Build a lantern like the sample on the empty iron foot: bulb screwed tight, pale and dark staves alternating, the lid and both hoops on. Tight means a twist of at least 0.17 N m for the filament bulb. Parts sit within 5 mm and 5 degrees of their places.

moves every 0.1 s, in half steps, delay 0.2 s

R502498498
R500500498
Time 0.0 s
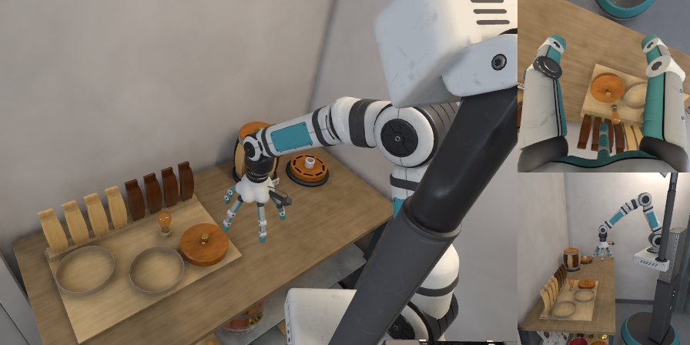C541 R515692428500600500400500496158t500410647i585472647m553573647r447573647l415472647e568569365

R494502498
R478508494
R458518493
R435532489
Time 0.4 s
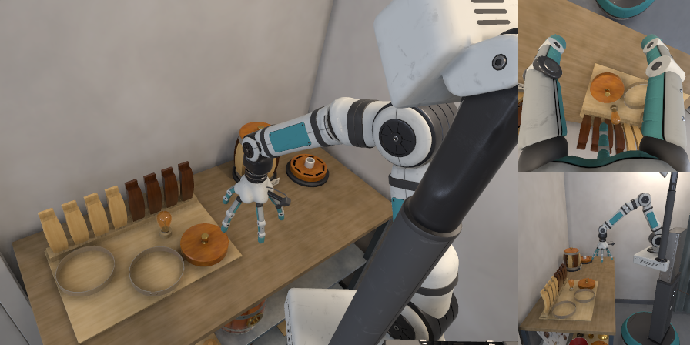C541 R512694428500600500400500496158t500410647i585472647m553573647r447573647l415472647e566570366

R409546486
R395552485
R393552485
R395552483
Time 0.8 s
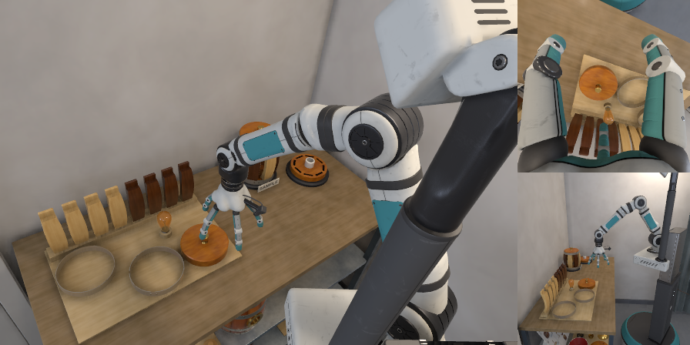C541 R494703425501600500400501496158t500410647i585472647m553573647r447573647l415472647e553577372

R395552485
R393554485
R393556485
R397558485
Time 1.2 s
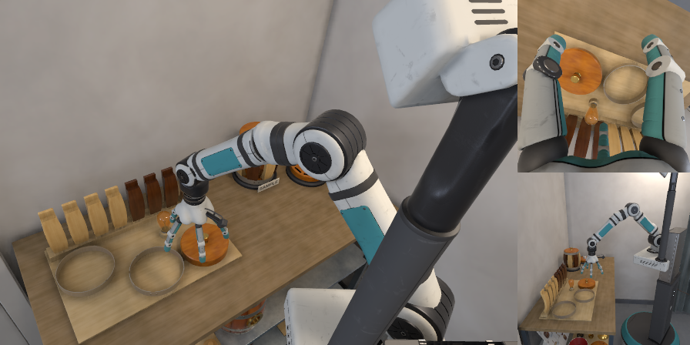C541 R466717422501600500400501496158t500410647i585472647m553573647r447573647l415472647e536591376

R403558485502500504500
R425552487
R455544491
R480532497
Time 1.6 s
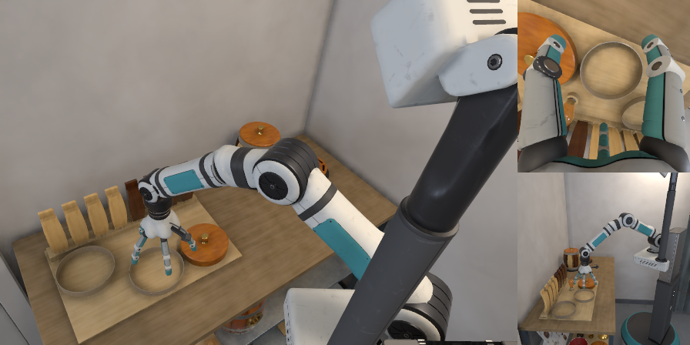C541 R447730419501600500400501496158t500410647i585472647m553573647r447573647l415472647e523609377

R494520498
R500510498
hold
hold
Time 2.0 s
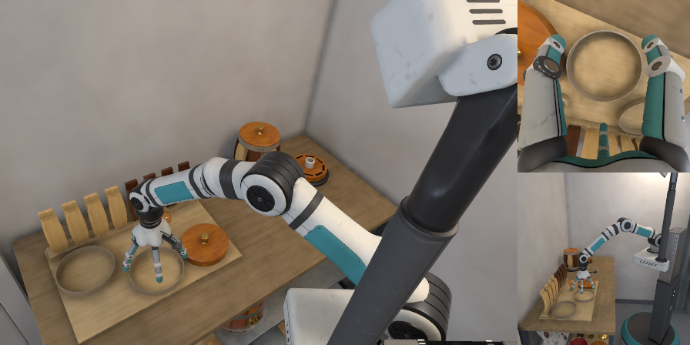C541 R445734419500600500400500497158t500410647i585472647m553573647r447573647l415472647e520614377

hold
hold
hold
R504494496
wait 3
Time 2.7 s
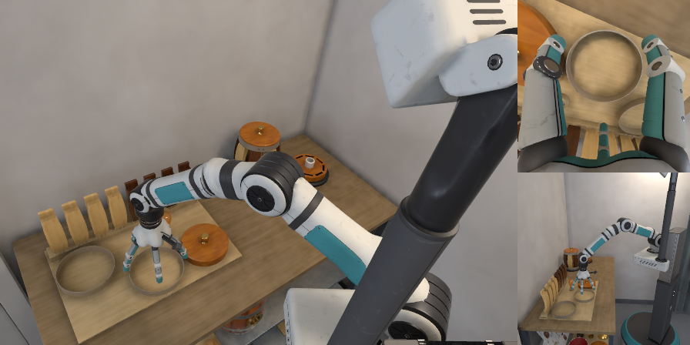C541 R446734418499600500400499497158t500410647i585472647m553573647r447573647l415472647e520613377

hold
Rt500495497i505498497m503505497r497505497l495498497
Rt500485491i515495492m509512492r491512492l485495492
Rt500478485i522493486m514519486r486519486l478493486
Rt500478484i522493485m514519485r486519485l478493485
Ri515495488m509513488r491513488l485495488
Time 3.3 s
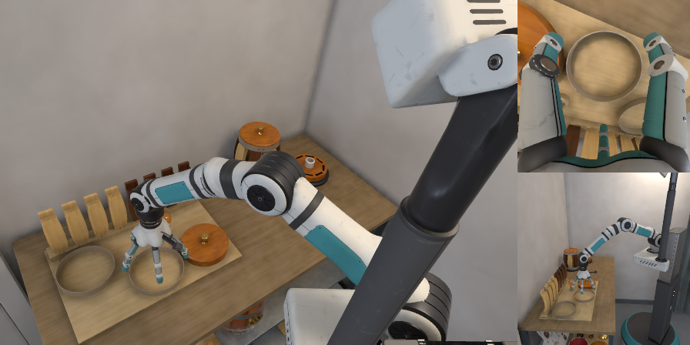C541 R446734418500600500400500497158t500401641i594469642m558580642r442580642l406469642e520614377

Rt500494494
Rl497499497
Ri501500499
R502504498t500502501i498501501m499498501r501498501l502501501
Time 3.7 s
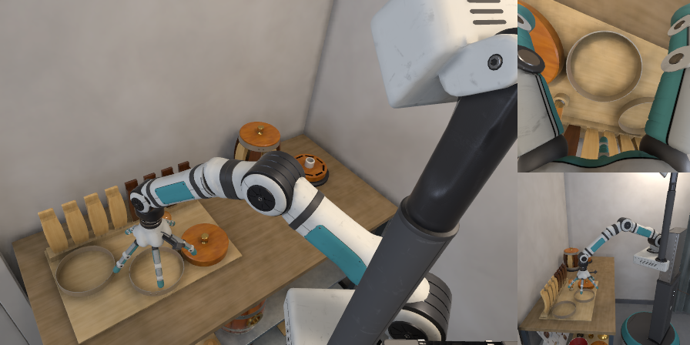C541 R446734418500600500400500497158t500383627i612463629m569595629r431595629l388463629e520614377

R504526496t500505504i494502504m497495504r503495504l506502504
R504546496m497495504r503495504
R504550496t500505504i494502503m497495503r503495503l506502503
R504544496500500500500t500502502i498501501m499498501r501498501l502501501
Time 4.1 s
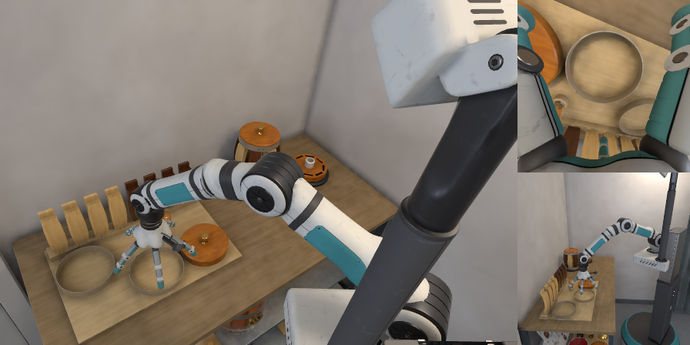C541 R446740418500600500400500497158t500387630i608465632m567592632r433592632l392465632e519617378

R504540498t500508505i489504507m493491507r507491507l511504507
R504536498t500501501i499500501m499499501r501499501l501500501
R502528498t500501501i496501502m498497502r502497502l504501502
R502522496t500499500i503499498m501502498r499502498l497499498
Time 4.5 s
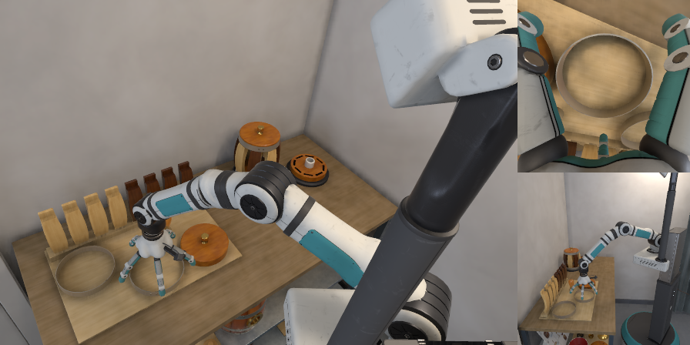C541 R446749418500600500400500496158t500392634i601467636m563586636r437586636l399467636e517623379

R502512496
hold
Rm501501499
hold
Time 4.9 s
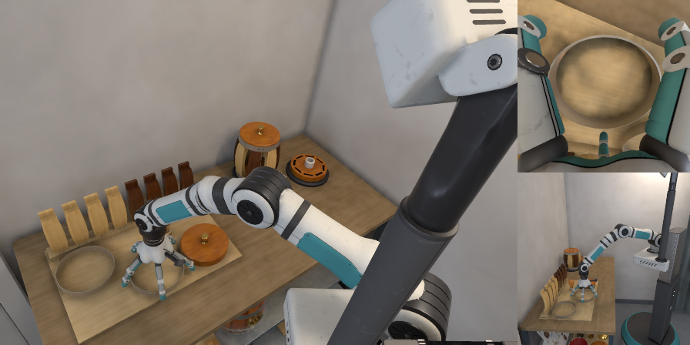C541 R446753418500600500400500497158t500392634i602467635m563587635r437587635l398467635e516626379

Rt500502502i499500501m499498502r501498502l501500501
Rt500505504i495501503m497495504r503496504l505501503
Rt500508507i492503506m495493507r505493507l508503506
Rt500510507i490503507m493491507r506491507l510504507
Rt500511507i489504507m493491507r507490507l511504507
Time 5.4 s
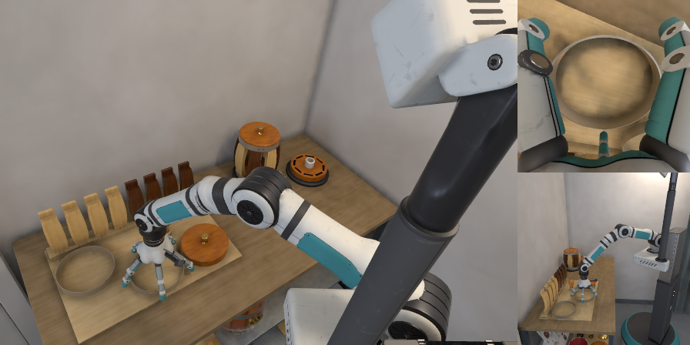C541 R446753418500600500400500497158t500396638i599468637m561584638r439584638l401468637e516626379

Rt500512506i489504507m493490506r507490506l511503507
Rt500510504i490503505m494491504r507491504l510503505
Rt500507502i490503503m501502499r499502499l510503503
Rt500498499i496501502m498497502r503497502l504501502
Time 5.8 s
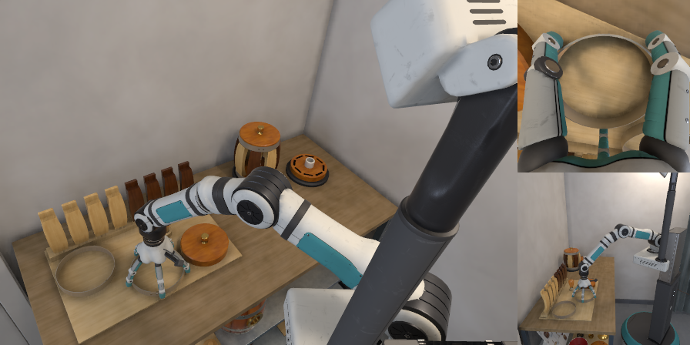C541 R447753418500600500400500497158t500409646i587472645m555576644r445576644l412472645e516626379

Rt500505502i487504505m491488506r509487506l513504505
Rt500511503i477506507m483477508r517476508l523506507
Rt500514504i475508507m483478507l525508507
Ri476508506m484480506
Rt500514504
hold
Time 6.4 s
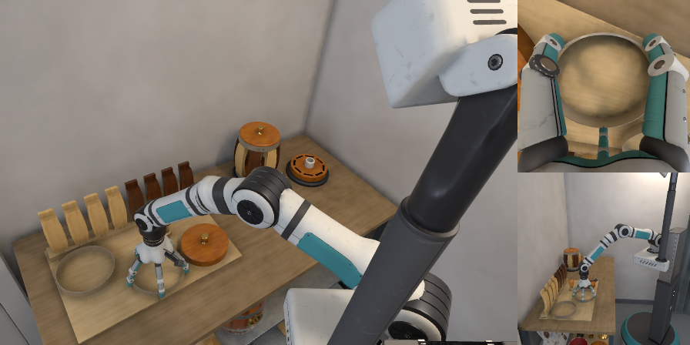C541 R446753418499600500400499496158t500409645i586472645m554573646r446573645l413471645e516625379

R502498498
R502496498
R502488498
R502476500
R502462500
R510450501
R536440504
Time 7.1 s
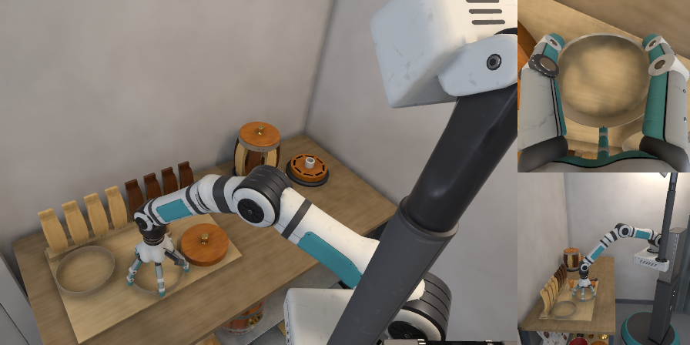C541 R447750418500600500400500497158t500409645i586472645m554573646r446573645l413471645e517622379

R565436511
R593440518
R611448522
R616458526
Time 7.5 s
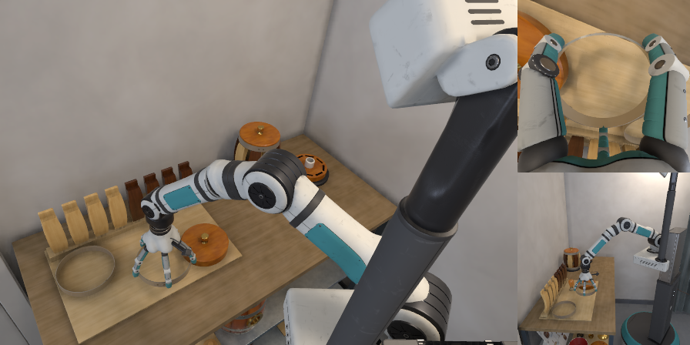C541 R457738420499600500400499496158t500409645i586472646m554573646r446573645l413471645e526606379

R614468528
R606480527
R591490524
R563496518t500515504i477507506m485482506r515480506l524510506
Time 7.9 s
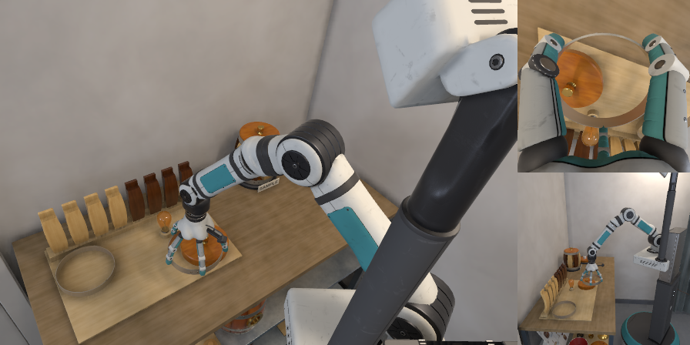C541 R484729427499600500400499496158t500409645i586472646m554573646r446573645l413471645e539593381

R537498511500500498500
R518498503
hold
hold
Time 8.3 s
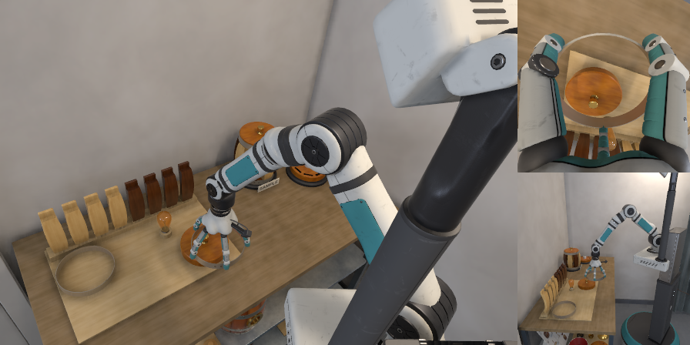C541 R494729430500600500400500496158t500409645i586472646m554573646r446573645l413471645e543590383

B501500500
B507497500
B517491500
B527486500
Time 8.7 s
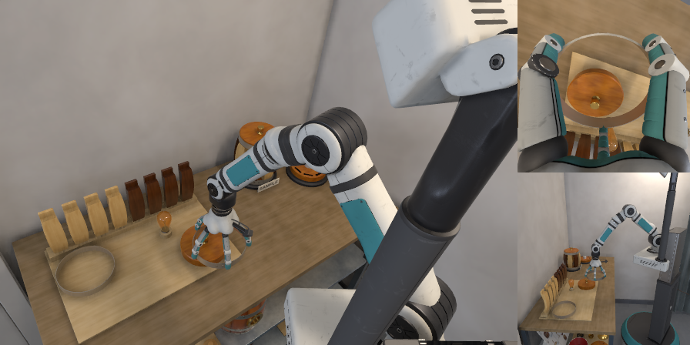C541 R494729431500600500400500496158t500409645i586472646m554573646r446573645l413472645e544590384

B536482500
B542479500
B545478500
B545478500
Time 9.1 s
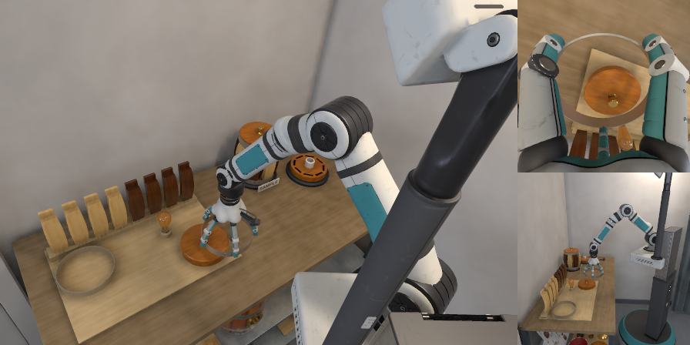C541 R501729446500600500400500496158t500409645i586472646m554573646r446573645l413472645e551590399

B541480501
Rt500516505i478506506l524509507 B535483501
B527487500
B517492500
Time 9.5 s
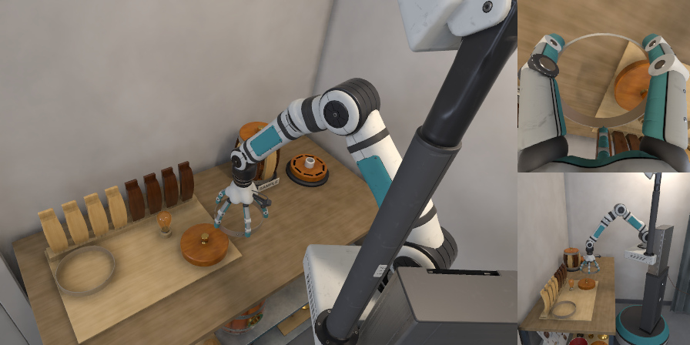C541 R510729467500600500400500496158t500409645i586472646m554573646r446573645l413471645e559590418

B507497500
hold
hold
hold
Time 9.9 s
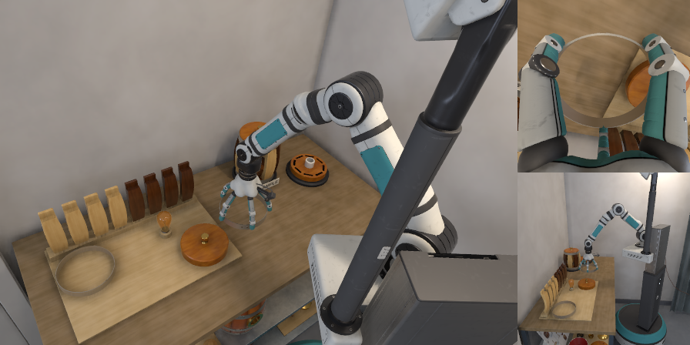C541 R511729469500600500400500496158t500409645i586472646m554573646r446573645l413471645e561590422

hold
hold
hold
hold
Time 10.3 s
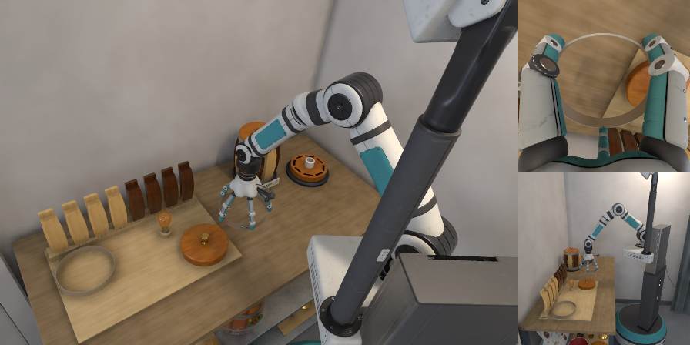C541 R511729469500600500400500496158t500409645i586472646m554573646r446573645l413471645e561590422

R514496503
R527494512
R551492524t499517505m485483506r514479507
R574492535
R591492546
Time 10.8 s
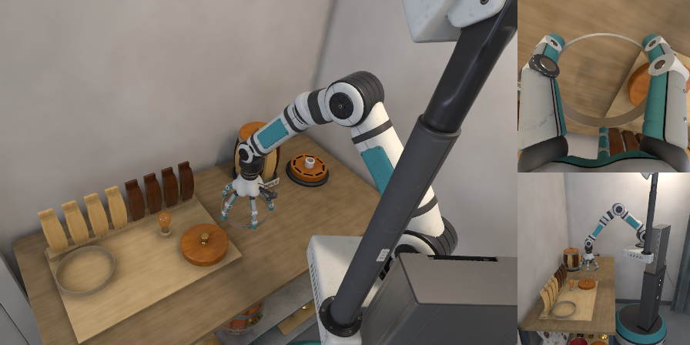C541 R517729472500600500400500496158t500409645i586472646m554573646r446573645l413471645e564589424

R598492555
R598492561
R598492565
R593490571
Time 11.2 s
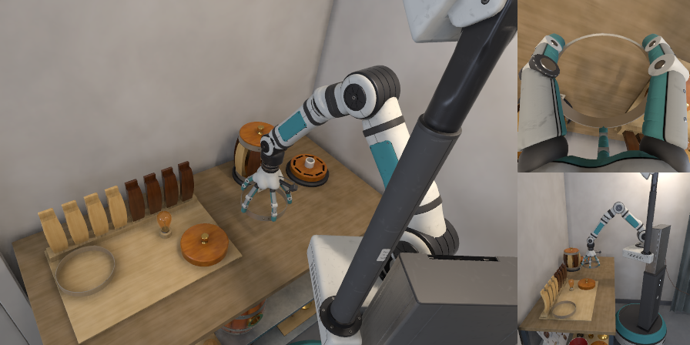C541 R538728485499600500400499496158t500409646i586472646m553573646r446574645l413471645e574587429

R591492574
R589492578
R585492582
R576494585
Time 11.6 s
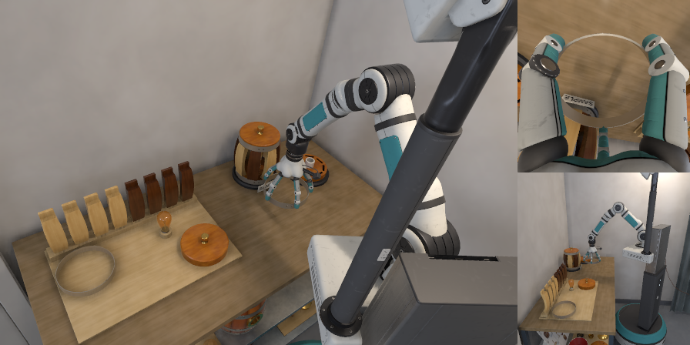C541 R558726502499600500400499496158t500409646i586472646m553573646r446574645l413472645e584589437

R570496591
R566498597
R559500600
R549502600
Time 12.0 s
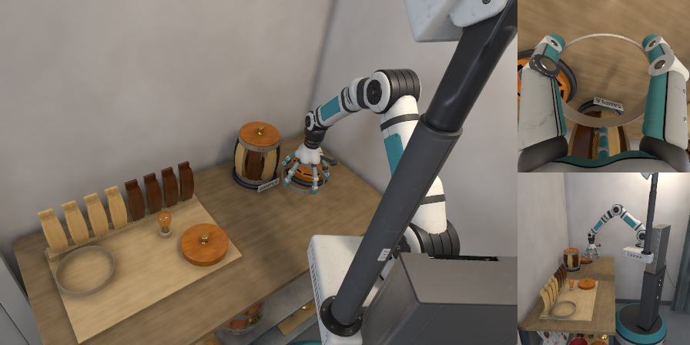C541 R572726520500600499400500496158t500409646i586472646m553573646r446574645l413471645e592598447

R539504597
R526506588
R519508579t499517504i479505505r514479506
R511512569
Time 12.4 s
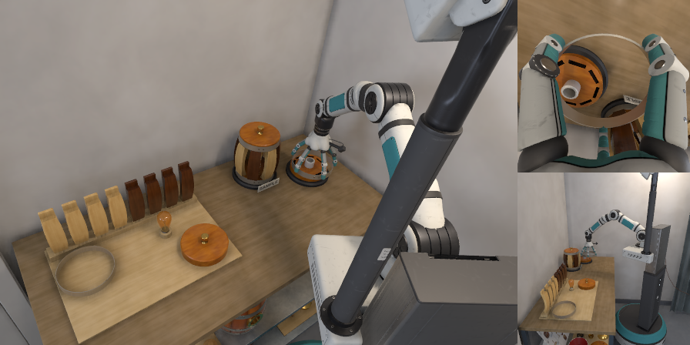C541 R582727542500600499400500496158t500409646i586472646m553573646r446574645l413471645e596614457

R506516557
R503522542t499517505m485483506
R502530530
R501538514
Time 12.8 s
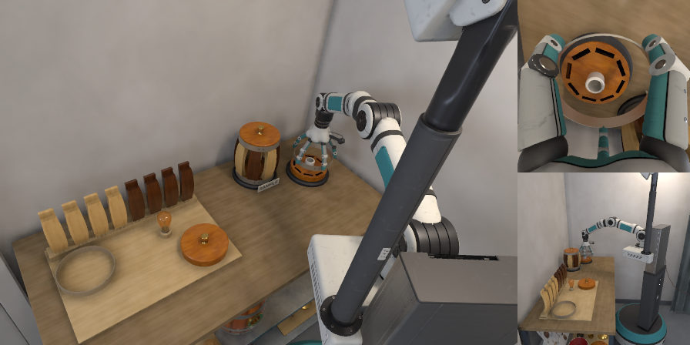C541 R583732558500600499400500496158t500410645i586472645m553573646r446574645l413472645e597633463

R502538502t499518505
R502528498
R502516498
R500508496t499518505m485484506l525510507
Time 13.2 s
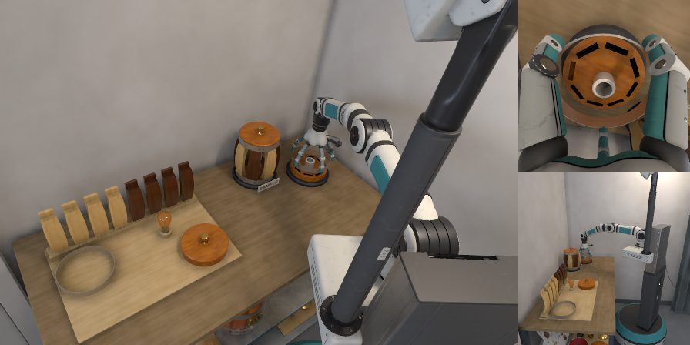C541 R584739560500600500400500496158t500409646i586472645m553573646r446574645l413471645e597642465

Rt499518505i480505506
R502496496t499518505
Rt499518505
Rt499518505r514478507
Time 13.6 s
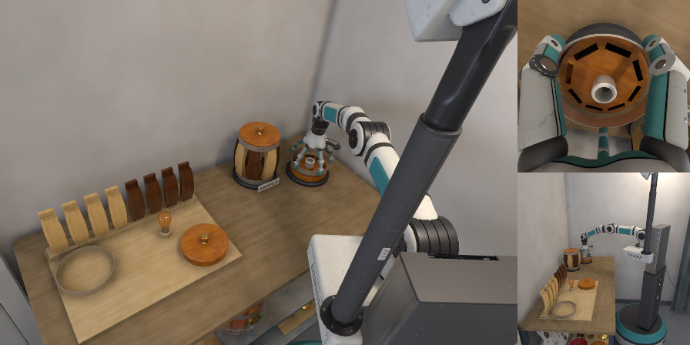C541 R583741560500600500400500496158t500410646i586472646m554573646r446574645l413472645e597643465

R502502496t499518505
R502508496502500502500t499518505
R500512496t499518505
R502510498t499517505
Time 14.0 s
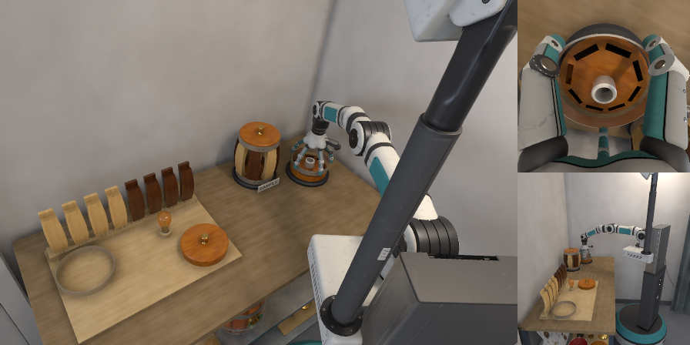C541 R583742560500600500400500496158t500410646i586472646m553574646r446574645l413472645e597643465

R502510496t499517504
R502510496t499518504
R500506496t498518504
Rt498517505r515478507
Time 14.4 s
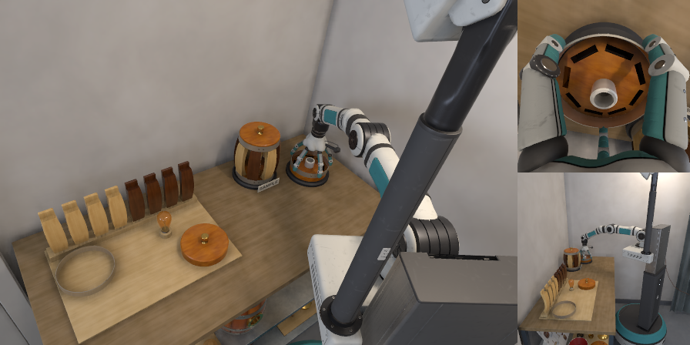C541 R583745560499600501400499496158t500410646i586472646m553574646r445574645l413472645e597645465

R502496498t498517505
Rt498517505
R502498496t498517504i481504505
R502506496t498517504
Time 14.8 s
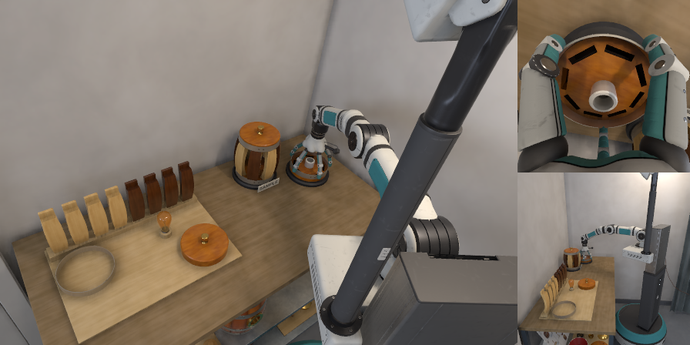C541 R583746560499600501400499496158t500410646i586472646m553574646r446574645l413472645e597646465

R502514498t498517504
R502520498t498517505r515477507
R502518498t498517505
R502510496t498517505
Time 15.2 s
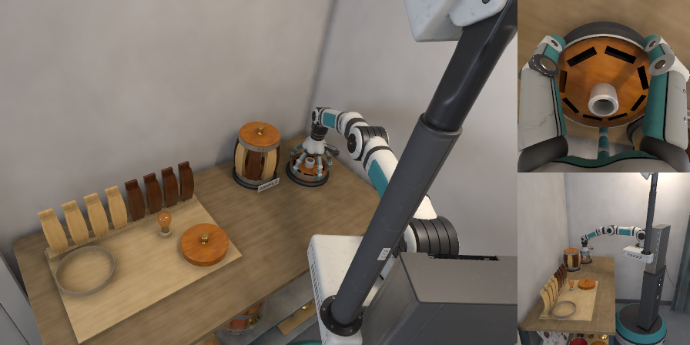C541 R583750560499600501400499496158t500410646i586472646m553574645r446574645l413472645e597649465

Rt498518505
Rt498518504
Rt498518504
Rt499513504i486503505m489488505r511483506l519507506
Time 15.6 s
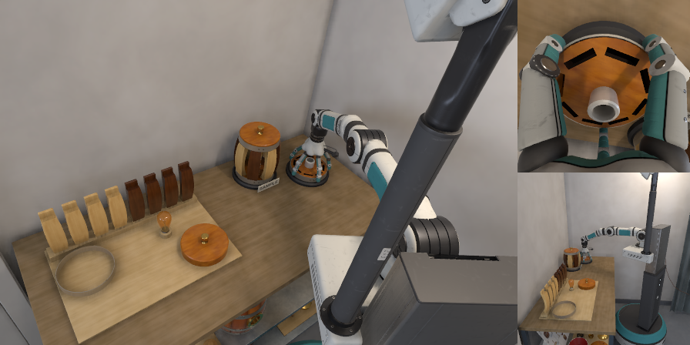C541 R583751560499600500400499496158t500410646i586472645m554574645r446574645l413472645e597650465

R502498496t500504502i495501502m496496502r504494503l506502503
R502496496t500499500i501500500m500501500r500501500l499500500
hold
Rt500499500m500501500r500500499
Ri500499500m501500500r500500499l500499500
R500494498t500497499i502499499m501502499r499502498l498499499
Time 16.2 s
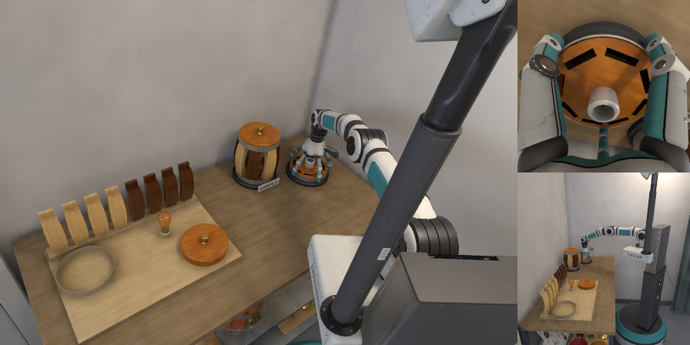C541 R584750560499600500400499496158t500407645i588472645m555576645r444576644l410471645e597650465

R500484498t500494496i507497496m503504496r496506495l495498496
R502470498t500492495i509497494m504506495r494509493l492498494
R502462496t500492494i509497494m505507494r493509493l492497494
R502458496r496505496l495498496
R502460498r499502499
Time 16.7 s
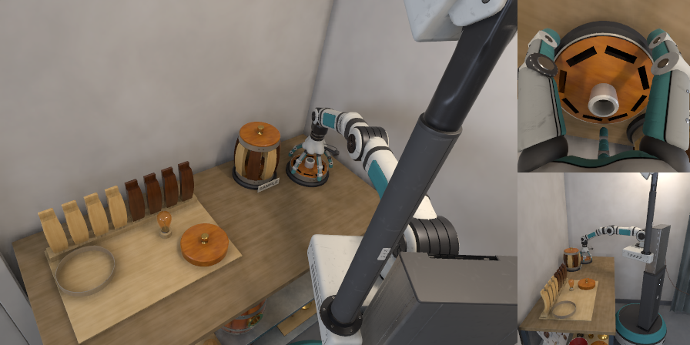C541 R583745560499600501400499496158t500399640i596469640m559581640r439584638l404469640e597645465

R502468496r501499501
R500484496
R500492498r501498502
hold
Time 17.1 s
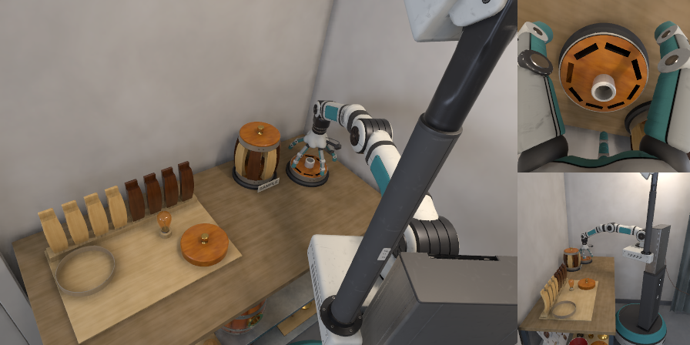C541 R583739560499600501400499496158t500397638i599468638m561584638r438585637l402468638e597640464

hold
R504494494t500502502i496501503m498497502r502497502l502501502
R505488490t500506504i492502505m496494504r504494504l505502504
R506480478t500509506i489503507m494492507r506492506l508503506
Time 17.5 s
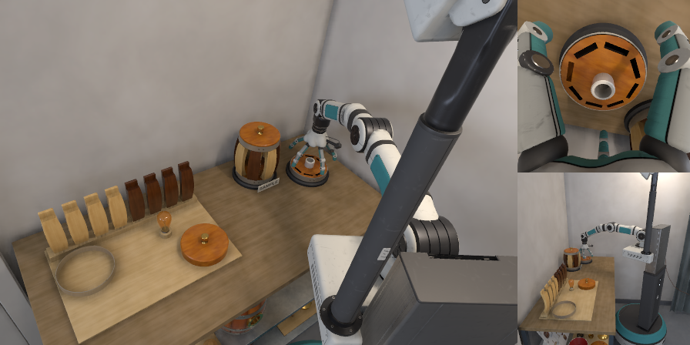C541 R583738559499600501400499496158t500398639i597468639m560583639r440583639l402468639e597639464

R506470466t500510507i489504507m494492507r507491507l510503507
R505456450500498500500t500509505i489504504m494492505r507491505l511504505
R502450436t500508503i489504502m494492503r507491503l512504504
R495446425500496500500t500508500i489504500m494491501r506491501l511504501
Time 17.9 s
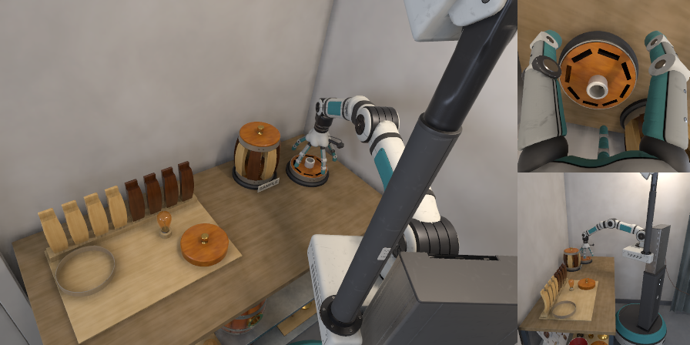C541 R584733553499600501400499496158t500408646i586472646m554575645r446574645l412471645e597624461

R486444417t500506500i490503500m494492500r506492500l509503500
R470444410498496500500t500504500i490503500m494492500r506492500l509503500
R454450405498494498500t500504500i490503500m494492500r506492500l509503500
R438458408498494498500t500507500i490503500m494491500r506492500l510503500
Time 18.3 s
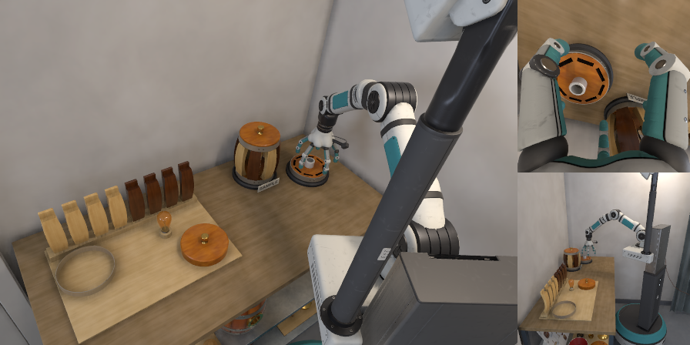C541 R579720532499600501400500492142t500417647i571477647m546563647r455562647l426476646e596601450

R424468413498494500500t500509500i489504500m493491500r506491500l511503500
R413478420498494502500t500510500i489504500m493490500r507491500l511503500
R405486425498494502500t500510500i489504500m493490500r507490500l511503500
R400492433498494500500t500510500i489503500m493490500r507490500l511504500
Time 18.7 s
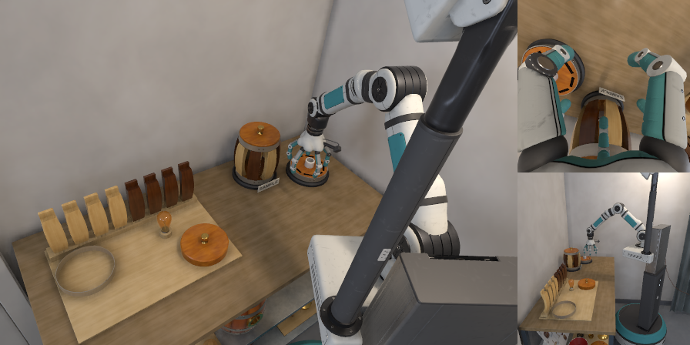C541 R564714515500600501401500488120t500426647i560481647m539553647r462553647l437480646e589588438

R398496437498492500500t500509500i489503500m493491500r507490500l511504500
R396498441498492500500t500509500i495501500m494492500r503496500l511504500
R396500443500492502500t500509500i496502500m497496500r503496500l505501500
R394502445500492502500t500509500i498501500m498497500r502497500l504501500
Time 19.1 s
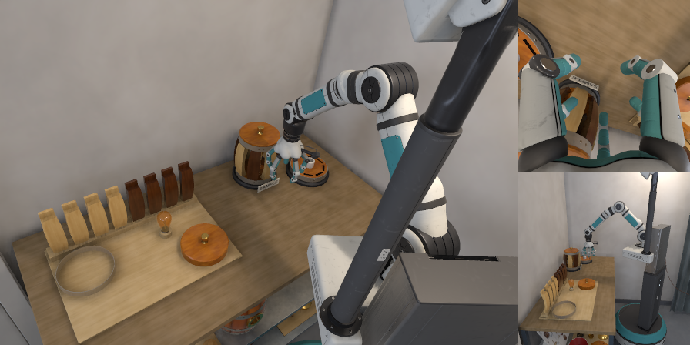C541 R538713500501600501402501482093t500440647i548484647m530541647r469542647l452484646e579586431

R393504449498494500500t500510500
R393504451498494500500t500502499i495501499m497496499r503496499l505502499
R393506449500492502500t500507499i488504498m492489498r508489498l512504498
R393506449500492502500t500502500i501500500m500499500r500499500l500500501
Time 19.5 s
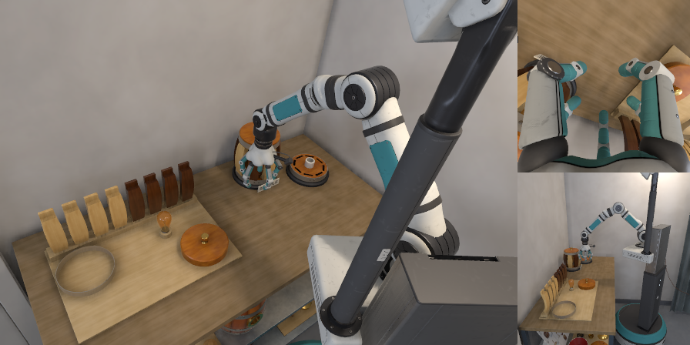C541 R513715488501600500403501477082t500448646i544485646m528538646r472538646l455485646e568589427

R391506448500494502500t500505500i497501500m498497500r502497500l503501500
R391506448500494502500t500501500i506498501m504505501r496505501l494498501
R391506448500494502500
R393506449500494502500t500499500
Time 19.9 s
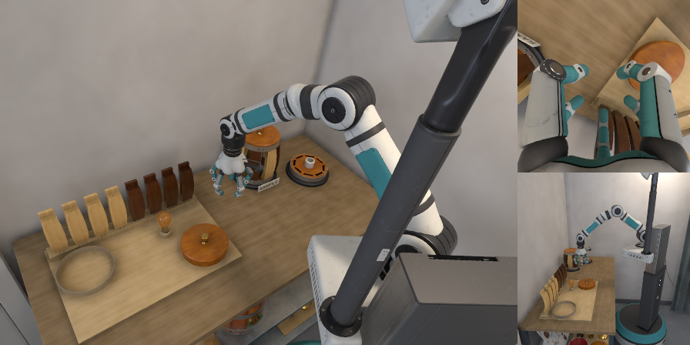C541 R492716478501600500404501473074t500453646i542486646m526535646r474535646l458486646e556596423

R393506449500494502500r499502500
R393504449500494500500
R393504449500496500500
R397506451500496502500
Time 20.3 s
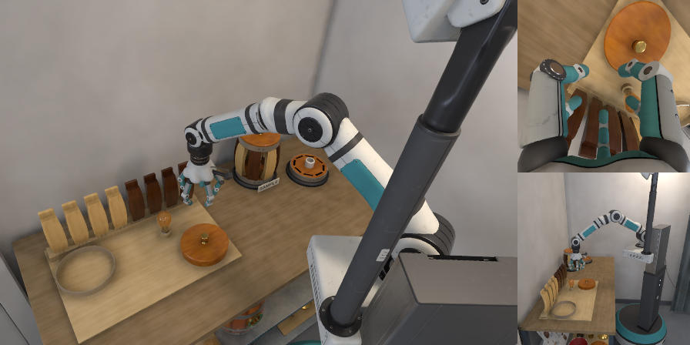C541 R467718467501600500405501468080t500452646i545485647m528538647r472539647l454485647e543607419

R407508455
R434512467500498502500
R461516479
R485516489
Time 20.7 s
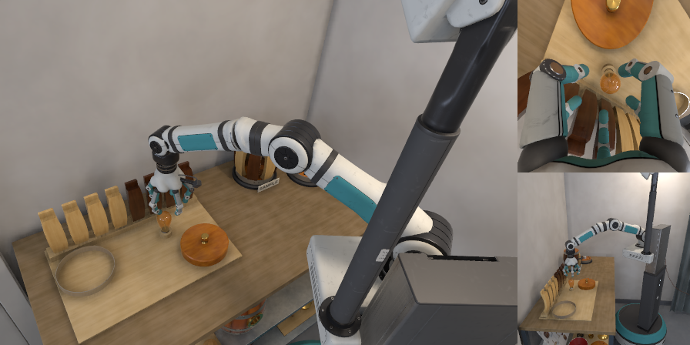C541 R446721457501600500406501466080t500452646i545485647m528538647r472539647l454485647e533623415

R498514496
hold
hold
hold
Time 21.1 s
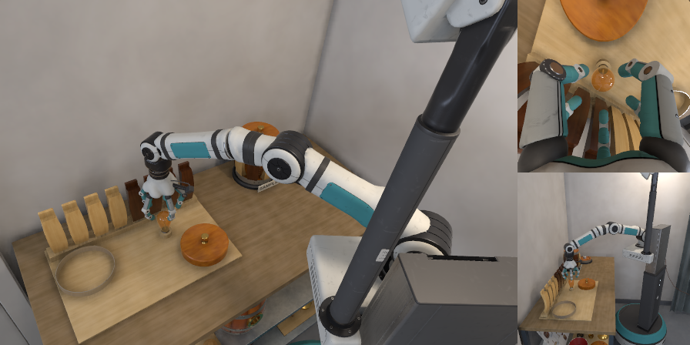C541 R445724457501600500406501466080t500452646i545485647m528538647r472539647l454485647e531627414

hold
R504520500
R506542502
R504546500
R502538498
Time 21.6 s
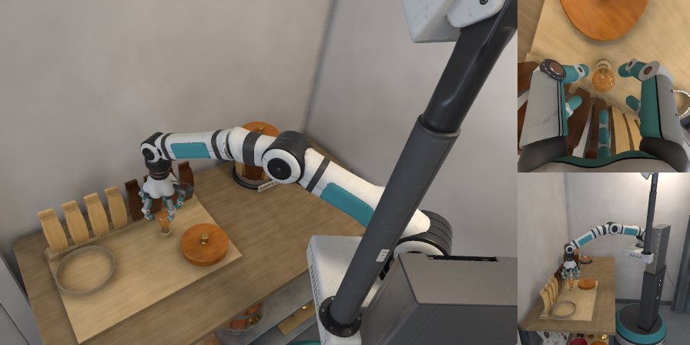C541 R445727457501600500406500466080t500452646i545485647m528538647r472539647l454485647e531630415

R504532496
R504524498
R504512498
hold
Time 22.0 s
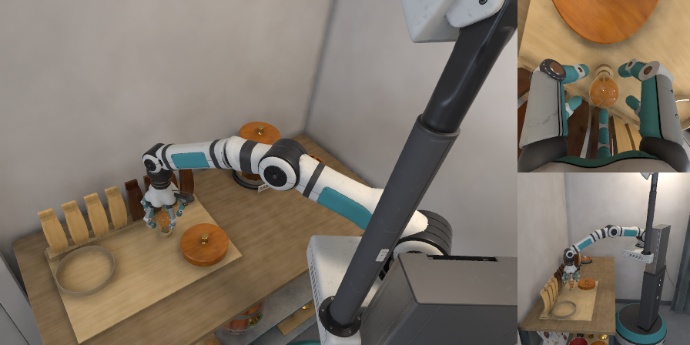C541 R445736457501600500406500466080t500452646i545485647m528538647r472539647l454485647e530634416

hold
Rt500501500i498501500m499499500r501499500l502501500
Rt500504500i495502500m497496500r503496500l505502500
hold
Rt500504500i495501500m497496500r503496500l505501500
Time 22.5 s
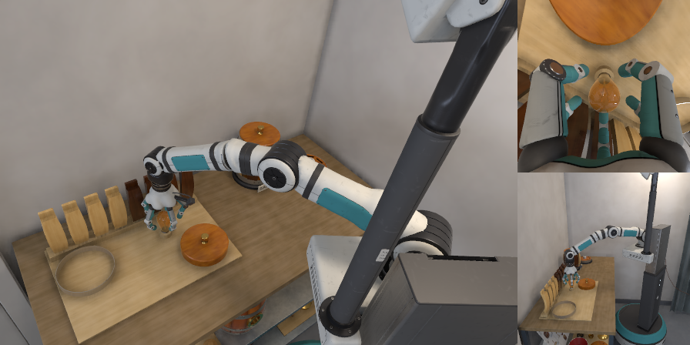C541 R445737457501600500406500466078t500453646i544486647m527537647r472538647l456486647e530635416

Rt500504500i495501500m497496500r503496500l505501500
Rt500504500i495501500m497496500r503496500l505501500
Rt500504500i495502500m497496500r503496500l505502500
Rt500504500i495502500m497496500r503496500l505502500
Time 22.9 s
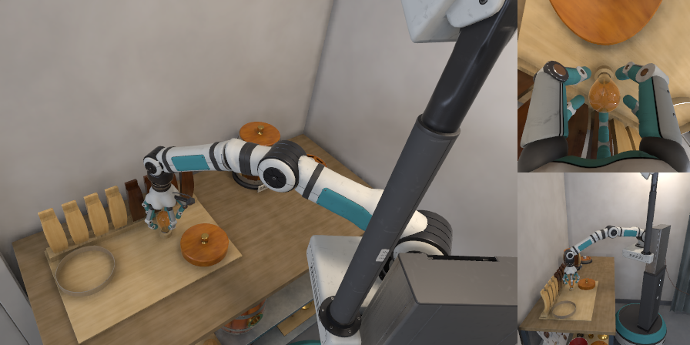C541 R445737457500600500406500466067t500458646i539487647m524533646r475534647l461487647e530635416

Rt500504500i495502500m497496500r503496500l504502500
Rt500504500i495502500m497496500r503496500l505502500
Rt500504500i495502500m497496500r503496500l505502500
Rt500504500i495501500m497496500r503496500l505501500
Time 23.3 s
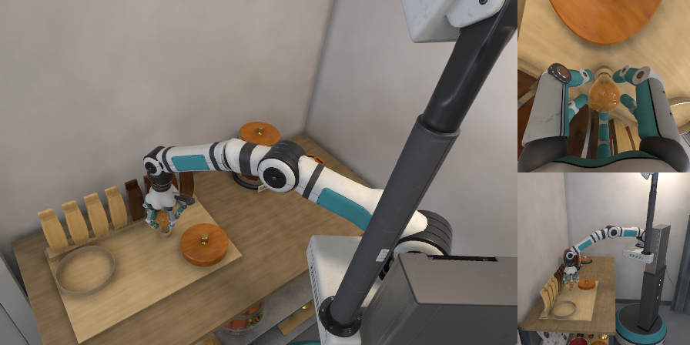C541 R445737457500600500406500466055t500463646i532490647m521528646r479529647l467489647e530635416

Rt500504500i495501500m497496500r503496500l505501500
Rt500504500i495501500m497496500r503496500l505501500
Rt500504501i500500499m500501500r500499500l500500499
Rt500504500m500501499r500500499l500500499
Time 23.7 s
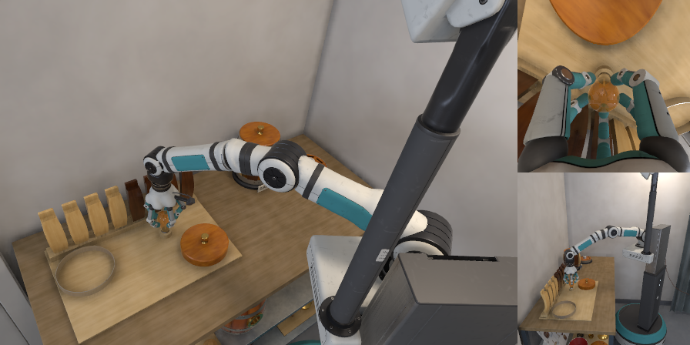C541 R445737457500600500406500466047t500468646i529490647m518525647r482525647l471490647e530634416

Rt500501499i495502498m497497498r503497498l505502498
Rt500503498i490504497m494491497r506492497l510504497
Rt500506497i486505495m491487495r509488495l514505495
Rt500508497i486505495l514505495
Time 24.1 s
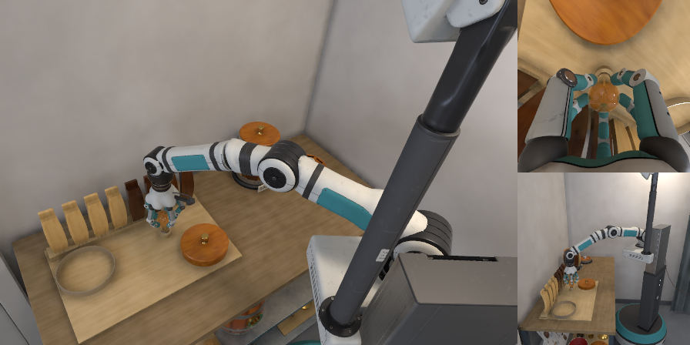C541 R445737457501600500406500466045t500470646i528491647m518525646r482525646l472490647e530635416

R502494498i486505494
R502488498i486506494
R502478498
R504468498
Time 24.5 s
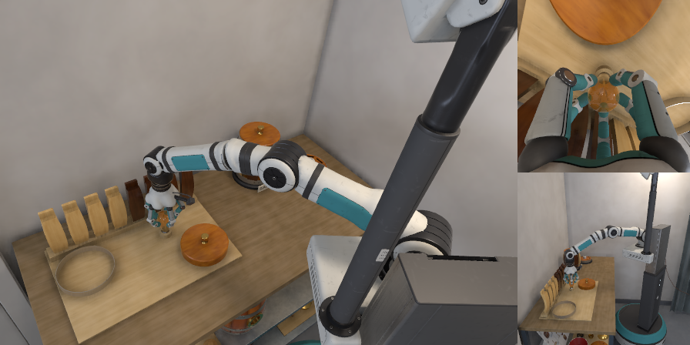C541 R445736457500600500406500466043t500470646i527490647m517524647r483524646l472490647e530634416

R510462501
R533462510
R556464524
R580462536
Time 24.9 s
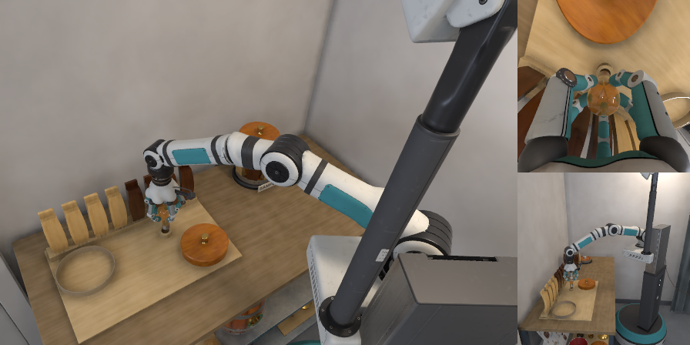C541 R448729458500600500406500466040t500471646i526491646m516523646r483522646l474491646e532626416

R597458543
R603458547
R603460547
R603460549
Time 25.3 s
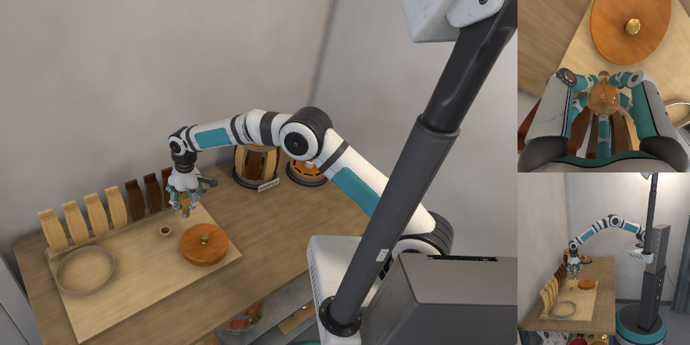C541 R468721468500600500406500466040t500471646i526491646m516523646r483522646l474491646e543608420

R601460551500498500500
R601462551500496500500
R601462551500492498500
R603464553500486498500
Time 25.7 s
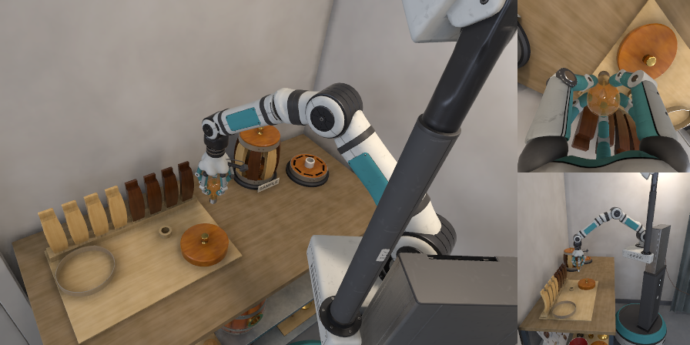C541 R490713480499600500406499465040t500471646i526491646m516523646r483522646l474491646e556595423

R602466557500480498500
R600470559502474498500
R600472561502468500500
R598476563500466500500
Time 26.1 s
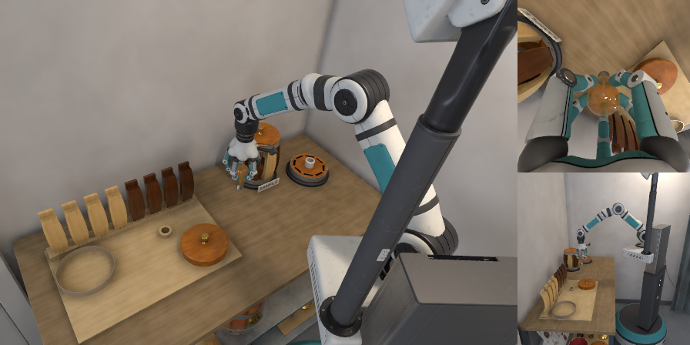C541 R515705495500600500415500448040t500471646i526491646m516523646r483522646l474491646e568588426

R598480565500464498500
R596484567502462498500i488506495m494489495
R594486569502460500500
R593492573500460500500
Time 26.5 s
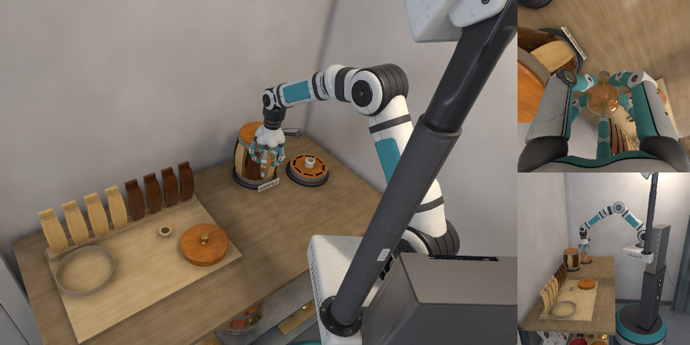C541 R536701510499600500433500426040t500471646i526491646m517522646r483522646l474491646e578587431

R593498577500460498500
R589504578502460498500
R587508578502462500500
R585512580500466500500
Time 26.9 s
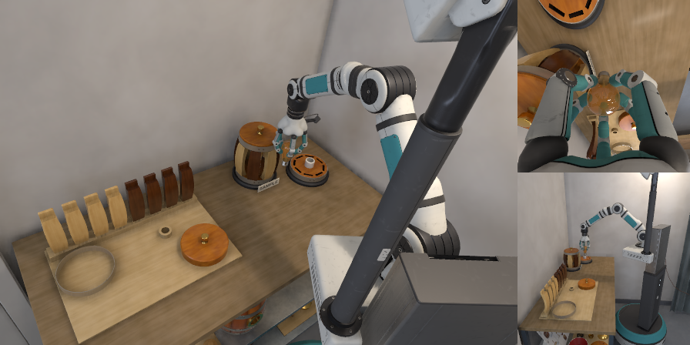C541 R556702528500600500458500409040t500471646i526491647m517522646r484522646l474491646e585592440

R583518582502468500500
R578526584502470500500
R572532583502476500500
R563536577502484500500
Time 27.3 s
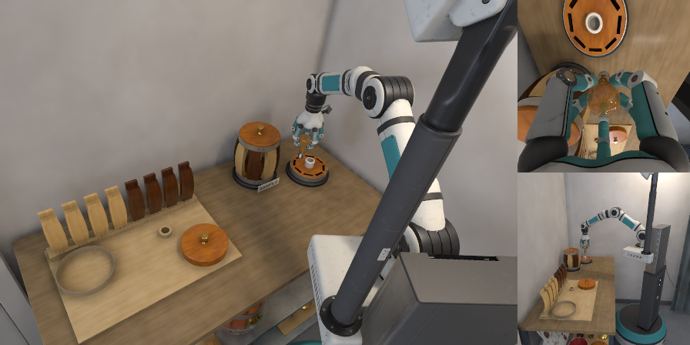C541 R572706544499600500479500402040t500471646i526491647m517522646r484522646l474491646e592605452

R552538564502490500500
R533536542502494498500
R517532521
R508524507502500500500
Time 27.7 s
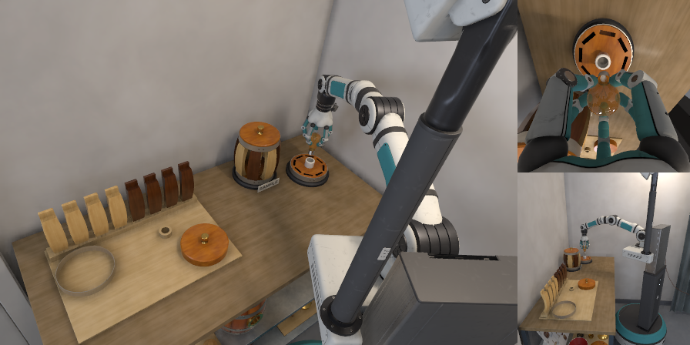C541 R582715559499600500488500401040t500471646i526491647m517522646r484523646l474491646e597624461

R504518500
hold
hold
hold
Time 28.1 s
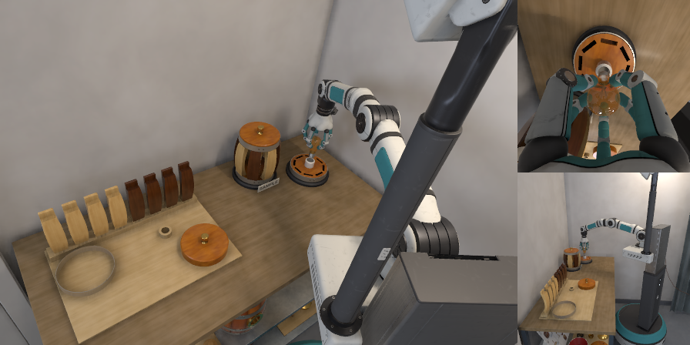C541 R583719560499600500488500401040t500471646i526491647m517522646r484523646l474491646e597628462

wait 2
R500498496
hold
R502498496
hold
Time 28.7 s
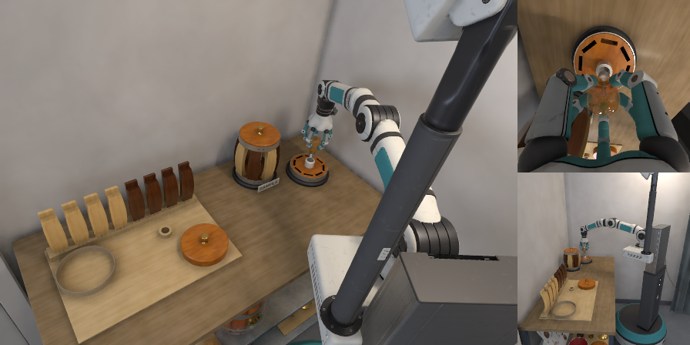C541 R583719560499600500488500401040t500471646i526491647m517522646r484523646l474491646e597628462

hold
R502498498502500498500
R502502498504500498500
R500512498
R502518498
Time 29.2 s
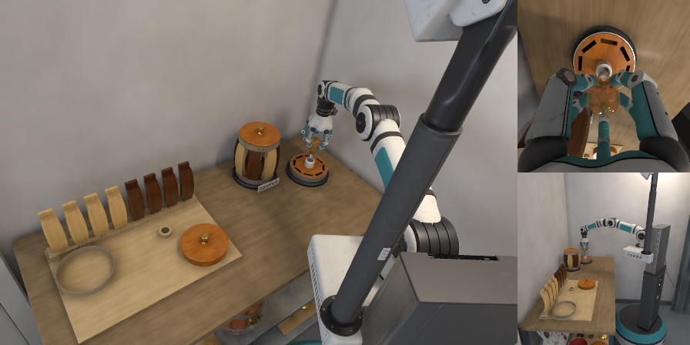C541 R583719560500600501488501401040t500471646i526491647m517522646r484523646l474491646e597627462

R502518498
R502514498
R502510498
R502508498
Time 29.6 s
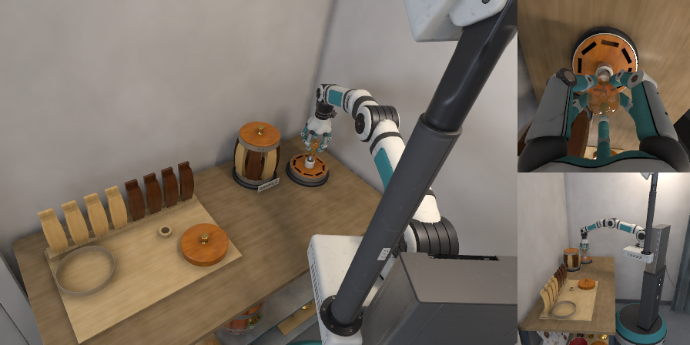C541 R583724560500600502488502401040t500471646i526491647m517522646r484523646l474491646e597629463

R502504498
hold
hold
R502504496t500507497m493490495r507492496l512503495
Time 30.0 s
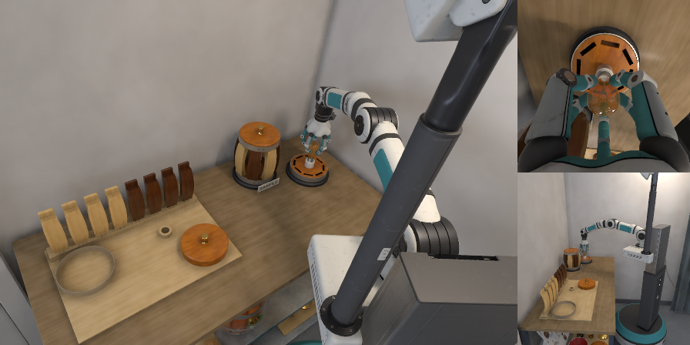C541 R583725560500600502488502401040t500471646i526491647m517522646r484523646l474491646e597630463

R502510496
R502512498
R502510498
R502504498502500500500
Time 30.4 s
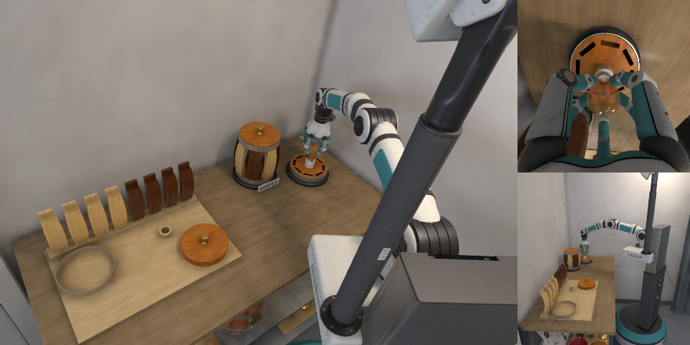C541 R583728560500600502488502401040t500472645i526491647m517523646r484523646l474491646e597632463

hold
hold
R502504498500544500500
R500504498500588500500
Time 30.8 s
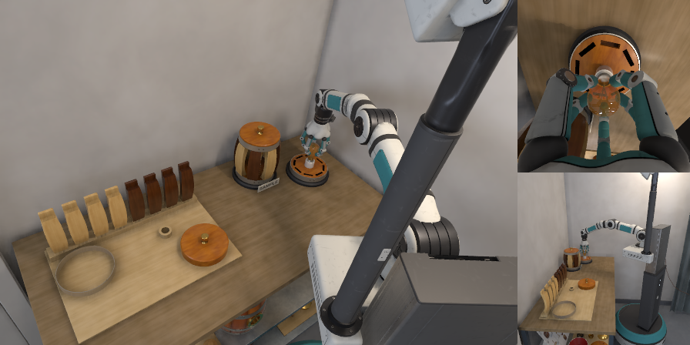C541 R583728560500600502484502401040t500472645i526491647m517522646r484523646l474491646e597631463

R500504498500602500500
R500504498500604500500
R500504498500604500500
R500504498500604500500
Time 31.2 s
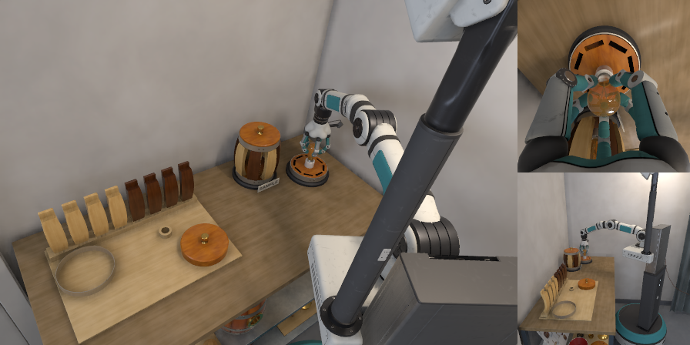C541 R583728560502600501419502441040t500472645i526491647m517522646r484523646l474491646e596633463

R502504498500604500500
R502504498500604500500
R502504498500604500500
R502504498500604500500
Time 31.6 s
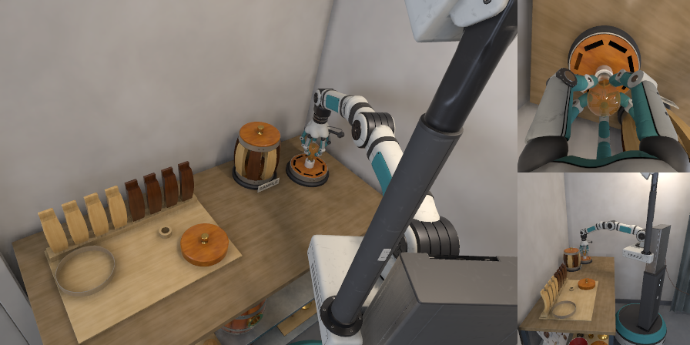C541 R583728560502600499401502515040t500472645i527491647m517522646r484523646l474491646e596635464

R502504498500604500500
R502504500500604500500
R502504500500604502500
R502504498500604502500i488507495m492491495r505492497
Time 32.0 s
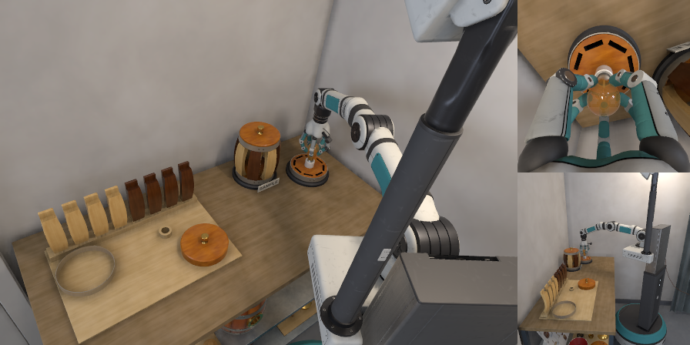C541 R583728560501600498434502575040t500471646i526490647m517522646r485522646l474491646e596638464

R500504498500604500500
R500504498500604500500
R502504498500602500500
R502504498500604502500
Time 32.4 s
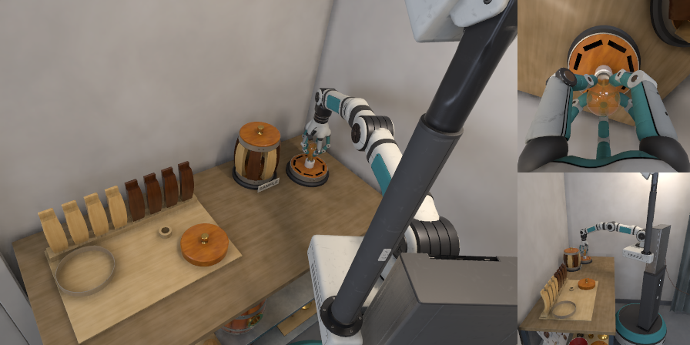C541 R583728560499600498516502599040t500471646i526491647m516522646r483522646l474490646e597638464

R502504498500604502500
R502502498500604500500
R500502498500604500500
R500504498500604502500
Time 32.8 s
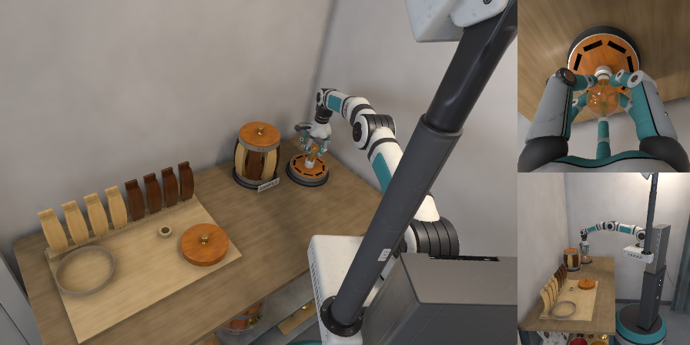C541 R583728560498600499575502566040t500471646i526491647m516522646r483522646l474490646e597636464

R502502498500604502500
R502502498500604500500
R500502498500604500500
R500502498502604500500
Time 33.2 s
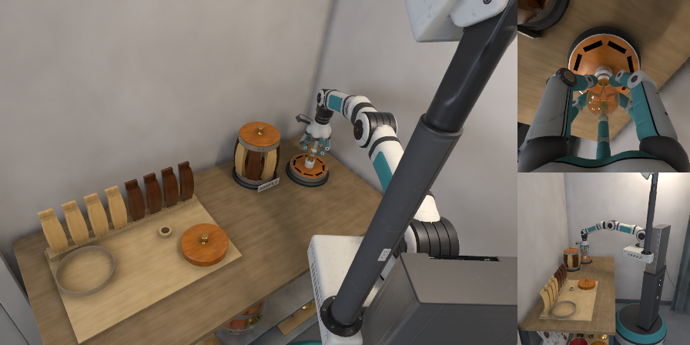C541 R583728560498600501599502483040t500472645i526491647m516522646r483522646l473490646e597634464

R500502498502604500500i488505494m494490495r507492495l511505495
R500502498500604500500
R500502498500602502500
R502502498502576500500
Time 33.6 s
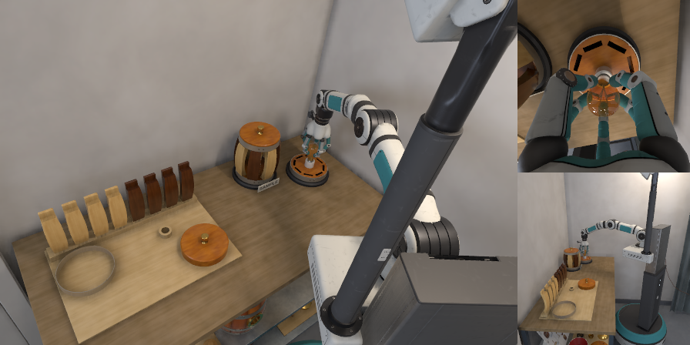C541 R583729560499600502565502424040t500472645i526492646m516523646r483523646l473491646e597632463

R502502498500534500500
R502502498500508500500
hold
Ri489505495m494490496r506491496l511503496
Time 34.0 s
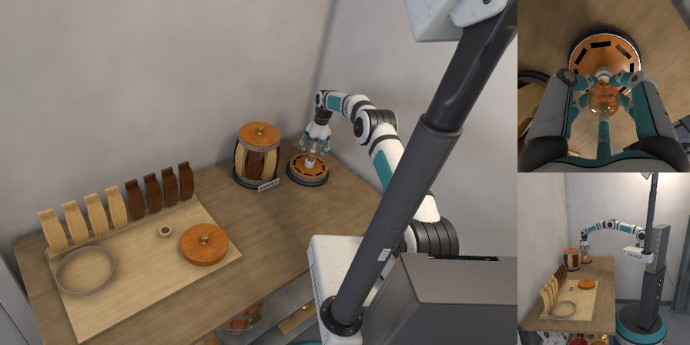C541 R583729560499600502536502407040t500472645i526492646m516523646r484523646l473492646e597632463

Rt500503499i495502498m497495498r503496499l505501498
Rt500499500i499500500m499500500r500500501l500501500
Ri501500500m500501500r500501500l499500500
Rt500499500
Rt500499500i501500500m501500500r500501499l499500500
Rt500498500i502499500m501501500r499501500l499499500
Rt500495500i506498500m504505500r496505500l494498500
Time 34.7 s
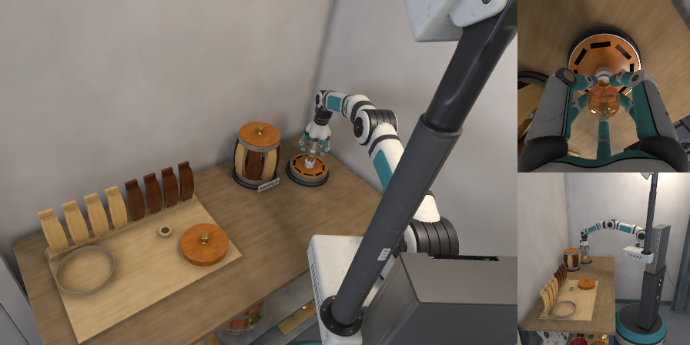C541 R583729560500600502536502407043t500471645i527491646m517524646r483525646l472491646e597632463

Rt500490501i510497500m506508500r494507500l491497500
Rt500491501i510497500r494507500l491497500
Rm504505500
hold
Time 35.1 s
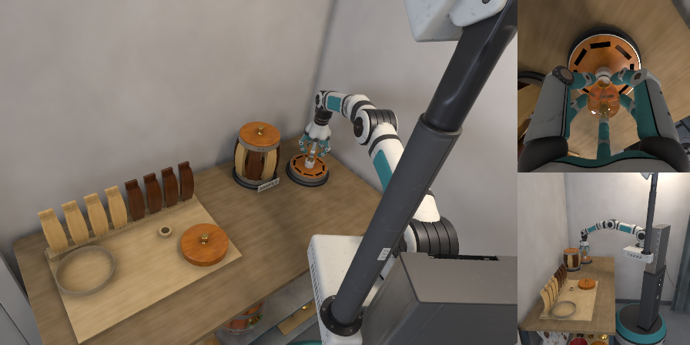C541 R583729560500600503536502407057t500464646i534489647m521529646r479529646l466489646e597632463

Rt500499500
Rt500499500
hold
R500494498498472500500
R500490498496430500500
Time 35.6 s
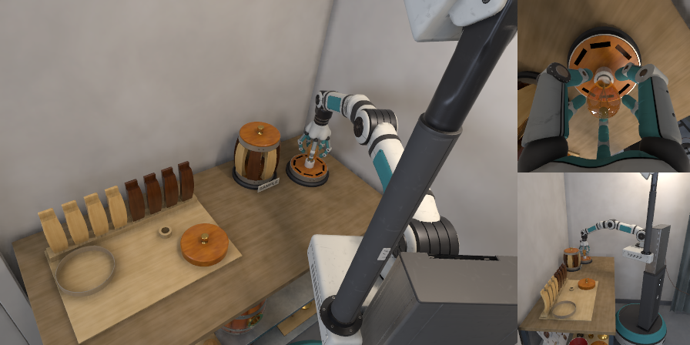C541 R583729560500600503536503407065t500459646i539487647m524533646r476533646l462488646e597632463

R500490498498404498500
R500490498500396498500
R500490498500396500500
R502494496500396500500
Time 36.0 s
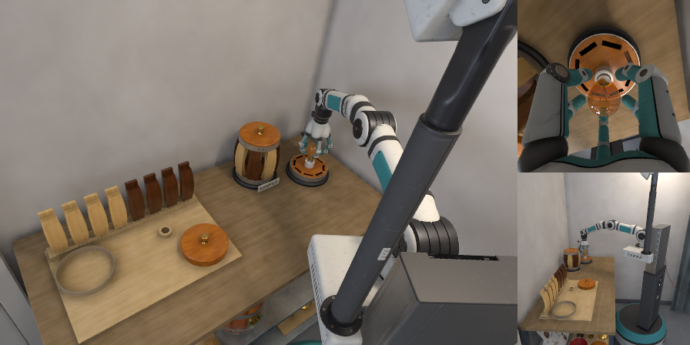C541 R583728560500600501585500448065t500459646i539487647m524533646r476533646l461488646e596633463

R502500496500396500500
R502500498500396500500
R502498498500396500500
R502498496500396500500
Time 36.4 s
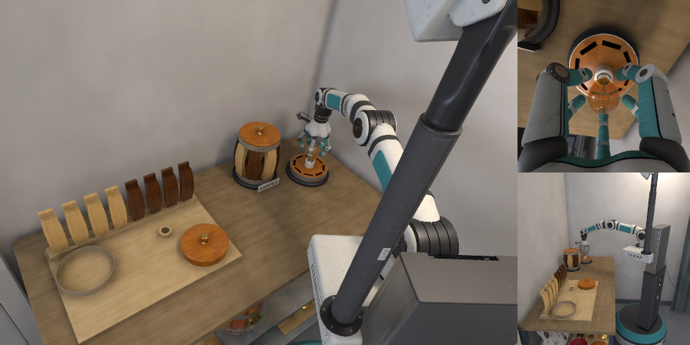C541 R583727560500600501597500525065t500459646i539487647m524533646r476533646l461488646e596634463

R502498496500396500500
R502498496500396500500
R502498498500396500500
R502496498500396500500
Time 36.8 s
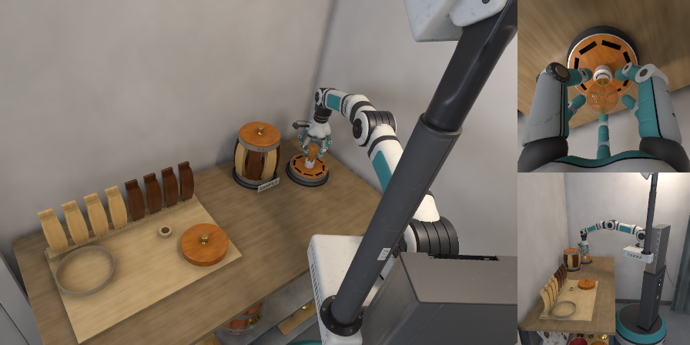C541 R583727560500600500557500582065t500459646i539487647m524533646r476533646l461488646e597634463

R502498496500396500500
R502496498502396500500
R502498498502396500500
R502498496500398500500
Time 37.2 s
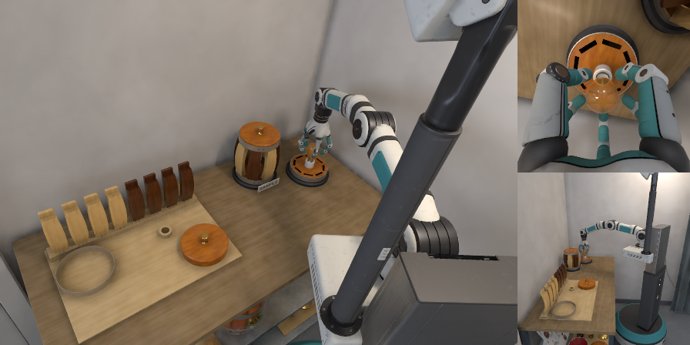C541 R583727560500600500481500598065t500459646i539487647m524533646r476533646l461488646e597634463

R502498496500424500500
R502498498500466500500
hold
hold
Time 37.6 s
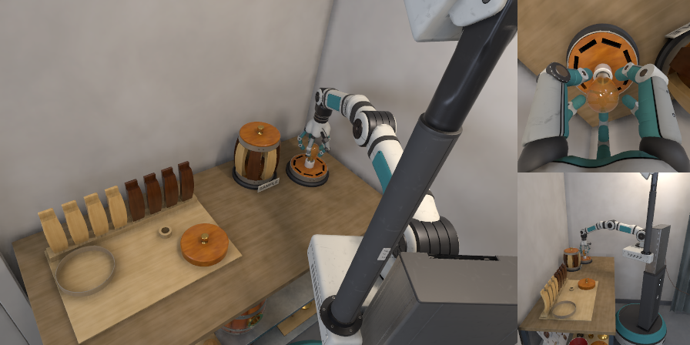C541 R583727560499600500426499567065t500459646i539487647m524533646r476533646l461488646e597634463

hold
Rt500503500i496501500m498497500r502498500l504501500
Rt500505500i495501500r503497500l505501500
Rm498497500r503497500
Rt500505500i495502500m498497500r503497500l505501500
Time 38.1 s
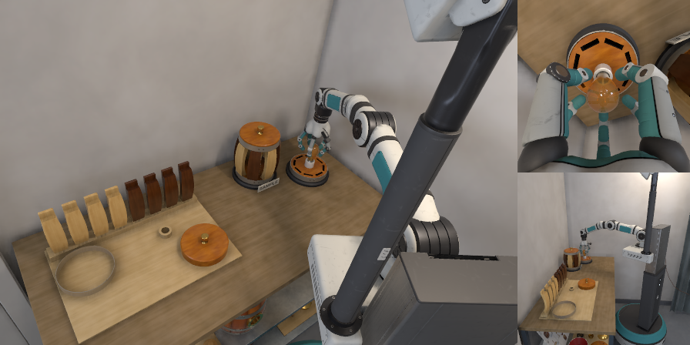C541 R583727560500600500426500567063t500461646i537488647m523532646r477532646l463488646e597634464

Rt500504500i495502500m498497500r502496500l504502500
Rt500504500m498497500r502496500l504502500
Rt500504500i495502500m498497500r502496500l505502500
Rt500505500i495502500m498497500r503497500l505501500
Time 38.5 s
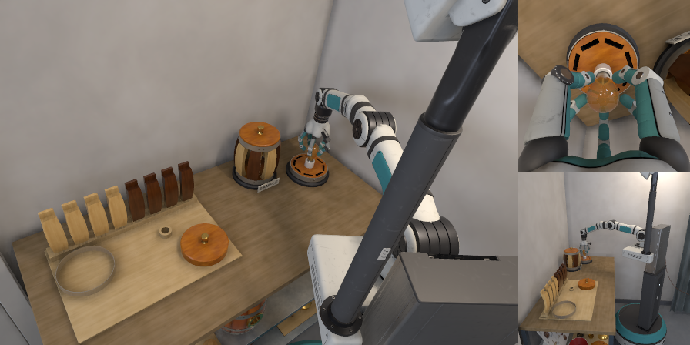C541 R583727560500600500426500567052t500467646i531490647m520528646r480527646l469490647e597634464

Rt500499500i495502500m498497500r503497500l505501500
Ri500500499m497497501r503497501l500499500
Rm497497500r502496500
Ri500500499m497496500r503496500
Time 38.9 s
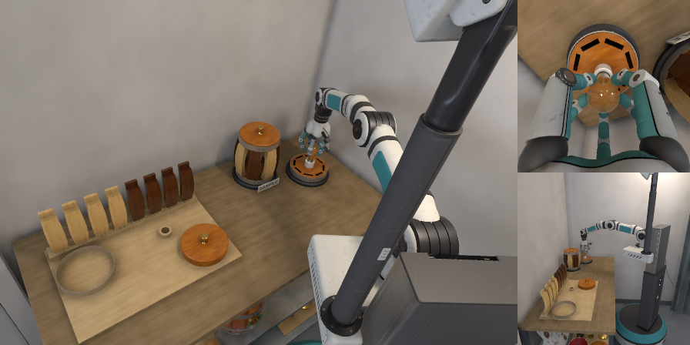C541 R583727560500600500426500567046t500467647i529491647m518525647r483524647l471491647e597634464

R502498496500528500500m497495500r501499500
R502496496500572500500t500502499i498501499m499498499r502498499l503501499
R502498496500598500500t500505498i493502498m496495497r504494497l508503497
R502498496500604500500t500508497i489503496m493492494r507489494l513504495
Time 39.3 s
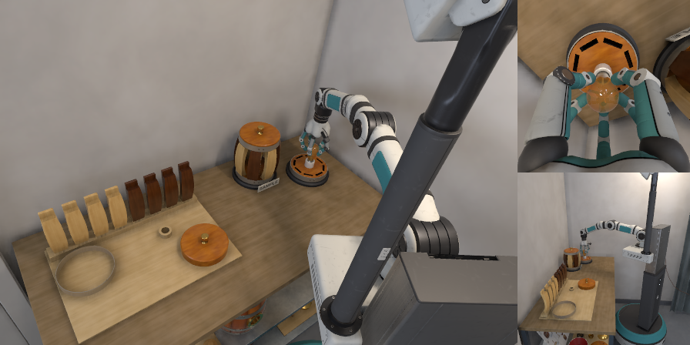C541 R583727560500600500438500578043t500466647i530490647m516522647r484523647l470490647e597634463

R502496496500604500500t500509497i489503495m492491494r507488493l514504494
R502496496500604500500i490503496r507488494
R500496496500604500500
R500494496500604502500
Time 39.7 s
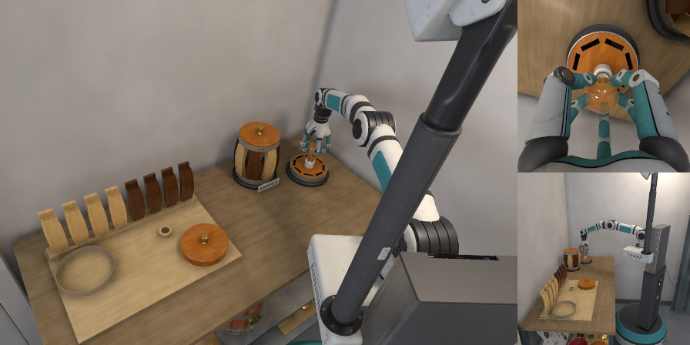C541 R583728561500600500522500598040t500469646i527491645m516521646r485523646l471492647e596634464

R500494496500604502500
R498496496500606500500
R498494496500606500500
R496494496500604500500
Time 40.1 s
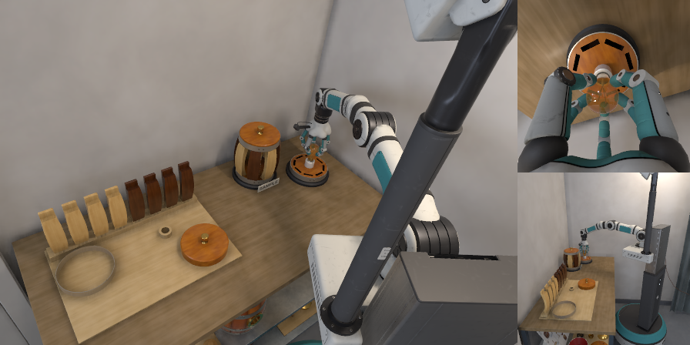C541 R583728560500600500580500560040t500469646i527492646m516521646r485523647l471492646e597635464

R496494498502604500500i491503496m492491495r506488494l514501494
R496494498502604502500
R496494498500604502500
R496494498500604500500
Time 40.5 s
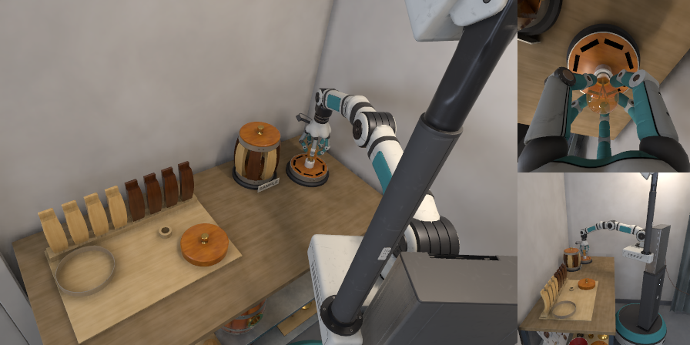C541 R583728560500600500599500484041t500469646i527492646m516522646r485523647l472492646e597634463

R496494500500606500500
R496494500502604502500
R496494502502576500500
R496494502500534500500
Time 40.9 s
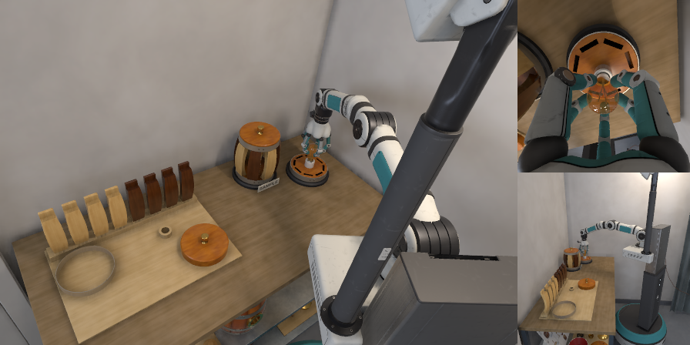C541 R583728560500600499556500417041t500470646i527493645m516522646r485523647l472492646e597634463

Rt500506498m492492495l513502495
hold
hold
Rt500503499i495501498m496496498r503494498l506501498
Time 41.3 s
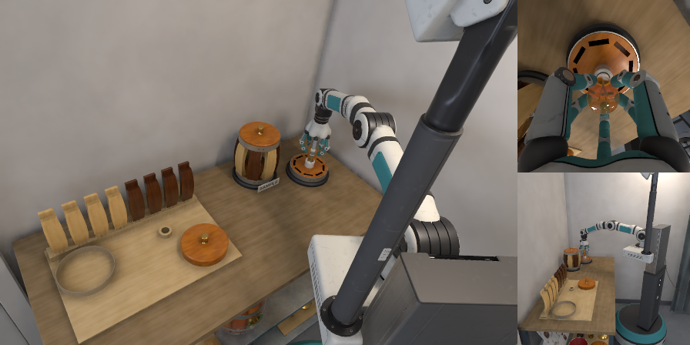C541 R583728560500600499534499406042t500470646i528493646m516523646r485524647l472492646e597635464

Rt500499500i500499500m500499500r500499500l500499500
Rm501500500r499500500l499500500
Rt500499500i500499500r499500500l499499500
Rt500499500i500499500m500500499
Rt500498500i501499500m500500499r499500499l498499500
Rt500494500i505498500m502503499r496503499l494498500
Rt500491500i510495500m506509499r491509499l491497500
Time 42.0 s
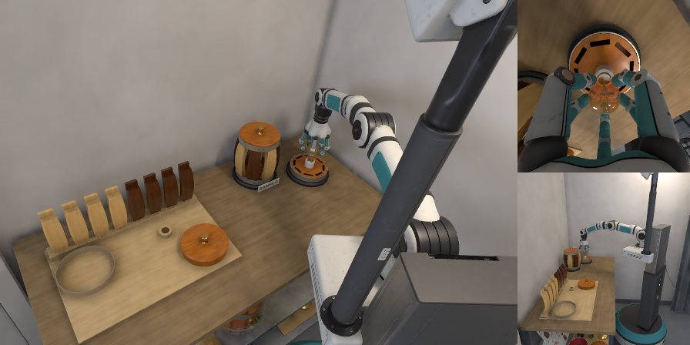C541 R583728560500600499534500406047t500468646i530492646m518525647r484526647l470491646e597635464

Rm507510499r491509499l492497500
Ri505497500m505507500r495505500
Rm502502500
Rl499499500
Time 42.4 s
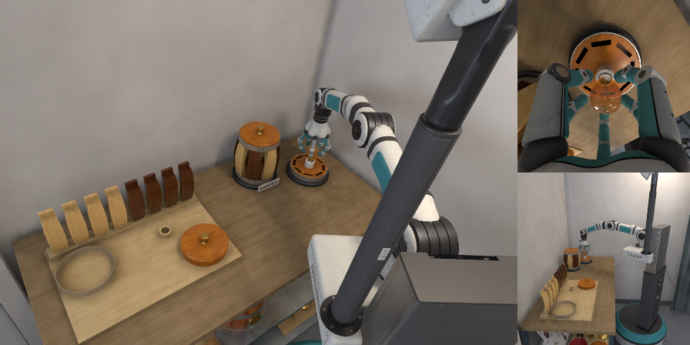C541 R582728560500600500535500406066t500460646i539488646m524533646r476533646l462489646e596635464

hold
hold
R502496498502474500500t500500501m499499501
R502496498502432500500
R502494500502408500500
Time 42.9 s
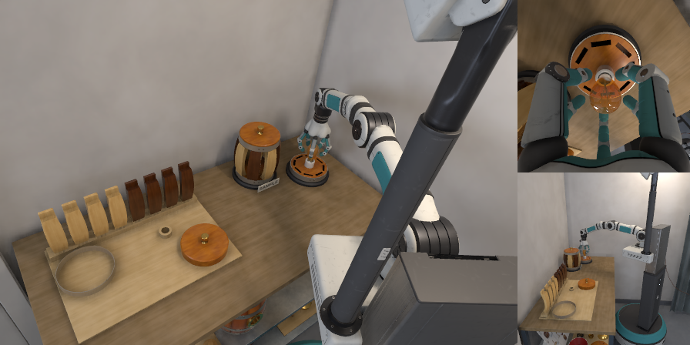C541 R583727560500600500549500413067t500459646i539488646m525534646r476534646l461487647e597634464

R500496500502402500500
R500496500502400500500
R502496498500400500500
R502496498500400500500
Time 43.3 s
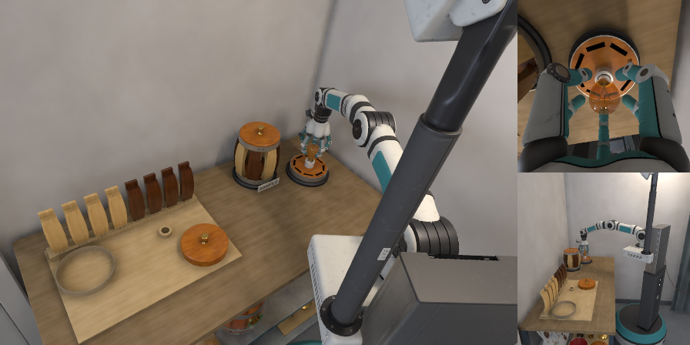C541 R582727561499600501596501471066t500459647i539488646m524533647r476534646l461487647e596634463

R502498498502400500500
R502498496502400498500
R502496496500400498500
R502496498500400500500
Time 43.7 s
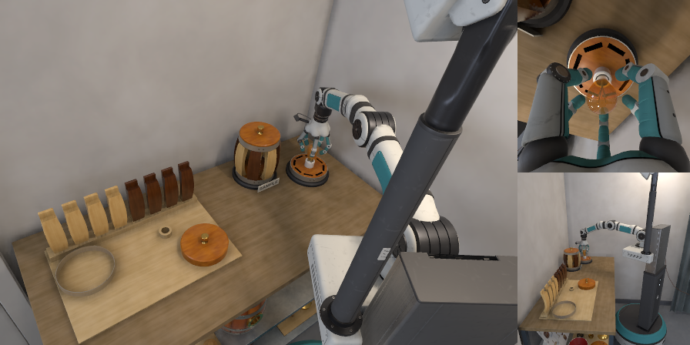C541 R583727561500600501593500537066t500459647i539488646m524533647r476534646l461487647e596634463

R502498498500402500500
R502498496500402500500
R502498496500400500500
R502498496502400498500
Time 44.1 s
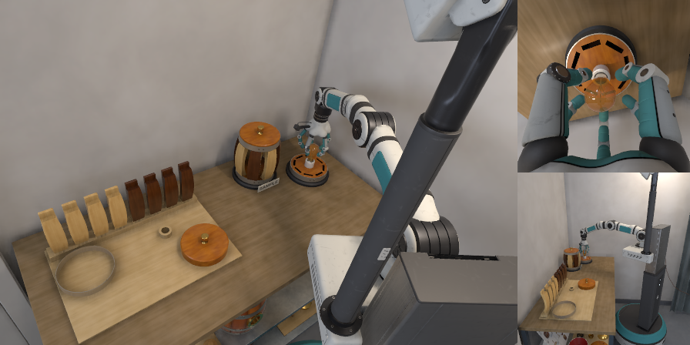C541 R582727561499600501542500591066t500459647i539488646m524533647r476534646l461487647e596634464

R502498498502400498500
R500496498500400500500
R502498496500402500500
R502498498502402500500
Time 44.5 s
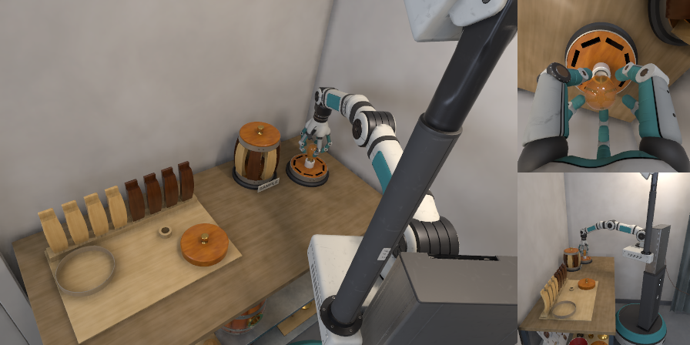C541 R582727561499600501457499590066t500459647i539488646m524533647r476534646l461487647e596634464

R502498498500430498500
R502498496500472498500
hold
hold
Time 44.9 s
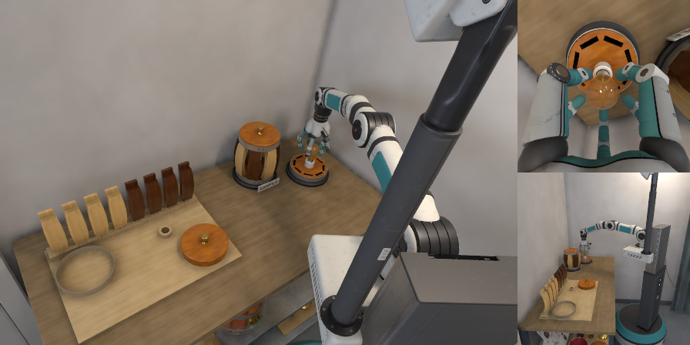C541 R582727561500600501425499566066t500459647i539488646m524533647r476534646l461487647e596634464

Rt500501500m499499500l501500500
Rt500505500i497501501m497496500r502497500l504501500
Rt500506500i496501501m497495500r503496500l505501500
Rt500506500i496501500m497495500l505502500
Rt500506500i495501500m497495500r503496500l505502500
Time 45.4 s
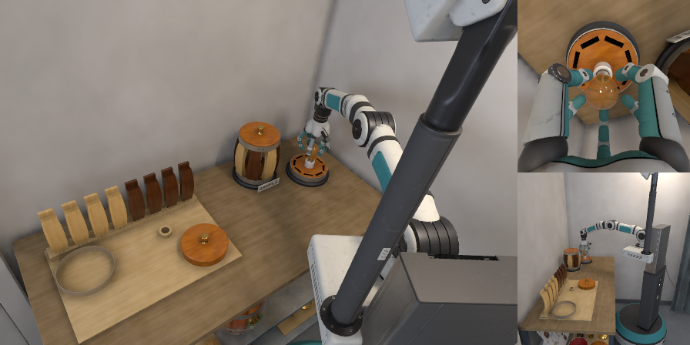C541 R582727561500600501425499566058t500464647i537488647m522530647r478531646l465488647e596634463

Rt500501500i495502500m496495500r503496500l505502500
Ri495502500m496495500r503496500l505501500
Ri495502500m496495500r503496500l505501500
Ri494502499m496495499r503496500l505501500
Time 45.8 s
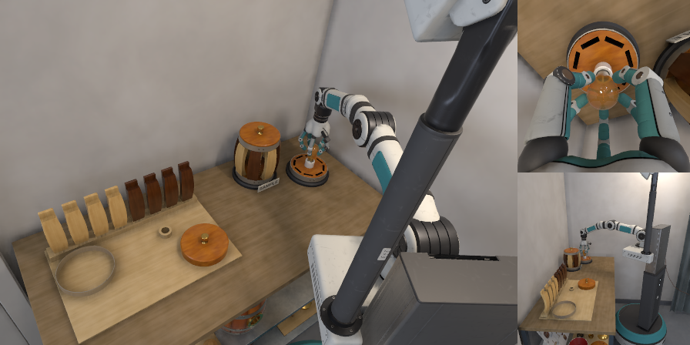C541 R582727561500600501425499566049t500465647i532490647m518524647r481527647l470490647e596634463

Ri499500499m496495499r503496500l500501500
Rm499499499r503496500
Rr503496500l500500499
Rr503496500
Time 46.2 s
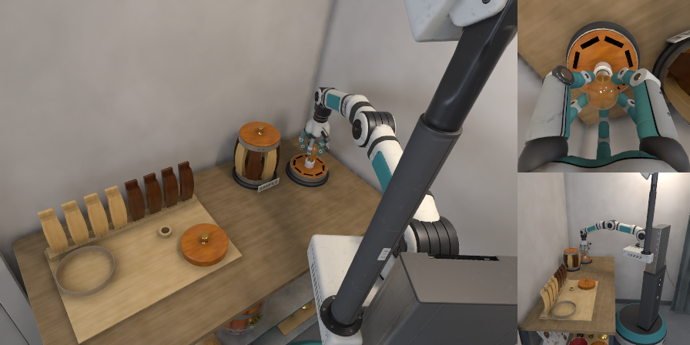C541 R582727561500600501425499566044t500464647i531490647m515522647r484523647l470490647e596634463

R502496498500530502500r503496500
R502496498500572502500t500505498i496502498m497496498r502497498l505502498
R502498496500594500500t500509497i491503497m495492497r504493496l510503497
R500498496500598500500t500511496i487504495m493489495r506490494l513504495
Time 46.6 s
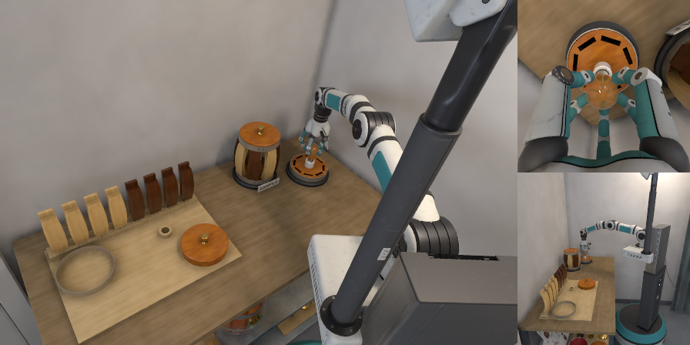C541 R583727561500600501453499588042t500465647i531490646m515521646r485521647l470491646e596634464

R500496496500600500500r507490494
R498496496500600500500i490503496r507490494
R498496496500600502500l513503495
R496496496500600502500
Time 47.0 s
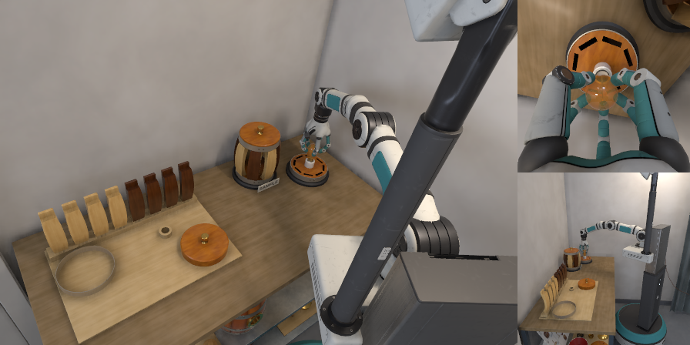C541 R583727561501600501518499598040t500466647i529491646m514521646r485521646l471491646e596635464

R494496498500600500500
R492496497500602500500
R492496499502604502500
R492496499502604502500
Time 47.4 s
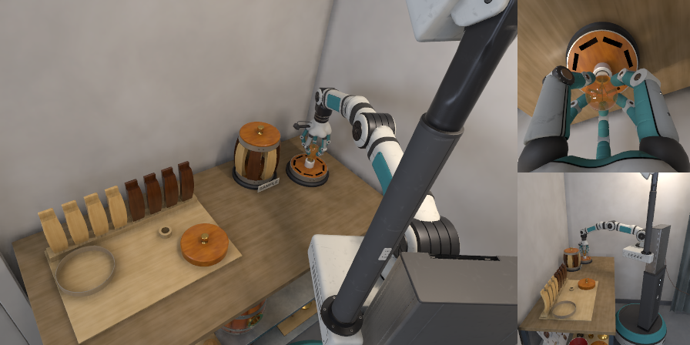C541 R584727561501600500587499549041t500467646i529492645m513522646r484521647l470492646e596636464

R492496501500604502500
R492496503500604502500
R490496503502606500500
R490496503502606500500i491500497r509488493
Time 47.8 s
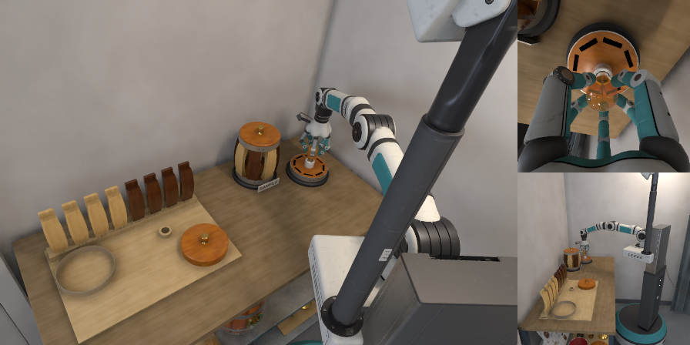C541 R584728560501600498598499481041t500468646i528493645m513523646r484522647l470493646e597637464

R492496505502604502500
R494496506504604502500
R494496506504588500500i492502497r506485493l514498495
R494496506502548500500i493505497m491489494r503483493l515495495
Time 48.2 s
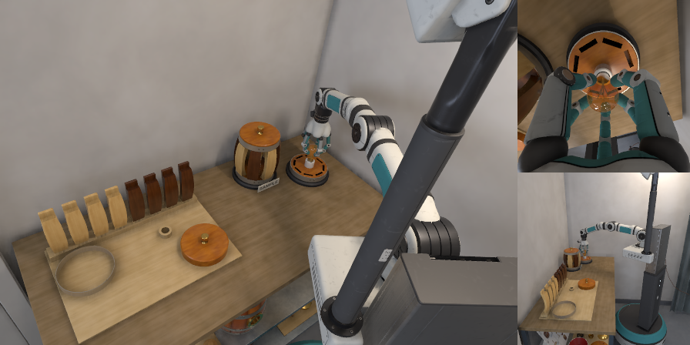C541 R583728560500600498554499416042t500469646i527490645m517522647r488526647l470497646e597637464

Ri494507497m489490494r501482494l516493495
hold
Rt500505498i495509497m487491493r500481493l515492495
R494494506504502502500t500503499i497504499m490491495r503485494l507495498
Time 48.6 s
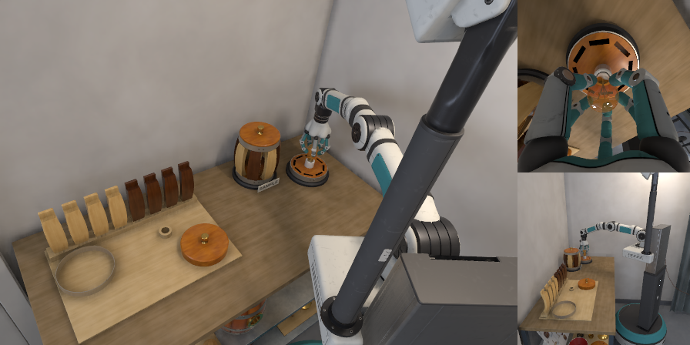C541 R583728560500600498536498407042t500470645i527490645m518521647r489526646l471497646e596637464

Rt500494503i509500503m498503502r495495501l494491503
Rt500473507i547488504m512522506r483512505l458479505
R496496506t500452504i571478493m529544502r469535504l435476495
Rt500451499i565477486m531543499r470536501l435478486
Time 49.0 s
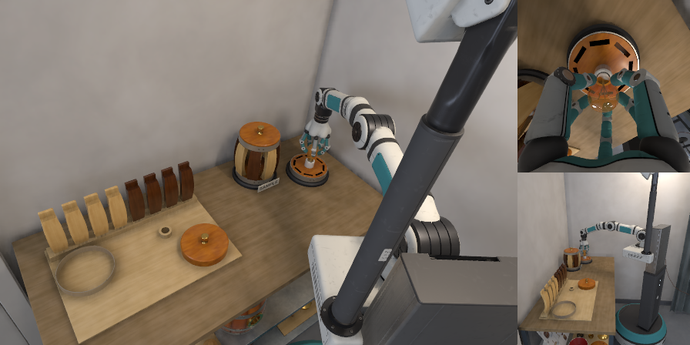C541 R583727561500600499536499407055t500461649i540489650m520527650r484529649l461488650e596636464

Rt500467495m519525497r479527498
Rt500485496i516494490m512515495r484519494
Rt500493497i511496491l488496491
Ri509497493l489497491
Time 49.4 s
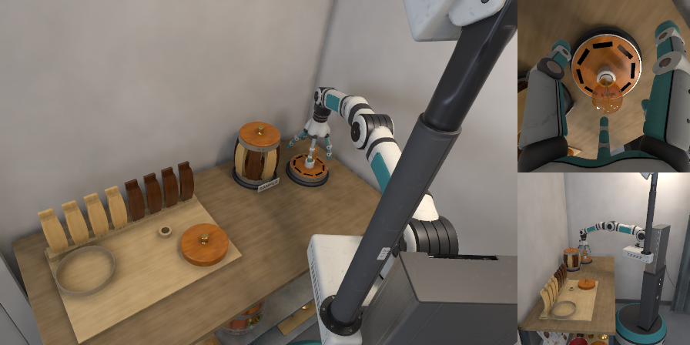C541 R582727561500600500535500406155t500412648i604466636m550569649r451567649l397466637e596636464

Ri506498495
R502494496t500508500i504499497m499499499r501499499l496499496
R502486496t500512500m497496499r504495499
R502476496t500513500m495493499r505493500
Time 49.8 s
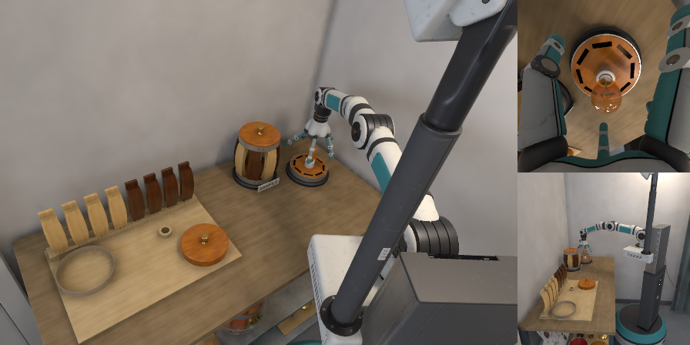C541 R582727561499600500535500406158t500414647i612464630m552571647r448571647l388464630e596636464

R500468496500498500500t500509500m494492500r506492500
R497456492500492500500t500507500m494492500r506492500
R487444481498484500500t500505500m494491500r506491500
R476432470498474500500t500504500m493491500r507491500
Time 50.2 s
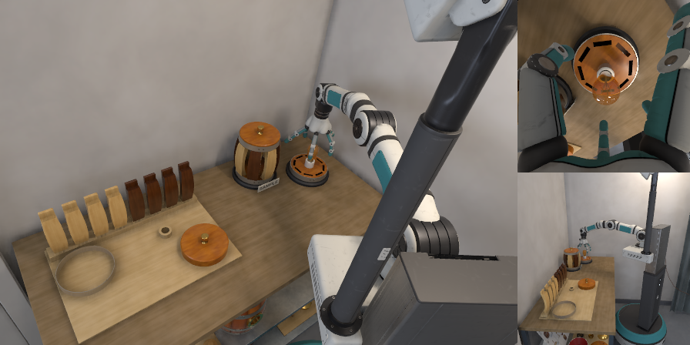C541 R582721560500600500538500407137t500426647i613463629m546563647r455562647l388464629e596631463

R459426455498462500500t500505500m493491500r507491500
R446428446498452498500t500506500m493491500r507491500
R436436443498444498500t500507500m493491500r507491500
R428446445496438498500t500507500m493491500r507490500
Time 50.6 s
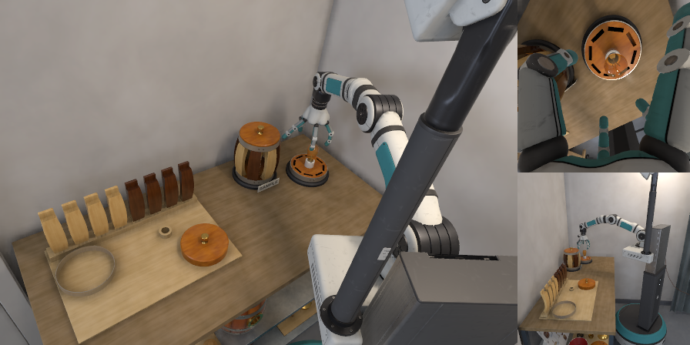C541 R573706552501600499562498422114t500432647i613463629m538552647r463551647l387464629e592614456

R425456449496436498500t500508500m493490500r507490500
R427464451498436498500t500508500m493490500r507490500
R427470453498436498500t500508500m493490500r507490500
R427476457498436498500t500508500m493490500r507490500
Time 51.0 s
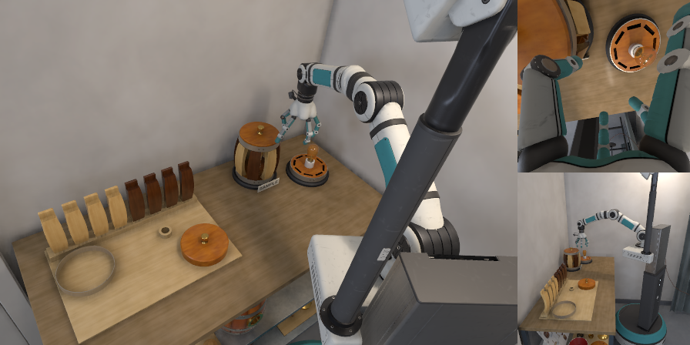C541 R556696540504600498592496460090t500441647i613463629m529541647r471540647l387463629e585603449

R429482459498436498500t500510500m493490500r507490500
R431484461500436498500t500511500m493490500r507491500
R431486461500436496500t500511500m493491500r507491500
R430488463500434496500t500511500m493490500r507490500
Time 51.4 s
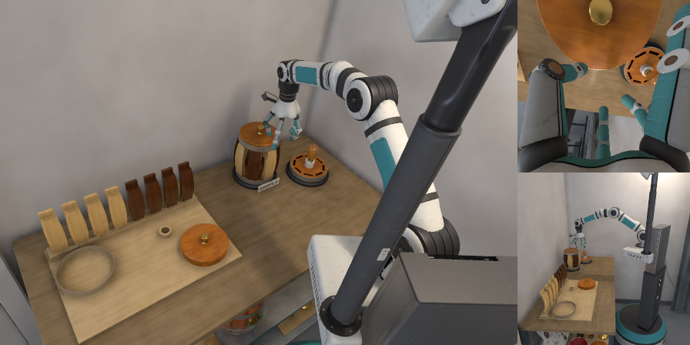C541 R538692531507600501599493516060t500455647i613463629m520528647r480528647l387463629e578599443

R430490465500434498500t500511500m493491500r506491500
R432490465500436498500t500511500m496495500r503495500
R432492465502436498500t500511500m497496500r502497500
R430494467502436500500t500511500
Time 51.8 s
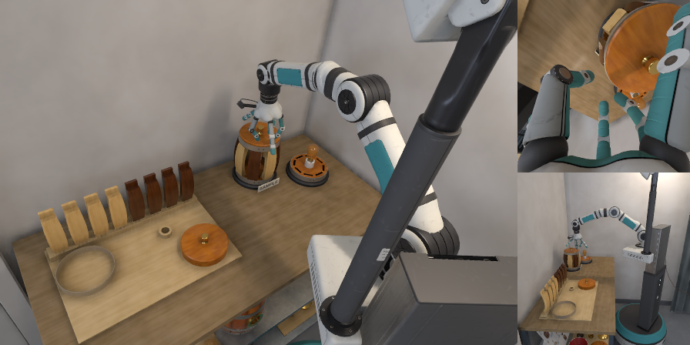C541 R524690524508600505582491557038t500467647i613463629m514519647r486519647l387463629e571598438

R428498467502436500500t500502499m498497499r502497499
R426500467504436498500t500501500m500499500r501499500
R424500467504434498500t500503500
R422500465502434500500t500504499m499499499r501498499l500500501
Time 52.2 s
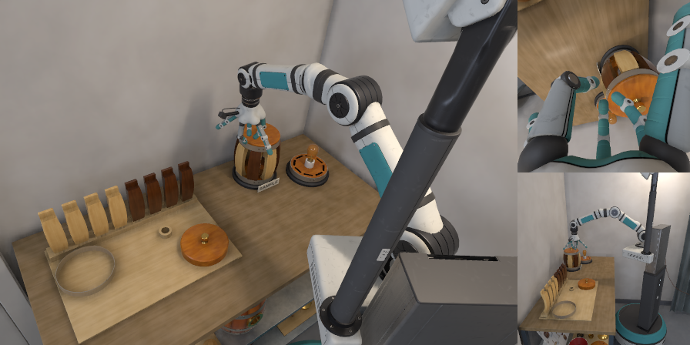C541 R505690516505599511538488591029t500474647i613463629m512517647r487517647l387463629e564598433

R420502464502436502500t500501500m500501500r500500499
R416504466504436502500t500501500
R410506466504436502500m501501500r499501500
R406510461504438500500t500502500
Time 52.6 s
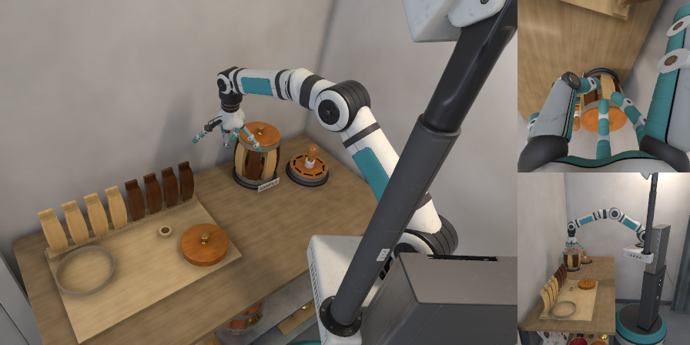C541 R486691509499599514489486598027t500477646i613463629m512517647r488517646l387464629e557601430

R404512463504444502500
R406514465502450502500l500500499
R414516470502460502500
R430518473502470502500l499500499
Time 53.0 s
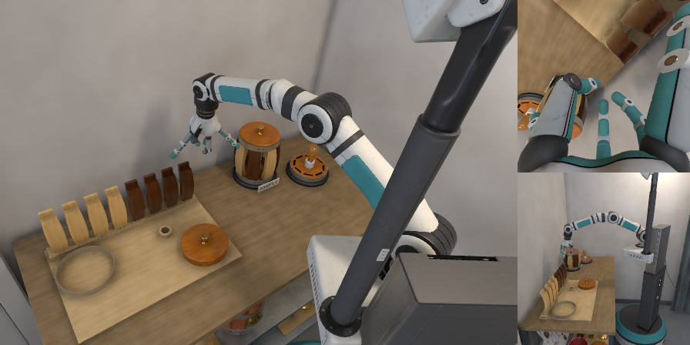C541 R464694502492599514450484585027t500479646i613463629m513517647r487517646l388464630e548611429

R457520481502482502500
R481518491500492502500
R494514496
R502512496
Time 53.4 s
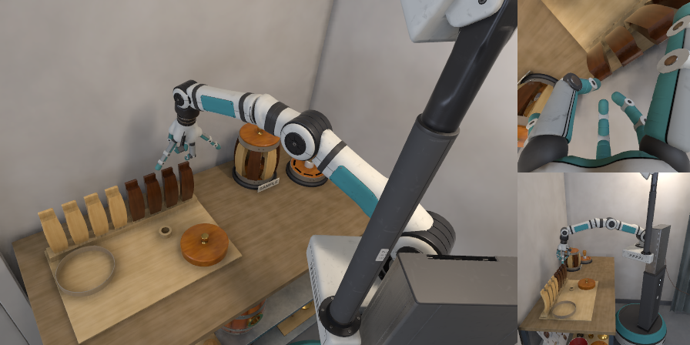C541 R455698499490599513441483579027t500479646i613463629m513517647r487517646l387463629e542621428

hold
hold
hold
hold
hold
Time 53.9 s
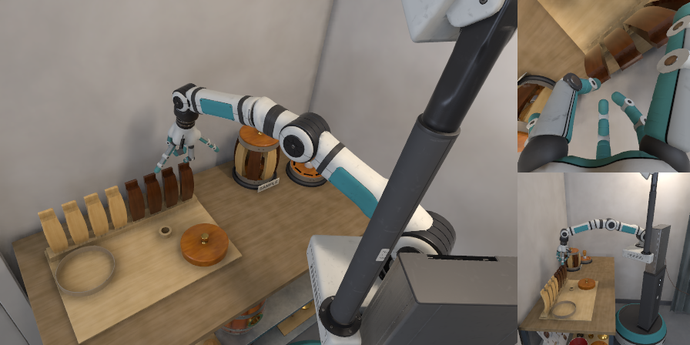C541 R455700499490599513441483579027t500479646i613463629m513517647r487517646l387464629e542622428

R504496498
hold
R504498498
R504498498
hold
R504506498
R504526500
R504540500502500500500
R502540500
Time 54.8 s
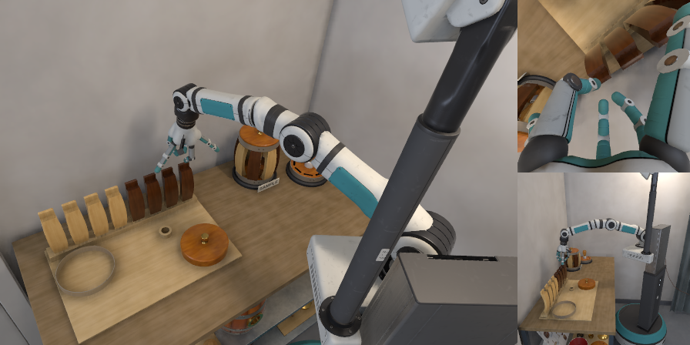C541 R456703499490599513441483579027t500479646i613463629m513517647r487517646l387464629e542623429

R502526498
R502510498
hold
hold
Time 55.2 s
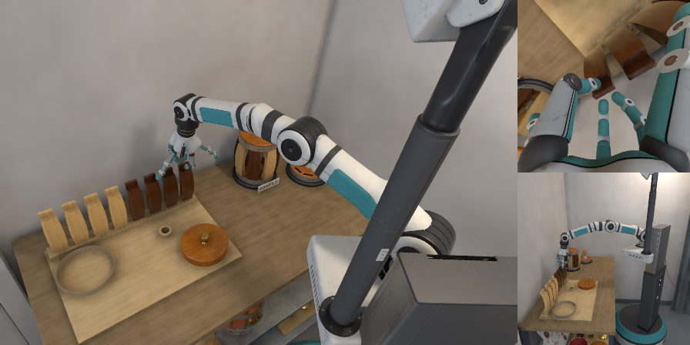C541 R455710499490598514441483579027t500479646i613463629m513517647r487517646l387464629e541625429

Rm499499500
Rt500504500m497496500r502498500
Rr502497500
Rt500505500m497496500r503497500
Rt500505500m497496500r503497500
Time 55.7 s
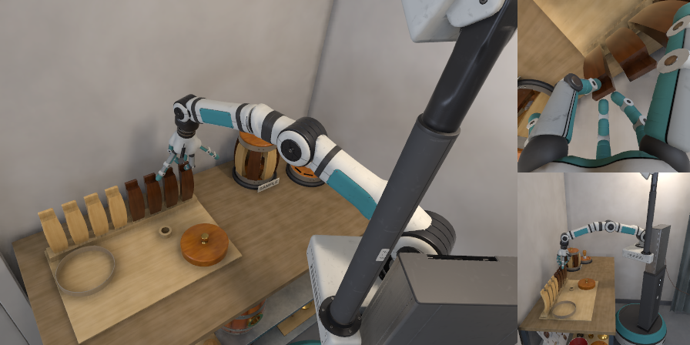C541 R455710499490598514441483579022t500482646i613463629m511515647r488516646l387464629e541625429

Rt500505500m497496500r503497500
Rt500505500m497496500r502497500
Rt500505500m497495499r502496500
Rt500501500m499499499r502496500
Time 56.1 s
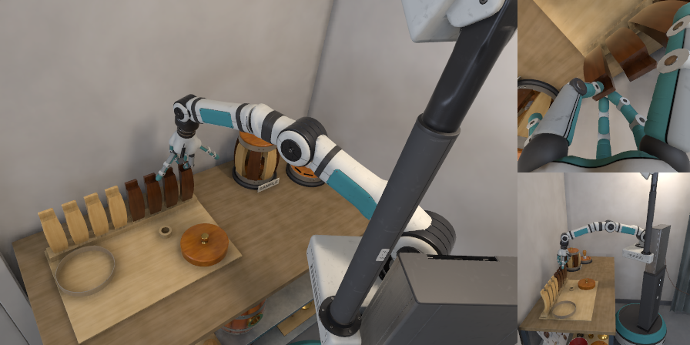C541 R455710499490598514441483579012t500487647i613463629m508511647r491512646l387464629e541625429

Rt500499499r503496500
R504496496t500510494i499500501m494492495r505494496l502500502
R504490496t500523485i496501503m488483487r510486488l505501504
R502480496t500532475i494502505m483476479r515479479l506502505
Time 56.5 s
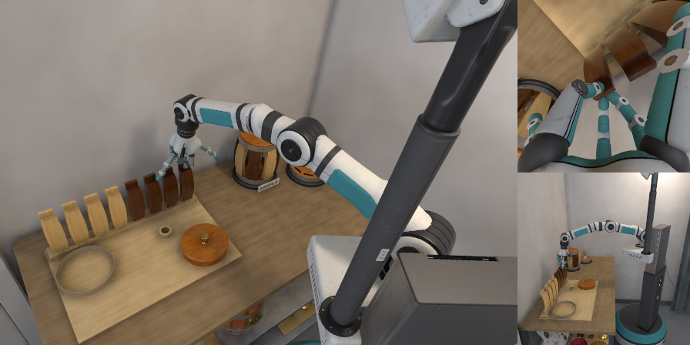C541 R456710499490599514441483579007t500488646i613463629m507509646r493509647l388464629e541625429

R502466496i494502505m483476478r515478479l506502505
R504456498i494502505m484475478r515478480l506502505
R516454501t500529477i494502505l506502505
R532460502i494502505l506502504
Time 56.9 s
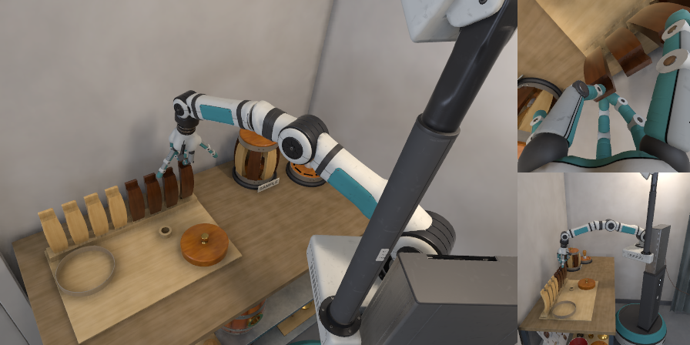C541 R456703499490598514441483579005t500491645i605466636m505509646r494509645l395466636e542622429

R558462506i494502504l506502504
R583462512i494502504l506502504
R603462513l507502504
R613466512i496501503l507502504
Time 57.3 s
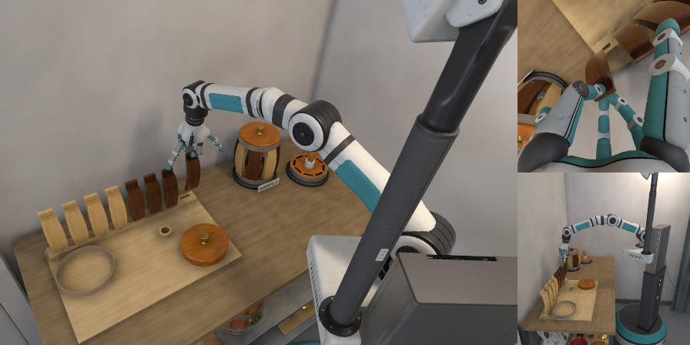C541 R470695502489598514441482579005t500491645i598468641m505509646r494509645l402468640e549607428

R615472512498498500500i496501502l506502503
R617476512498494500500i498501501l505502503
R619480514498490498500i501500499m485475478
R621482516498484496500i499500500
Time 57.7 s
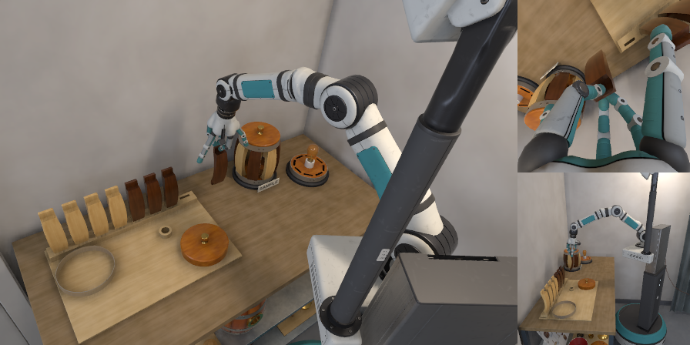C541 R496689505488598513438482577005t500491645i594469643m505509646r494509645l409470644e564590426

R621488518498480496500
R623490522498476498500
R621494524496474498500i497501501m486474478l501500500
R618496526496472496500
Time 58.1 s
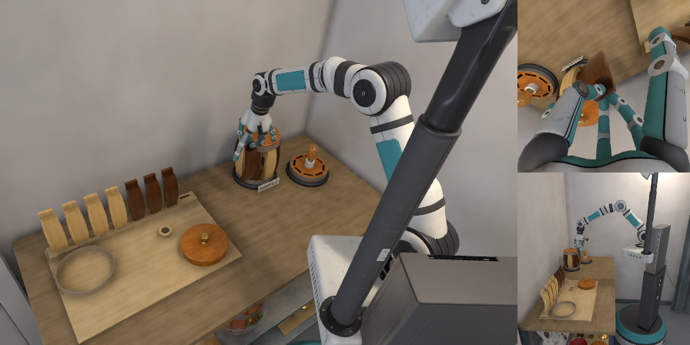C541 R519688509488599511428484568005t500491645i593469643m505509646r494509645l410471645e577582425

R616500530498470494500i497501501r514478481
R616502534498470494500
R614504540496470496500
R613506548498470496500
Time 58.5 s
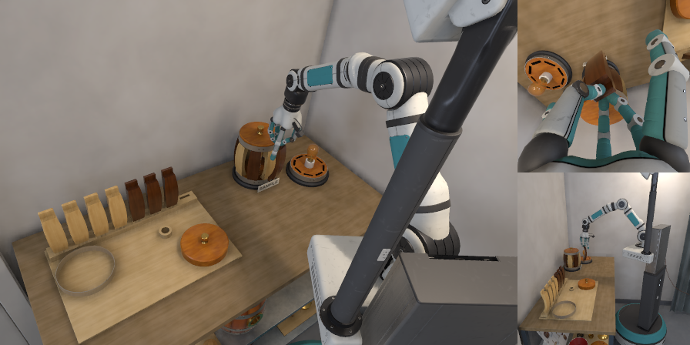C541 R548688518490599505413488547004t500491645i590471645m505509646r494509645l411471645e587580428

R611508554498470496500
R606508555498472496500
R602508563500476496500
R597508569500478496500
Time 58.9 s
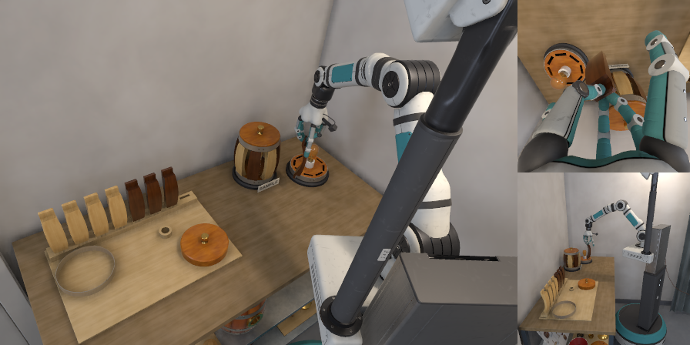C541 R569690528491600502405491529004t500490645i590471645m505509646r494509645l411471645e595585436

R591510574500482496500
R587512578502488496500
R577514575502492498500
R563516569
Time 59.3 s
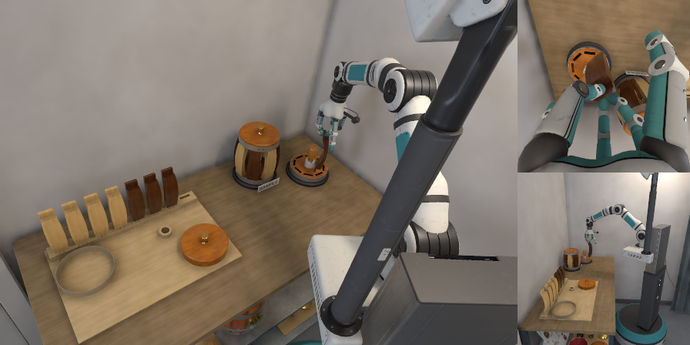C541 R590693545493600500402493516004t500490645i590471645m505509646r494509645l411471645e602598448

R541520549
R520524525t500529478m486473478r513478481
R507520509
R502516500
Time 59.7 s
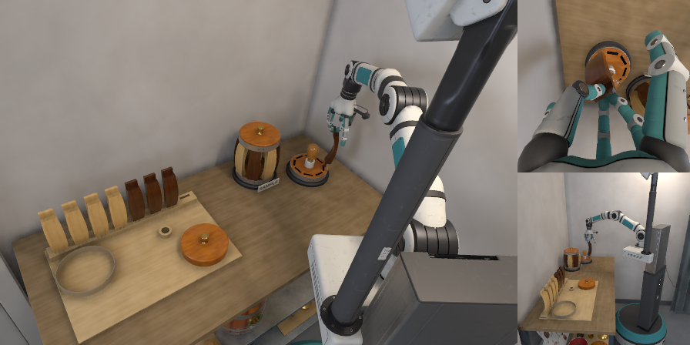C541 R599698557493600500401493514004t500490646i590471645m505509646r494509645l411471645e606612457

R502508498
Rt500531476m487475479r513480483
hold
R500498496
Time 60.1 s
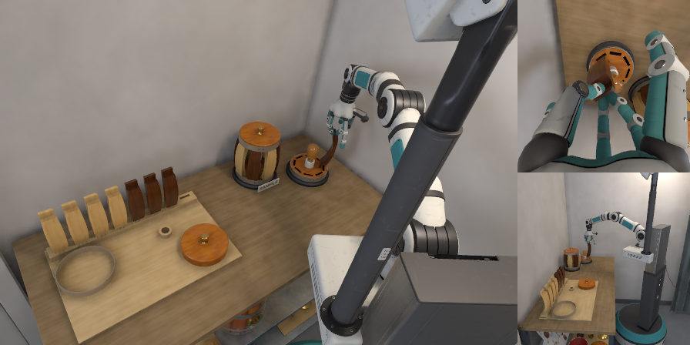C541 R599700558493600501401493514004t500489646i590471645m505507645r494508645l411471645e606613458

hold
hold
R500498498500500498500
R500498500500500494500
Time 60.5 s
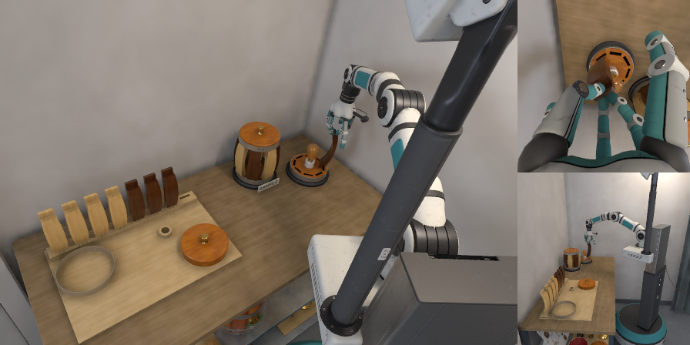C541 R599701557493600501401493514004t500489646i590471645m505507645r494508645l411471645e606613458

hold
R500500498
R502504496t500531475m488474479r512480483
R502510496
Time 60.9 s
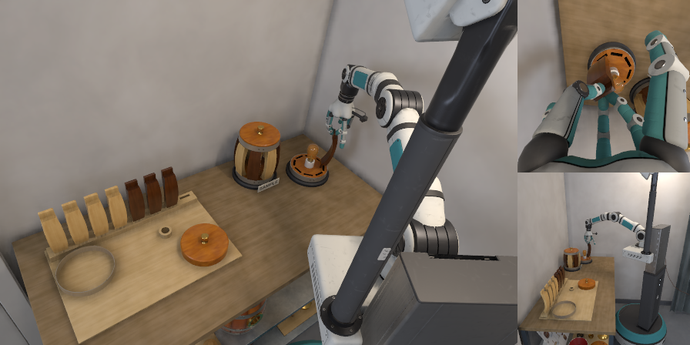C541 R599701558496600501401496514004t500489646i590471645m505507645r494508645l411471645e606613458

R502512498
R500514498
R500520498
R500528496498500500500
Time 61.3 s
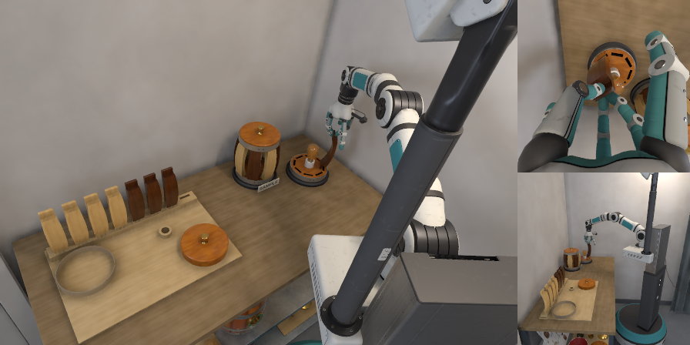C541 R599702558496600501401496514004t500489646i590471645m505507645r494508645l411471645e606614458

R500534496m484478480r515480482
R498542494
R499542492496500498500
R498532494
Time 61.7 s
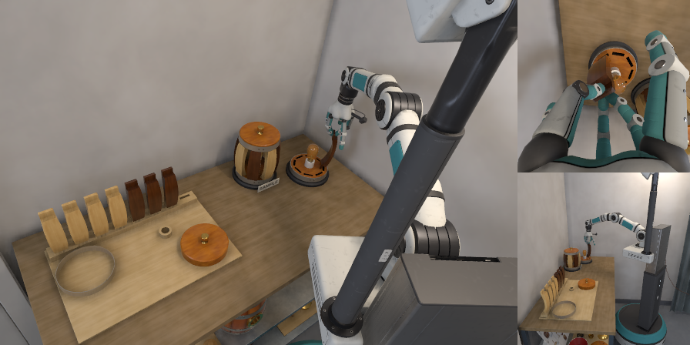C541 R599704558496600502401496514003t500490646i590471645m504508645r494508645l411471645e605616459

hold
hold
R500522494498500502500
R500510494
R500500494
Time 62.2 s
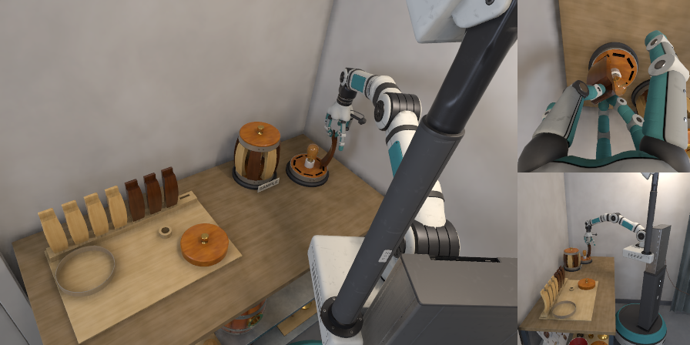C541 R599704558497600502401497514004t500490645i590471645m504508645r494508645l411471645e605616459

R500488494
R502478494
R504472494
R504480494
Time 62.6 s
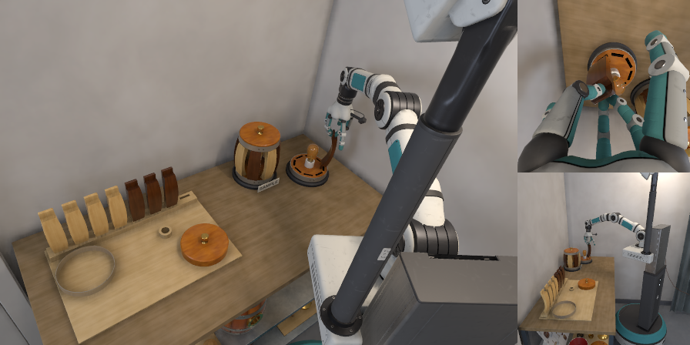C541 R599701558497600501401497514004t500490646i590471645m504508645r494508645l411471645e605614458

hold
hold
hold
R500498498
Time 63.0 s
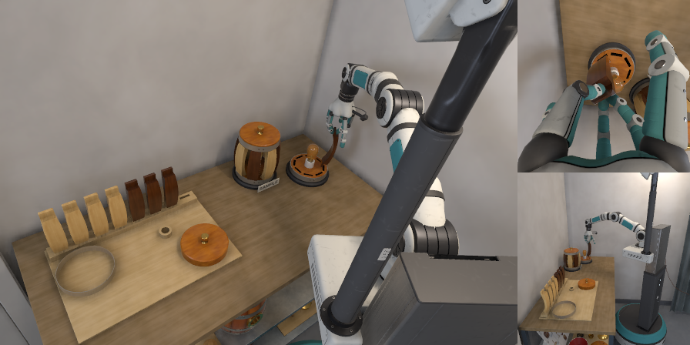C541 R599700558497600501401496514004t500490646i590471645m504508645r494508645l411471645e605613458

hold
R500498498
R500498498
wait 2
R500506498499500492500
R500512496499502486500
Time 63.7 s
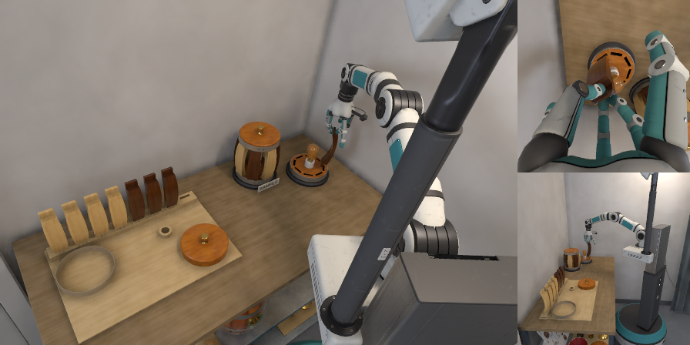C541 R599700558497600500401497514004t500490646i590471645m504508645r494508645l411471645e605613458

R500508496501502490500
R502500496500500496500
hold
R502498498
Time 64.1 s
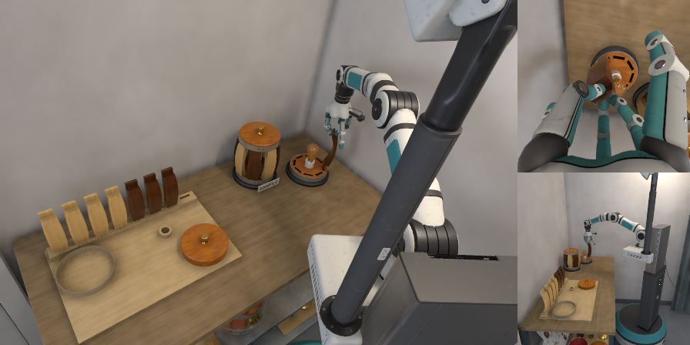C541 R599702558504600500401504515004t500490646i590471645m504508645r494508645l411471645e603614458

hold
hold
R502498496
R504500496502502500500
R504506496
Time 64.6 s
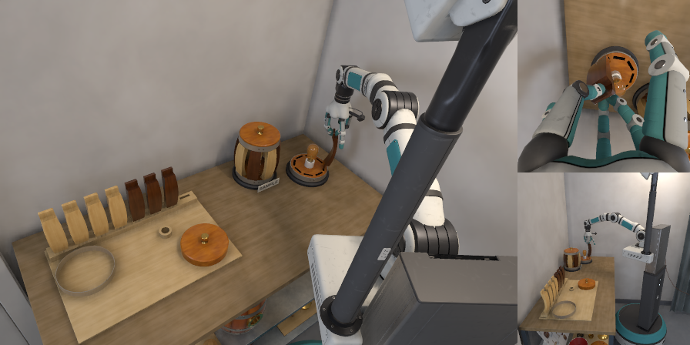C541 R599702558504600500401504515004t500490646i590471645m504508645r494508645l411471645e603615458

R502512496
R502514498
R502512498
R502508498
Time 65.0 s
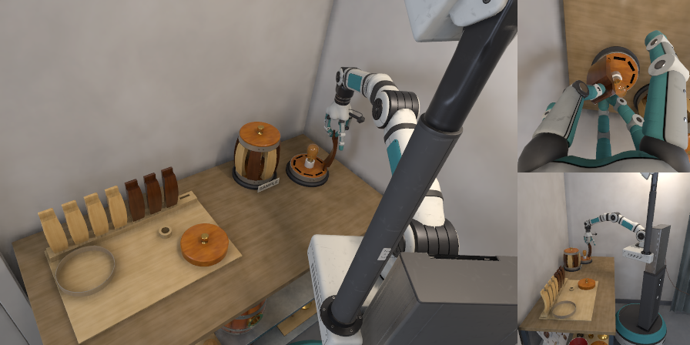C541 R599705557504600501401504516004t500490646i590471645m504508645r494508645l411471645e603615458

hold
hold
hold
hold
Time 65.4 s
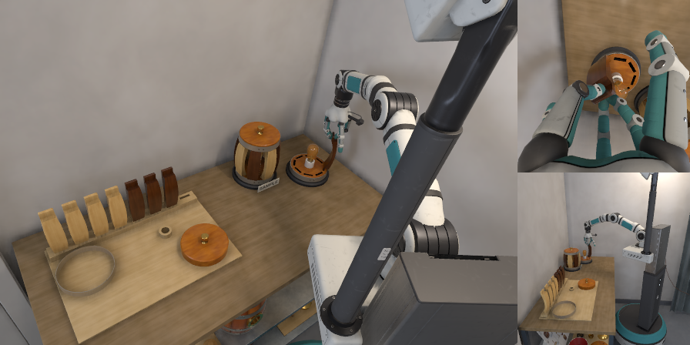C541 R599706558504600501401504516004t500490646i590471645m504508645r494508645l411471645e603616459

hold
R502494496
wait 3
R502506498
R502514498
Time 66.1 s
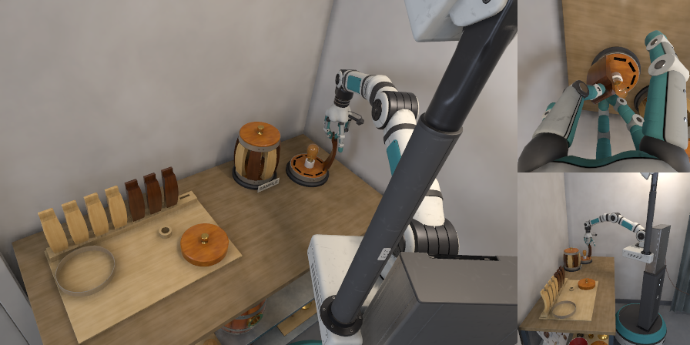C541 R599705557504600501401504516004t500490646i590471645m504508645r494508645l411471645e603615458

R500516498
R500514498
hold
hold
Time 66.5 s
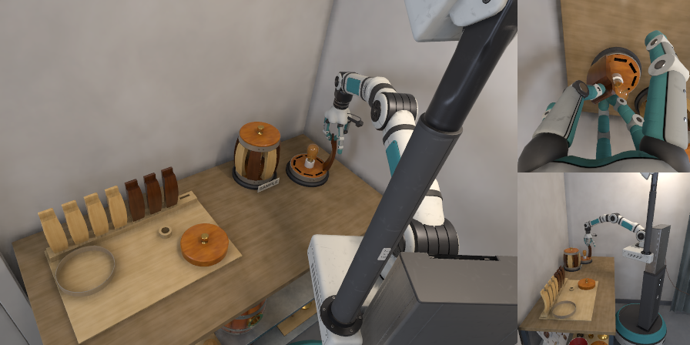C541 R599709558504600501401504516004t500490646i590471645m504508645r494508645l411471645e603617459

R502502496
hold
Rt500524483m488482486r511484487
Rt500509495m496493496r504494496
R502500496t500499500m501500500r500501500
hold
R502500496t500500499m500500499r500500499
R502494496t500500499m500500499r500500499
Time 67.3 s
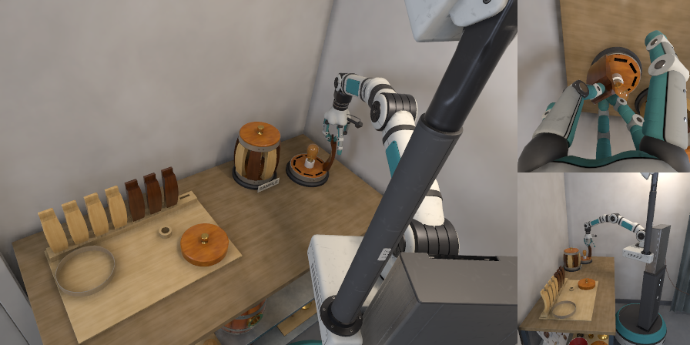C541 R599709557504600501401504516008t500488646i590471645m506510646r492510646l411471645e603617459

R502484496t500498499m501502499r499502499
R502472498t500493500i508498496m504505500r497505500l492497496
R498462496t500490500i513496493m505506500r496506501l485495491
R486464493t500493501i513496492m505505501l484495490
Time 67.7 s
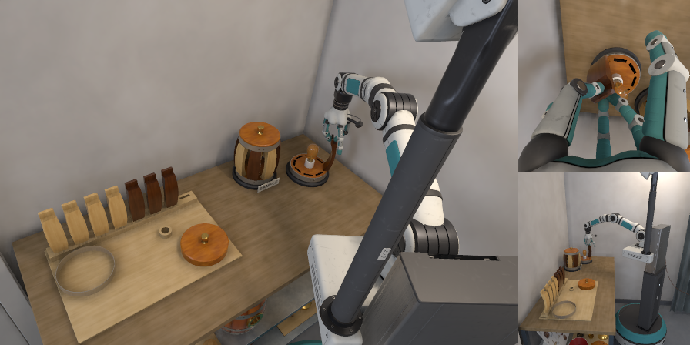C541 R599706557504600501401504516013t500485646i591470644m507512646r491512645l410471645e603615459

R471468490i513496491l486496490
R445468482i511496491m502502501l490497493
R426470473l493498494
R424474469i505498495l496498496
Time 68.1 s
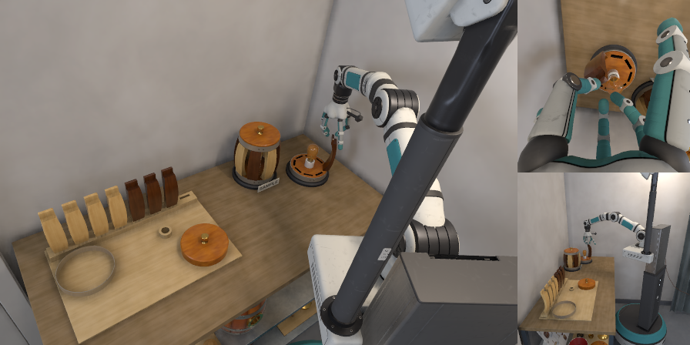C541 R594700556504600501401504516026t500478647i605466635m512516646r488516646l394466634e600611456

R434480469i503499498
R453486477l498499498
R475490484
R491494491r500501500
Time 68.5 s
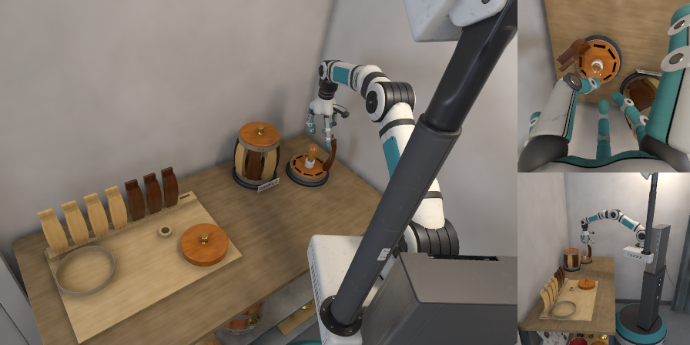C541 R578695550504600501401504516026t500478647i613463629m512517647r488517646l388463630e594605452

hold
R502498498
hold
B500501500
B496506500
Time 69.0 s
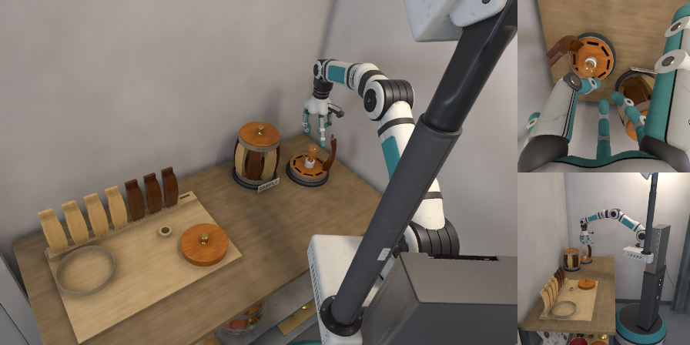C541 R575694549504600501401504516027t500478647i612463630m512517647r488517646l388463629e593604451

B490514500
B483524500
B478532500
B474537500
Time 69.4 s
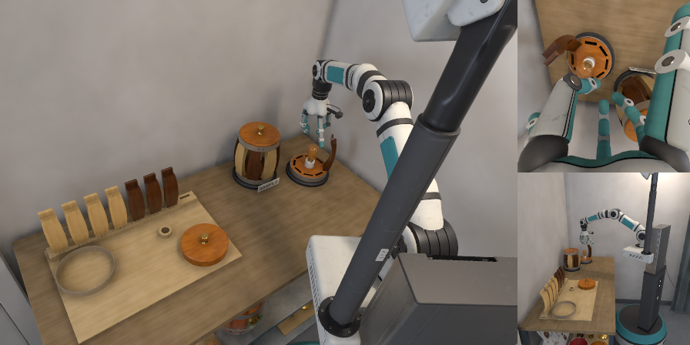C541 R570694545503600501401503516027t500478647i612463630m512517647r488517646l388463629e587604447

B473539500
B474538500
B477533500
B482526500
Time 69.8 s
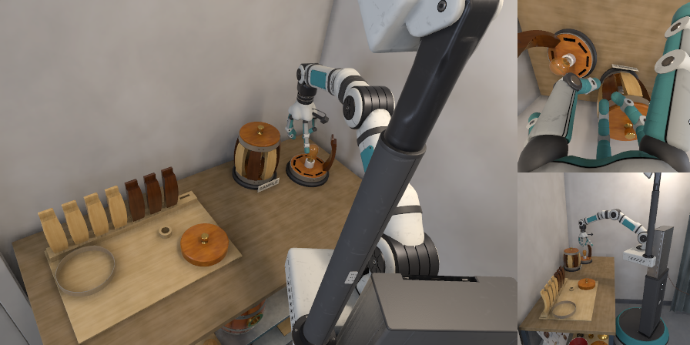C541 R553694532504600501401504516027t500478647i612463630m512517647r488517646l388463629e571604435

B488518500
hold
hold
hold
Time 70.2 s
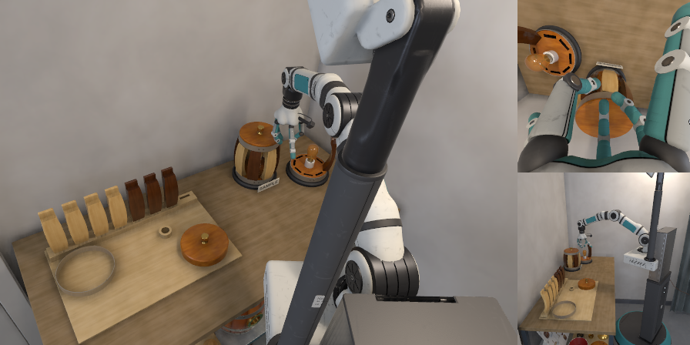C541 R545694526504600501401504516027t500478647i612463630m512517647r488517646l388463629e563605429

hold
hold
hold
hold
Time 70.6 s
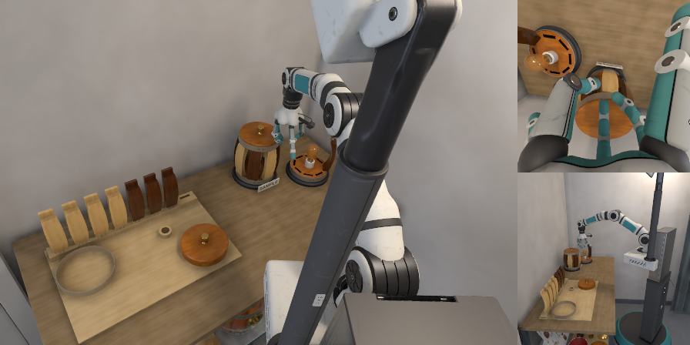C541 R545694526504600501401504516027t500478647i612463630m512517647r488517646l388463629e563604429

hold
R490496493
R473494488500502500500
R447492478500508502500
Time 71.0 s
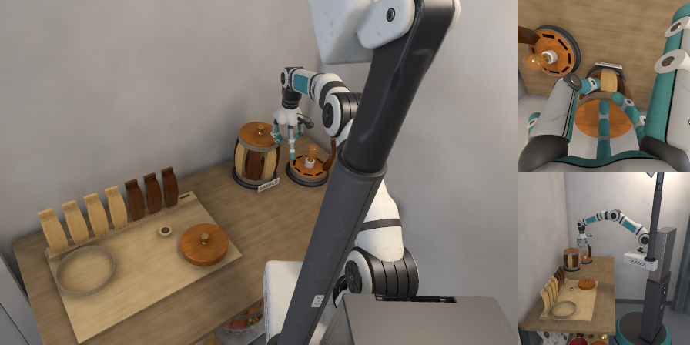C541 R545694526504600501401504516027t500478647i612463630m512517647r488517646l388463629e563604429

R426490471500512502500
R406490465502516502500
R392492461502520504500
R389492458500524506500
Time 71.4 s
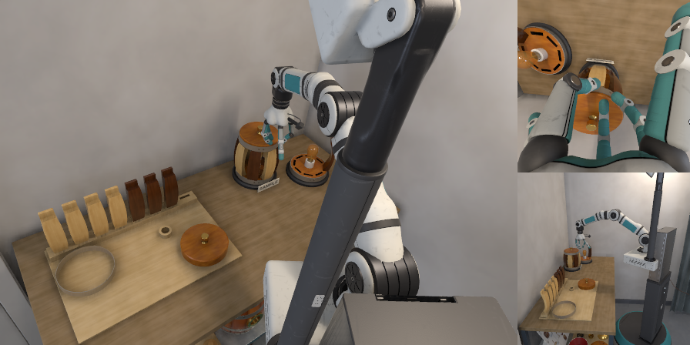C541 R531693521503600501403503522027t500478647i612463630m512517647r488517646l388463629e556602426

R389494456500528506500
R391496456502530504500
R389496458502530504500
R389498458502530506500
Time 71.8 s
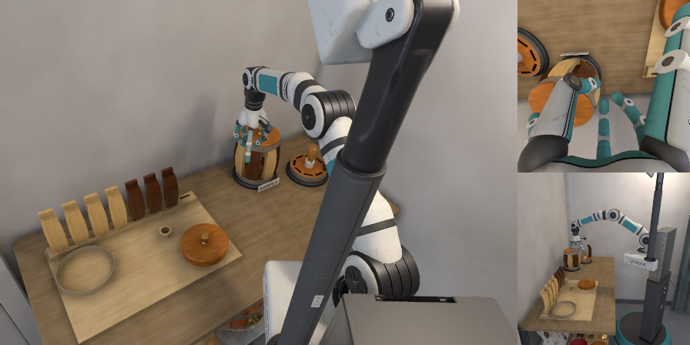C541 R506692512500600501409500541027t500478647i612463630m512517647r488517646l388463629e546601422

R389500456502532506500
R389500456504530506500
R389502458504528506500
R389504458502526504500
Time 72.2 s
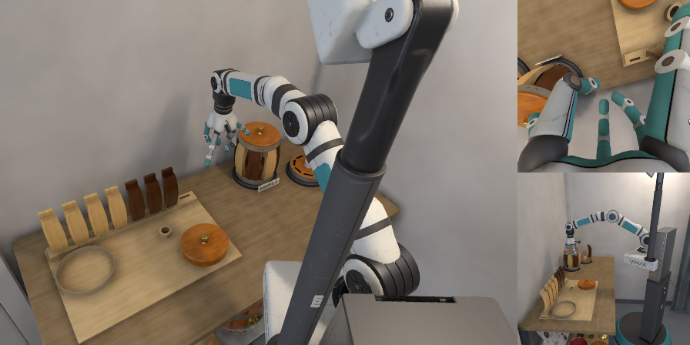C541 R477692502497600504423495564027t500478647i612463630m512517647r488517646l388463629e535605418

R391506458502524504500
R396510461504520504500
R408514464502514504500
R436520474502510502500
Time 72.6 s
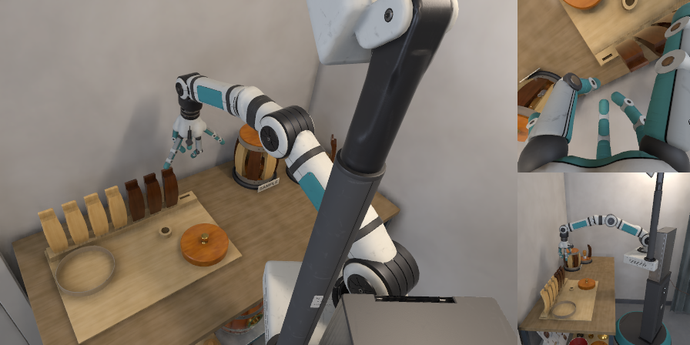C541 R455694494496600506435493576027t500478647i612463630m512517647r488518646l388463629e524615415

R467524484
R490520493
R500514498500500502500
R504506498
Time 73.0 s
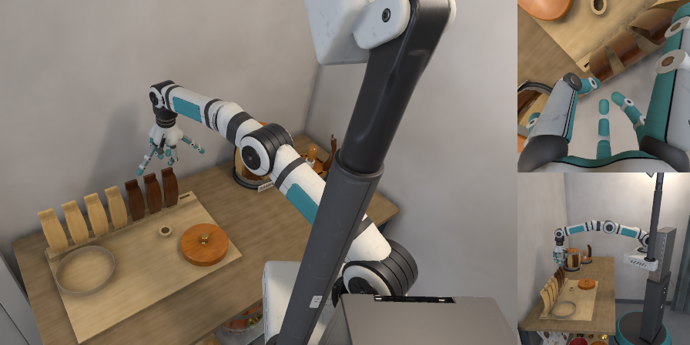C541 R442700490495600507440492580027t500478647i612463630m512517647r488518646l388463629e518624414

hold
hold
R502520496
R500540496
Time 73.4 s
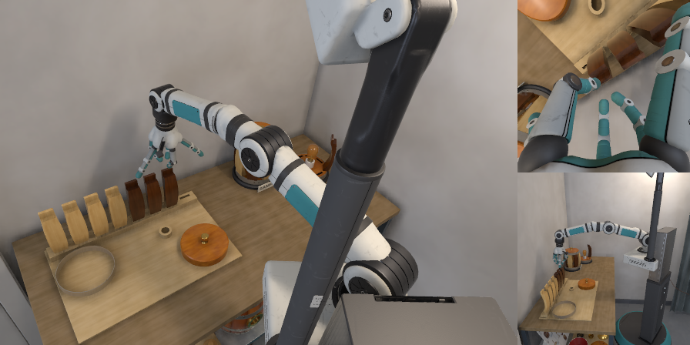C541 R442701490495600507441491580027t500478647i612463630m512517647r488518646l388463629e518624414

R500542498
R502528498
R504514496
hold
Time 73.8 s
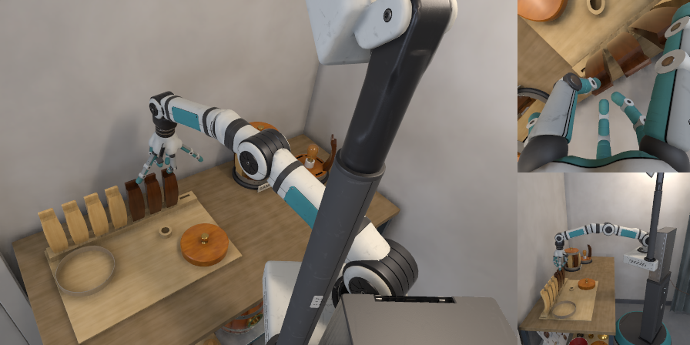C541 R442709490495600507440492580027t500478647i612463630m512517647r488518646l388463629e517627415

hold
hold
Rt500502500m499498500r500499500
Rt500505500m497496500r502496500
Rt500505500
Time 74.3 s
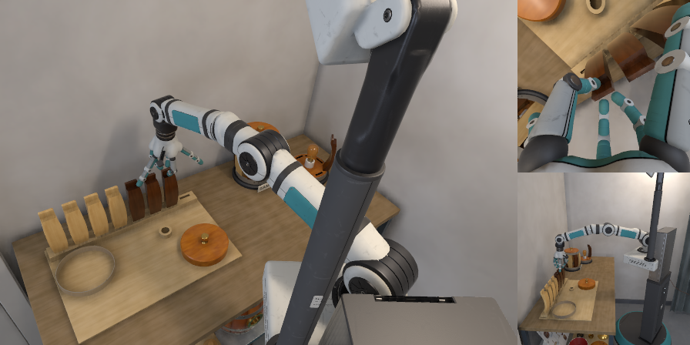C541 R442710490495600507440491580026t500479647i612463630m512517647r488517646l388463629e517627415

Rt500505500m497495500r503496500
Rt500505500m497495500r503496500
Rt500505500m497495500r503496500
Rt500505500m496495499r503496500
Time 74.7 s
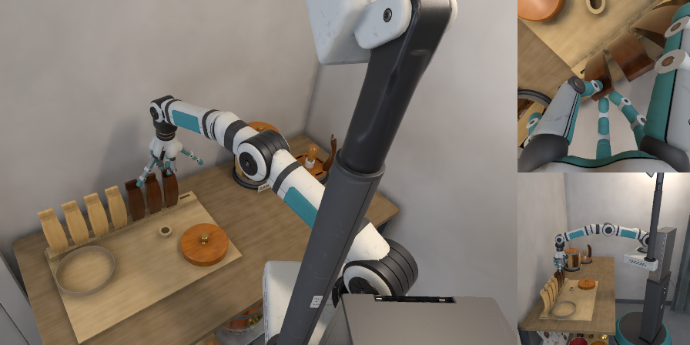C541 R442710490495600507440491580015t500485647i612463630m509512647r490513647l388463629e517627415

Rt500505500m496495499r503496500
Rt500500499m499499499r503496500
Rt500507496m496494496r503496497l500500501
R502496498t500519487i498501502m489485488r510487489l503501503
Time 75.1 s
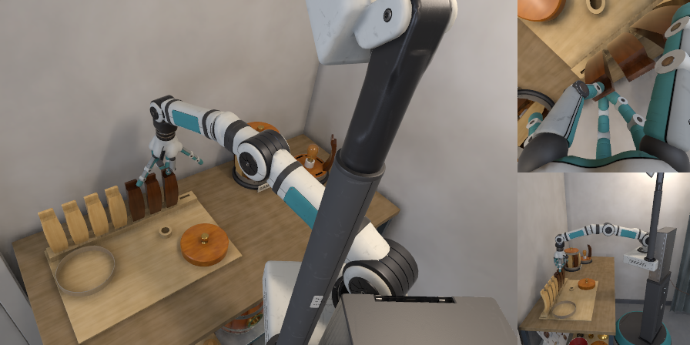C541 R442710490495600507440491580009t500488648i612463630m507510648r493510648l388463629e517627415

R502488498t500530478i495502505m483478480r515480481l506502505
R504478498t500532474i492503507m482475477r516477478l508503507
R504466496t500531475i493503506r516478479l506502505
R504456496t500530476i494502505l504502503
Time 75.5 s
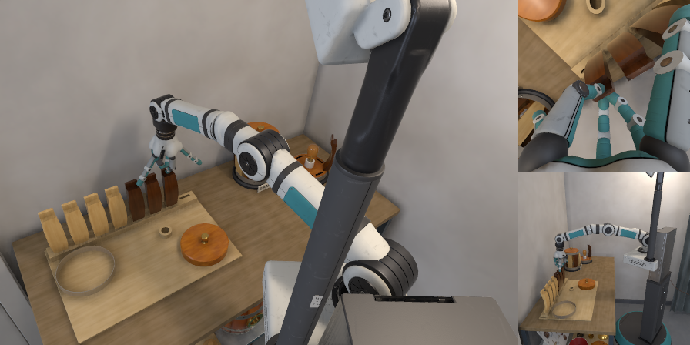C541 R442707490495600507440492580004t500490646i607465635m506509646r494509646l396466637e518627415

R506448496500492500500i494502504
R514442499500482500500i495501504l501501501
R532426502500462498500
R550416501498444498500i496501503m484475478r515478480
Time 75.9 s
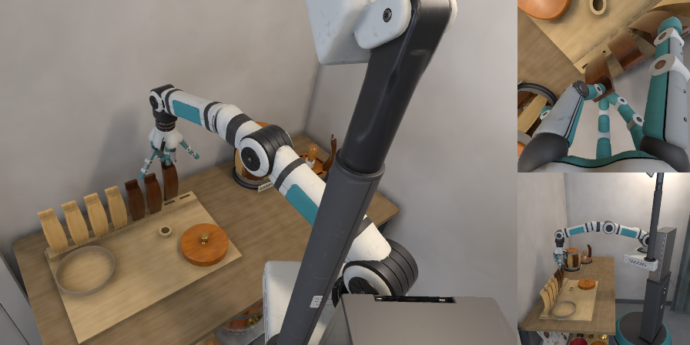C541 R443697490494600507435491576004t500490646i600467639m506508646r494509646l402468641e519621414

R560418502498434498500i498501501
R564430500498428496500i500501500
R560438498498426496500
R561442494498428496500
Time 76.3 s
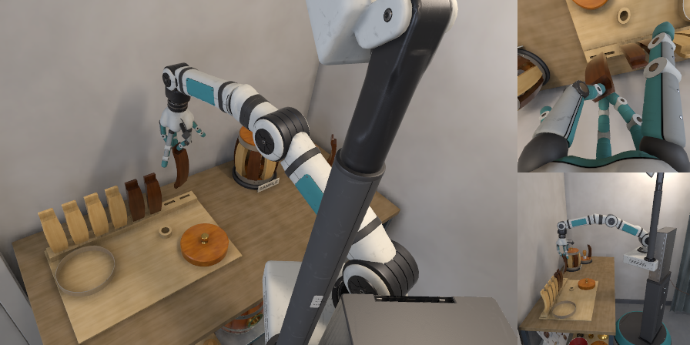C541 R455681491494600503407493536004t500490646i596469643m506508646r494509646l400468640e527607413

R563448490500428496500
R565454488500426496500
R567458483500426496500
R574462477500428496500
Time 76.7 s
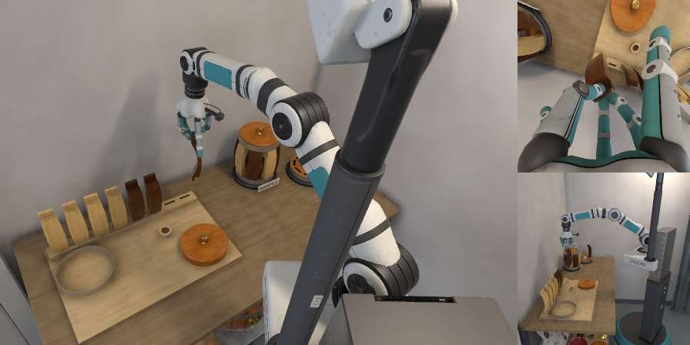C541 R470669489496600500404496474004t500490646i596470643m506508646r494509646l400468640e535596410

R578466469502428496500
R581472461502430496500
R575482455502440496500
R565492454502456496500
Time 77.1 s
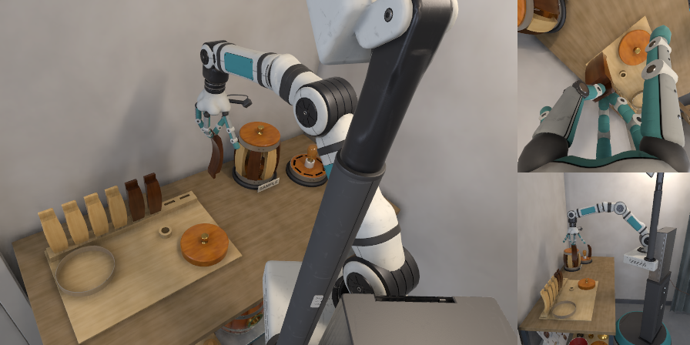C541 R485663483498600500427498432004t500490646i596470643m506508646r494509646l400468640e545582402

R545498463500472498500
R526500476500486498500
R513500489
hold
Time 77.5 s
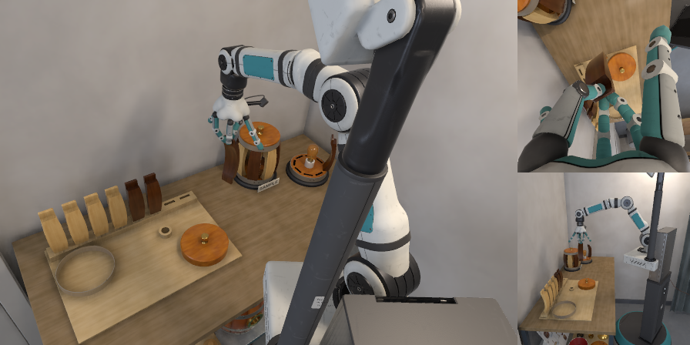C541 R495663476500600501445500417004t500490646i596470643m506508646r494509646l400468640e552575394

R502496498500500500500
hold
hold
B503496500
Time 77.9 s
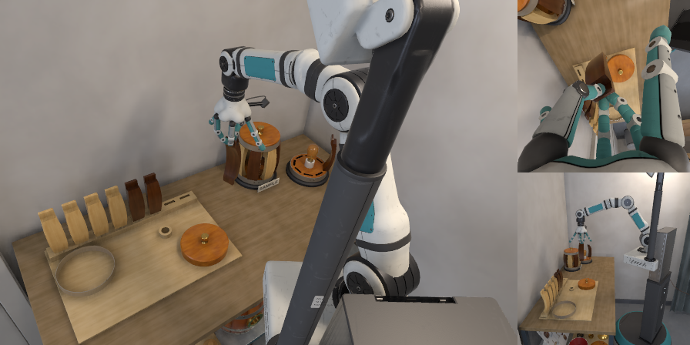C541 R496663476500600501445501416004t500490646i596470643m506508646r494509646l400468640e552575394

B508488500
B514480500
B520472500
B525465500
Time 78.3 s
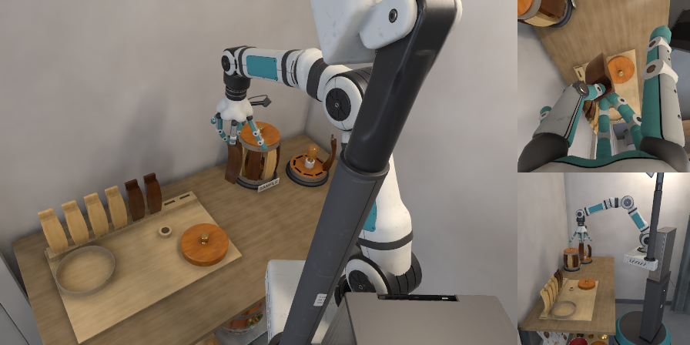C541 R502662480500600501445501416004t500490646i596470643m506508646r494509646l400468640e557575397

Ri504498497m485474477l501500500 B529459500
B532454500
B535450500
Rr514477480l504501502 B537448500
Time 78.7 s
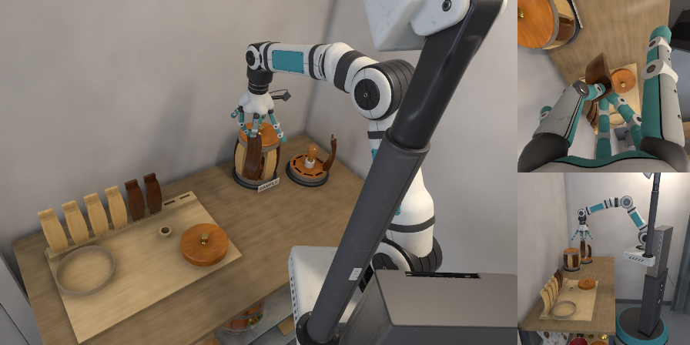C541 R520663494500600501445501416004t500490646i596469643m506508646r494509646l401468641e574575410

Rl505502503 B538446500
B539446499
R502498496l505501502 B538447499
B536449500
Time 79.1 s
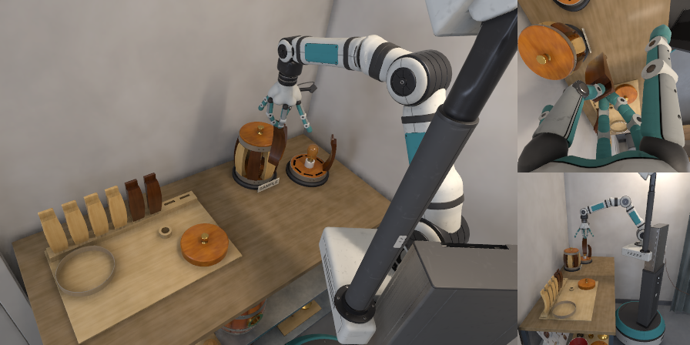C541 R541663510500600501445500416004t500490646i596469643m506508646r494508646l405470643e597575428

B533453500
Rl503501501 B530458500
B526463500
B522470500
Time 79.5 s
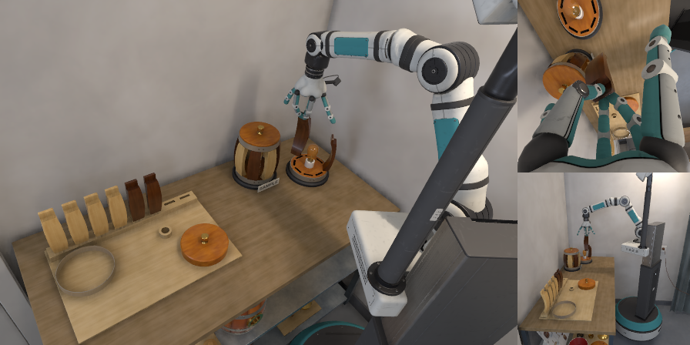C541 R564663527500600501445500416004t500490646i596469643m506508646r494508646l410470644e618575444

B516478500
B510485500
B505493500
hold
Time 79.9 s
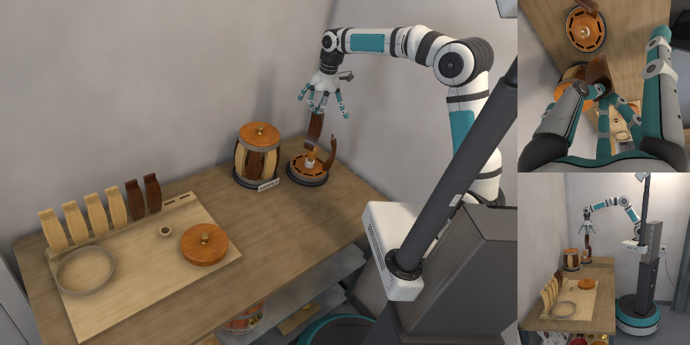C541 R572663534500600500445500416004t500490646i596469643m506508646r494508646l411471645e628575451

hold
hold
hold
R512492507
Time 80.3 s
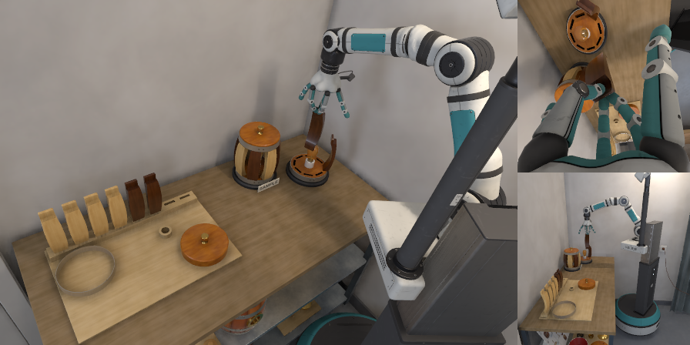C541 R572663534500600501445501416004t500490646i596469643m506508646r494508646l411471645e628575452

R517486517500498500500
R529478538500494500500
R542474557500490500500
R549476576500486500500
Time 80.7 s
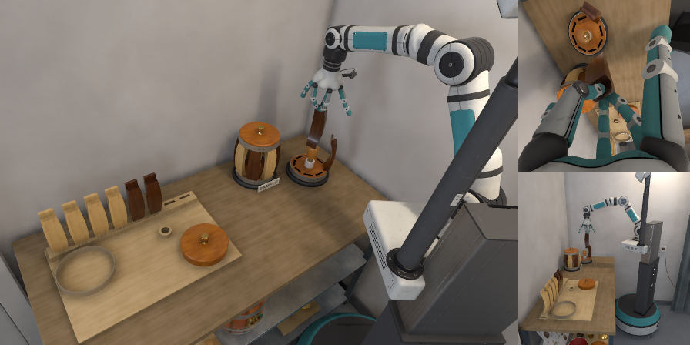C541 R576660539500600500447500415004t500490646i596469642m506508646r494508646l411471645e629576454

R548484588502482500500
R538504589502480500500
R526526584502480500500
R517552573502480500500
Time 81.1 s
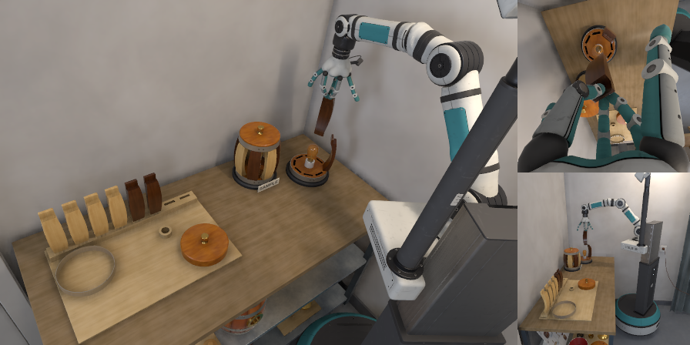C541 R585658558500600500458500409004t500490646i596469642m506508646r494508646l411471645e629583466

R508572563502478500500
R501588548502478500500
R496598534502480500500t501529477
R497598520504482500500
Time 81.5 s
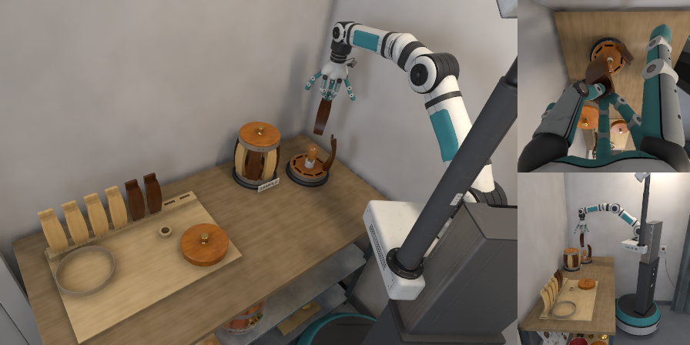C541 R586677573500600500476500403004t500490646i596469642m506508646r494508646l411471645e627597479

R497592510504486500500
R500572502502492500500
R502552498502496500500
R502534498t501530477m486473478
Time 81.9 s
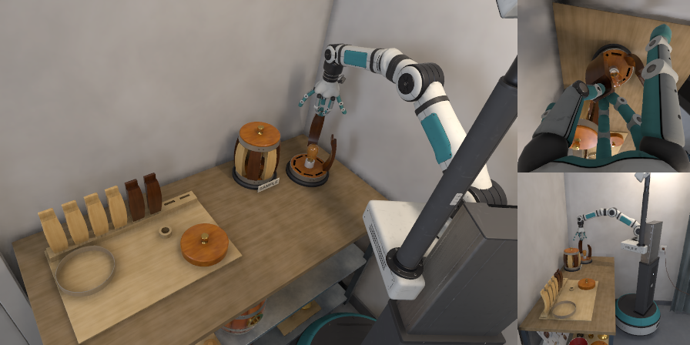C541 R586694576500600501484501401004t500490646i596469642m506508646r494508646l411471645e625606484

R502518498
R502506498
hold
Rt501530475m486474477r513477480
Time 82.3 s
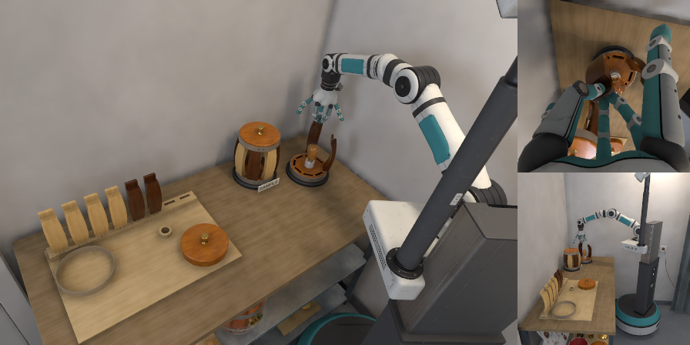C541 R586700576500600502485502401004t500489646i596469642m506507646r495508645l411471645e624607485

hold
hold
R502498496498500498500t501530476
R502500496498502496500
R502502496
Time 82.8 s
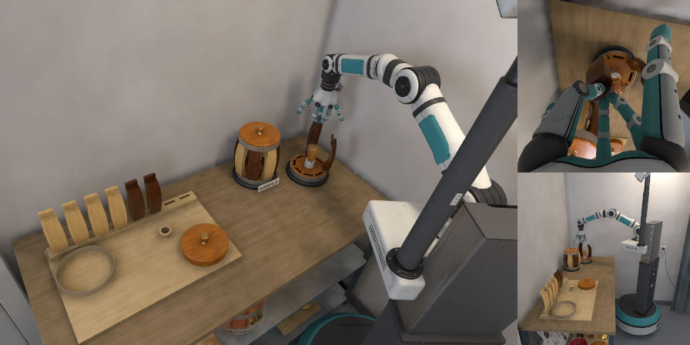C541 R586700576501600501485501401004t500489646i596469642m506507646r494508645l411471645e624608485

R502504496500500498500
R502508496
R502510496
R502512498
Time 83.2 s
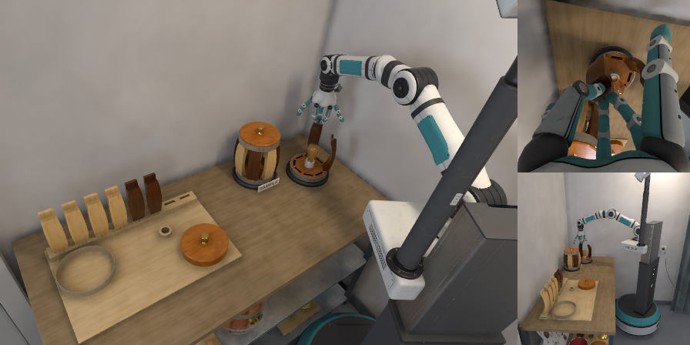C541 R586702576503600501484501401004t500489646i597469642m506507646r494508645l411471645e624609485

R502512498t501530476m486474478
R502514498t501530476
R502514496t501530476r512477481
R502514496t501530476
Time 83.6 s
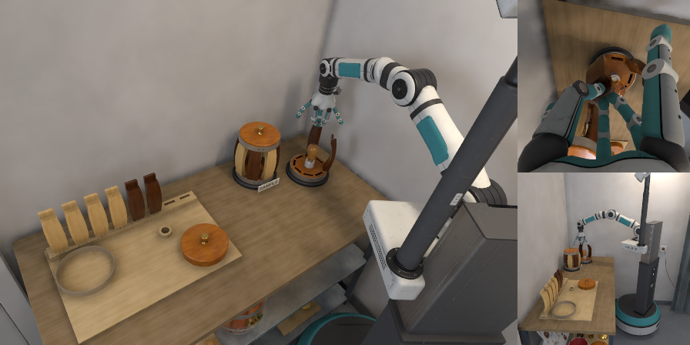C541 R586705576503600501484501401004t500489646i597469642m506507646r494508645l411471645e623610486

R502512496t501530476
R502506496t501530476
Rt501530476
Rt501530476
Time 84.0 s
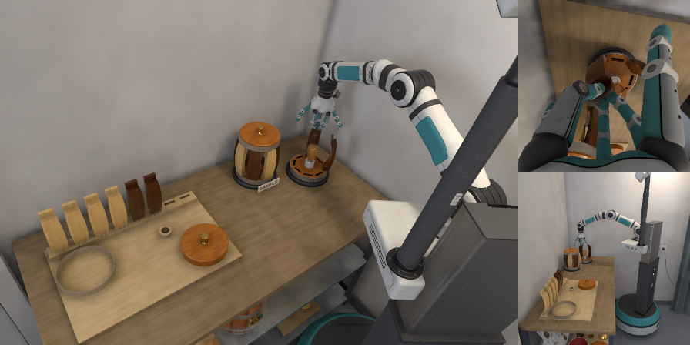C541 R586708575503600501484501401004t500489646i597469642m506507646r494508645l411471645e623611486

Rt501531476
Rt501524483i502499499m489480485r510482487
Rt500509495i501500500m496493495r503494496
Rt500499500m501500500r499500500
R504498496
Rm500500499r500500499
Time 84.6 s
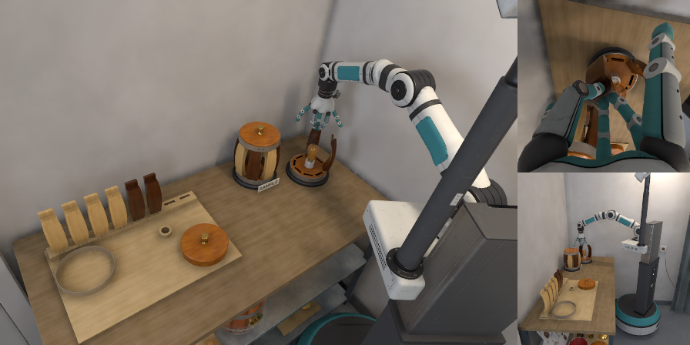C541 R586708575503600501484501401007t500487647i596469642m507509647r493509646l411471645e623611486

R502490498t500500499m500500499r500501499
R502480498t500498499i503499498m502503499r498503499l497499499
R500466496500502500500t500494499i507497495m505507500r496506500l490497495
R497458492500508500500t500491499i511496492m506509500r495507501l484495491
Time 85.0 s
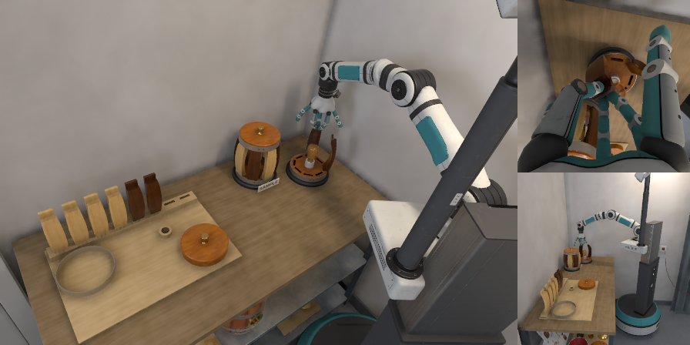C541 R586706575503600501484501401010t500486647i596469643m508510646r492510645l411471645e623610486

R479456479498528500500t500494500i508497494m504507500l484495490
R462456465498548502500i510497491m502503500l488496491
R455458459498562502500i508498493m500501501l492497493
R453460457498570502500i507498494m500500501l494498495
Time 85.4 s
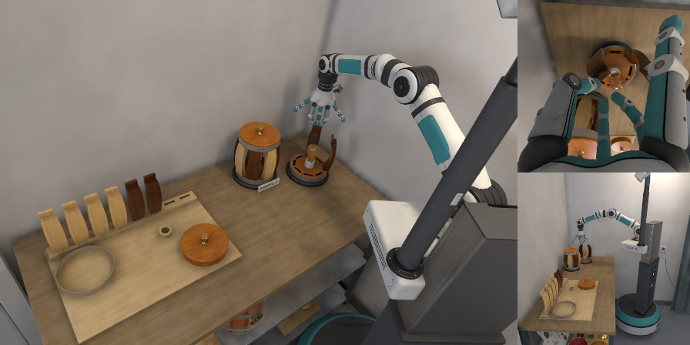C541 R580696570502600499458500409027t500478646i607465635m513517646r488517646l392465634e622606483

R455466459498566502500i504498496
R456468463498556502500i502499498
R466476470498538502500
R475482480500520502500
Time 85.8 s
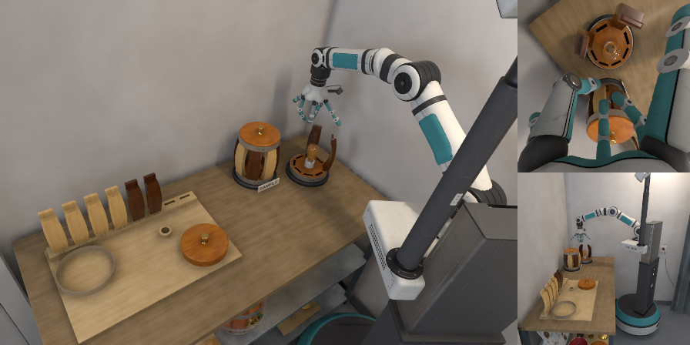C541 R569689562500600498422499437027t500478646i612463630m513518647r488517646l387463629e619601478

R491490489500508502500
hold
hold
R502496498500500500500
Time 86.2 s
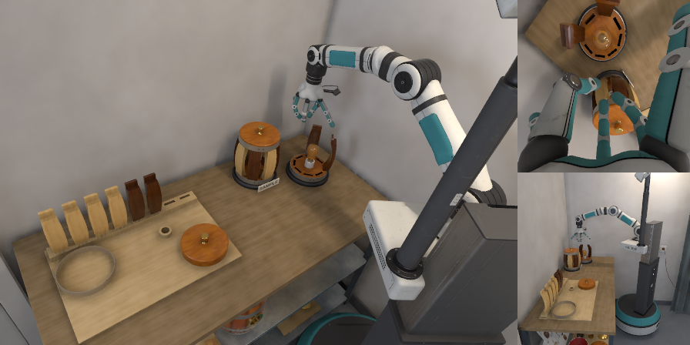C541 R567687560499600498418498442027t500478646i613463629m513518647r488517646l387463629e618599476

hold
hold
B499502500
B496505500
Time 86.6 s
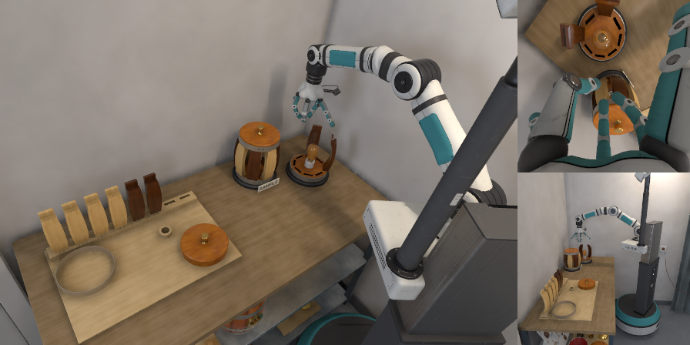C541 R567687560499600497418498442027t500478646i613463629m513518647r488517646l387463629e618600476

R500498496 B494509500
B491512500
B489516500
B487519500
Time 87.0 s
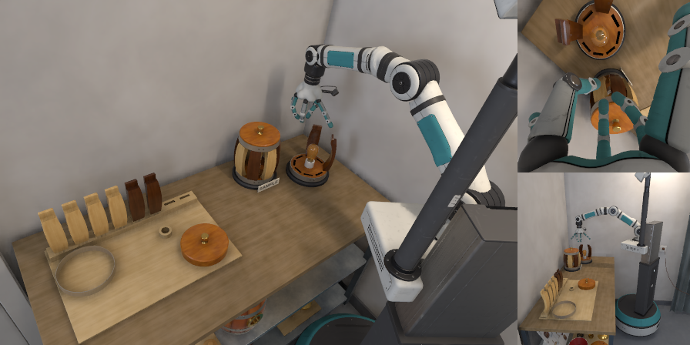C541 R563687557499600497418498442027t500478646i613463629m513518647r488517646l387463629e614599473

B485522500
B482525500
B480529500
B478531500
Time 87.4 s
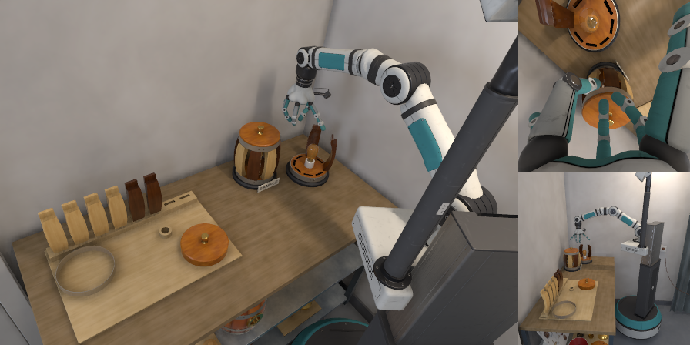C541 R554687551499600497418498442027t500478646i613463629m513518647r488517646l387463629e605600466

B476534500
B475536500
B474538500
B472540500
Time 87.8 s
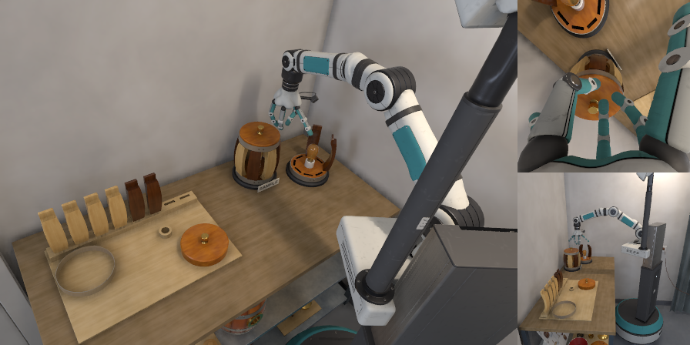C541 R537687538499600498418498442027t500478646i613463629m513518647r488517646l387463629e590599455

B470542500
B470543500
B469544500
B469545500
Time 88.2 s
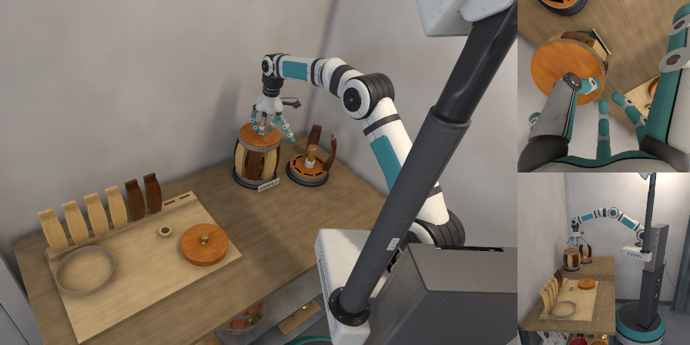C541 R519687524499600498418498442027t500478646i613463629m513518647r488517646l387463629e572599442

B468545500
B468545500
B468546500
B468546500
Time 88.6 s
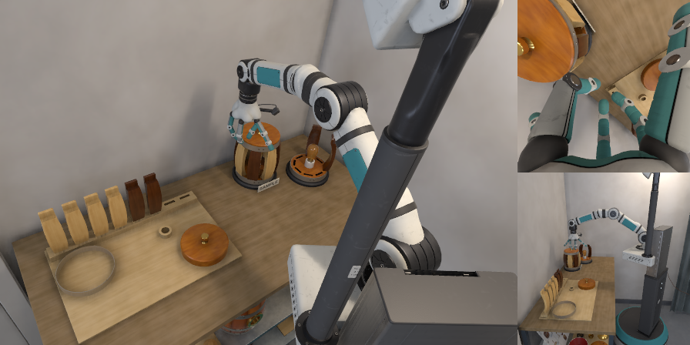C541 R499687509499600498418498442027t500478646i613463629m513518647r488517646l387463629e553600427

B469545500
B469544500
B470543500
B471541500
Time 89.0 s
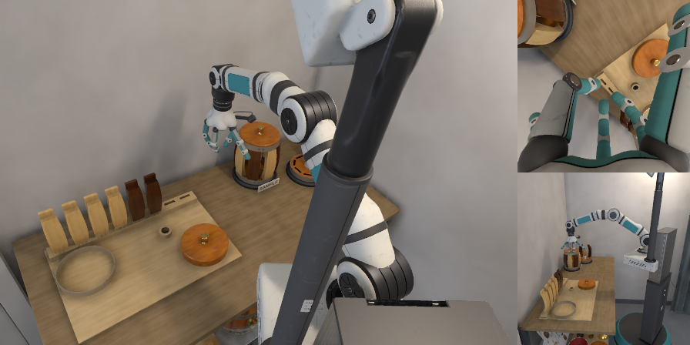C541 R480687495499600497418498442027t500478646i613463629m513518647r488517646l387463629e533600412

B472540500
B473538500
R502498498 B475536500
B477533500
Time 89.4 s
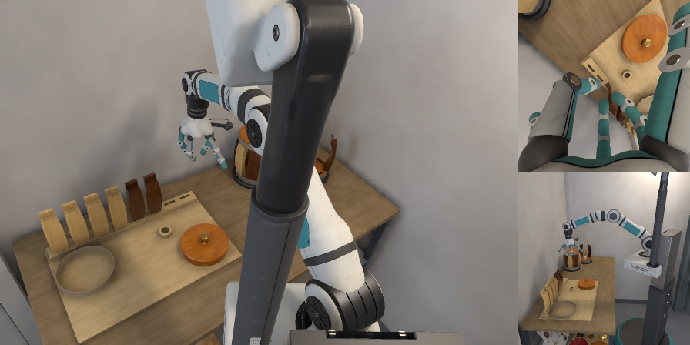C541 R463687482499600498418498442027t500478646i613463629m513518647r488517646l387463629e516600399

B479531500
B480528500
B482525500
B485522500
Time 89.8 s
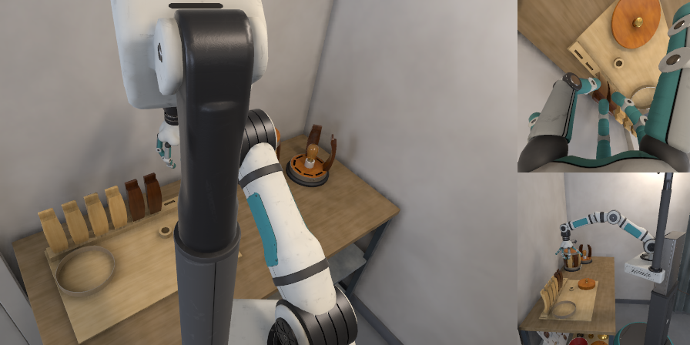C541 R450687472499600497418498442027t500478646i613463629m513518647r488517646l387463629e502600389

B487519500
B489515500
B491512500
B494509500
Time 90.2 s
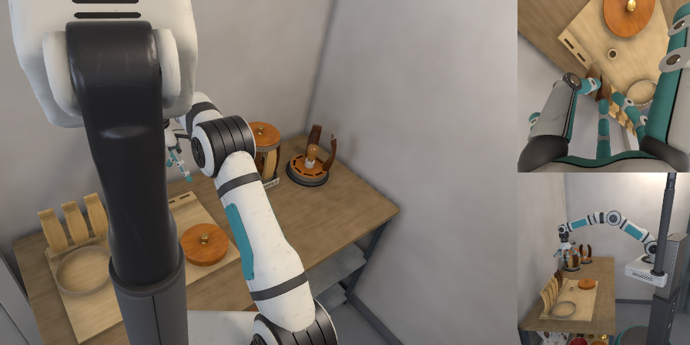C541 R442687466499600497418498442027t500478646i613463629m513518647r488517646l387463629e494600383

B497505500
hold
hold
hold
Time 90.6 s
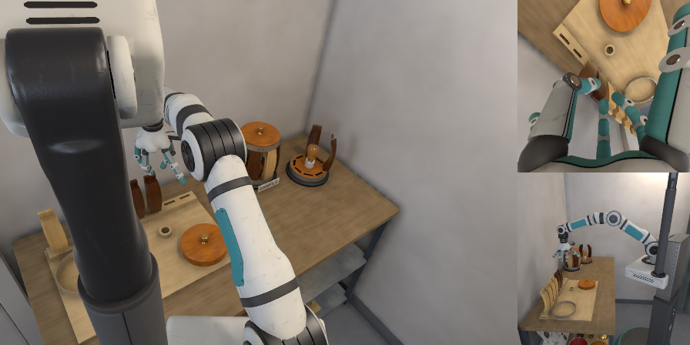C541 R440687465499600497418498442027t500478646i613463629m513518647r488517646l387463629e491600381

hold
R489498491500506500500
R473498486500514500500
R449498480500532502500
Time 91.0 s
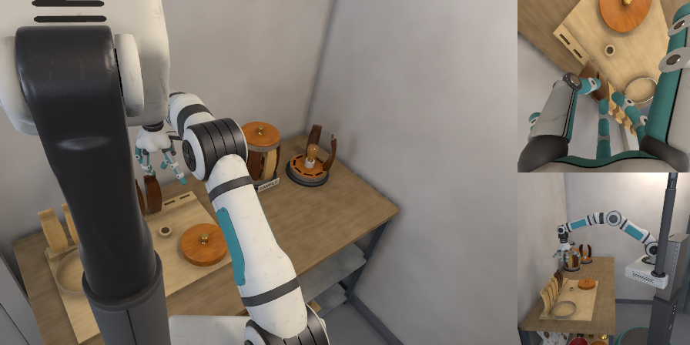C541 R439687464499600497417498444027t500478646i613463629m513518647r488517646l387463629e491600381

R432498475500550504500
R424500473500566504500
R426500473500576504500
R428500475502578504500
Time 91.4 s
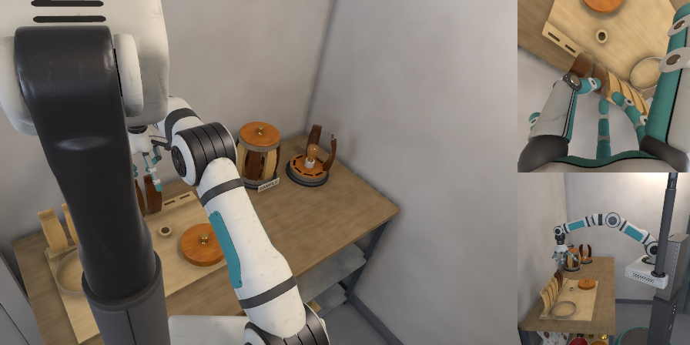C541 R425688460497600498403496477027t500478646i613463629m513518647r488517646l387463629e485603379

R429500479502578504500
R429506479502578504500
R427510481502578504500
R421518481504576504500
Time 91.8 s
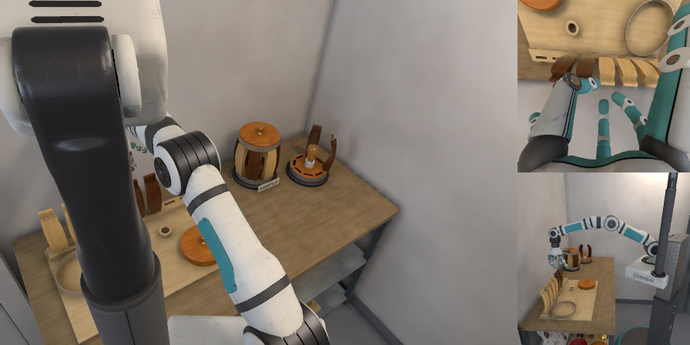C541 R406689455494600502410494543027t500478646i613463629m513518647r488517646l387463629e477608377

R421528481504570502500
R443538484502550502500
R470542492502528502500
R492530497502512502500
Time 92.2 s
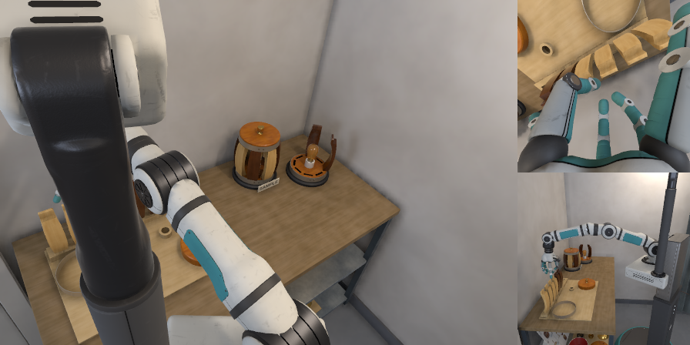C541 R391697452495600507438492578027t500478646i613463629m513518647r488517646l387463629e468622377

R500518498
R502506498
R504500498500500500500
R504498496
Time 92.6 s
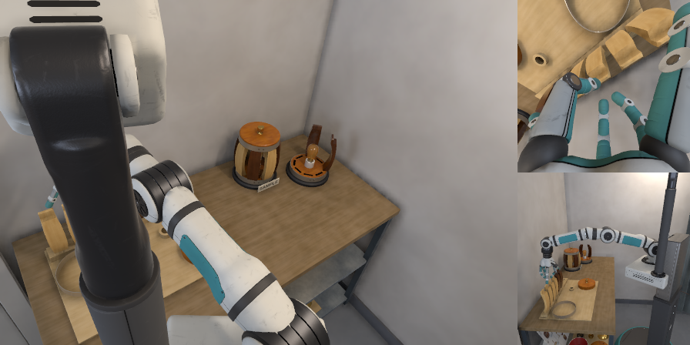C541 R390700452495600507440491580027t500478646i613463629m513518647r488517646l387463629e467625377

hold
R502500496
R504520496
R504540496
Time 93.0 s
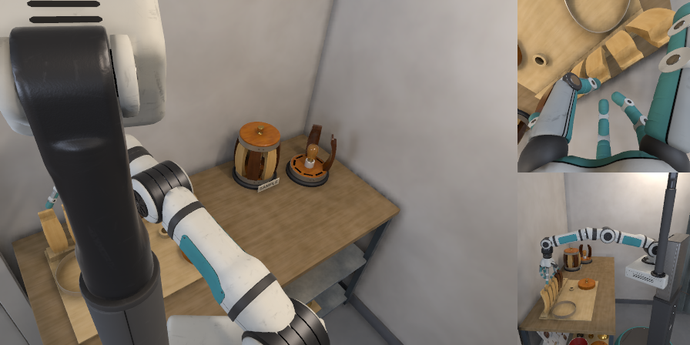C541 R390701452495600507440491580027t500478646i613463629m513518647r488517646l387463629e467625377

R504542498
R504530498
R504514496
hold
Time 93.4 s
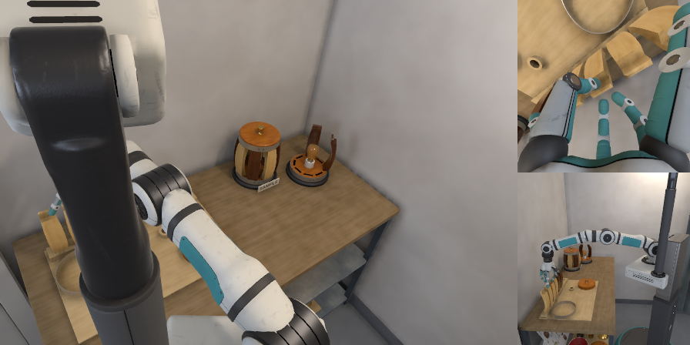C541 R391710452495600507440492580027t500478646i613463629m513518647r488517646l387463629e466628377

hold
Rt500501500m499498500r501499500
Rt500504500m497496500r503497500
Rt500504500
Rt500504500m497495499r503496500
Rt500504500m497495499r502496500
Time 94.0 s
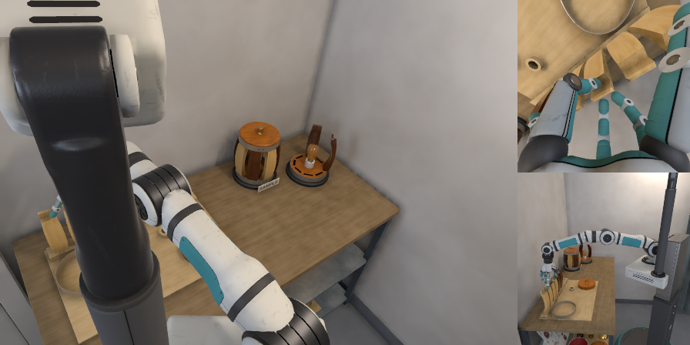C541 R390710452495600507440491580023t500480646i613463629m511515647r489516646l387463629e466628377

Rt500504500m497496500r502496500
Rt500504500m497497500r503496500
Rt500505500m497496500r503496500
Rt500505500m497496500r503496500
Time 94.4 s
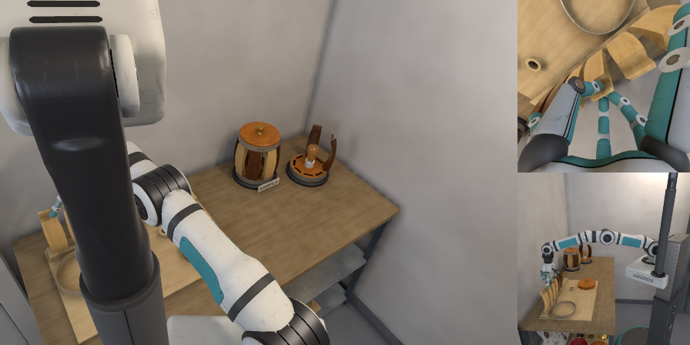C541 R390710452495600507440491580012t500485646i613463629m508511647r491511647l387463629e466628377

Rt500499500m500499500r504495500
Rt500507496i499500501m496494496r504494496
Rt500519487i495502504m489485488r511486488l503501502
Rt500530477i494502505m483478480r516479479l506502505
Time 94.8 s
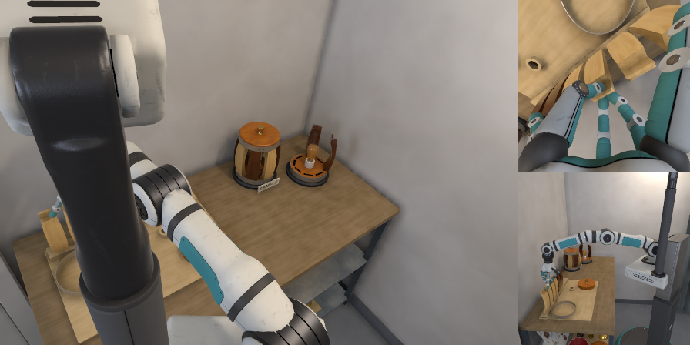C541 R390710452495600507440491580008t500486647i613463629m507509648r493509648l387463629e466628377

Rt500531475i494502505m483477478r517477478l506502505
Ri494502505m483477478l506502505
Ri494502505l506502505
Rt500529477i494502504l506502505
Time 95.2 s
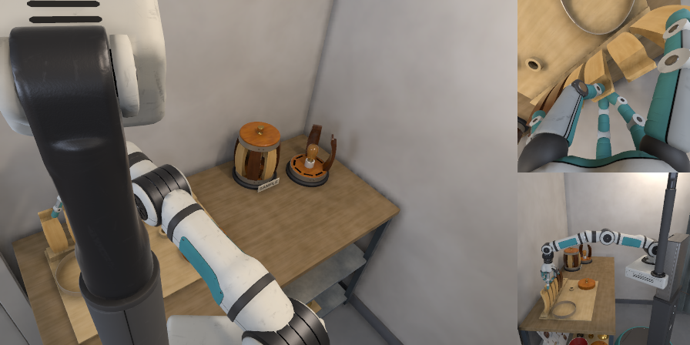C541 R390710452495600507440492580004t500489645i607465634m506508646r495508646l393465634e466628377

R504486496i494502504l506502504
R504476496i494502504l506502504
R502464496i493502504m484477479l505502503
R504458496i493502504l505502503
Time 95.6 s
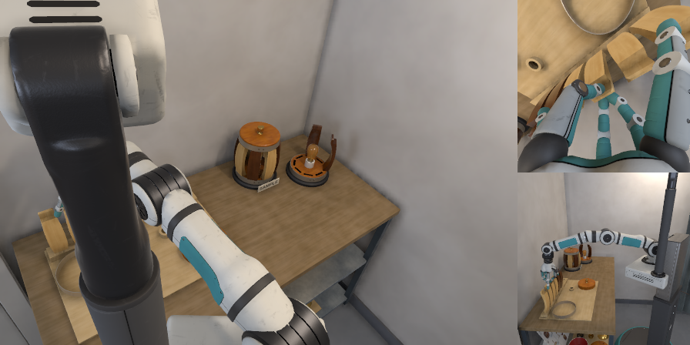C541 R391709452495600507440491580004t500489645i599468639m506508646r495508646l400467640e467627377

R511458487500504502500
R520464477500512500500i495502503l504501502
R529466464500520500500
R536470450498530500500i497501501m484476479l503501501
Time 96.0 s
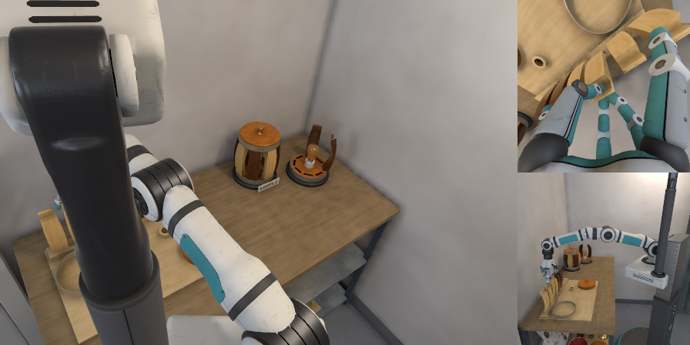C541 R392700449495600507444491582004t500489645i592470644m506508646r495508646l406469643e469618375

R540468437498544500500l503501501
R545468429498556498500l503501501
R545468423496566498500
R546470419496570500500
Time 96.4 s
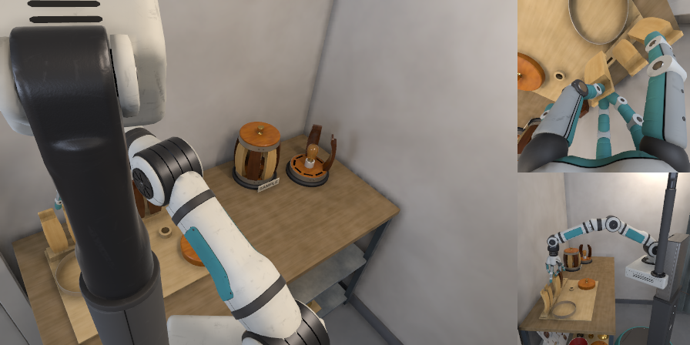C541 R400694439497600508467492594004t500489645i589471645m506508646r495508646l409470644e475599366

R542472413496572500500
R540474409496572500500
R532478410496562500500m485476479r515477478
R522482415498548500500
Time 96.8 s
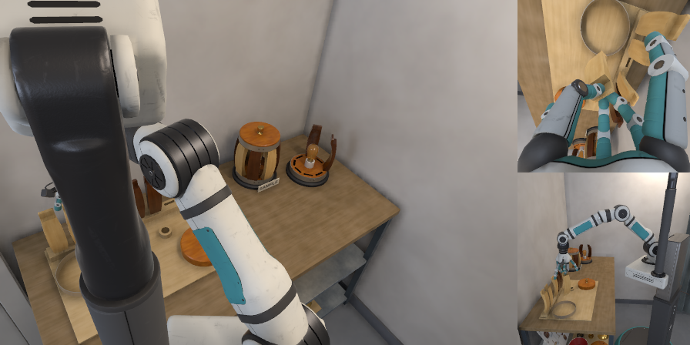C541 R409689420501600506521494598004t500489645i589471645m506508646r495508646l411471645e482584355

R512486437498530500500
R507492460498514500500
R503496482498506500500
hold
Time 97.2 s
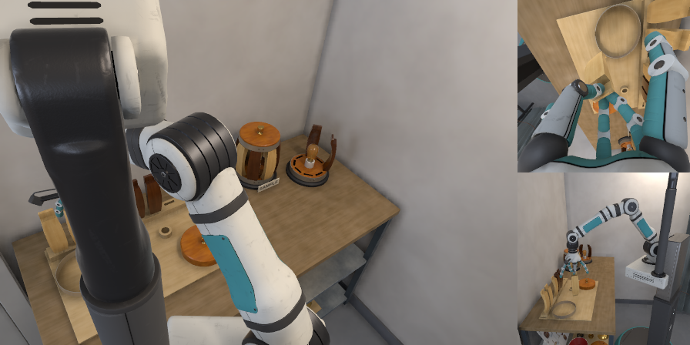C541 R413686404502600505550495586004t500489646i589471645m506507646r495508646l411471645e487577348

hold
hold
hold
B502497500
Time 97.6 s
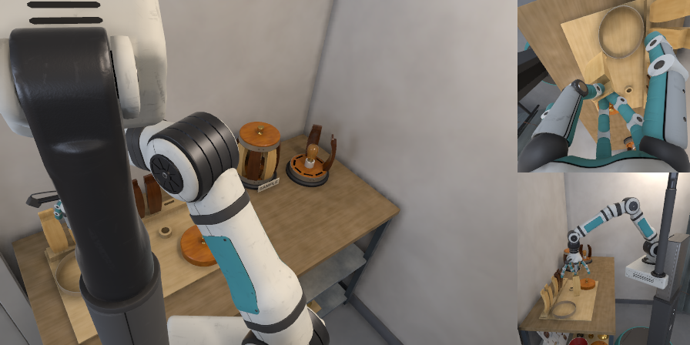C541 R413686403502600504551495586004t500489646i589471645m506507646r495508646l411471645e487577348

B506491500
B511484500
B516478500
B520472500
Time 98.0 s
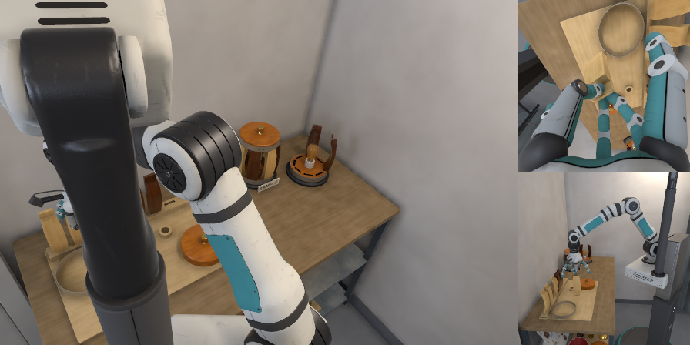C541 R417685406502600504551495586004t500489646i589471645m506507646r495508646l411471645e491577350

B523467500
B526462501
B529457501
Rm486476479r514476479 B533453500
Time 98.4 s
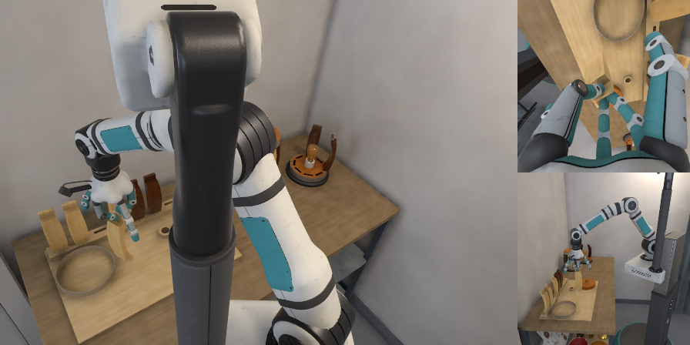C541 R431685416502600504551495586004t500489646i589471645m506507646r495508646l411471645e505577361

B535449500
B537447500
B538445500
B539443501
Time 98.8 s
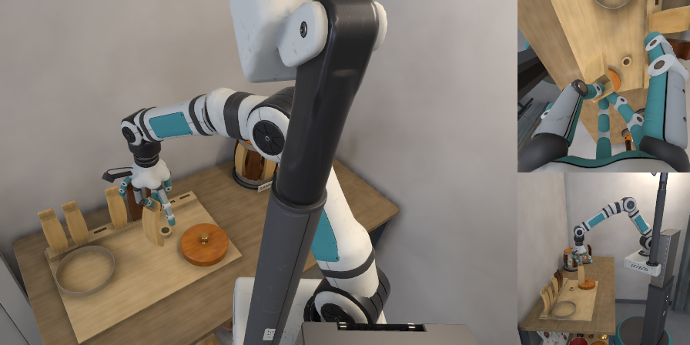C541 R453685432502600504551495586004t500489646i589471645m506507646r495507646l411471645e526577377

B540442501
B540443500
B539444500
B538445501
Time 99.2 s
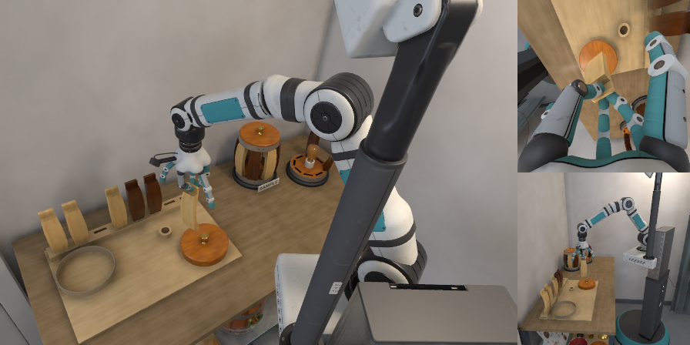C541 R477685451502600504551495586004t500489646i589471645m506507646r495507646l411471645e551577395

B536448501
B534451500
B532454500
B529458500
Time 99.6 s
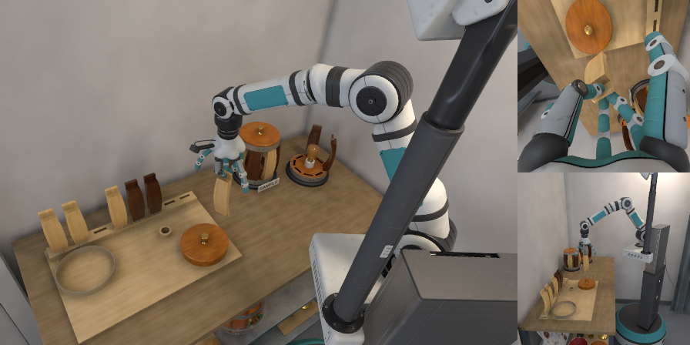C541 R502685470502600504551495586004t500489646i589471645m506507646r495507646l411471645e573577412

B526463500
B522468500
B518474501
B514480501
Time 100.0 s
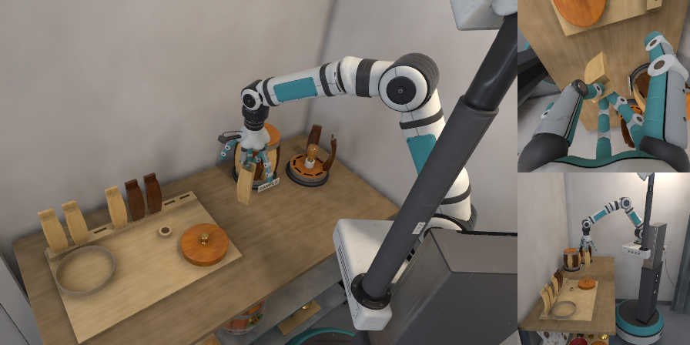C541 R516686480502600504551496586004t500489646i589471645m506507646r495507646l411471645e590577425

Rt501529477m487475479r513476479 B510486500
B505492500
hold
hold
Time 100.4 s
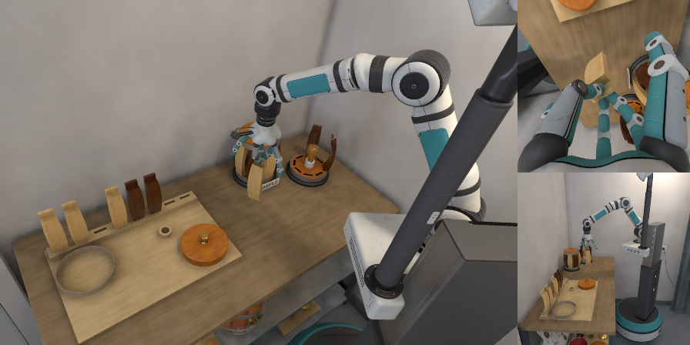C541 R523686485502600504551496586004t500489646i589471645m506507646r495507646l411471645e596578430

hold
hold
hold
R504496498
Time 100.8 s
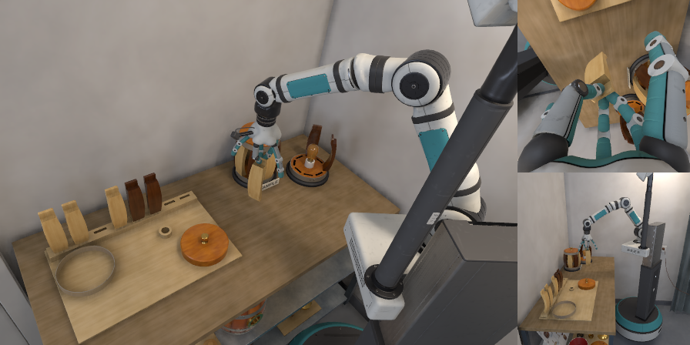C541 R522686485502600504551495586004t500489646i589471645m506507646r495507646l411471645e596577430

hold
hold
R504484496500502500500
R506466496500506500500
R512440501500514500500
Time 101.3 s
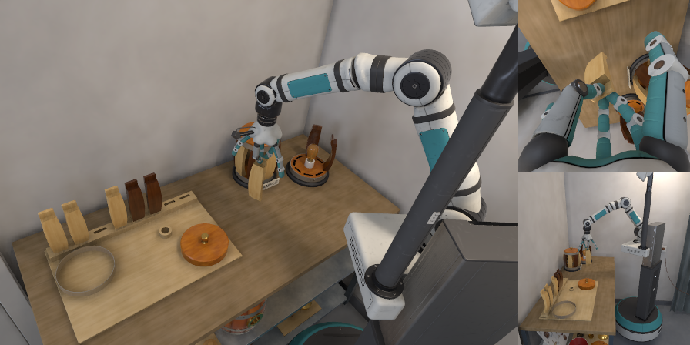C541 R523685485502600504551495586004t500489646i589471645m506507646r495507646l411471645e597577429

R520418507500520500500
R531402522498530502500
R543398539498540502500
R552414564498546500500
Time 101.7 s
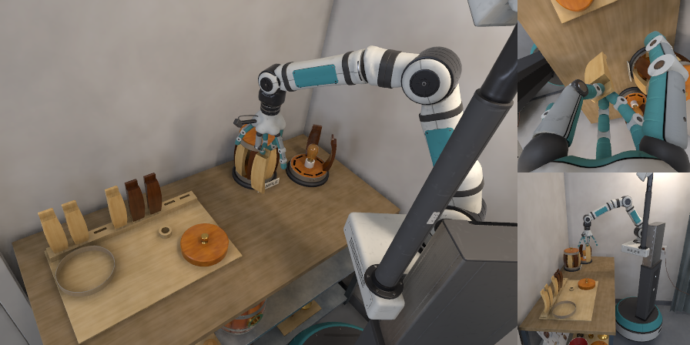C541 R527668487502600503564496577004t500489646i589471645m506507646r495507646l411471645e603573427

R556436582498550500500
R560460594500556500500
R561480600500558500500
R561496604500560502500
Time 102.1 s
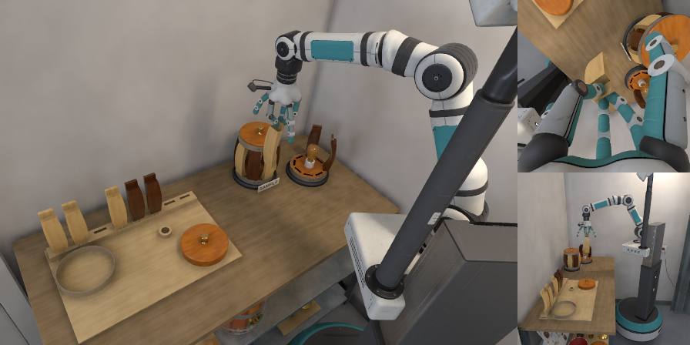C541 R537654502502600501586498552004t500489646i589471645m506507646r495507646l411471645e607573432

R559510604500562502500
R559520602500562502500
R557528600502562502500
R553538598502562500500
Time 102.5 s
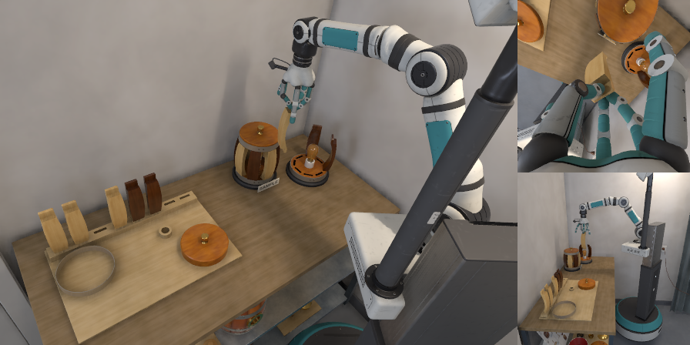C541 R551655528501600499600499501004t500489646i589471645m506507646r495507646l411471645e608580445

R551546598502562500500
R550554596502558502500
R548560590504554502500
R546572585504550502500t501530476m488475479r512475479
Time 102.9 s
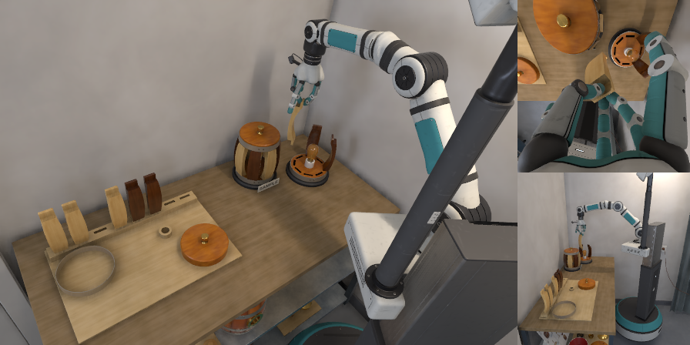C541 R562666551500600499589500455004t500489646i589471645m506507646r495507646l411471645e608592461

R541580579504546500500t501530476
R534590564502538500500t501530476
R525592546502530500500t501530476
R514578525504520500500t501530476
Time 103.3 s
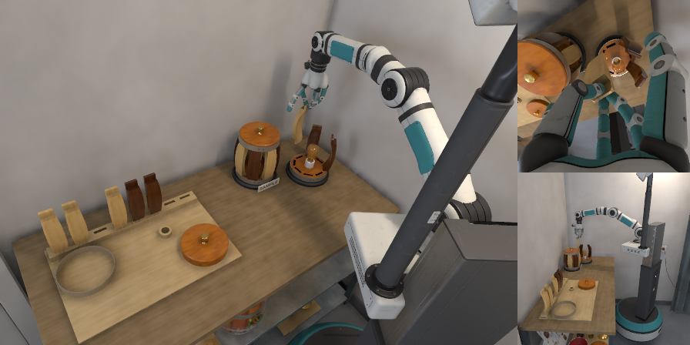C541 R571684569499600500568500426004t500489646i589471645m506507646r495507646l411471645e609610474

R507558509504510502500t501530476
R504536500502504502500t501530477
R502520498t501530477
R502508498t501530477
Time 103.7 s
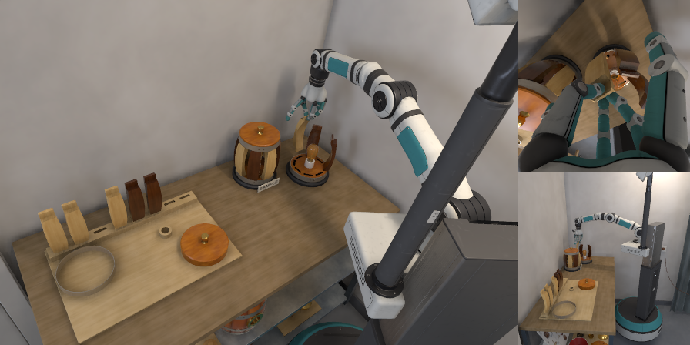C541 R573698573499600501559501420004t500489646i589471645m506507646r495507646l411471645e609618478

Rt501530476m488475480r511476480
hold
Rt501530476
Rt501530476
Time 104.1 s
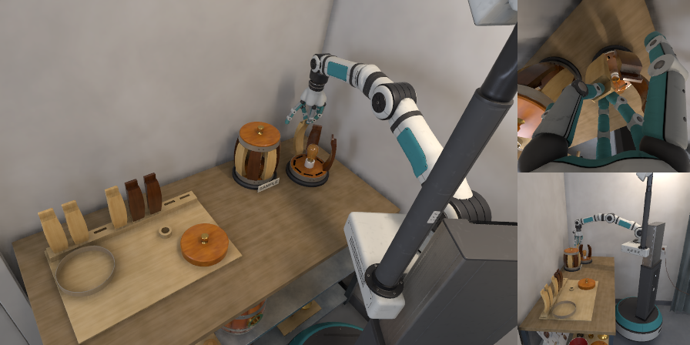C541 R573699573499600501560502420004t500489646i589471645m506507646r495507646l411471645e609618478

R502498496500502498500t501530476
R504500494498504496500t501530476
R506504496t501530476
R504508498t501530476
R504512498t501530476
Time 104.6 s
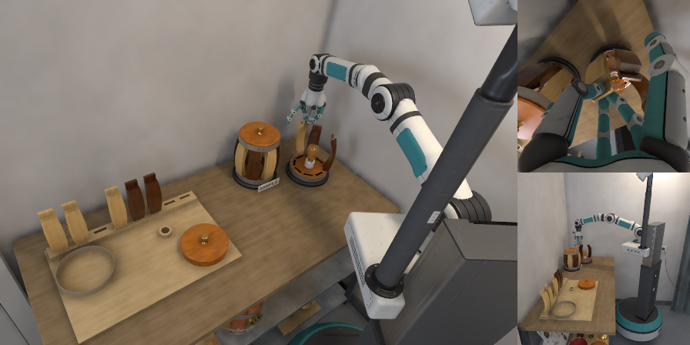C541 R574700573501600500558500419004t500489646i589471645m506507646r495507646l411471645e609619478

R502512496t501530475
R502512496t501530475
R502512498t501530475
R504512498t501530475
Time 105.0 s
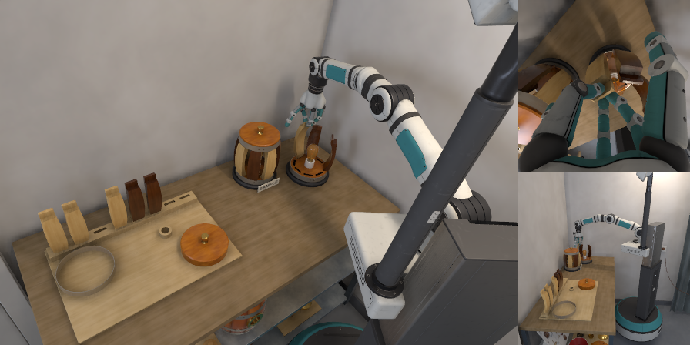C541 R574704573501600500558500419004t500489646i589471645m506507646r495507646l411471645e609620478

R504512496t501530475
R502514496t501530476
R502514496t501530476
R502508496t501530476
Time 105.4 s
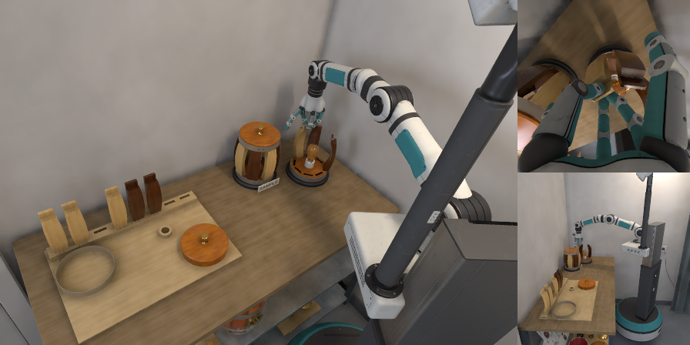C541 R574708573501600500558500419004t500489646i589471645m506507646r495507646l411471645e609621479

Rt501530476m489476481r510476481
Rt502530476
Rt502530476
Rt501524483m490482486r509482486
R502498496t500509495m497493496r503493496
R502496496t500499500m501500500r499500500
hold
R500496496t500500499m500500499r500500499
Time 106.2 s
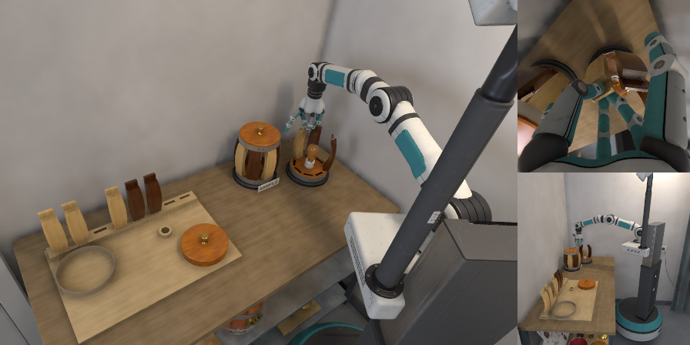C541 R574708572501600500558500419006t500487646i589471645m507508646r494508646l411471645e609621479

R500488496t500500499m500500499r500500499
R502478496t500498499m501502499r499502499
R504466496500496500500t500494499i508497496m504507500r496506500l492498496
R503456492500488500500t500491500i513496492m505508501r495508501l487496493
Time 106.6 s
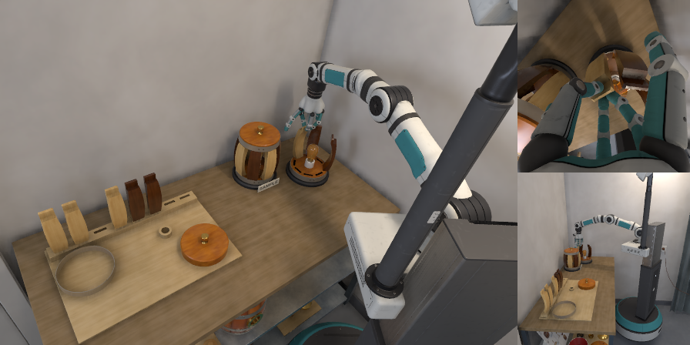C541 R574706572501600500558500419009t500485646i589471645m508509646r493509646l411471645e609620478

R495452482498466502500t500494501i513496492m504507501r495507501l487496492
R490448469496442502500t500498501i513496491l487496491
R488452465496432502500l489496492
R488458465496430502500i507498495
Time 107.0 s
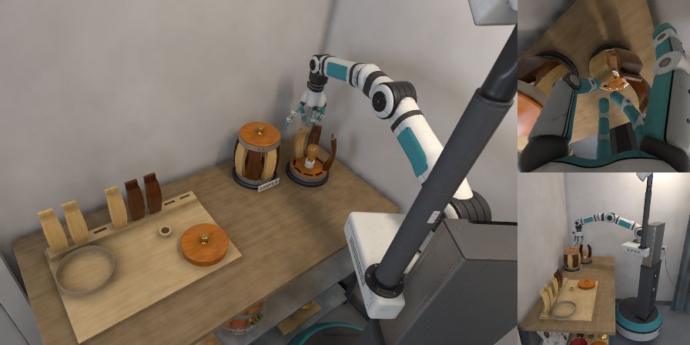C541 R572696569500600499577499436026t500478646i603467637m512516646r488517646l397467637e609613476

R488464465496436500500i505498496l495498495
R488466467496444498500i505498496
R490470471496460500500
R493478479498478500500l498500499
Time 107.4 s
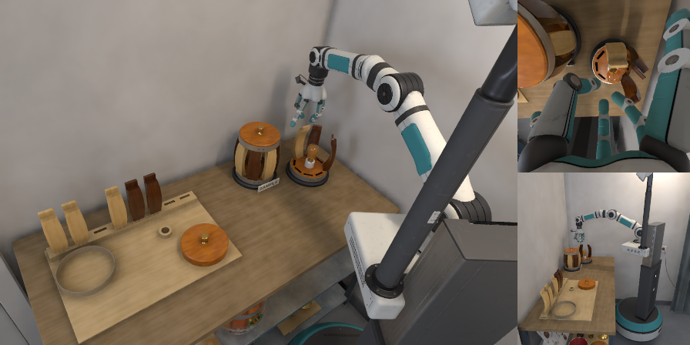C541 R570689562501600497597498476027t500478647i610464632m513517647r488517646l389464631e608606471

R497488488500490500500
hold
hold
hold
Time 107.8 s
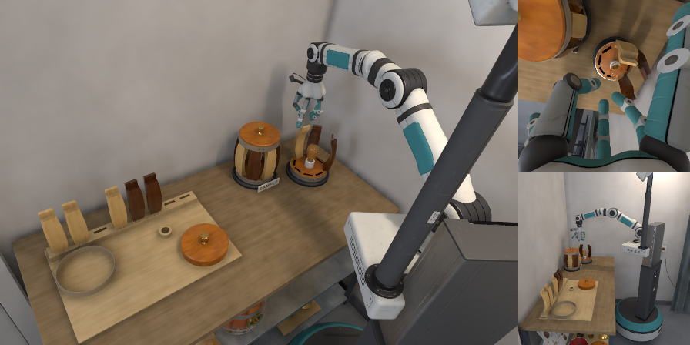C541 R568685559502600496600498492027t500478647i613463629m513517647r488517646l387463629e608603469

hold
B499502500
B497505500
B494508500
B492511500
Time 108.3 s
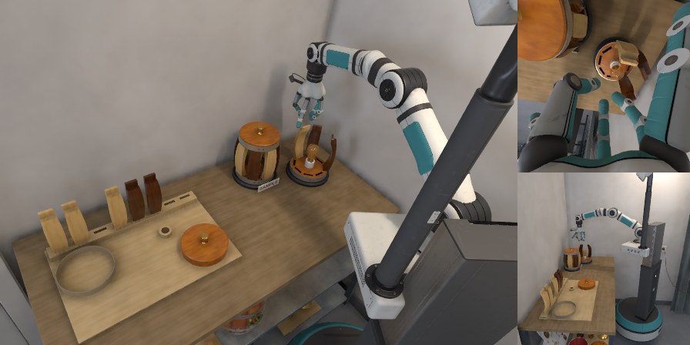C541 R568685559502600496600498491027t500478647i613463629m513517647r488517646l387464629e607604469

B490514500
B488517500
B486521500
B484524500
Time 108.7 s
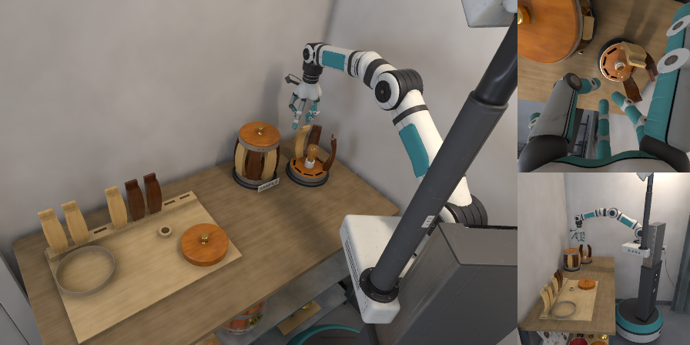C541 R562685554502600496600498491027t500478647i613463629m513517647r488517646l387464629e601604464

B481526500
B479529500
R504496496 B478531500
B477534500
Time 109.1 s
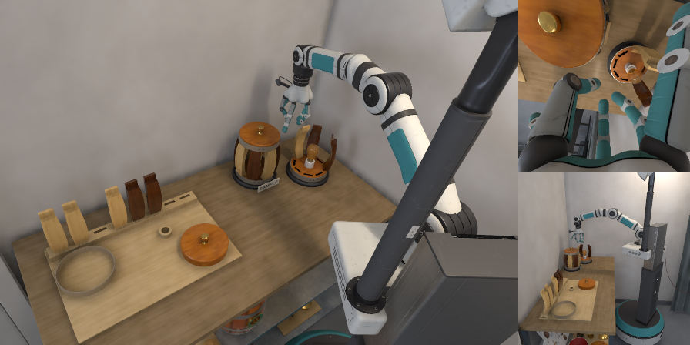C541 R551685546502600496600498491027t500478647i613463629m513517647r488517646l387464629e589603455

B475536500
B474538500
B472540500
B471542500
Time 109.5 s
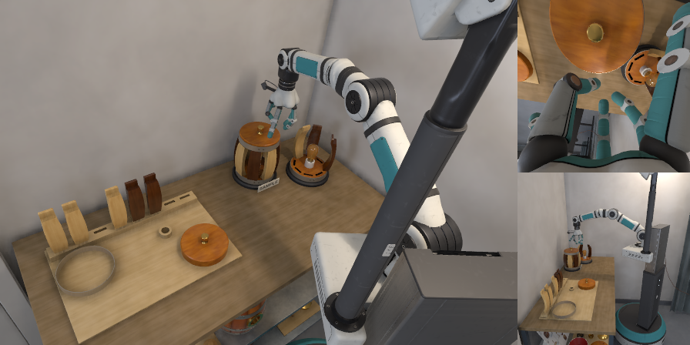C541 R535685533502600496600498491027t500478647i613463629m513517647r488517646l387464629e574603444

B470543500
B469544500
B468546500
B468547501
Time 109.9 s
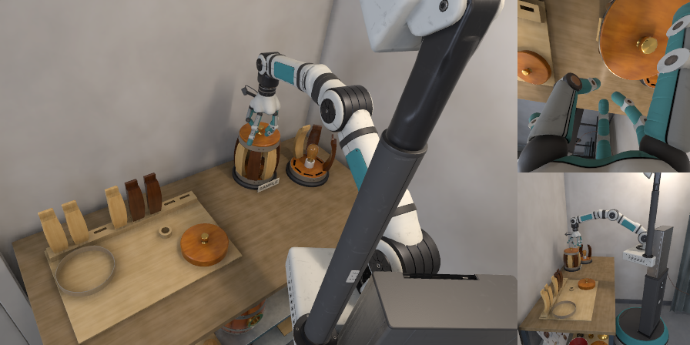C541 R518685521502600496600498491027t500478647i613463629m513517647r488517646l387464629e556603430

B468547501
B467547500
B467547500
B467547500
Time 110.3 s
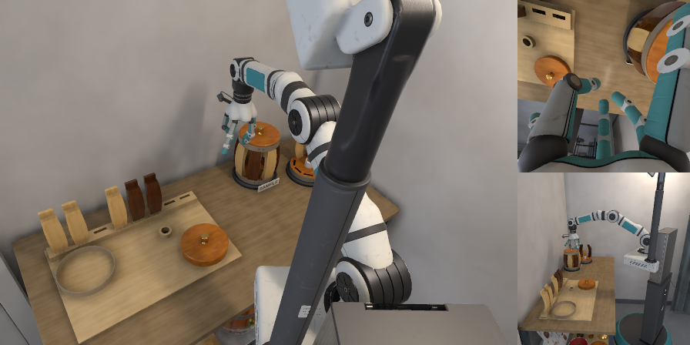C541 R495685504502600496600498491027t500478647i613463629m513517647r488517646l387464629e535604414

B467547500
B467547500
B468546500
B469545500
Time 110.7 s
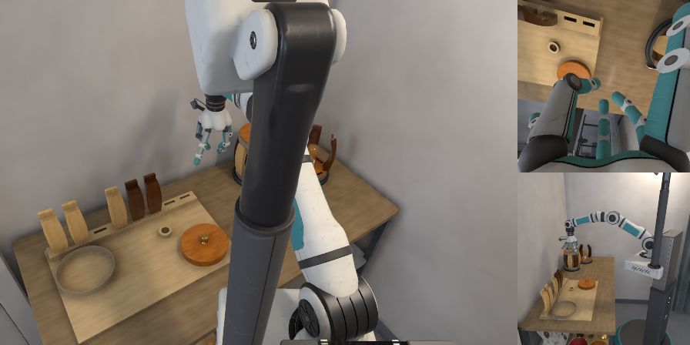C541 R478685490502600496600498491027t500478647i613463629m513517647r488517646l387464629e515604399

B470544500
B470543500
B471541500
B473539500
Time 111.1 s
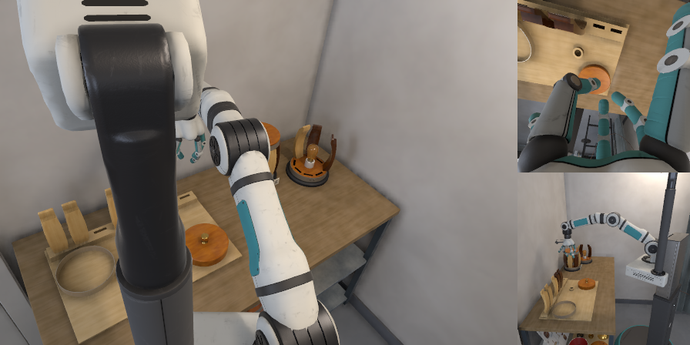C541 R456685474502600496600498491027t500478647i613463629m513517647r488517646l387464629e496604384

B475537500
B476535500
B477532500
B479530500
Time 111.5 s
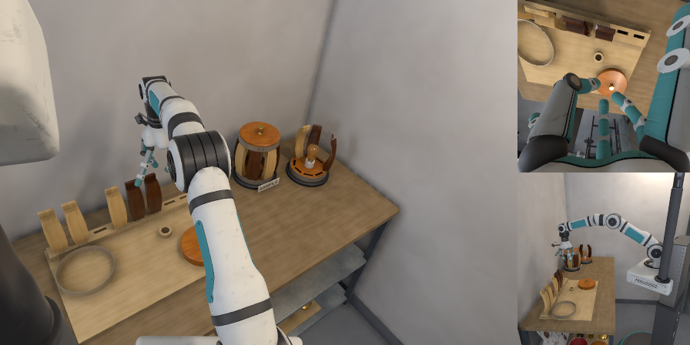C541 R440685462502600496600498491027t500478647i613463629m513517647r488517646l387464629e479604372

B481527500
B483525500
B485522500
B487519500
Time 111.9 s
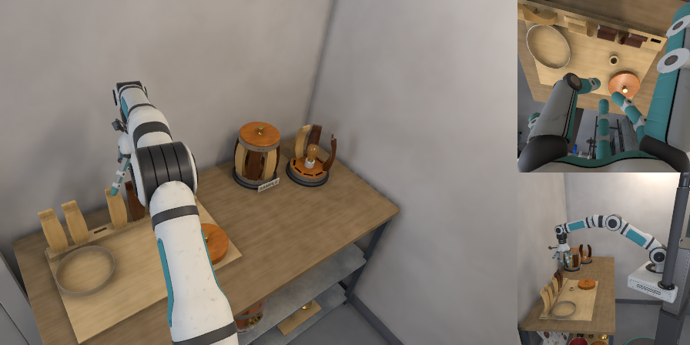C541 R428685452502600496600498491027t500478647i613463629m513517647r488517646l387464629e467604363

B489516500
B491512500
B493509500
B496506500
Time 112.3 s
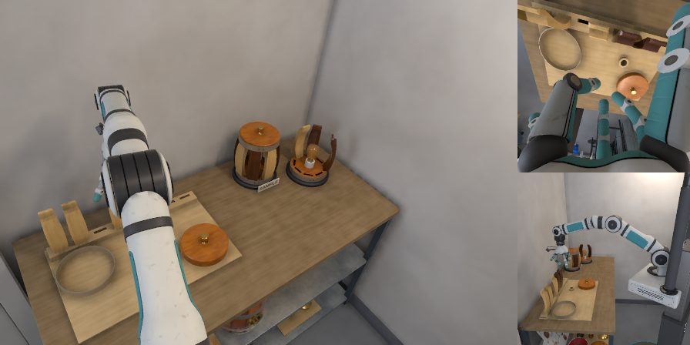C541 R420685447502600496600498491027t500478647i613463629m513517647r488517646l387464629e460604357

B498503500
hold
hold
hold
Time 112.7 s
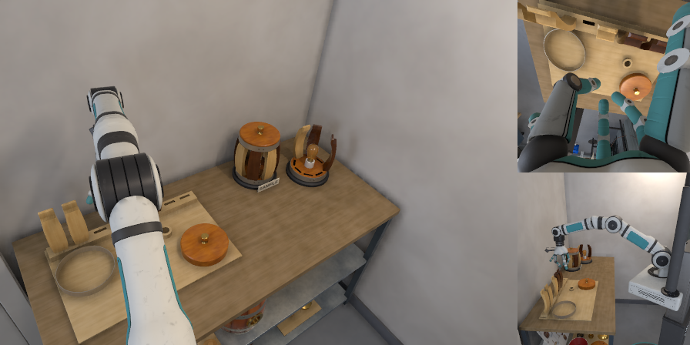C541 R419685446502600496600498491027t500478647i613463629m513517647r488517646l387464629e459604356

hold
R491500489500494500500
R479504483500484500500
R464506475498468500500
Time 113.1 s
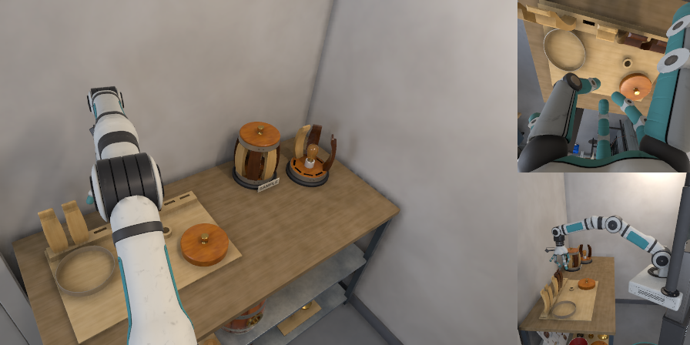C541 R419685445502600496600498492027t500478647i613463629m513517647r488517646l387464629e458603356

R454508471496452498500
R446510468496438496500
R446508470498430496500
R450508474498428498500
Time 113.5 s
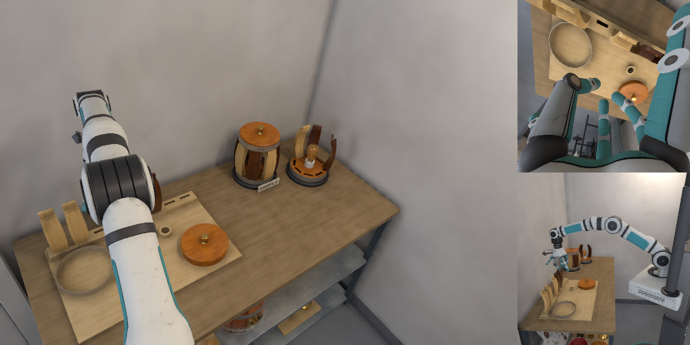C541 R408687439505600495596496528027t500478647i613463629m513517647r488517646l387464629e453605354

R451506477496428498500
R453506479498428496500
R453506483500428496500
R453504485500428496500
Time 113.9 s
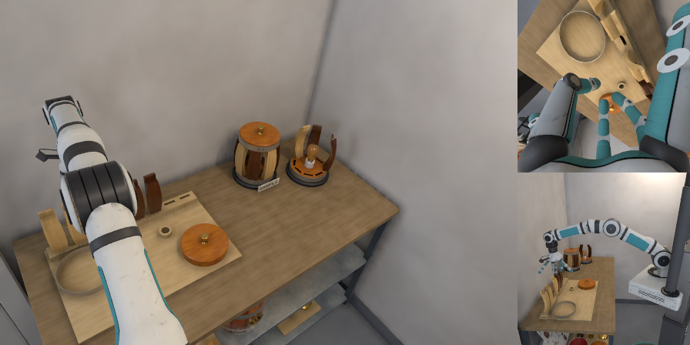C541 R398689435510599497571495570027t500478647i613463629m513517647r488517646l387464629e446608352

R453504487500428494500
R453506489500428494500
R449504490500428496500
R446504492502428496500
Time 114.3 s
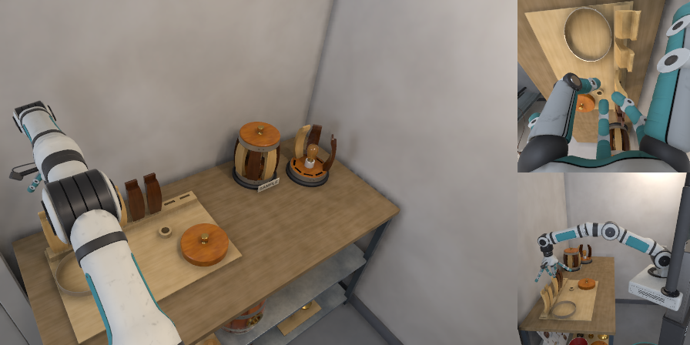C541 R387691432514599504522493597027t500478647i613463629m513517647r488517646l387464629e439612350

R442506492504428496500
R438512496502430498500
R438518502502436498500
R456528503504454498500
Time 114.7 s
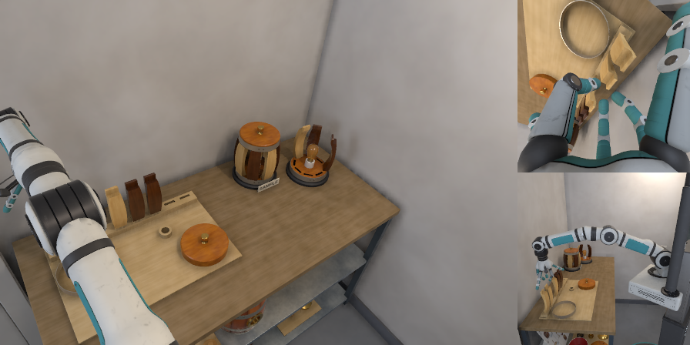C541 R372693432512598513461492592027t500478647i613463629m513517647r488517646l387464629e433619348

R478530500502474500500
R494522498502488502500
R502516496
R502506496
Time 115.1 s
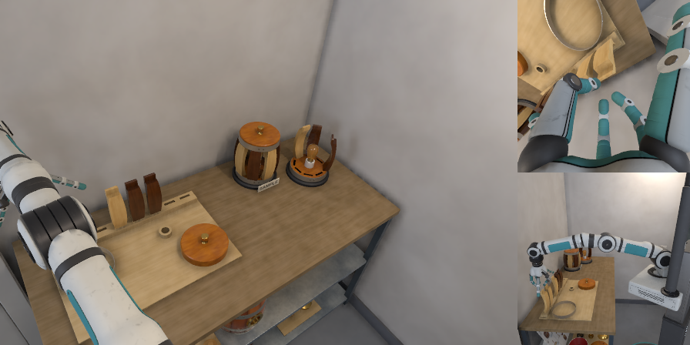C541 R365700433509598517440492580027t500478647i613463629m513517647r488517646l387464629e430626348

hold
R502498498500500500500
hold
hold
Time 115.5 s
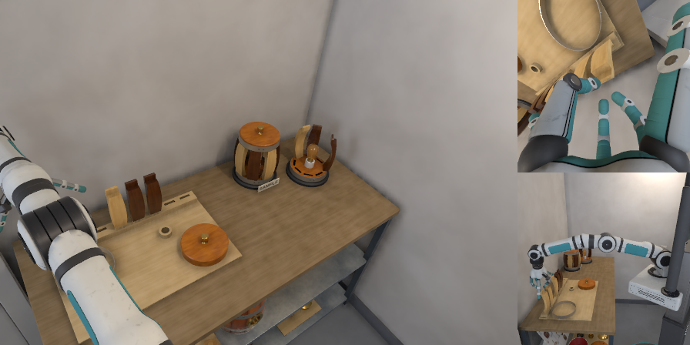C541 R365701432509598518440491579027t500478647i613463629m513517647r488517646l387464629e430626348

hold
hold
R504520496
R504540496
R504540496
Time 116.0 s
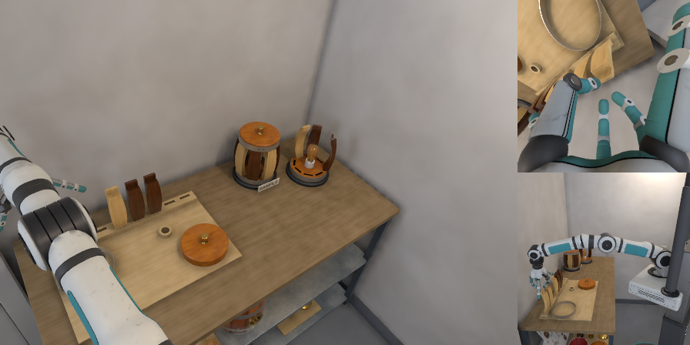C541 R365703432509598518440491579027t500478647i613463629m513517647r488517646l387464629e430626348

R502528496
R502514496
hold
hold
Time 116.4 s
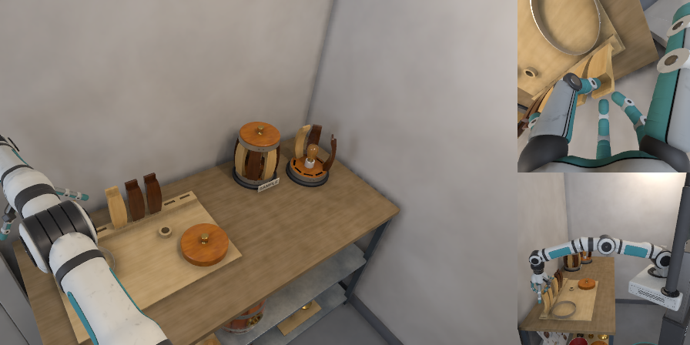C541 R365710432509598518440491580027t500478647i613463629m513517647r488517646l387464629e429629349

R504498496
hold
hold
Rt500502500m499499500r501499500
Rt500505500m497496500r503496500
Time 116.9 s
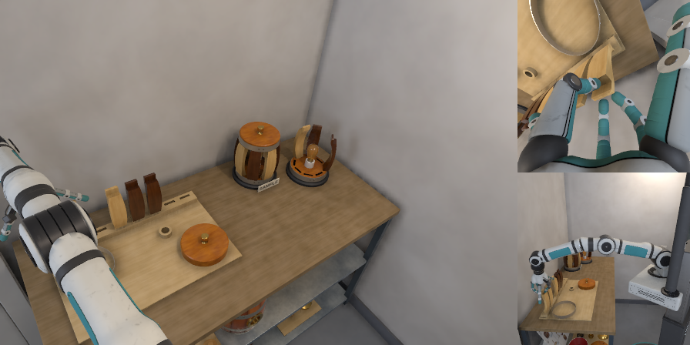C541 R365710432509598518440491579027t500478647i613463629m513517647r488517646l387464629e429628349

Rt500505500
Rt500505500m497496500r503496500
Rt500505500m497496500r503496500
Rt500505500m497496500r503496500
Rt500505500m497496500r503496500
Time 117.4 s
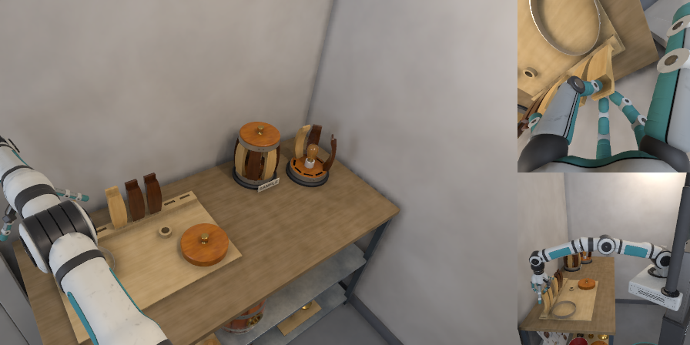C541 R365710432509598518440491579016t500484647i613463629m510513647r490513647l387464629e429628349

Rt500505500m496495500r503495500
Rt500501499m499498499r501498499
Rt500513492i498501502m493490493r507490493l502500501
R502496498t500524482i495502504m487482484r513482484l504501504
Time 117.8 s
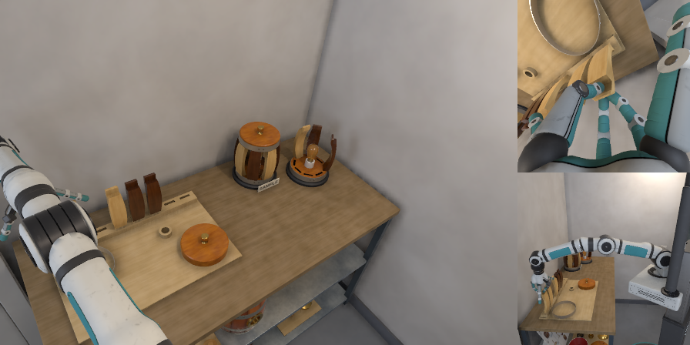C541 R365710432509598518440491579009t500488648i613463629m507510648r493510648l387464629e429628349

R502488498t500532474i494502505m483477478r517477478l506502505
R504478498t500530475i494502505l506502505
R504468498i494502505m484477479l506502505
R502460496t500529476i494502505l506502505
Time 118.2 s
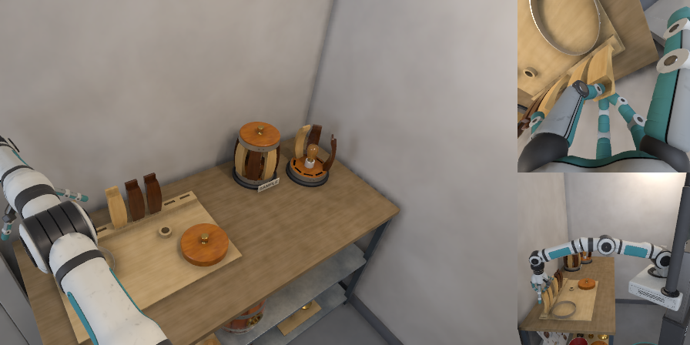C541 R365708432509598518440491579004t500490646i607465634m506509646r494509646l393465634e430628349

R503456492i494502504l506502504
R505450484498500500500i494502504l506502504
R512440467496500498500i494502504l506502504
R523428451496500498500t500529477i493502504r515477480l507502504
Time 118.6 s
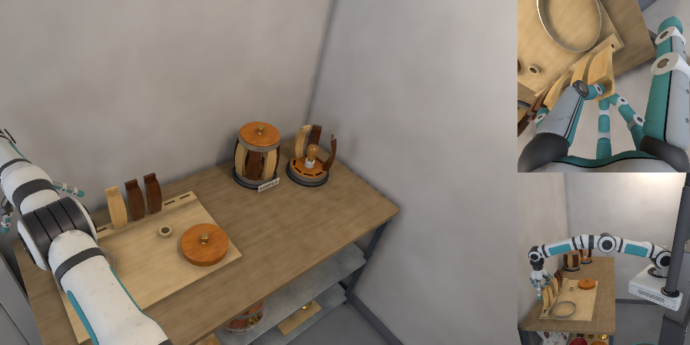C541 R365701432509598517440491579004t500490645i600467639m506509646r494509646l399467639e430623348

R540428449496500496500
R555434458494502496500
R572446477494502496500i497501502l504501502
R582458498494500496500
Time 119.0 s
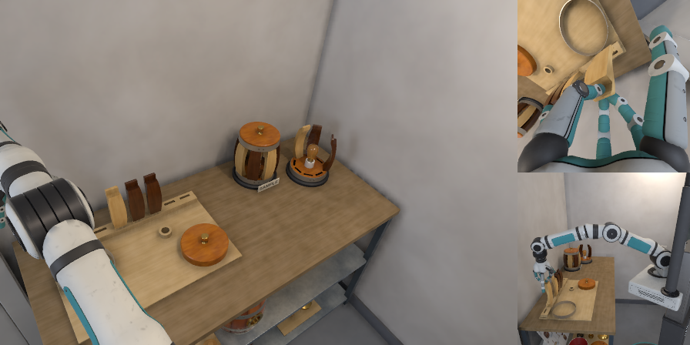C541 R371686422511598515440495580004t500490645i593469643m506509646r494509646l406470643e437603341

R583472512494500496500
R577482517494502498500l502501501
R557490516496502498500i501500499l502501501
R535494510
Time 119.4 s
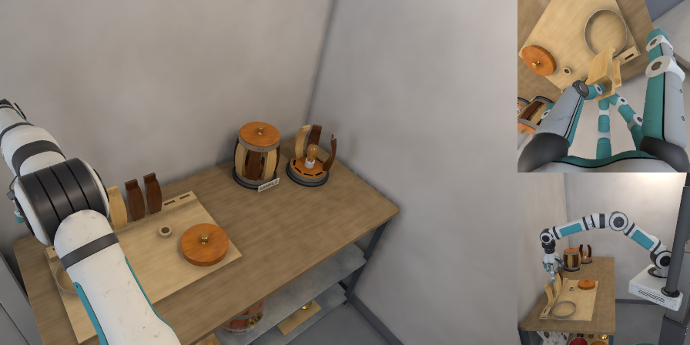C541 R390678423513599510440500580004t500490645i591470645m506509646r494509646l409470645e446593340

R518496505
Ri498501500m485476479
hold
hold
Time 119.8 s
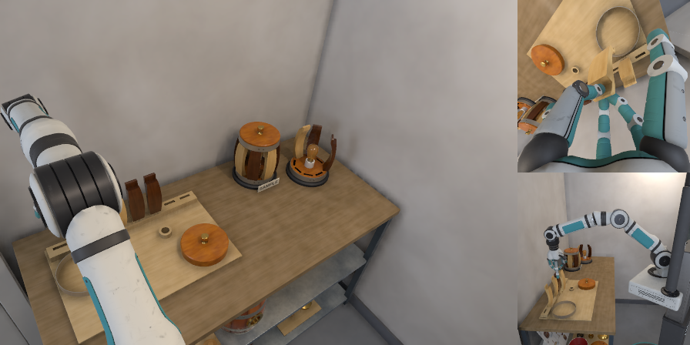C541 R395678425514599510441501580004t500490645i592470644m506509646r494509646l410471645e448593340

B501498500
B505493500
B510486500
B515478500
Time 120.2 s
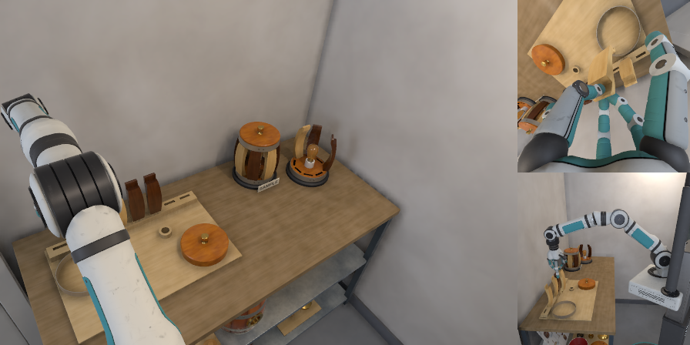C541 R395678426515598510441501580004t500490645i589471644m506508646r494509646l411471645e449593341

B520471500
B524465500
B528460500
Ri500500501r514476480 B531455501
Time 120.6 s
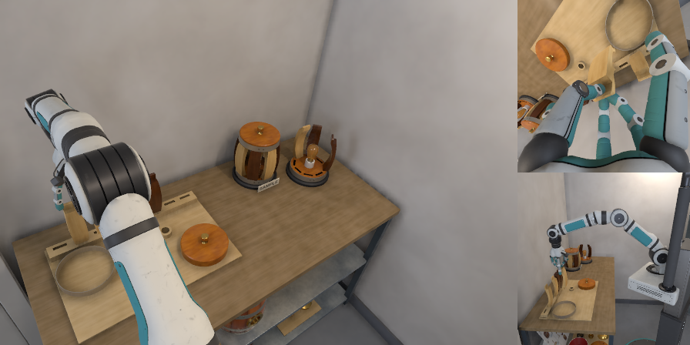C541 R408678435514598510441501581004t500490645i589471644m506508646r494509646l411471645e461593350

B534451501
B536448500
B538445500
B538444500
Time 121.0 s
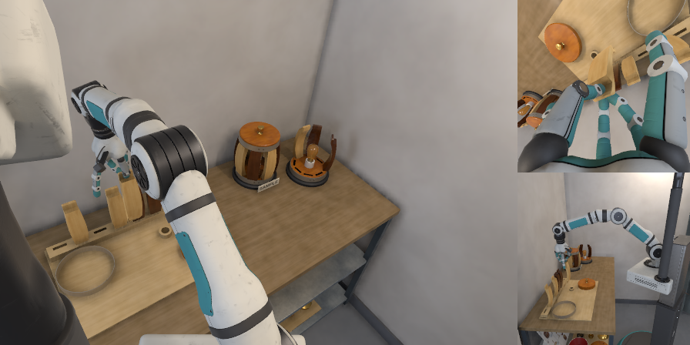C541 R428678451514598510441501580004t500490646i590471645m506508646r494509646l411471645e481593366

B538444500
B538446500
B537448501
B534450500
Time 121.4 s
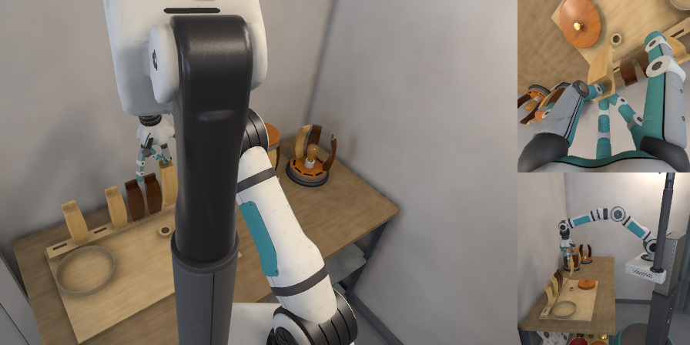C541 R455678471514599510441501580004t500490646i590471645m506508646r494509646l411471645e505593384

B531454500
B528459500
B525464500
B521470500
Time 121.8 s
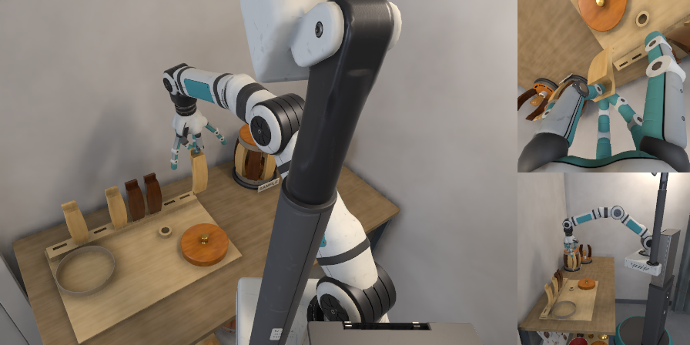C541 R474678485514599510440501580004t500490646i590471645m506508646r494509646l411471645e525593399

B516478500
B510485500
B505492500
Rm486475478r514476479
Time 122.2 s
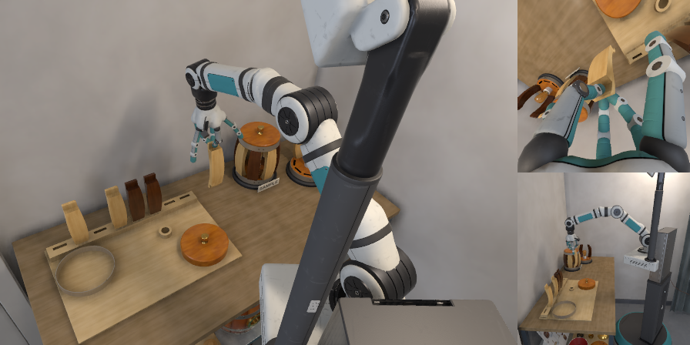C541 R483678492514599510440501580004t500490646i590471645m506508646r494509646l411471645e535593407

hold
R502498498
hold
hold
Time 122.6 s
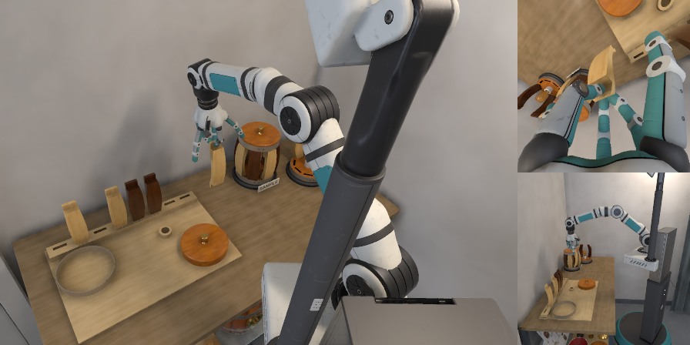C541 R482678492514598510440501580004t500490646i590471645m506508646r494509646l411471645e536593407

R516496503
R529494510
R554492524
R580490536
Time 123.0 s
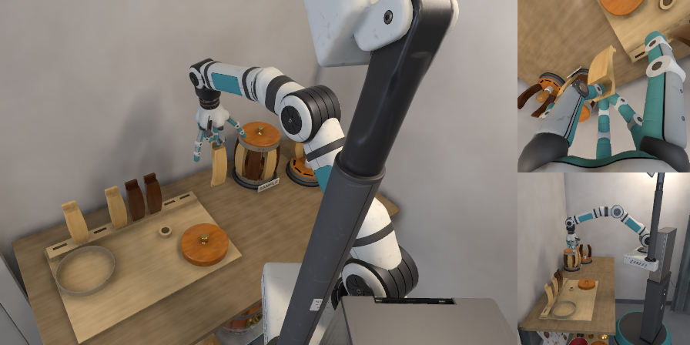C541 R486678493514598510440501580004t500490646i590471645m506508646r494508646l411471645e537592408

R599490547
R609492552
R613494554
R613496552
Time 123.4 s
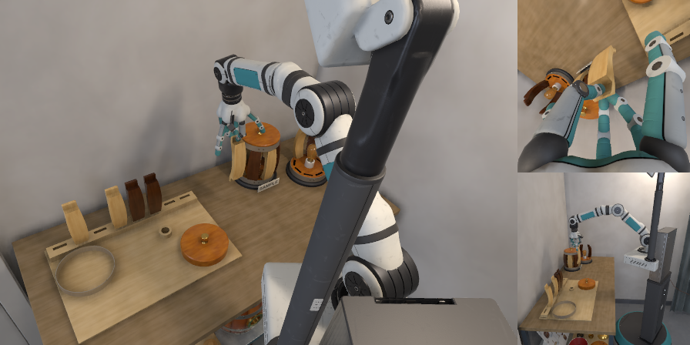C541 R509676505514599510440501580004t500490646i590471645m506508646r494508646l411471645e546590411

R613496552
R613498552
R613500552
R611504554
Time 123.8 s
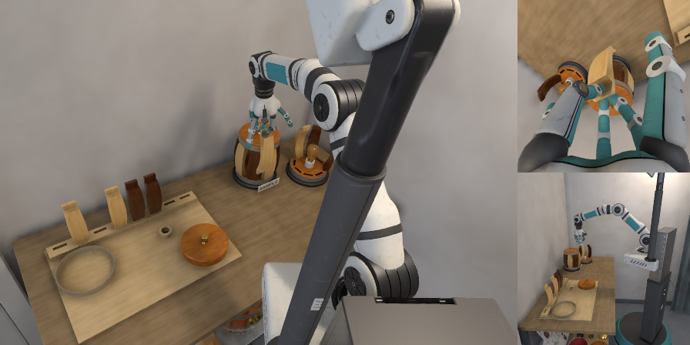C541 R534676517514599509440501580004t500490646i590471645m506508646r494508646l411471645e556591416

R613508554t500529477r513476479
R613510552
R613516552
R613522552
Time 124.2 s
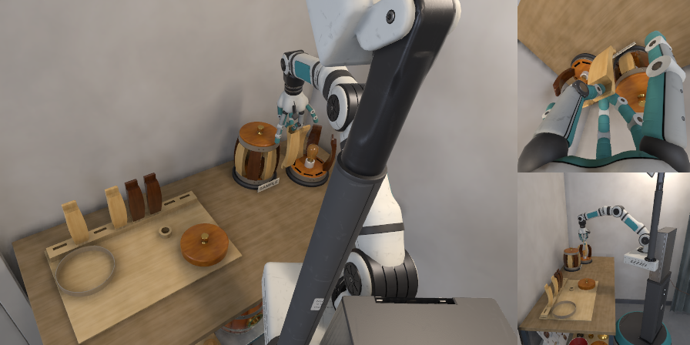C541 R558679530514599509440501580004t500490646i590471645m506508646r494508645l411471645e565596424

R611528550
R607532549
R599542545
R588552538
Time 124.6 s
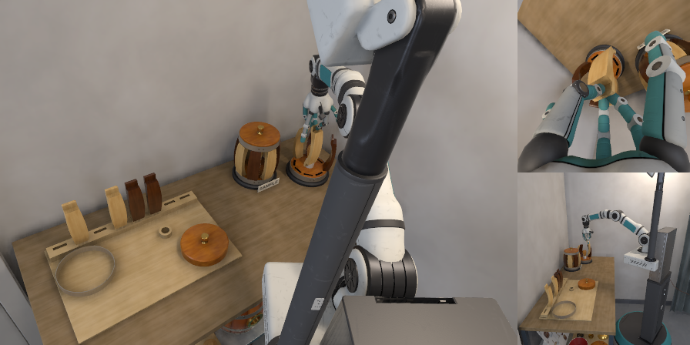C541 R579685540514599509440501580004t500490646i590471645m506508646r494508645l411471645e575610433

R558554526
R531548512
R510532503
R502518498m487475479r512476480
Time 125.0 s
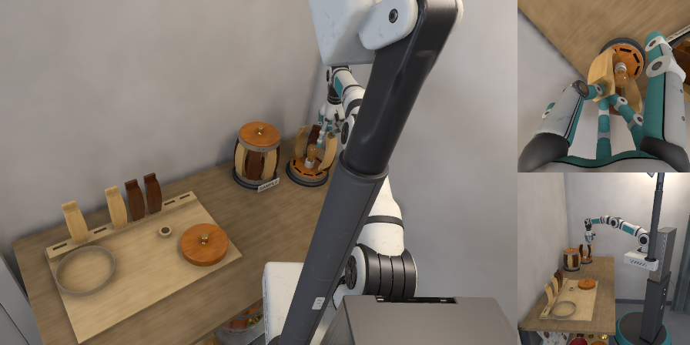C541 R593697547514599509440501580004t500490646i589471645m506508646r494508645l411471645e581625439

hold
R500500496502500500500
hold
hold
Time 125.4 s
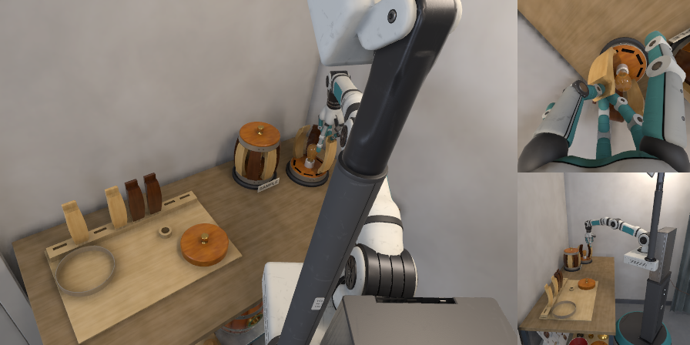C541 R593700547514598510440500580004t500490646i589471645m506508646r494508645l411471645e581625439

hold
hold
hold
R500498496
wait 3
R500498496502500502500
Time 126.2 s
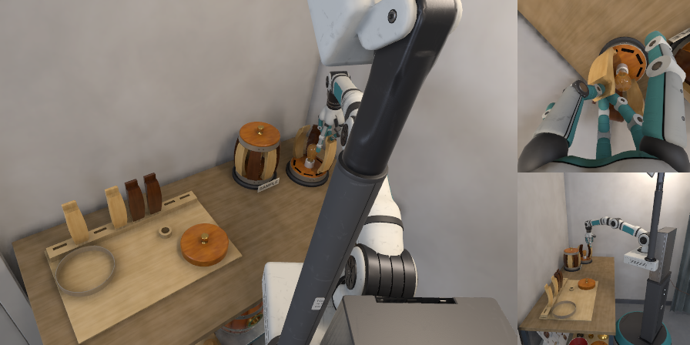C541 R593700547514598510440500580004t500490646i589471645m506508646r494508645l411471645e581625439

R498500496504500504500
R498504496504500502500
R500508496
R500512496
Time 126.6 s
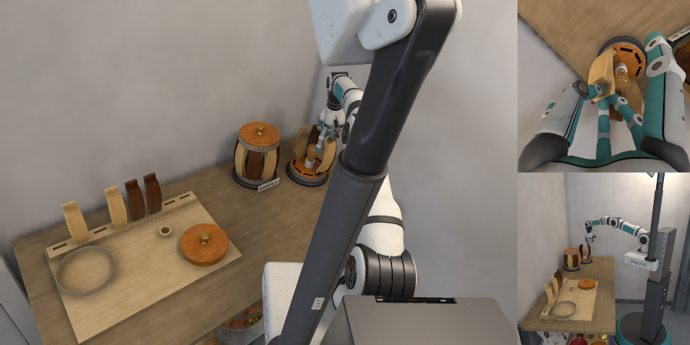C541 R592701547513598512440498580004t500490646i590471645m506508646r494508645l411471645e581622438

R502512496
R502512498
R502512498
R500514498
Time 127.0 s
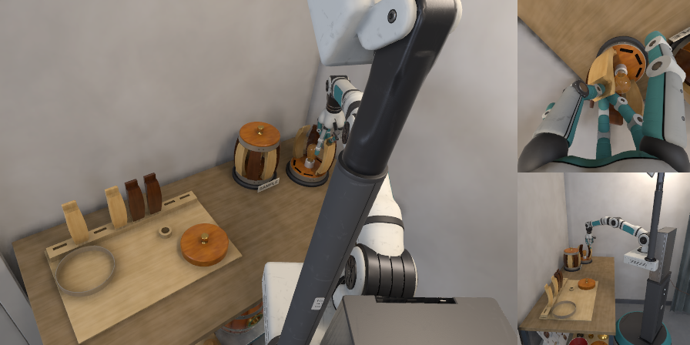C541 R593704547513598512440498580004t500490646i589471645m506508646r494508645l411471645e581623439

R500514498
R500514496
R500514496
hold
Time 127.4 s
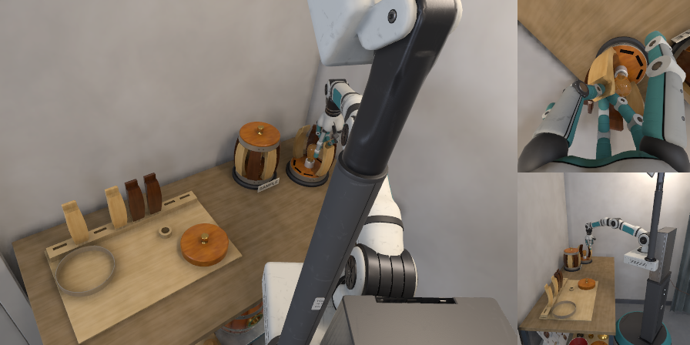C541 R592708547513598512440498580004t500490646i589471645m506508646r494508645l411471645e581625439

hold
R502502498m488474479r511476481
R502502498498500500500
hold
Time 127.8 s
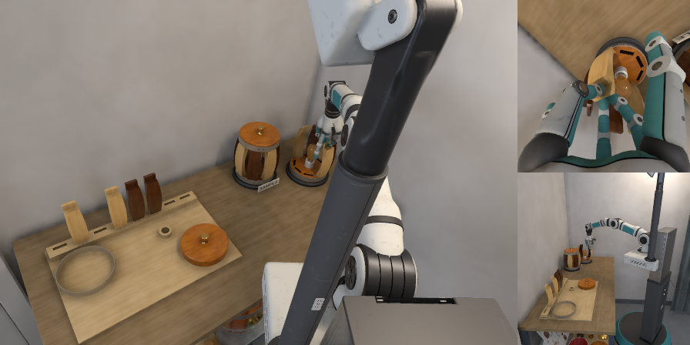C541 R592708547513598512440498580004t500490646i589471645m506508646r494508645l411471645e581626439

hold
R502500496t500523483m489481485r510482486
R502496494t500508495m497493496r503493496
Rt500499500m501500500r499500500
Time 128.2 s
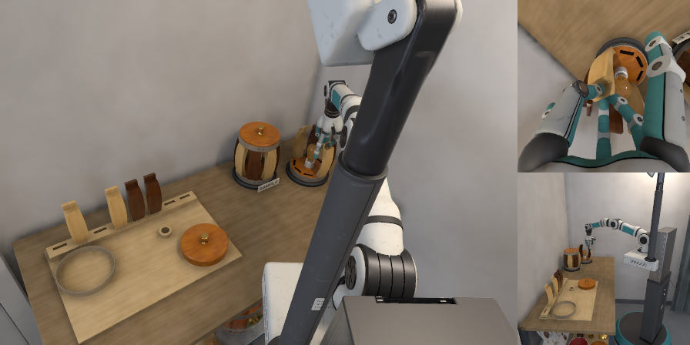C541 R592708547513599511440498580004t500489646i589471645m506508646r494508645l411471645e581627440

R500494496m500501500r500501500
R500488498m500501500r500501500
R500480498t500500499m500500499r500500499
R496470496t500498499m501502499r499502499
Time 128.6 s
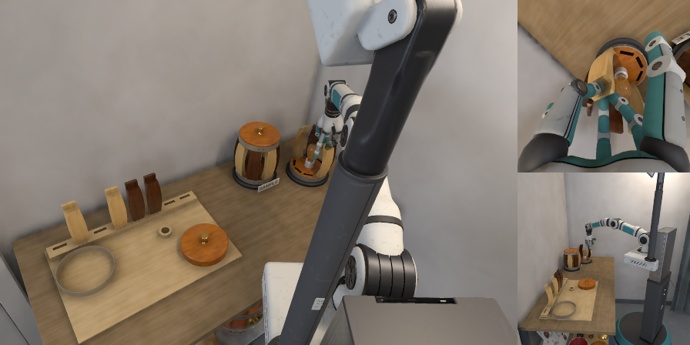C541 R592707547513599511440498580009t500487647i589471645m507510647r493510646l411471645e581626439

R487464491t500494499i508497496m504505499r496505499l492497496
R459468479t500492501i513496492m505507501r495507501l487496492
R430474469t500494501i513496492m504506501l483494489
R407478459i511496492l485495489
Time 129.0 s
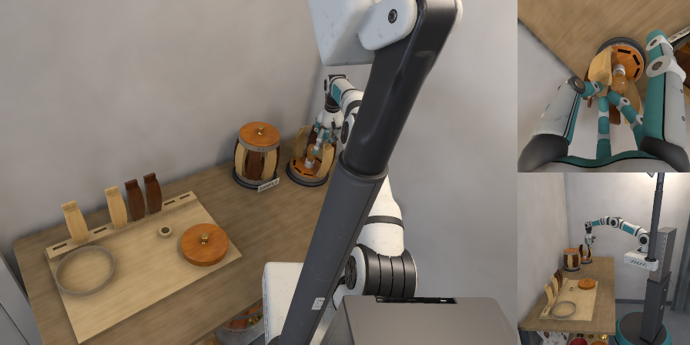C541 R586700544513599512440498580021t500481646i598468641m511515646r489515646l402468641e579619437

R395480455500500502500i512496491l489496491
R391480452500500504500i509497492
R391480452500500504500l496499497
R391484452500500506500i503499497
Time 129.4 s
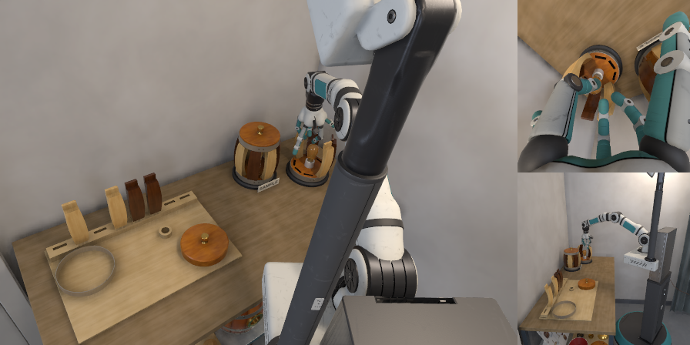C541 R565697536512599512440497580026t500479647i610464632m512517646r488517646l389464631e569606431

R391486454500498506500
R393488455500498506500
R393488455499500508500l499499498
R391492454501500508500l498499498
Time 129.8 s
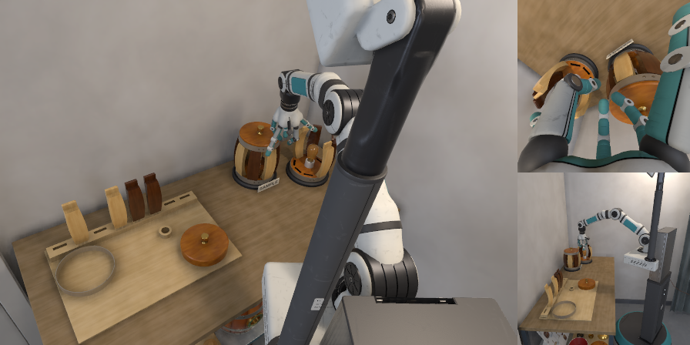C541 R540694526508599512440495580026t500479647i613463629m512517646r488517646l389464631e560599424

R389494452502498506500
R391496450500498506500l497499497
R391496450499500508500l499500499
R391498452499500508500
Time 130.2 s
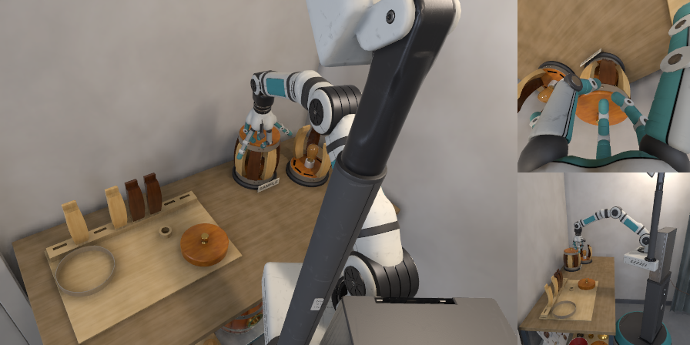C541 R515693516504599513440492579026t500479647i613463629m512517646r488517646l388463630e551596419

R391500452499500508500l499500499
R393502453501500508500l498499498
R393502451501498508500
R393500451499498508500
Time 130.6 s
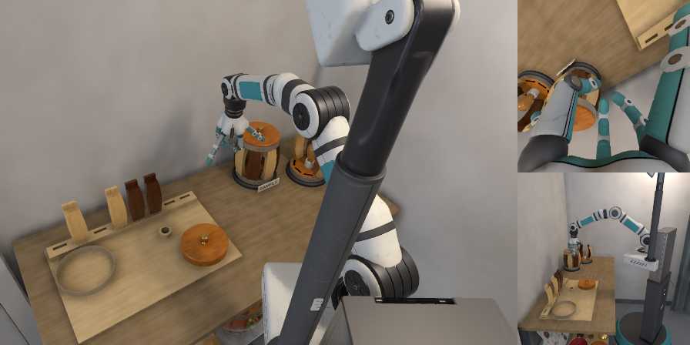C541 R487693504498599514441488579026t500479647i613463629m512517646r488517646l389464631e541596414

R391500452499500508500l499500499
R391502452502500506500
R391502450502498506500
R391502450
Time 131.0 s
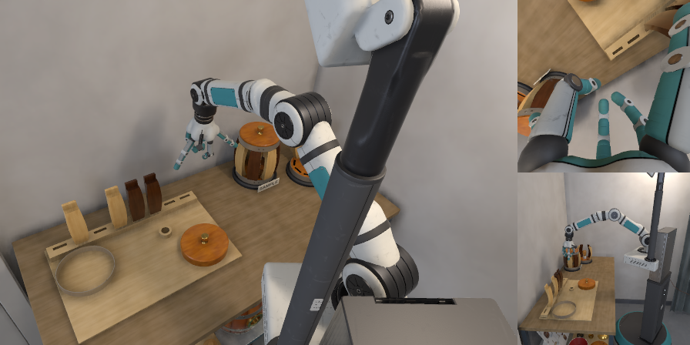C541 R462694493493599514441485579026t500479647i613463629m512517646r488517646l388464630e531600411

R393504453500500506500l498499498
R397506455
R405506457
R430512469l499500499
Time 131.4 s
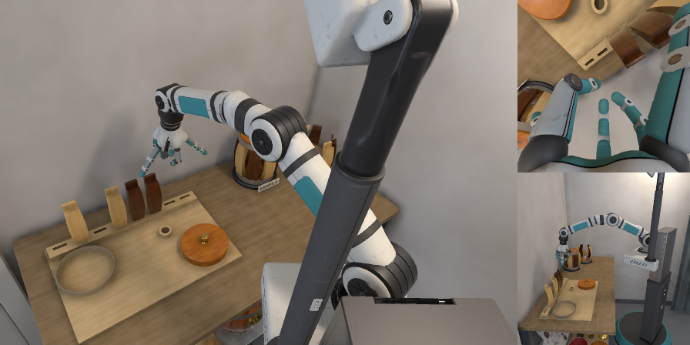C541 R441695484491599513441484579026t500479647i613463629m512517646r488517646l388463630e520610408

R461516481
R487516491
R500512496
R504506498
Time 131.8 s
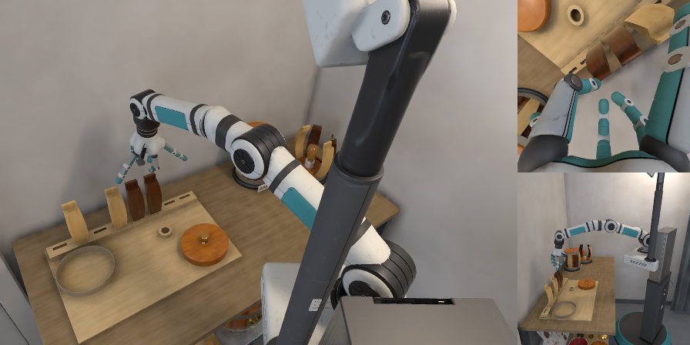C541 R430700480491599513441484579026t500479647i613463629m512517646r488517646l389464631e514619407

R502502498502500502500
hold
hold
hold
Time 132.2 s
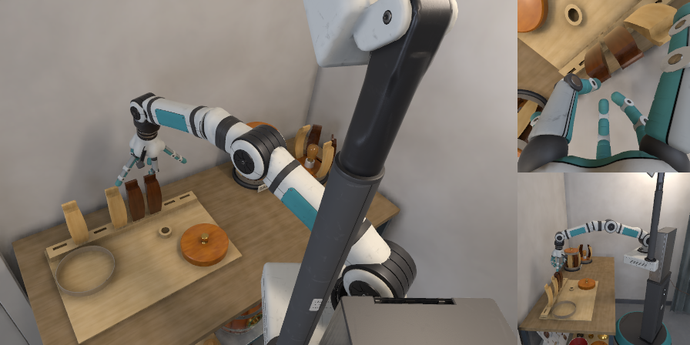C541 R429701480490598514441483579026t500479647i613463629m512517646r488517646l389464631e514619407

hold
R504496498
R506494498
hold
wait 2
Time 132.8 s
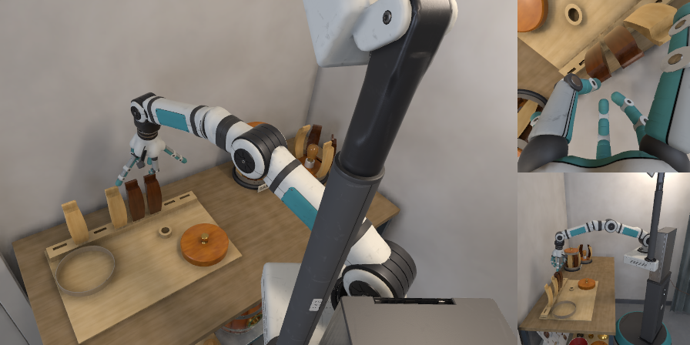C541 R430700480490598514441482579026t500479647i613463629m512517646r488517646l389464631e514618407

R500520498
R500542498
R500544498
R502530498
R502514496
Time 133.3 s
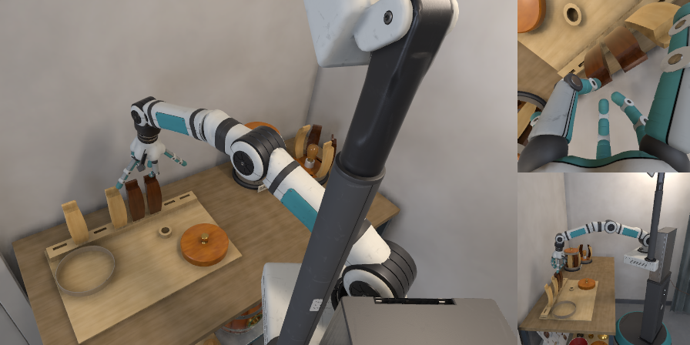C541 R429707480490598514441483579026t500479647i613463629m512517646r488517646l389464631e513622408

R504504496
hold
hold
Rt500502500m499499500r501499500
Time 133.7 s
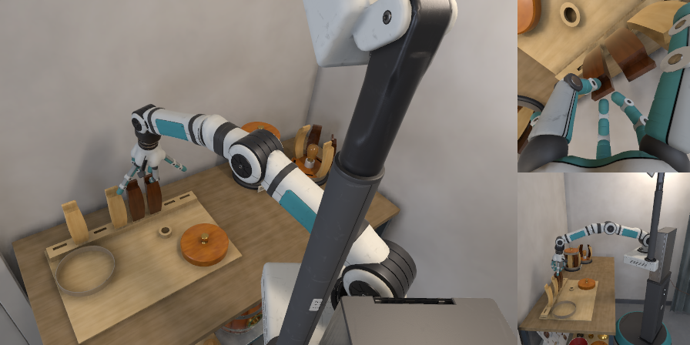C541 R429710480490598514441482579026t500479647i613463629m512517646r488517646l389464631e513623408

Rt500505500m497496500r503496500
Rt500505500
Rt500505500m497496500r503496500
Rt500505500m497496500r503496500
Rt500505500m497496500r503496500
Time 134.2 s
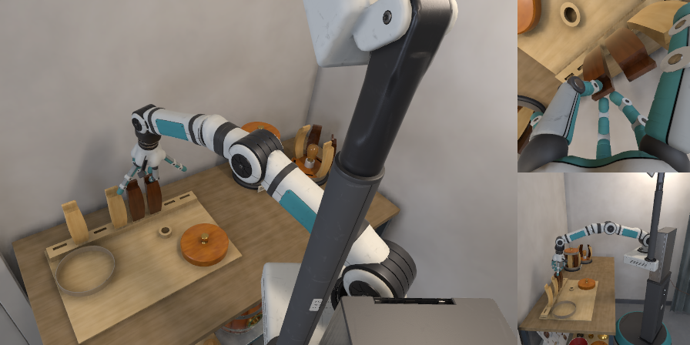C541 R429710480490598514441482579015t500485647i613463629m509513647r491513647l389464631e513623408

Rt500505500m497496500r503496500
Rt500502500m497495500r503495500
Rt500506497m497495497r503495497
Rt500519488i496501504m490486489r510486489l501500501
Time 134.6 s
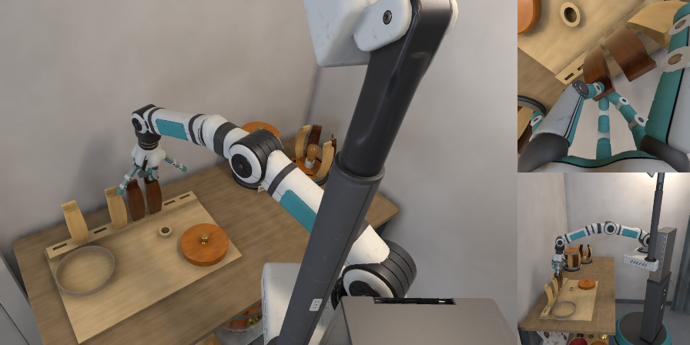C541 R429710480490598514441482579009t500488648i613463629m507510648r493510648l389464631e513623408

R502496498t500529477i494502505m485479480r516479480l504501503
R502486498t500531474i494502505m483477478r517477478l507502506
R502476498t500531475i494502505l507502505
R502464496t500530476i494502505m484476479r516476479l506502505
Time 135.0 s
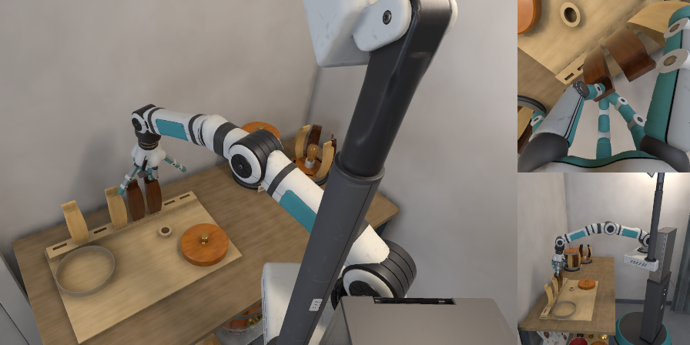C541 R429708480490598514441483579005t500491646i607465634m506509646r494509646l393465635e513623408

R506458498i494502505r516476478l506502505
R520460501i494502504l506502504
R542468507498502500500i494502504l503501502
R573470513498506500500i494502504l502501501
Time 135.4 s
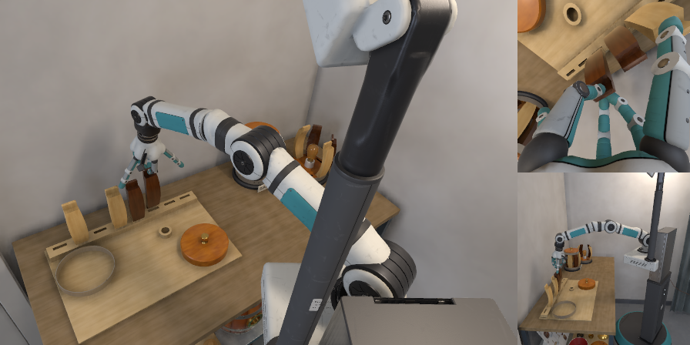C541 R431702480490598514441482579004t500490646i601467639m506509646r494509646l400467640e515618407

R601472519498510500500i494502504l503501502
R617474520498514498500
R621478520498516498500
R619480522496518498500
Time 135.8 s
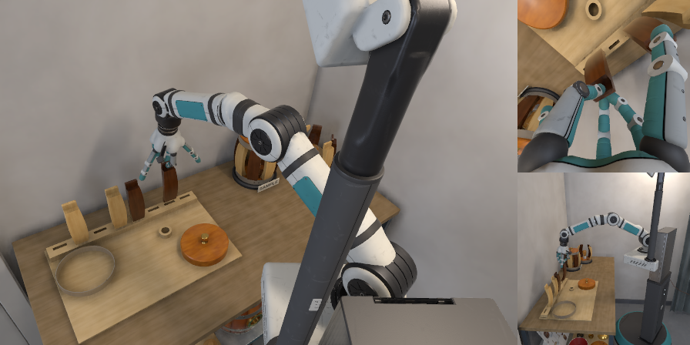C541 R454696485491599513448484584004t500490646i594469643m506509646r494509646l404469642e525602407

R618482526496520498500
R618484528496520498500
R618484528496520498500
R618486530498522498500
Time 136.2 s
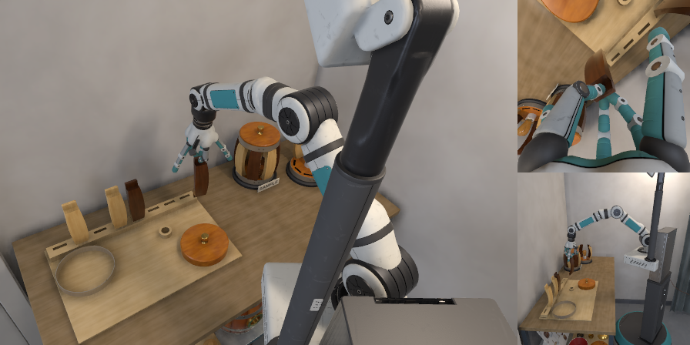C541 R481692492494599512461487591004t500490646i593470644m506509646r494509646l405469643e538591407

R618486532498524498500
R616488536496524498500
R613490542496524500500
R613492546496522500500
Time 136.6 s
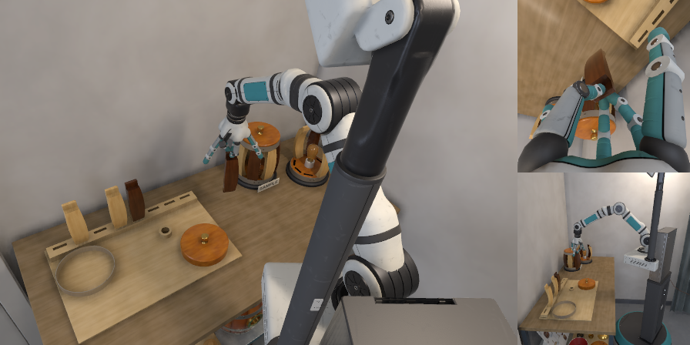C541 R503690499496599511476489596004t500490646i593470644m506509646r495509646l405469643e549587409

R613492550496522498500
R611496552496522498500i501500499r515475478
R609500554498522500500
R608500558498520500500
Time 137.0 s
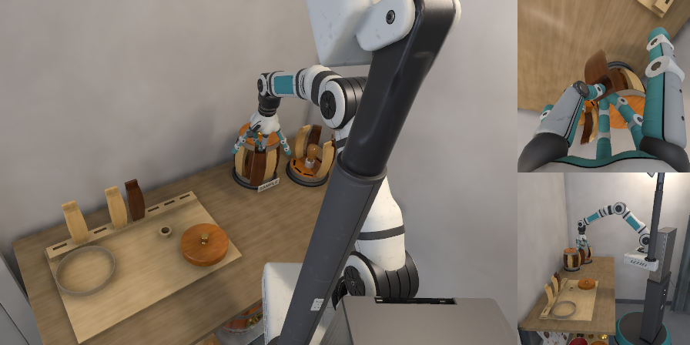C541 R528690510498600508493492599004t500490646i593470644m506509646r494509646l405469643e558589415

R608502560498518500500i498501501
R606504561498516500500
R604504563498514500500
R604506563500512500500
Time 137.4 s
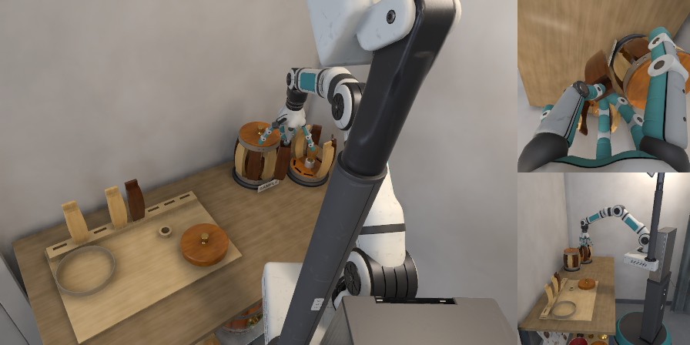C541 R552691524499600506507494600004t500490646i593470644m506509646r494509646l405469643e567597424

R602508561500510500500
R594512557i498500500m485476478
R581516550
R556522532i498500501m485476479
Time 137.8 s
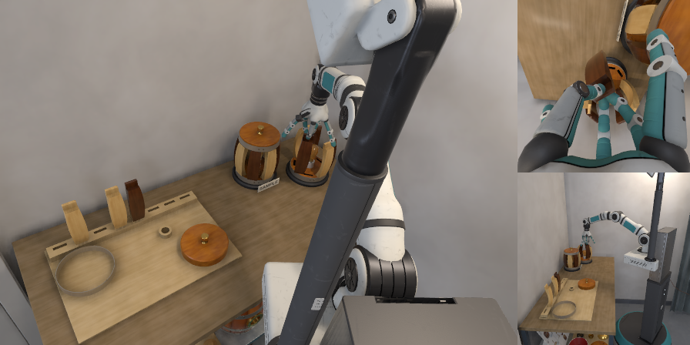C541 R574693538499600505514495599004t500490646i591471644m506509646r494509646l405469643e576612434

R531526516
R512522505
R502516498
hold
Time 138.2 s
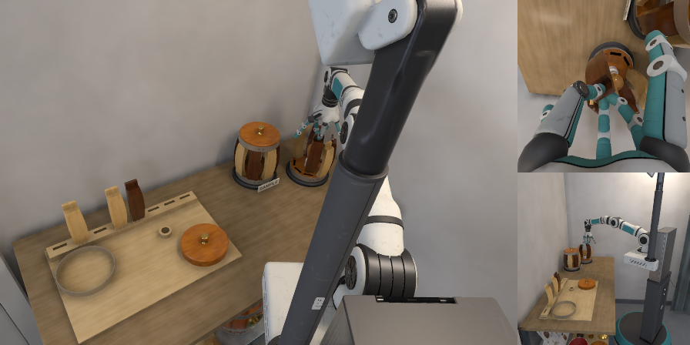C541 R582699544499600505514495599004t500490646i590471645m506509646r494509646l405469643e580624439

hold
hold
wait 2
R500500496
hold
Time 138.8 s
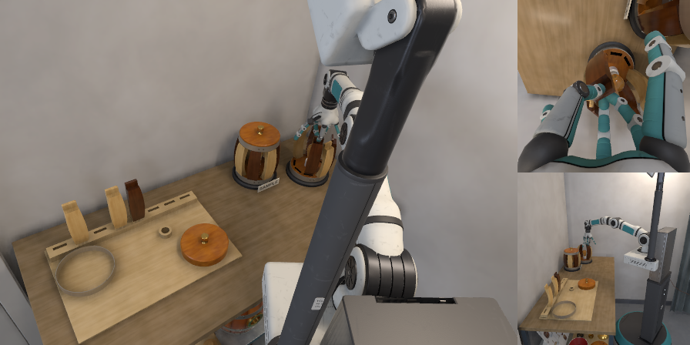C541 R582700544499600505514495599004t500490646i589471645m506509646r494509646l405469643e580624439

hold
R500496496m486476479r514475478
hold
hold
R498500500502502498500
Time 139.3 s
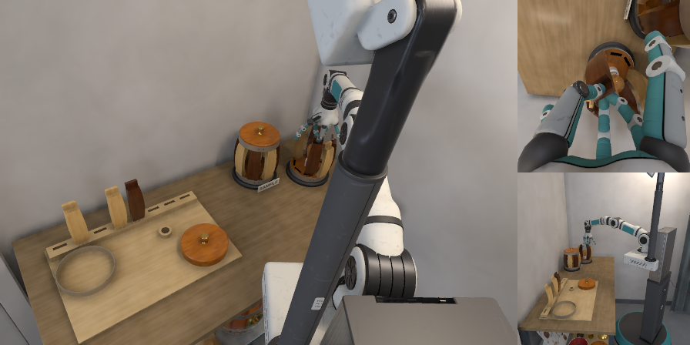C541 R581700543499600505514495599004t500490646i589471645m506509646r494508646l405469643e580623439

R496502500504502496500
R498504498
R500504498
R502508498
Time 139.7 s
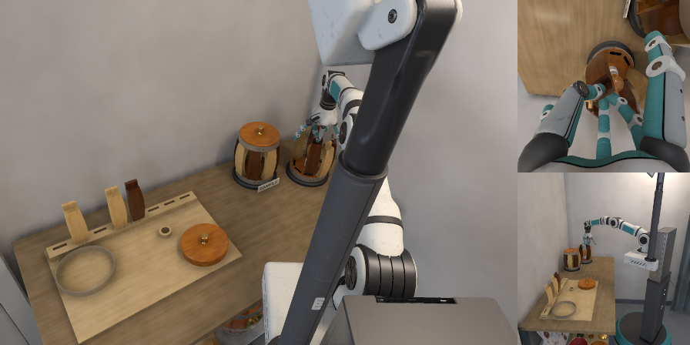C541 R581701544501600507515493599004t500490646i589471645m506509646r494508646l405469643e579622438

R502510496
R502512494
R502512496
R500514498
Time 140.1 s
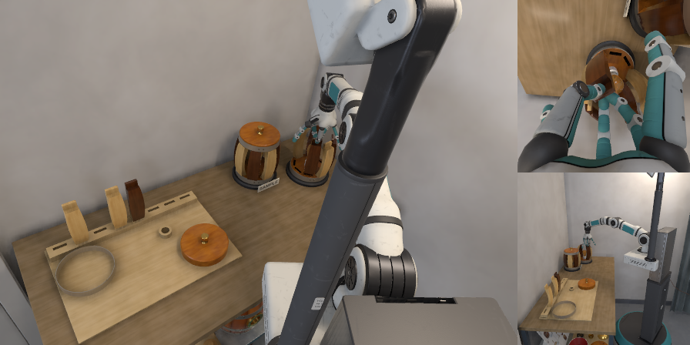C541 R581703544501600507515493599004t500490646i589471645m506509646r494508646l405469643e579623439

R500514498
R500514498
R502512498
R502506498500500500500
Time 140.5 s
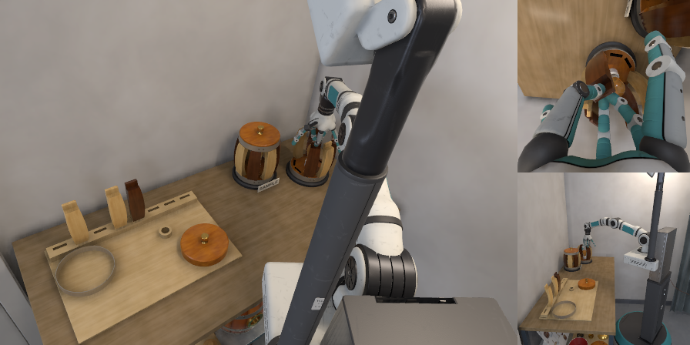C541 R580707544501600507515493599004t500490646i589471645m506509646r494508646l405469643e579625439

Rm487475479r513475478
hold
hold
R500500496t500516490m493487491r507486491
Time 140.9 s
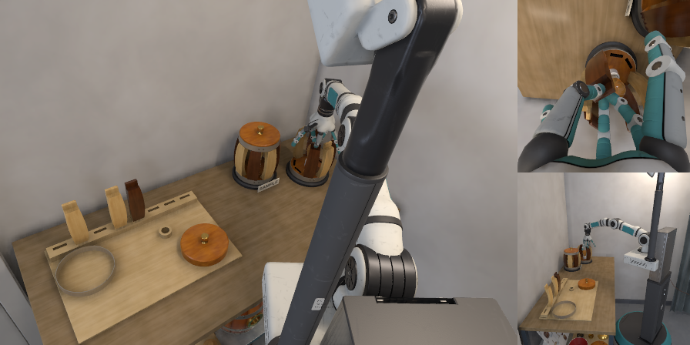C541 R581708544501600507515493599004t500490646i589471645m506508646r494508646l405469643e579626439

R498498496t500501500m499500500r500500501
Rt500499500m500501500r500501500
R500496498r500500499
R500490498t500500499m500500499r500500499
R500480496t500500499m500500499r500500499
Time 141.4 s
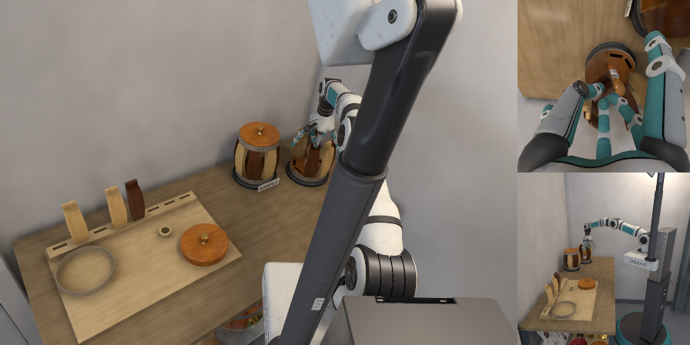C541 R580707544501600507515493599009t500488647i589471645m507510647r493510647l405469643e579626439

R496470494t500496499i502500499m502503499r498503499l499500499
R487466491t500491499i512496493m505506500r495506500l491497494
R457466481t500492500i516495490l490497493
R426472469i516495489m504505501r496505501l490497493
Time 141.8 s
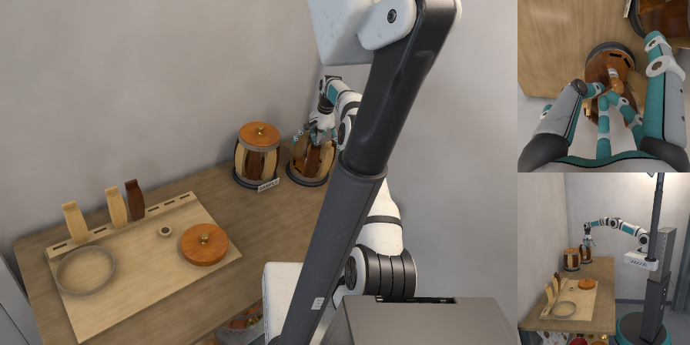C541 R579703544501600507515493599012t500486646i590471645m508512646r492511646l404469642e578622438

R403474459500500498500t500498501i512496491l495498496
R391476454i509497493l495498496
R385478454500496502500i506498495
R385482456500492504500l496499496
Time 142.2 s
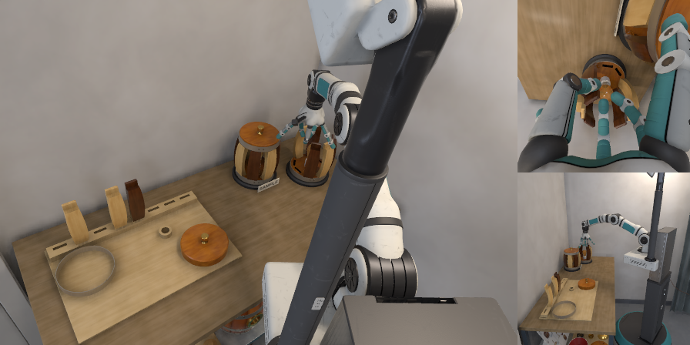C541 R558697536502600507515493599027t500478647i610464632m512517647r487517647l393465635e569609432

R389484456500486506500l496499496
R389484456501482510500i501500499
R389488456501478512500l498499498
R391490456499476512500
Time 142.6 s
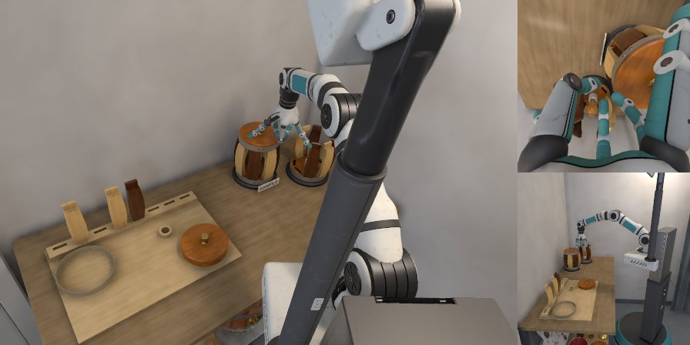C541 R532693526497600508505492600027t500478647i611464631m513517647r487517647l392465634e559602426

R391492456499472512500i502499498
R391494454499470514500
R391496452497470516500
R391498452497470516500i501500499
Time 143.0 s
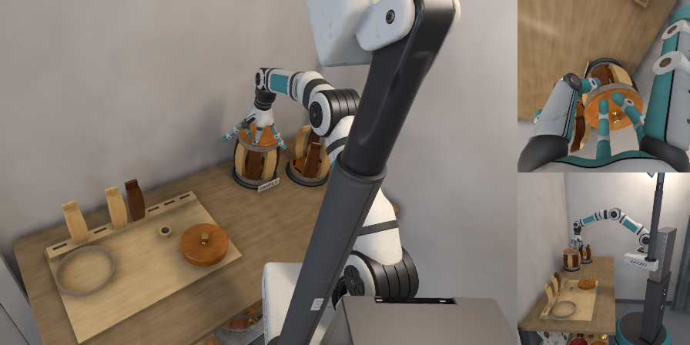C541 R507692516487599506485492599027t500478647i612464630m513518647r487517647l393465634e551599422

R391500452497470514500
R391502450497470514500
R393502451495472514500
R393502447495472512500i502499498
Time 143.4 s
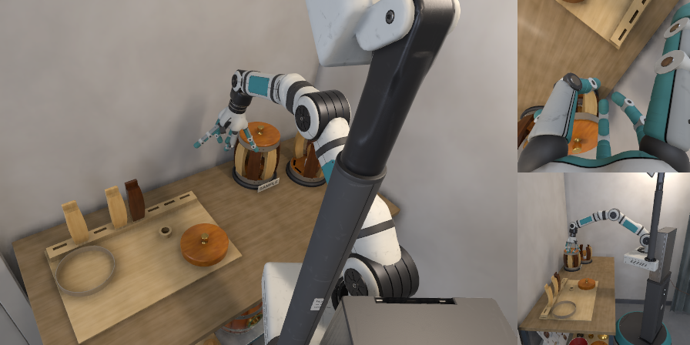C541 R484693507477597500466492594027t500478647i612464630m513518647r487517647l393465634e543602420

R394502445495474512500
R394502445495478510500
R394502443495482508500i501500499
R394504441497486508500
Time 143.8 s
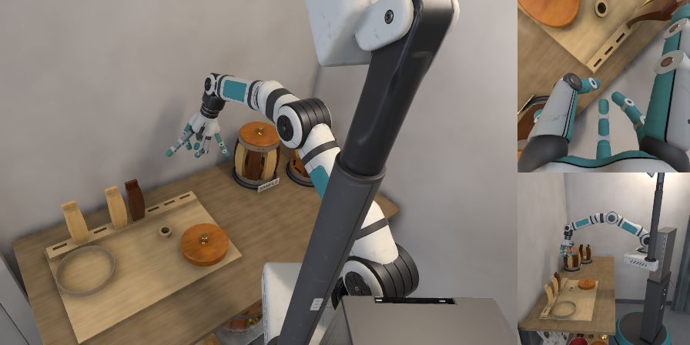C541 R457694494470595490447492584027t500478647i613463629m513518647r487517647l393465634e533609419

R396504441
R398506439500498502500
R402508437
R410512442i502499498
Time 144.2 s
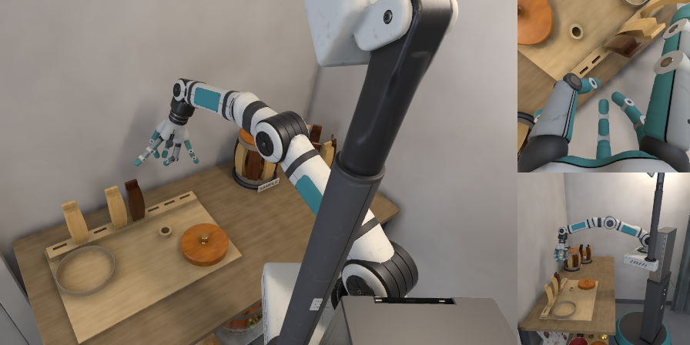C541 R433695481468594486442492581027t500478647i611464631m513518647r487517647l393465634e521619415

R435516457
R464518475
R487516489
R498514496
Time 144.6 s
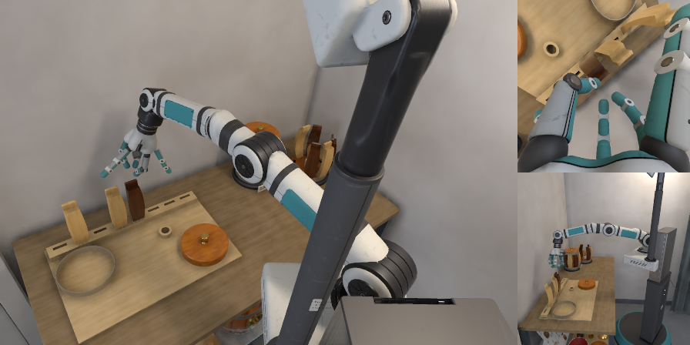C541 R417699471468594487442492581027t500478647i613463629m513518647r487517647l393465634e513630412

R502508496
hold
hold
hold
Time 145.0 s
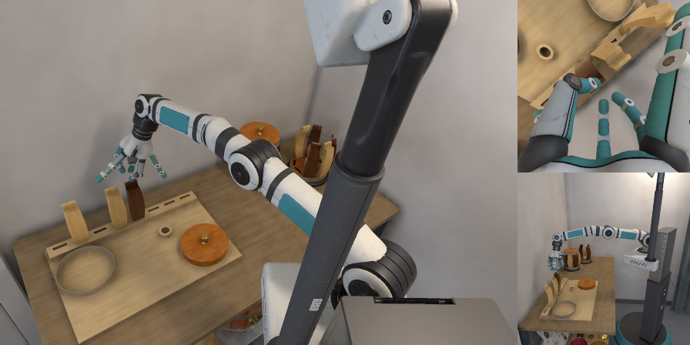C541 R416702471468594486442492581027t500478647i613463629m513518647r487517647l393465634e513632412

hold
hold
R506496498
R508496499
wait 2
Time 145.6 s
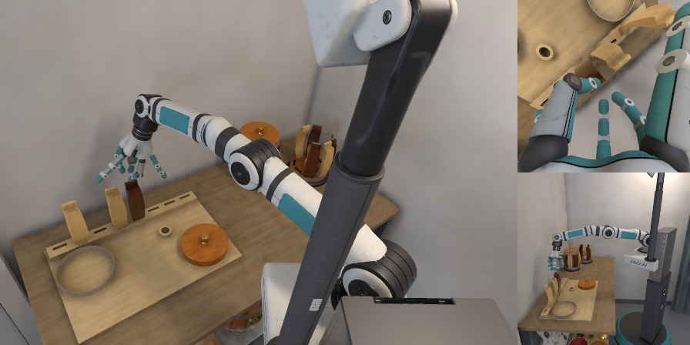C541 R417701471468594487442492581027t500478647i613463629m513518647r487517647l393465634e513631412

hold
R502520494
R502540494
R504542494
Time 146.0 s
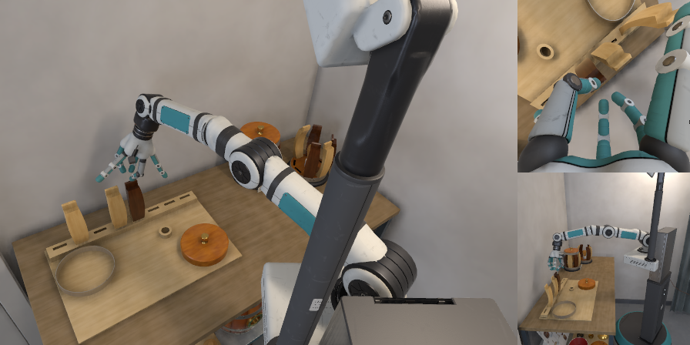C541 R417703471468594487442491581027t500478647i613463629m513518647r487517647l393465634e513632412

R504528496
R504514496
hold
hold
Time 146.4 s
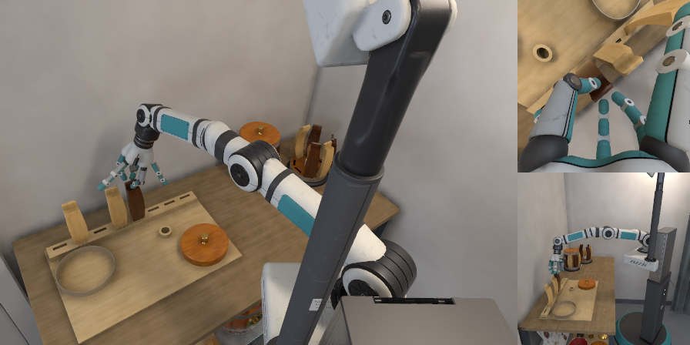C541 R417710471468594486442492581027t500478647i613463629m513518647r487517647l393465634e513634412

Rt500502500m499498500r501498500l494498495
Rt500505500m497496500r503496500
Rt500505500m497496500r503496500
Rt500505500m497496500r503496500
Rt500505500m497496500r504495500
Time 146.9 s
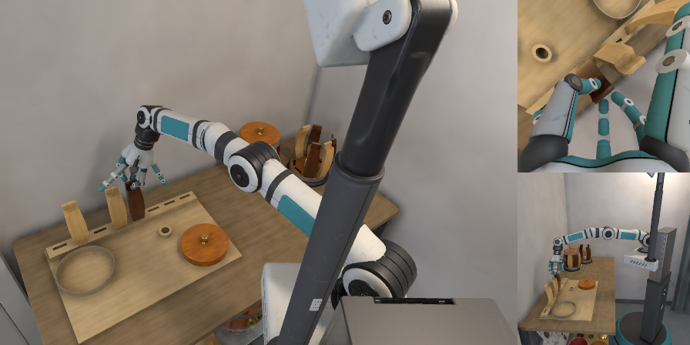C541 R417710471468594486442492581022t500481647i613463629m511515647r489515647l390464632e513634412

Rt500505500m497496500
Rt500505500m497495500r504495500l498500498
Rt500506500m497495500r504495500
Rt500502499m499498499r501498499
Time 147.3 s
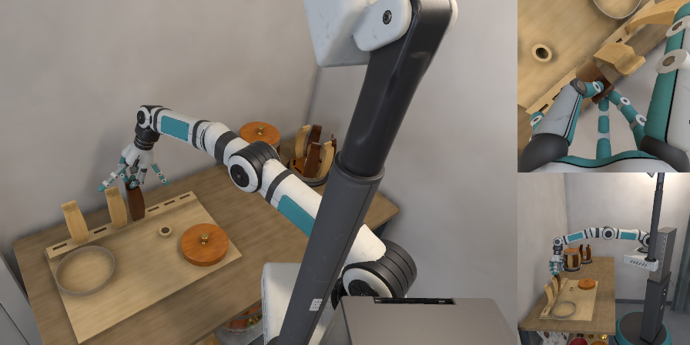C541 R417710471468594487442492581011t500487647i613463629m508511647r492511647l389464631e513634412

Rt500513491i498501502m492490492r507489492l499500499
Rt500524481i495502504m486481483r514481482l502500501
R502488496t500532473i493502506m482476477r518476476l504501504
R504476496t500530475i494502505m484477479r517477478l506502504
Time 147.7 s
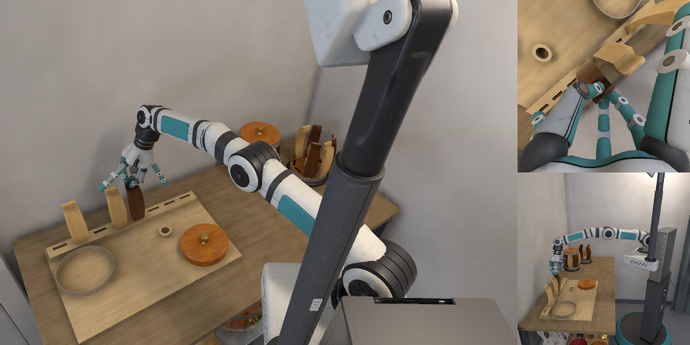C541 R417710471468594486442492581006t500489647i612464630m507509647r493509647l390465632e513634412

R504464496t500529476i494502505l505502504
R506458498i494502505l505502504
R520462507i494502504l506502504
R539472517i494502504l504501503
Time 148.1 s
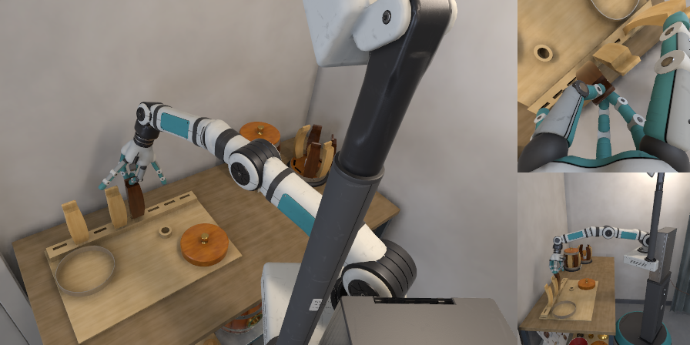C541 R417705471468594487442491581004t500490645i605466636m506509646r494509646l397467638e513631412

R568480531498500500500i495502504
R593484543i494502504l502500501
R611486546t500529477i496501502l499500499
R616486540i500500499
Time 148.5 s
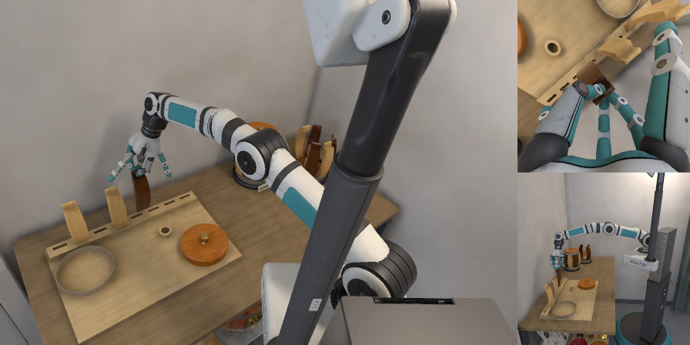C541 R431700478468594486442492581004t500490645i598468641m506509646r494509646l402468641e520620414

R616486536i499500500r516476479l501500500
R618486534i497501501l504501502
R618486534500508498500i495502503m484477479r516476478
R618484532500516498500i495502502l505502503
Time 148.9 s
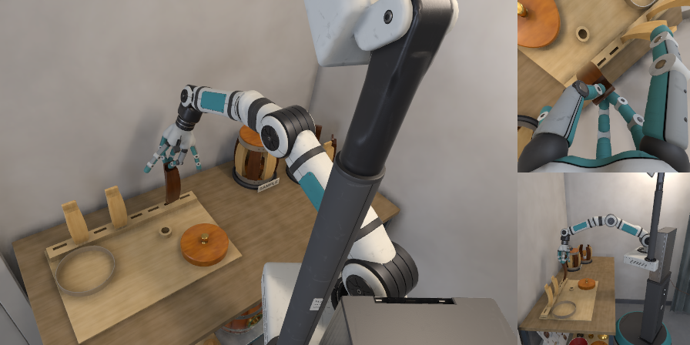C541 R456698487467593486442492581004t500490646i595469643m506509646r494508646l403468641e533606417

R618484528500528498500
R618486526498540498500
R619486524498548500500
R619486522498554500500
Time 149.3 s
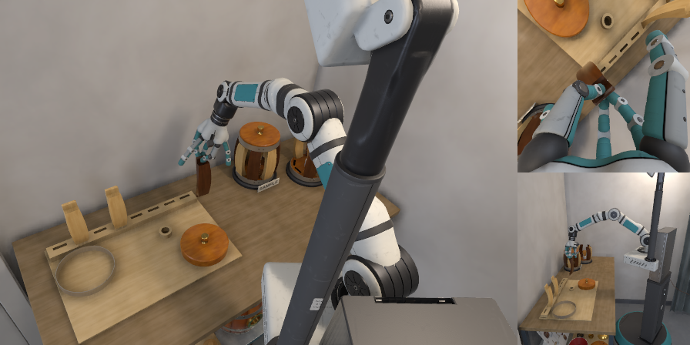C541 R479695494466594492456492590004t500490646i589471645m506509646r494508646l407470644e546595416

R619484522498560498500
R618482526498566498500
R618484528498568498500
R616486530498570498500
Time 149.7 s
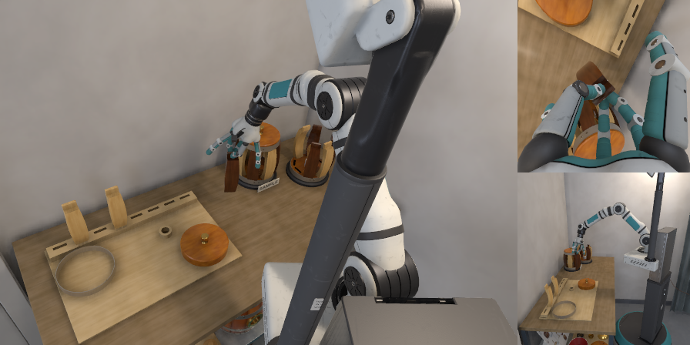C541 R508692501466594508505494600004t500490645i589471645m506509646r494508646l408470644e559585411

R614486534500574500500
R612488540500574500500
R609488548498574500500
R604488557498572500500
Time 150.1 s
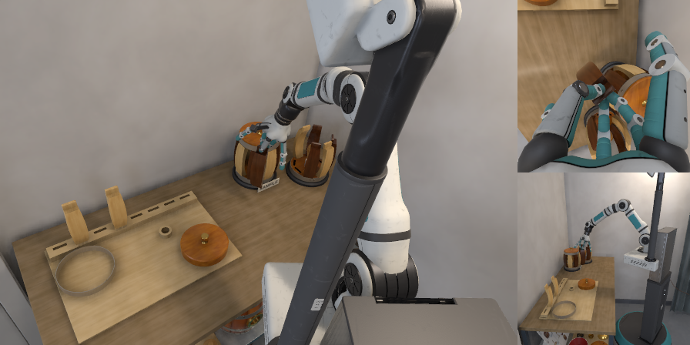C541 R534690510474594524557495582004t500490645i589471645m506509646r494508646l408470644e567580408

R597492569500570498500
R587498580500568498500
R572502591500564500500
R558506596500558500500
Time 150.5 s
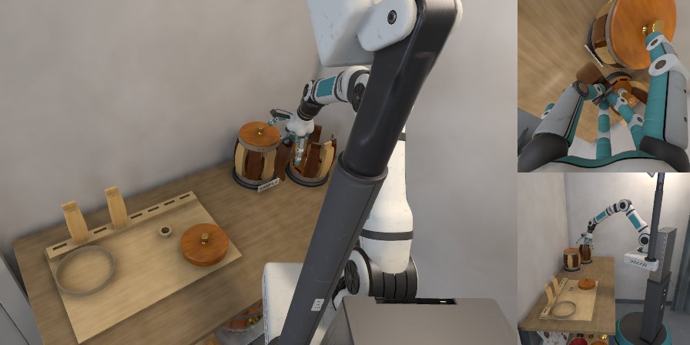C541 R553688523488594532589496546004t500490645i589471645m506509646r494509646l408470644e572585414

R542510593502548500500
R526512586502540500500m485476479r515475478l501500500
R515512575502530500500
R509514567502522498500
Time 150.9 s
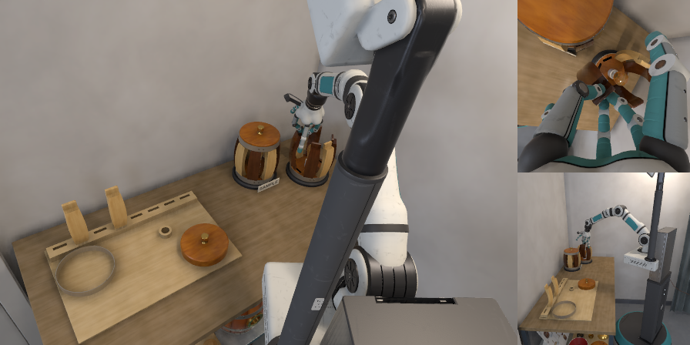C541 R565691544501594533600497506004t500490645i589471645m506509646r494509646l408470644e572601428

R506514557500518498500l502501501
R503516546500514500500
R502520530502508500500
R501524516502506500500
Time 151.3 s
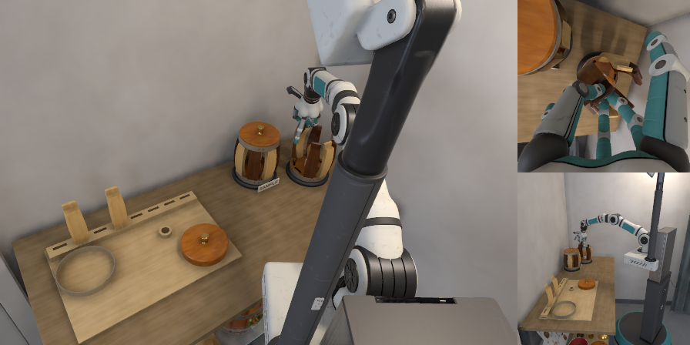C541 R567694558507594532599497489004t500490646i589471645m506509646r494508646l410471645e571623438

R500520506
R500516500
R502508498
R502502496502500500500
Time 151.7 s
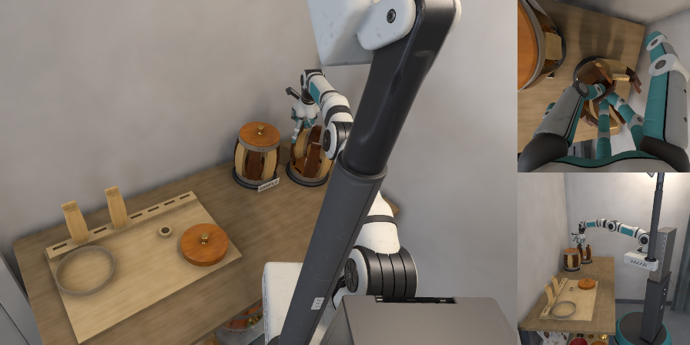C541 R567699562508594532599497485004t500490646i589471645m506509646r494508646l411471645e571631440

hold
hold
hold
hold
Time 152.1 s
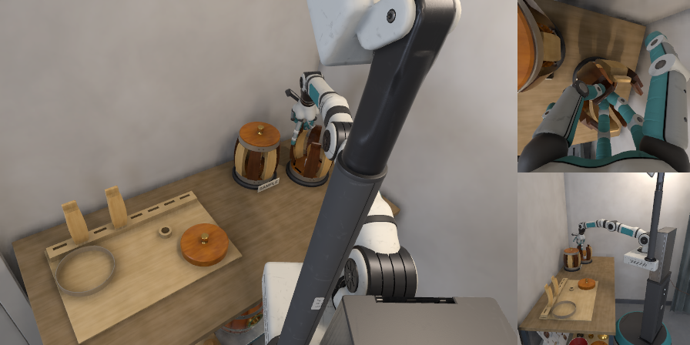C541 R567700562508594533599497485004t500490646i589471645m506509646r494508646l411471645e571630440

hold
R500498496
hold
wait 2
R507498492502500498500
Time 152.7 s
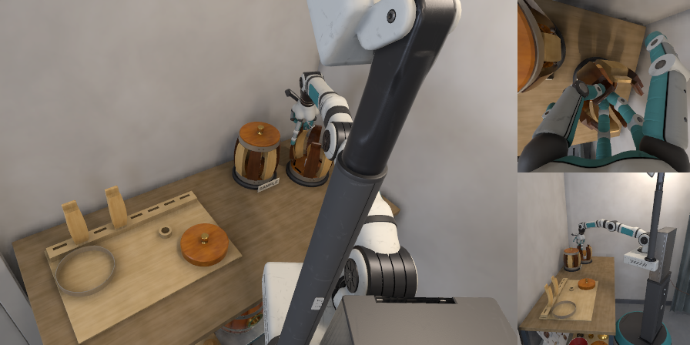C541 R567700563508594533599497485004t500490646i589471645m506509646r494508646l411471645e570631440

R509500489
R507500490502502498500
R504504494
R502508498t500528478m486475479r514474478
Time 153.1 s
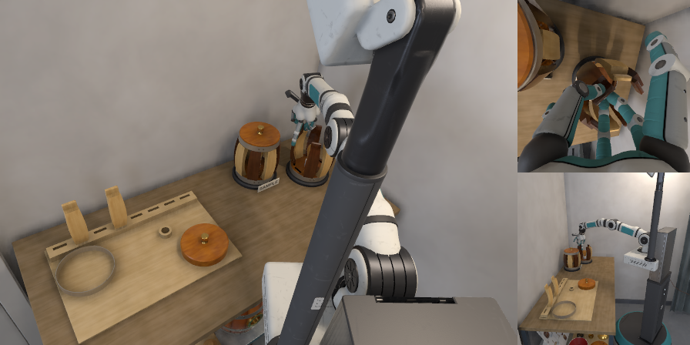C541 R568701561510593534599496484004t500490646i589471645m506509646r494508646l411471645e571626439

R502512496
R500512496
R500512496
R502512498502500502500
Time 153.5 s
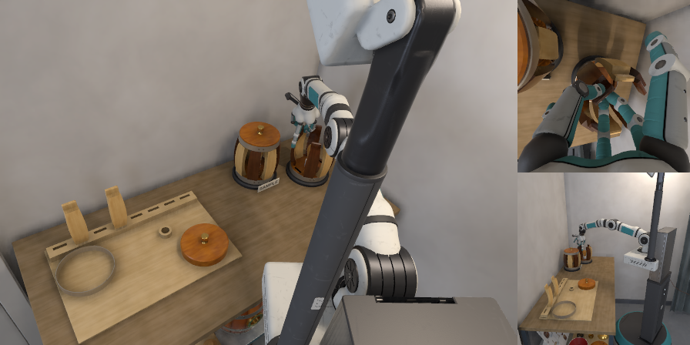C541 R568704562510593534599495484004t500490646i589471645m506508646r494508646l411471645e570627440

R502512500
R502514500502500502500
R500516498
R502508498
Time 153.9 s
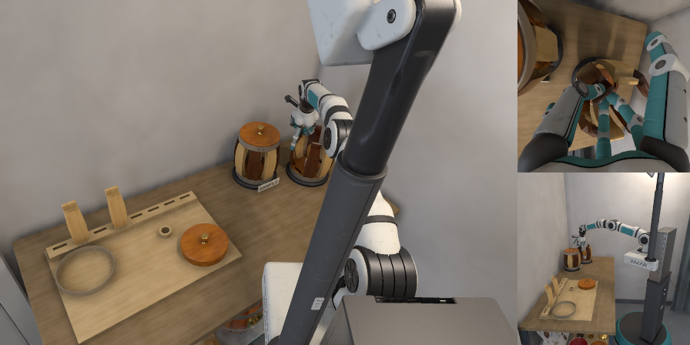C541 R567707562509593535599497484004t500490646i589471645m506508646r494508646l411471645e571629440

hold
hold
Rt500516490m492487490r507486490
R502498496t500499500m500499500r500499500
Rm500501500r500501500
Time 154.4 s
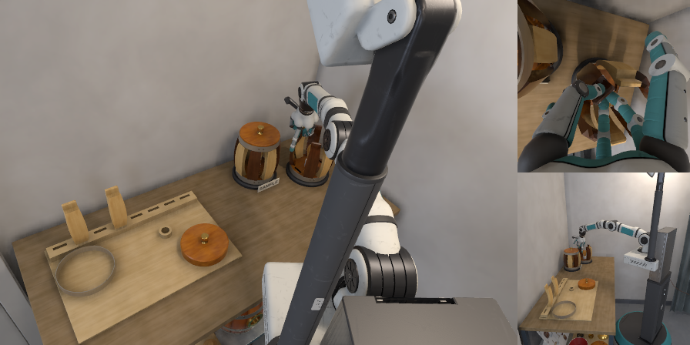C541 R567708562509593535599497484004t500490646i589471645m506508646r494508646l411471645e571630440

Rm500501500r500501500
R504490496t500501499m500501499r500501499
R502480496t500500499i502499499m501501499r499501499l498499499
R500466496500498500500t500496499i503499499m502503499r497503499l497499499
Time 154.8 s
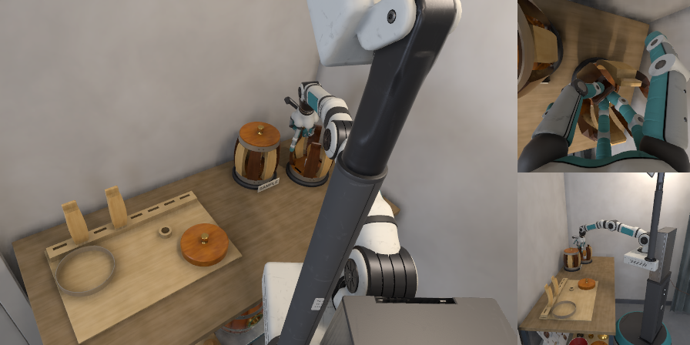C541 R567708562509593535599497484009t500487646i589471645m507510647r493510647l411471645e571629440

R491458489500496500500t500490500i513496493m505506500r495507500l487496493
R468452474500492500500t500491501i516495490l487496492
R443448458500484500500t500495501i515495490l489496492
R419450448500476500500i511496492l491497493
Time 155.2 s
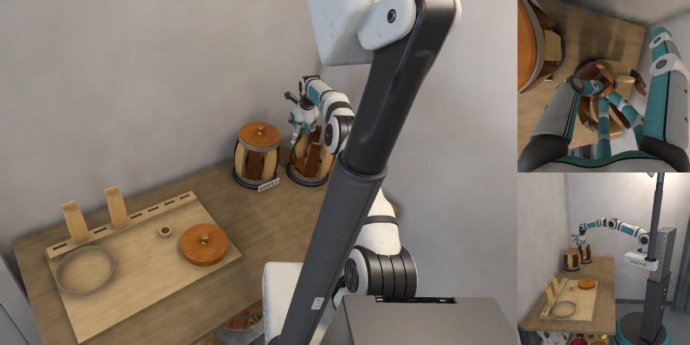C541 R564700560508593536599497487023t500479646i600468639m511515646r489515646l401468640e569621437

R404458443498472498500i507497494m501501500l490496492
R396468443498466498500i504498496l492497493
R396476443498462498500
R398482441500460498500l498500498
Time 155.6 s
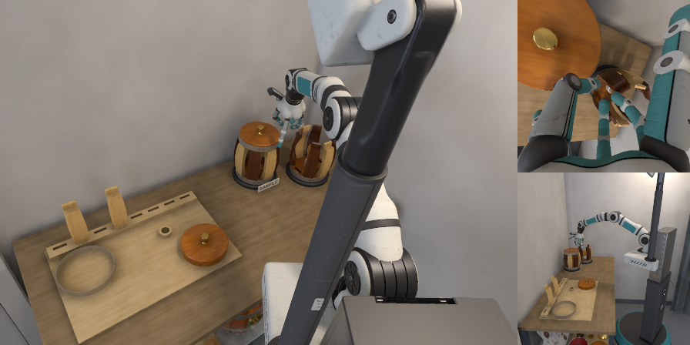C541 R543691548501593536599495509027t500478647i610464632m512517646r488517647l389464631e562604429

R396486441500456500500i503500498
R396490439500452498500l498499498
R396494439500452498500i504499496l498499498
R396498441500450498500i502499498l497499497
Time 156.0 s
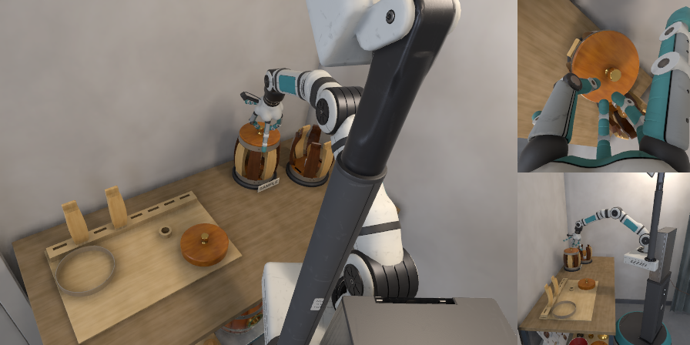C541 R519688535491593535591493542027t500478647i611464631m513517646r488518647l390465632e556596421

R398502441500446498500
R398502439500446498500
R396500437502446500500l496499496
R396502437502444500500
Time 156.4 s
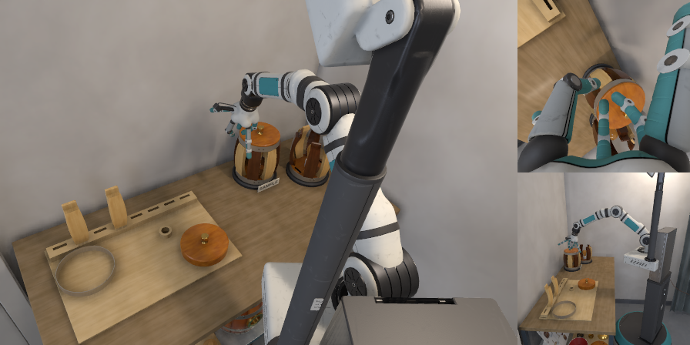C541 R495689522480593530567491574027t500478647i613463629m513517646r488518647l391464632e549594416

R398504437502444498500
R398506435502446498500l497499498
R398506433502446500500
R399506431502448500500l497499497
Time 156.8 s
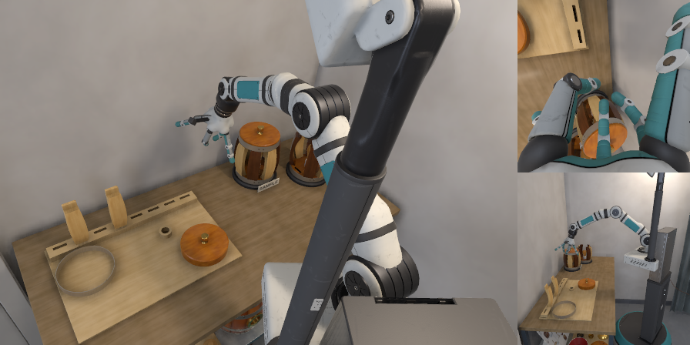C541 R471690507470593521530488595027t500478647i613463629m513517646r488518647l390464632e541595413

R400506433502450500500l498499498
R400504433502450502500
R400506433502452502500
R399506431502456502500
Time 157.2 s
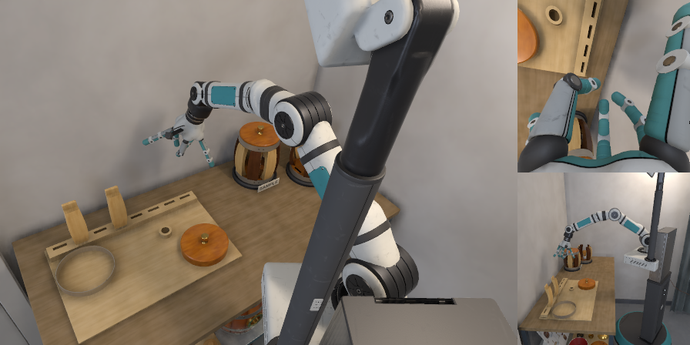C541 R445692490464593508486486598027t500478647i613463629m513517646r488518647l387463629e532600411

R399508429502458502500
R399508427502462502500
R403508427502466502500
R407510429502472502500
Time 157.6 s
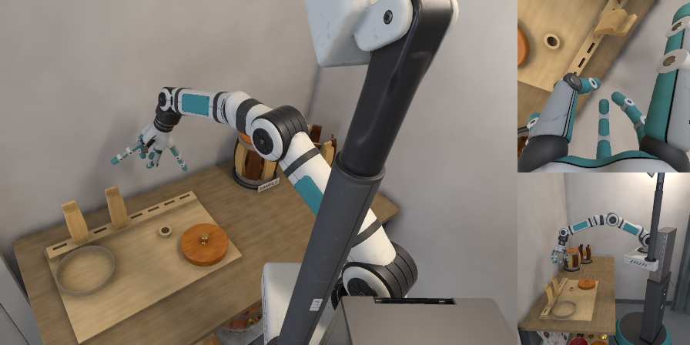C541 R422694474463593498457485589027t500478647i613463629m513517646r488518647l387463629e520610409

R416512434502478502500
R441516450502484502500
R466518470500490502500
R487516485
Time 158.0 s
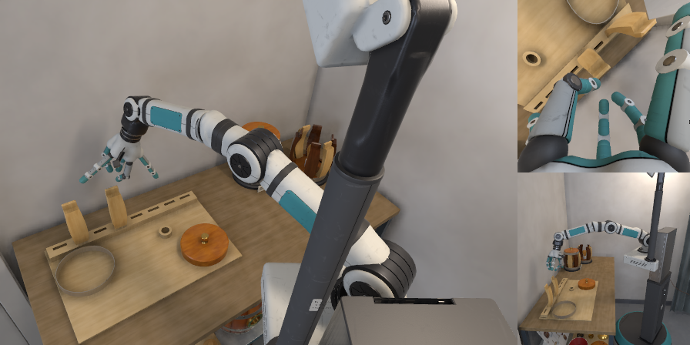C541 R405698462463593493444483581027t500478647i613463629m513517646r488518647l387463629e510623405

R500514494
R504506498
hold
hold
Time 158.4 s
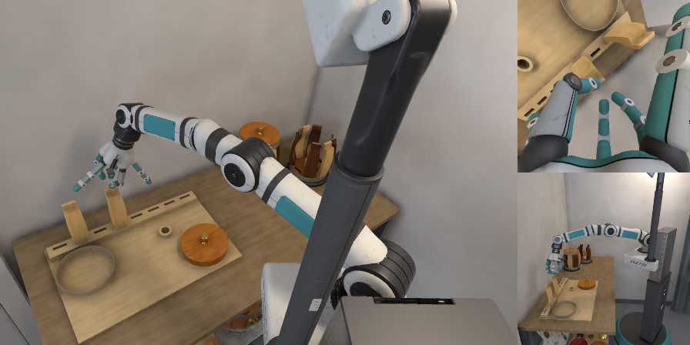C541 R404701461463592493443483581027t500478647i613463629m513517646r488518647l387463629e509627405

hold
hold
hold
R504496498
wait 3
R504520496
R504540496502500500500
R504542498
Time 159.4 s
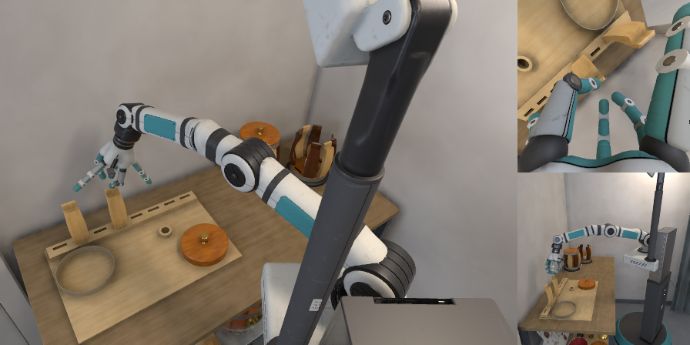C541 R404701461462592493443483581027t500478647i613463629m513517646r488518647l387463629e509628405

R502530498
R504514498
hold
hold
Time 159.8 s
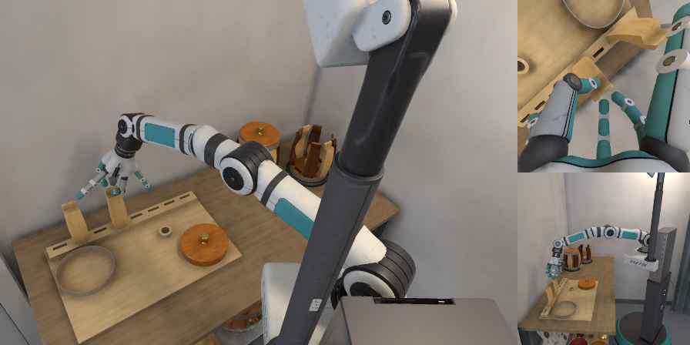C541 R404710461463592493443483580027t500478647i613463629m513517646r488518647l387463629e508631406

hold
Rt500502500m499500501r501498500
Rt500505500m497497501r503496500
Rt500505500
Rt500505500m497495500r503496500
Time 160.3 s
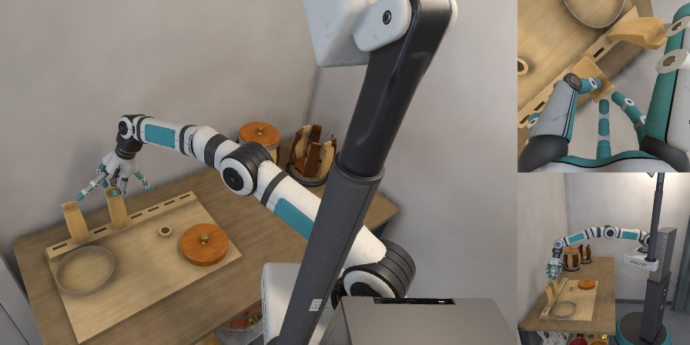C541 R404710461463592493443483580024t500480647i613463629m512517647r489516647l387463629e508630406

Rt500505500m496495499r503495500
Rt500505500m496495499
Rt500505500m496495500r503495500
Rt500506500m497496500r503495500
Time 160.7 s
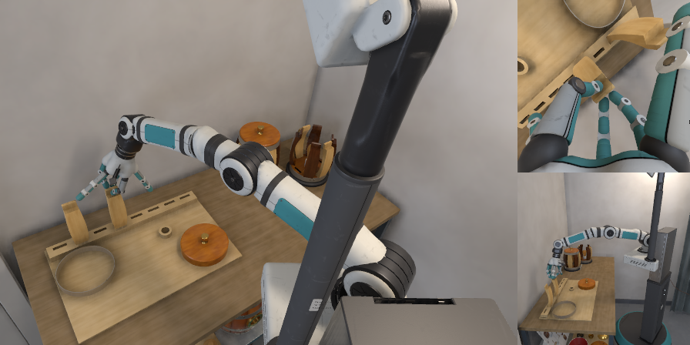C541 R404710461463592493443483580011t500486647i613463629m508511647r492511647l387463629e508630406

Rt500500499m500500499r503497499
Rt500513492i499500501m493490492r507490492l503501503
Rt500524482i496501504m487481484r513482484l506502505
R502488496t500532474i493502506m482476478r517477477l506502505
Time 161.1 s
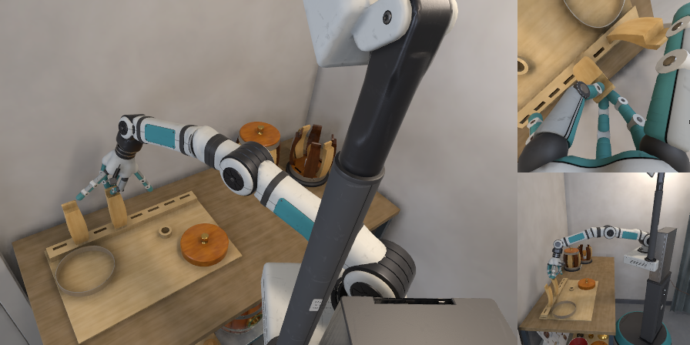C541 R404710461463592493443483580009t500487648i613463629m507511647r493510648l387463629e508630406

R502474498i493502506m483476479l506502505
R504462498t500530476i494502505r516477479l506502505
R506456498i494502505m485476479l506502505
R518456501i494502505l506502504
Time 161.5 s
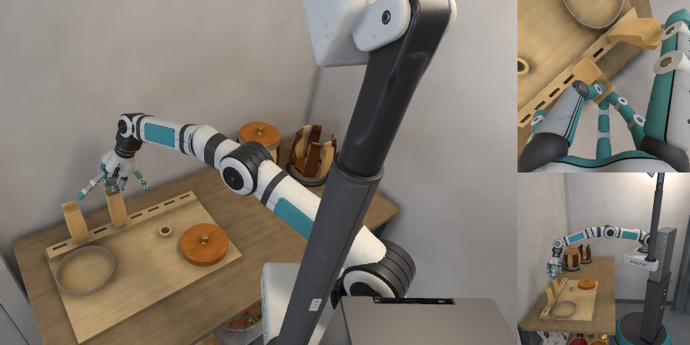C541 R404706461463592493443483580004t500490646i605465636m505509646r494508646l395466635e509629406

R538460507t500529476l506502504
R567458517l506502504
R593458522l506502504
R610462526
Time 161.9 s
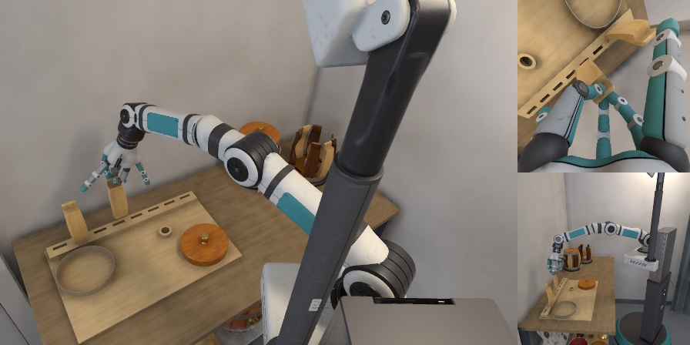C541 R410698463462592493443483580004t500490646i600467640m506509646r494508646l401468640e514616405

R619470524
R621476522
R621478522
R621484524
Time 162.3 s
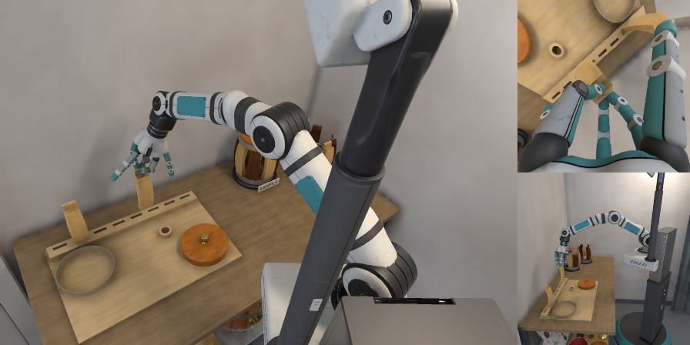C541 R434691469462592494443482581004t500490646i600467640m506509646r494508646l406469643e528597405

R621488524
R620490526498502498500
R622492526498506498500
R622498528498516498500
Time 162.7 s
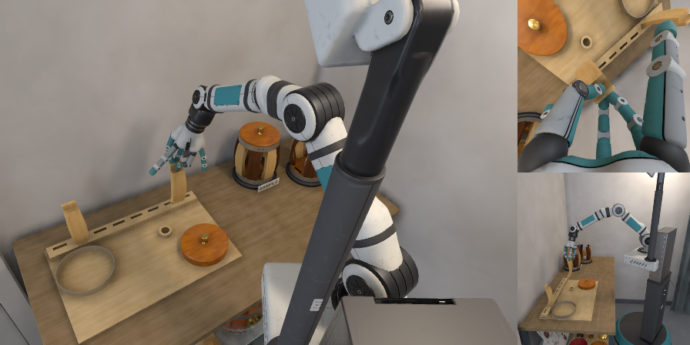C541 R461689475462592494444482581004t500490646i600467640m506509646r494508646l406469643e542587405

R622502530498526498500
R622504532498532498500
R620506534498538498500
R618510538498544498500
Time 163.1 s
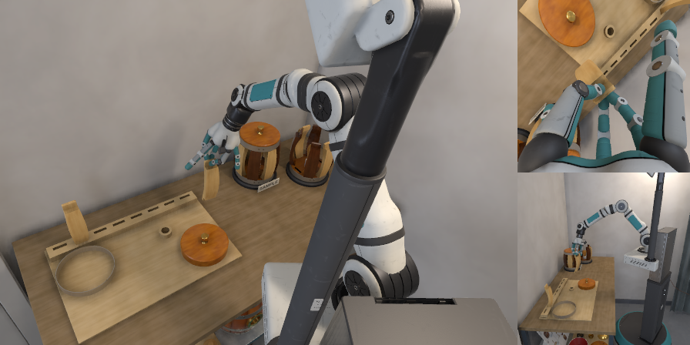C541 R488689482462592498456484588004t500490646i600467640m506509646r494508646l406469644e554581404

R615510542498548498500
R613510546498552498500
R611510550496554498500
R606510557496554500500
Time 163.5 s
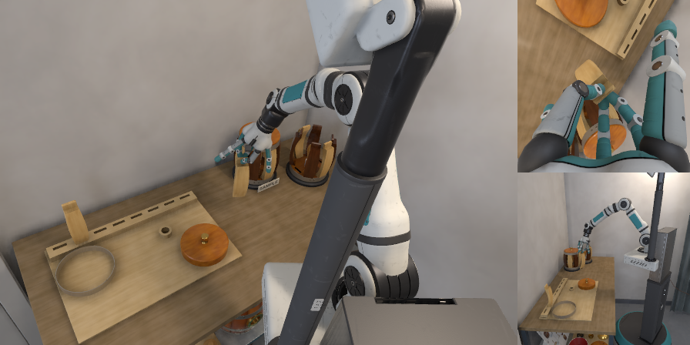C541 R517692494464593511494486599004t500490646i600467640m506509646r494508646l406469644e563578404

R602510565498556500500
R597508571498556500500
R593508577498554500500
R589504582498550500500
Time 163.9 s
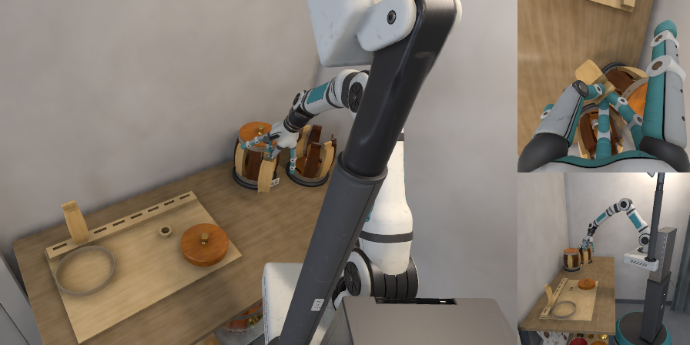C541 R537694506470593521531489594004t500490646i600467640m506509646r494508646l406469644e570581410

R584500586498548500500
R580498592500544500500
R574498595500540500500
R564498593500532500500
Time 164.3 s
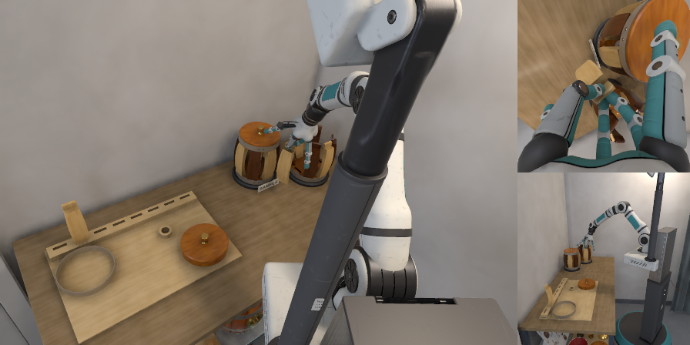C541 R558696529480594529567491574004t500490646i600467640m506509646r494508646l406469644e575590420

R552498584500524500500
R536506561502516500500
R520514535502508500500
R509516515
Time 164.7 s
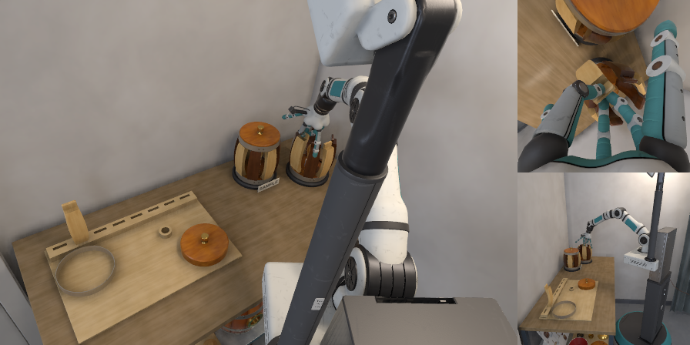C541 R570697547486594531580492559004t500490646i600467640m506509646r494508646l406469644e578605430

R502514502
R500506496502500500500t500529477m486476480r515476479
hold
R502496498
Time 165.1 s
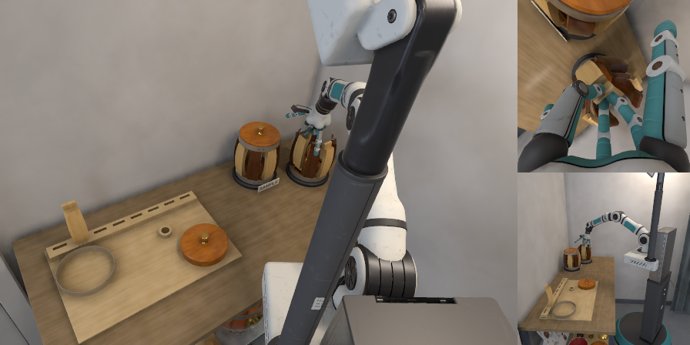C541 R571700549486594532581492558004t500490646i600467640m506509646r494508646l406469644e579608432

hold
hold
hold
R500496498
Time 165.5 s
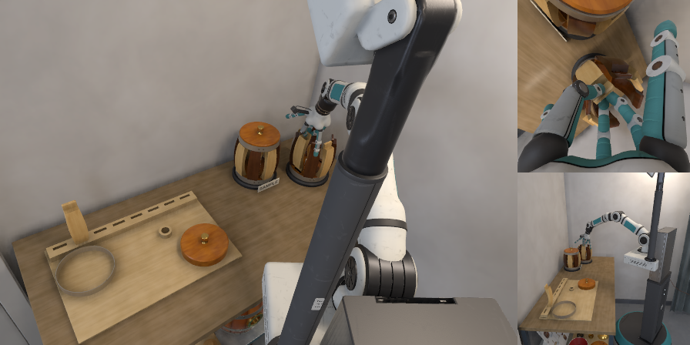C541 R571700549486594532581492558004t500490646i600467640m506509646r494508646l406469644e579608432

R498498498
hold
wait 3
R502500498502500500500
R502502500
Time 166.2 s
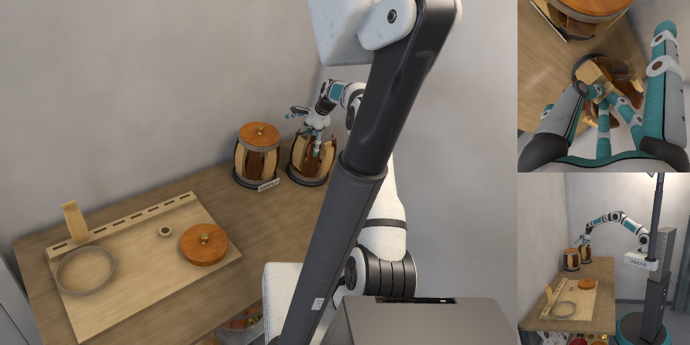C541 R570700549486594532581492558004t500490646i600467640m506509646r494508646l406469644e578608432

R502506498502500500500
R502508498
R502510498
R502512498
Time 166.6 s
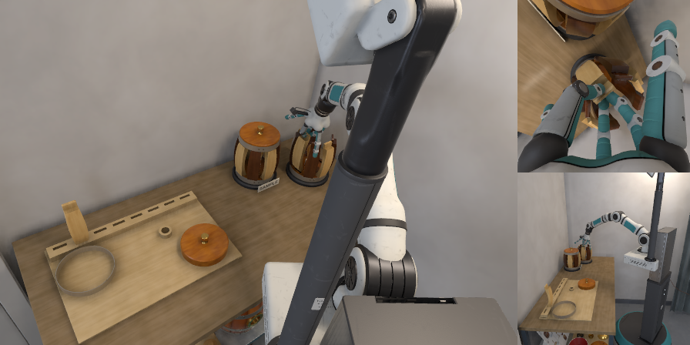C541 R571702550486593534581491558004t500490646i600467640m506509646r494508646l406469644e579608432

R502512496
R502512496
R502514498
R504516500
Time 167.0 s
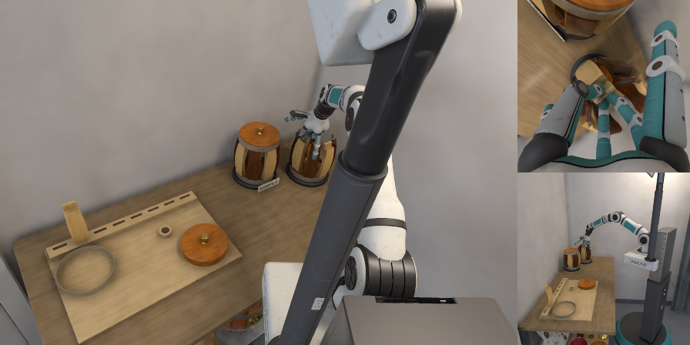C541 R571706549486593534581491558004t500490646i600467640m506509646r494508646l406469644e579609433

R504514498
R502506498
hold
hold
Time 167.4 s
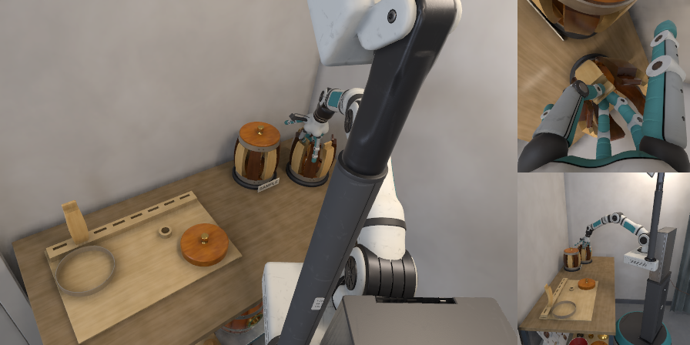C541 R571708550486593534581491558004t500490646i600467640m506509646r494508646l406469644e579611434

Rt500516490m493487491r508487490
R500496498t500499500m500499500r500499500
Rm500501500r500501500
R502496498m500501500r500501500
R502490498t500501499m500501499r500501499
R500480498t500500499m500500499r500500499
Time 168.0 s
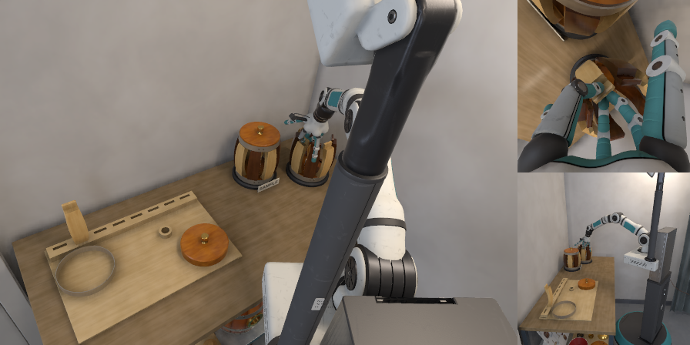C541 R571708550486593533581491558009t500487647i600467640m507511647r493510647l406469644e579611434

R500468496t500496499i501500499m502503499r498503499l499500499
R496464494t500490500i507498495m505506500r495507500l490497493
R481464485t500492501i510497492l489496492
R460464473l487496491
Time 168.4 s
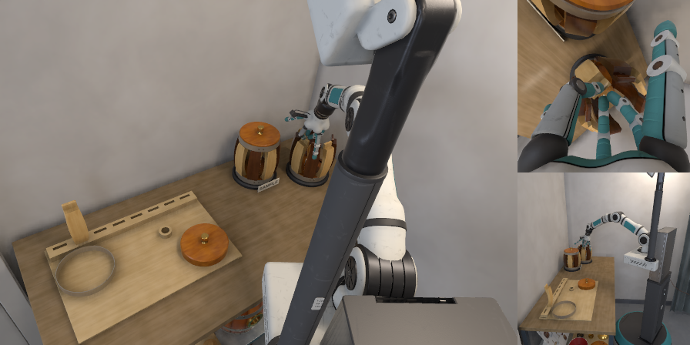C541 R570702549486593534581491558016t500483646i601467639m509513646r491512646l404469642e578608432

R434464461m502502501l489496492
R417466456i504499497l492497493
R417470458
R426478463i504499497l497499497
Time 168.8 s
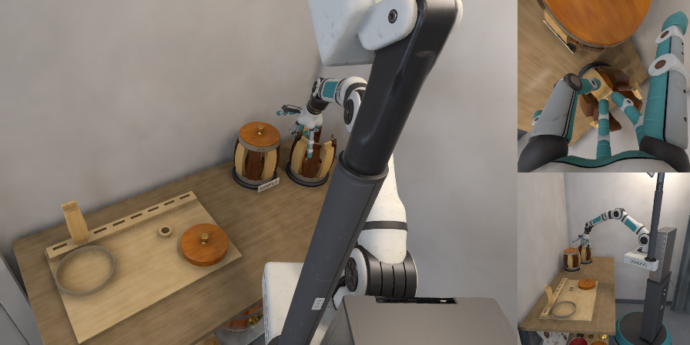C541 R557695542486593534581491558026t500479647i607465635m512517646r488517646l390464632e572598426

R450486474i504499496l497500498
R471492484i503499497
R486496493i503499497l497499497
hold
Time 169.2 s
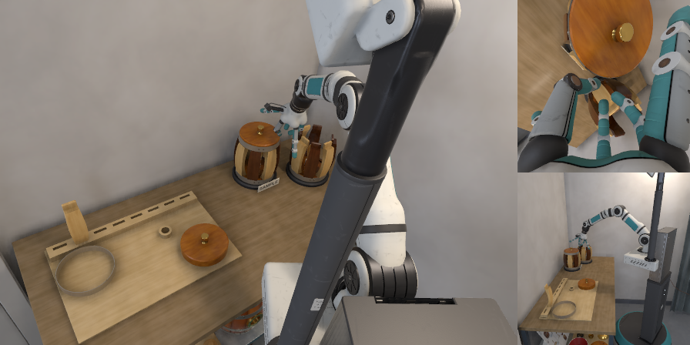C541 R544692536487593534581491558027t500478647i610465632m512517647r488517647l389464631e567594422

Ri504499496
hold
Ri503499497
B498503500
B494509500
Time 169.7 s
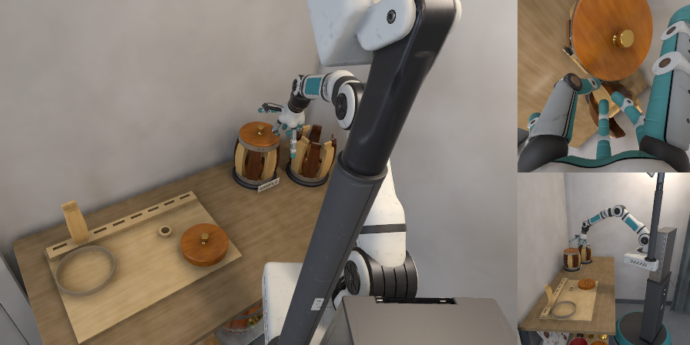C541 R544692536486593534581491558027t500479647i611464631m512517647r488517647l387463629e567594422

R500496496 B489516500
B485523500
B481528500
B478533500
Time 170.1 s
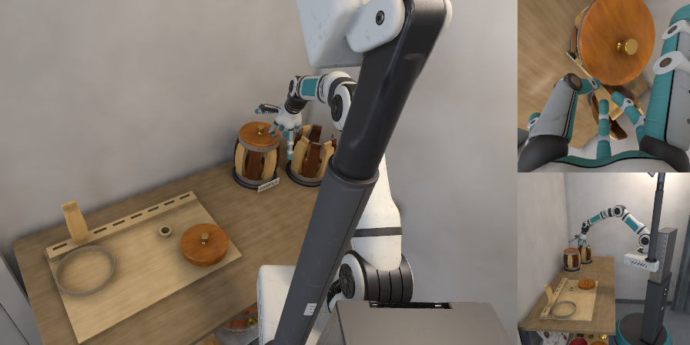C541 R538691532486593534581491558027t500479647i611464631m512517647r488517647l387463629e561594417

B475537500
B473540500
B471543500
B469545500
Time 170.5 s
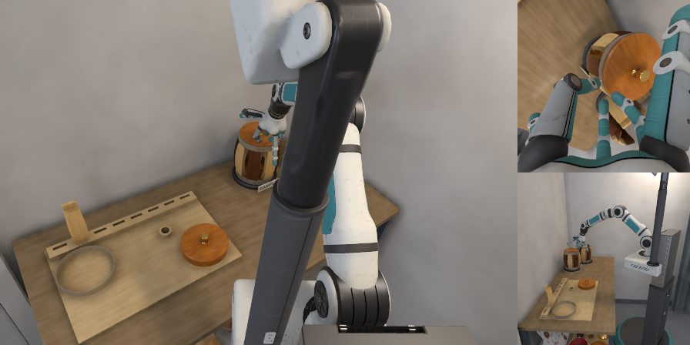C541 R520692518486593534581491558027t500479647i611464631m512517647r488517647l387463629e545594406

B469546500
B469546500
B469545500
B471543500
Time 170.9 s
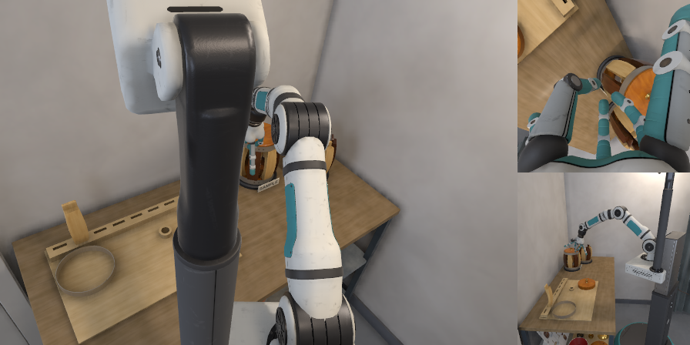C541 R499692504486593534581491558027t500479647i611464631m512517647r488517647l387463629e526594391

B473540500
B475537500
B478533500
B482527500
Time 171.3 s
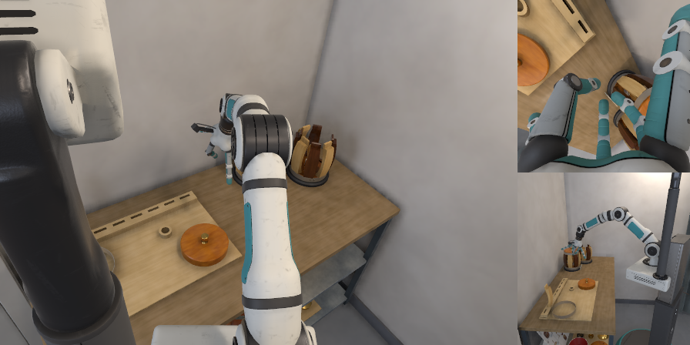C541 R484692492486593534581491558027t500479647i611464631m512517647r488517647l387463629e508594378

B486521500
B490515500
B494509500
hold
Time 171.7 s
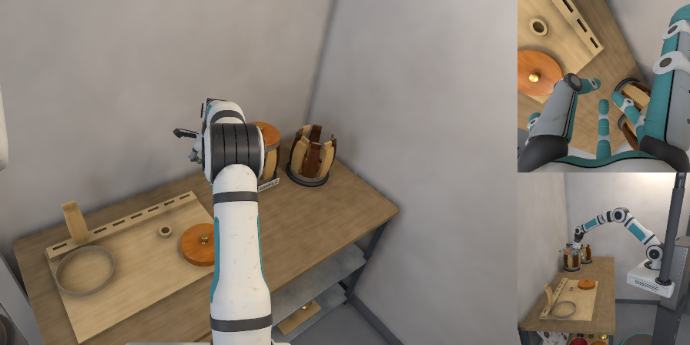C541 R475692485486593534581491558027t500479647i611464631m512517647r488517647l387463629e499594371

hold
R490498493500498500500
R473498486500494500500
R448498474498486498500
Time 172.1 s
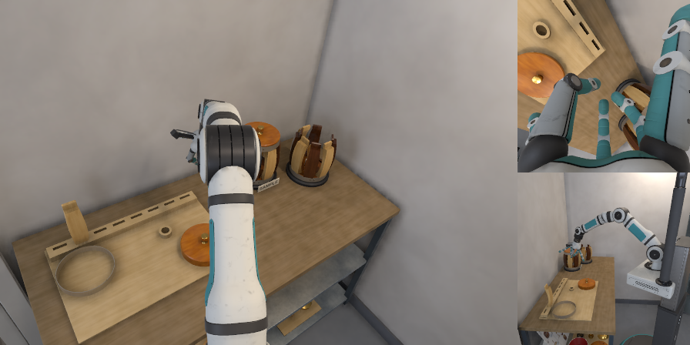C541 R474692485486593533581491558027t500479647i611464631m512517647r488517647l387463629e497594370

R428500465496478496500
R413500460494466496500
R401500457492456493500
R397500455493450491500
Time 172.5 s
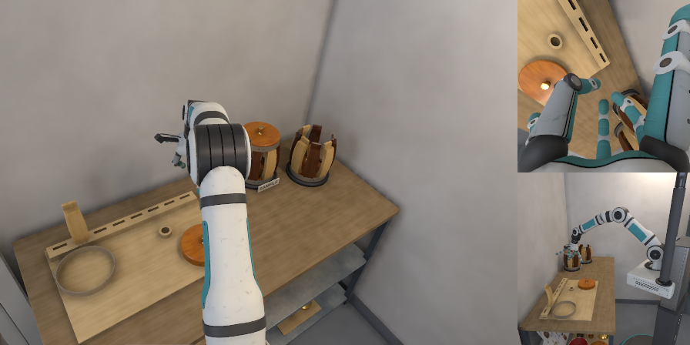C541 R458692478483594528569491572027t500479647i611464631m512517647r488517647l387463629e492593368

R397500453493444489500
R397498453493440487500
R395498453495438488500
R395500453497438488500
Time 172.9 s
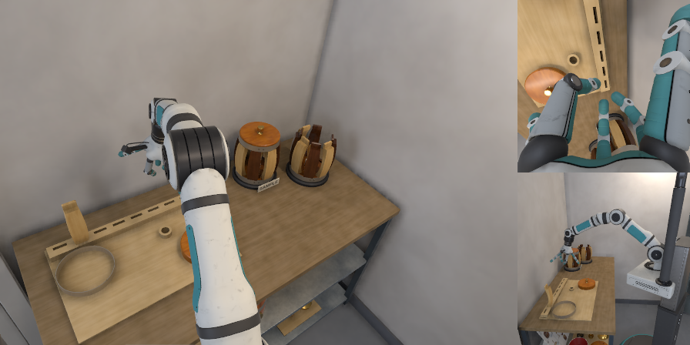C541 R434693467483597516532491594027t500479647i611464631m512517647r488517647l387463629e482597368

R395502451499438486500
R395502451501440486500
R397502451501442488500
R399502451503446490500
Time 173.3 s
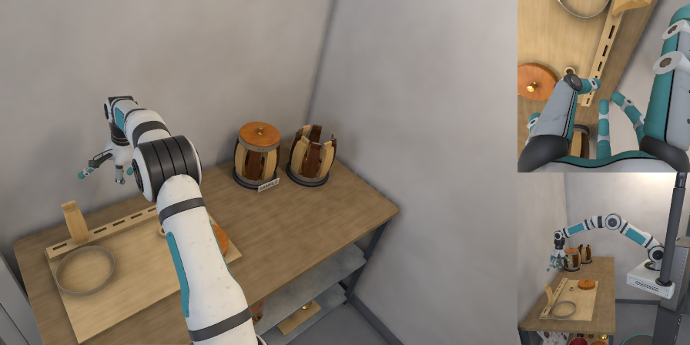C541 R410693457488599507484491598027t500479647i611464631m512517647r488517647l387463629e469604367

R399506451505452490500
R405508453505460492500
R415512460502470494500
R440516472502482498500
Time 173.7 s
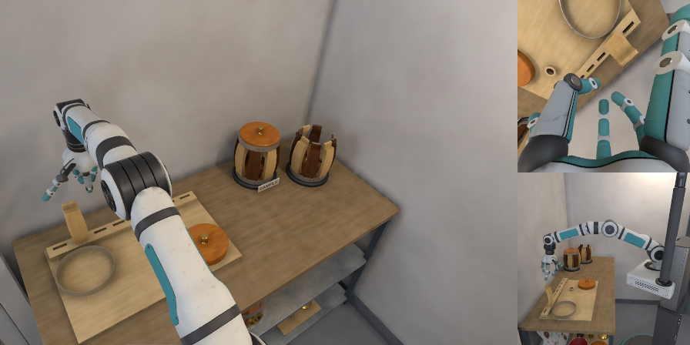C541 R385695445494600506446491584027t500479647i611464631m512517647r488517647l387463629e456614365

R467520484502490500500
R489516491
R500514496
R502506498
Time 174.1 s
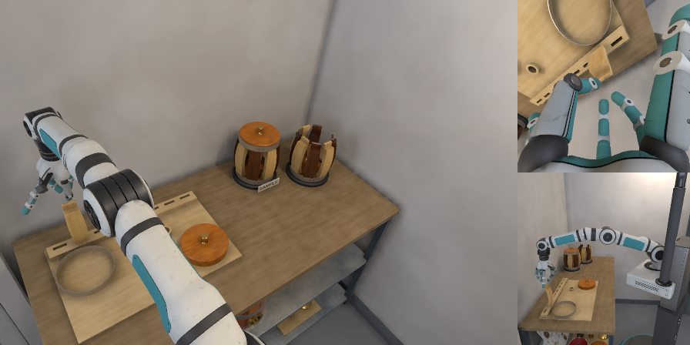C541 R378700442495600507440491580027t500479647i611464631m512517647r488517647l387463629e451622364

hold
hold
hold
R504520496
R502540496
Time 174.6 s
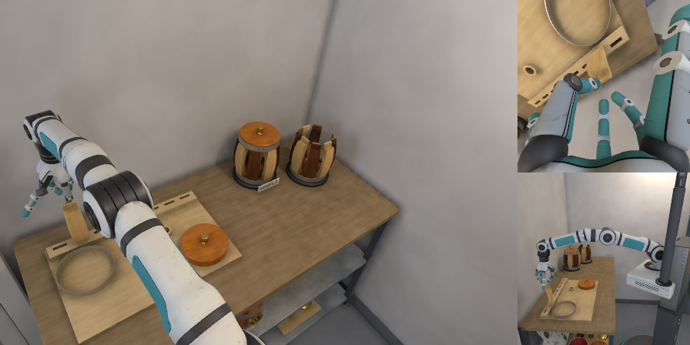C541 R378701442495600507440491580027t500479647i611464631m512517647r488517647l387463629e451622364

R502542498
R502530498
R504514496
hold
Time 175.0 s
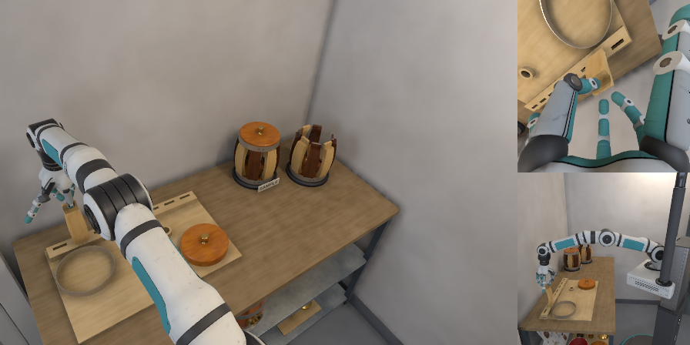C541 R378709442495600507440491580027t500479647i611464631m512517647r488517647l387463629e450625365

R502496498
hold
hold
Rt500502500i501499498m499498500r501499500
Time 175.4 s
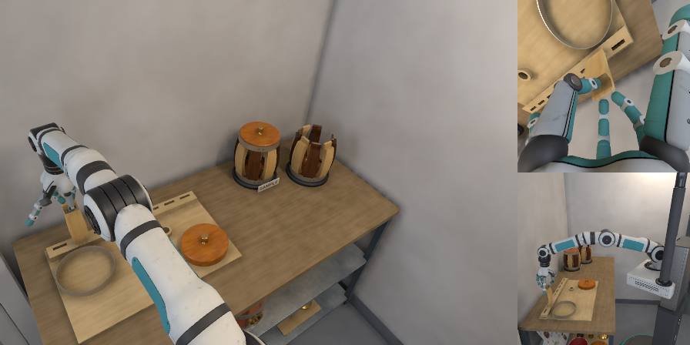C541 R378710442495600507440491580027t500479647i611464631m512517647r488517647l387463629e450626365

Rt500505500m497496500r503496500
Rt500505500m497496500
Rt500505500m497496500r503496500
Rt500505500m497495500r503496500
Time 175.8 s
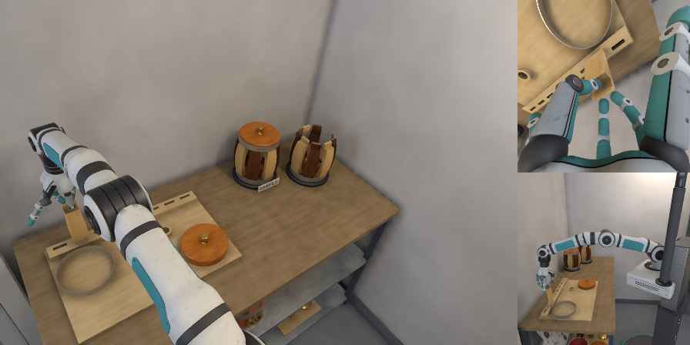C541 R378710442495600507440491580020t500483647i609464633m510514647r489515647l387463629e450626365

Rt500505500i504499496m497495500r503496500
Rt500506500m496495500r503495500
Rm496495500r503495500
Rt500500499m499499499r503495499
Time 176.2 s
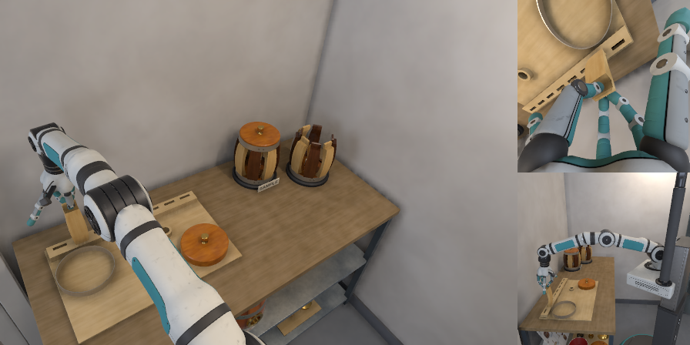C541 R378710442495600507440491580009t500488648i609465633m507510648r492511647l387463629e450626365

Rt500513492i503499497m492489492r507490493l502501502
R502496496t500525482i501500500m486481483r513482484l506502505
R502488496t500534473i497501502m482475476r517477477
R502476498t500532474i495502504l506502505
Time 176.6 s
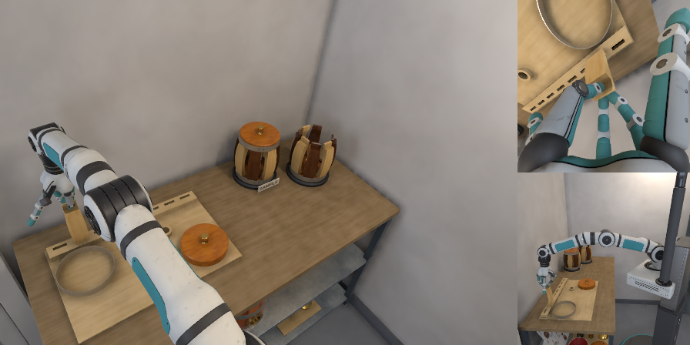C541 R378710442495600507440491580005t500489646i608465633m506508647r494508646l390464632e450626365

R504466498i494502505m483476478r516478479l506502505
R506456496i494502504l506502505
R510444497i494502504r516477479l506502504
R518438499t500530475l506502504
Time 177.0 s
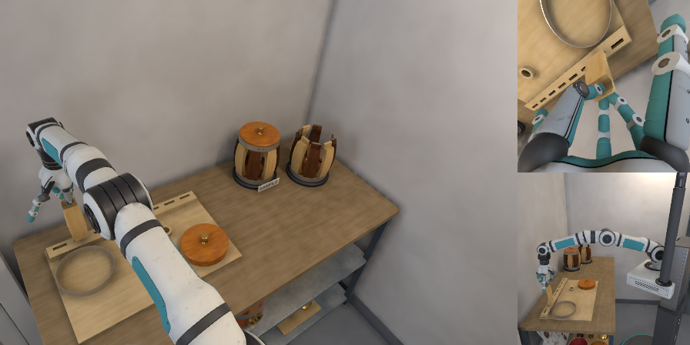C541 R378703442495600507440491580004t500490646i603467638m506508647r494508646l396466637e451622364

R546430501i494502504m484475478l506502504
R574424501i494502504l507502504
R596428499
R608440499l505502503
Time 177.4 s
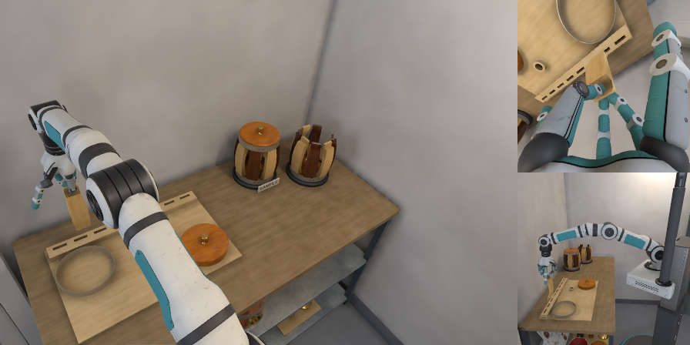C541 R390687443494600507440491580004t500490646i595469643m506508647r494508646l405469642e457608362

R614450498i499500500l504502502
R619458496
R621464492
R619466488i498501501r515477479l502500501
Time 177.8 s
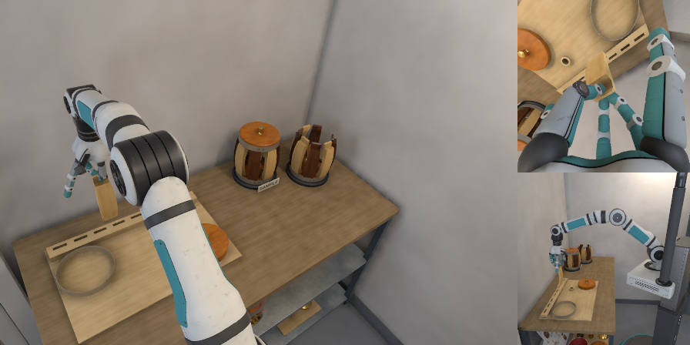C541 R416677443494600507440490580004t500490646i593470644m506508647r494508646l410471645e472590356

R619466486
R617468484
R606474479
R588480476
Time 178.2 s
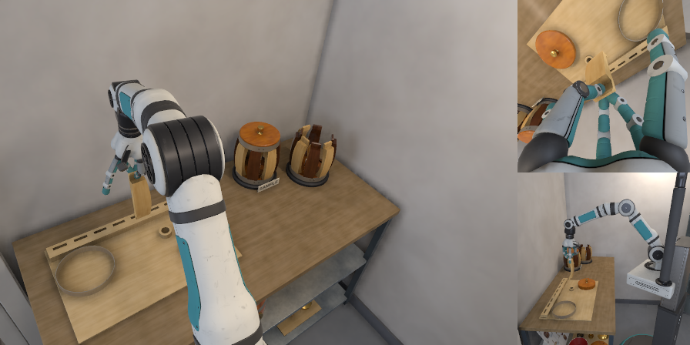C541 R439671441494600507440490580004t500490646i591470644m506508647r494508646l411471645e486578348

R562486480
R537490487
R519494491
R506496496
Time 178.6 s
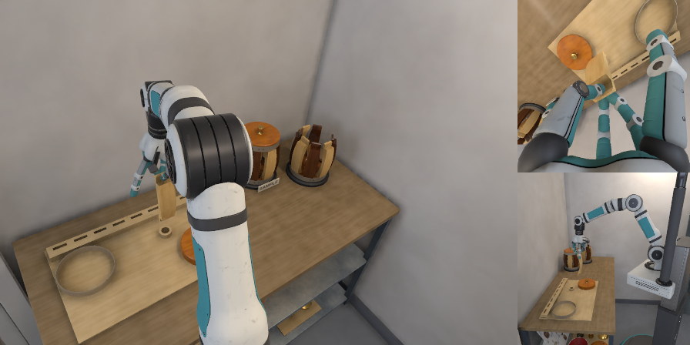C541 R453668437494600507440491580004t500490646i591470644m506508647r494508646l411471645e492572343

hold
hold
hold
B502497500
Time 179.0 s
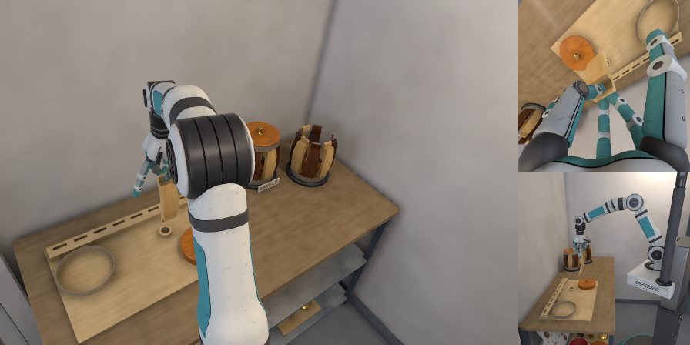C541 R453668437494600507440491580004t500490646i591470644m506508647r494508646l411471645e493572342

Rt500530476i498500500m485474478 B505492500
B510486500
B514480500
B518474500
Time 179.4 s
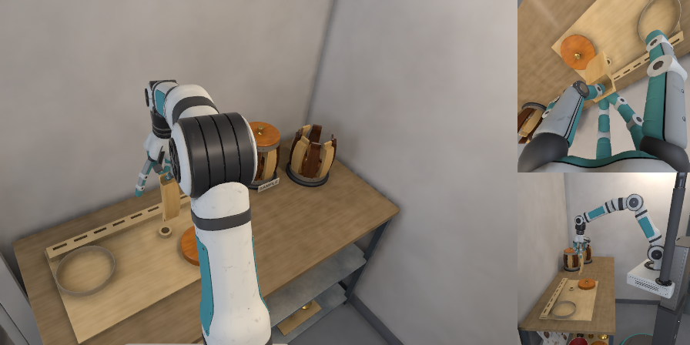C541 R457668440495600507440491580004t500490646i589471645m506508647r495508646l411471645e496572345

B521468500
B524463501
B527459501
B531455500
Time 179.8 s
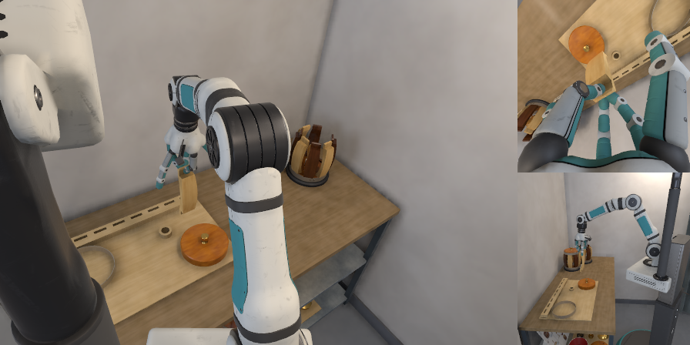C541 R470668449495600507440491580004t500490646i589471645m506508647r495508646l411471645e509572355

R502498498 B533452500
B535449500
B537446500
B538443501
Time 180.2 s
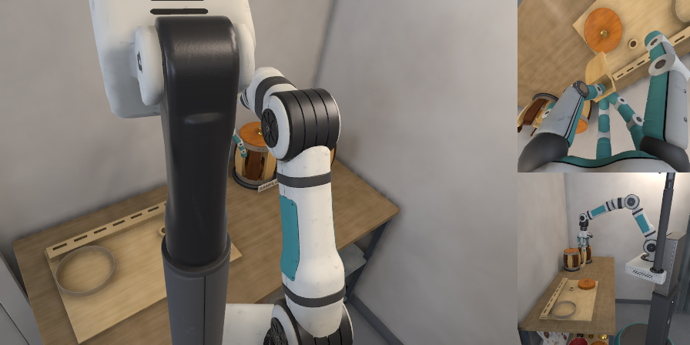C541 R490668464495600507440491580004t500490646i589471645m506508647r495508646l411471645e530572370

B538442501
Rm485474477r514476478 B539442500
B539442500
B539443501
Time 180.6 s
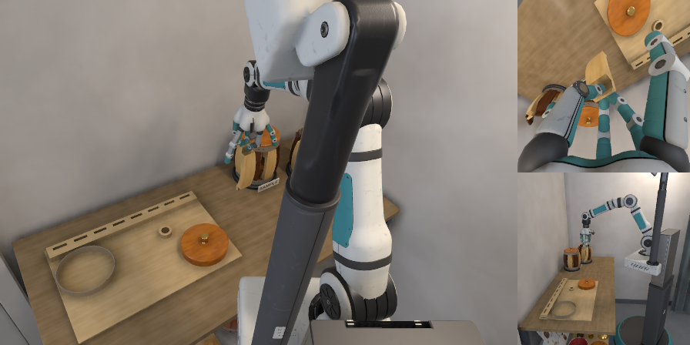C541 R515668482494600507440491580004t500490646i589471645m506508647r495508646l411471645e554572388

B538444501
B537445500
B535448500
B533451500
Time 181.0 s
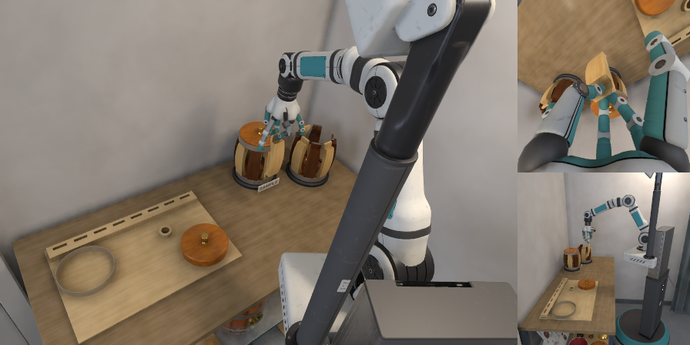C541 R542668503494600507440491580004t500490646i589471645m506508647r494508646l411471645e578572406

B531454500
B528458501
B525463501
B522468500
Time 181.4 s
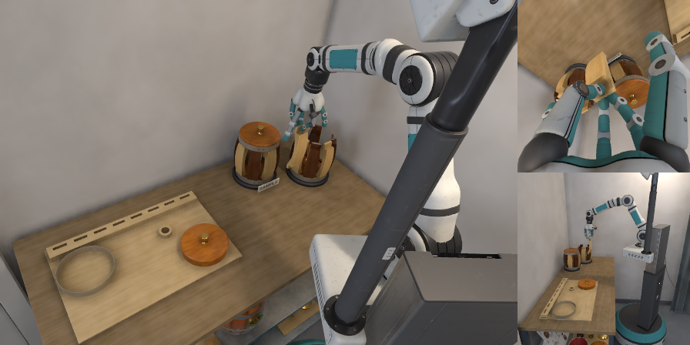C541 R559668516494600507440491579004t500490646i589471645m506508647r494508646l411471645e598572421

B518474500
B514479500
Rm486473477r514476479 B510485500
B506490500
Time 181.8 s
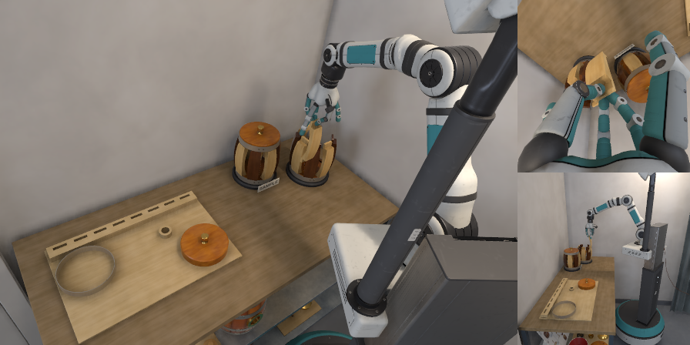C541 R571668525494600507440491579004t500490646i589471645m506508647r494508646l411471645e610572430

hold
hold
hold
hold
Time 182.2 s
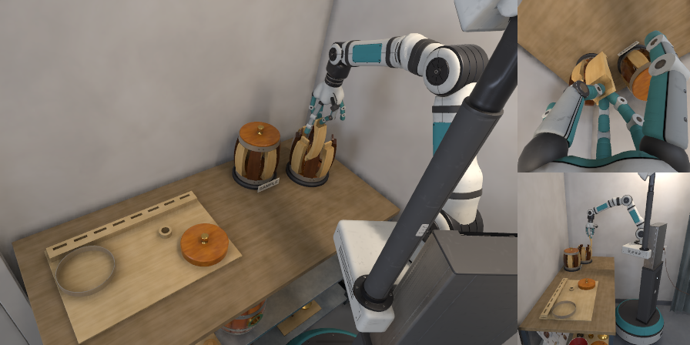C541 R573668526494600507440491579004t500490646i589471645m506508647r495508646l411471645e613572432

hold
hold
hold
hold
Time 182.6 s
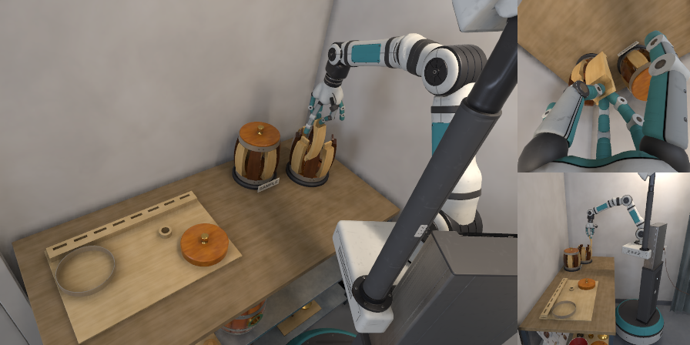C541 R573668526494600507440491579004t500490646i589471645m506508647r495508646l411471645e612572432

R508486501500498500500
R518474507500494500500
R533456518500486500500
R546440529502476500500
R559430544504466502500
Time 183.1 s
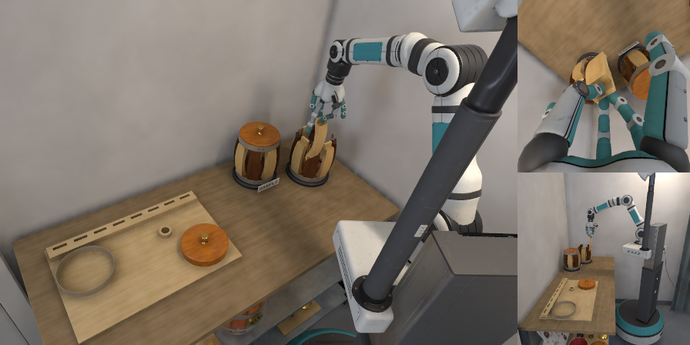C541 R576663528494600507435491576004t500490646i589471645m506508647r495508646l411471645e614572432

R570430557508456505500
R576444567512448505500
R577460575516444505500
R571484577518444503500
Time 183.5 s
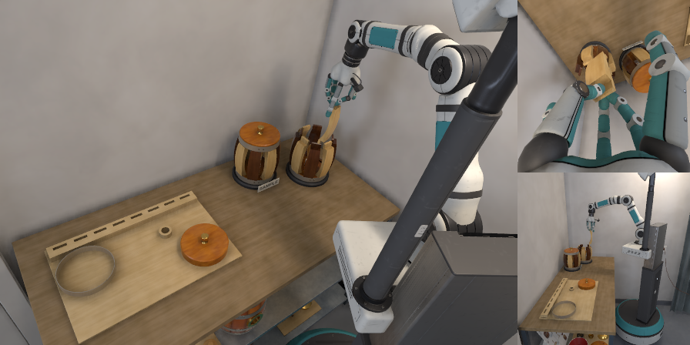C541 R590649541489599509415486551004t500490646i589471645m506508647r495508646l411471645e619574436

R561508576520446501500
R545536569518446499500
R532560560514446497500
R515584549509444491500
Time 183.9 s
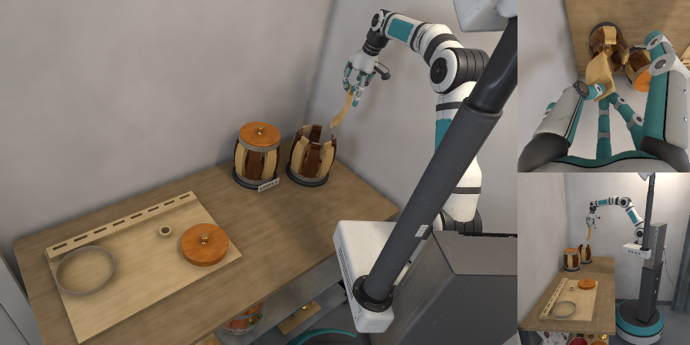C541 R602649557482597515403480514004t500490646i589471645m506508647r495508646l411471645e624581447

R497600540505442486500t501530476i500501501m487473477r513475479
R482608529495444484500
R475608520487448479500
R469604512487456481500
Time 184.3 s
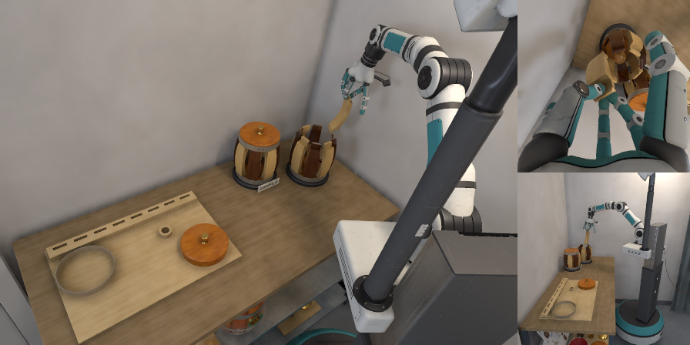C541 R604669567483598511405487471004t500490646i590471645m506508647r495508646l411471645e622595462

R470596504489466487500
R478576500493478491500
R488556499496488496500
R496536498
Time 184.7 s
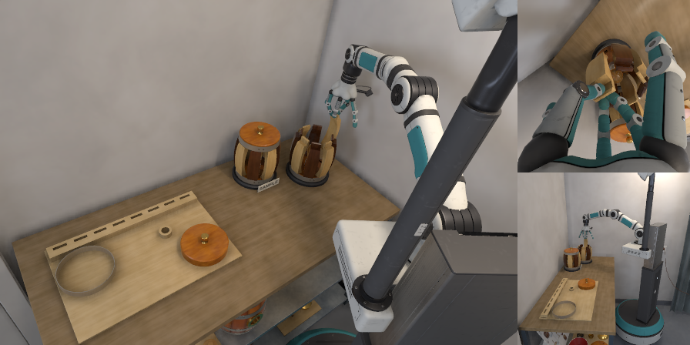C541 R597692570494600497418494444004t500490646i589471645m506508646r495508646l411471645e616613472

R500520496
R502506498502500500500
hold
hold
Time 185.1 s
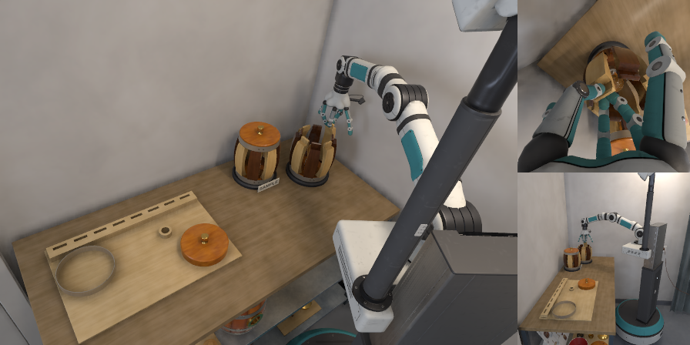C541 R596700570496600497420495441004t500490646i589471645m506508646r495508646l411471645e615616473

R502500496
R500506496500502498500
R500510496
R502512498500502498500
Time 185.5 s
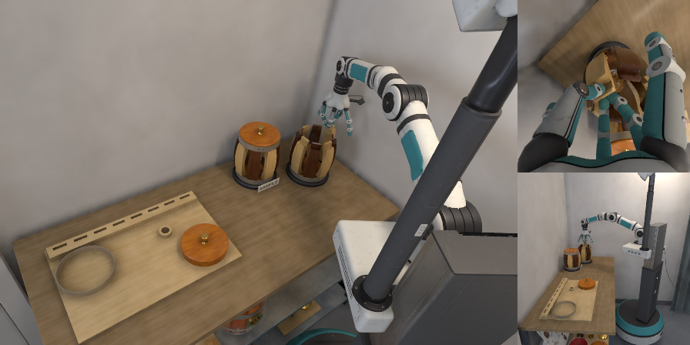C541 R596701570496600497419495441004t500490646i589471645m506508646r495508646l411471645e615616473

R502514498
R502514496t501530476r512475479
R502514496
R500514496
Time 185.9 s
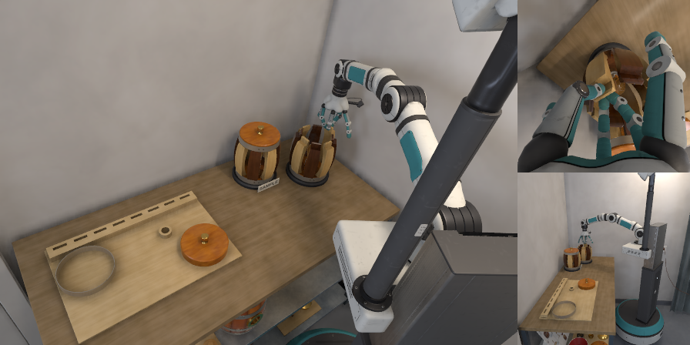C541 R596704570497600497419496442004t500490646i589471645m506508646r495508646l411471645e615618474

R500514498
R500512498
R502506496
hold
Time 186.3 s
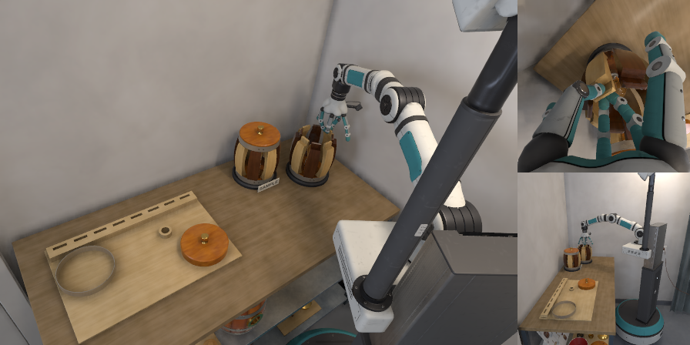C541 R596708570497600497419496442004t500490646i589471645m506508646r495508646l411471645e614619474

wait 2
R502498498t500517489m493485490r506487491
R502494498t500499500m500499500r500499500
R502492498m500501500r500501500
R502492498m500501500r500501500
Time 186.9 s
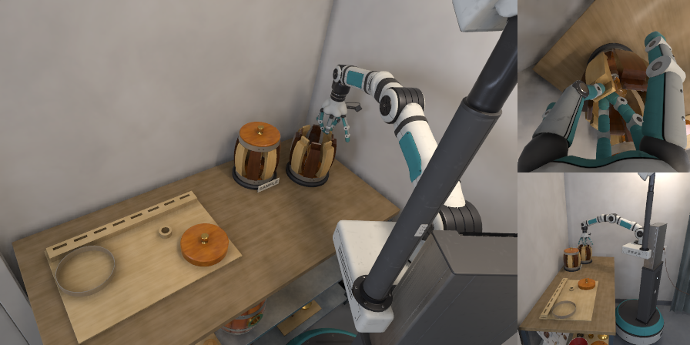C541 R596707570497600497419496442007t500487647i589471645m507509647r494509646l411471645e614619474

R502486498t500501499m500500499r500501499
R502478496t500500499m500500499r500500499
R500470494t500496499i502499499m502503499r498503499l498500499
R493464487t500492500i512496493m505507500r495506500l488496493
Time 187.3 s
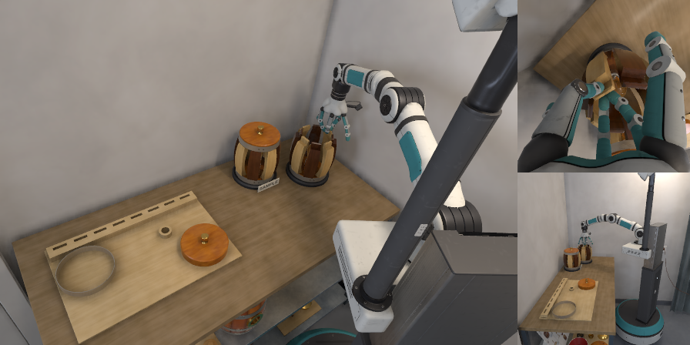C541 R596704570497600497419496442009t500487646i589471645m508510647r493510646l411471645e615618474

R470466466t500492500i516494490m505507500r495507500l485495491
R448470442i517494488r496505501l485495490
R431472425i512496491m502503500l488496491
R424474415i508497493l490497492
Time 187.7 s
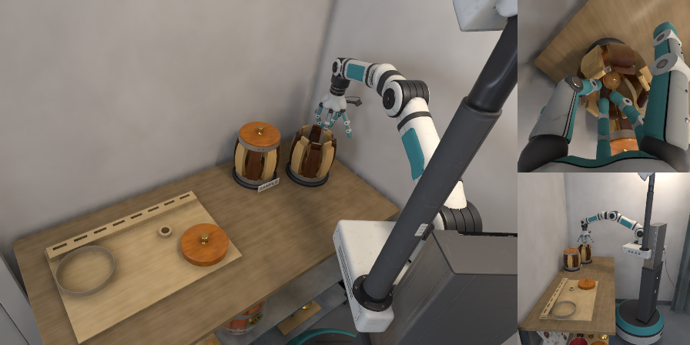C541 R587698561497600497419496442025t500479646i605466635m512516646r488516646l396466636e612608468

R420480410i505498496
R420486408i503499497
R422490408
R424494409500500500500i501500499l499500499
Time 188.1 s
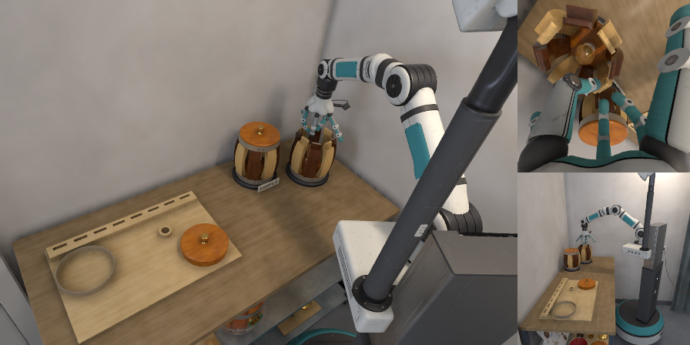C541 R571694543498600497419496442027t500479646i612463630m513517646r488517646l388464630e605593456

R424498407
R424500405
R424506405500500500500
R426510407
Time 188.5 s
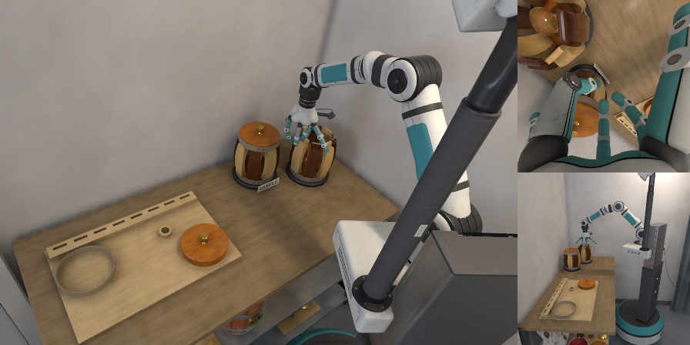C541 R551694520498600498419497442027t500478646i613463629m513517646r488517646l388464629e599585445

R426514407
R426520407500500500500
R426524409
R426526409500500500500
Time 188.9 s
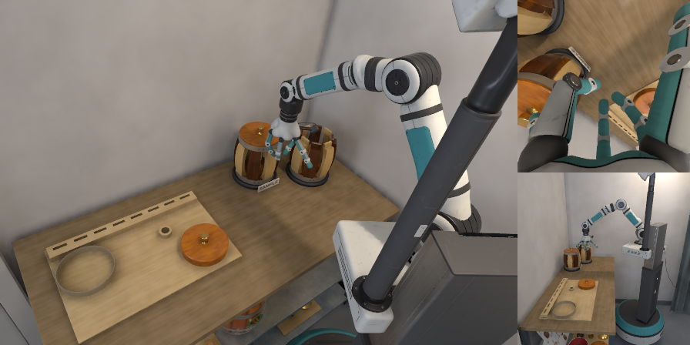C541 R537698502499600499419498442027t500478646i613463629m513517646r488517646l388464629e593581436

R428530411
R428534411
R426536413500500500500
R422538414
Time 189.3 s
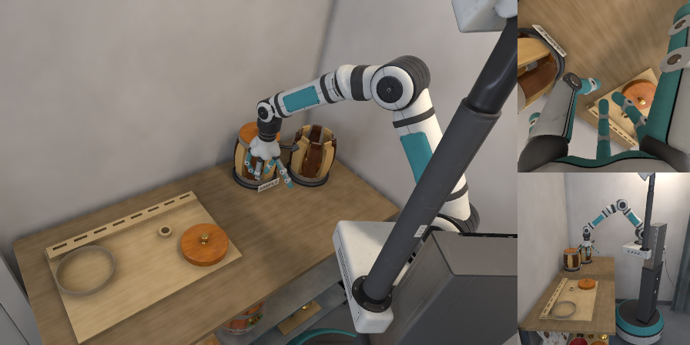C541 R520705482499600499418499442027t500478646i613463629m513517646r488517646l388464629e584583429

R422542414
R423544419502500502500
R423546423
R425550425500502500500
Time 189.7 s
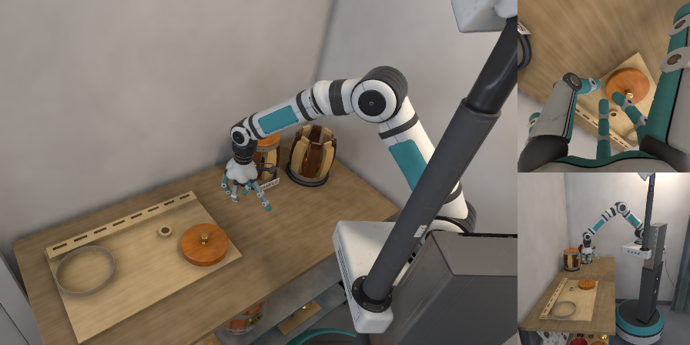C541 R500716462500600500418500442027t500478646i613463629m513517646r488517646l388464629e572589424

R429552429
R434550437
R453542457
R474534476
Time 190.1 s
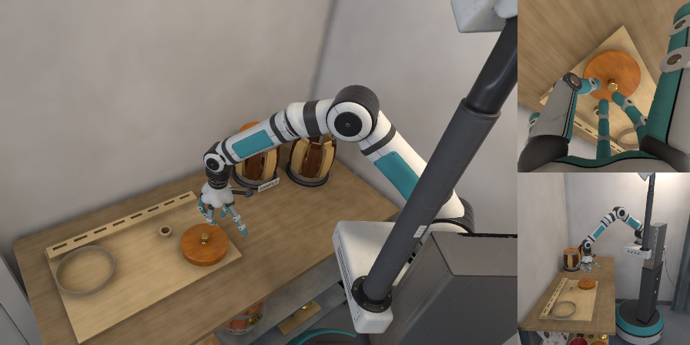C541 R484728447501600500418500443027t500479646i613463629m513517646r488517646l388464629e560600419

R491524491
R498516498
hold
hold
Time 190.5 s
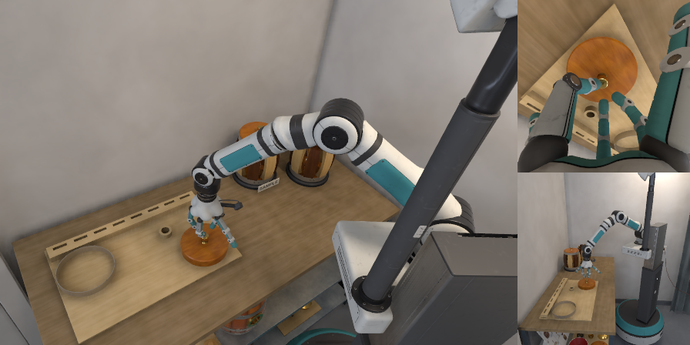C541 R482733445500600500418500443027t500478646i613463629m513517646r488517646l388464629e556605418

hold
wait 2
R504498500
hold
hold
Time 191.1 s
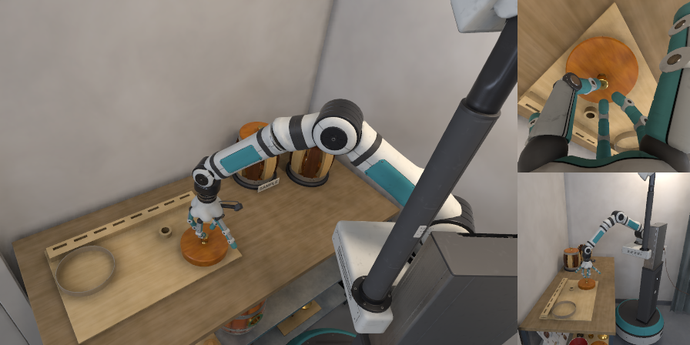C541 R482733445500600500418500443027t500478646i613463629m513517646r488517646l388464629e556605418

hold
Rt500495502m503504502r497505502
Rt500471506m517524506r482524506
Rt500442502m538553500r462553500
Rt500421486m547565487r453565487
Rt500436478m541557476r459557476l500500499
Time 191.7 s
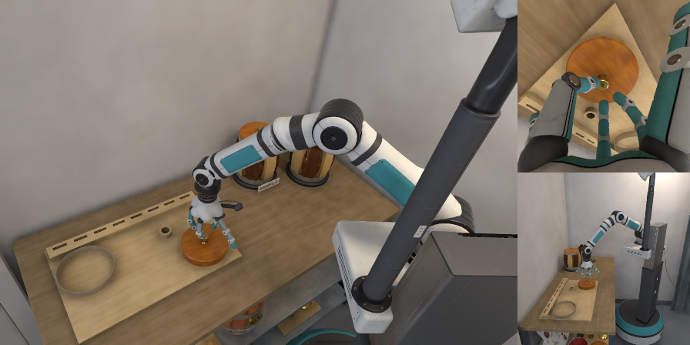C541 R482733445500600500418500443058t500462651i613463629m522530651r478530651l388464629e556605418

Rt500460478
Rt500484488
hold
hold
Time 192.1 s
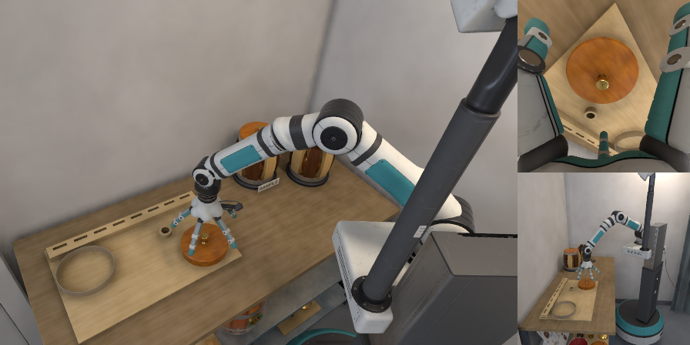C541 R482733445500600500418500443158t500391634i613463629m568594631r432594631l388464629e556605418

hold
Rt500499497
R502502500t500501500i498501501m499499501r501499501l502500501
R500520500t500505503i494502503m497495503r503496503l506502503
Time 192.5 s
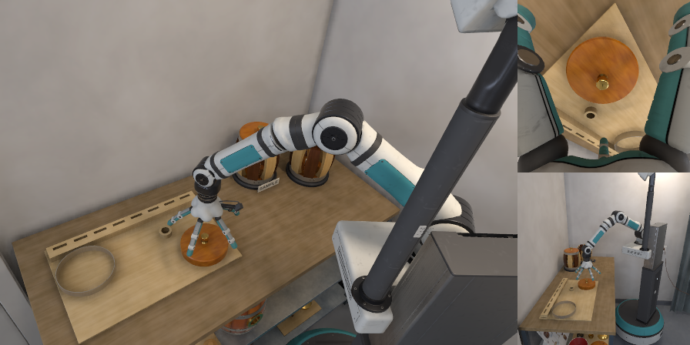C541 R482733445500600500418500443158t500383628i613463629m569596629r431596629l389464629e556605418

R498542502t500505504i491503505m495492505r505492505l506502503
R496550502t500505504i491503505m497496502r503496502l505502503
R496548502t500504504i495501503m497496503r503496503l504501503
R498542502t500504503i497501502m498497502r502497502
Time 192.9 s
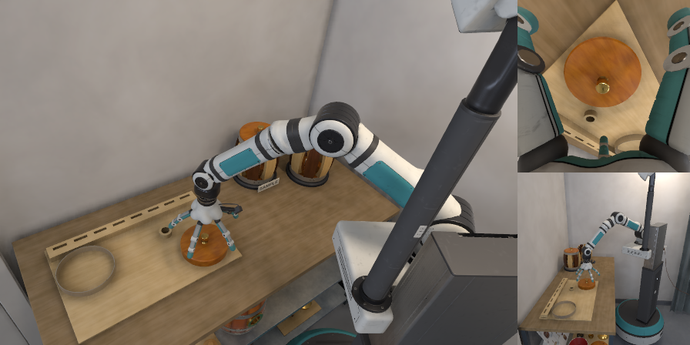C541 R481740446500600500418500443158t500388631i605466633m565589633r435590633l396466634e554611420

R500536500t500504503
R502530500t500502501i495502503m497496503r503496503l503501502
R500522498t500507504i486505507m492490507r508489507l512504506
R502512498t500500501i501500500m500500501r500500501l500500499
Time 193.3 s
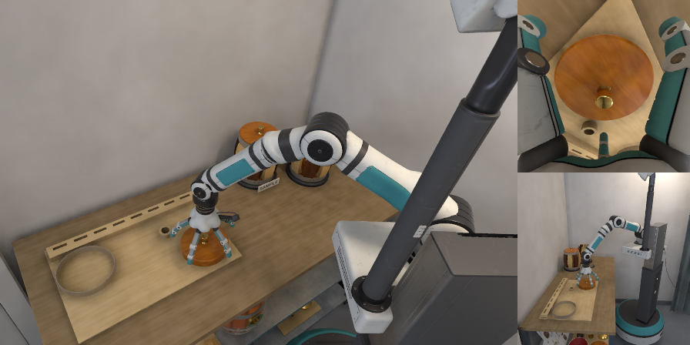C541 R480750446500600500418500443158t500393635i601467636m562586636r438586636l399467636e551617421

Rt500501501i497501502m498497502r502497502l504501502
Rt500498499i507498496m504505496r496505496l494498496
hold
Rt500500501i501499500m501501500r499501500l497499499
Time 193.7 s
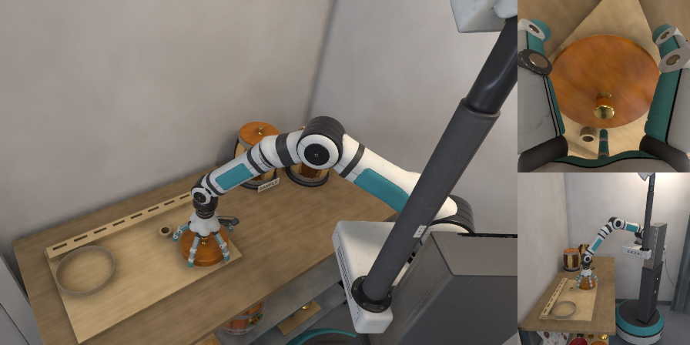C541 R480752446500600500418500443158t500395636i597469639m560582639r440582639l404469638e551619421

Rt500504504i496501504m497496504r503497504l502501503
Rt500507506i492503507m495493507r505493507l507502506
Rt500510506i489504507m493491507r507491507l510503507
Rt500511506i488504506m493491506r507490506l511504507
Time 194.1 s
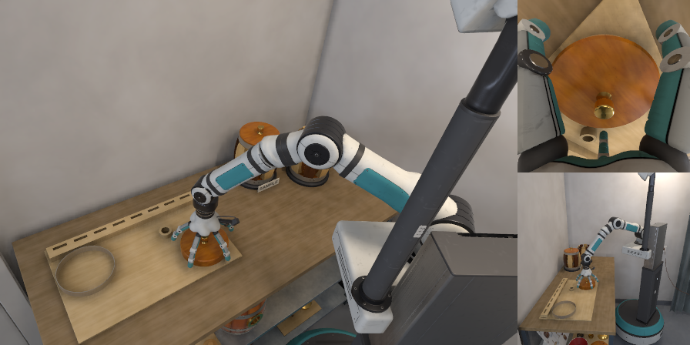C541 R480752446500600500418500443158t500396638i598468639m560583639r440583639l401468638e551619421

Rt500511505i488504504m493490504r507490504l512504505
Rt500508503i489503502m493491502r506491502l511504503
Rt500506502i498501501m494492501r505493501l510503502
R502498500t500500499i497501501m498497501r502497501l503501501
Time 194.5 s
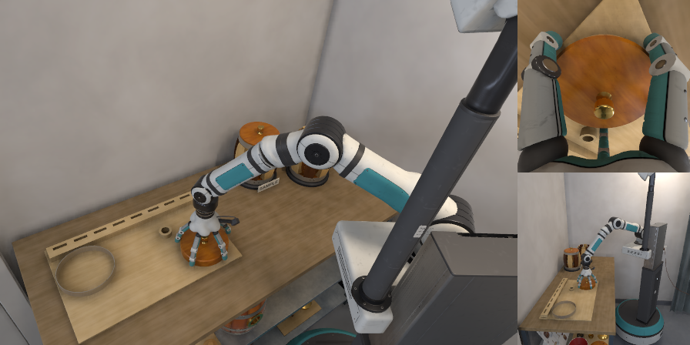C541 R480752446500600500418500443158t500409646i585473646m552572646r448572646l415472646e551619421

Rt500499500i487505504m493490504r508490504l512504504
Rt500507502i475508506m486481506r514482506l521507506
Rt500513504i468511506m481475506r518475506l529510506
Rt500514504m482476505r517477505
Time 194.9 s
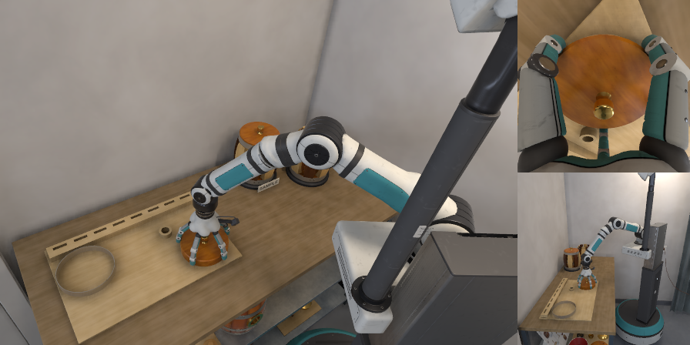C541 R480752446500600500418500443157t500411646i583472646m551569646r449569647l417472646e551619421

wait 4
R502490500
R504480500
R504464500
R506454502
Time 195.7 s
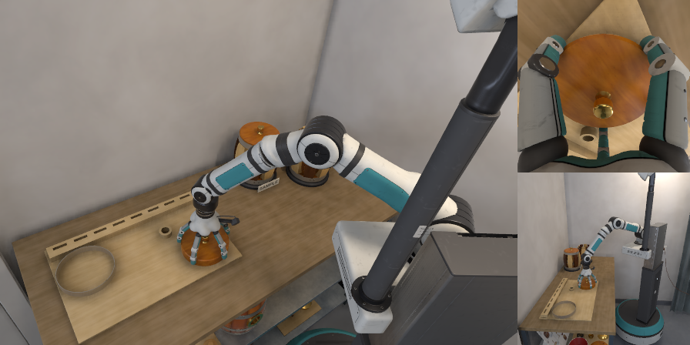C541 R481751447500600500418500443157t500411646i583472646m551569646r449569647l417472646e551617421

R525446518
R550446536
R571440551
R586434560
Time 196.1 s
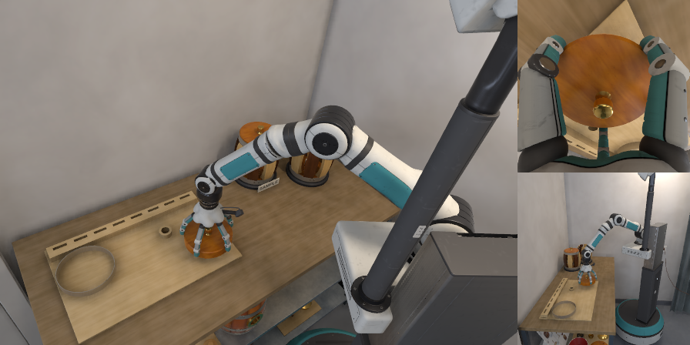C541 R486740451499600500418500443157t500411646i583472646m551569646r449569647l417472646e556608422

R590432564
R588434564
R588434564
R588434564
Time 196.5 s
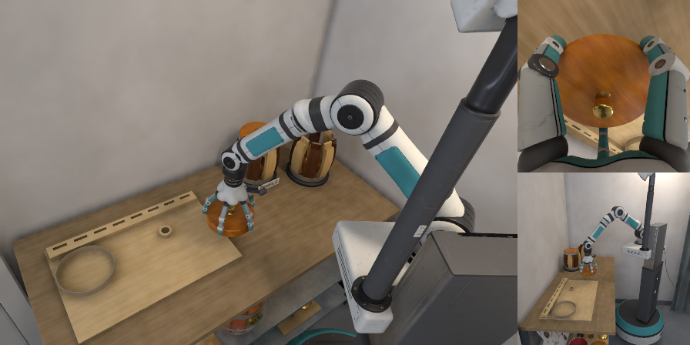C541 R505727465499600500418499443157t500411646i583472646m551569646r449569647l417472646e570594427

R588434566
R590434566502498498500
R587436570
R587440574500500498500
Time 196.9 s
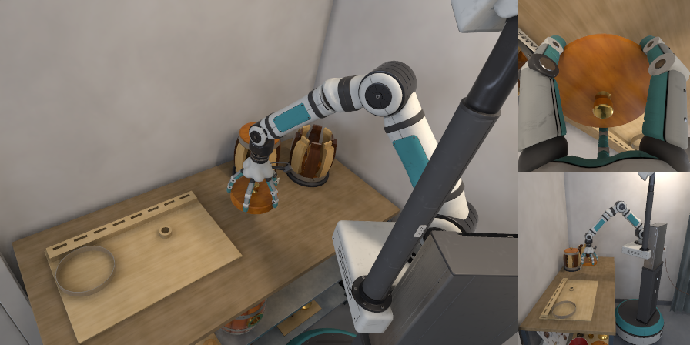C541 R527711482499600500418500442157t500411646i583472646m551569646r449569647l417472646e584583430

R585444580
R582448584i471513506m484477505l529509506
R578454590
R576460593
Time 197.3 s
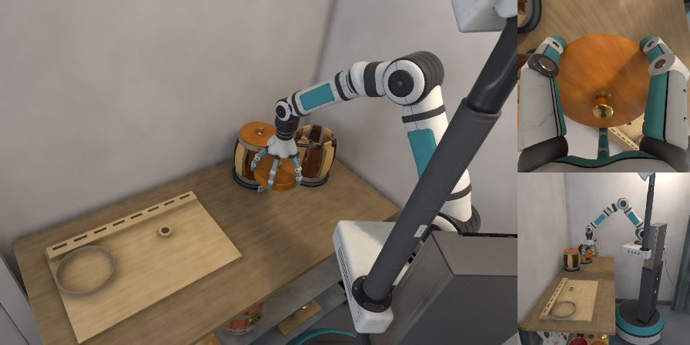C541 R543701498499600500418499442157t500411646i583472646m551569646r449569647l417472646e595579433

R573466597
R571472599
R569478601
R567482603
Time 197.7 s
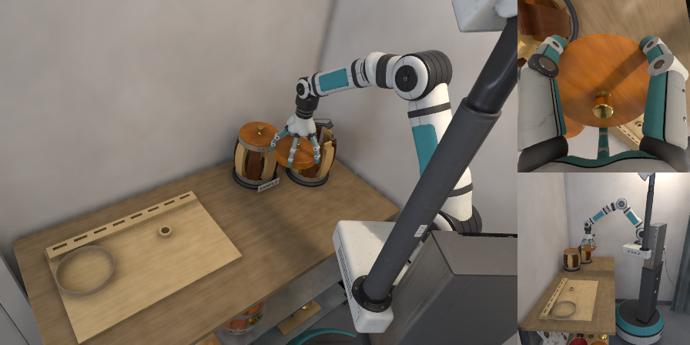C541 R561694523500600500418499442157t500411646i583472646m551569647r449568647l417472646e602582442

R567486605
R567490605
R563496603
R558500596
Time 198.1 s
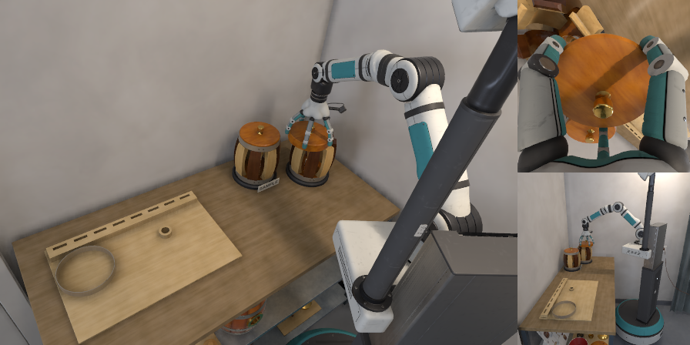C541 R575692547500600499418500442157t500411646i583472646m551569647r449568647l417472646e606591455

R541508569
R523516538
R509516513
R504512502
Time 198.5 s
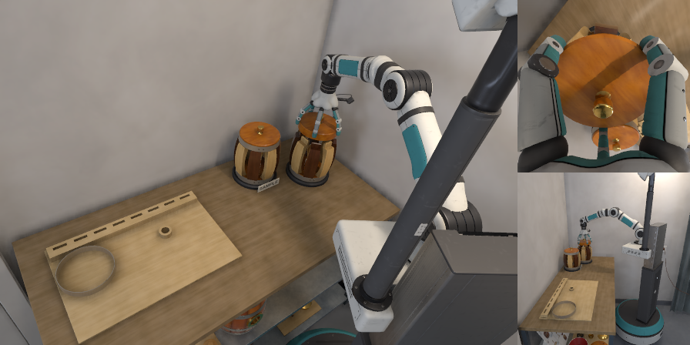C541 R583696560500600499418500442157t500411646i583472646m551568647r449568647l417472646e609604465

R502506498
hold
Rt500514504i470512505m484478504r516478504l529510505
hold
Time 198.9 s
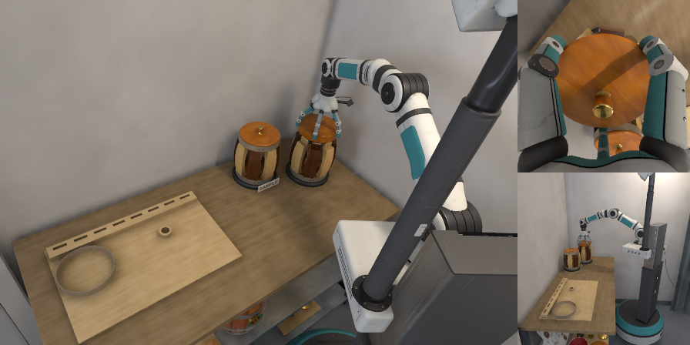C541 R583698561500600500418500442157t500411646i583472646m551569647r449568647l417472646e609605466

hold
hold
hold
R502494496
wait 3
R500496494
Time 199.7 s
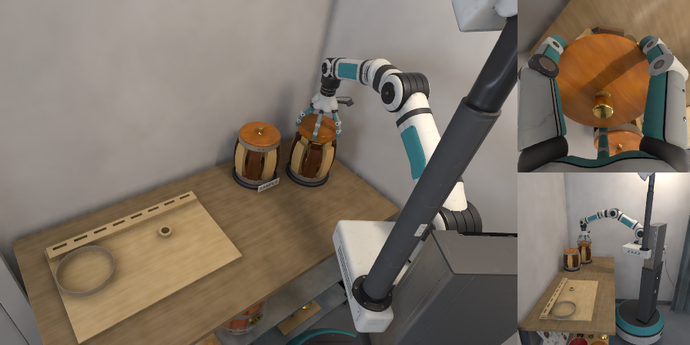C541 R583697561500600500418500442157t500411646i583472646m551569647r449568647l417472646e609605466

R500498494498500500500
R502502494
R504510496
R502512498
R502512498
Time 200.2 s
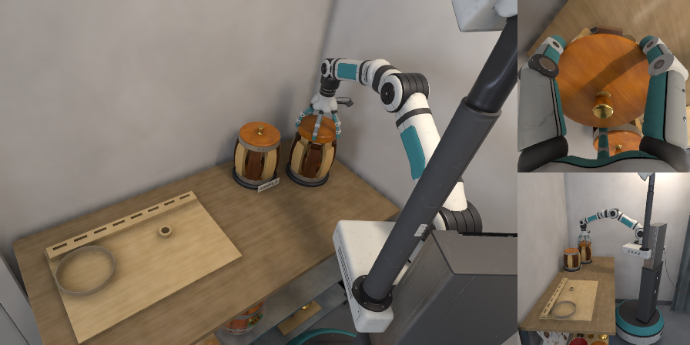C541 R583699560500600499418500442157t500411646i583472646m551569647r449568647l417472646e608605466

R502510498
R502510496
R502504496
R502498498
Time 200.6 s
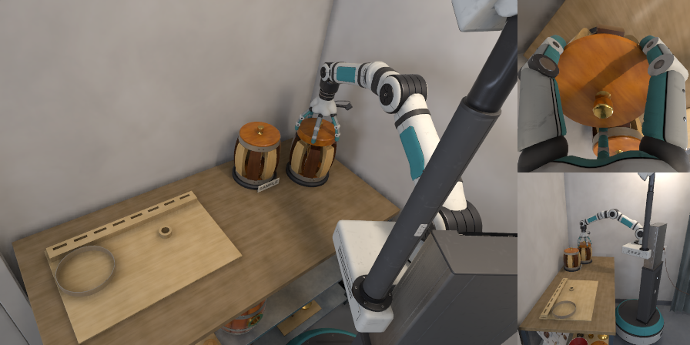C541 R583702560500600499418500442157t500411646i583472646m551569647r449568647l417472646e608607467

hold
hold
R502502496t500515504i471513505m485478504r516479504
R502510496
R502512498
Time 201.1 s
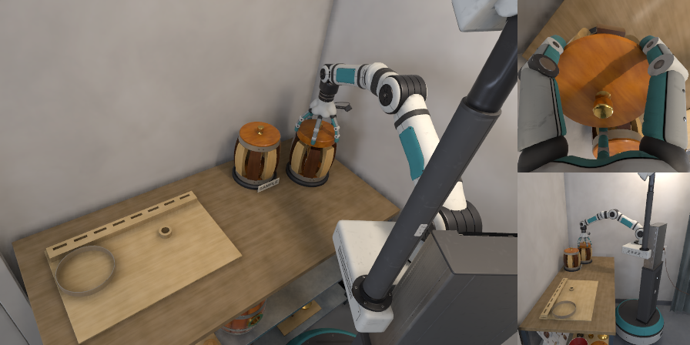C541 R583703560500600499418500442157t500411646i583472646m551569647r449568647l417472646e608607467

R502510498
R502504498
hold
hold
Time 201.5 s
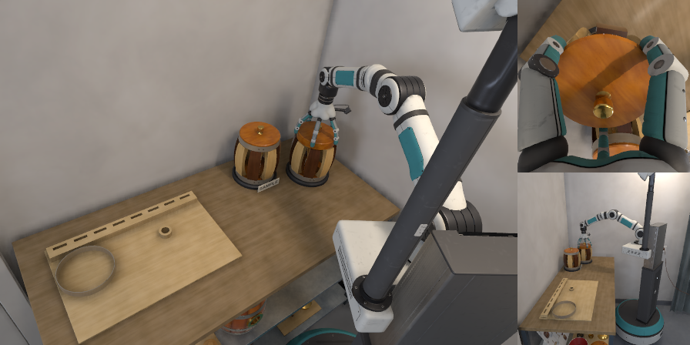C541 R582706560500600500418500442157t500411646i583472646m551569646r449569646l418472646e608608468

R502500498t500507502i485506504m493489503r508489503l514505504
R500498498500500500500t500499500i500500501m500500501r500500501l500500501
R500496498i501500500m500500501r499500500l499500500
Rm500500501r499500500
Rt500500501i500500501l500500501
R502494498t500499500m500500501r500501500
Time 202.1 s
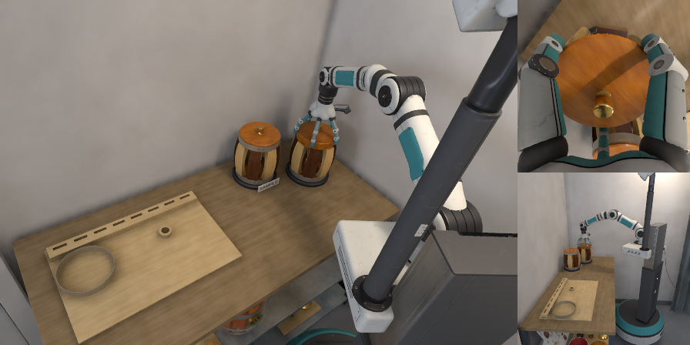C541 R582706560500600499418500442158t500409646i586471646m553571647r448570646l415471646e608608468

R502488498t500496498i503499499m502503499r498504500l496499499
R502482498t500493496i507498496m505508496r495508497l493498496
R502472498t500491495i510498494m506510494r494509495l491498494
R502464498t500491494i510498493m506510493r494509493l490498493
R502460496t500495496
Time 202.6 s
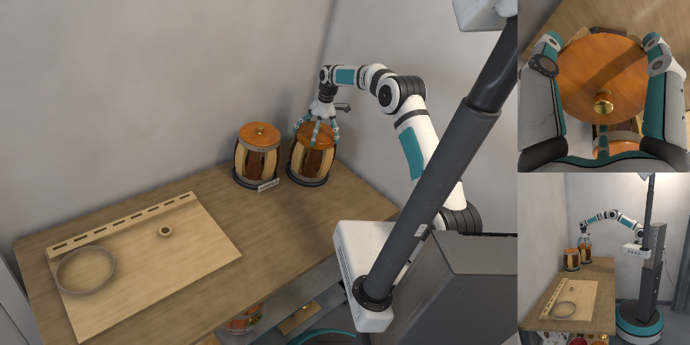C541 R582703560500600499418500442158t500403643i590470644m556575645r445576645l410470644e608607467

R500460494
R489462485
R472468470
R451470453
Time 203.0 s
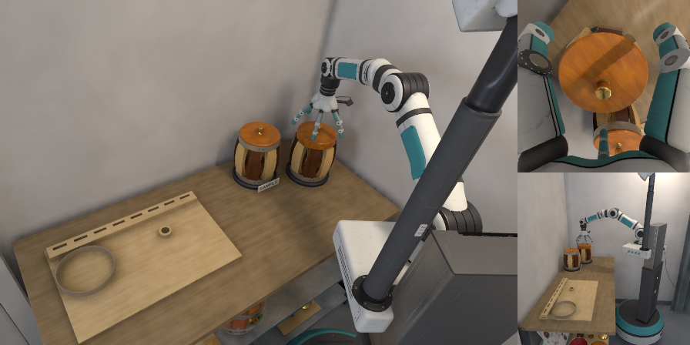C541 R582695560500600500418500442158t500397638i598468638m560583639r440583639l402468639e608603464

R436476439
R434484437
R442492446
R461496461
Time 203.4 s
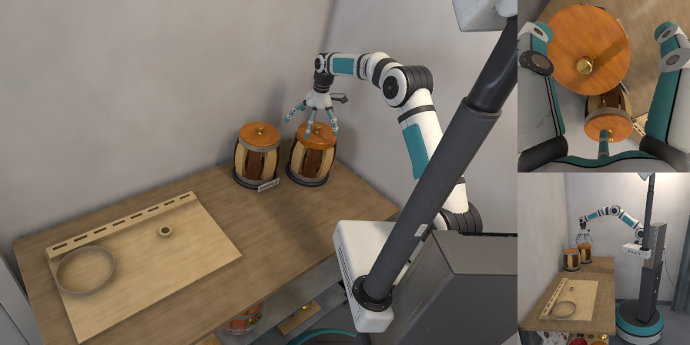C541 R570690549500600500418500442158t500397638i598468638m560584639r439583639l402468638e603595457

R478498476
R491498487
hold
hold
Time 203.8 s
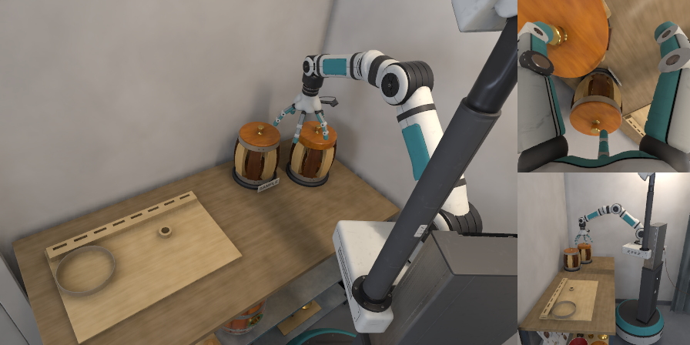C541 R561689542500600500418500442158t500397638i598468638m560584639r439583638l402468638e601592454

R502498498
hold
B498503500
B495508500
B491513500
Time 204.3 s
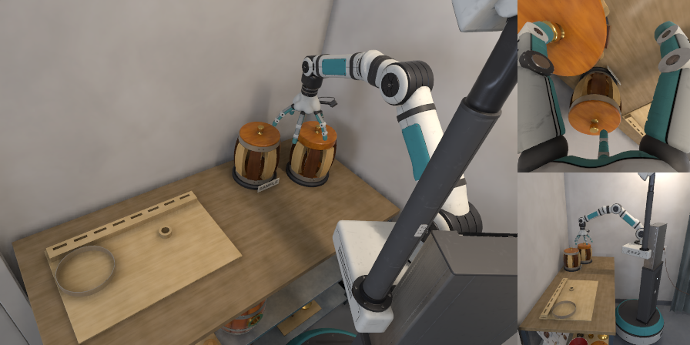C541 R561689541500600499418500442158t500397638i598468638m560584639r439583638l402468638e600592453

B488518500
B484524500
B481528500
B478532500
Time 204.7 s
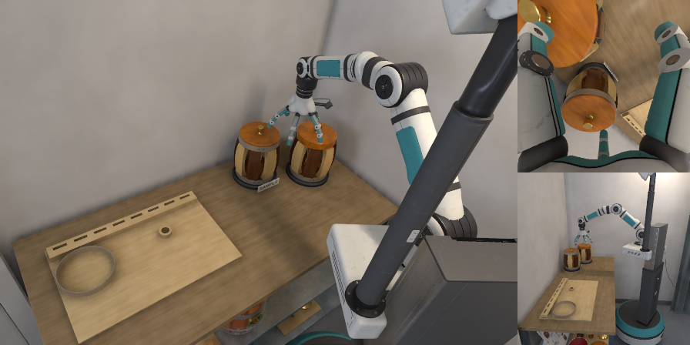C541 R553689536500600499418500442158t500397638i598468638m560584639r439583638l402468638e593592448

B476536500
B474539500
R502498498 B473541500
B471543500
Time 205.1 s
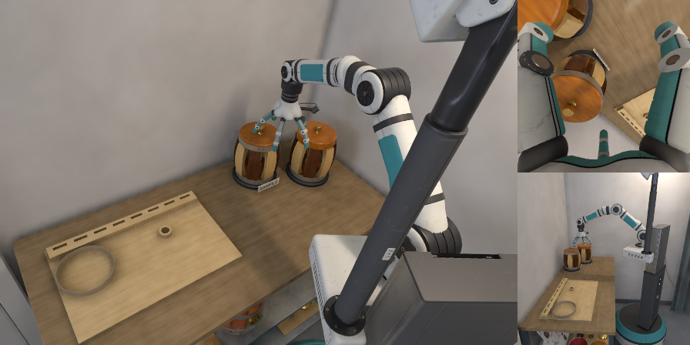C541 R538689524500600499418500442158t500397638i598468638m560584639r439583638l402468638e578592436

B470545500
B470545500
B470545500
B470545500
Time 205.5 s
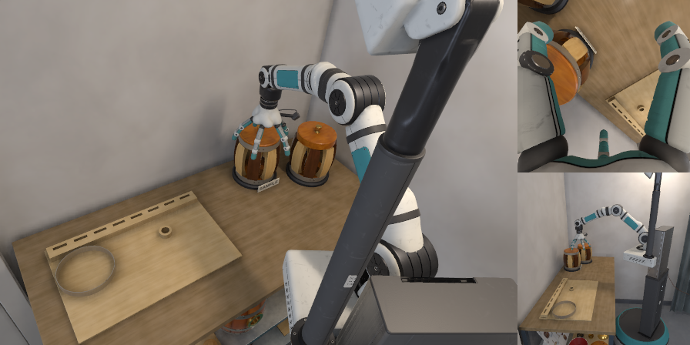C541 R517689508500600499418500442158t500397638i598468638m560584639r439583638l402468638e559592422

B471544500
B472541500
B474538500
B476535500
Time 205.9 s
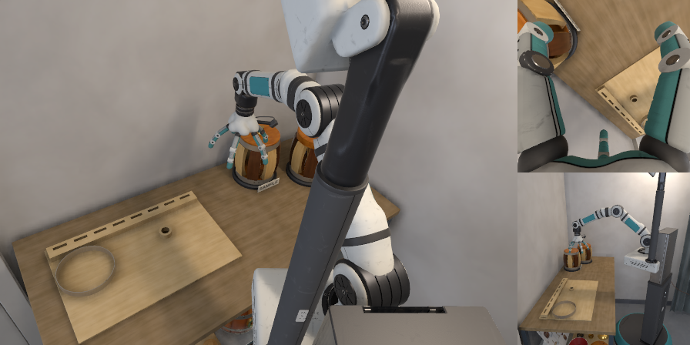C541 R500689496500600499418500442158t500397638i598468638m560584639r439583638l402468638e540592408

B479532500
B482528500
B485523500
B488518500
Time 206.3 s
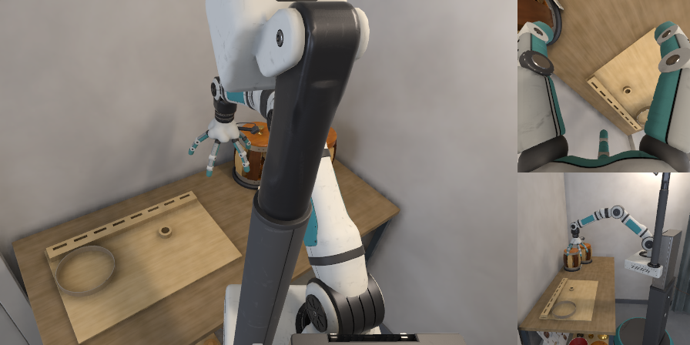C541 R487689486500600499418500442158t500397638i598468638m560584639r439583638l402468638e526592398

B491513500
B495508500
hold
hold
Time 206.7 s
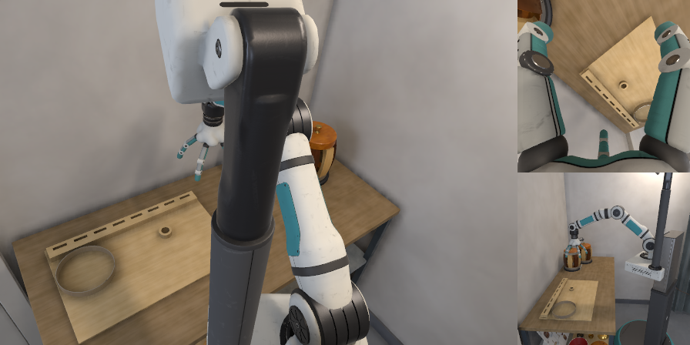C541 R481689481500600499418500442158t500397638i598468638m560584639r439583638l402468638e521592394

hold
hold
hold
hold
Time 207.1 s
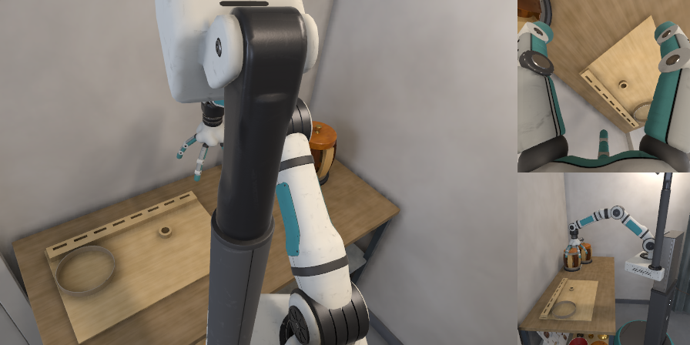C541 R481689482500600499418500442158t500397638i598468638m560584639r439583638l402468638e520592394

hold
R493502491
R481508481
R462516463500502500500
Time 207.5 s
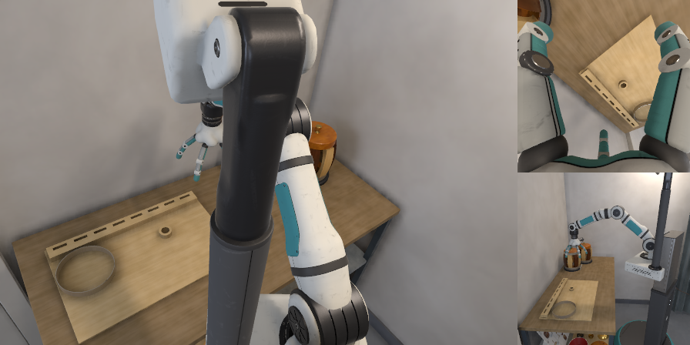C541 R480690481500600499418500442158t500397638i598468638m560584639r439583638l402468638e520592393

R445522450500504500500
R430530439500506500500
R420534432500506500500
R417536430500508500500
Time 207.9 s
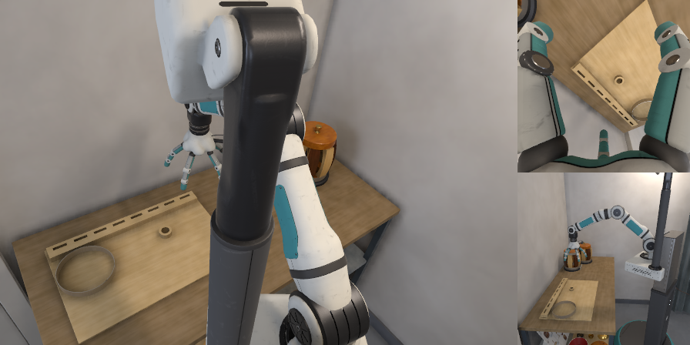C541 R468695471500600499417500445158t500397638i598468638m560584639r439583638l402468638e515591390

R414536432500508502500
R414536432500510502500
R415534430500510500500
R415534428500510500500
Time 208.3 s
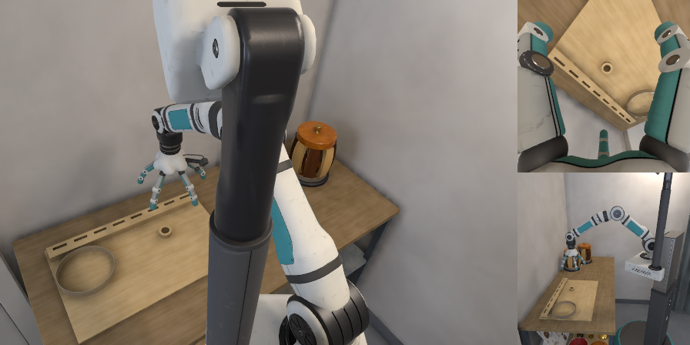C541 R448704456500600500413500451158t500397638i598468638m560584639r439583638l402468638e505593385

R415534430500510502500
R416534432500510502500
R416534432500510502500
R414534432500510502500
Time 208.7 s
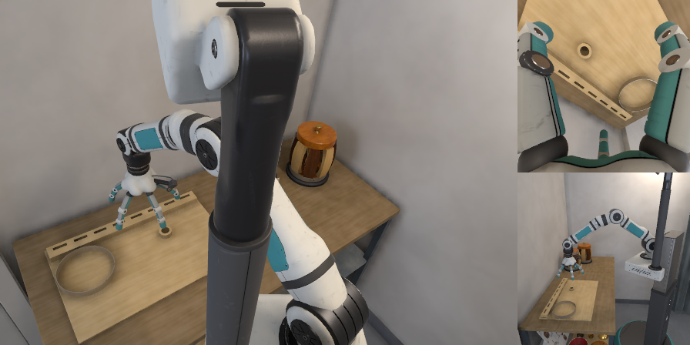C541 R427713439501600500409500459158t500397638i598468638m560584639r439583638l402468638e495598381

R414536432500508502500
R414538432502508500500
R416538432502508500500
R422540436500506502500
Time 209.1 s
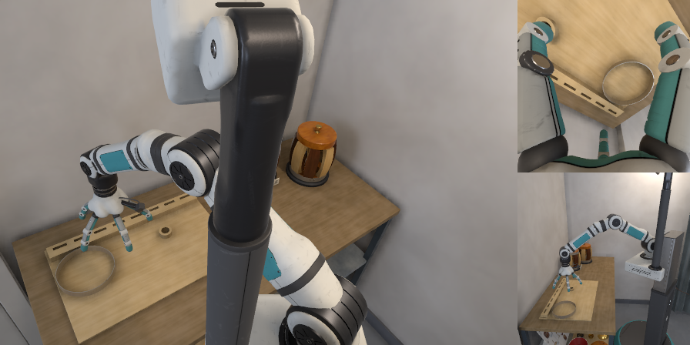C541 R409721426501600500407501464158t500397638i598468638m560584639r439583638l402468638e483608376

R432542445500504502500
R452538463500502502500
R475532480
R492524493
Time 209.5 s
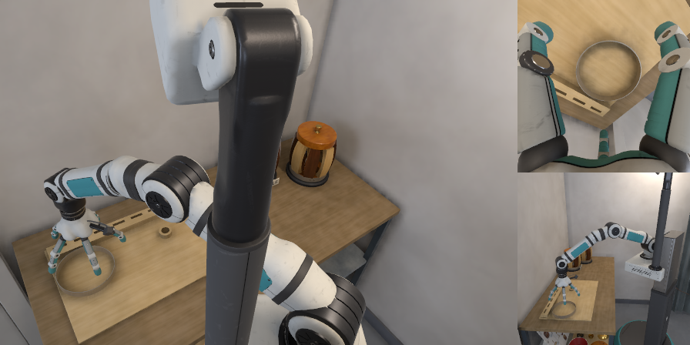C541 R393731414501600500405501468158t500397638i598468638m560584639r439583638l402468638e474620371

R500516498
hold
hold
hold
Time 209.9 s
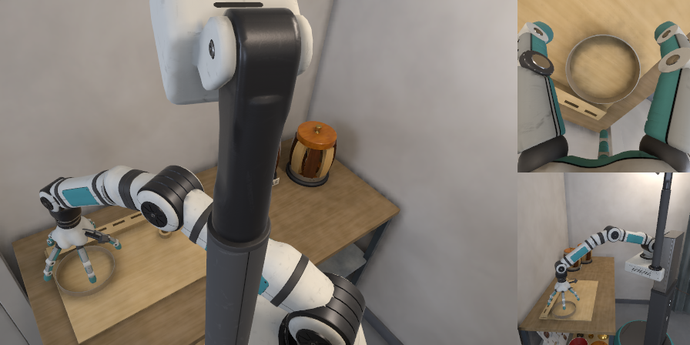C541 R393734413500600500405500468158t500397638i598468638m560584639r439583638l402468638e473623371

R502498498
R502502498
R502524498
R502546496
R502552496
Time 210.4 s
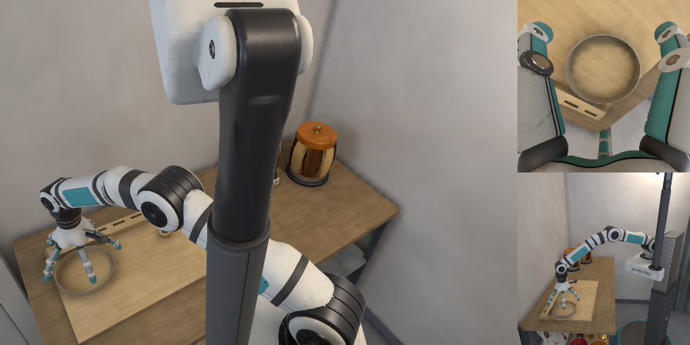C541 R393735413500600500405500468158t500397638i598468638m560584639r439583638l402468638e473625372

R502546496
R502540496
R500534496
R502528498
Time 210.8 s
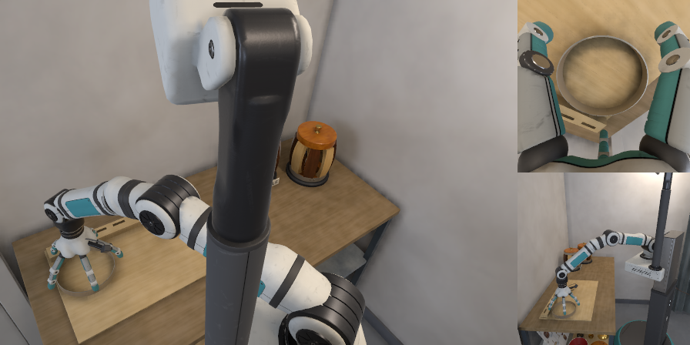C541 R393748413500600500405500468158t500397638i598468638m560584639r439583638l402468638e471632372

R502524500
R502512500
hold
hold
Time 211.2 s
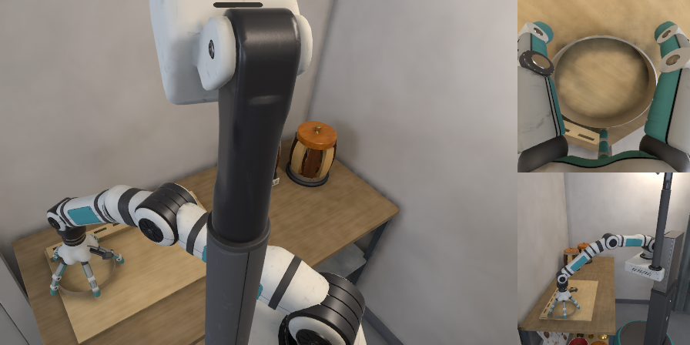C541 R393754413500600500405500468158t500397638i598468638m560584639r439583638l402468638e470637373

hold
Rt500502501i499500501m498497502r501498501l502500501
Rt500505504i495502504m496494505r503495504l505501504
Rt500508506i492503506m494492506r505493506l508503506
Rt500510507i490503507m493491506r506491507l510504507
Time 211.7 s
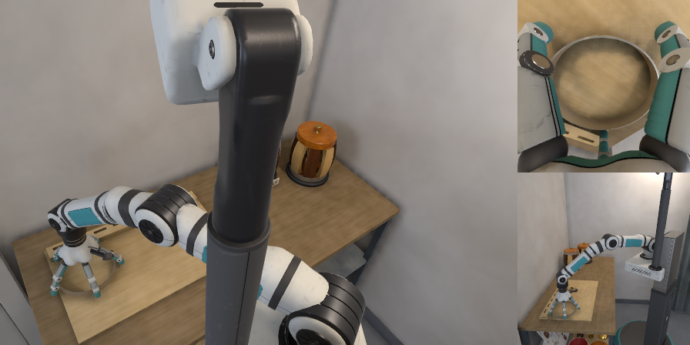C541 R393753413500600500405500468158t500399640i597468639m559581640r440582640l403468639e470637373

Rt500511505i489503505m493490504r507491505l511504505
Rt500510502i488504503m493490502r502497501l502500500
Rt500499499i488504502m501502500r500500499
Rt500502501i493502504m493490505r506491505l511504505
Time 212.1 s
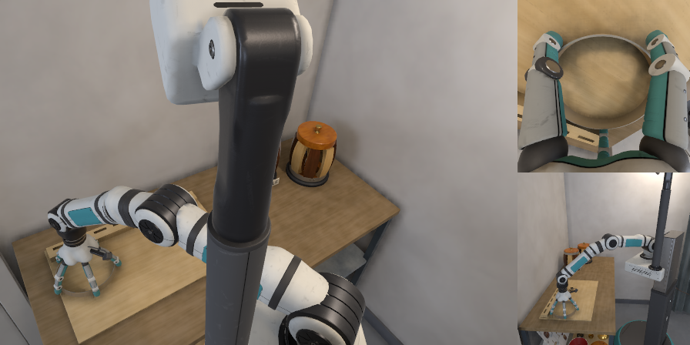C541 R392753413500600500405500468158t500408645i587471645m554574645r445576645l410471644e470637373

Rt500509503i486504506m487481507r514481508l524508508
Rt500516505i477507507m481473507r520473509l532511509
Ri475509506m481476506r518476507
Rt500516505m480478506
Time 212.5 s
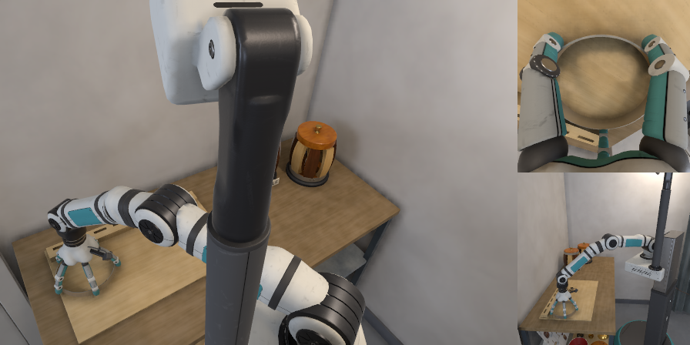C541 R392753413500600500405500468158t500408645i585472646m553571646r446574645l411470644e470637373

Ri476509506l529511508
Rr516477507
R502496496
R502490496
R502480498
R502466500
R506454502i477508506m480479506
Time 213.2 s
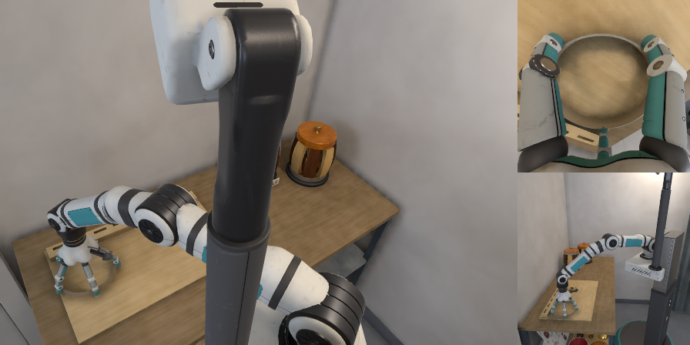C541 R392752413500600500405500468158t500408645i585472646m553571646r446574645l411470644e470635372

R521444513
R542438527
R559430540
R573422547
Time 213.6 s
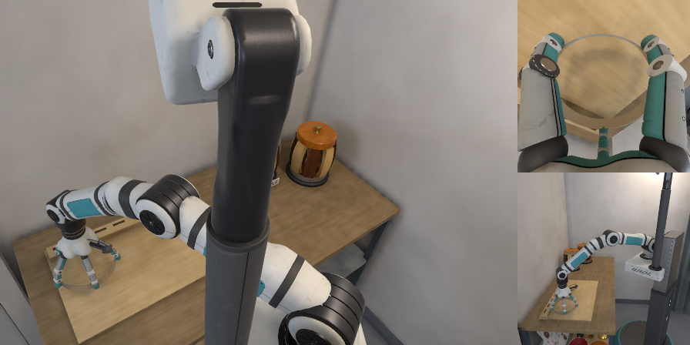C541 R397741416500600500405500468158t500408645i585472646m553571646r446574645l411470644e474624374

R579420548t499517505i477507506m480480506r516476507l530512508
R581422544
R574430537
R564440530
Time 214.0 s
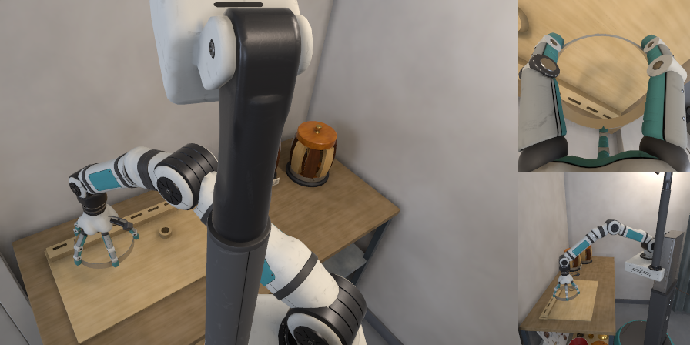C541 R411726426499600500405499468158t500408645i585472646m553571646r445574645l411470644e485607377

R547458521
R527472512t499517504m479481505
R512486503
hold
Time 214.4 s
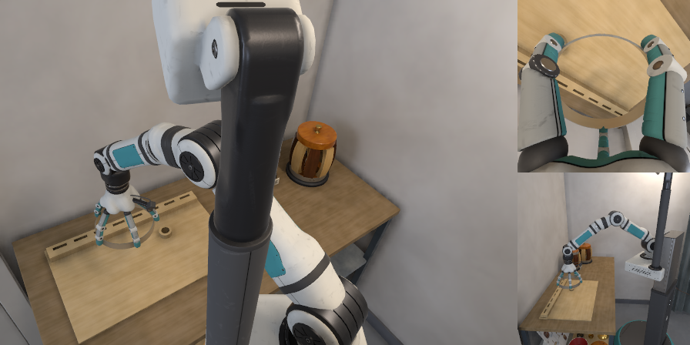C541 R423715432500600500405500468158t500408645i585472646m552571646r445574645l411470644e492598378

Rt499517505i478506506l531512508
hold
hold
B503495500
B508487500
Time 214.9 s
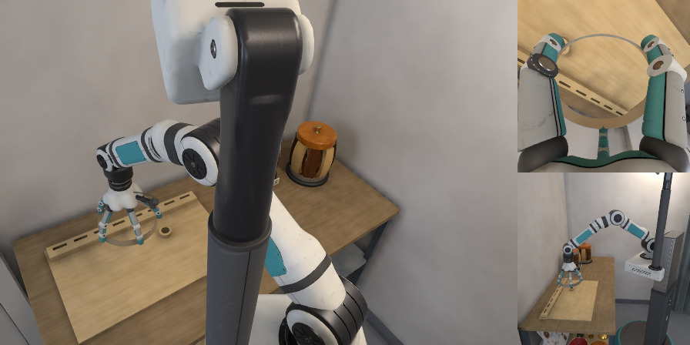C541 R424714433500600500405500468158t500409645i585472646m552571646r445574645l411470644e492598377

Rt499517505i478505505m480482505 B515479500
Rt499517505 B520471500
Rt499518505i479505505l531513508 B525463500
R504498500t499518505 B529457500
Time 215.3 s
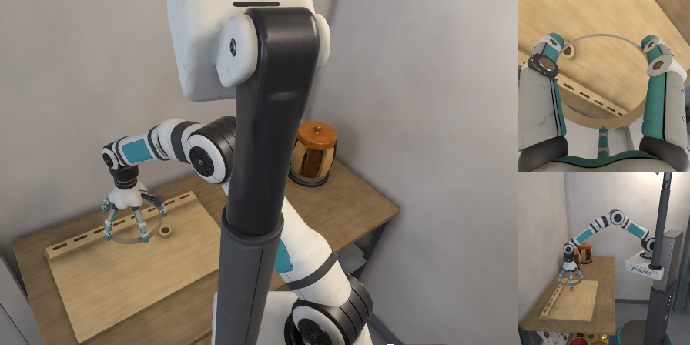C541 R430714437500600500405500468158t500409645i584472646m552571646r445574645l411470644e501598384

Rt499518505 B532452501
Rt499518505 B535449501
Rt499518505 B537447500
Rt498518505 B537446500
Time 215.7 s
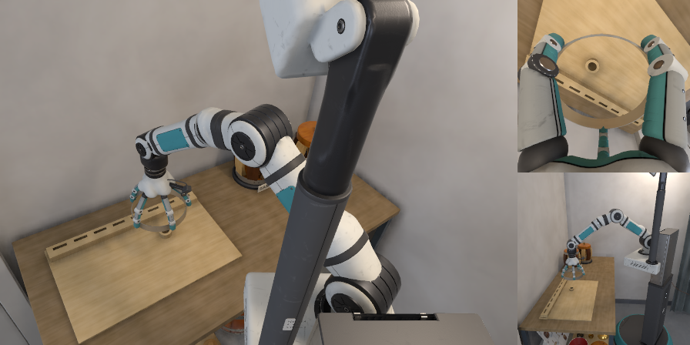C541 R452714454500600500405500467158t500409645i584472646m552571646r445574645l411470644e521598399

Rt498518505i480504505 B536446500
Rt498518505l532513508 B534448500
Rt498518505m480483505 B532452500
R500496496t498518505 B529458500
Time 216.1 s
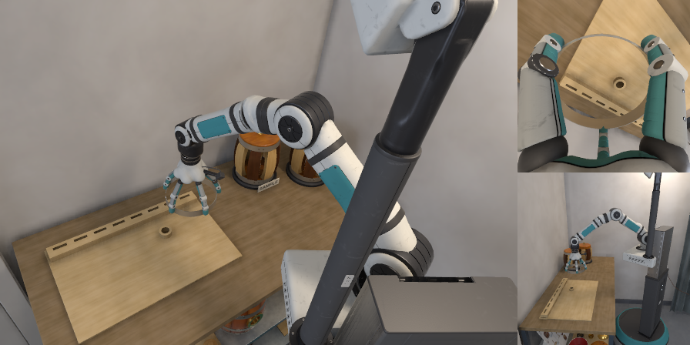C541 R475714471500600500405500467158t500409645i585472646m552571646r445574645l411470644e543598416

Rt498518505 B525464500
Rt498518505 B520470501
Rt498518505i481504505 B515478501
Rt498518505 B509487500
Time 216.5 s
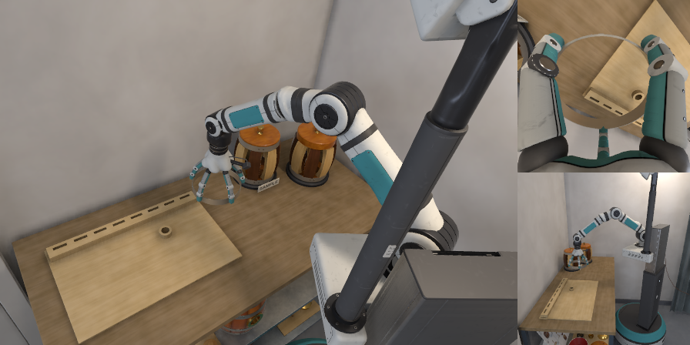C541 R491714483500600500406500467158t500409645i585472646m552572646r445574645l411470644e559598428

Rt498518505
Rt498518505
Rt498518505i481503505m480484505
Rt498518505
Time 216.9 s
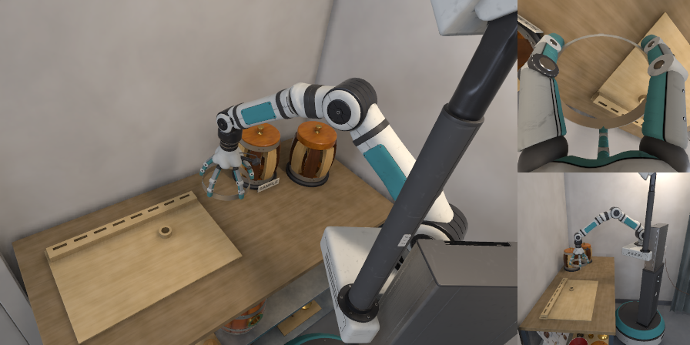C541 R494714486500600500405500467158t500409645i585472646m552572646r445574645l411470644e562598431

Rt498518505
Rt498519505i482503505
Rt498519505
Rt498519505
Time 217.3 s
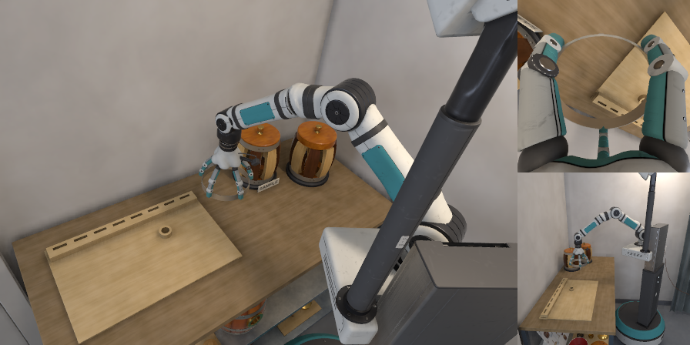C541 R494714486500600500406500467158t500409645i585472646m552572646r445574645l411470644e562598431

Rt498519505
Rt498519505
R504494498t498519505
R512486503t498519505l533513508
R523476512t498519505i483503505m480485505
R545460523t498519505
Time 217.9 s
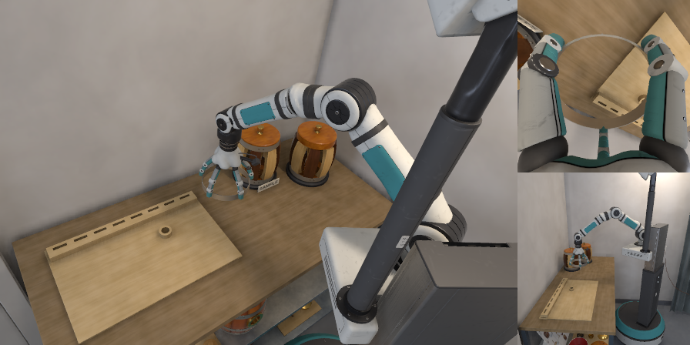C541 R495713486500600500406500467158t500409645i585472646m552572646r446574645l411471644e563597431

R562444534t498519505r516476507
R575434545t498519505
R584432556t498519505
R590438560t498519505
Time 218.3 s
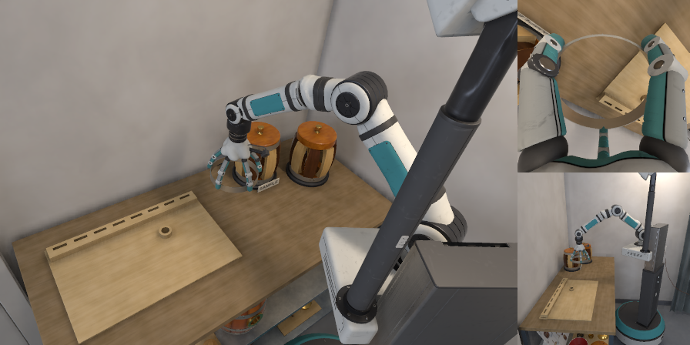C541 R505705492500600500406500467158t500409645i585472646m552572646r446574645l411471644e572590431

R592444562t498519505i483503505
R594450567t498519505
R593458571500498500500t498519505l533514508
R593466575t498519505
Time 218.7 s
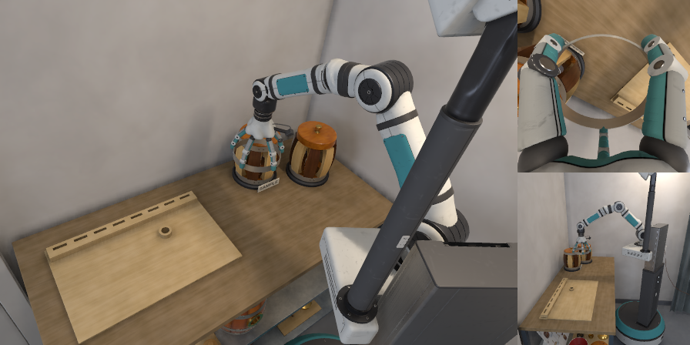C541 R527690509500600500406500467158t500409645i585472646m552572646r446574645l411471644e583585434

R593472577t498519505
R593478577t498518505l533513508
R593484577t498518505
R595492579t498518505i484503504
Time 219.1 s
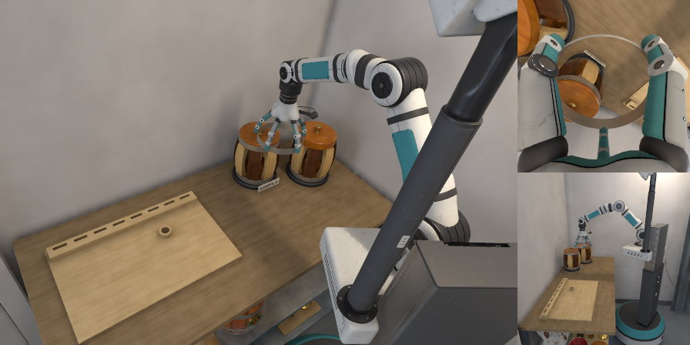C541 R545685524499600499406499466158t500409645i585472646m552572646r446575645l411471644e591586441

R595500581t498518505r515475507
R591508582t498518505
R587516582t498518505i484503505
R581526576t498518505
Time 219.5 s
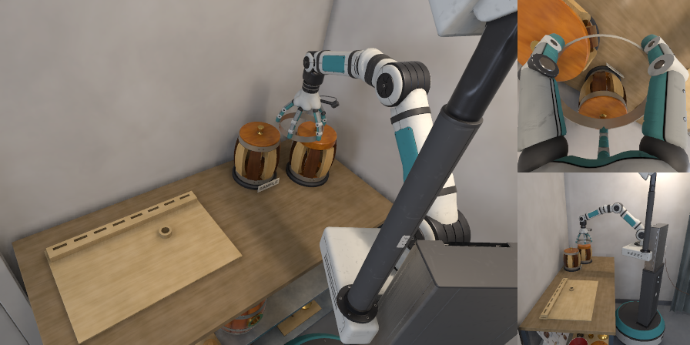C541 R568685545499600499406499466158t500409645i585472646m552572646r446575645l411471644e598594451

R572534565t498518505m479485505
R545538541502498500500t498518505
R521536519t498518505
R506524504t498518505
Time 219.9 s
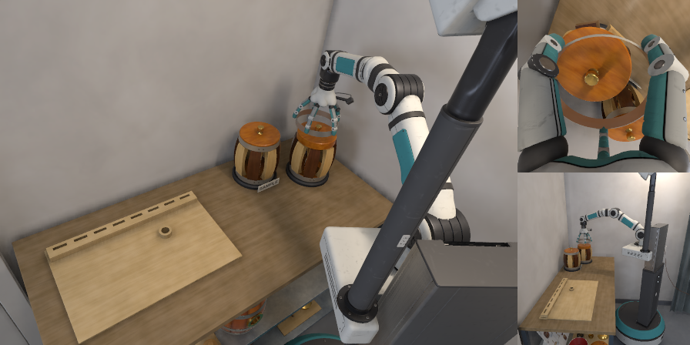C541 R582692559499600499406499466158t500409645i585472646m552572646r446575645l411471644e603607462

R504514498t498518505i485503504
R502506498t498518505
Rt498518505
Rt498518505i485503505
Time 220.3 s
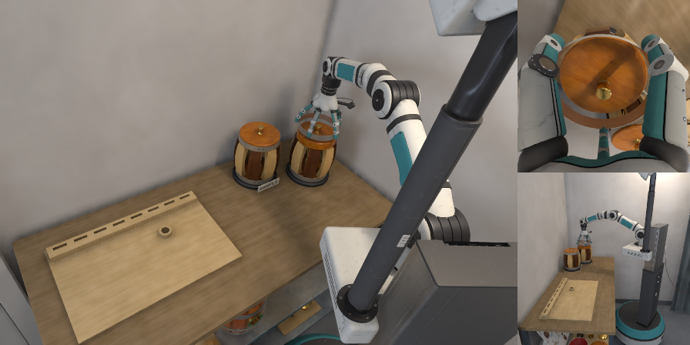C541 R583697560500600500406499465158t500409645i585472646m552572646r446575645l411471644e603610463

Rt498518505l533514508
R502498496t498518505
R504498494502500500500t498518505
R505500492t498518505
R502502494t498518505
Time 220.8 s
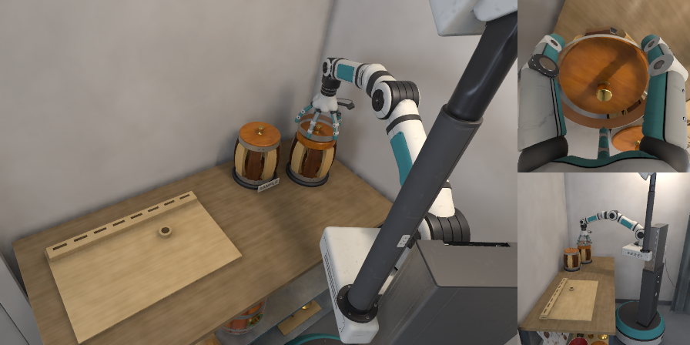C541 R583698560500600500406500465158t500409645i585472646m552572646r446575645l411471644e603609463

R502506498t498518505i486503504
R502508498t498518505
R502510498t498518505r514474507
R502510498t498518505
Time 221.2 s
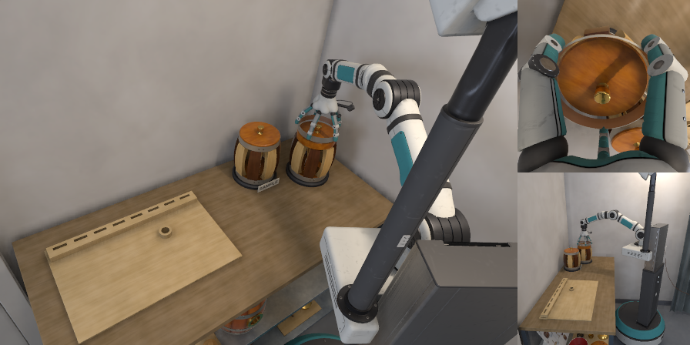C541 R583699560500600501406500465158t500409645i585472646m552573646r446575645l411471644e603609463

R502508498t498518505
R502504498t498518505
Rt498518505
Rt498518505
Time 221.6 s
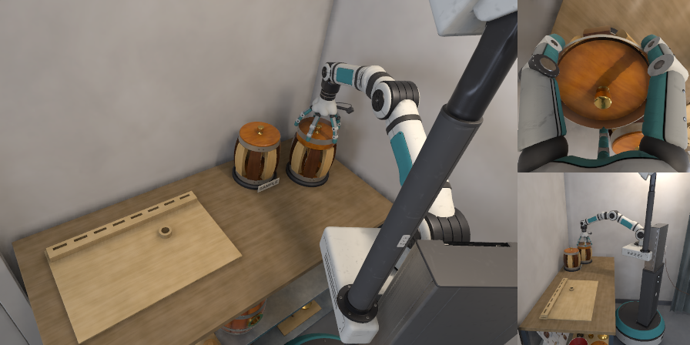C541 R583702560500600500406500465158t500410645i585472646m552573646r445575645l411471644e603610463

Rt498518505i486504505
R502498496t498518505
R502506496t498518505
R502514496t498517505i487504504m480484506
R502518496t498517505
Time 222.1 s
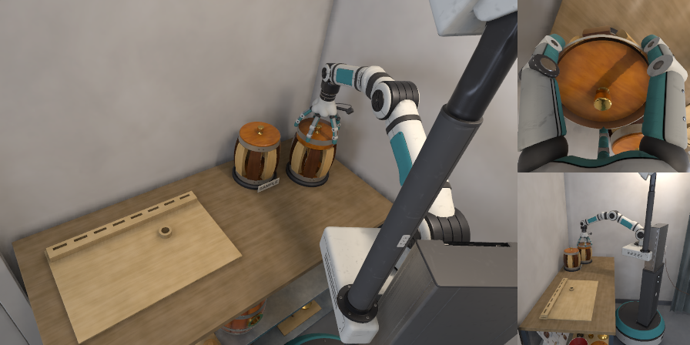C541 R583703560500600501406500465158t500410646i585472646m552573646r445575645l411471644e603610463

R502516496t498517505r515474508
R504516496t498517505
R504514496t498517505
R502508496t498517505l534514508
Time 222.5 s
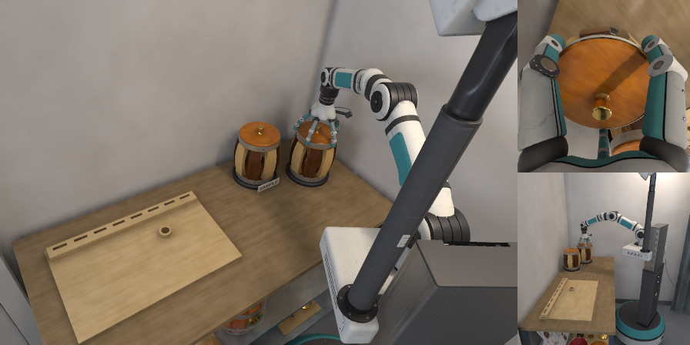C541 R583707560500600501406500465158t500410646i585473646m552573646r445575645l411472644e603611464

R502504496500500500500t498517505
R502504496t498517505
Rt498517504m480483506
Rt498512503i491502503m487488505r511482506l523510507
R500502496t499503501i497501501m496497502r503495502l507503503
R500498496500500500500t500499500i501500500m500501500r500501500l499500500
hold
Rt500499500m500501500r500500499l500500499
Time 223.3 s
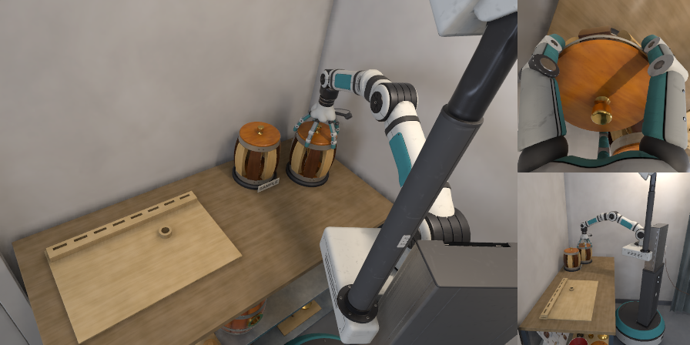C541 R583708559500600501406500465158t500409645i586472646m553574645r445576644l410471644e603612464

R502496496i501500500r500500499
R502494496t500497499i503499499m501502499r498502498l498499498
R502488498t500493495i508498495m505506495r496506495l493498495
R502478498t500491494i509497494m506508494r494508494l489496492
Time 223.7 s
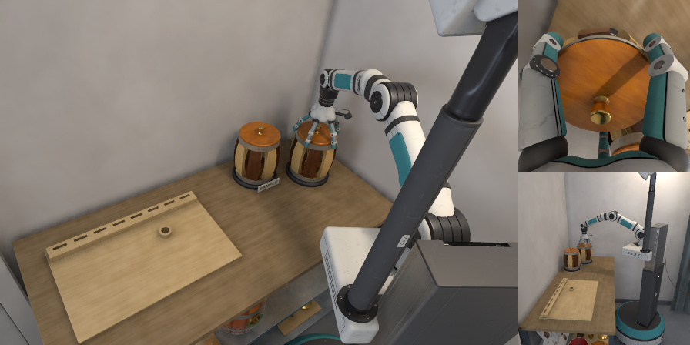C541 R583707559500600501406501465158t500406645i588471645m554576645r443578643l408471642e603611464

R502466498t500490493i511496493m507509493r493509493l488496492
R502460498t500491493i510496492m507508493r494509493l489496493
R502458494r496505495l494498496
R503456488r499502498l498499498
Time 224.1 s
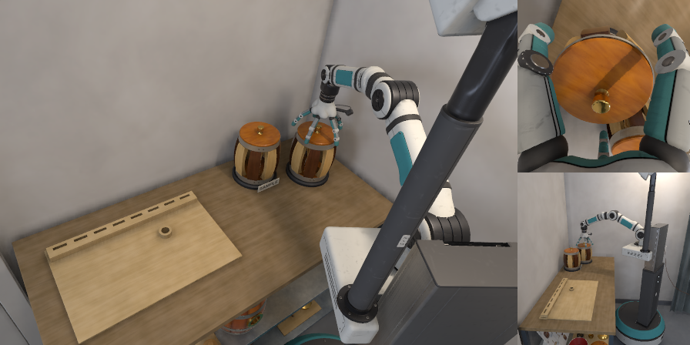C541 R583701559500600501406501465158t500395637i599468638m561585638r436587636l396466634e603609462

R504452466r501499500l501500500
R508448442r501498501l502501501
R515446423l502501501
R520452415
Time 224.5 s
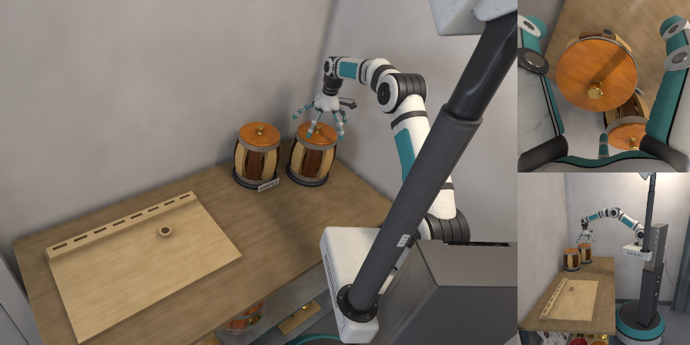C541 R584690550500600502406501465158t500392634i603466634m564588635r436588634l396466634e604598456

R521466425
R518482443
R510492465
R505496482
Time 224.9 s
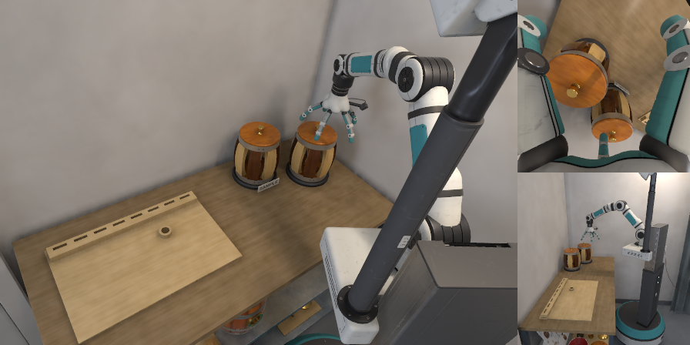C541 R588683536500600502406501465158t500392634i603466634m564588635r436587634l397467634e607583442

hold
hold
hold
hold
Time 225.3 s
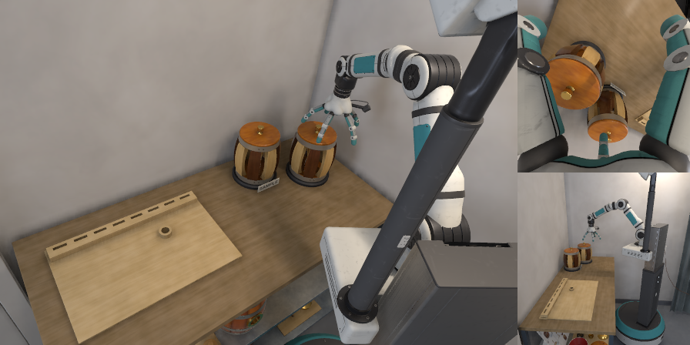C541 R588683535500600501406501465158t500392634i603466634m564588635r436587634l397467634e607582441

hold
hold
hold
hold
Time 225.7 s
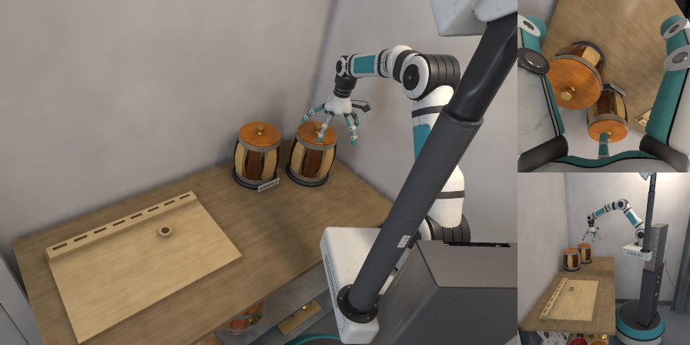C541 R588683535500600501406501465158t500392634i603466634m564588635r436587634l397467634e607582441

hold
hold
hold
hold
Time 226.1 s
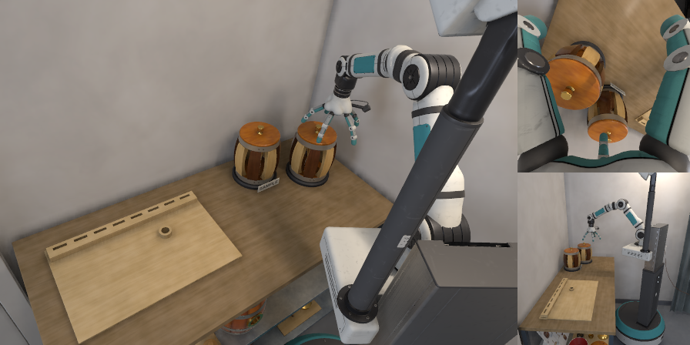C541 R588683535500600501406501465158t500392634i603466634m564588635r436587634l397467634e607582441

done
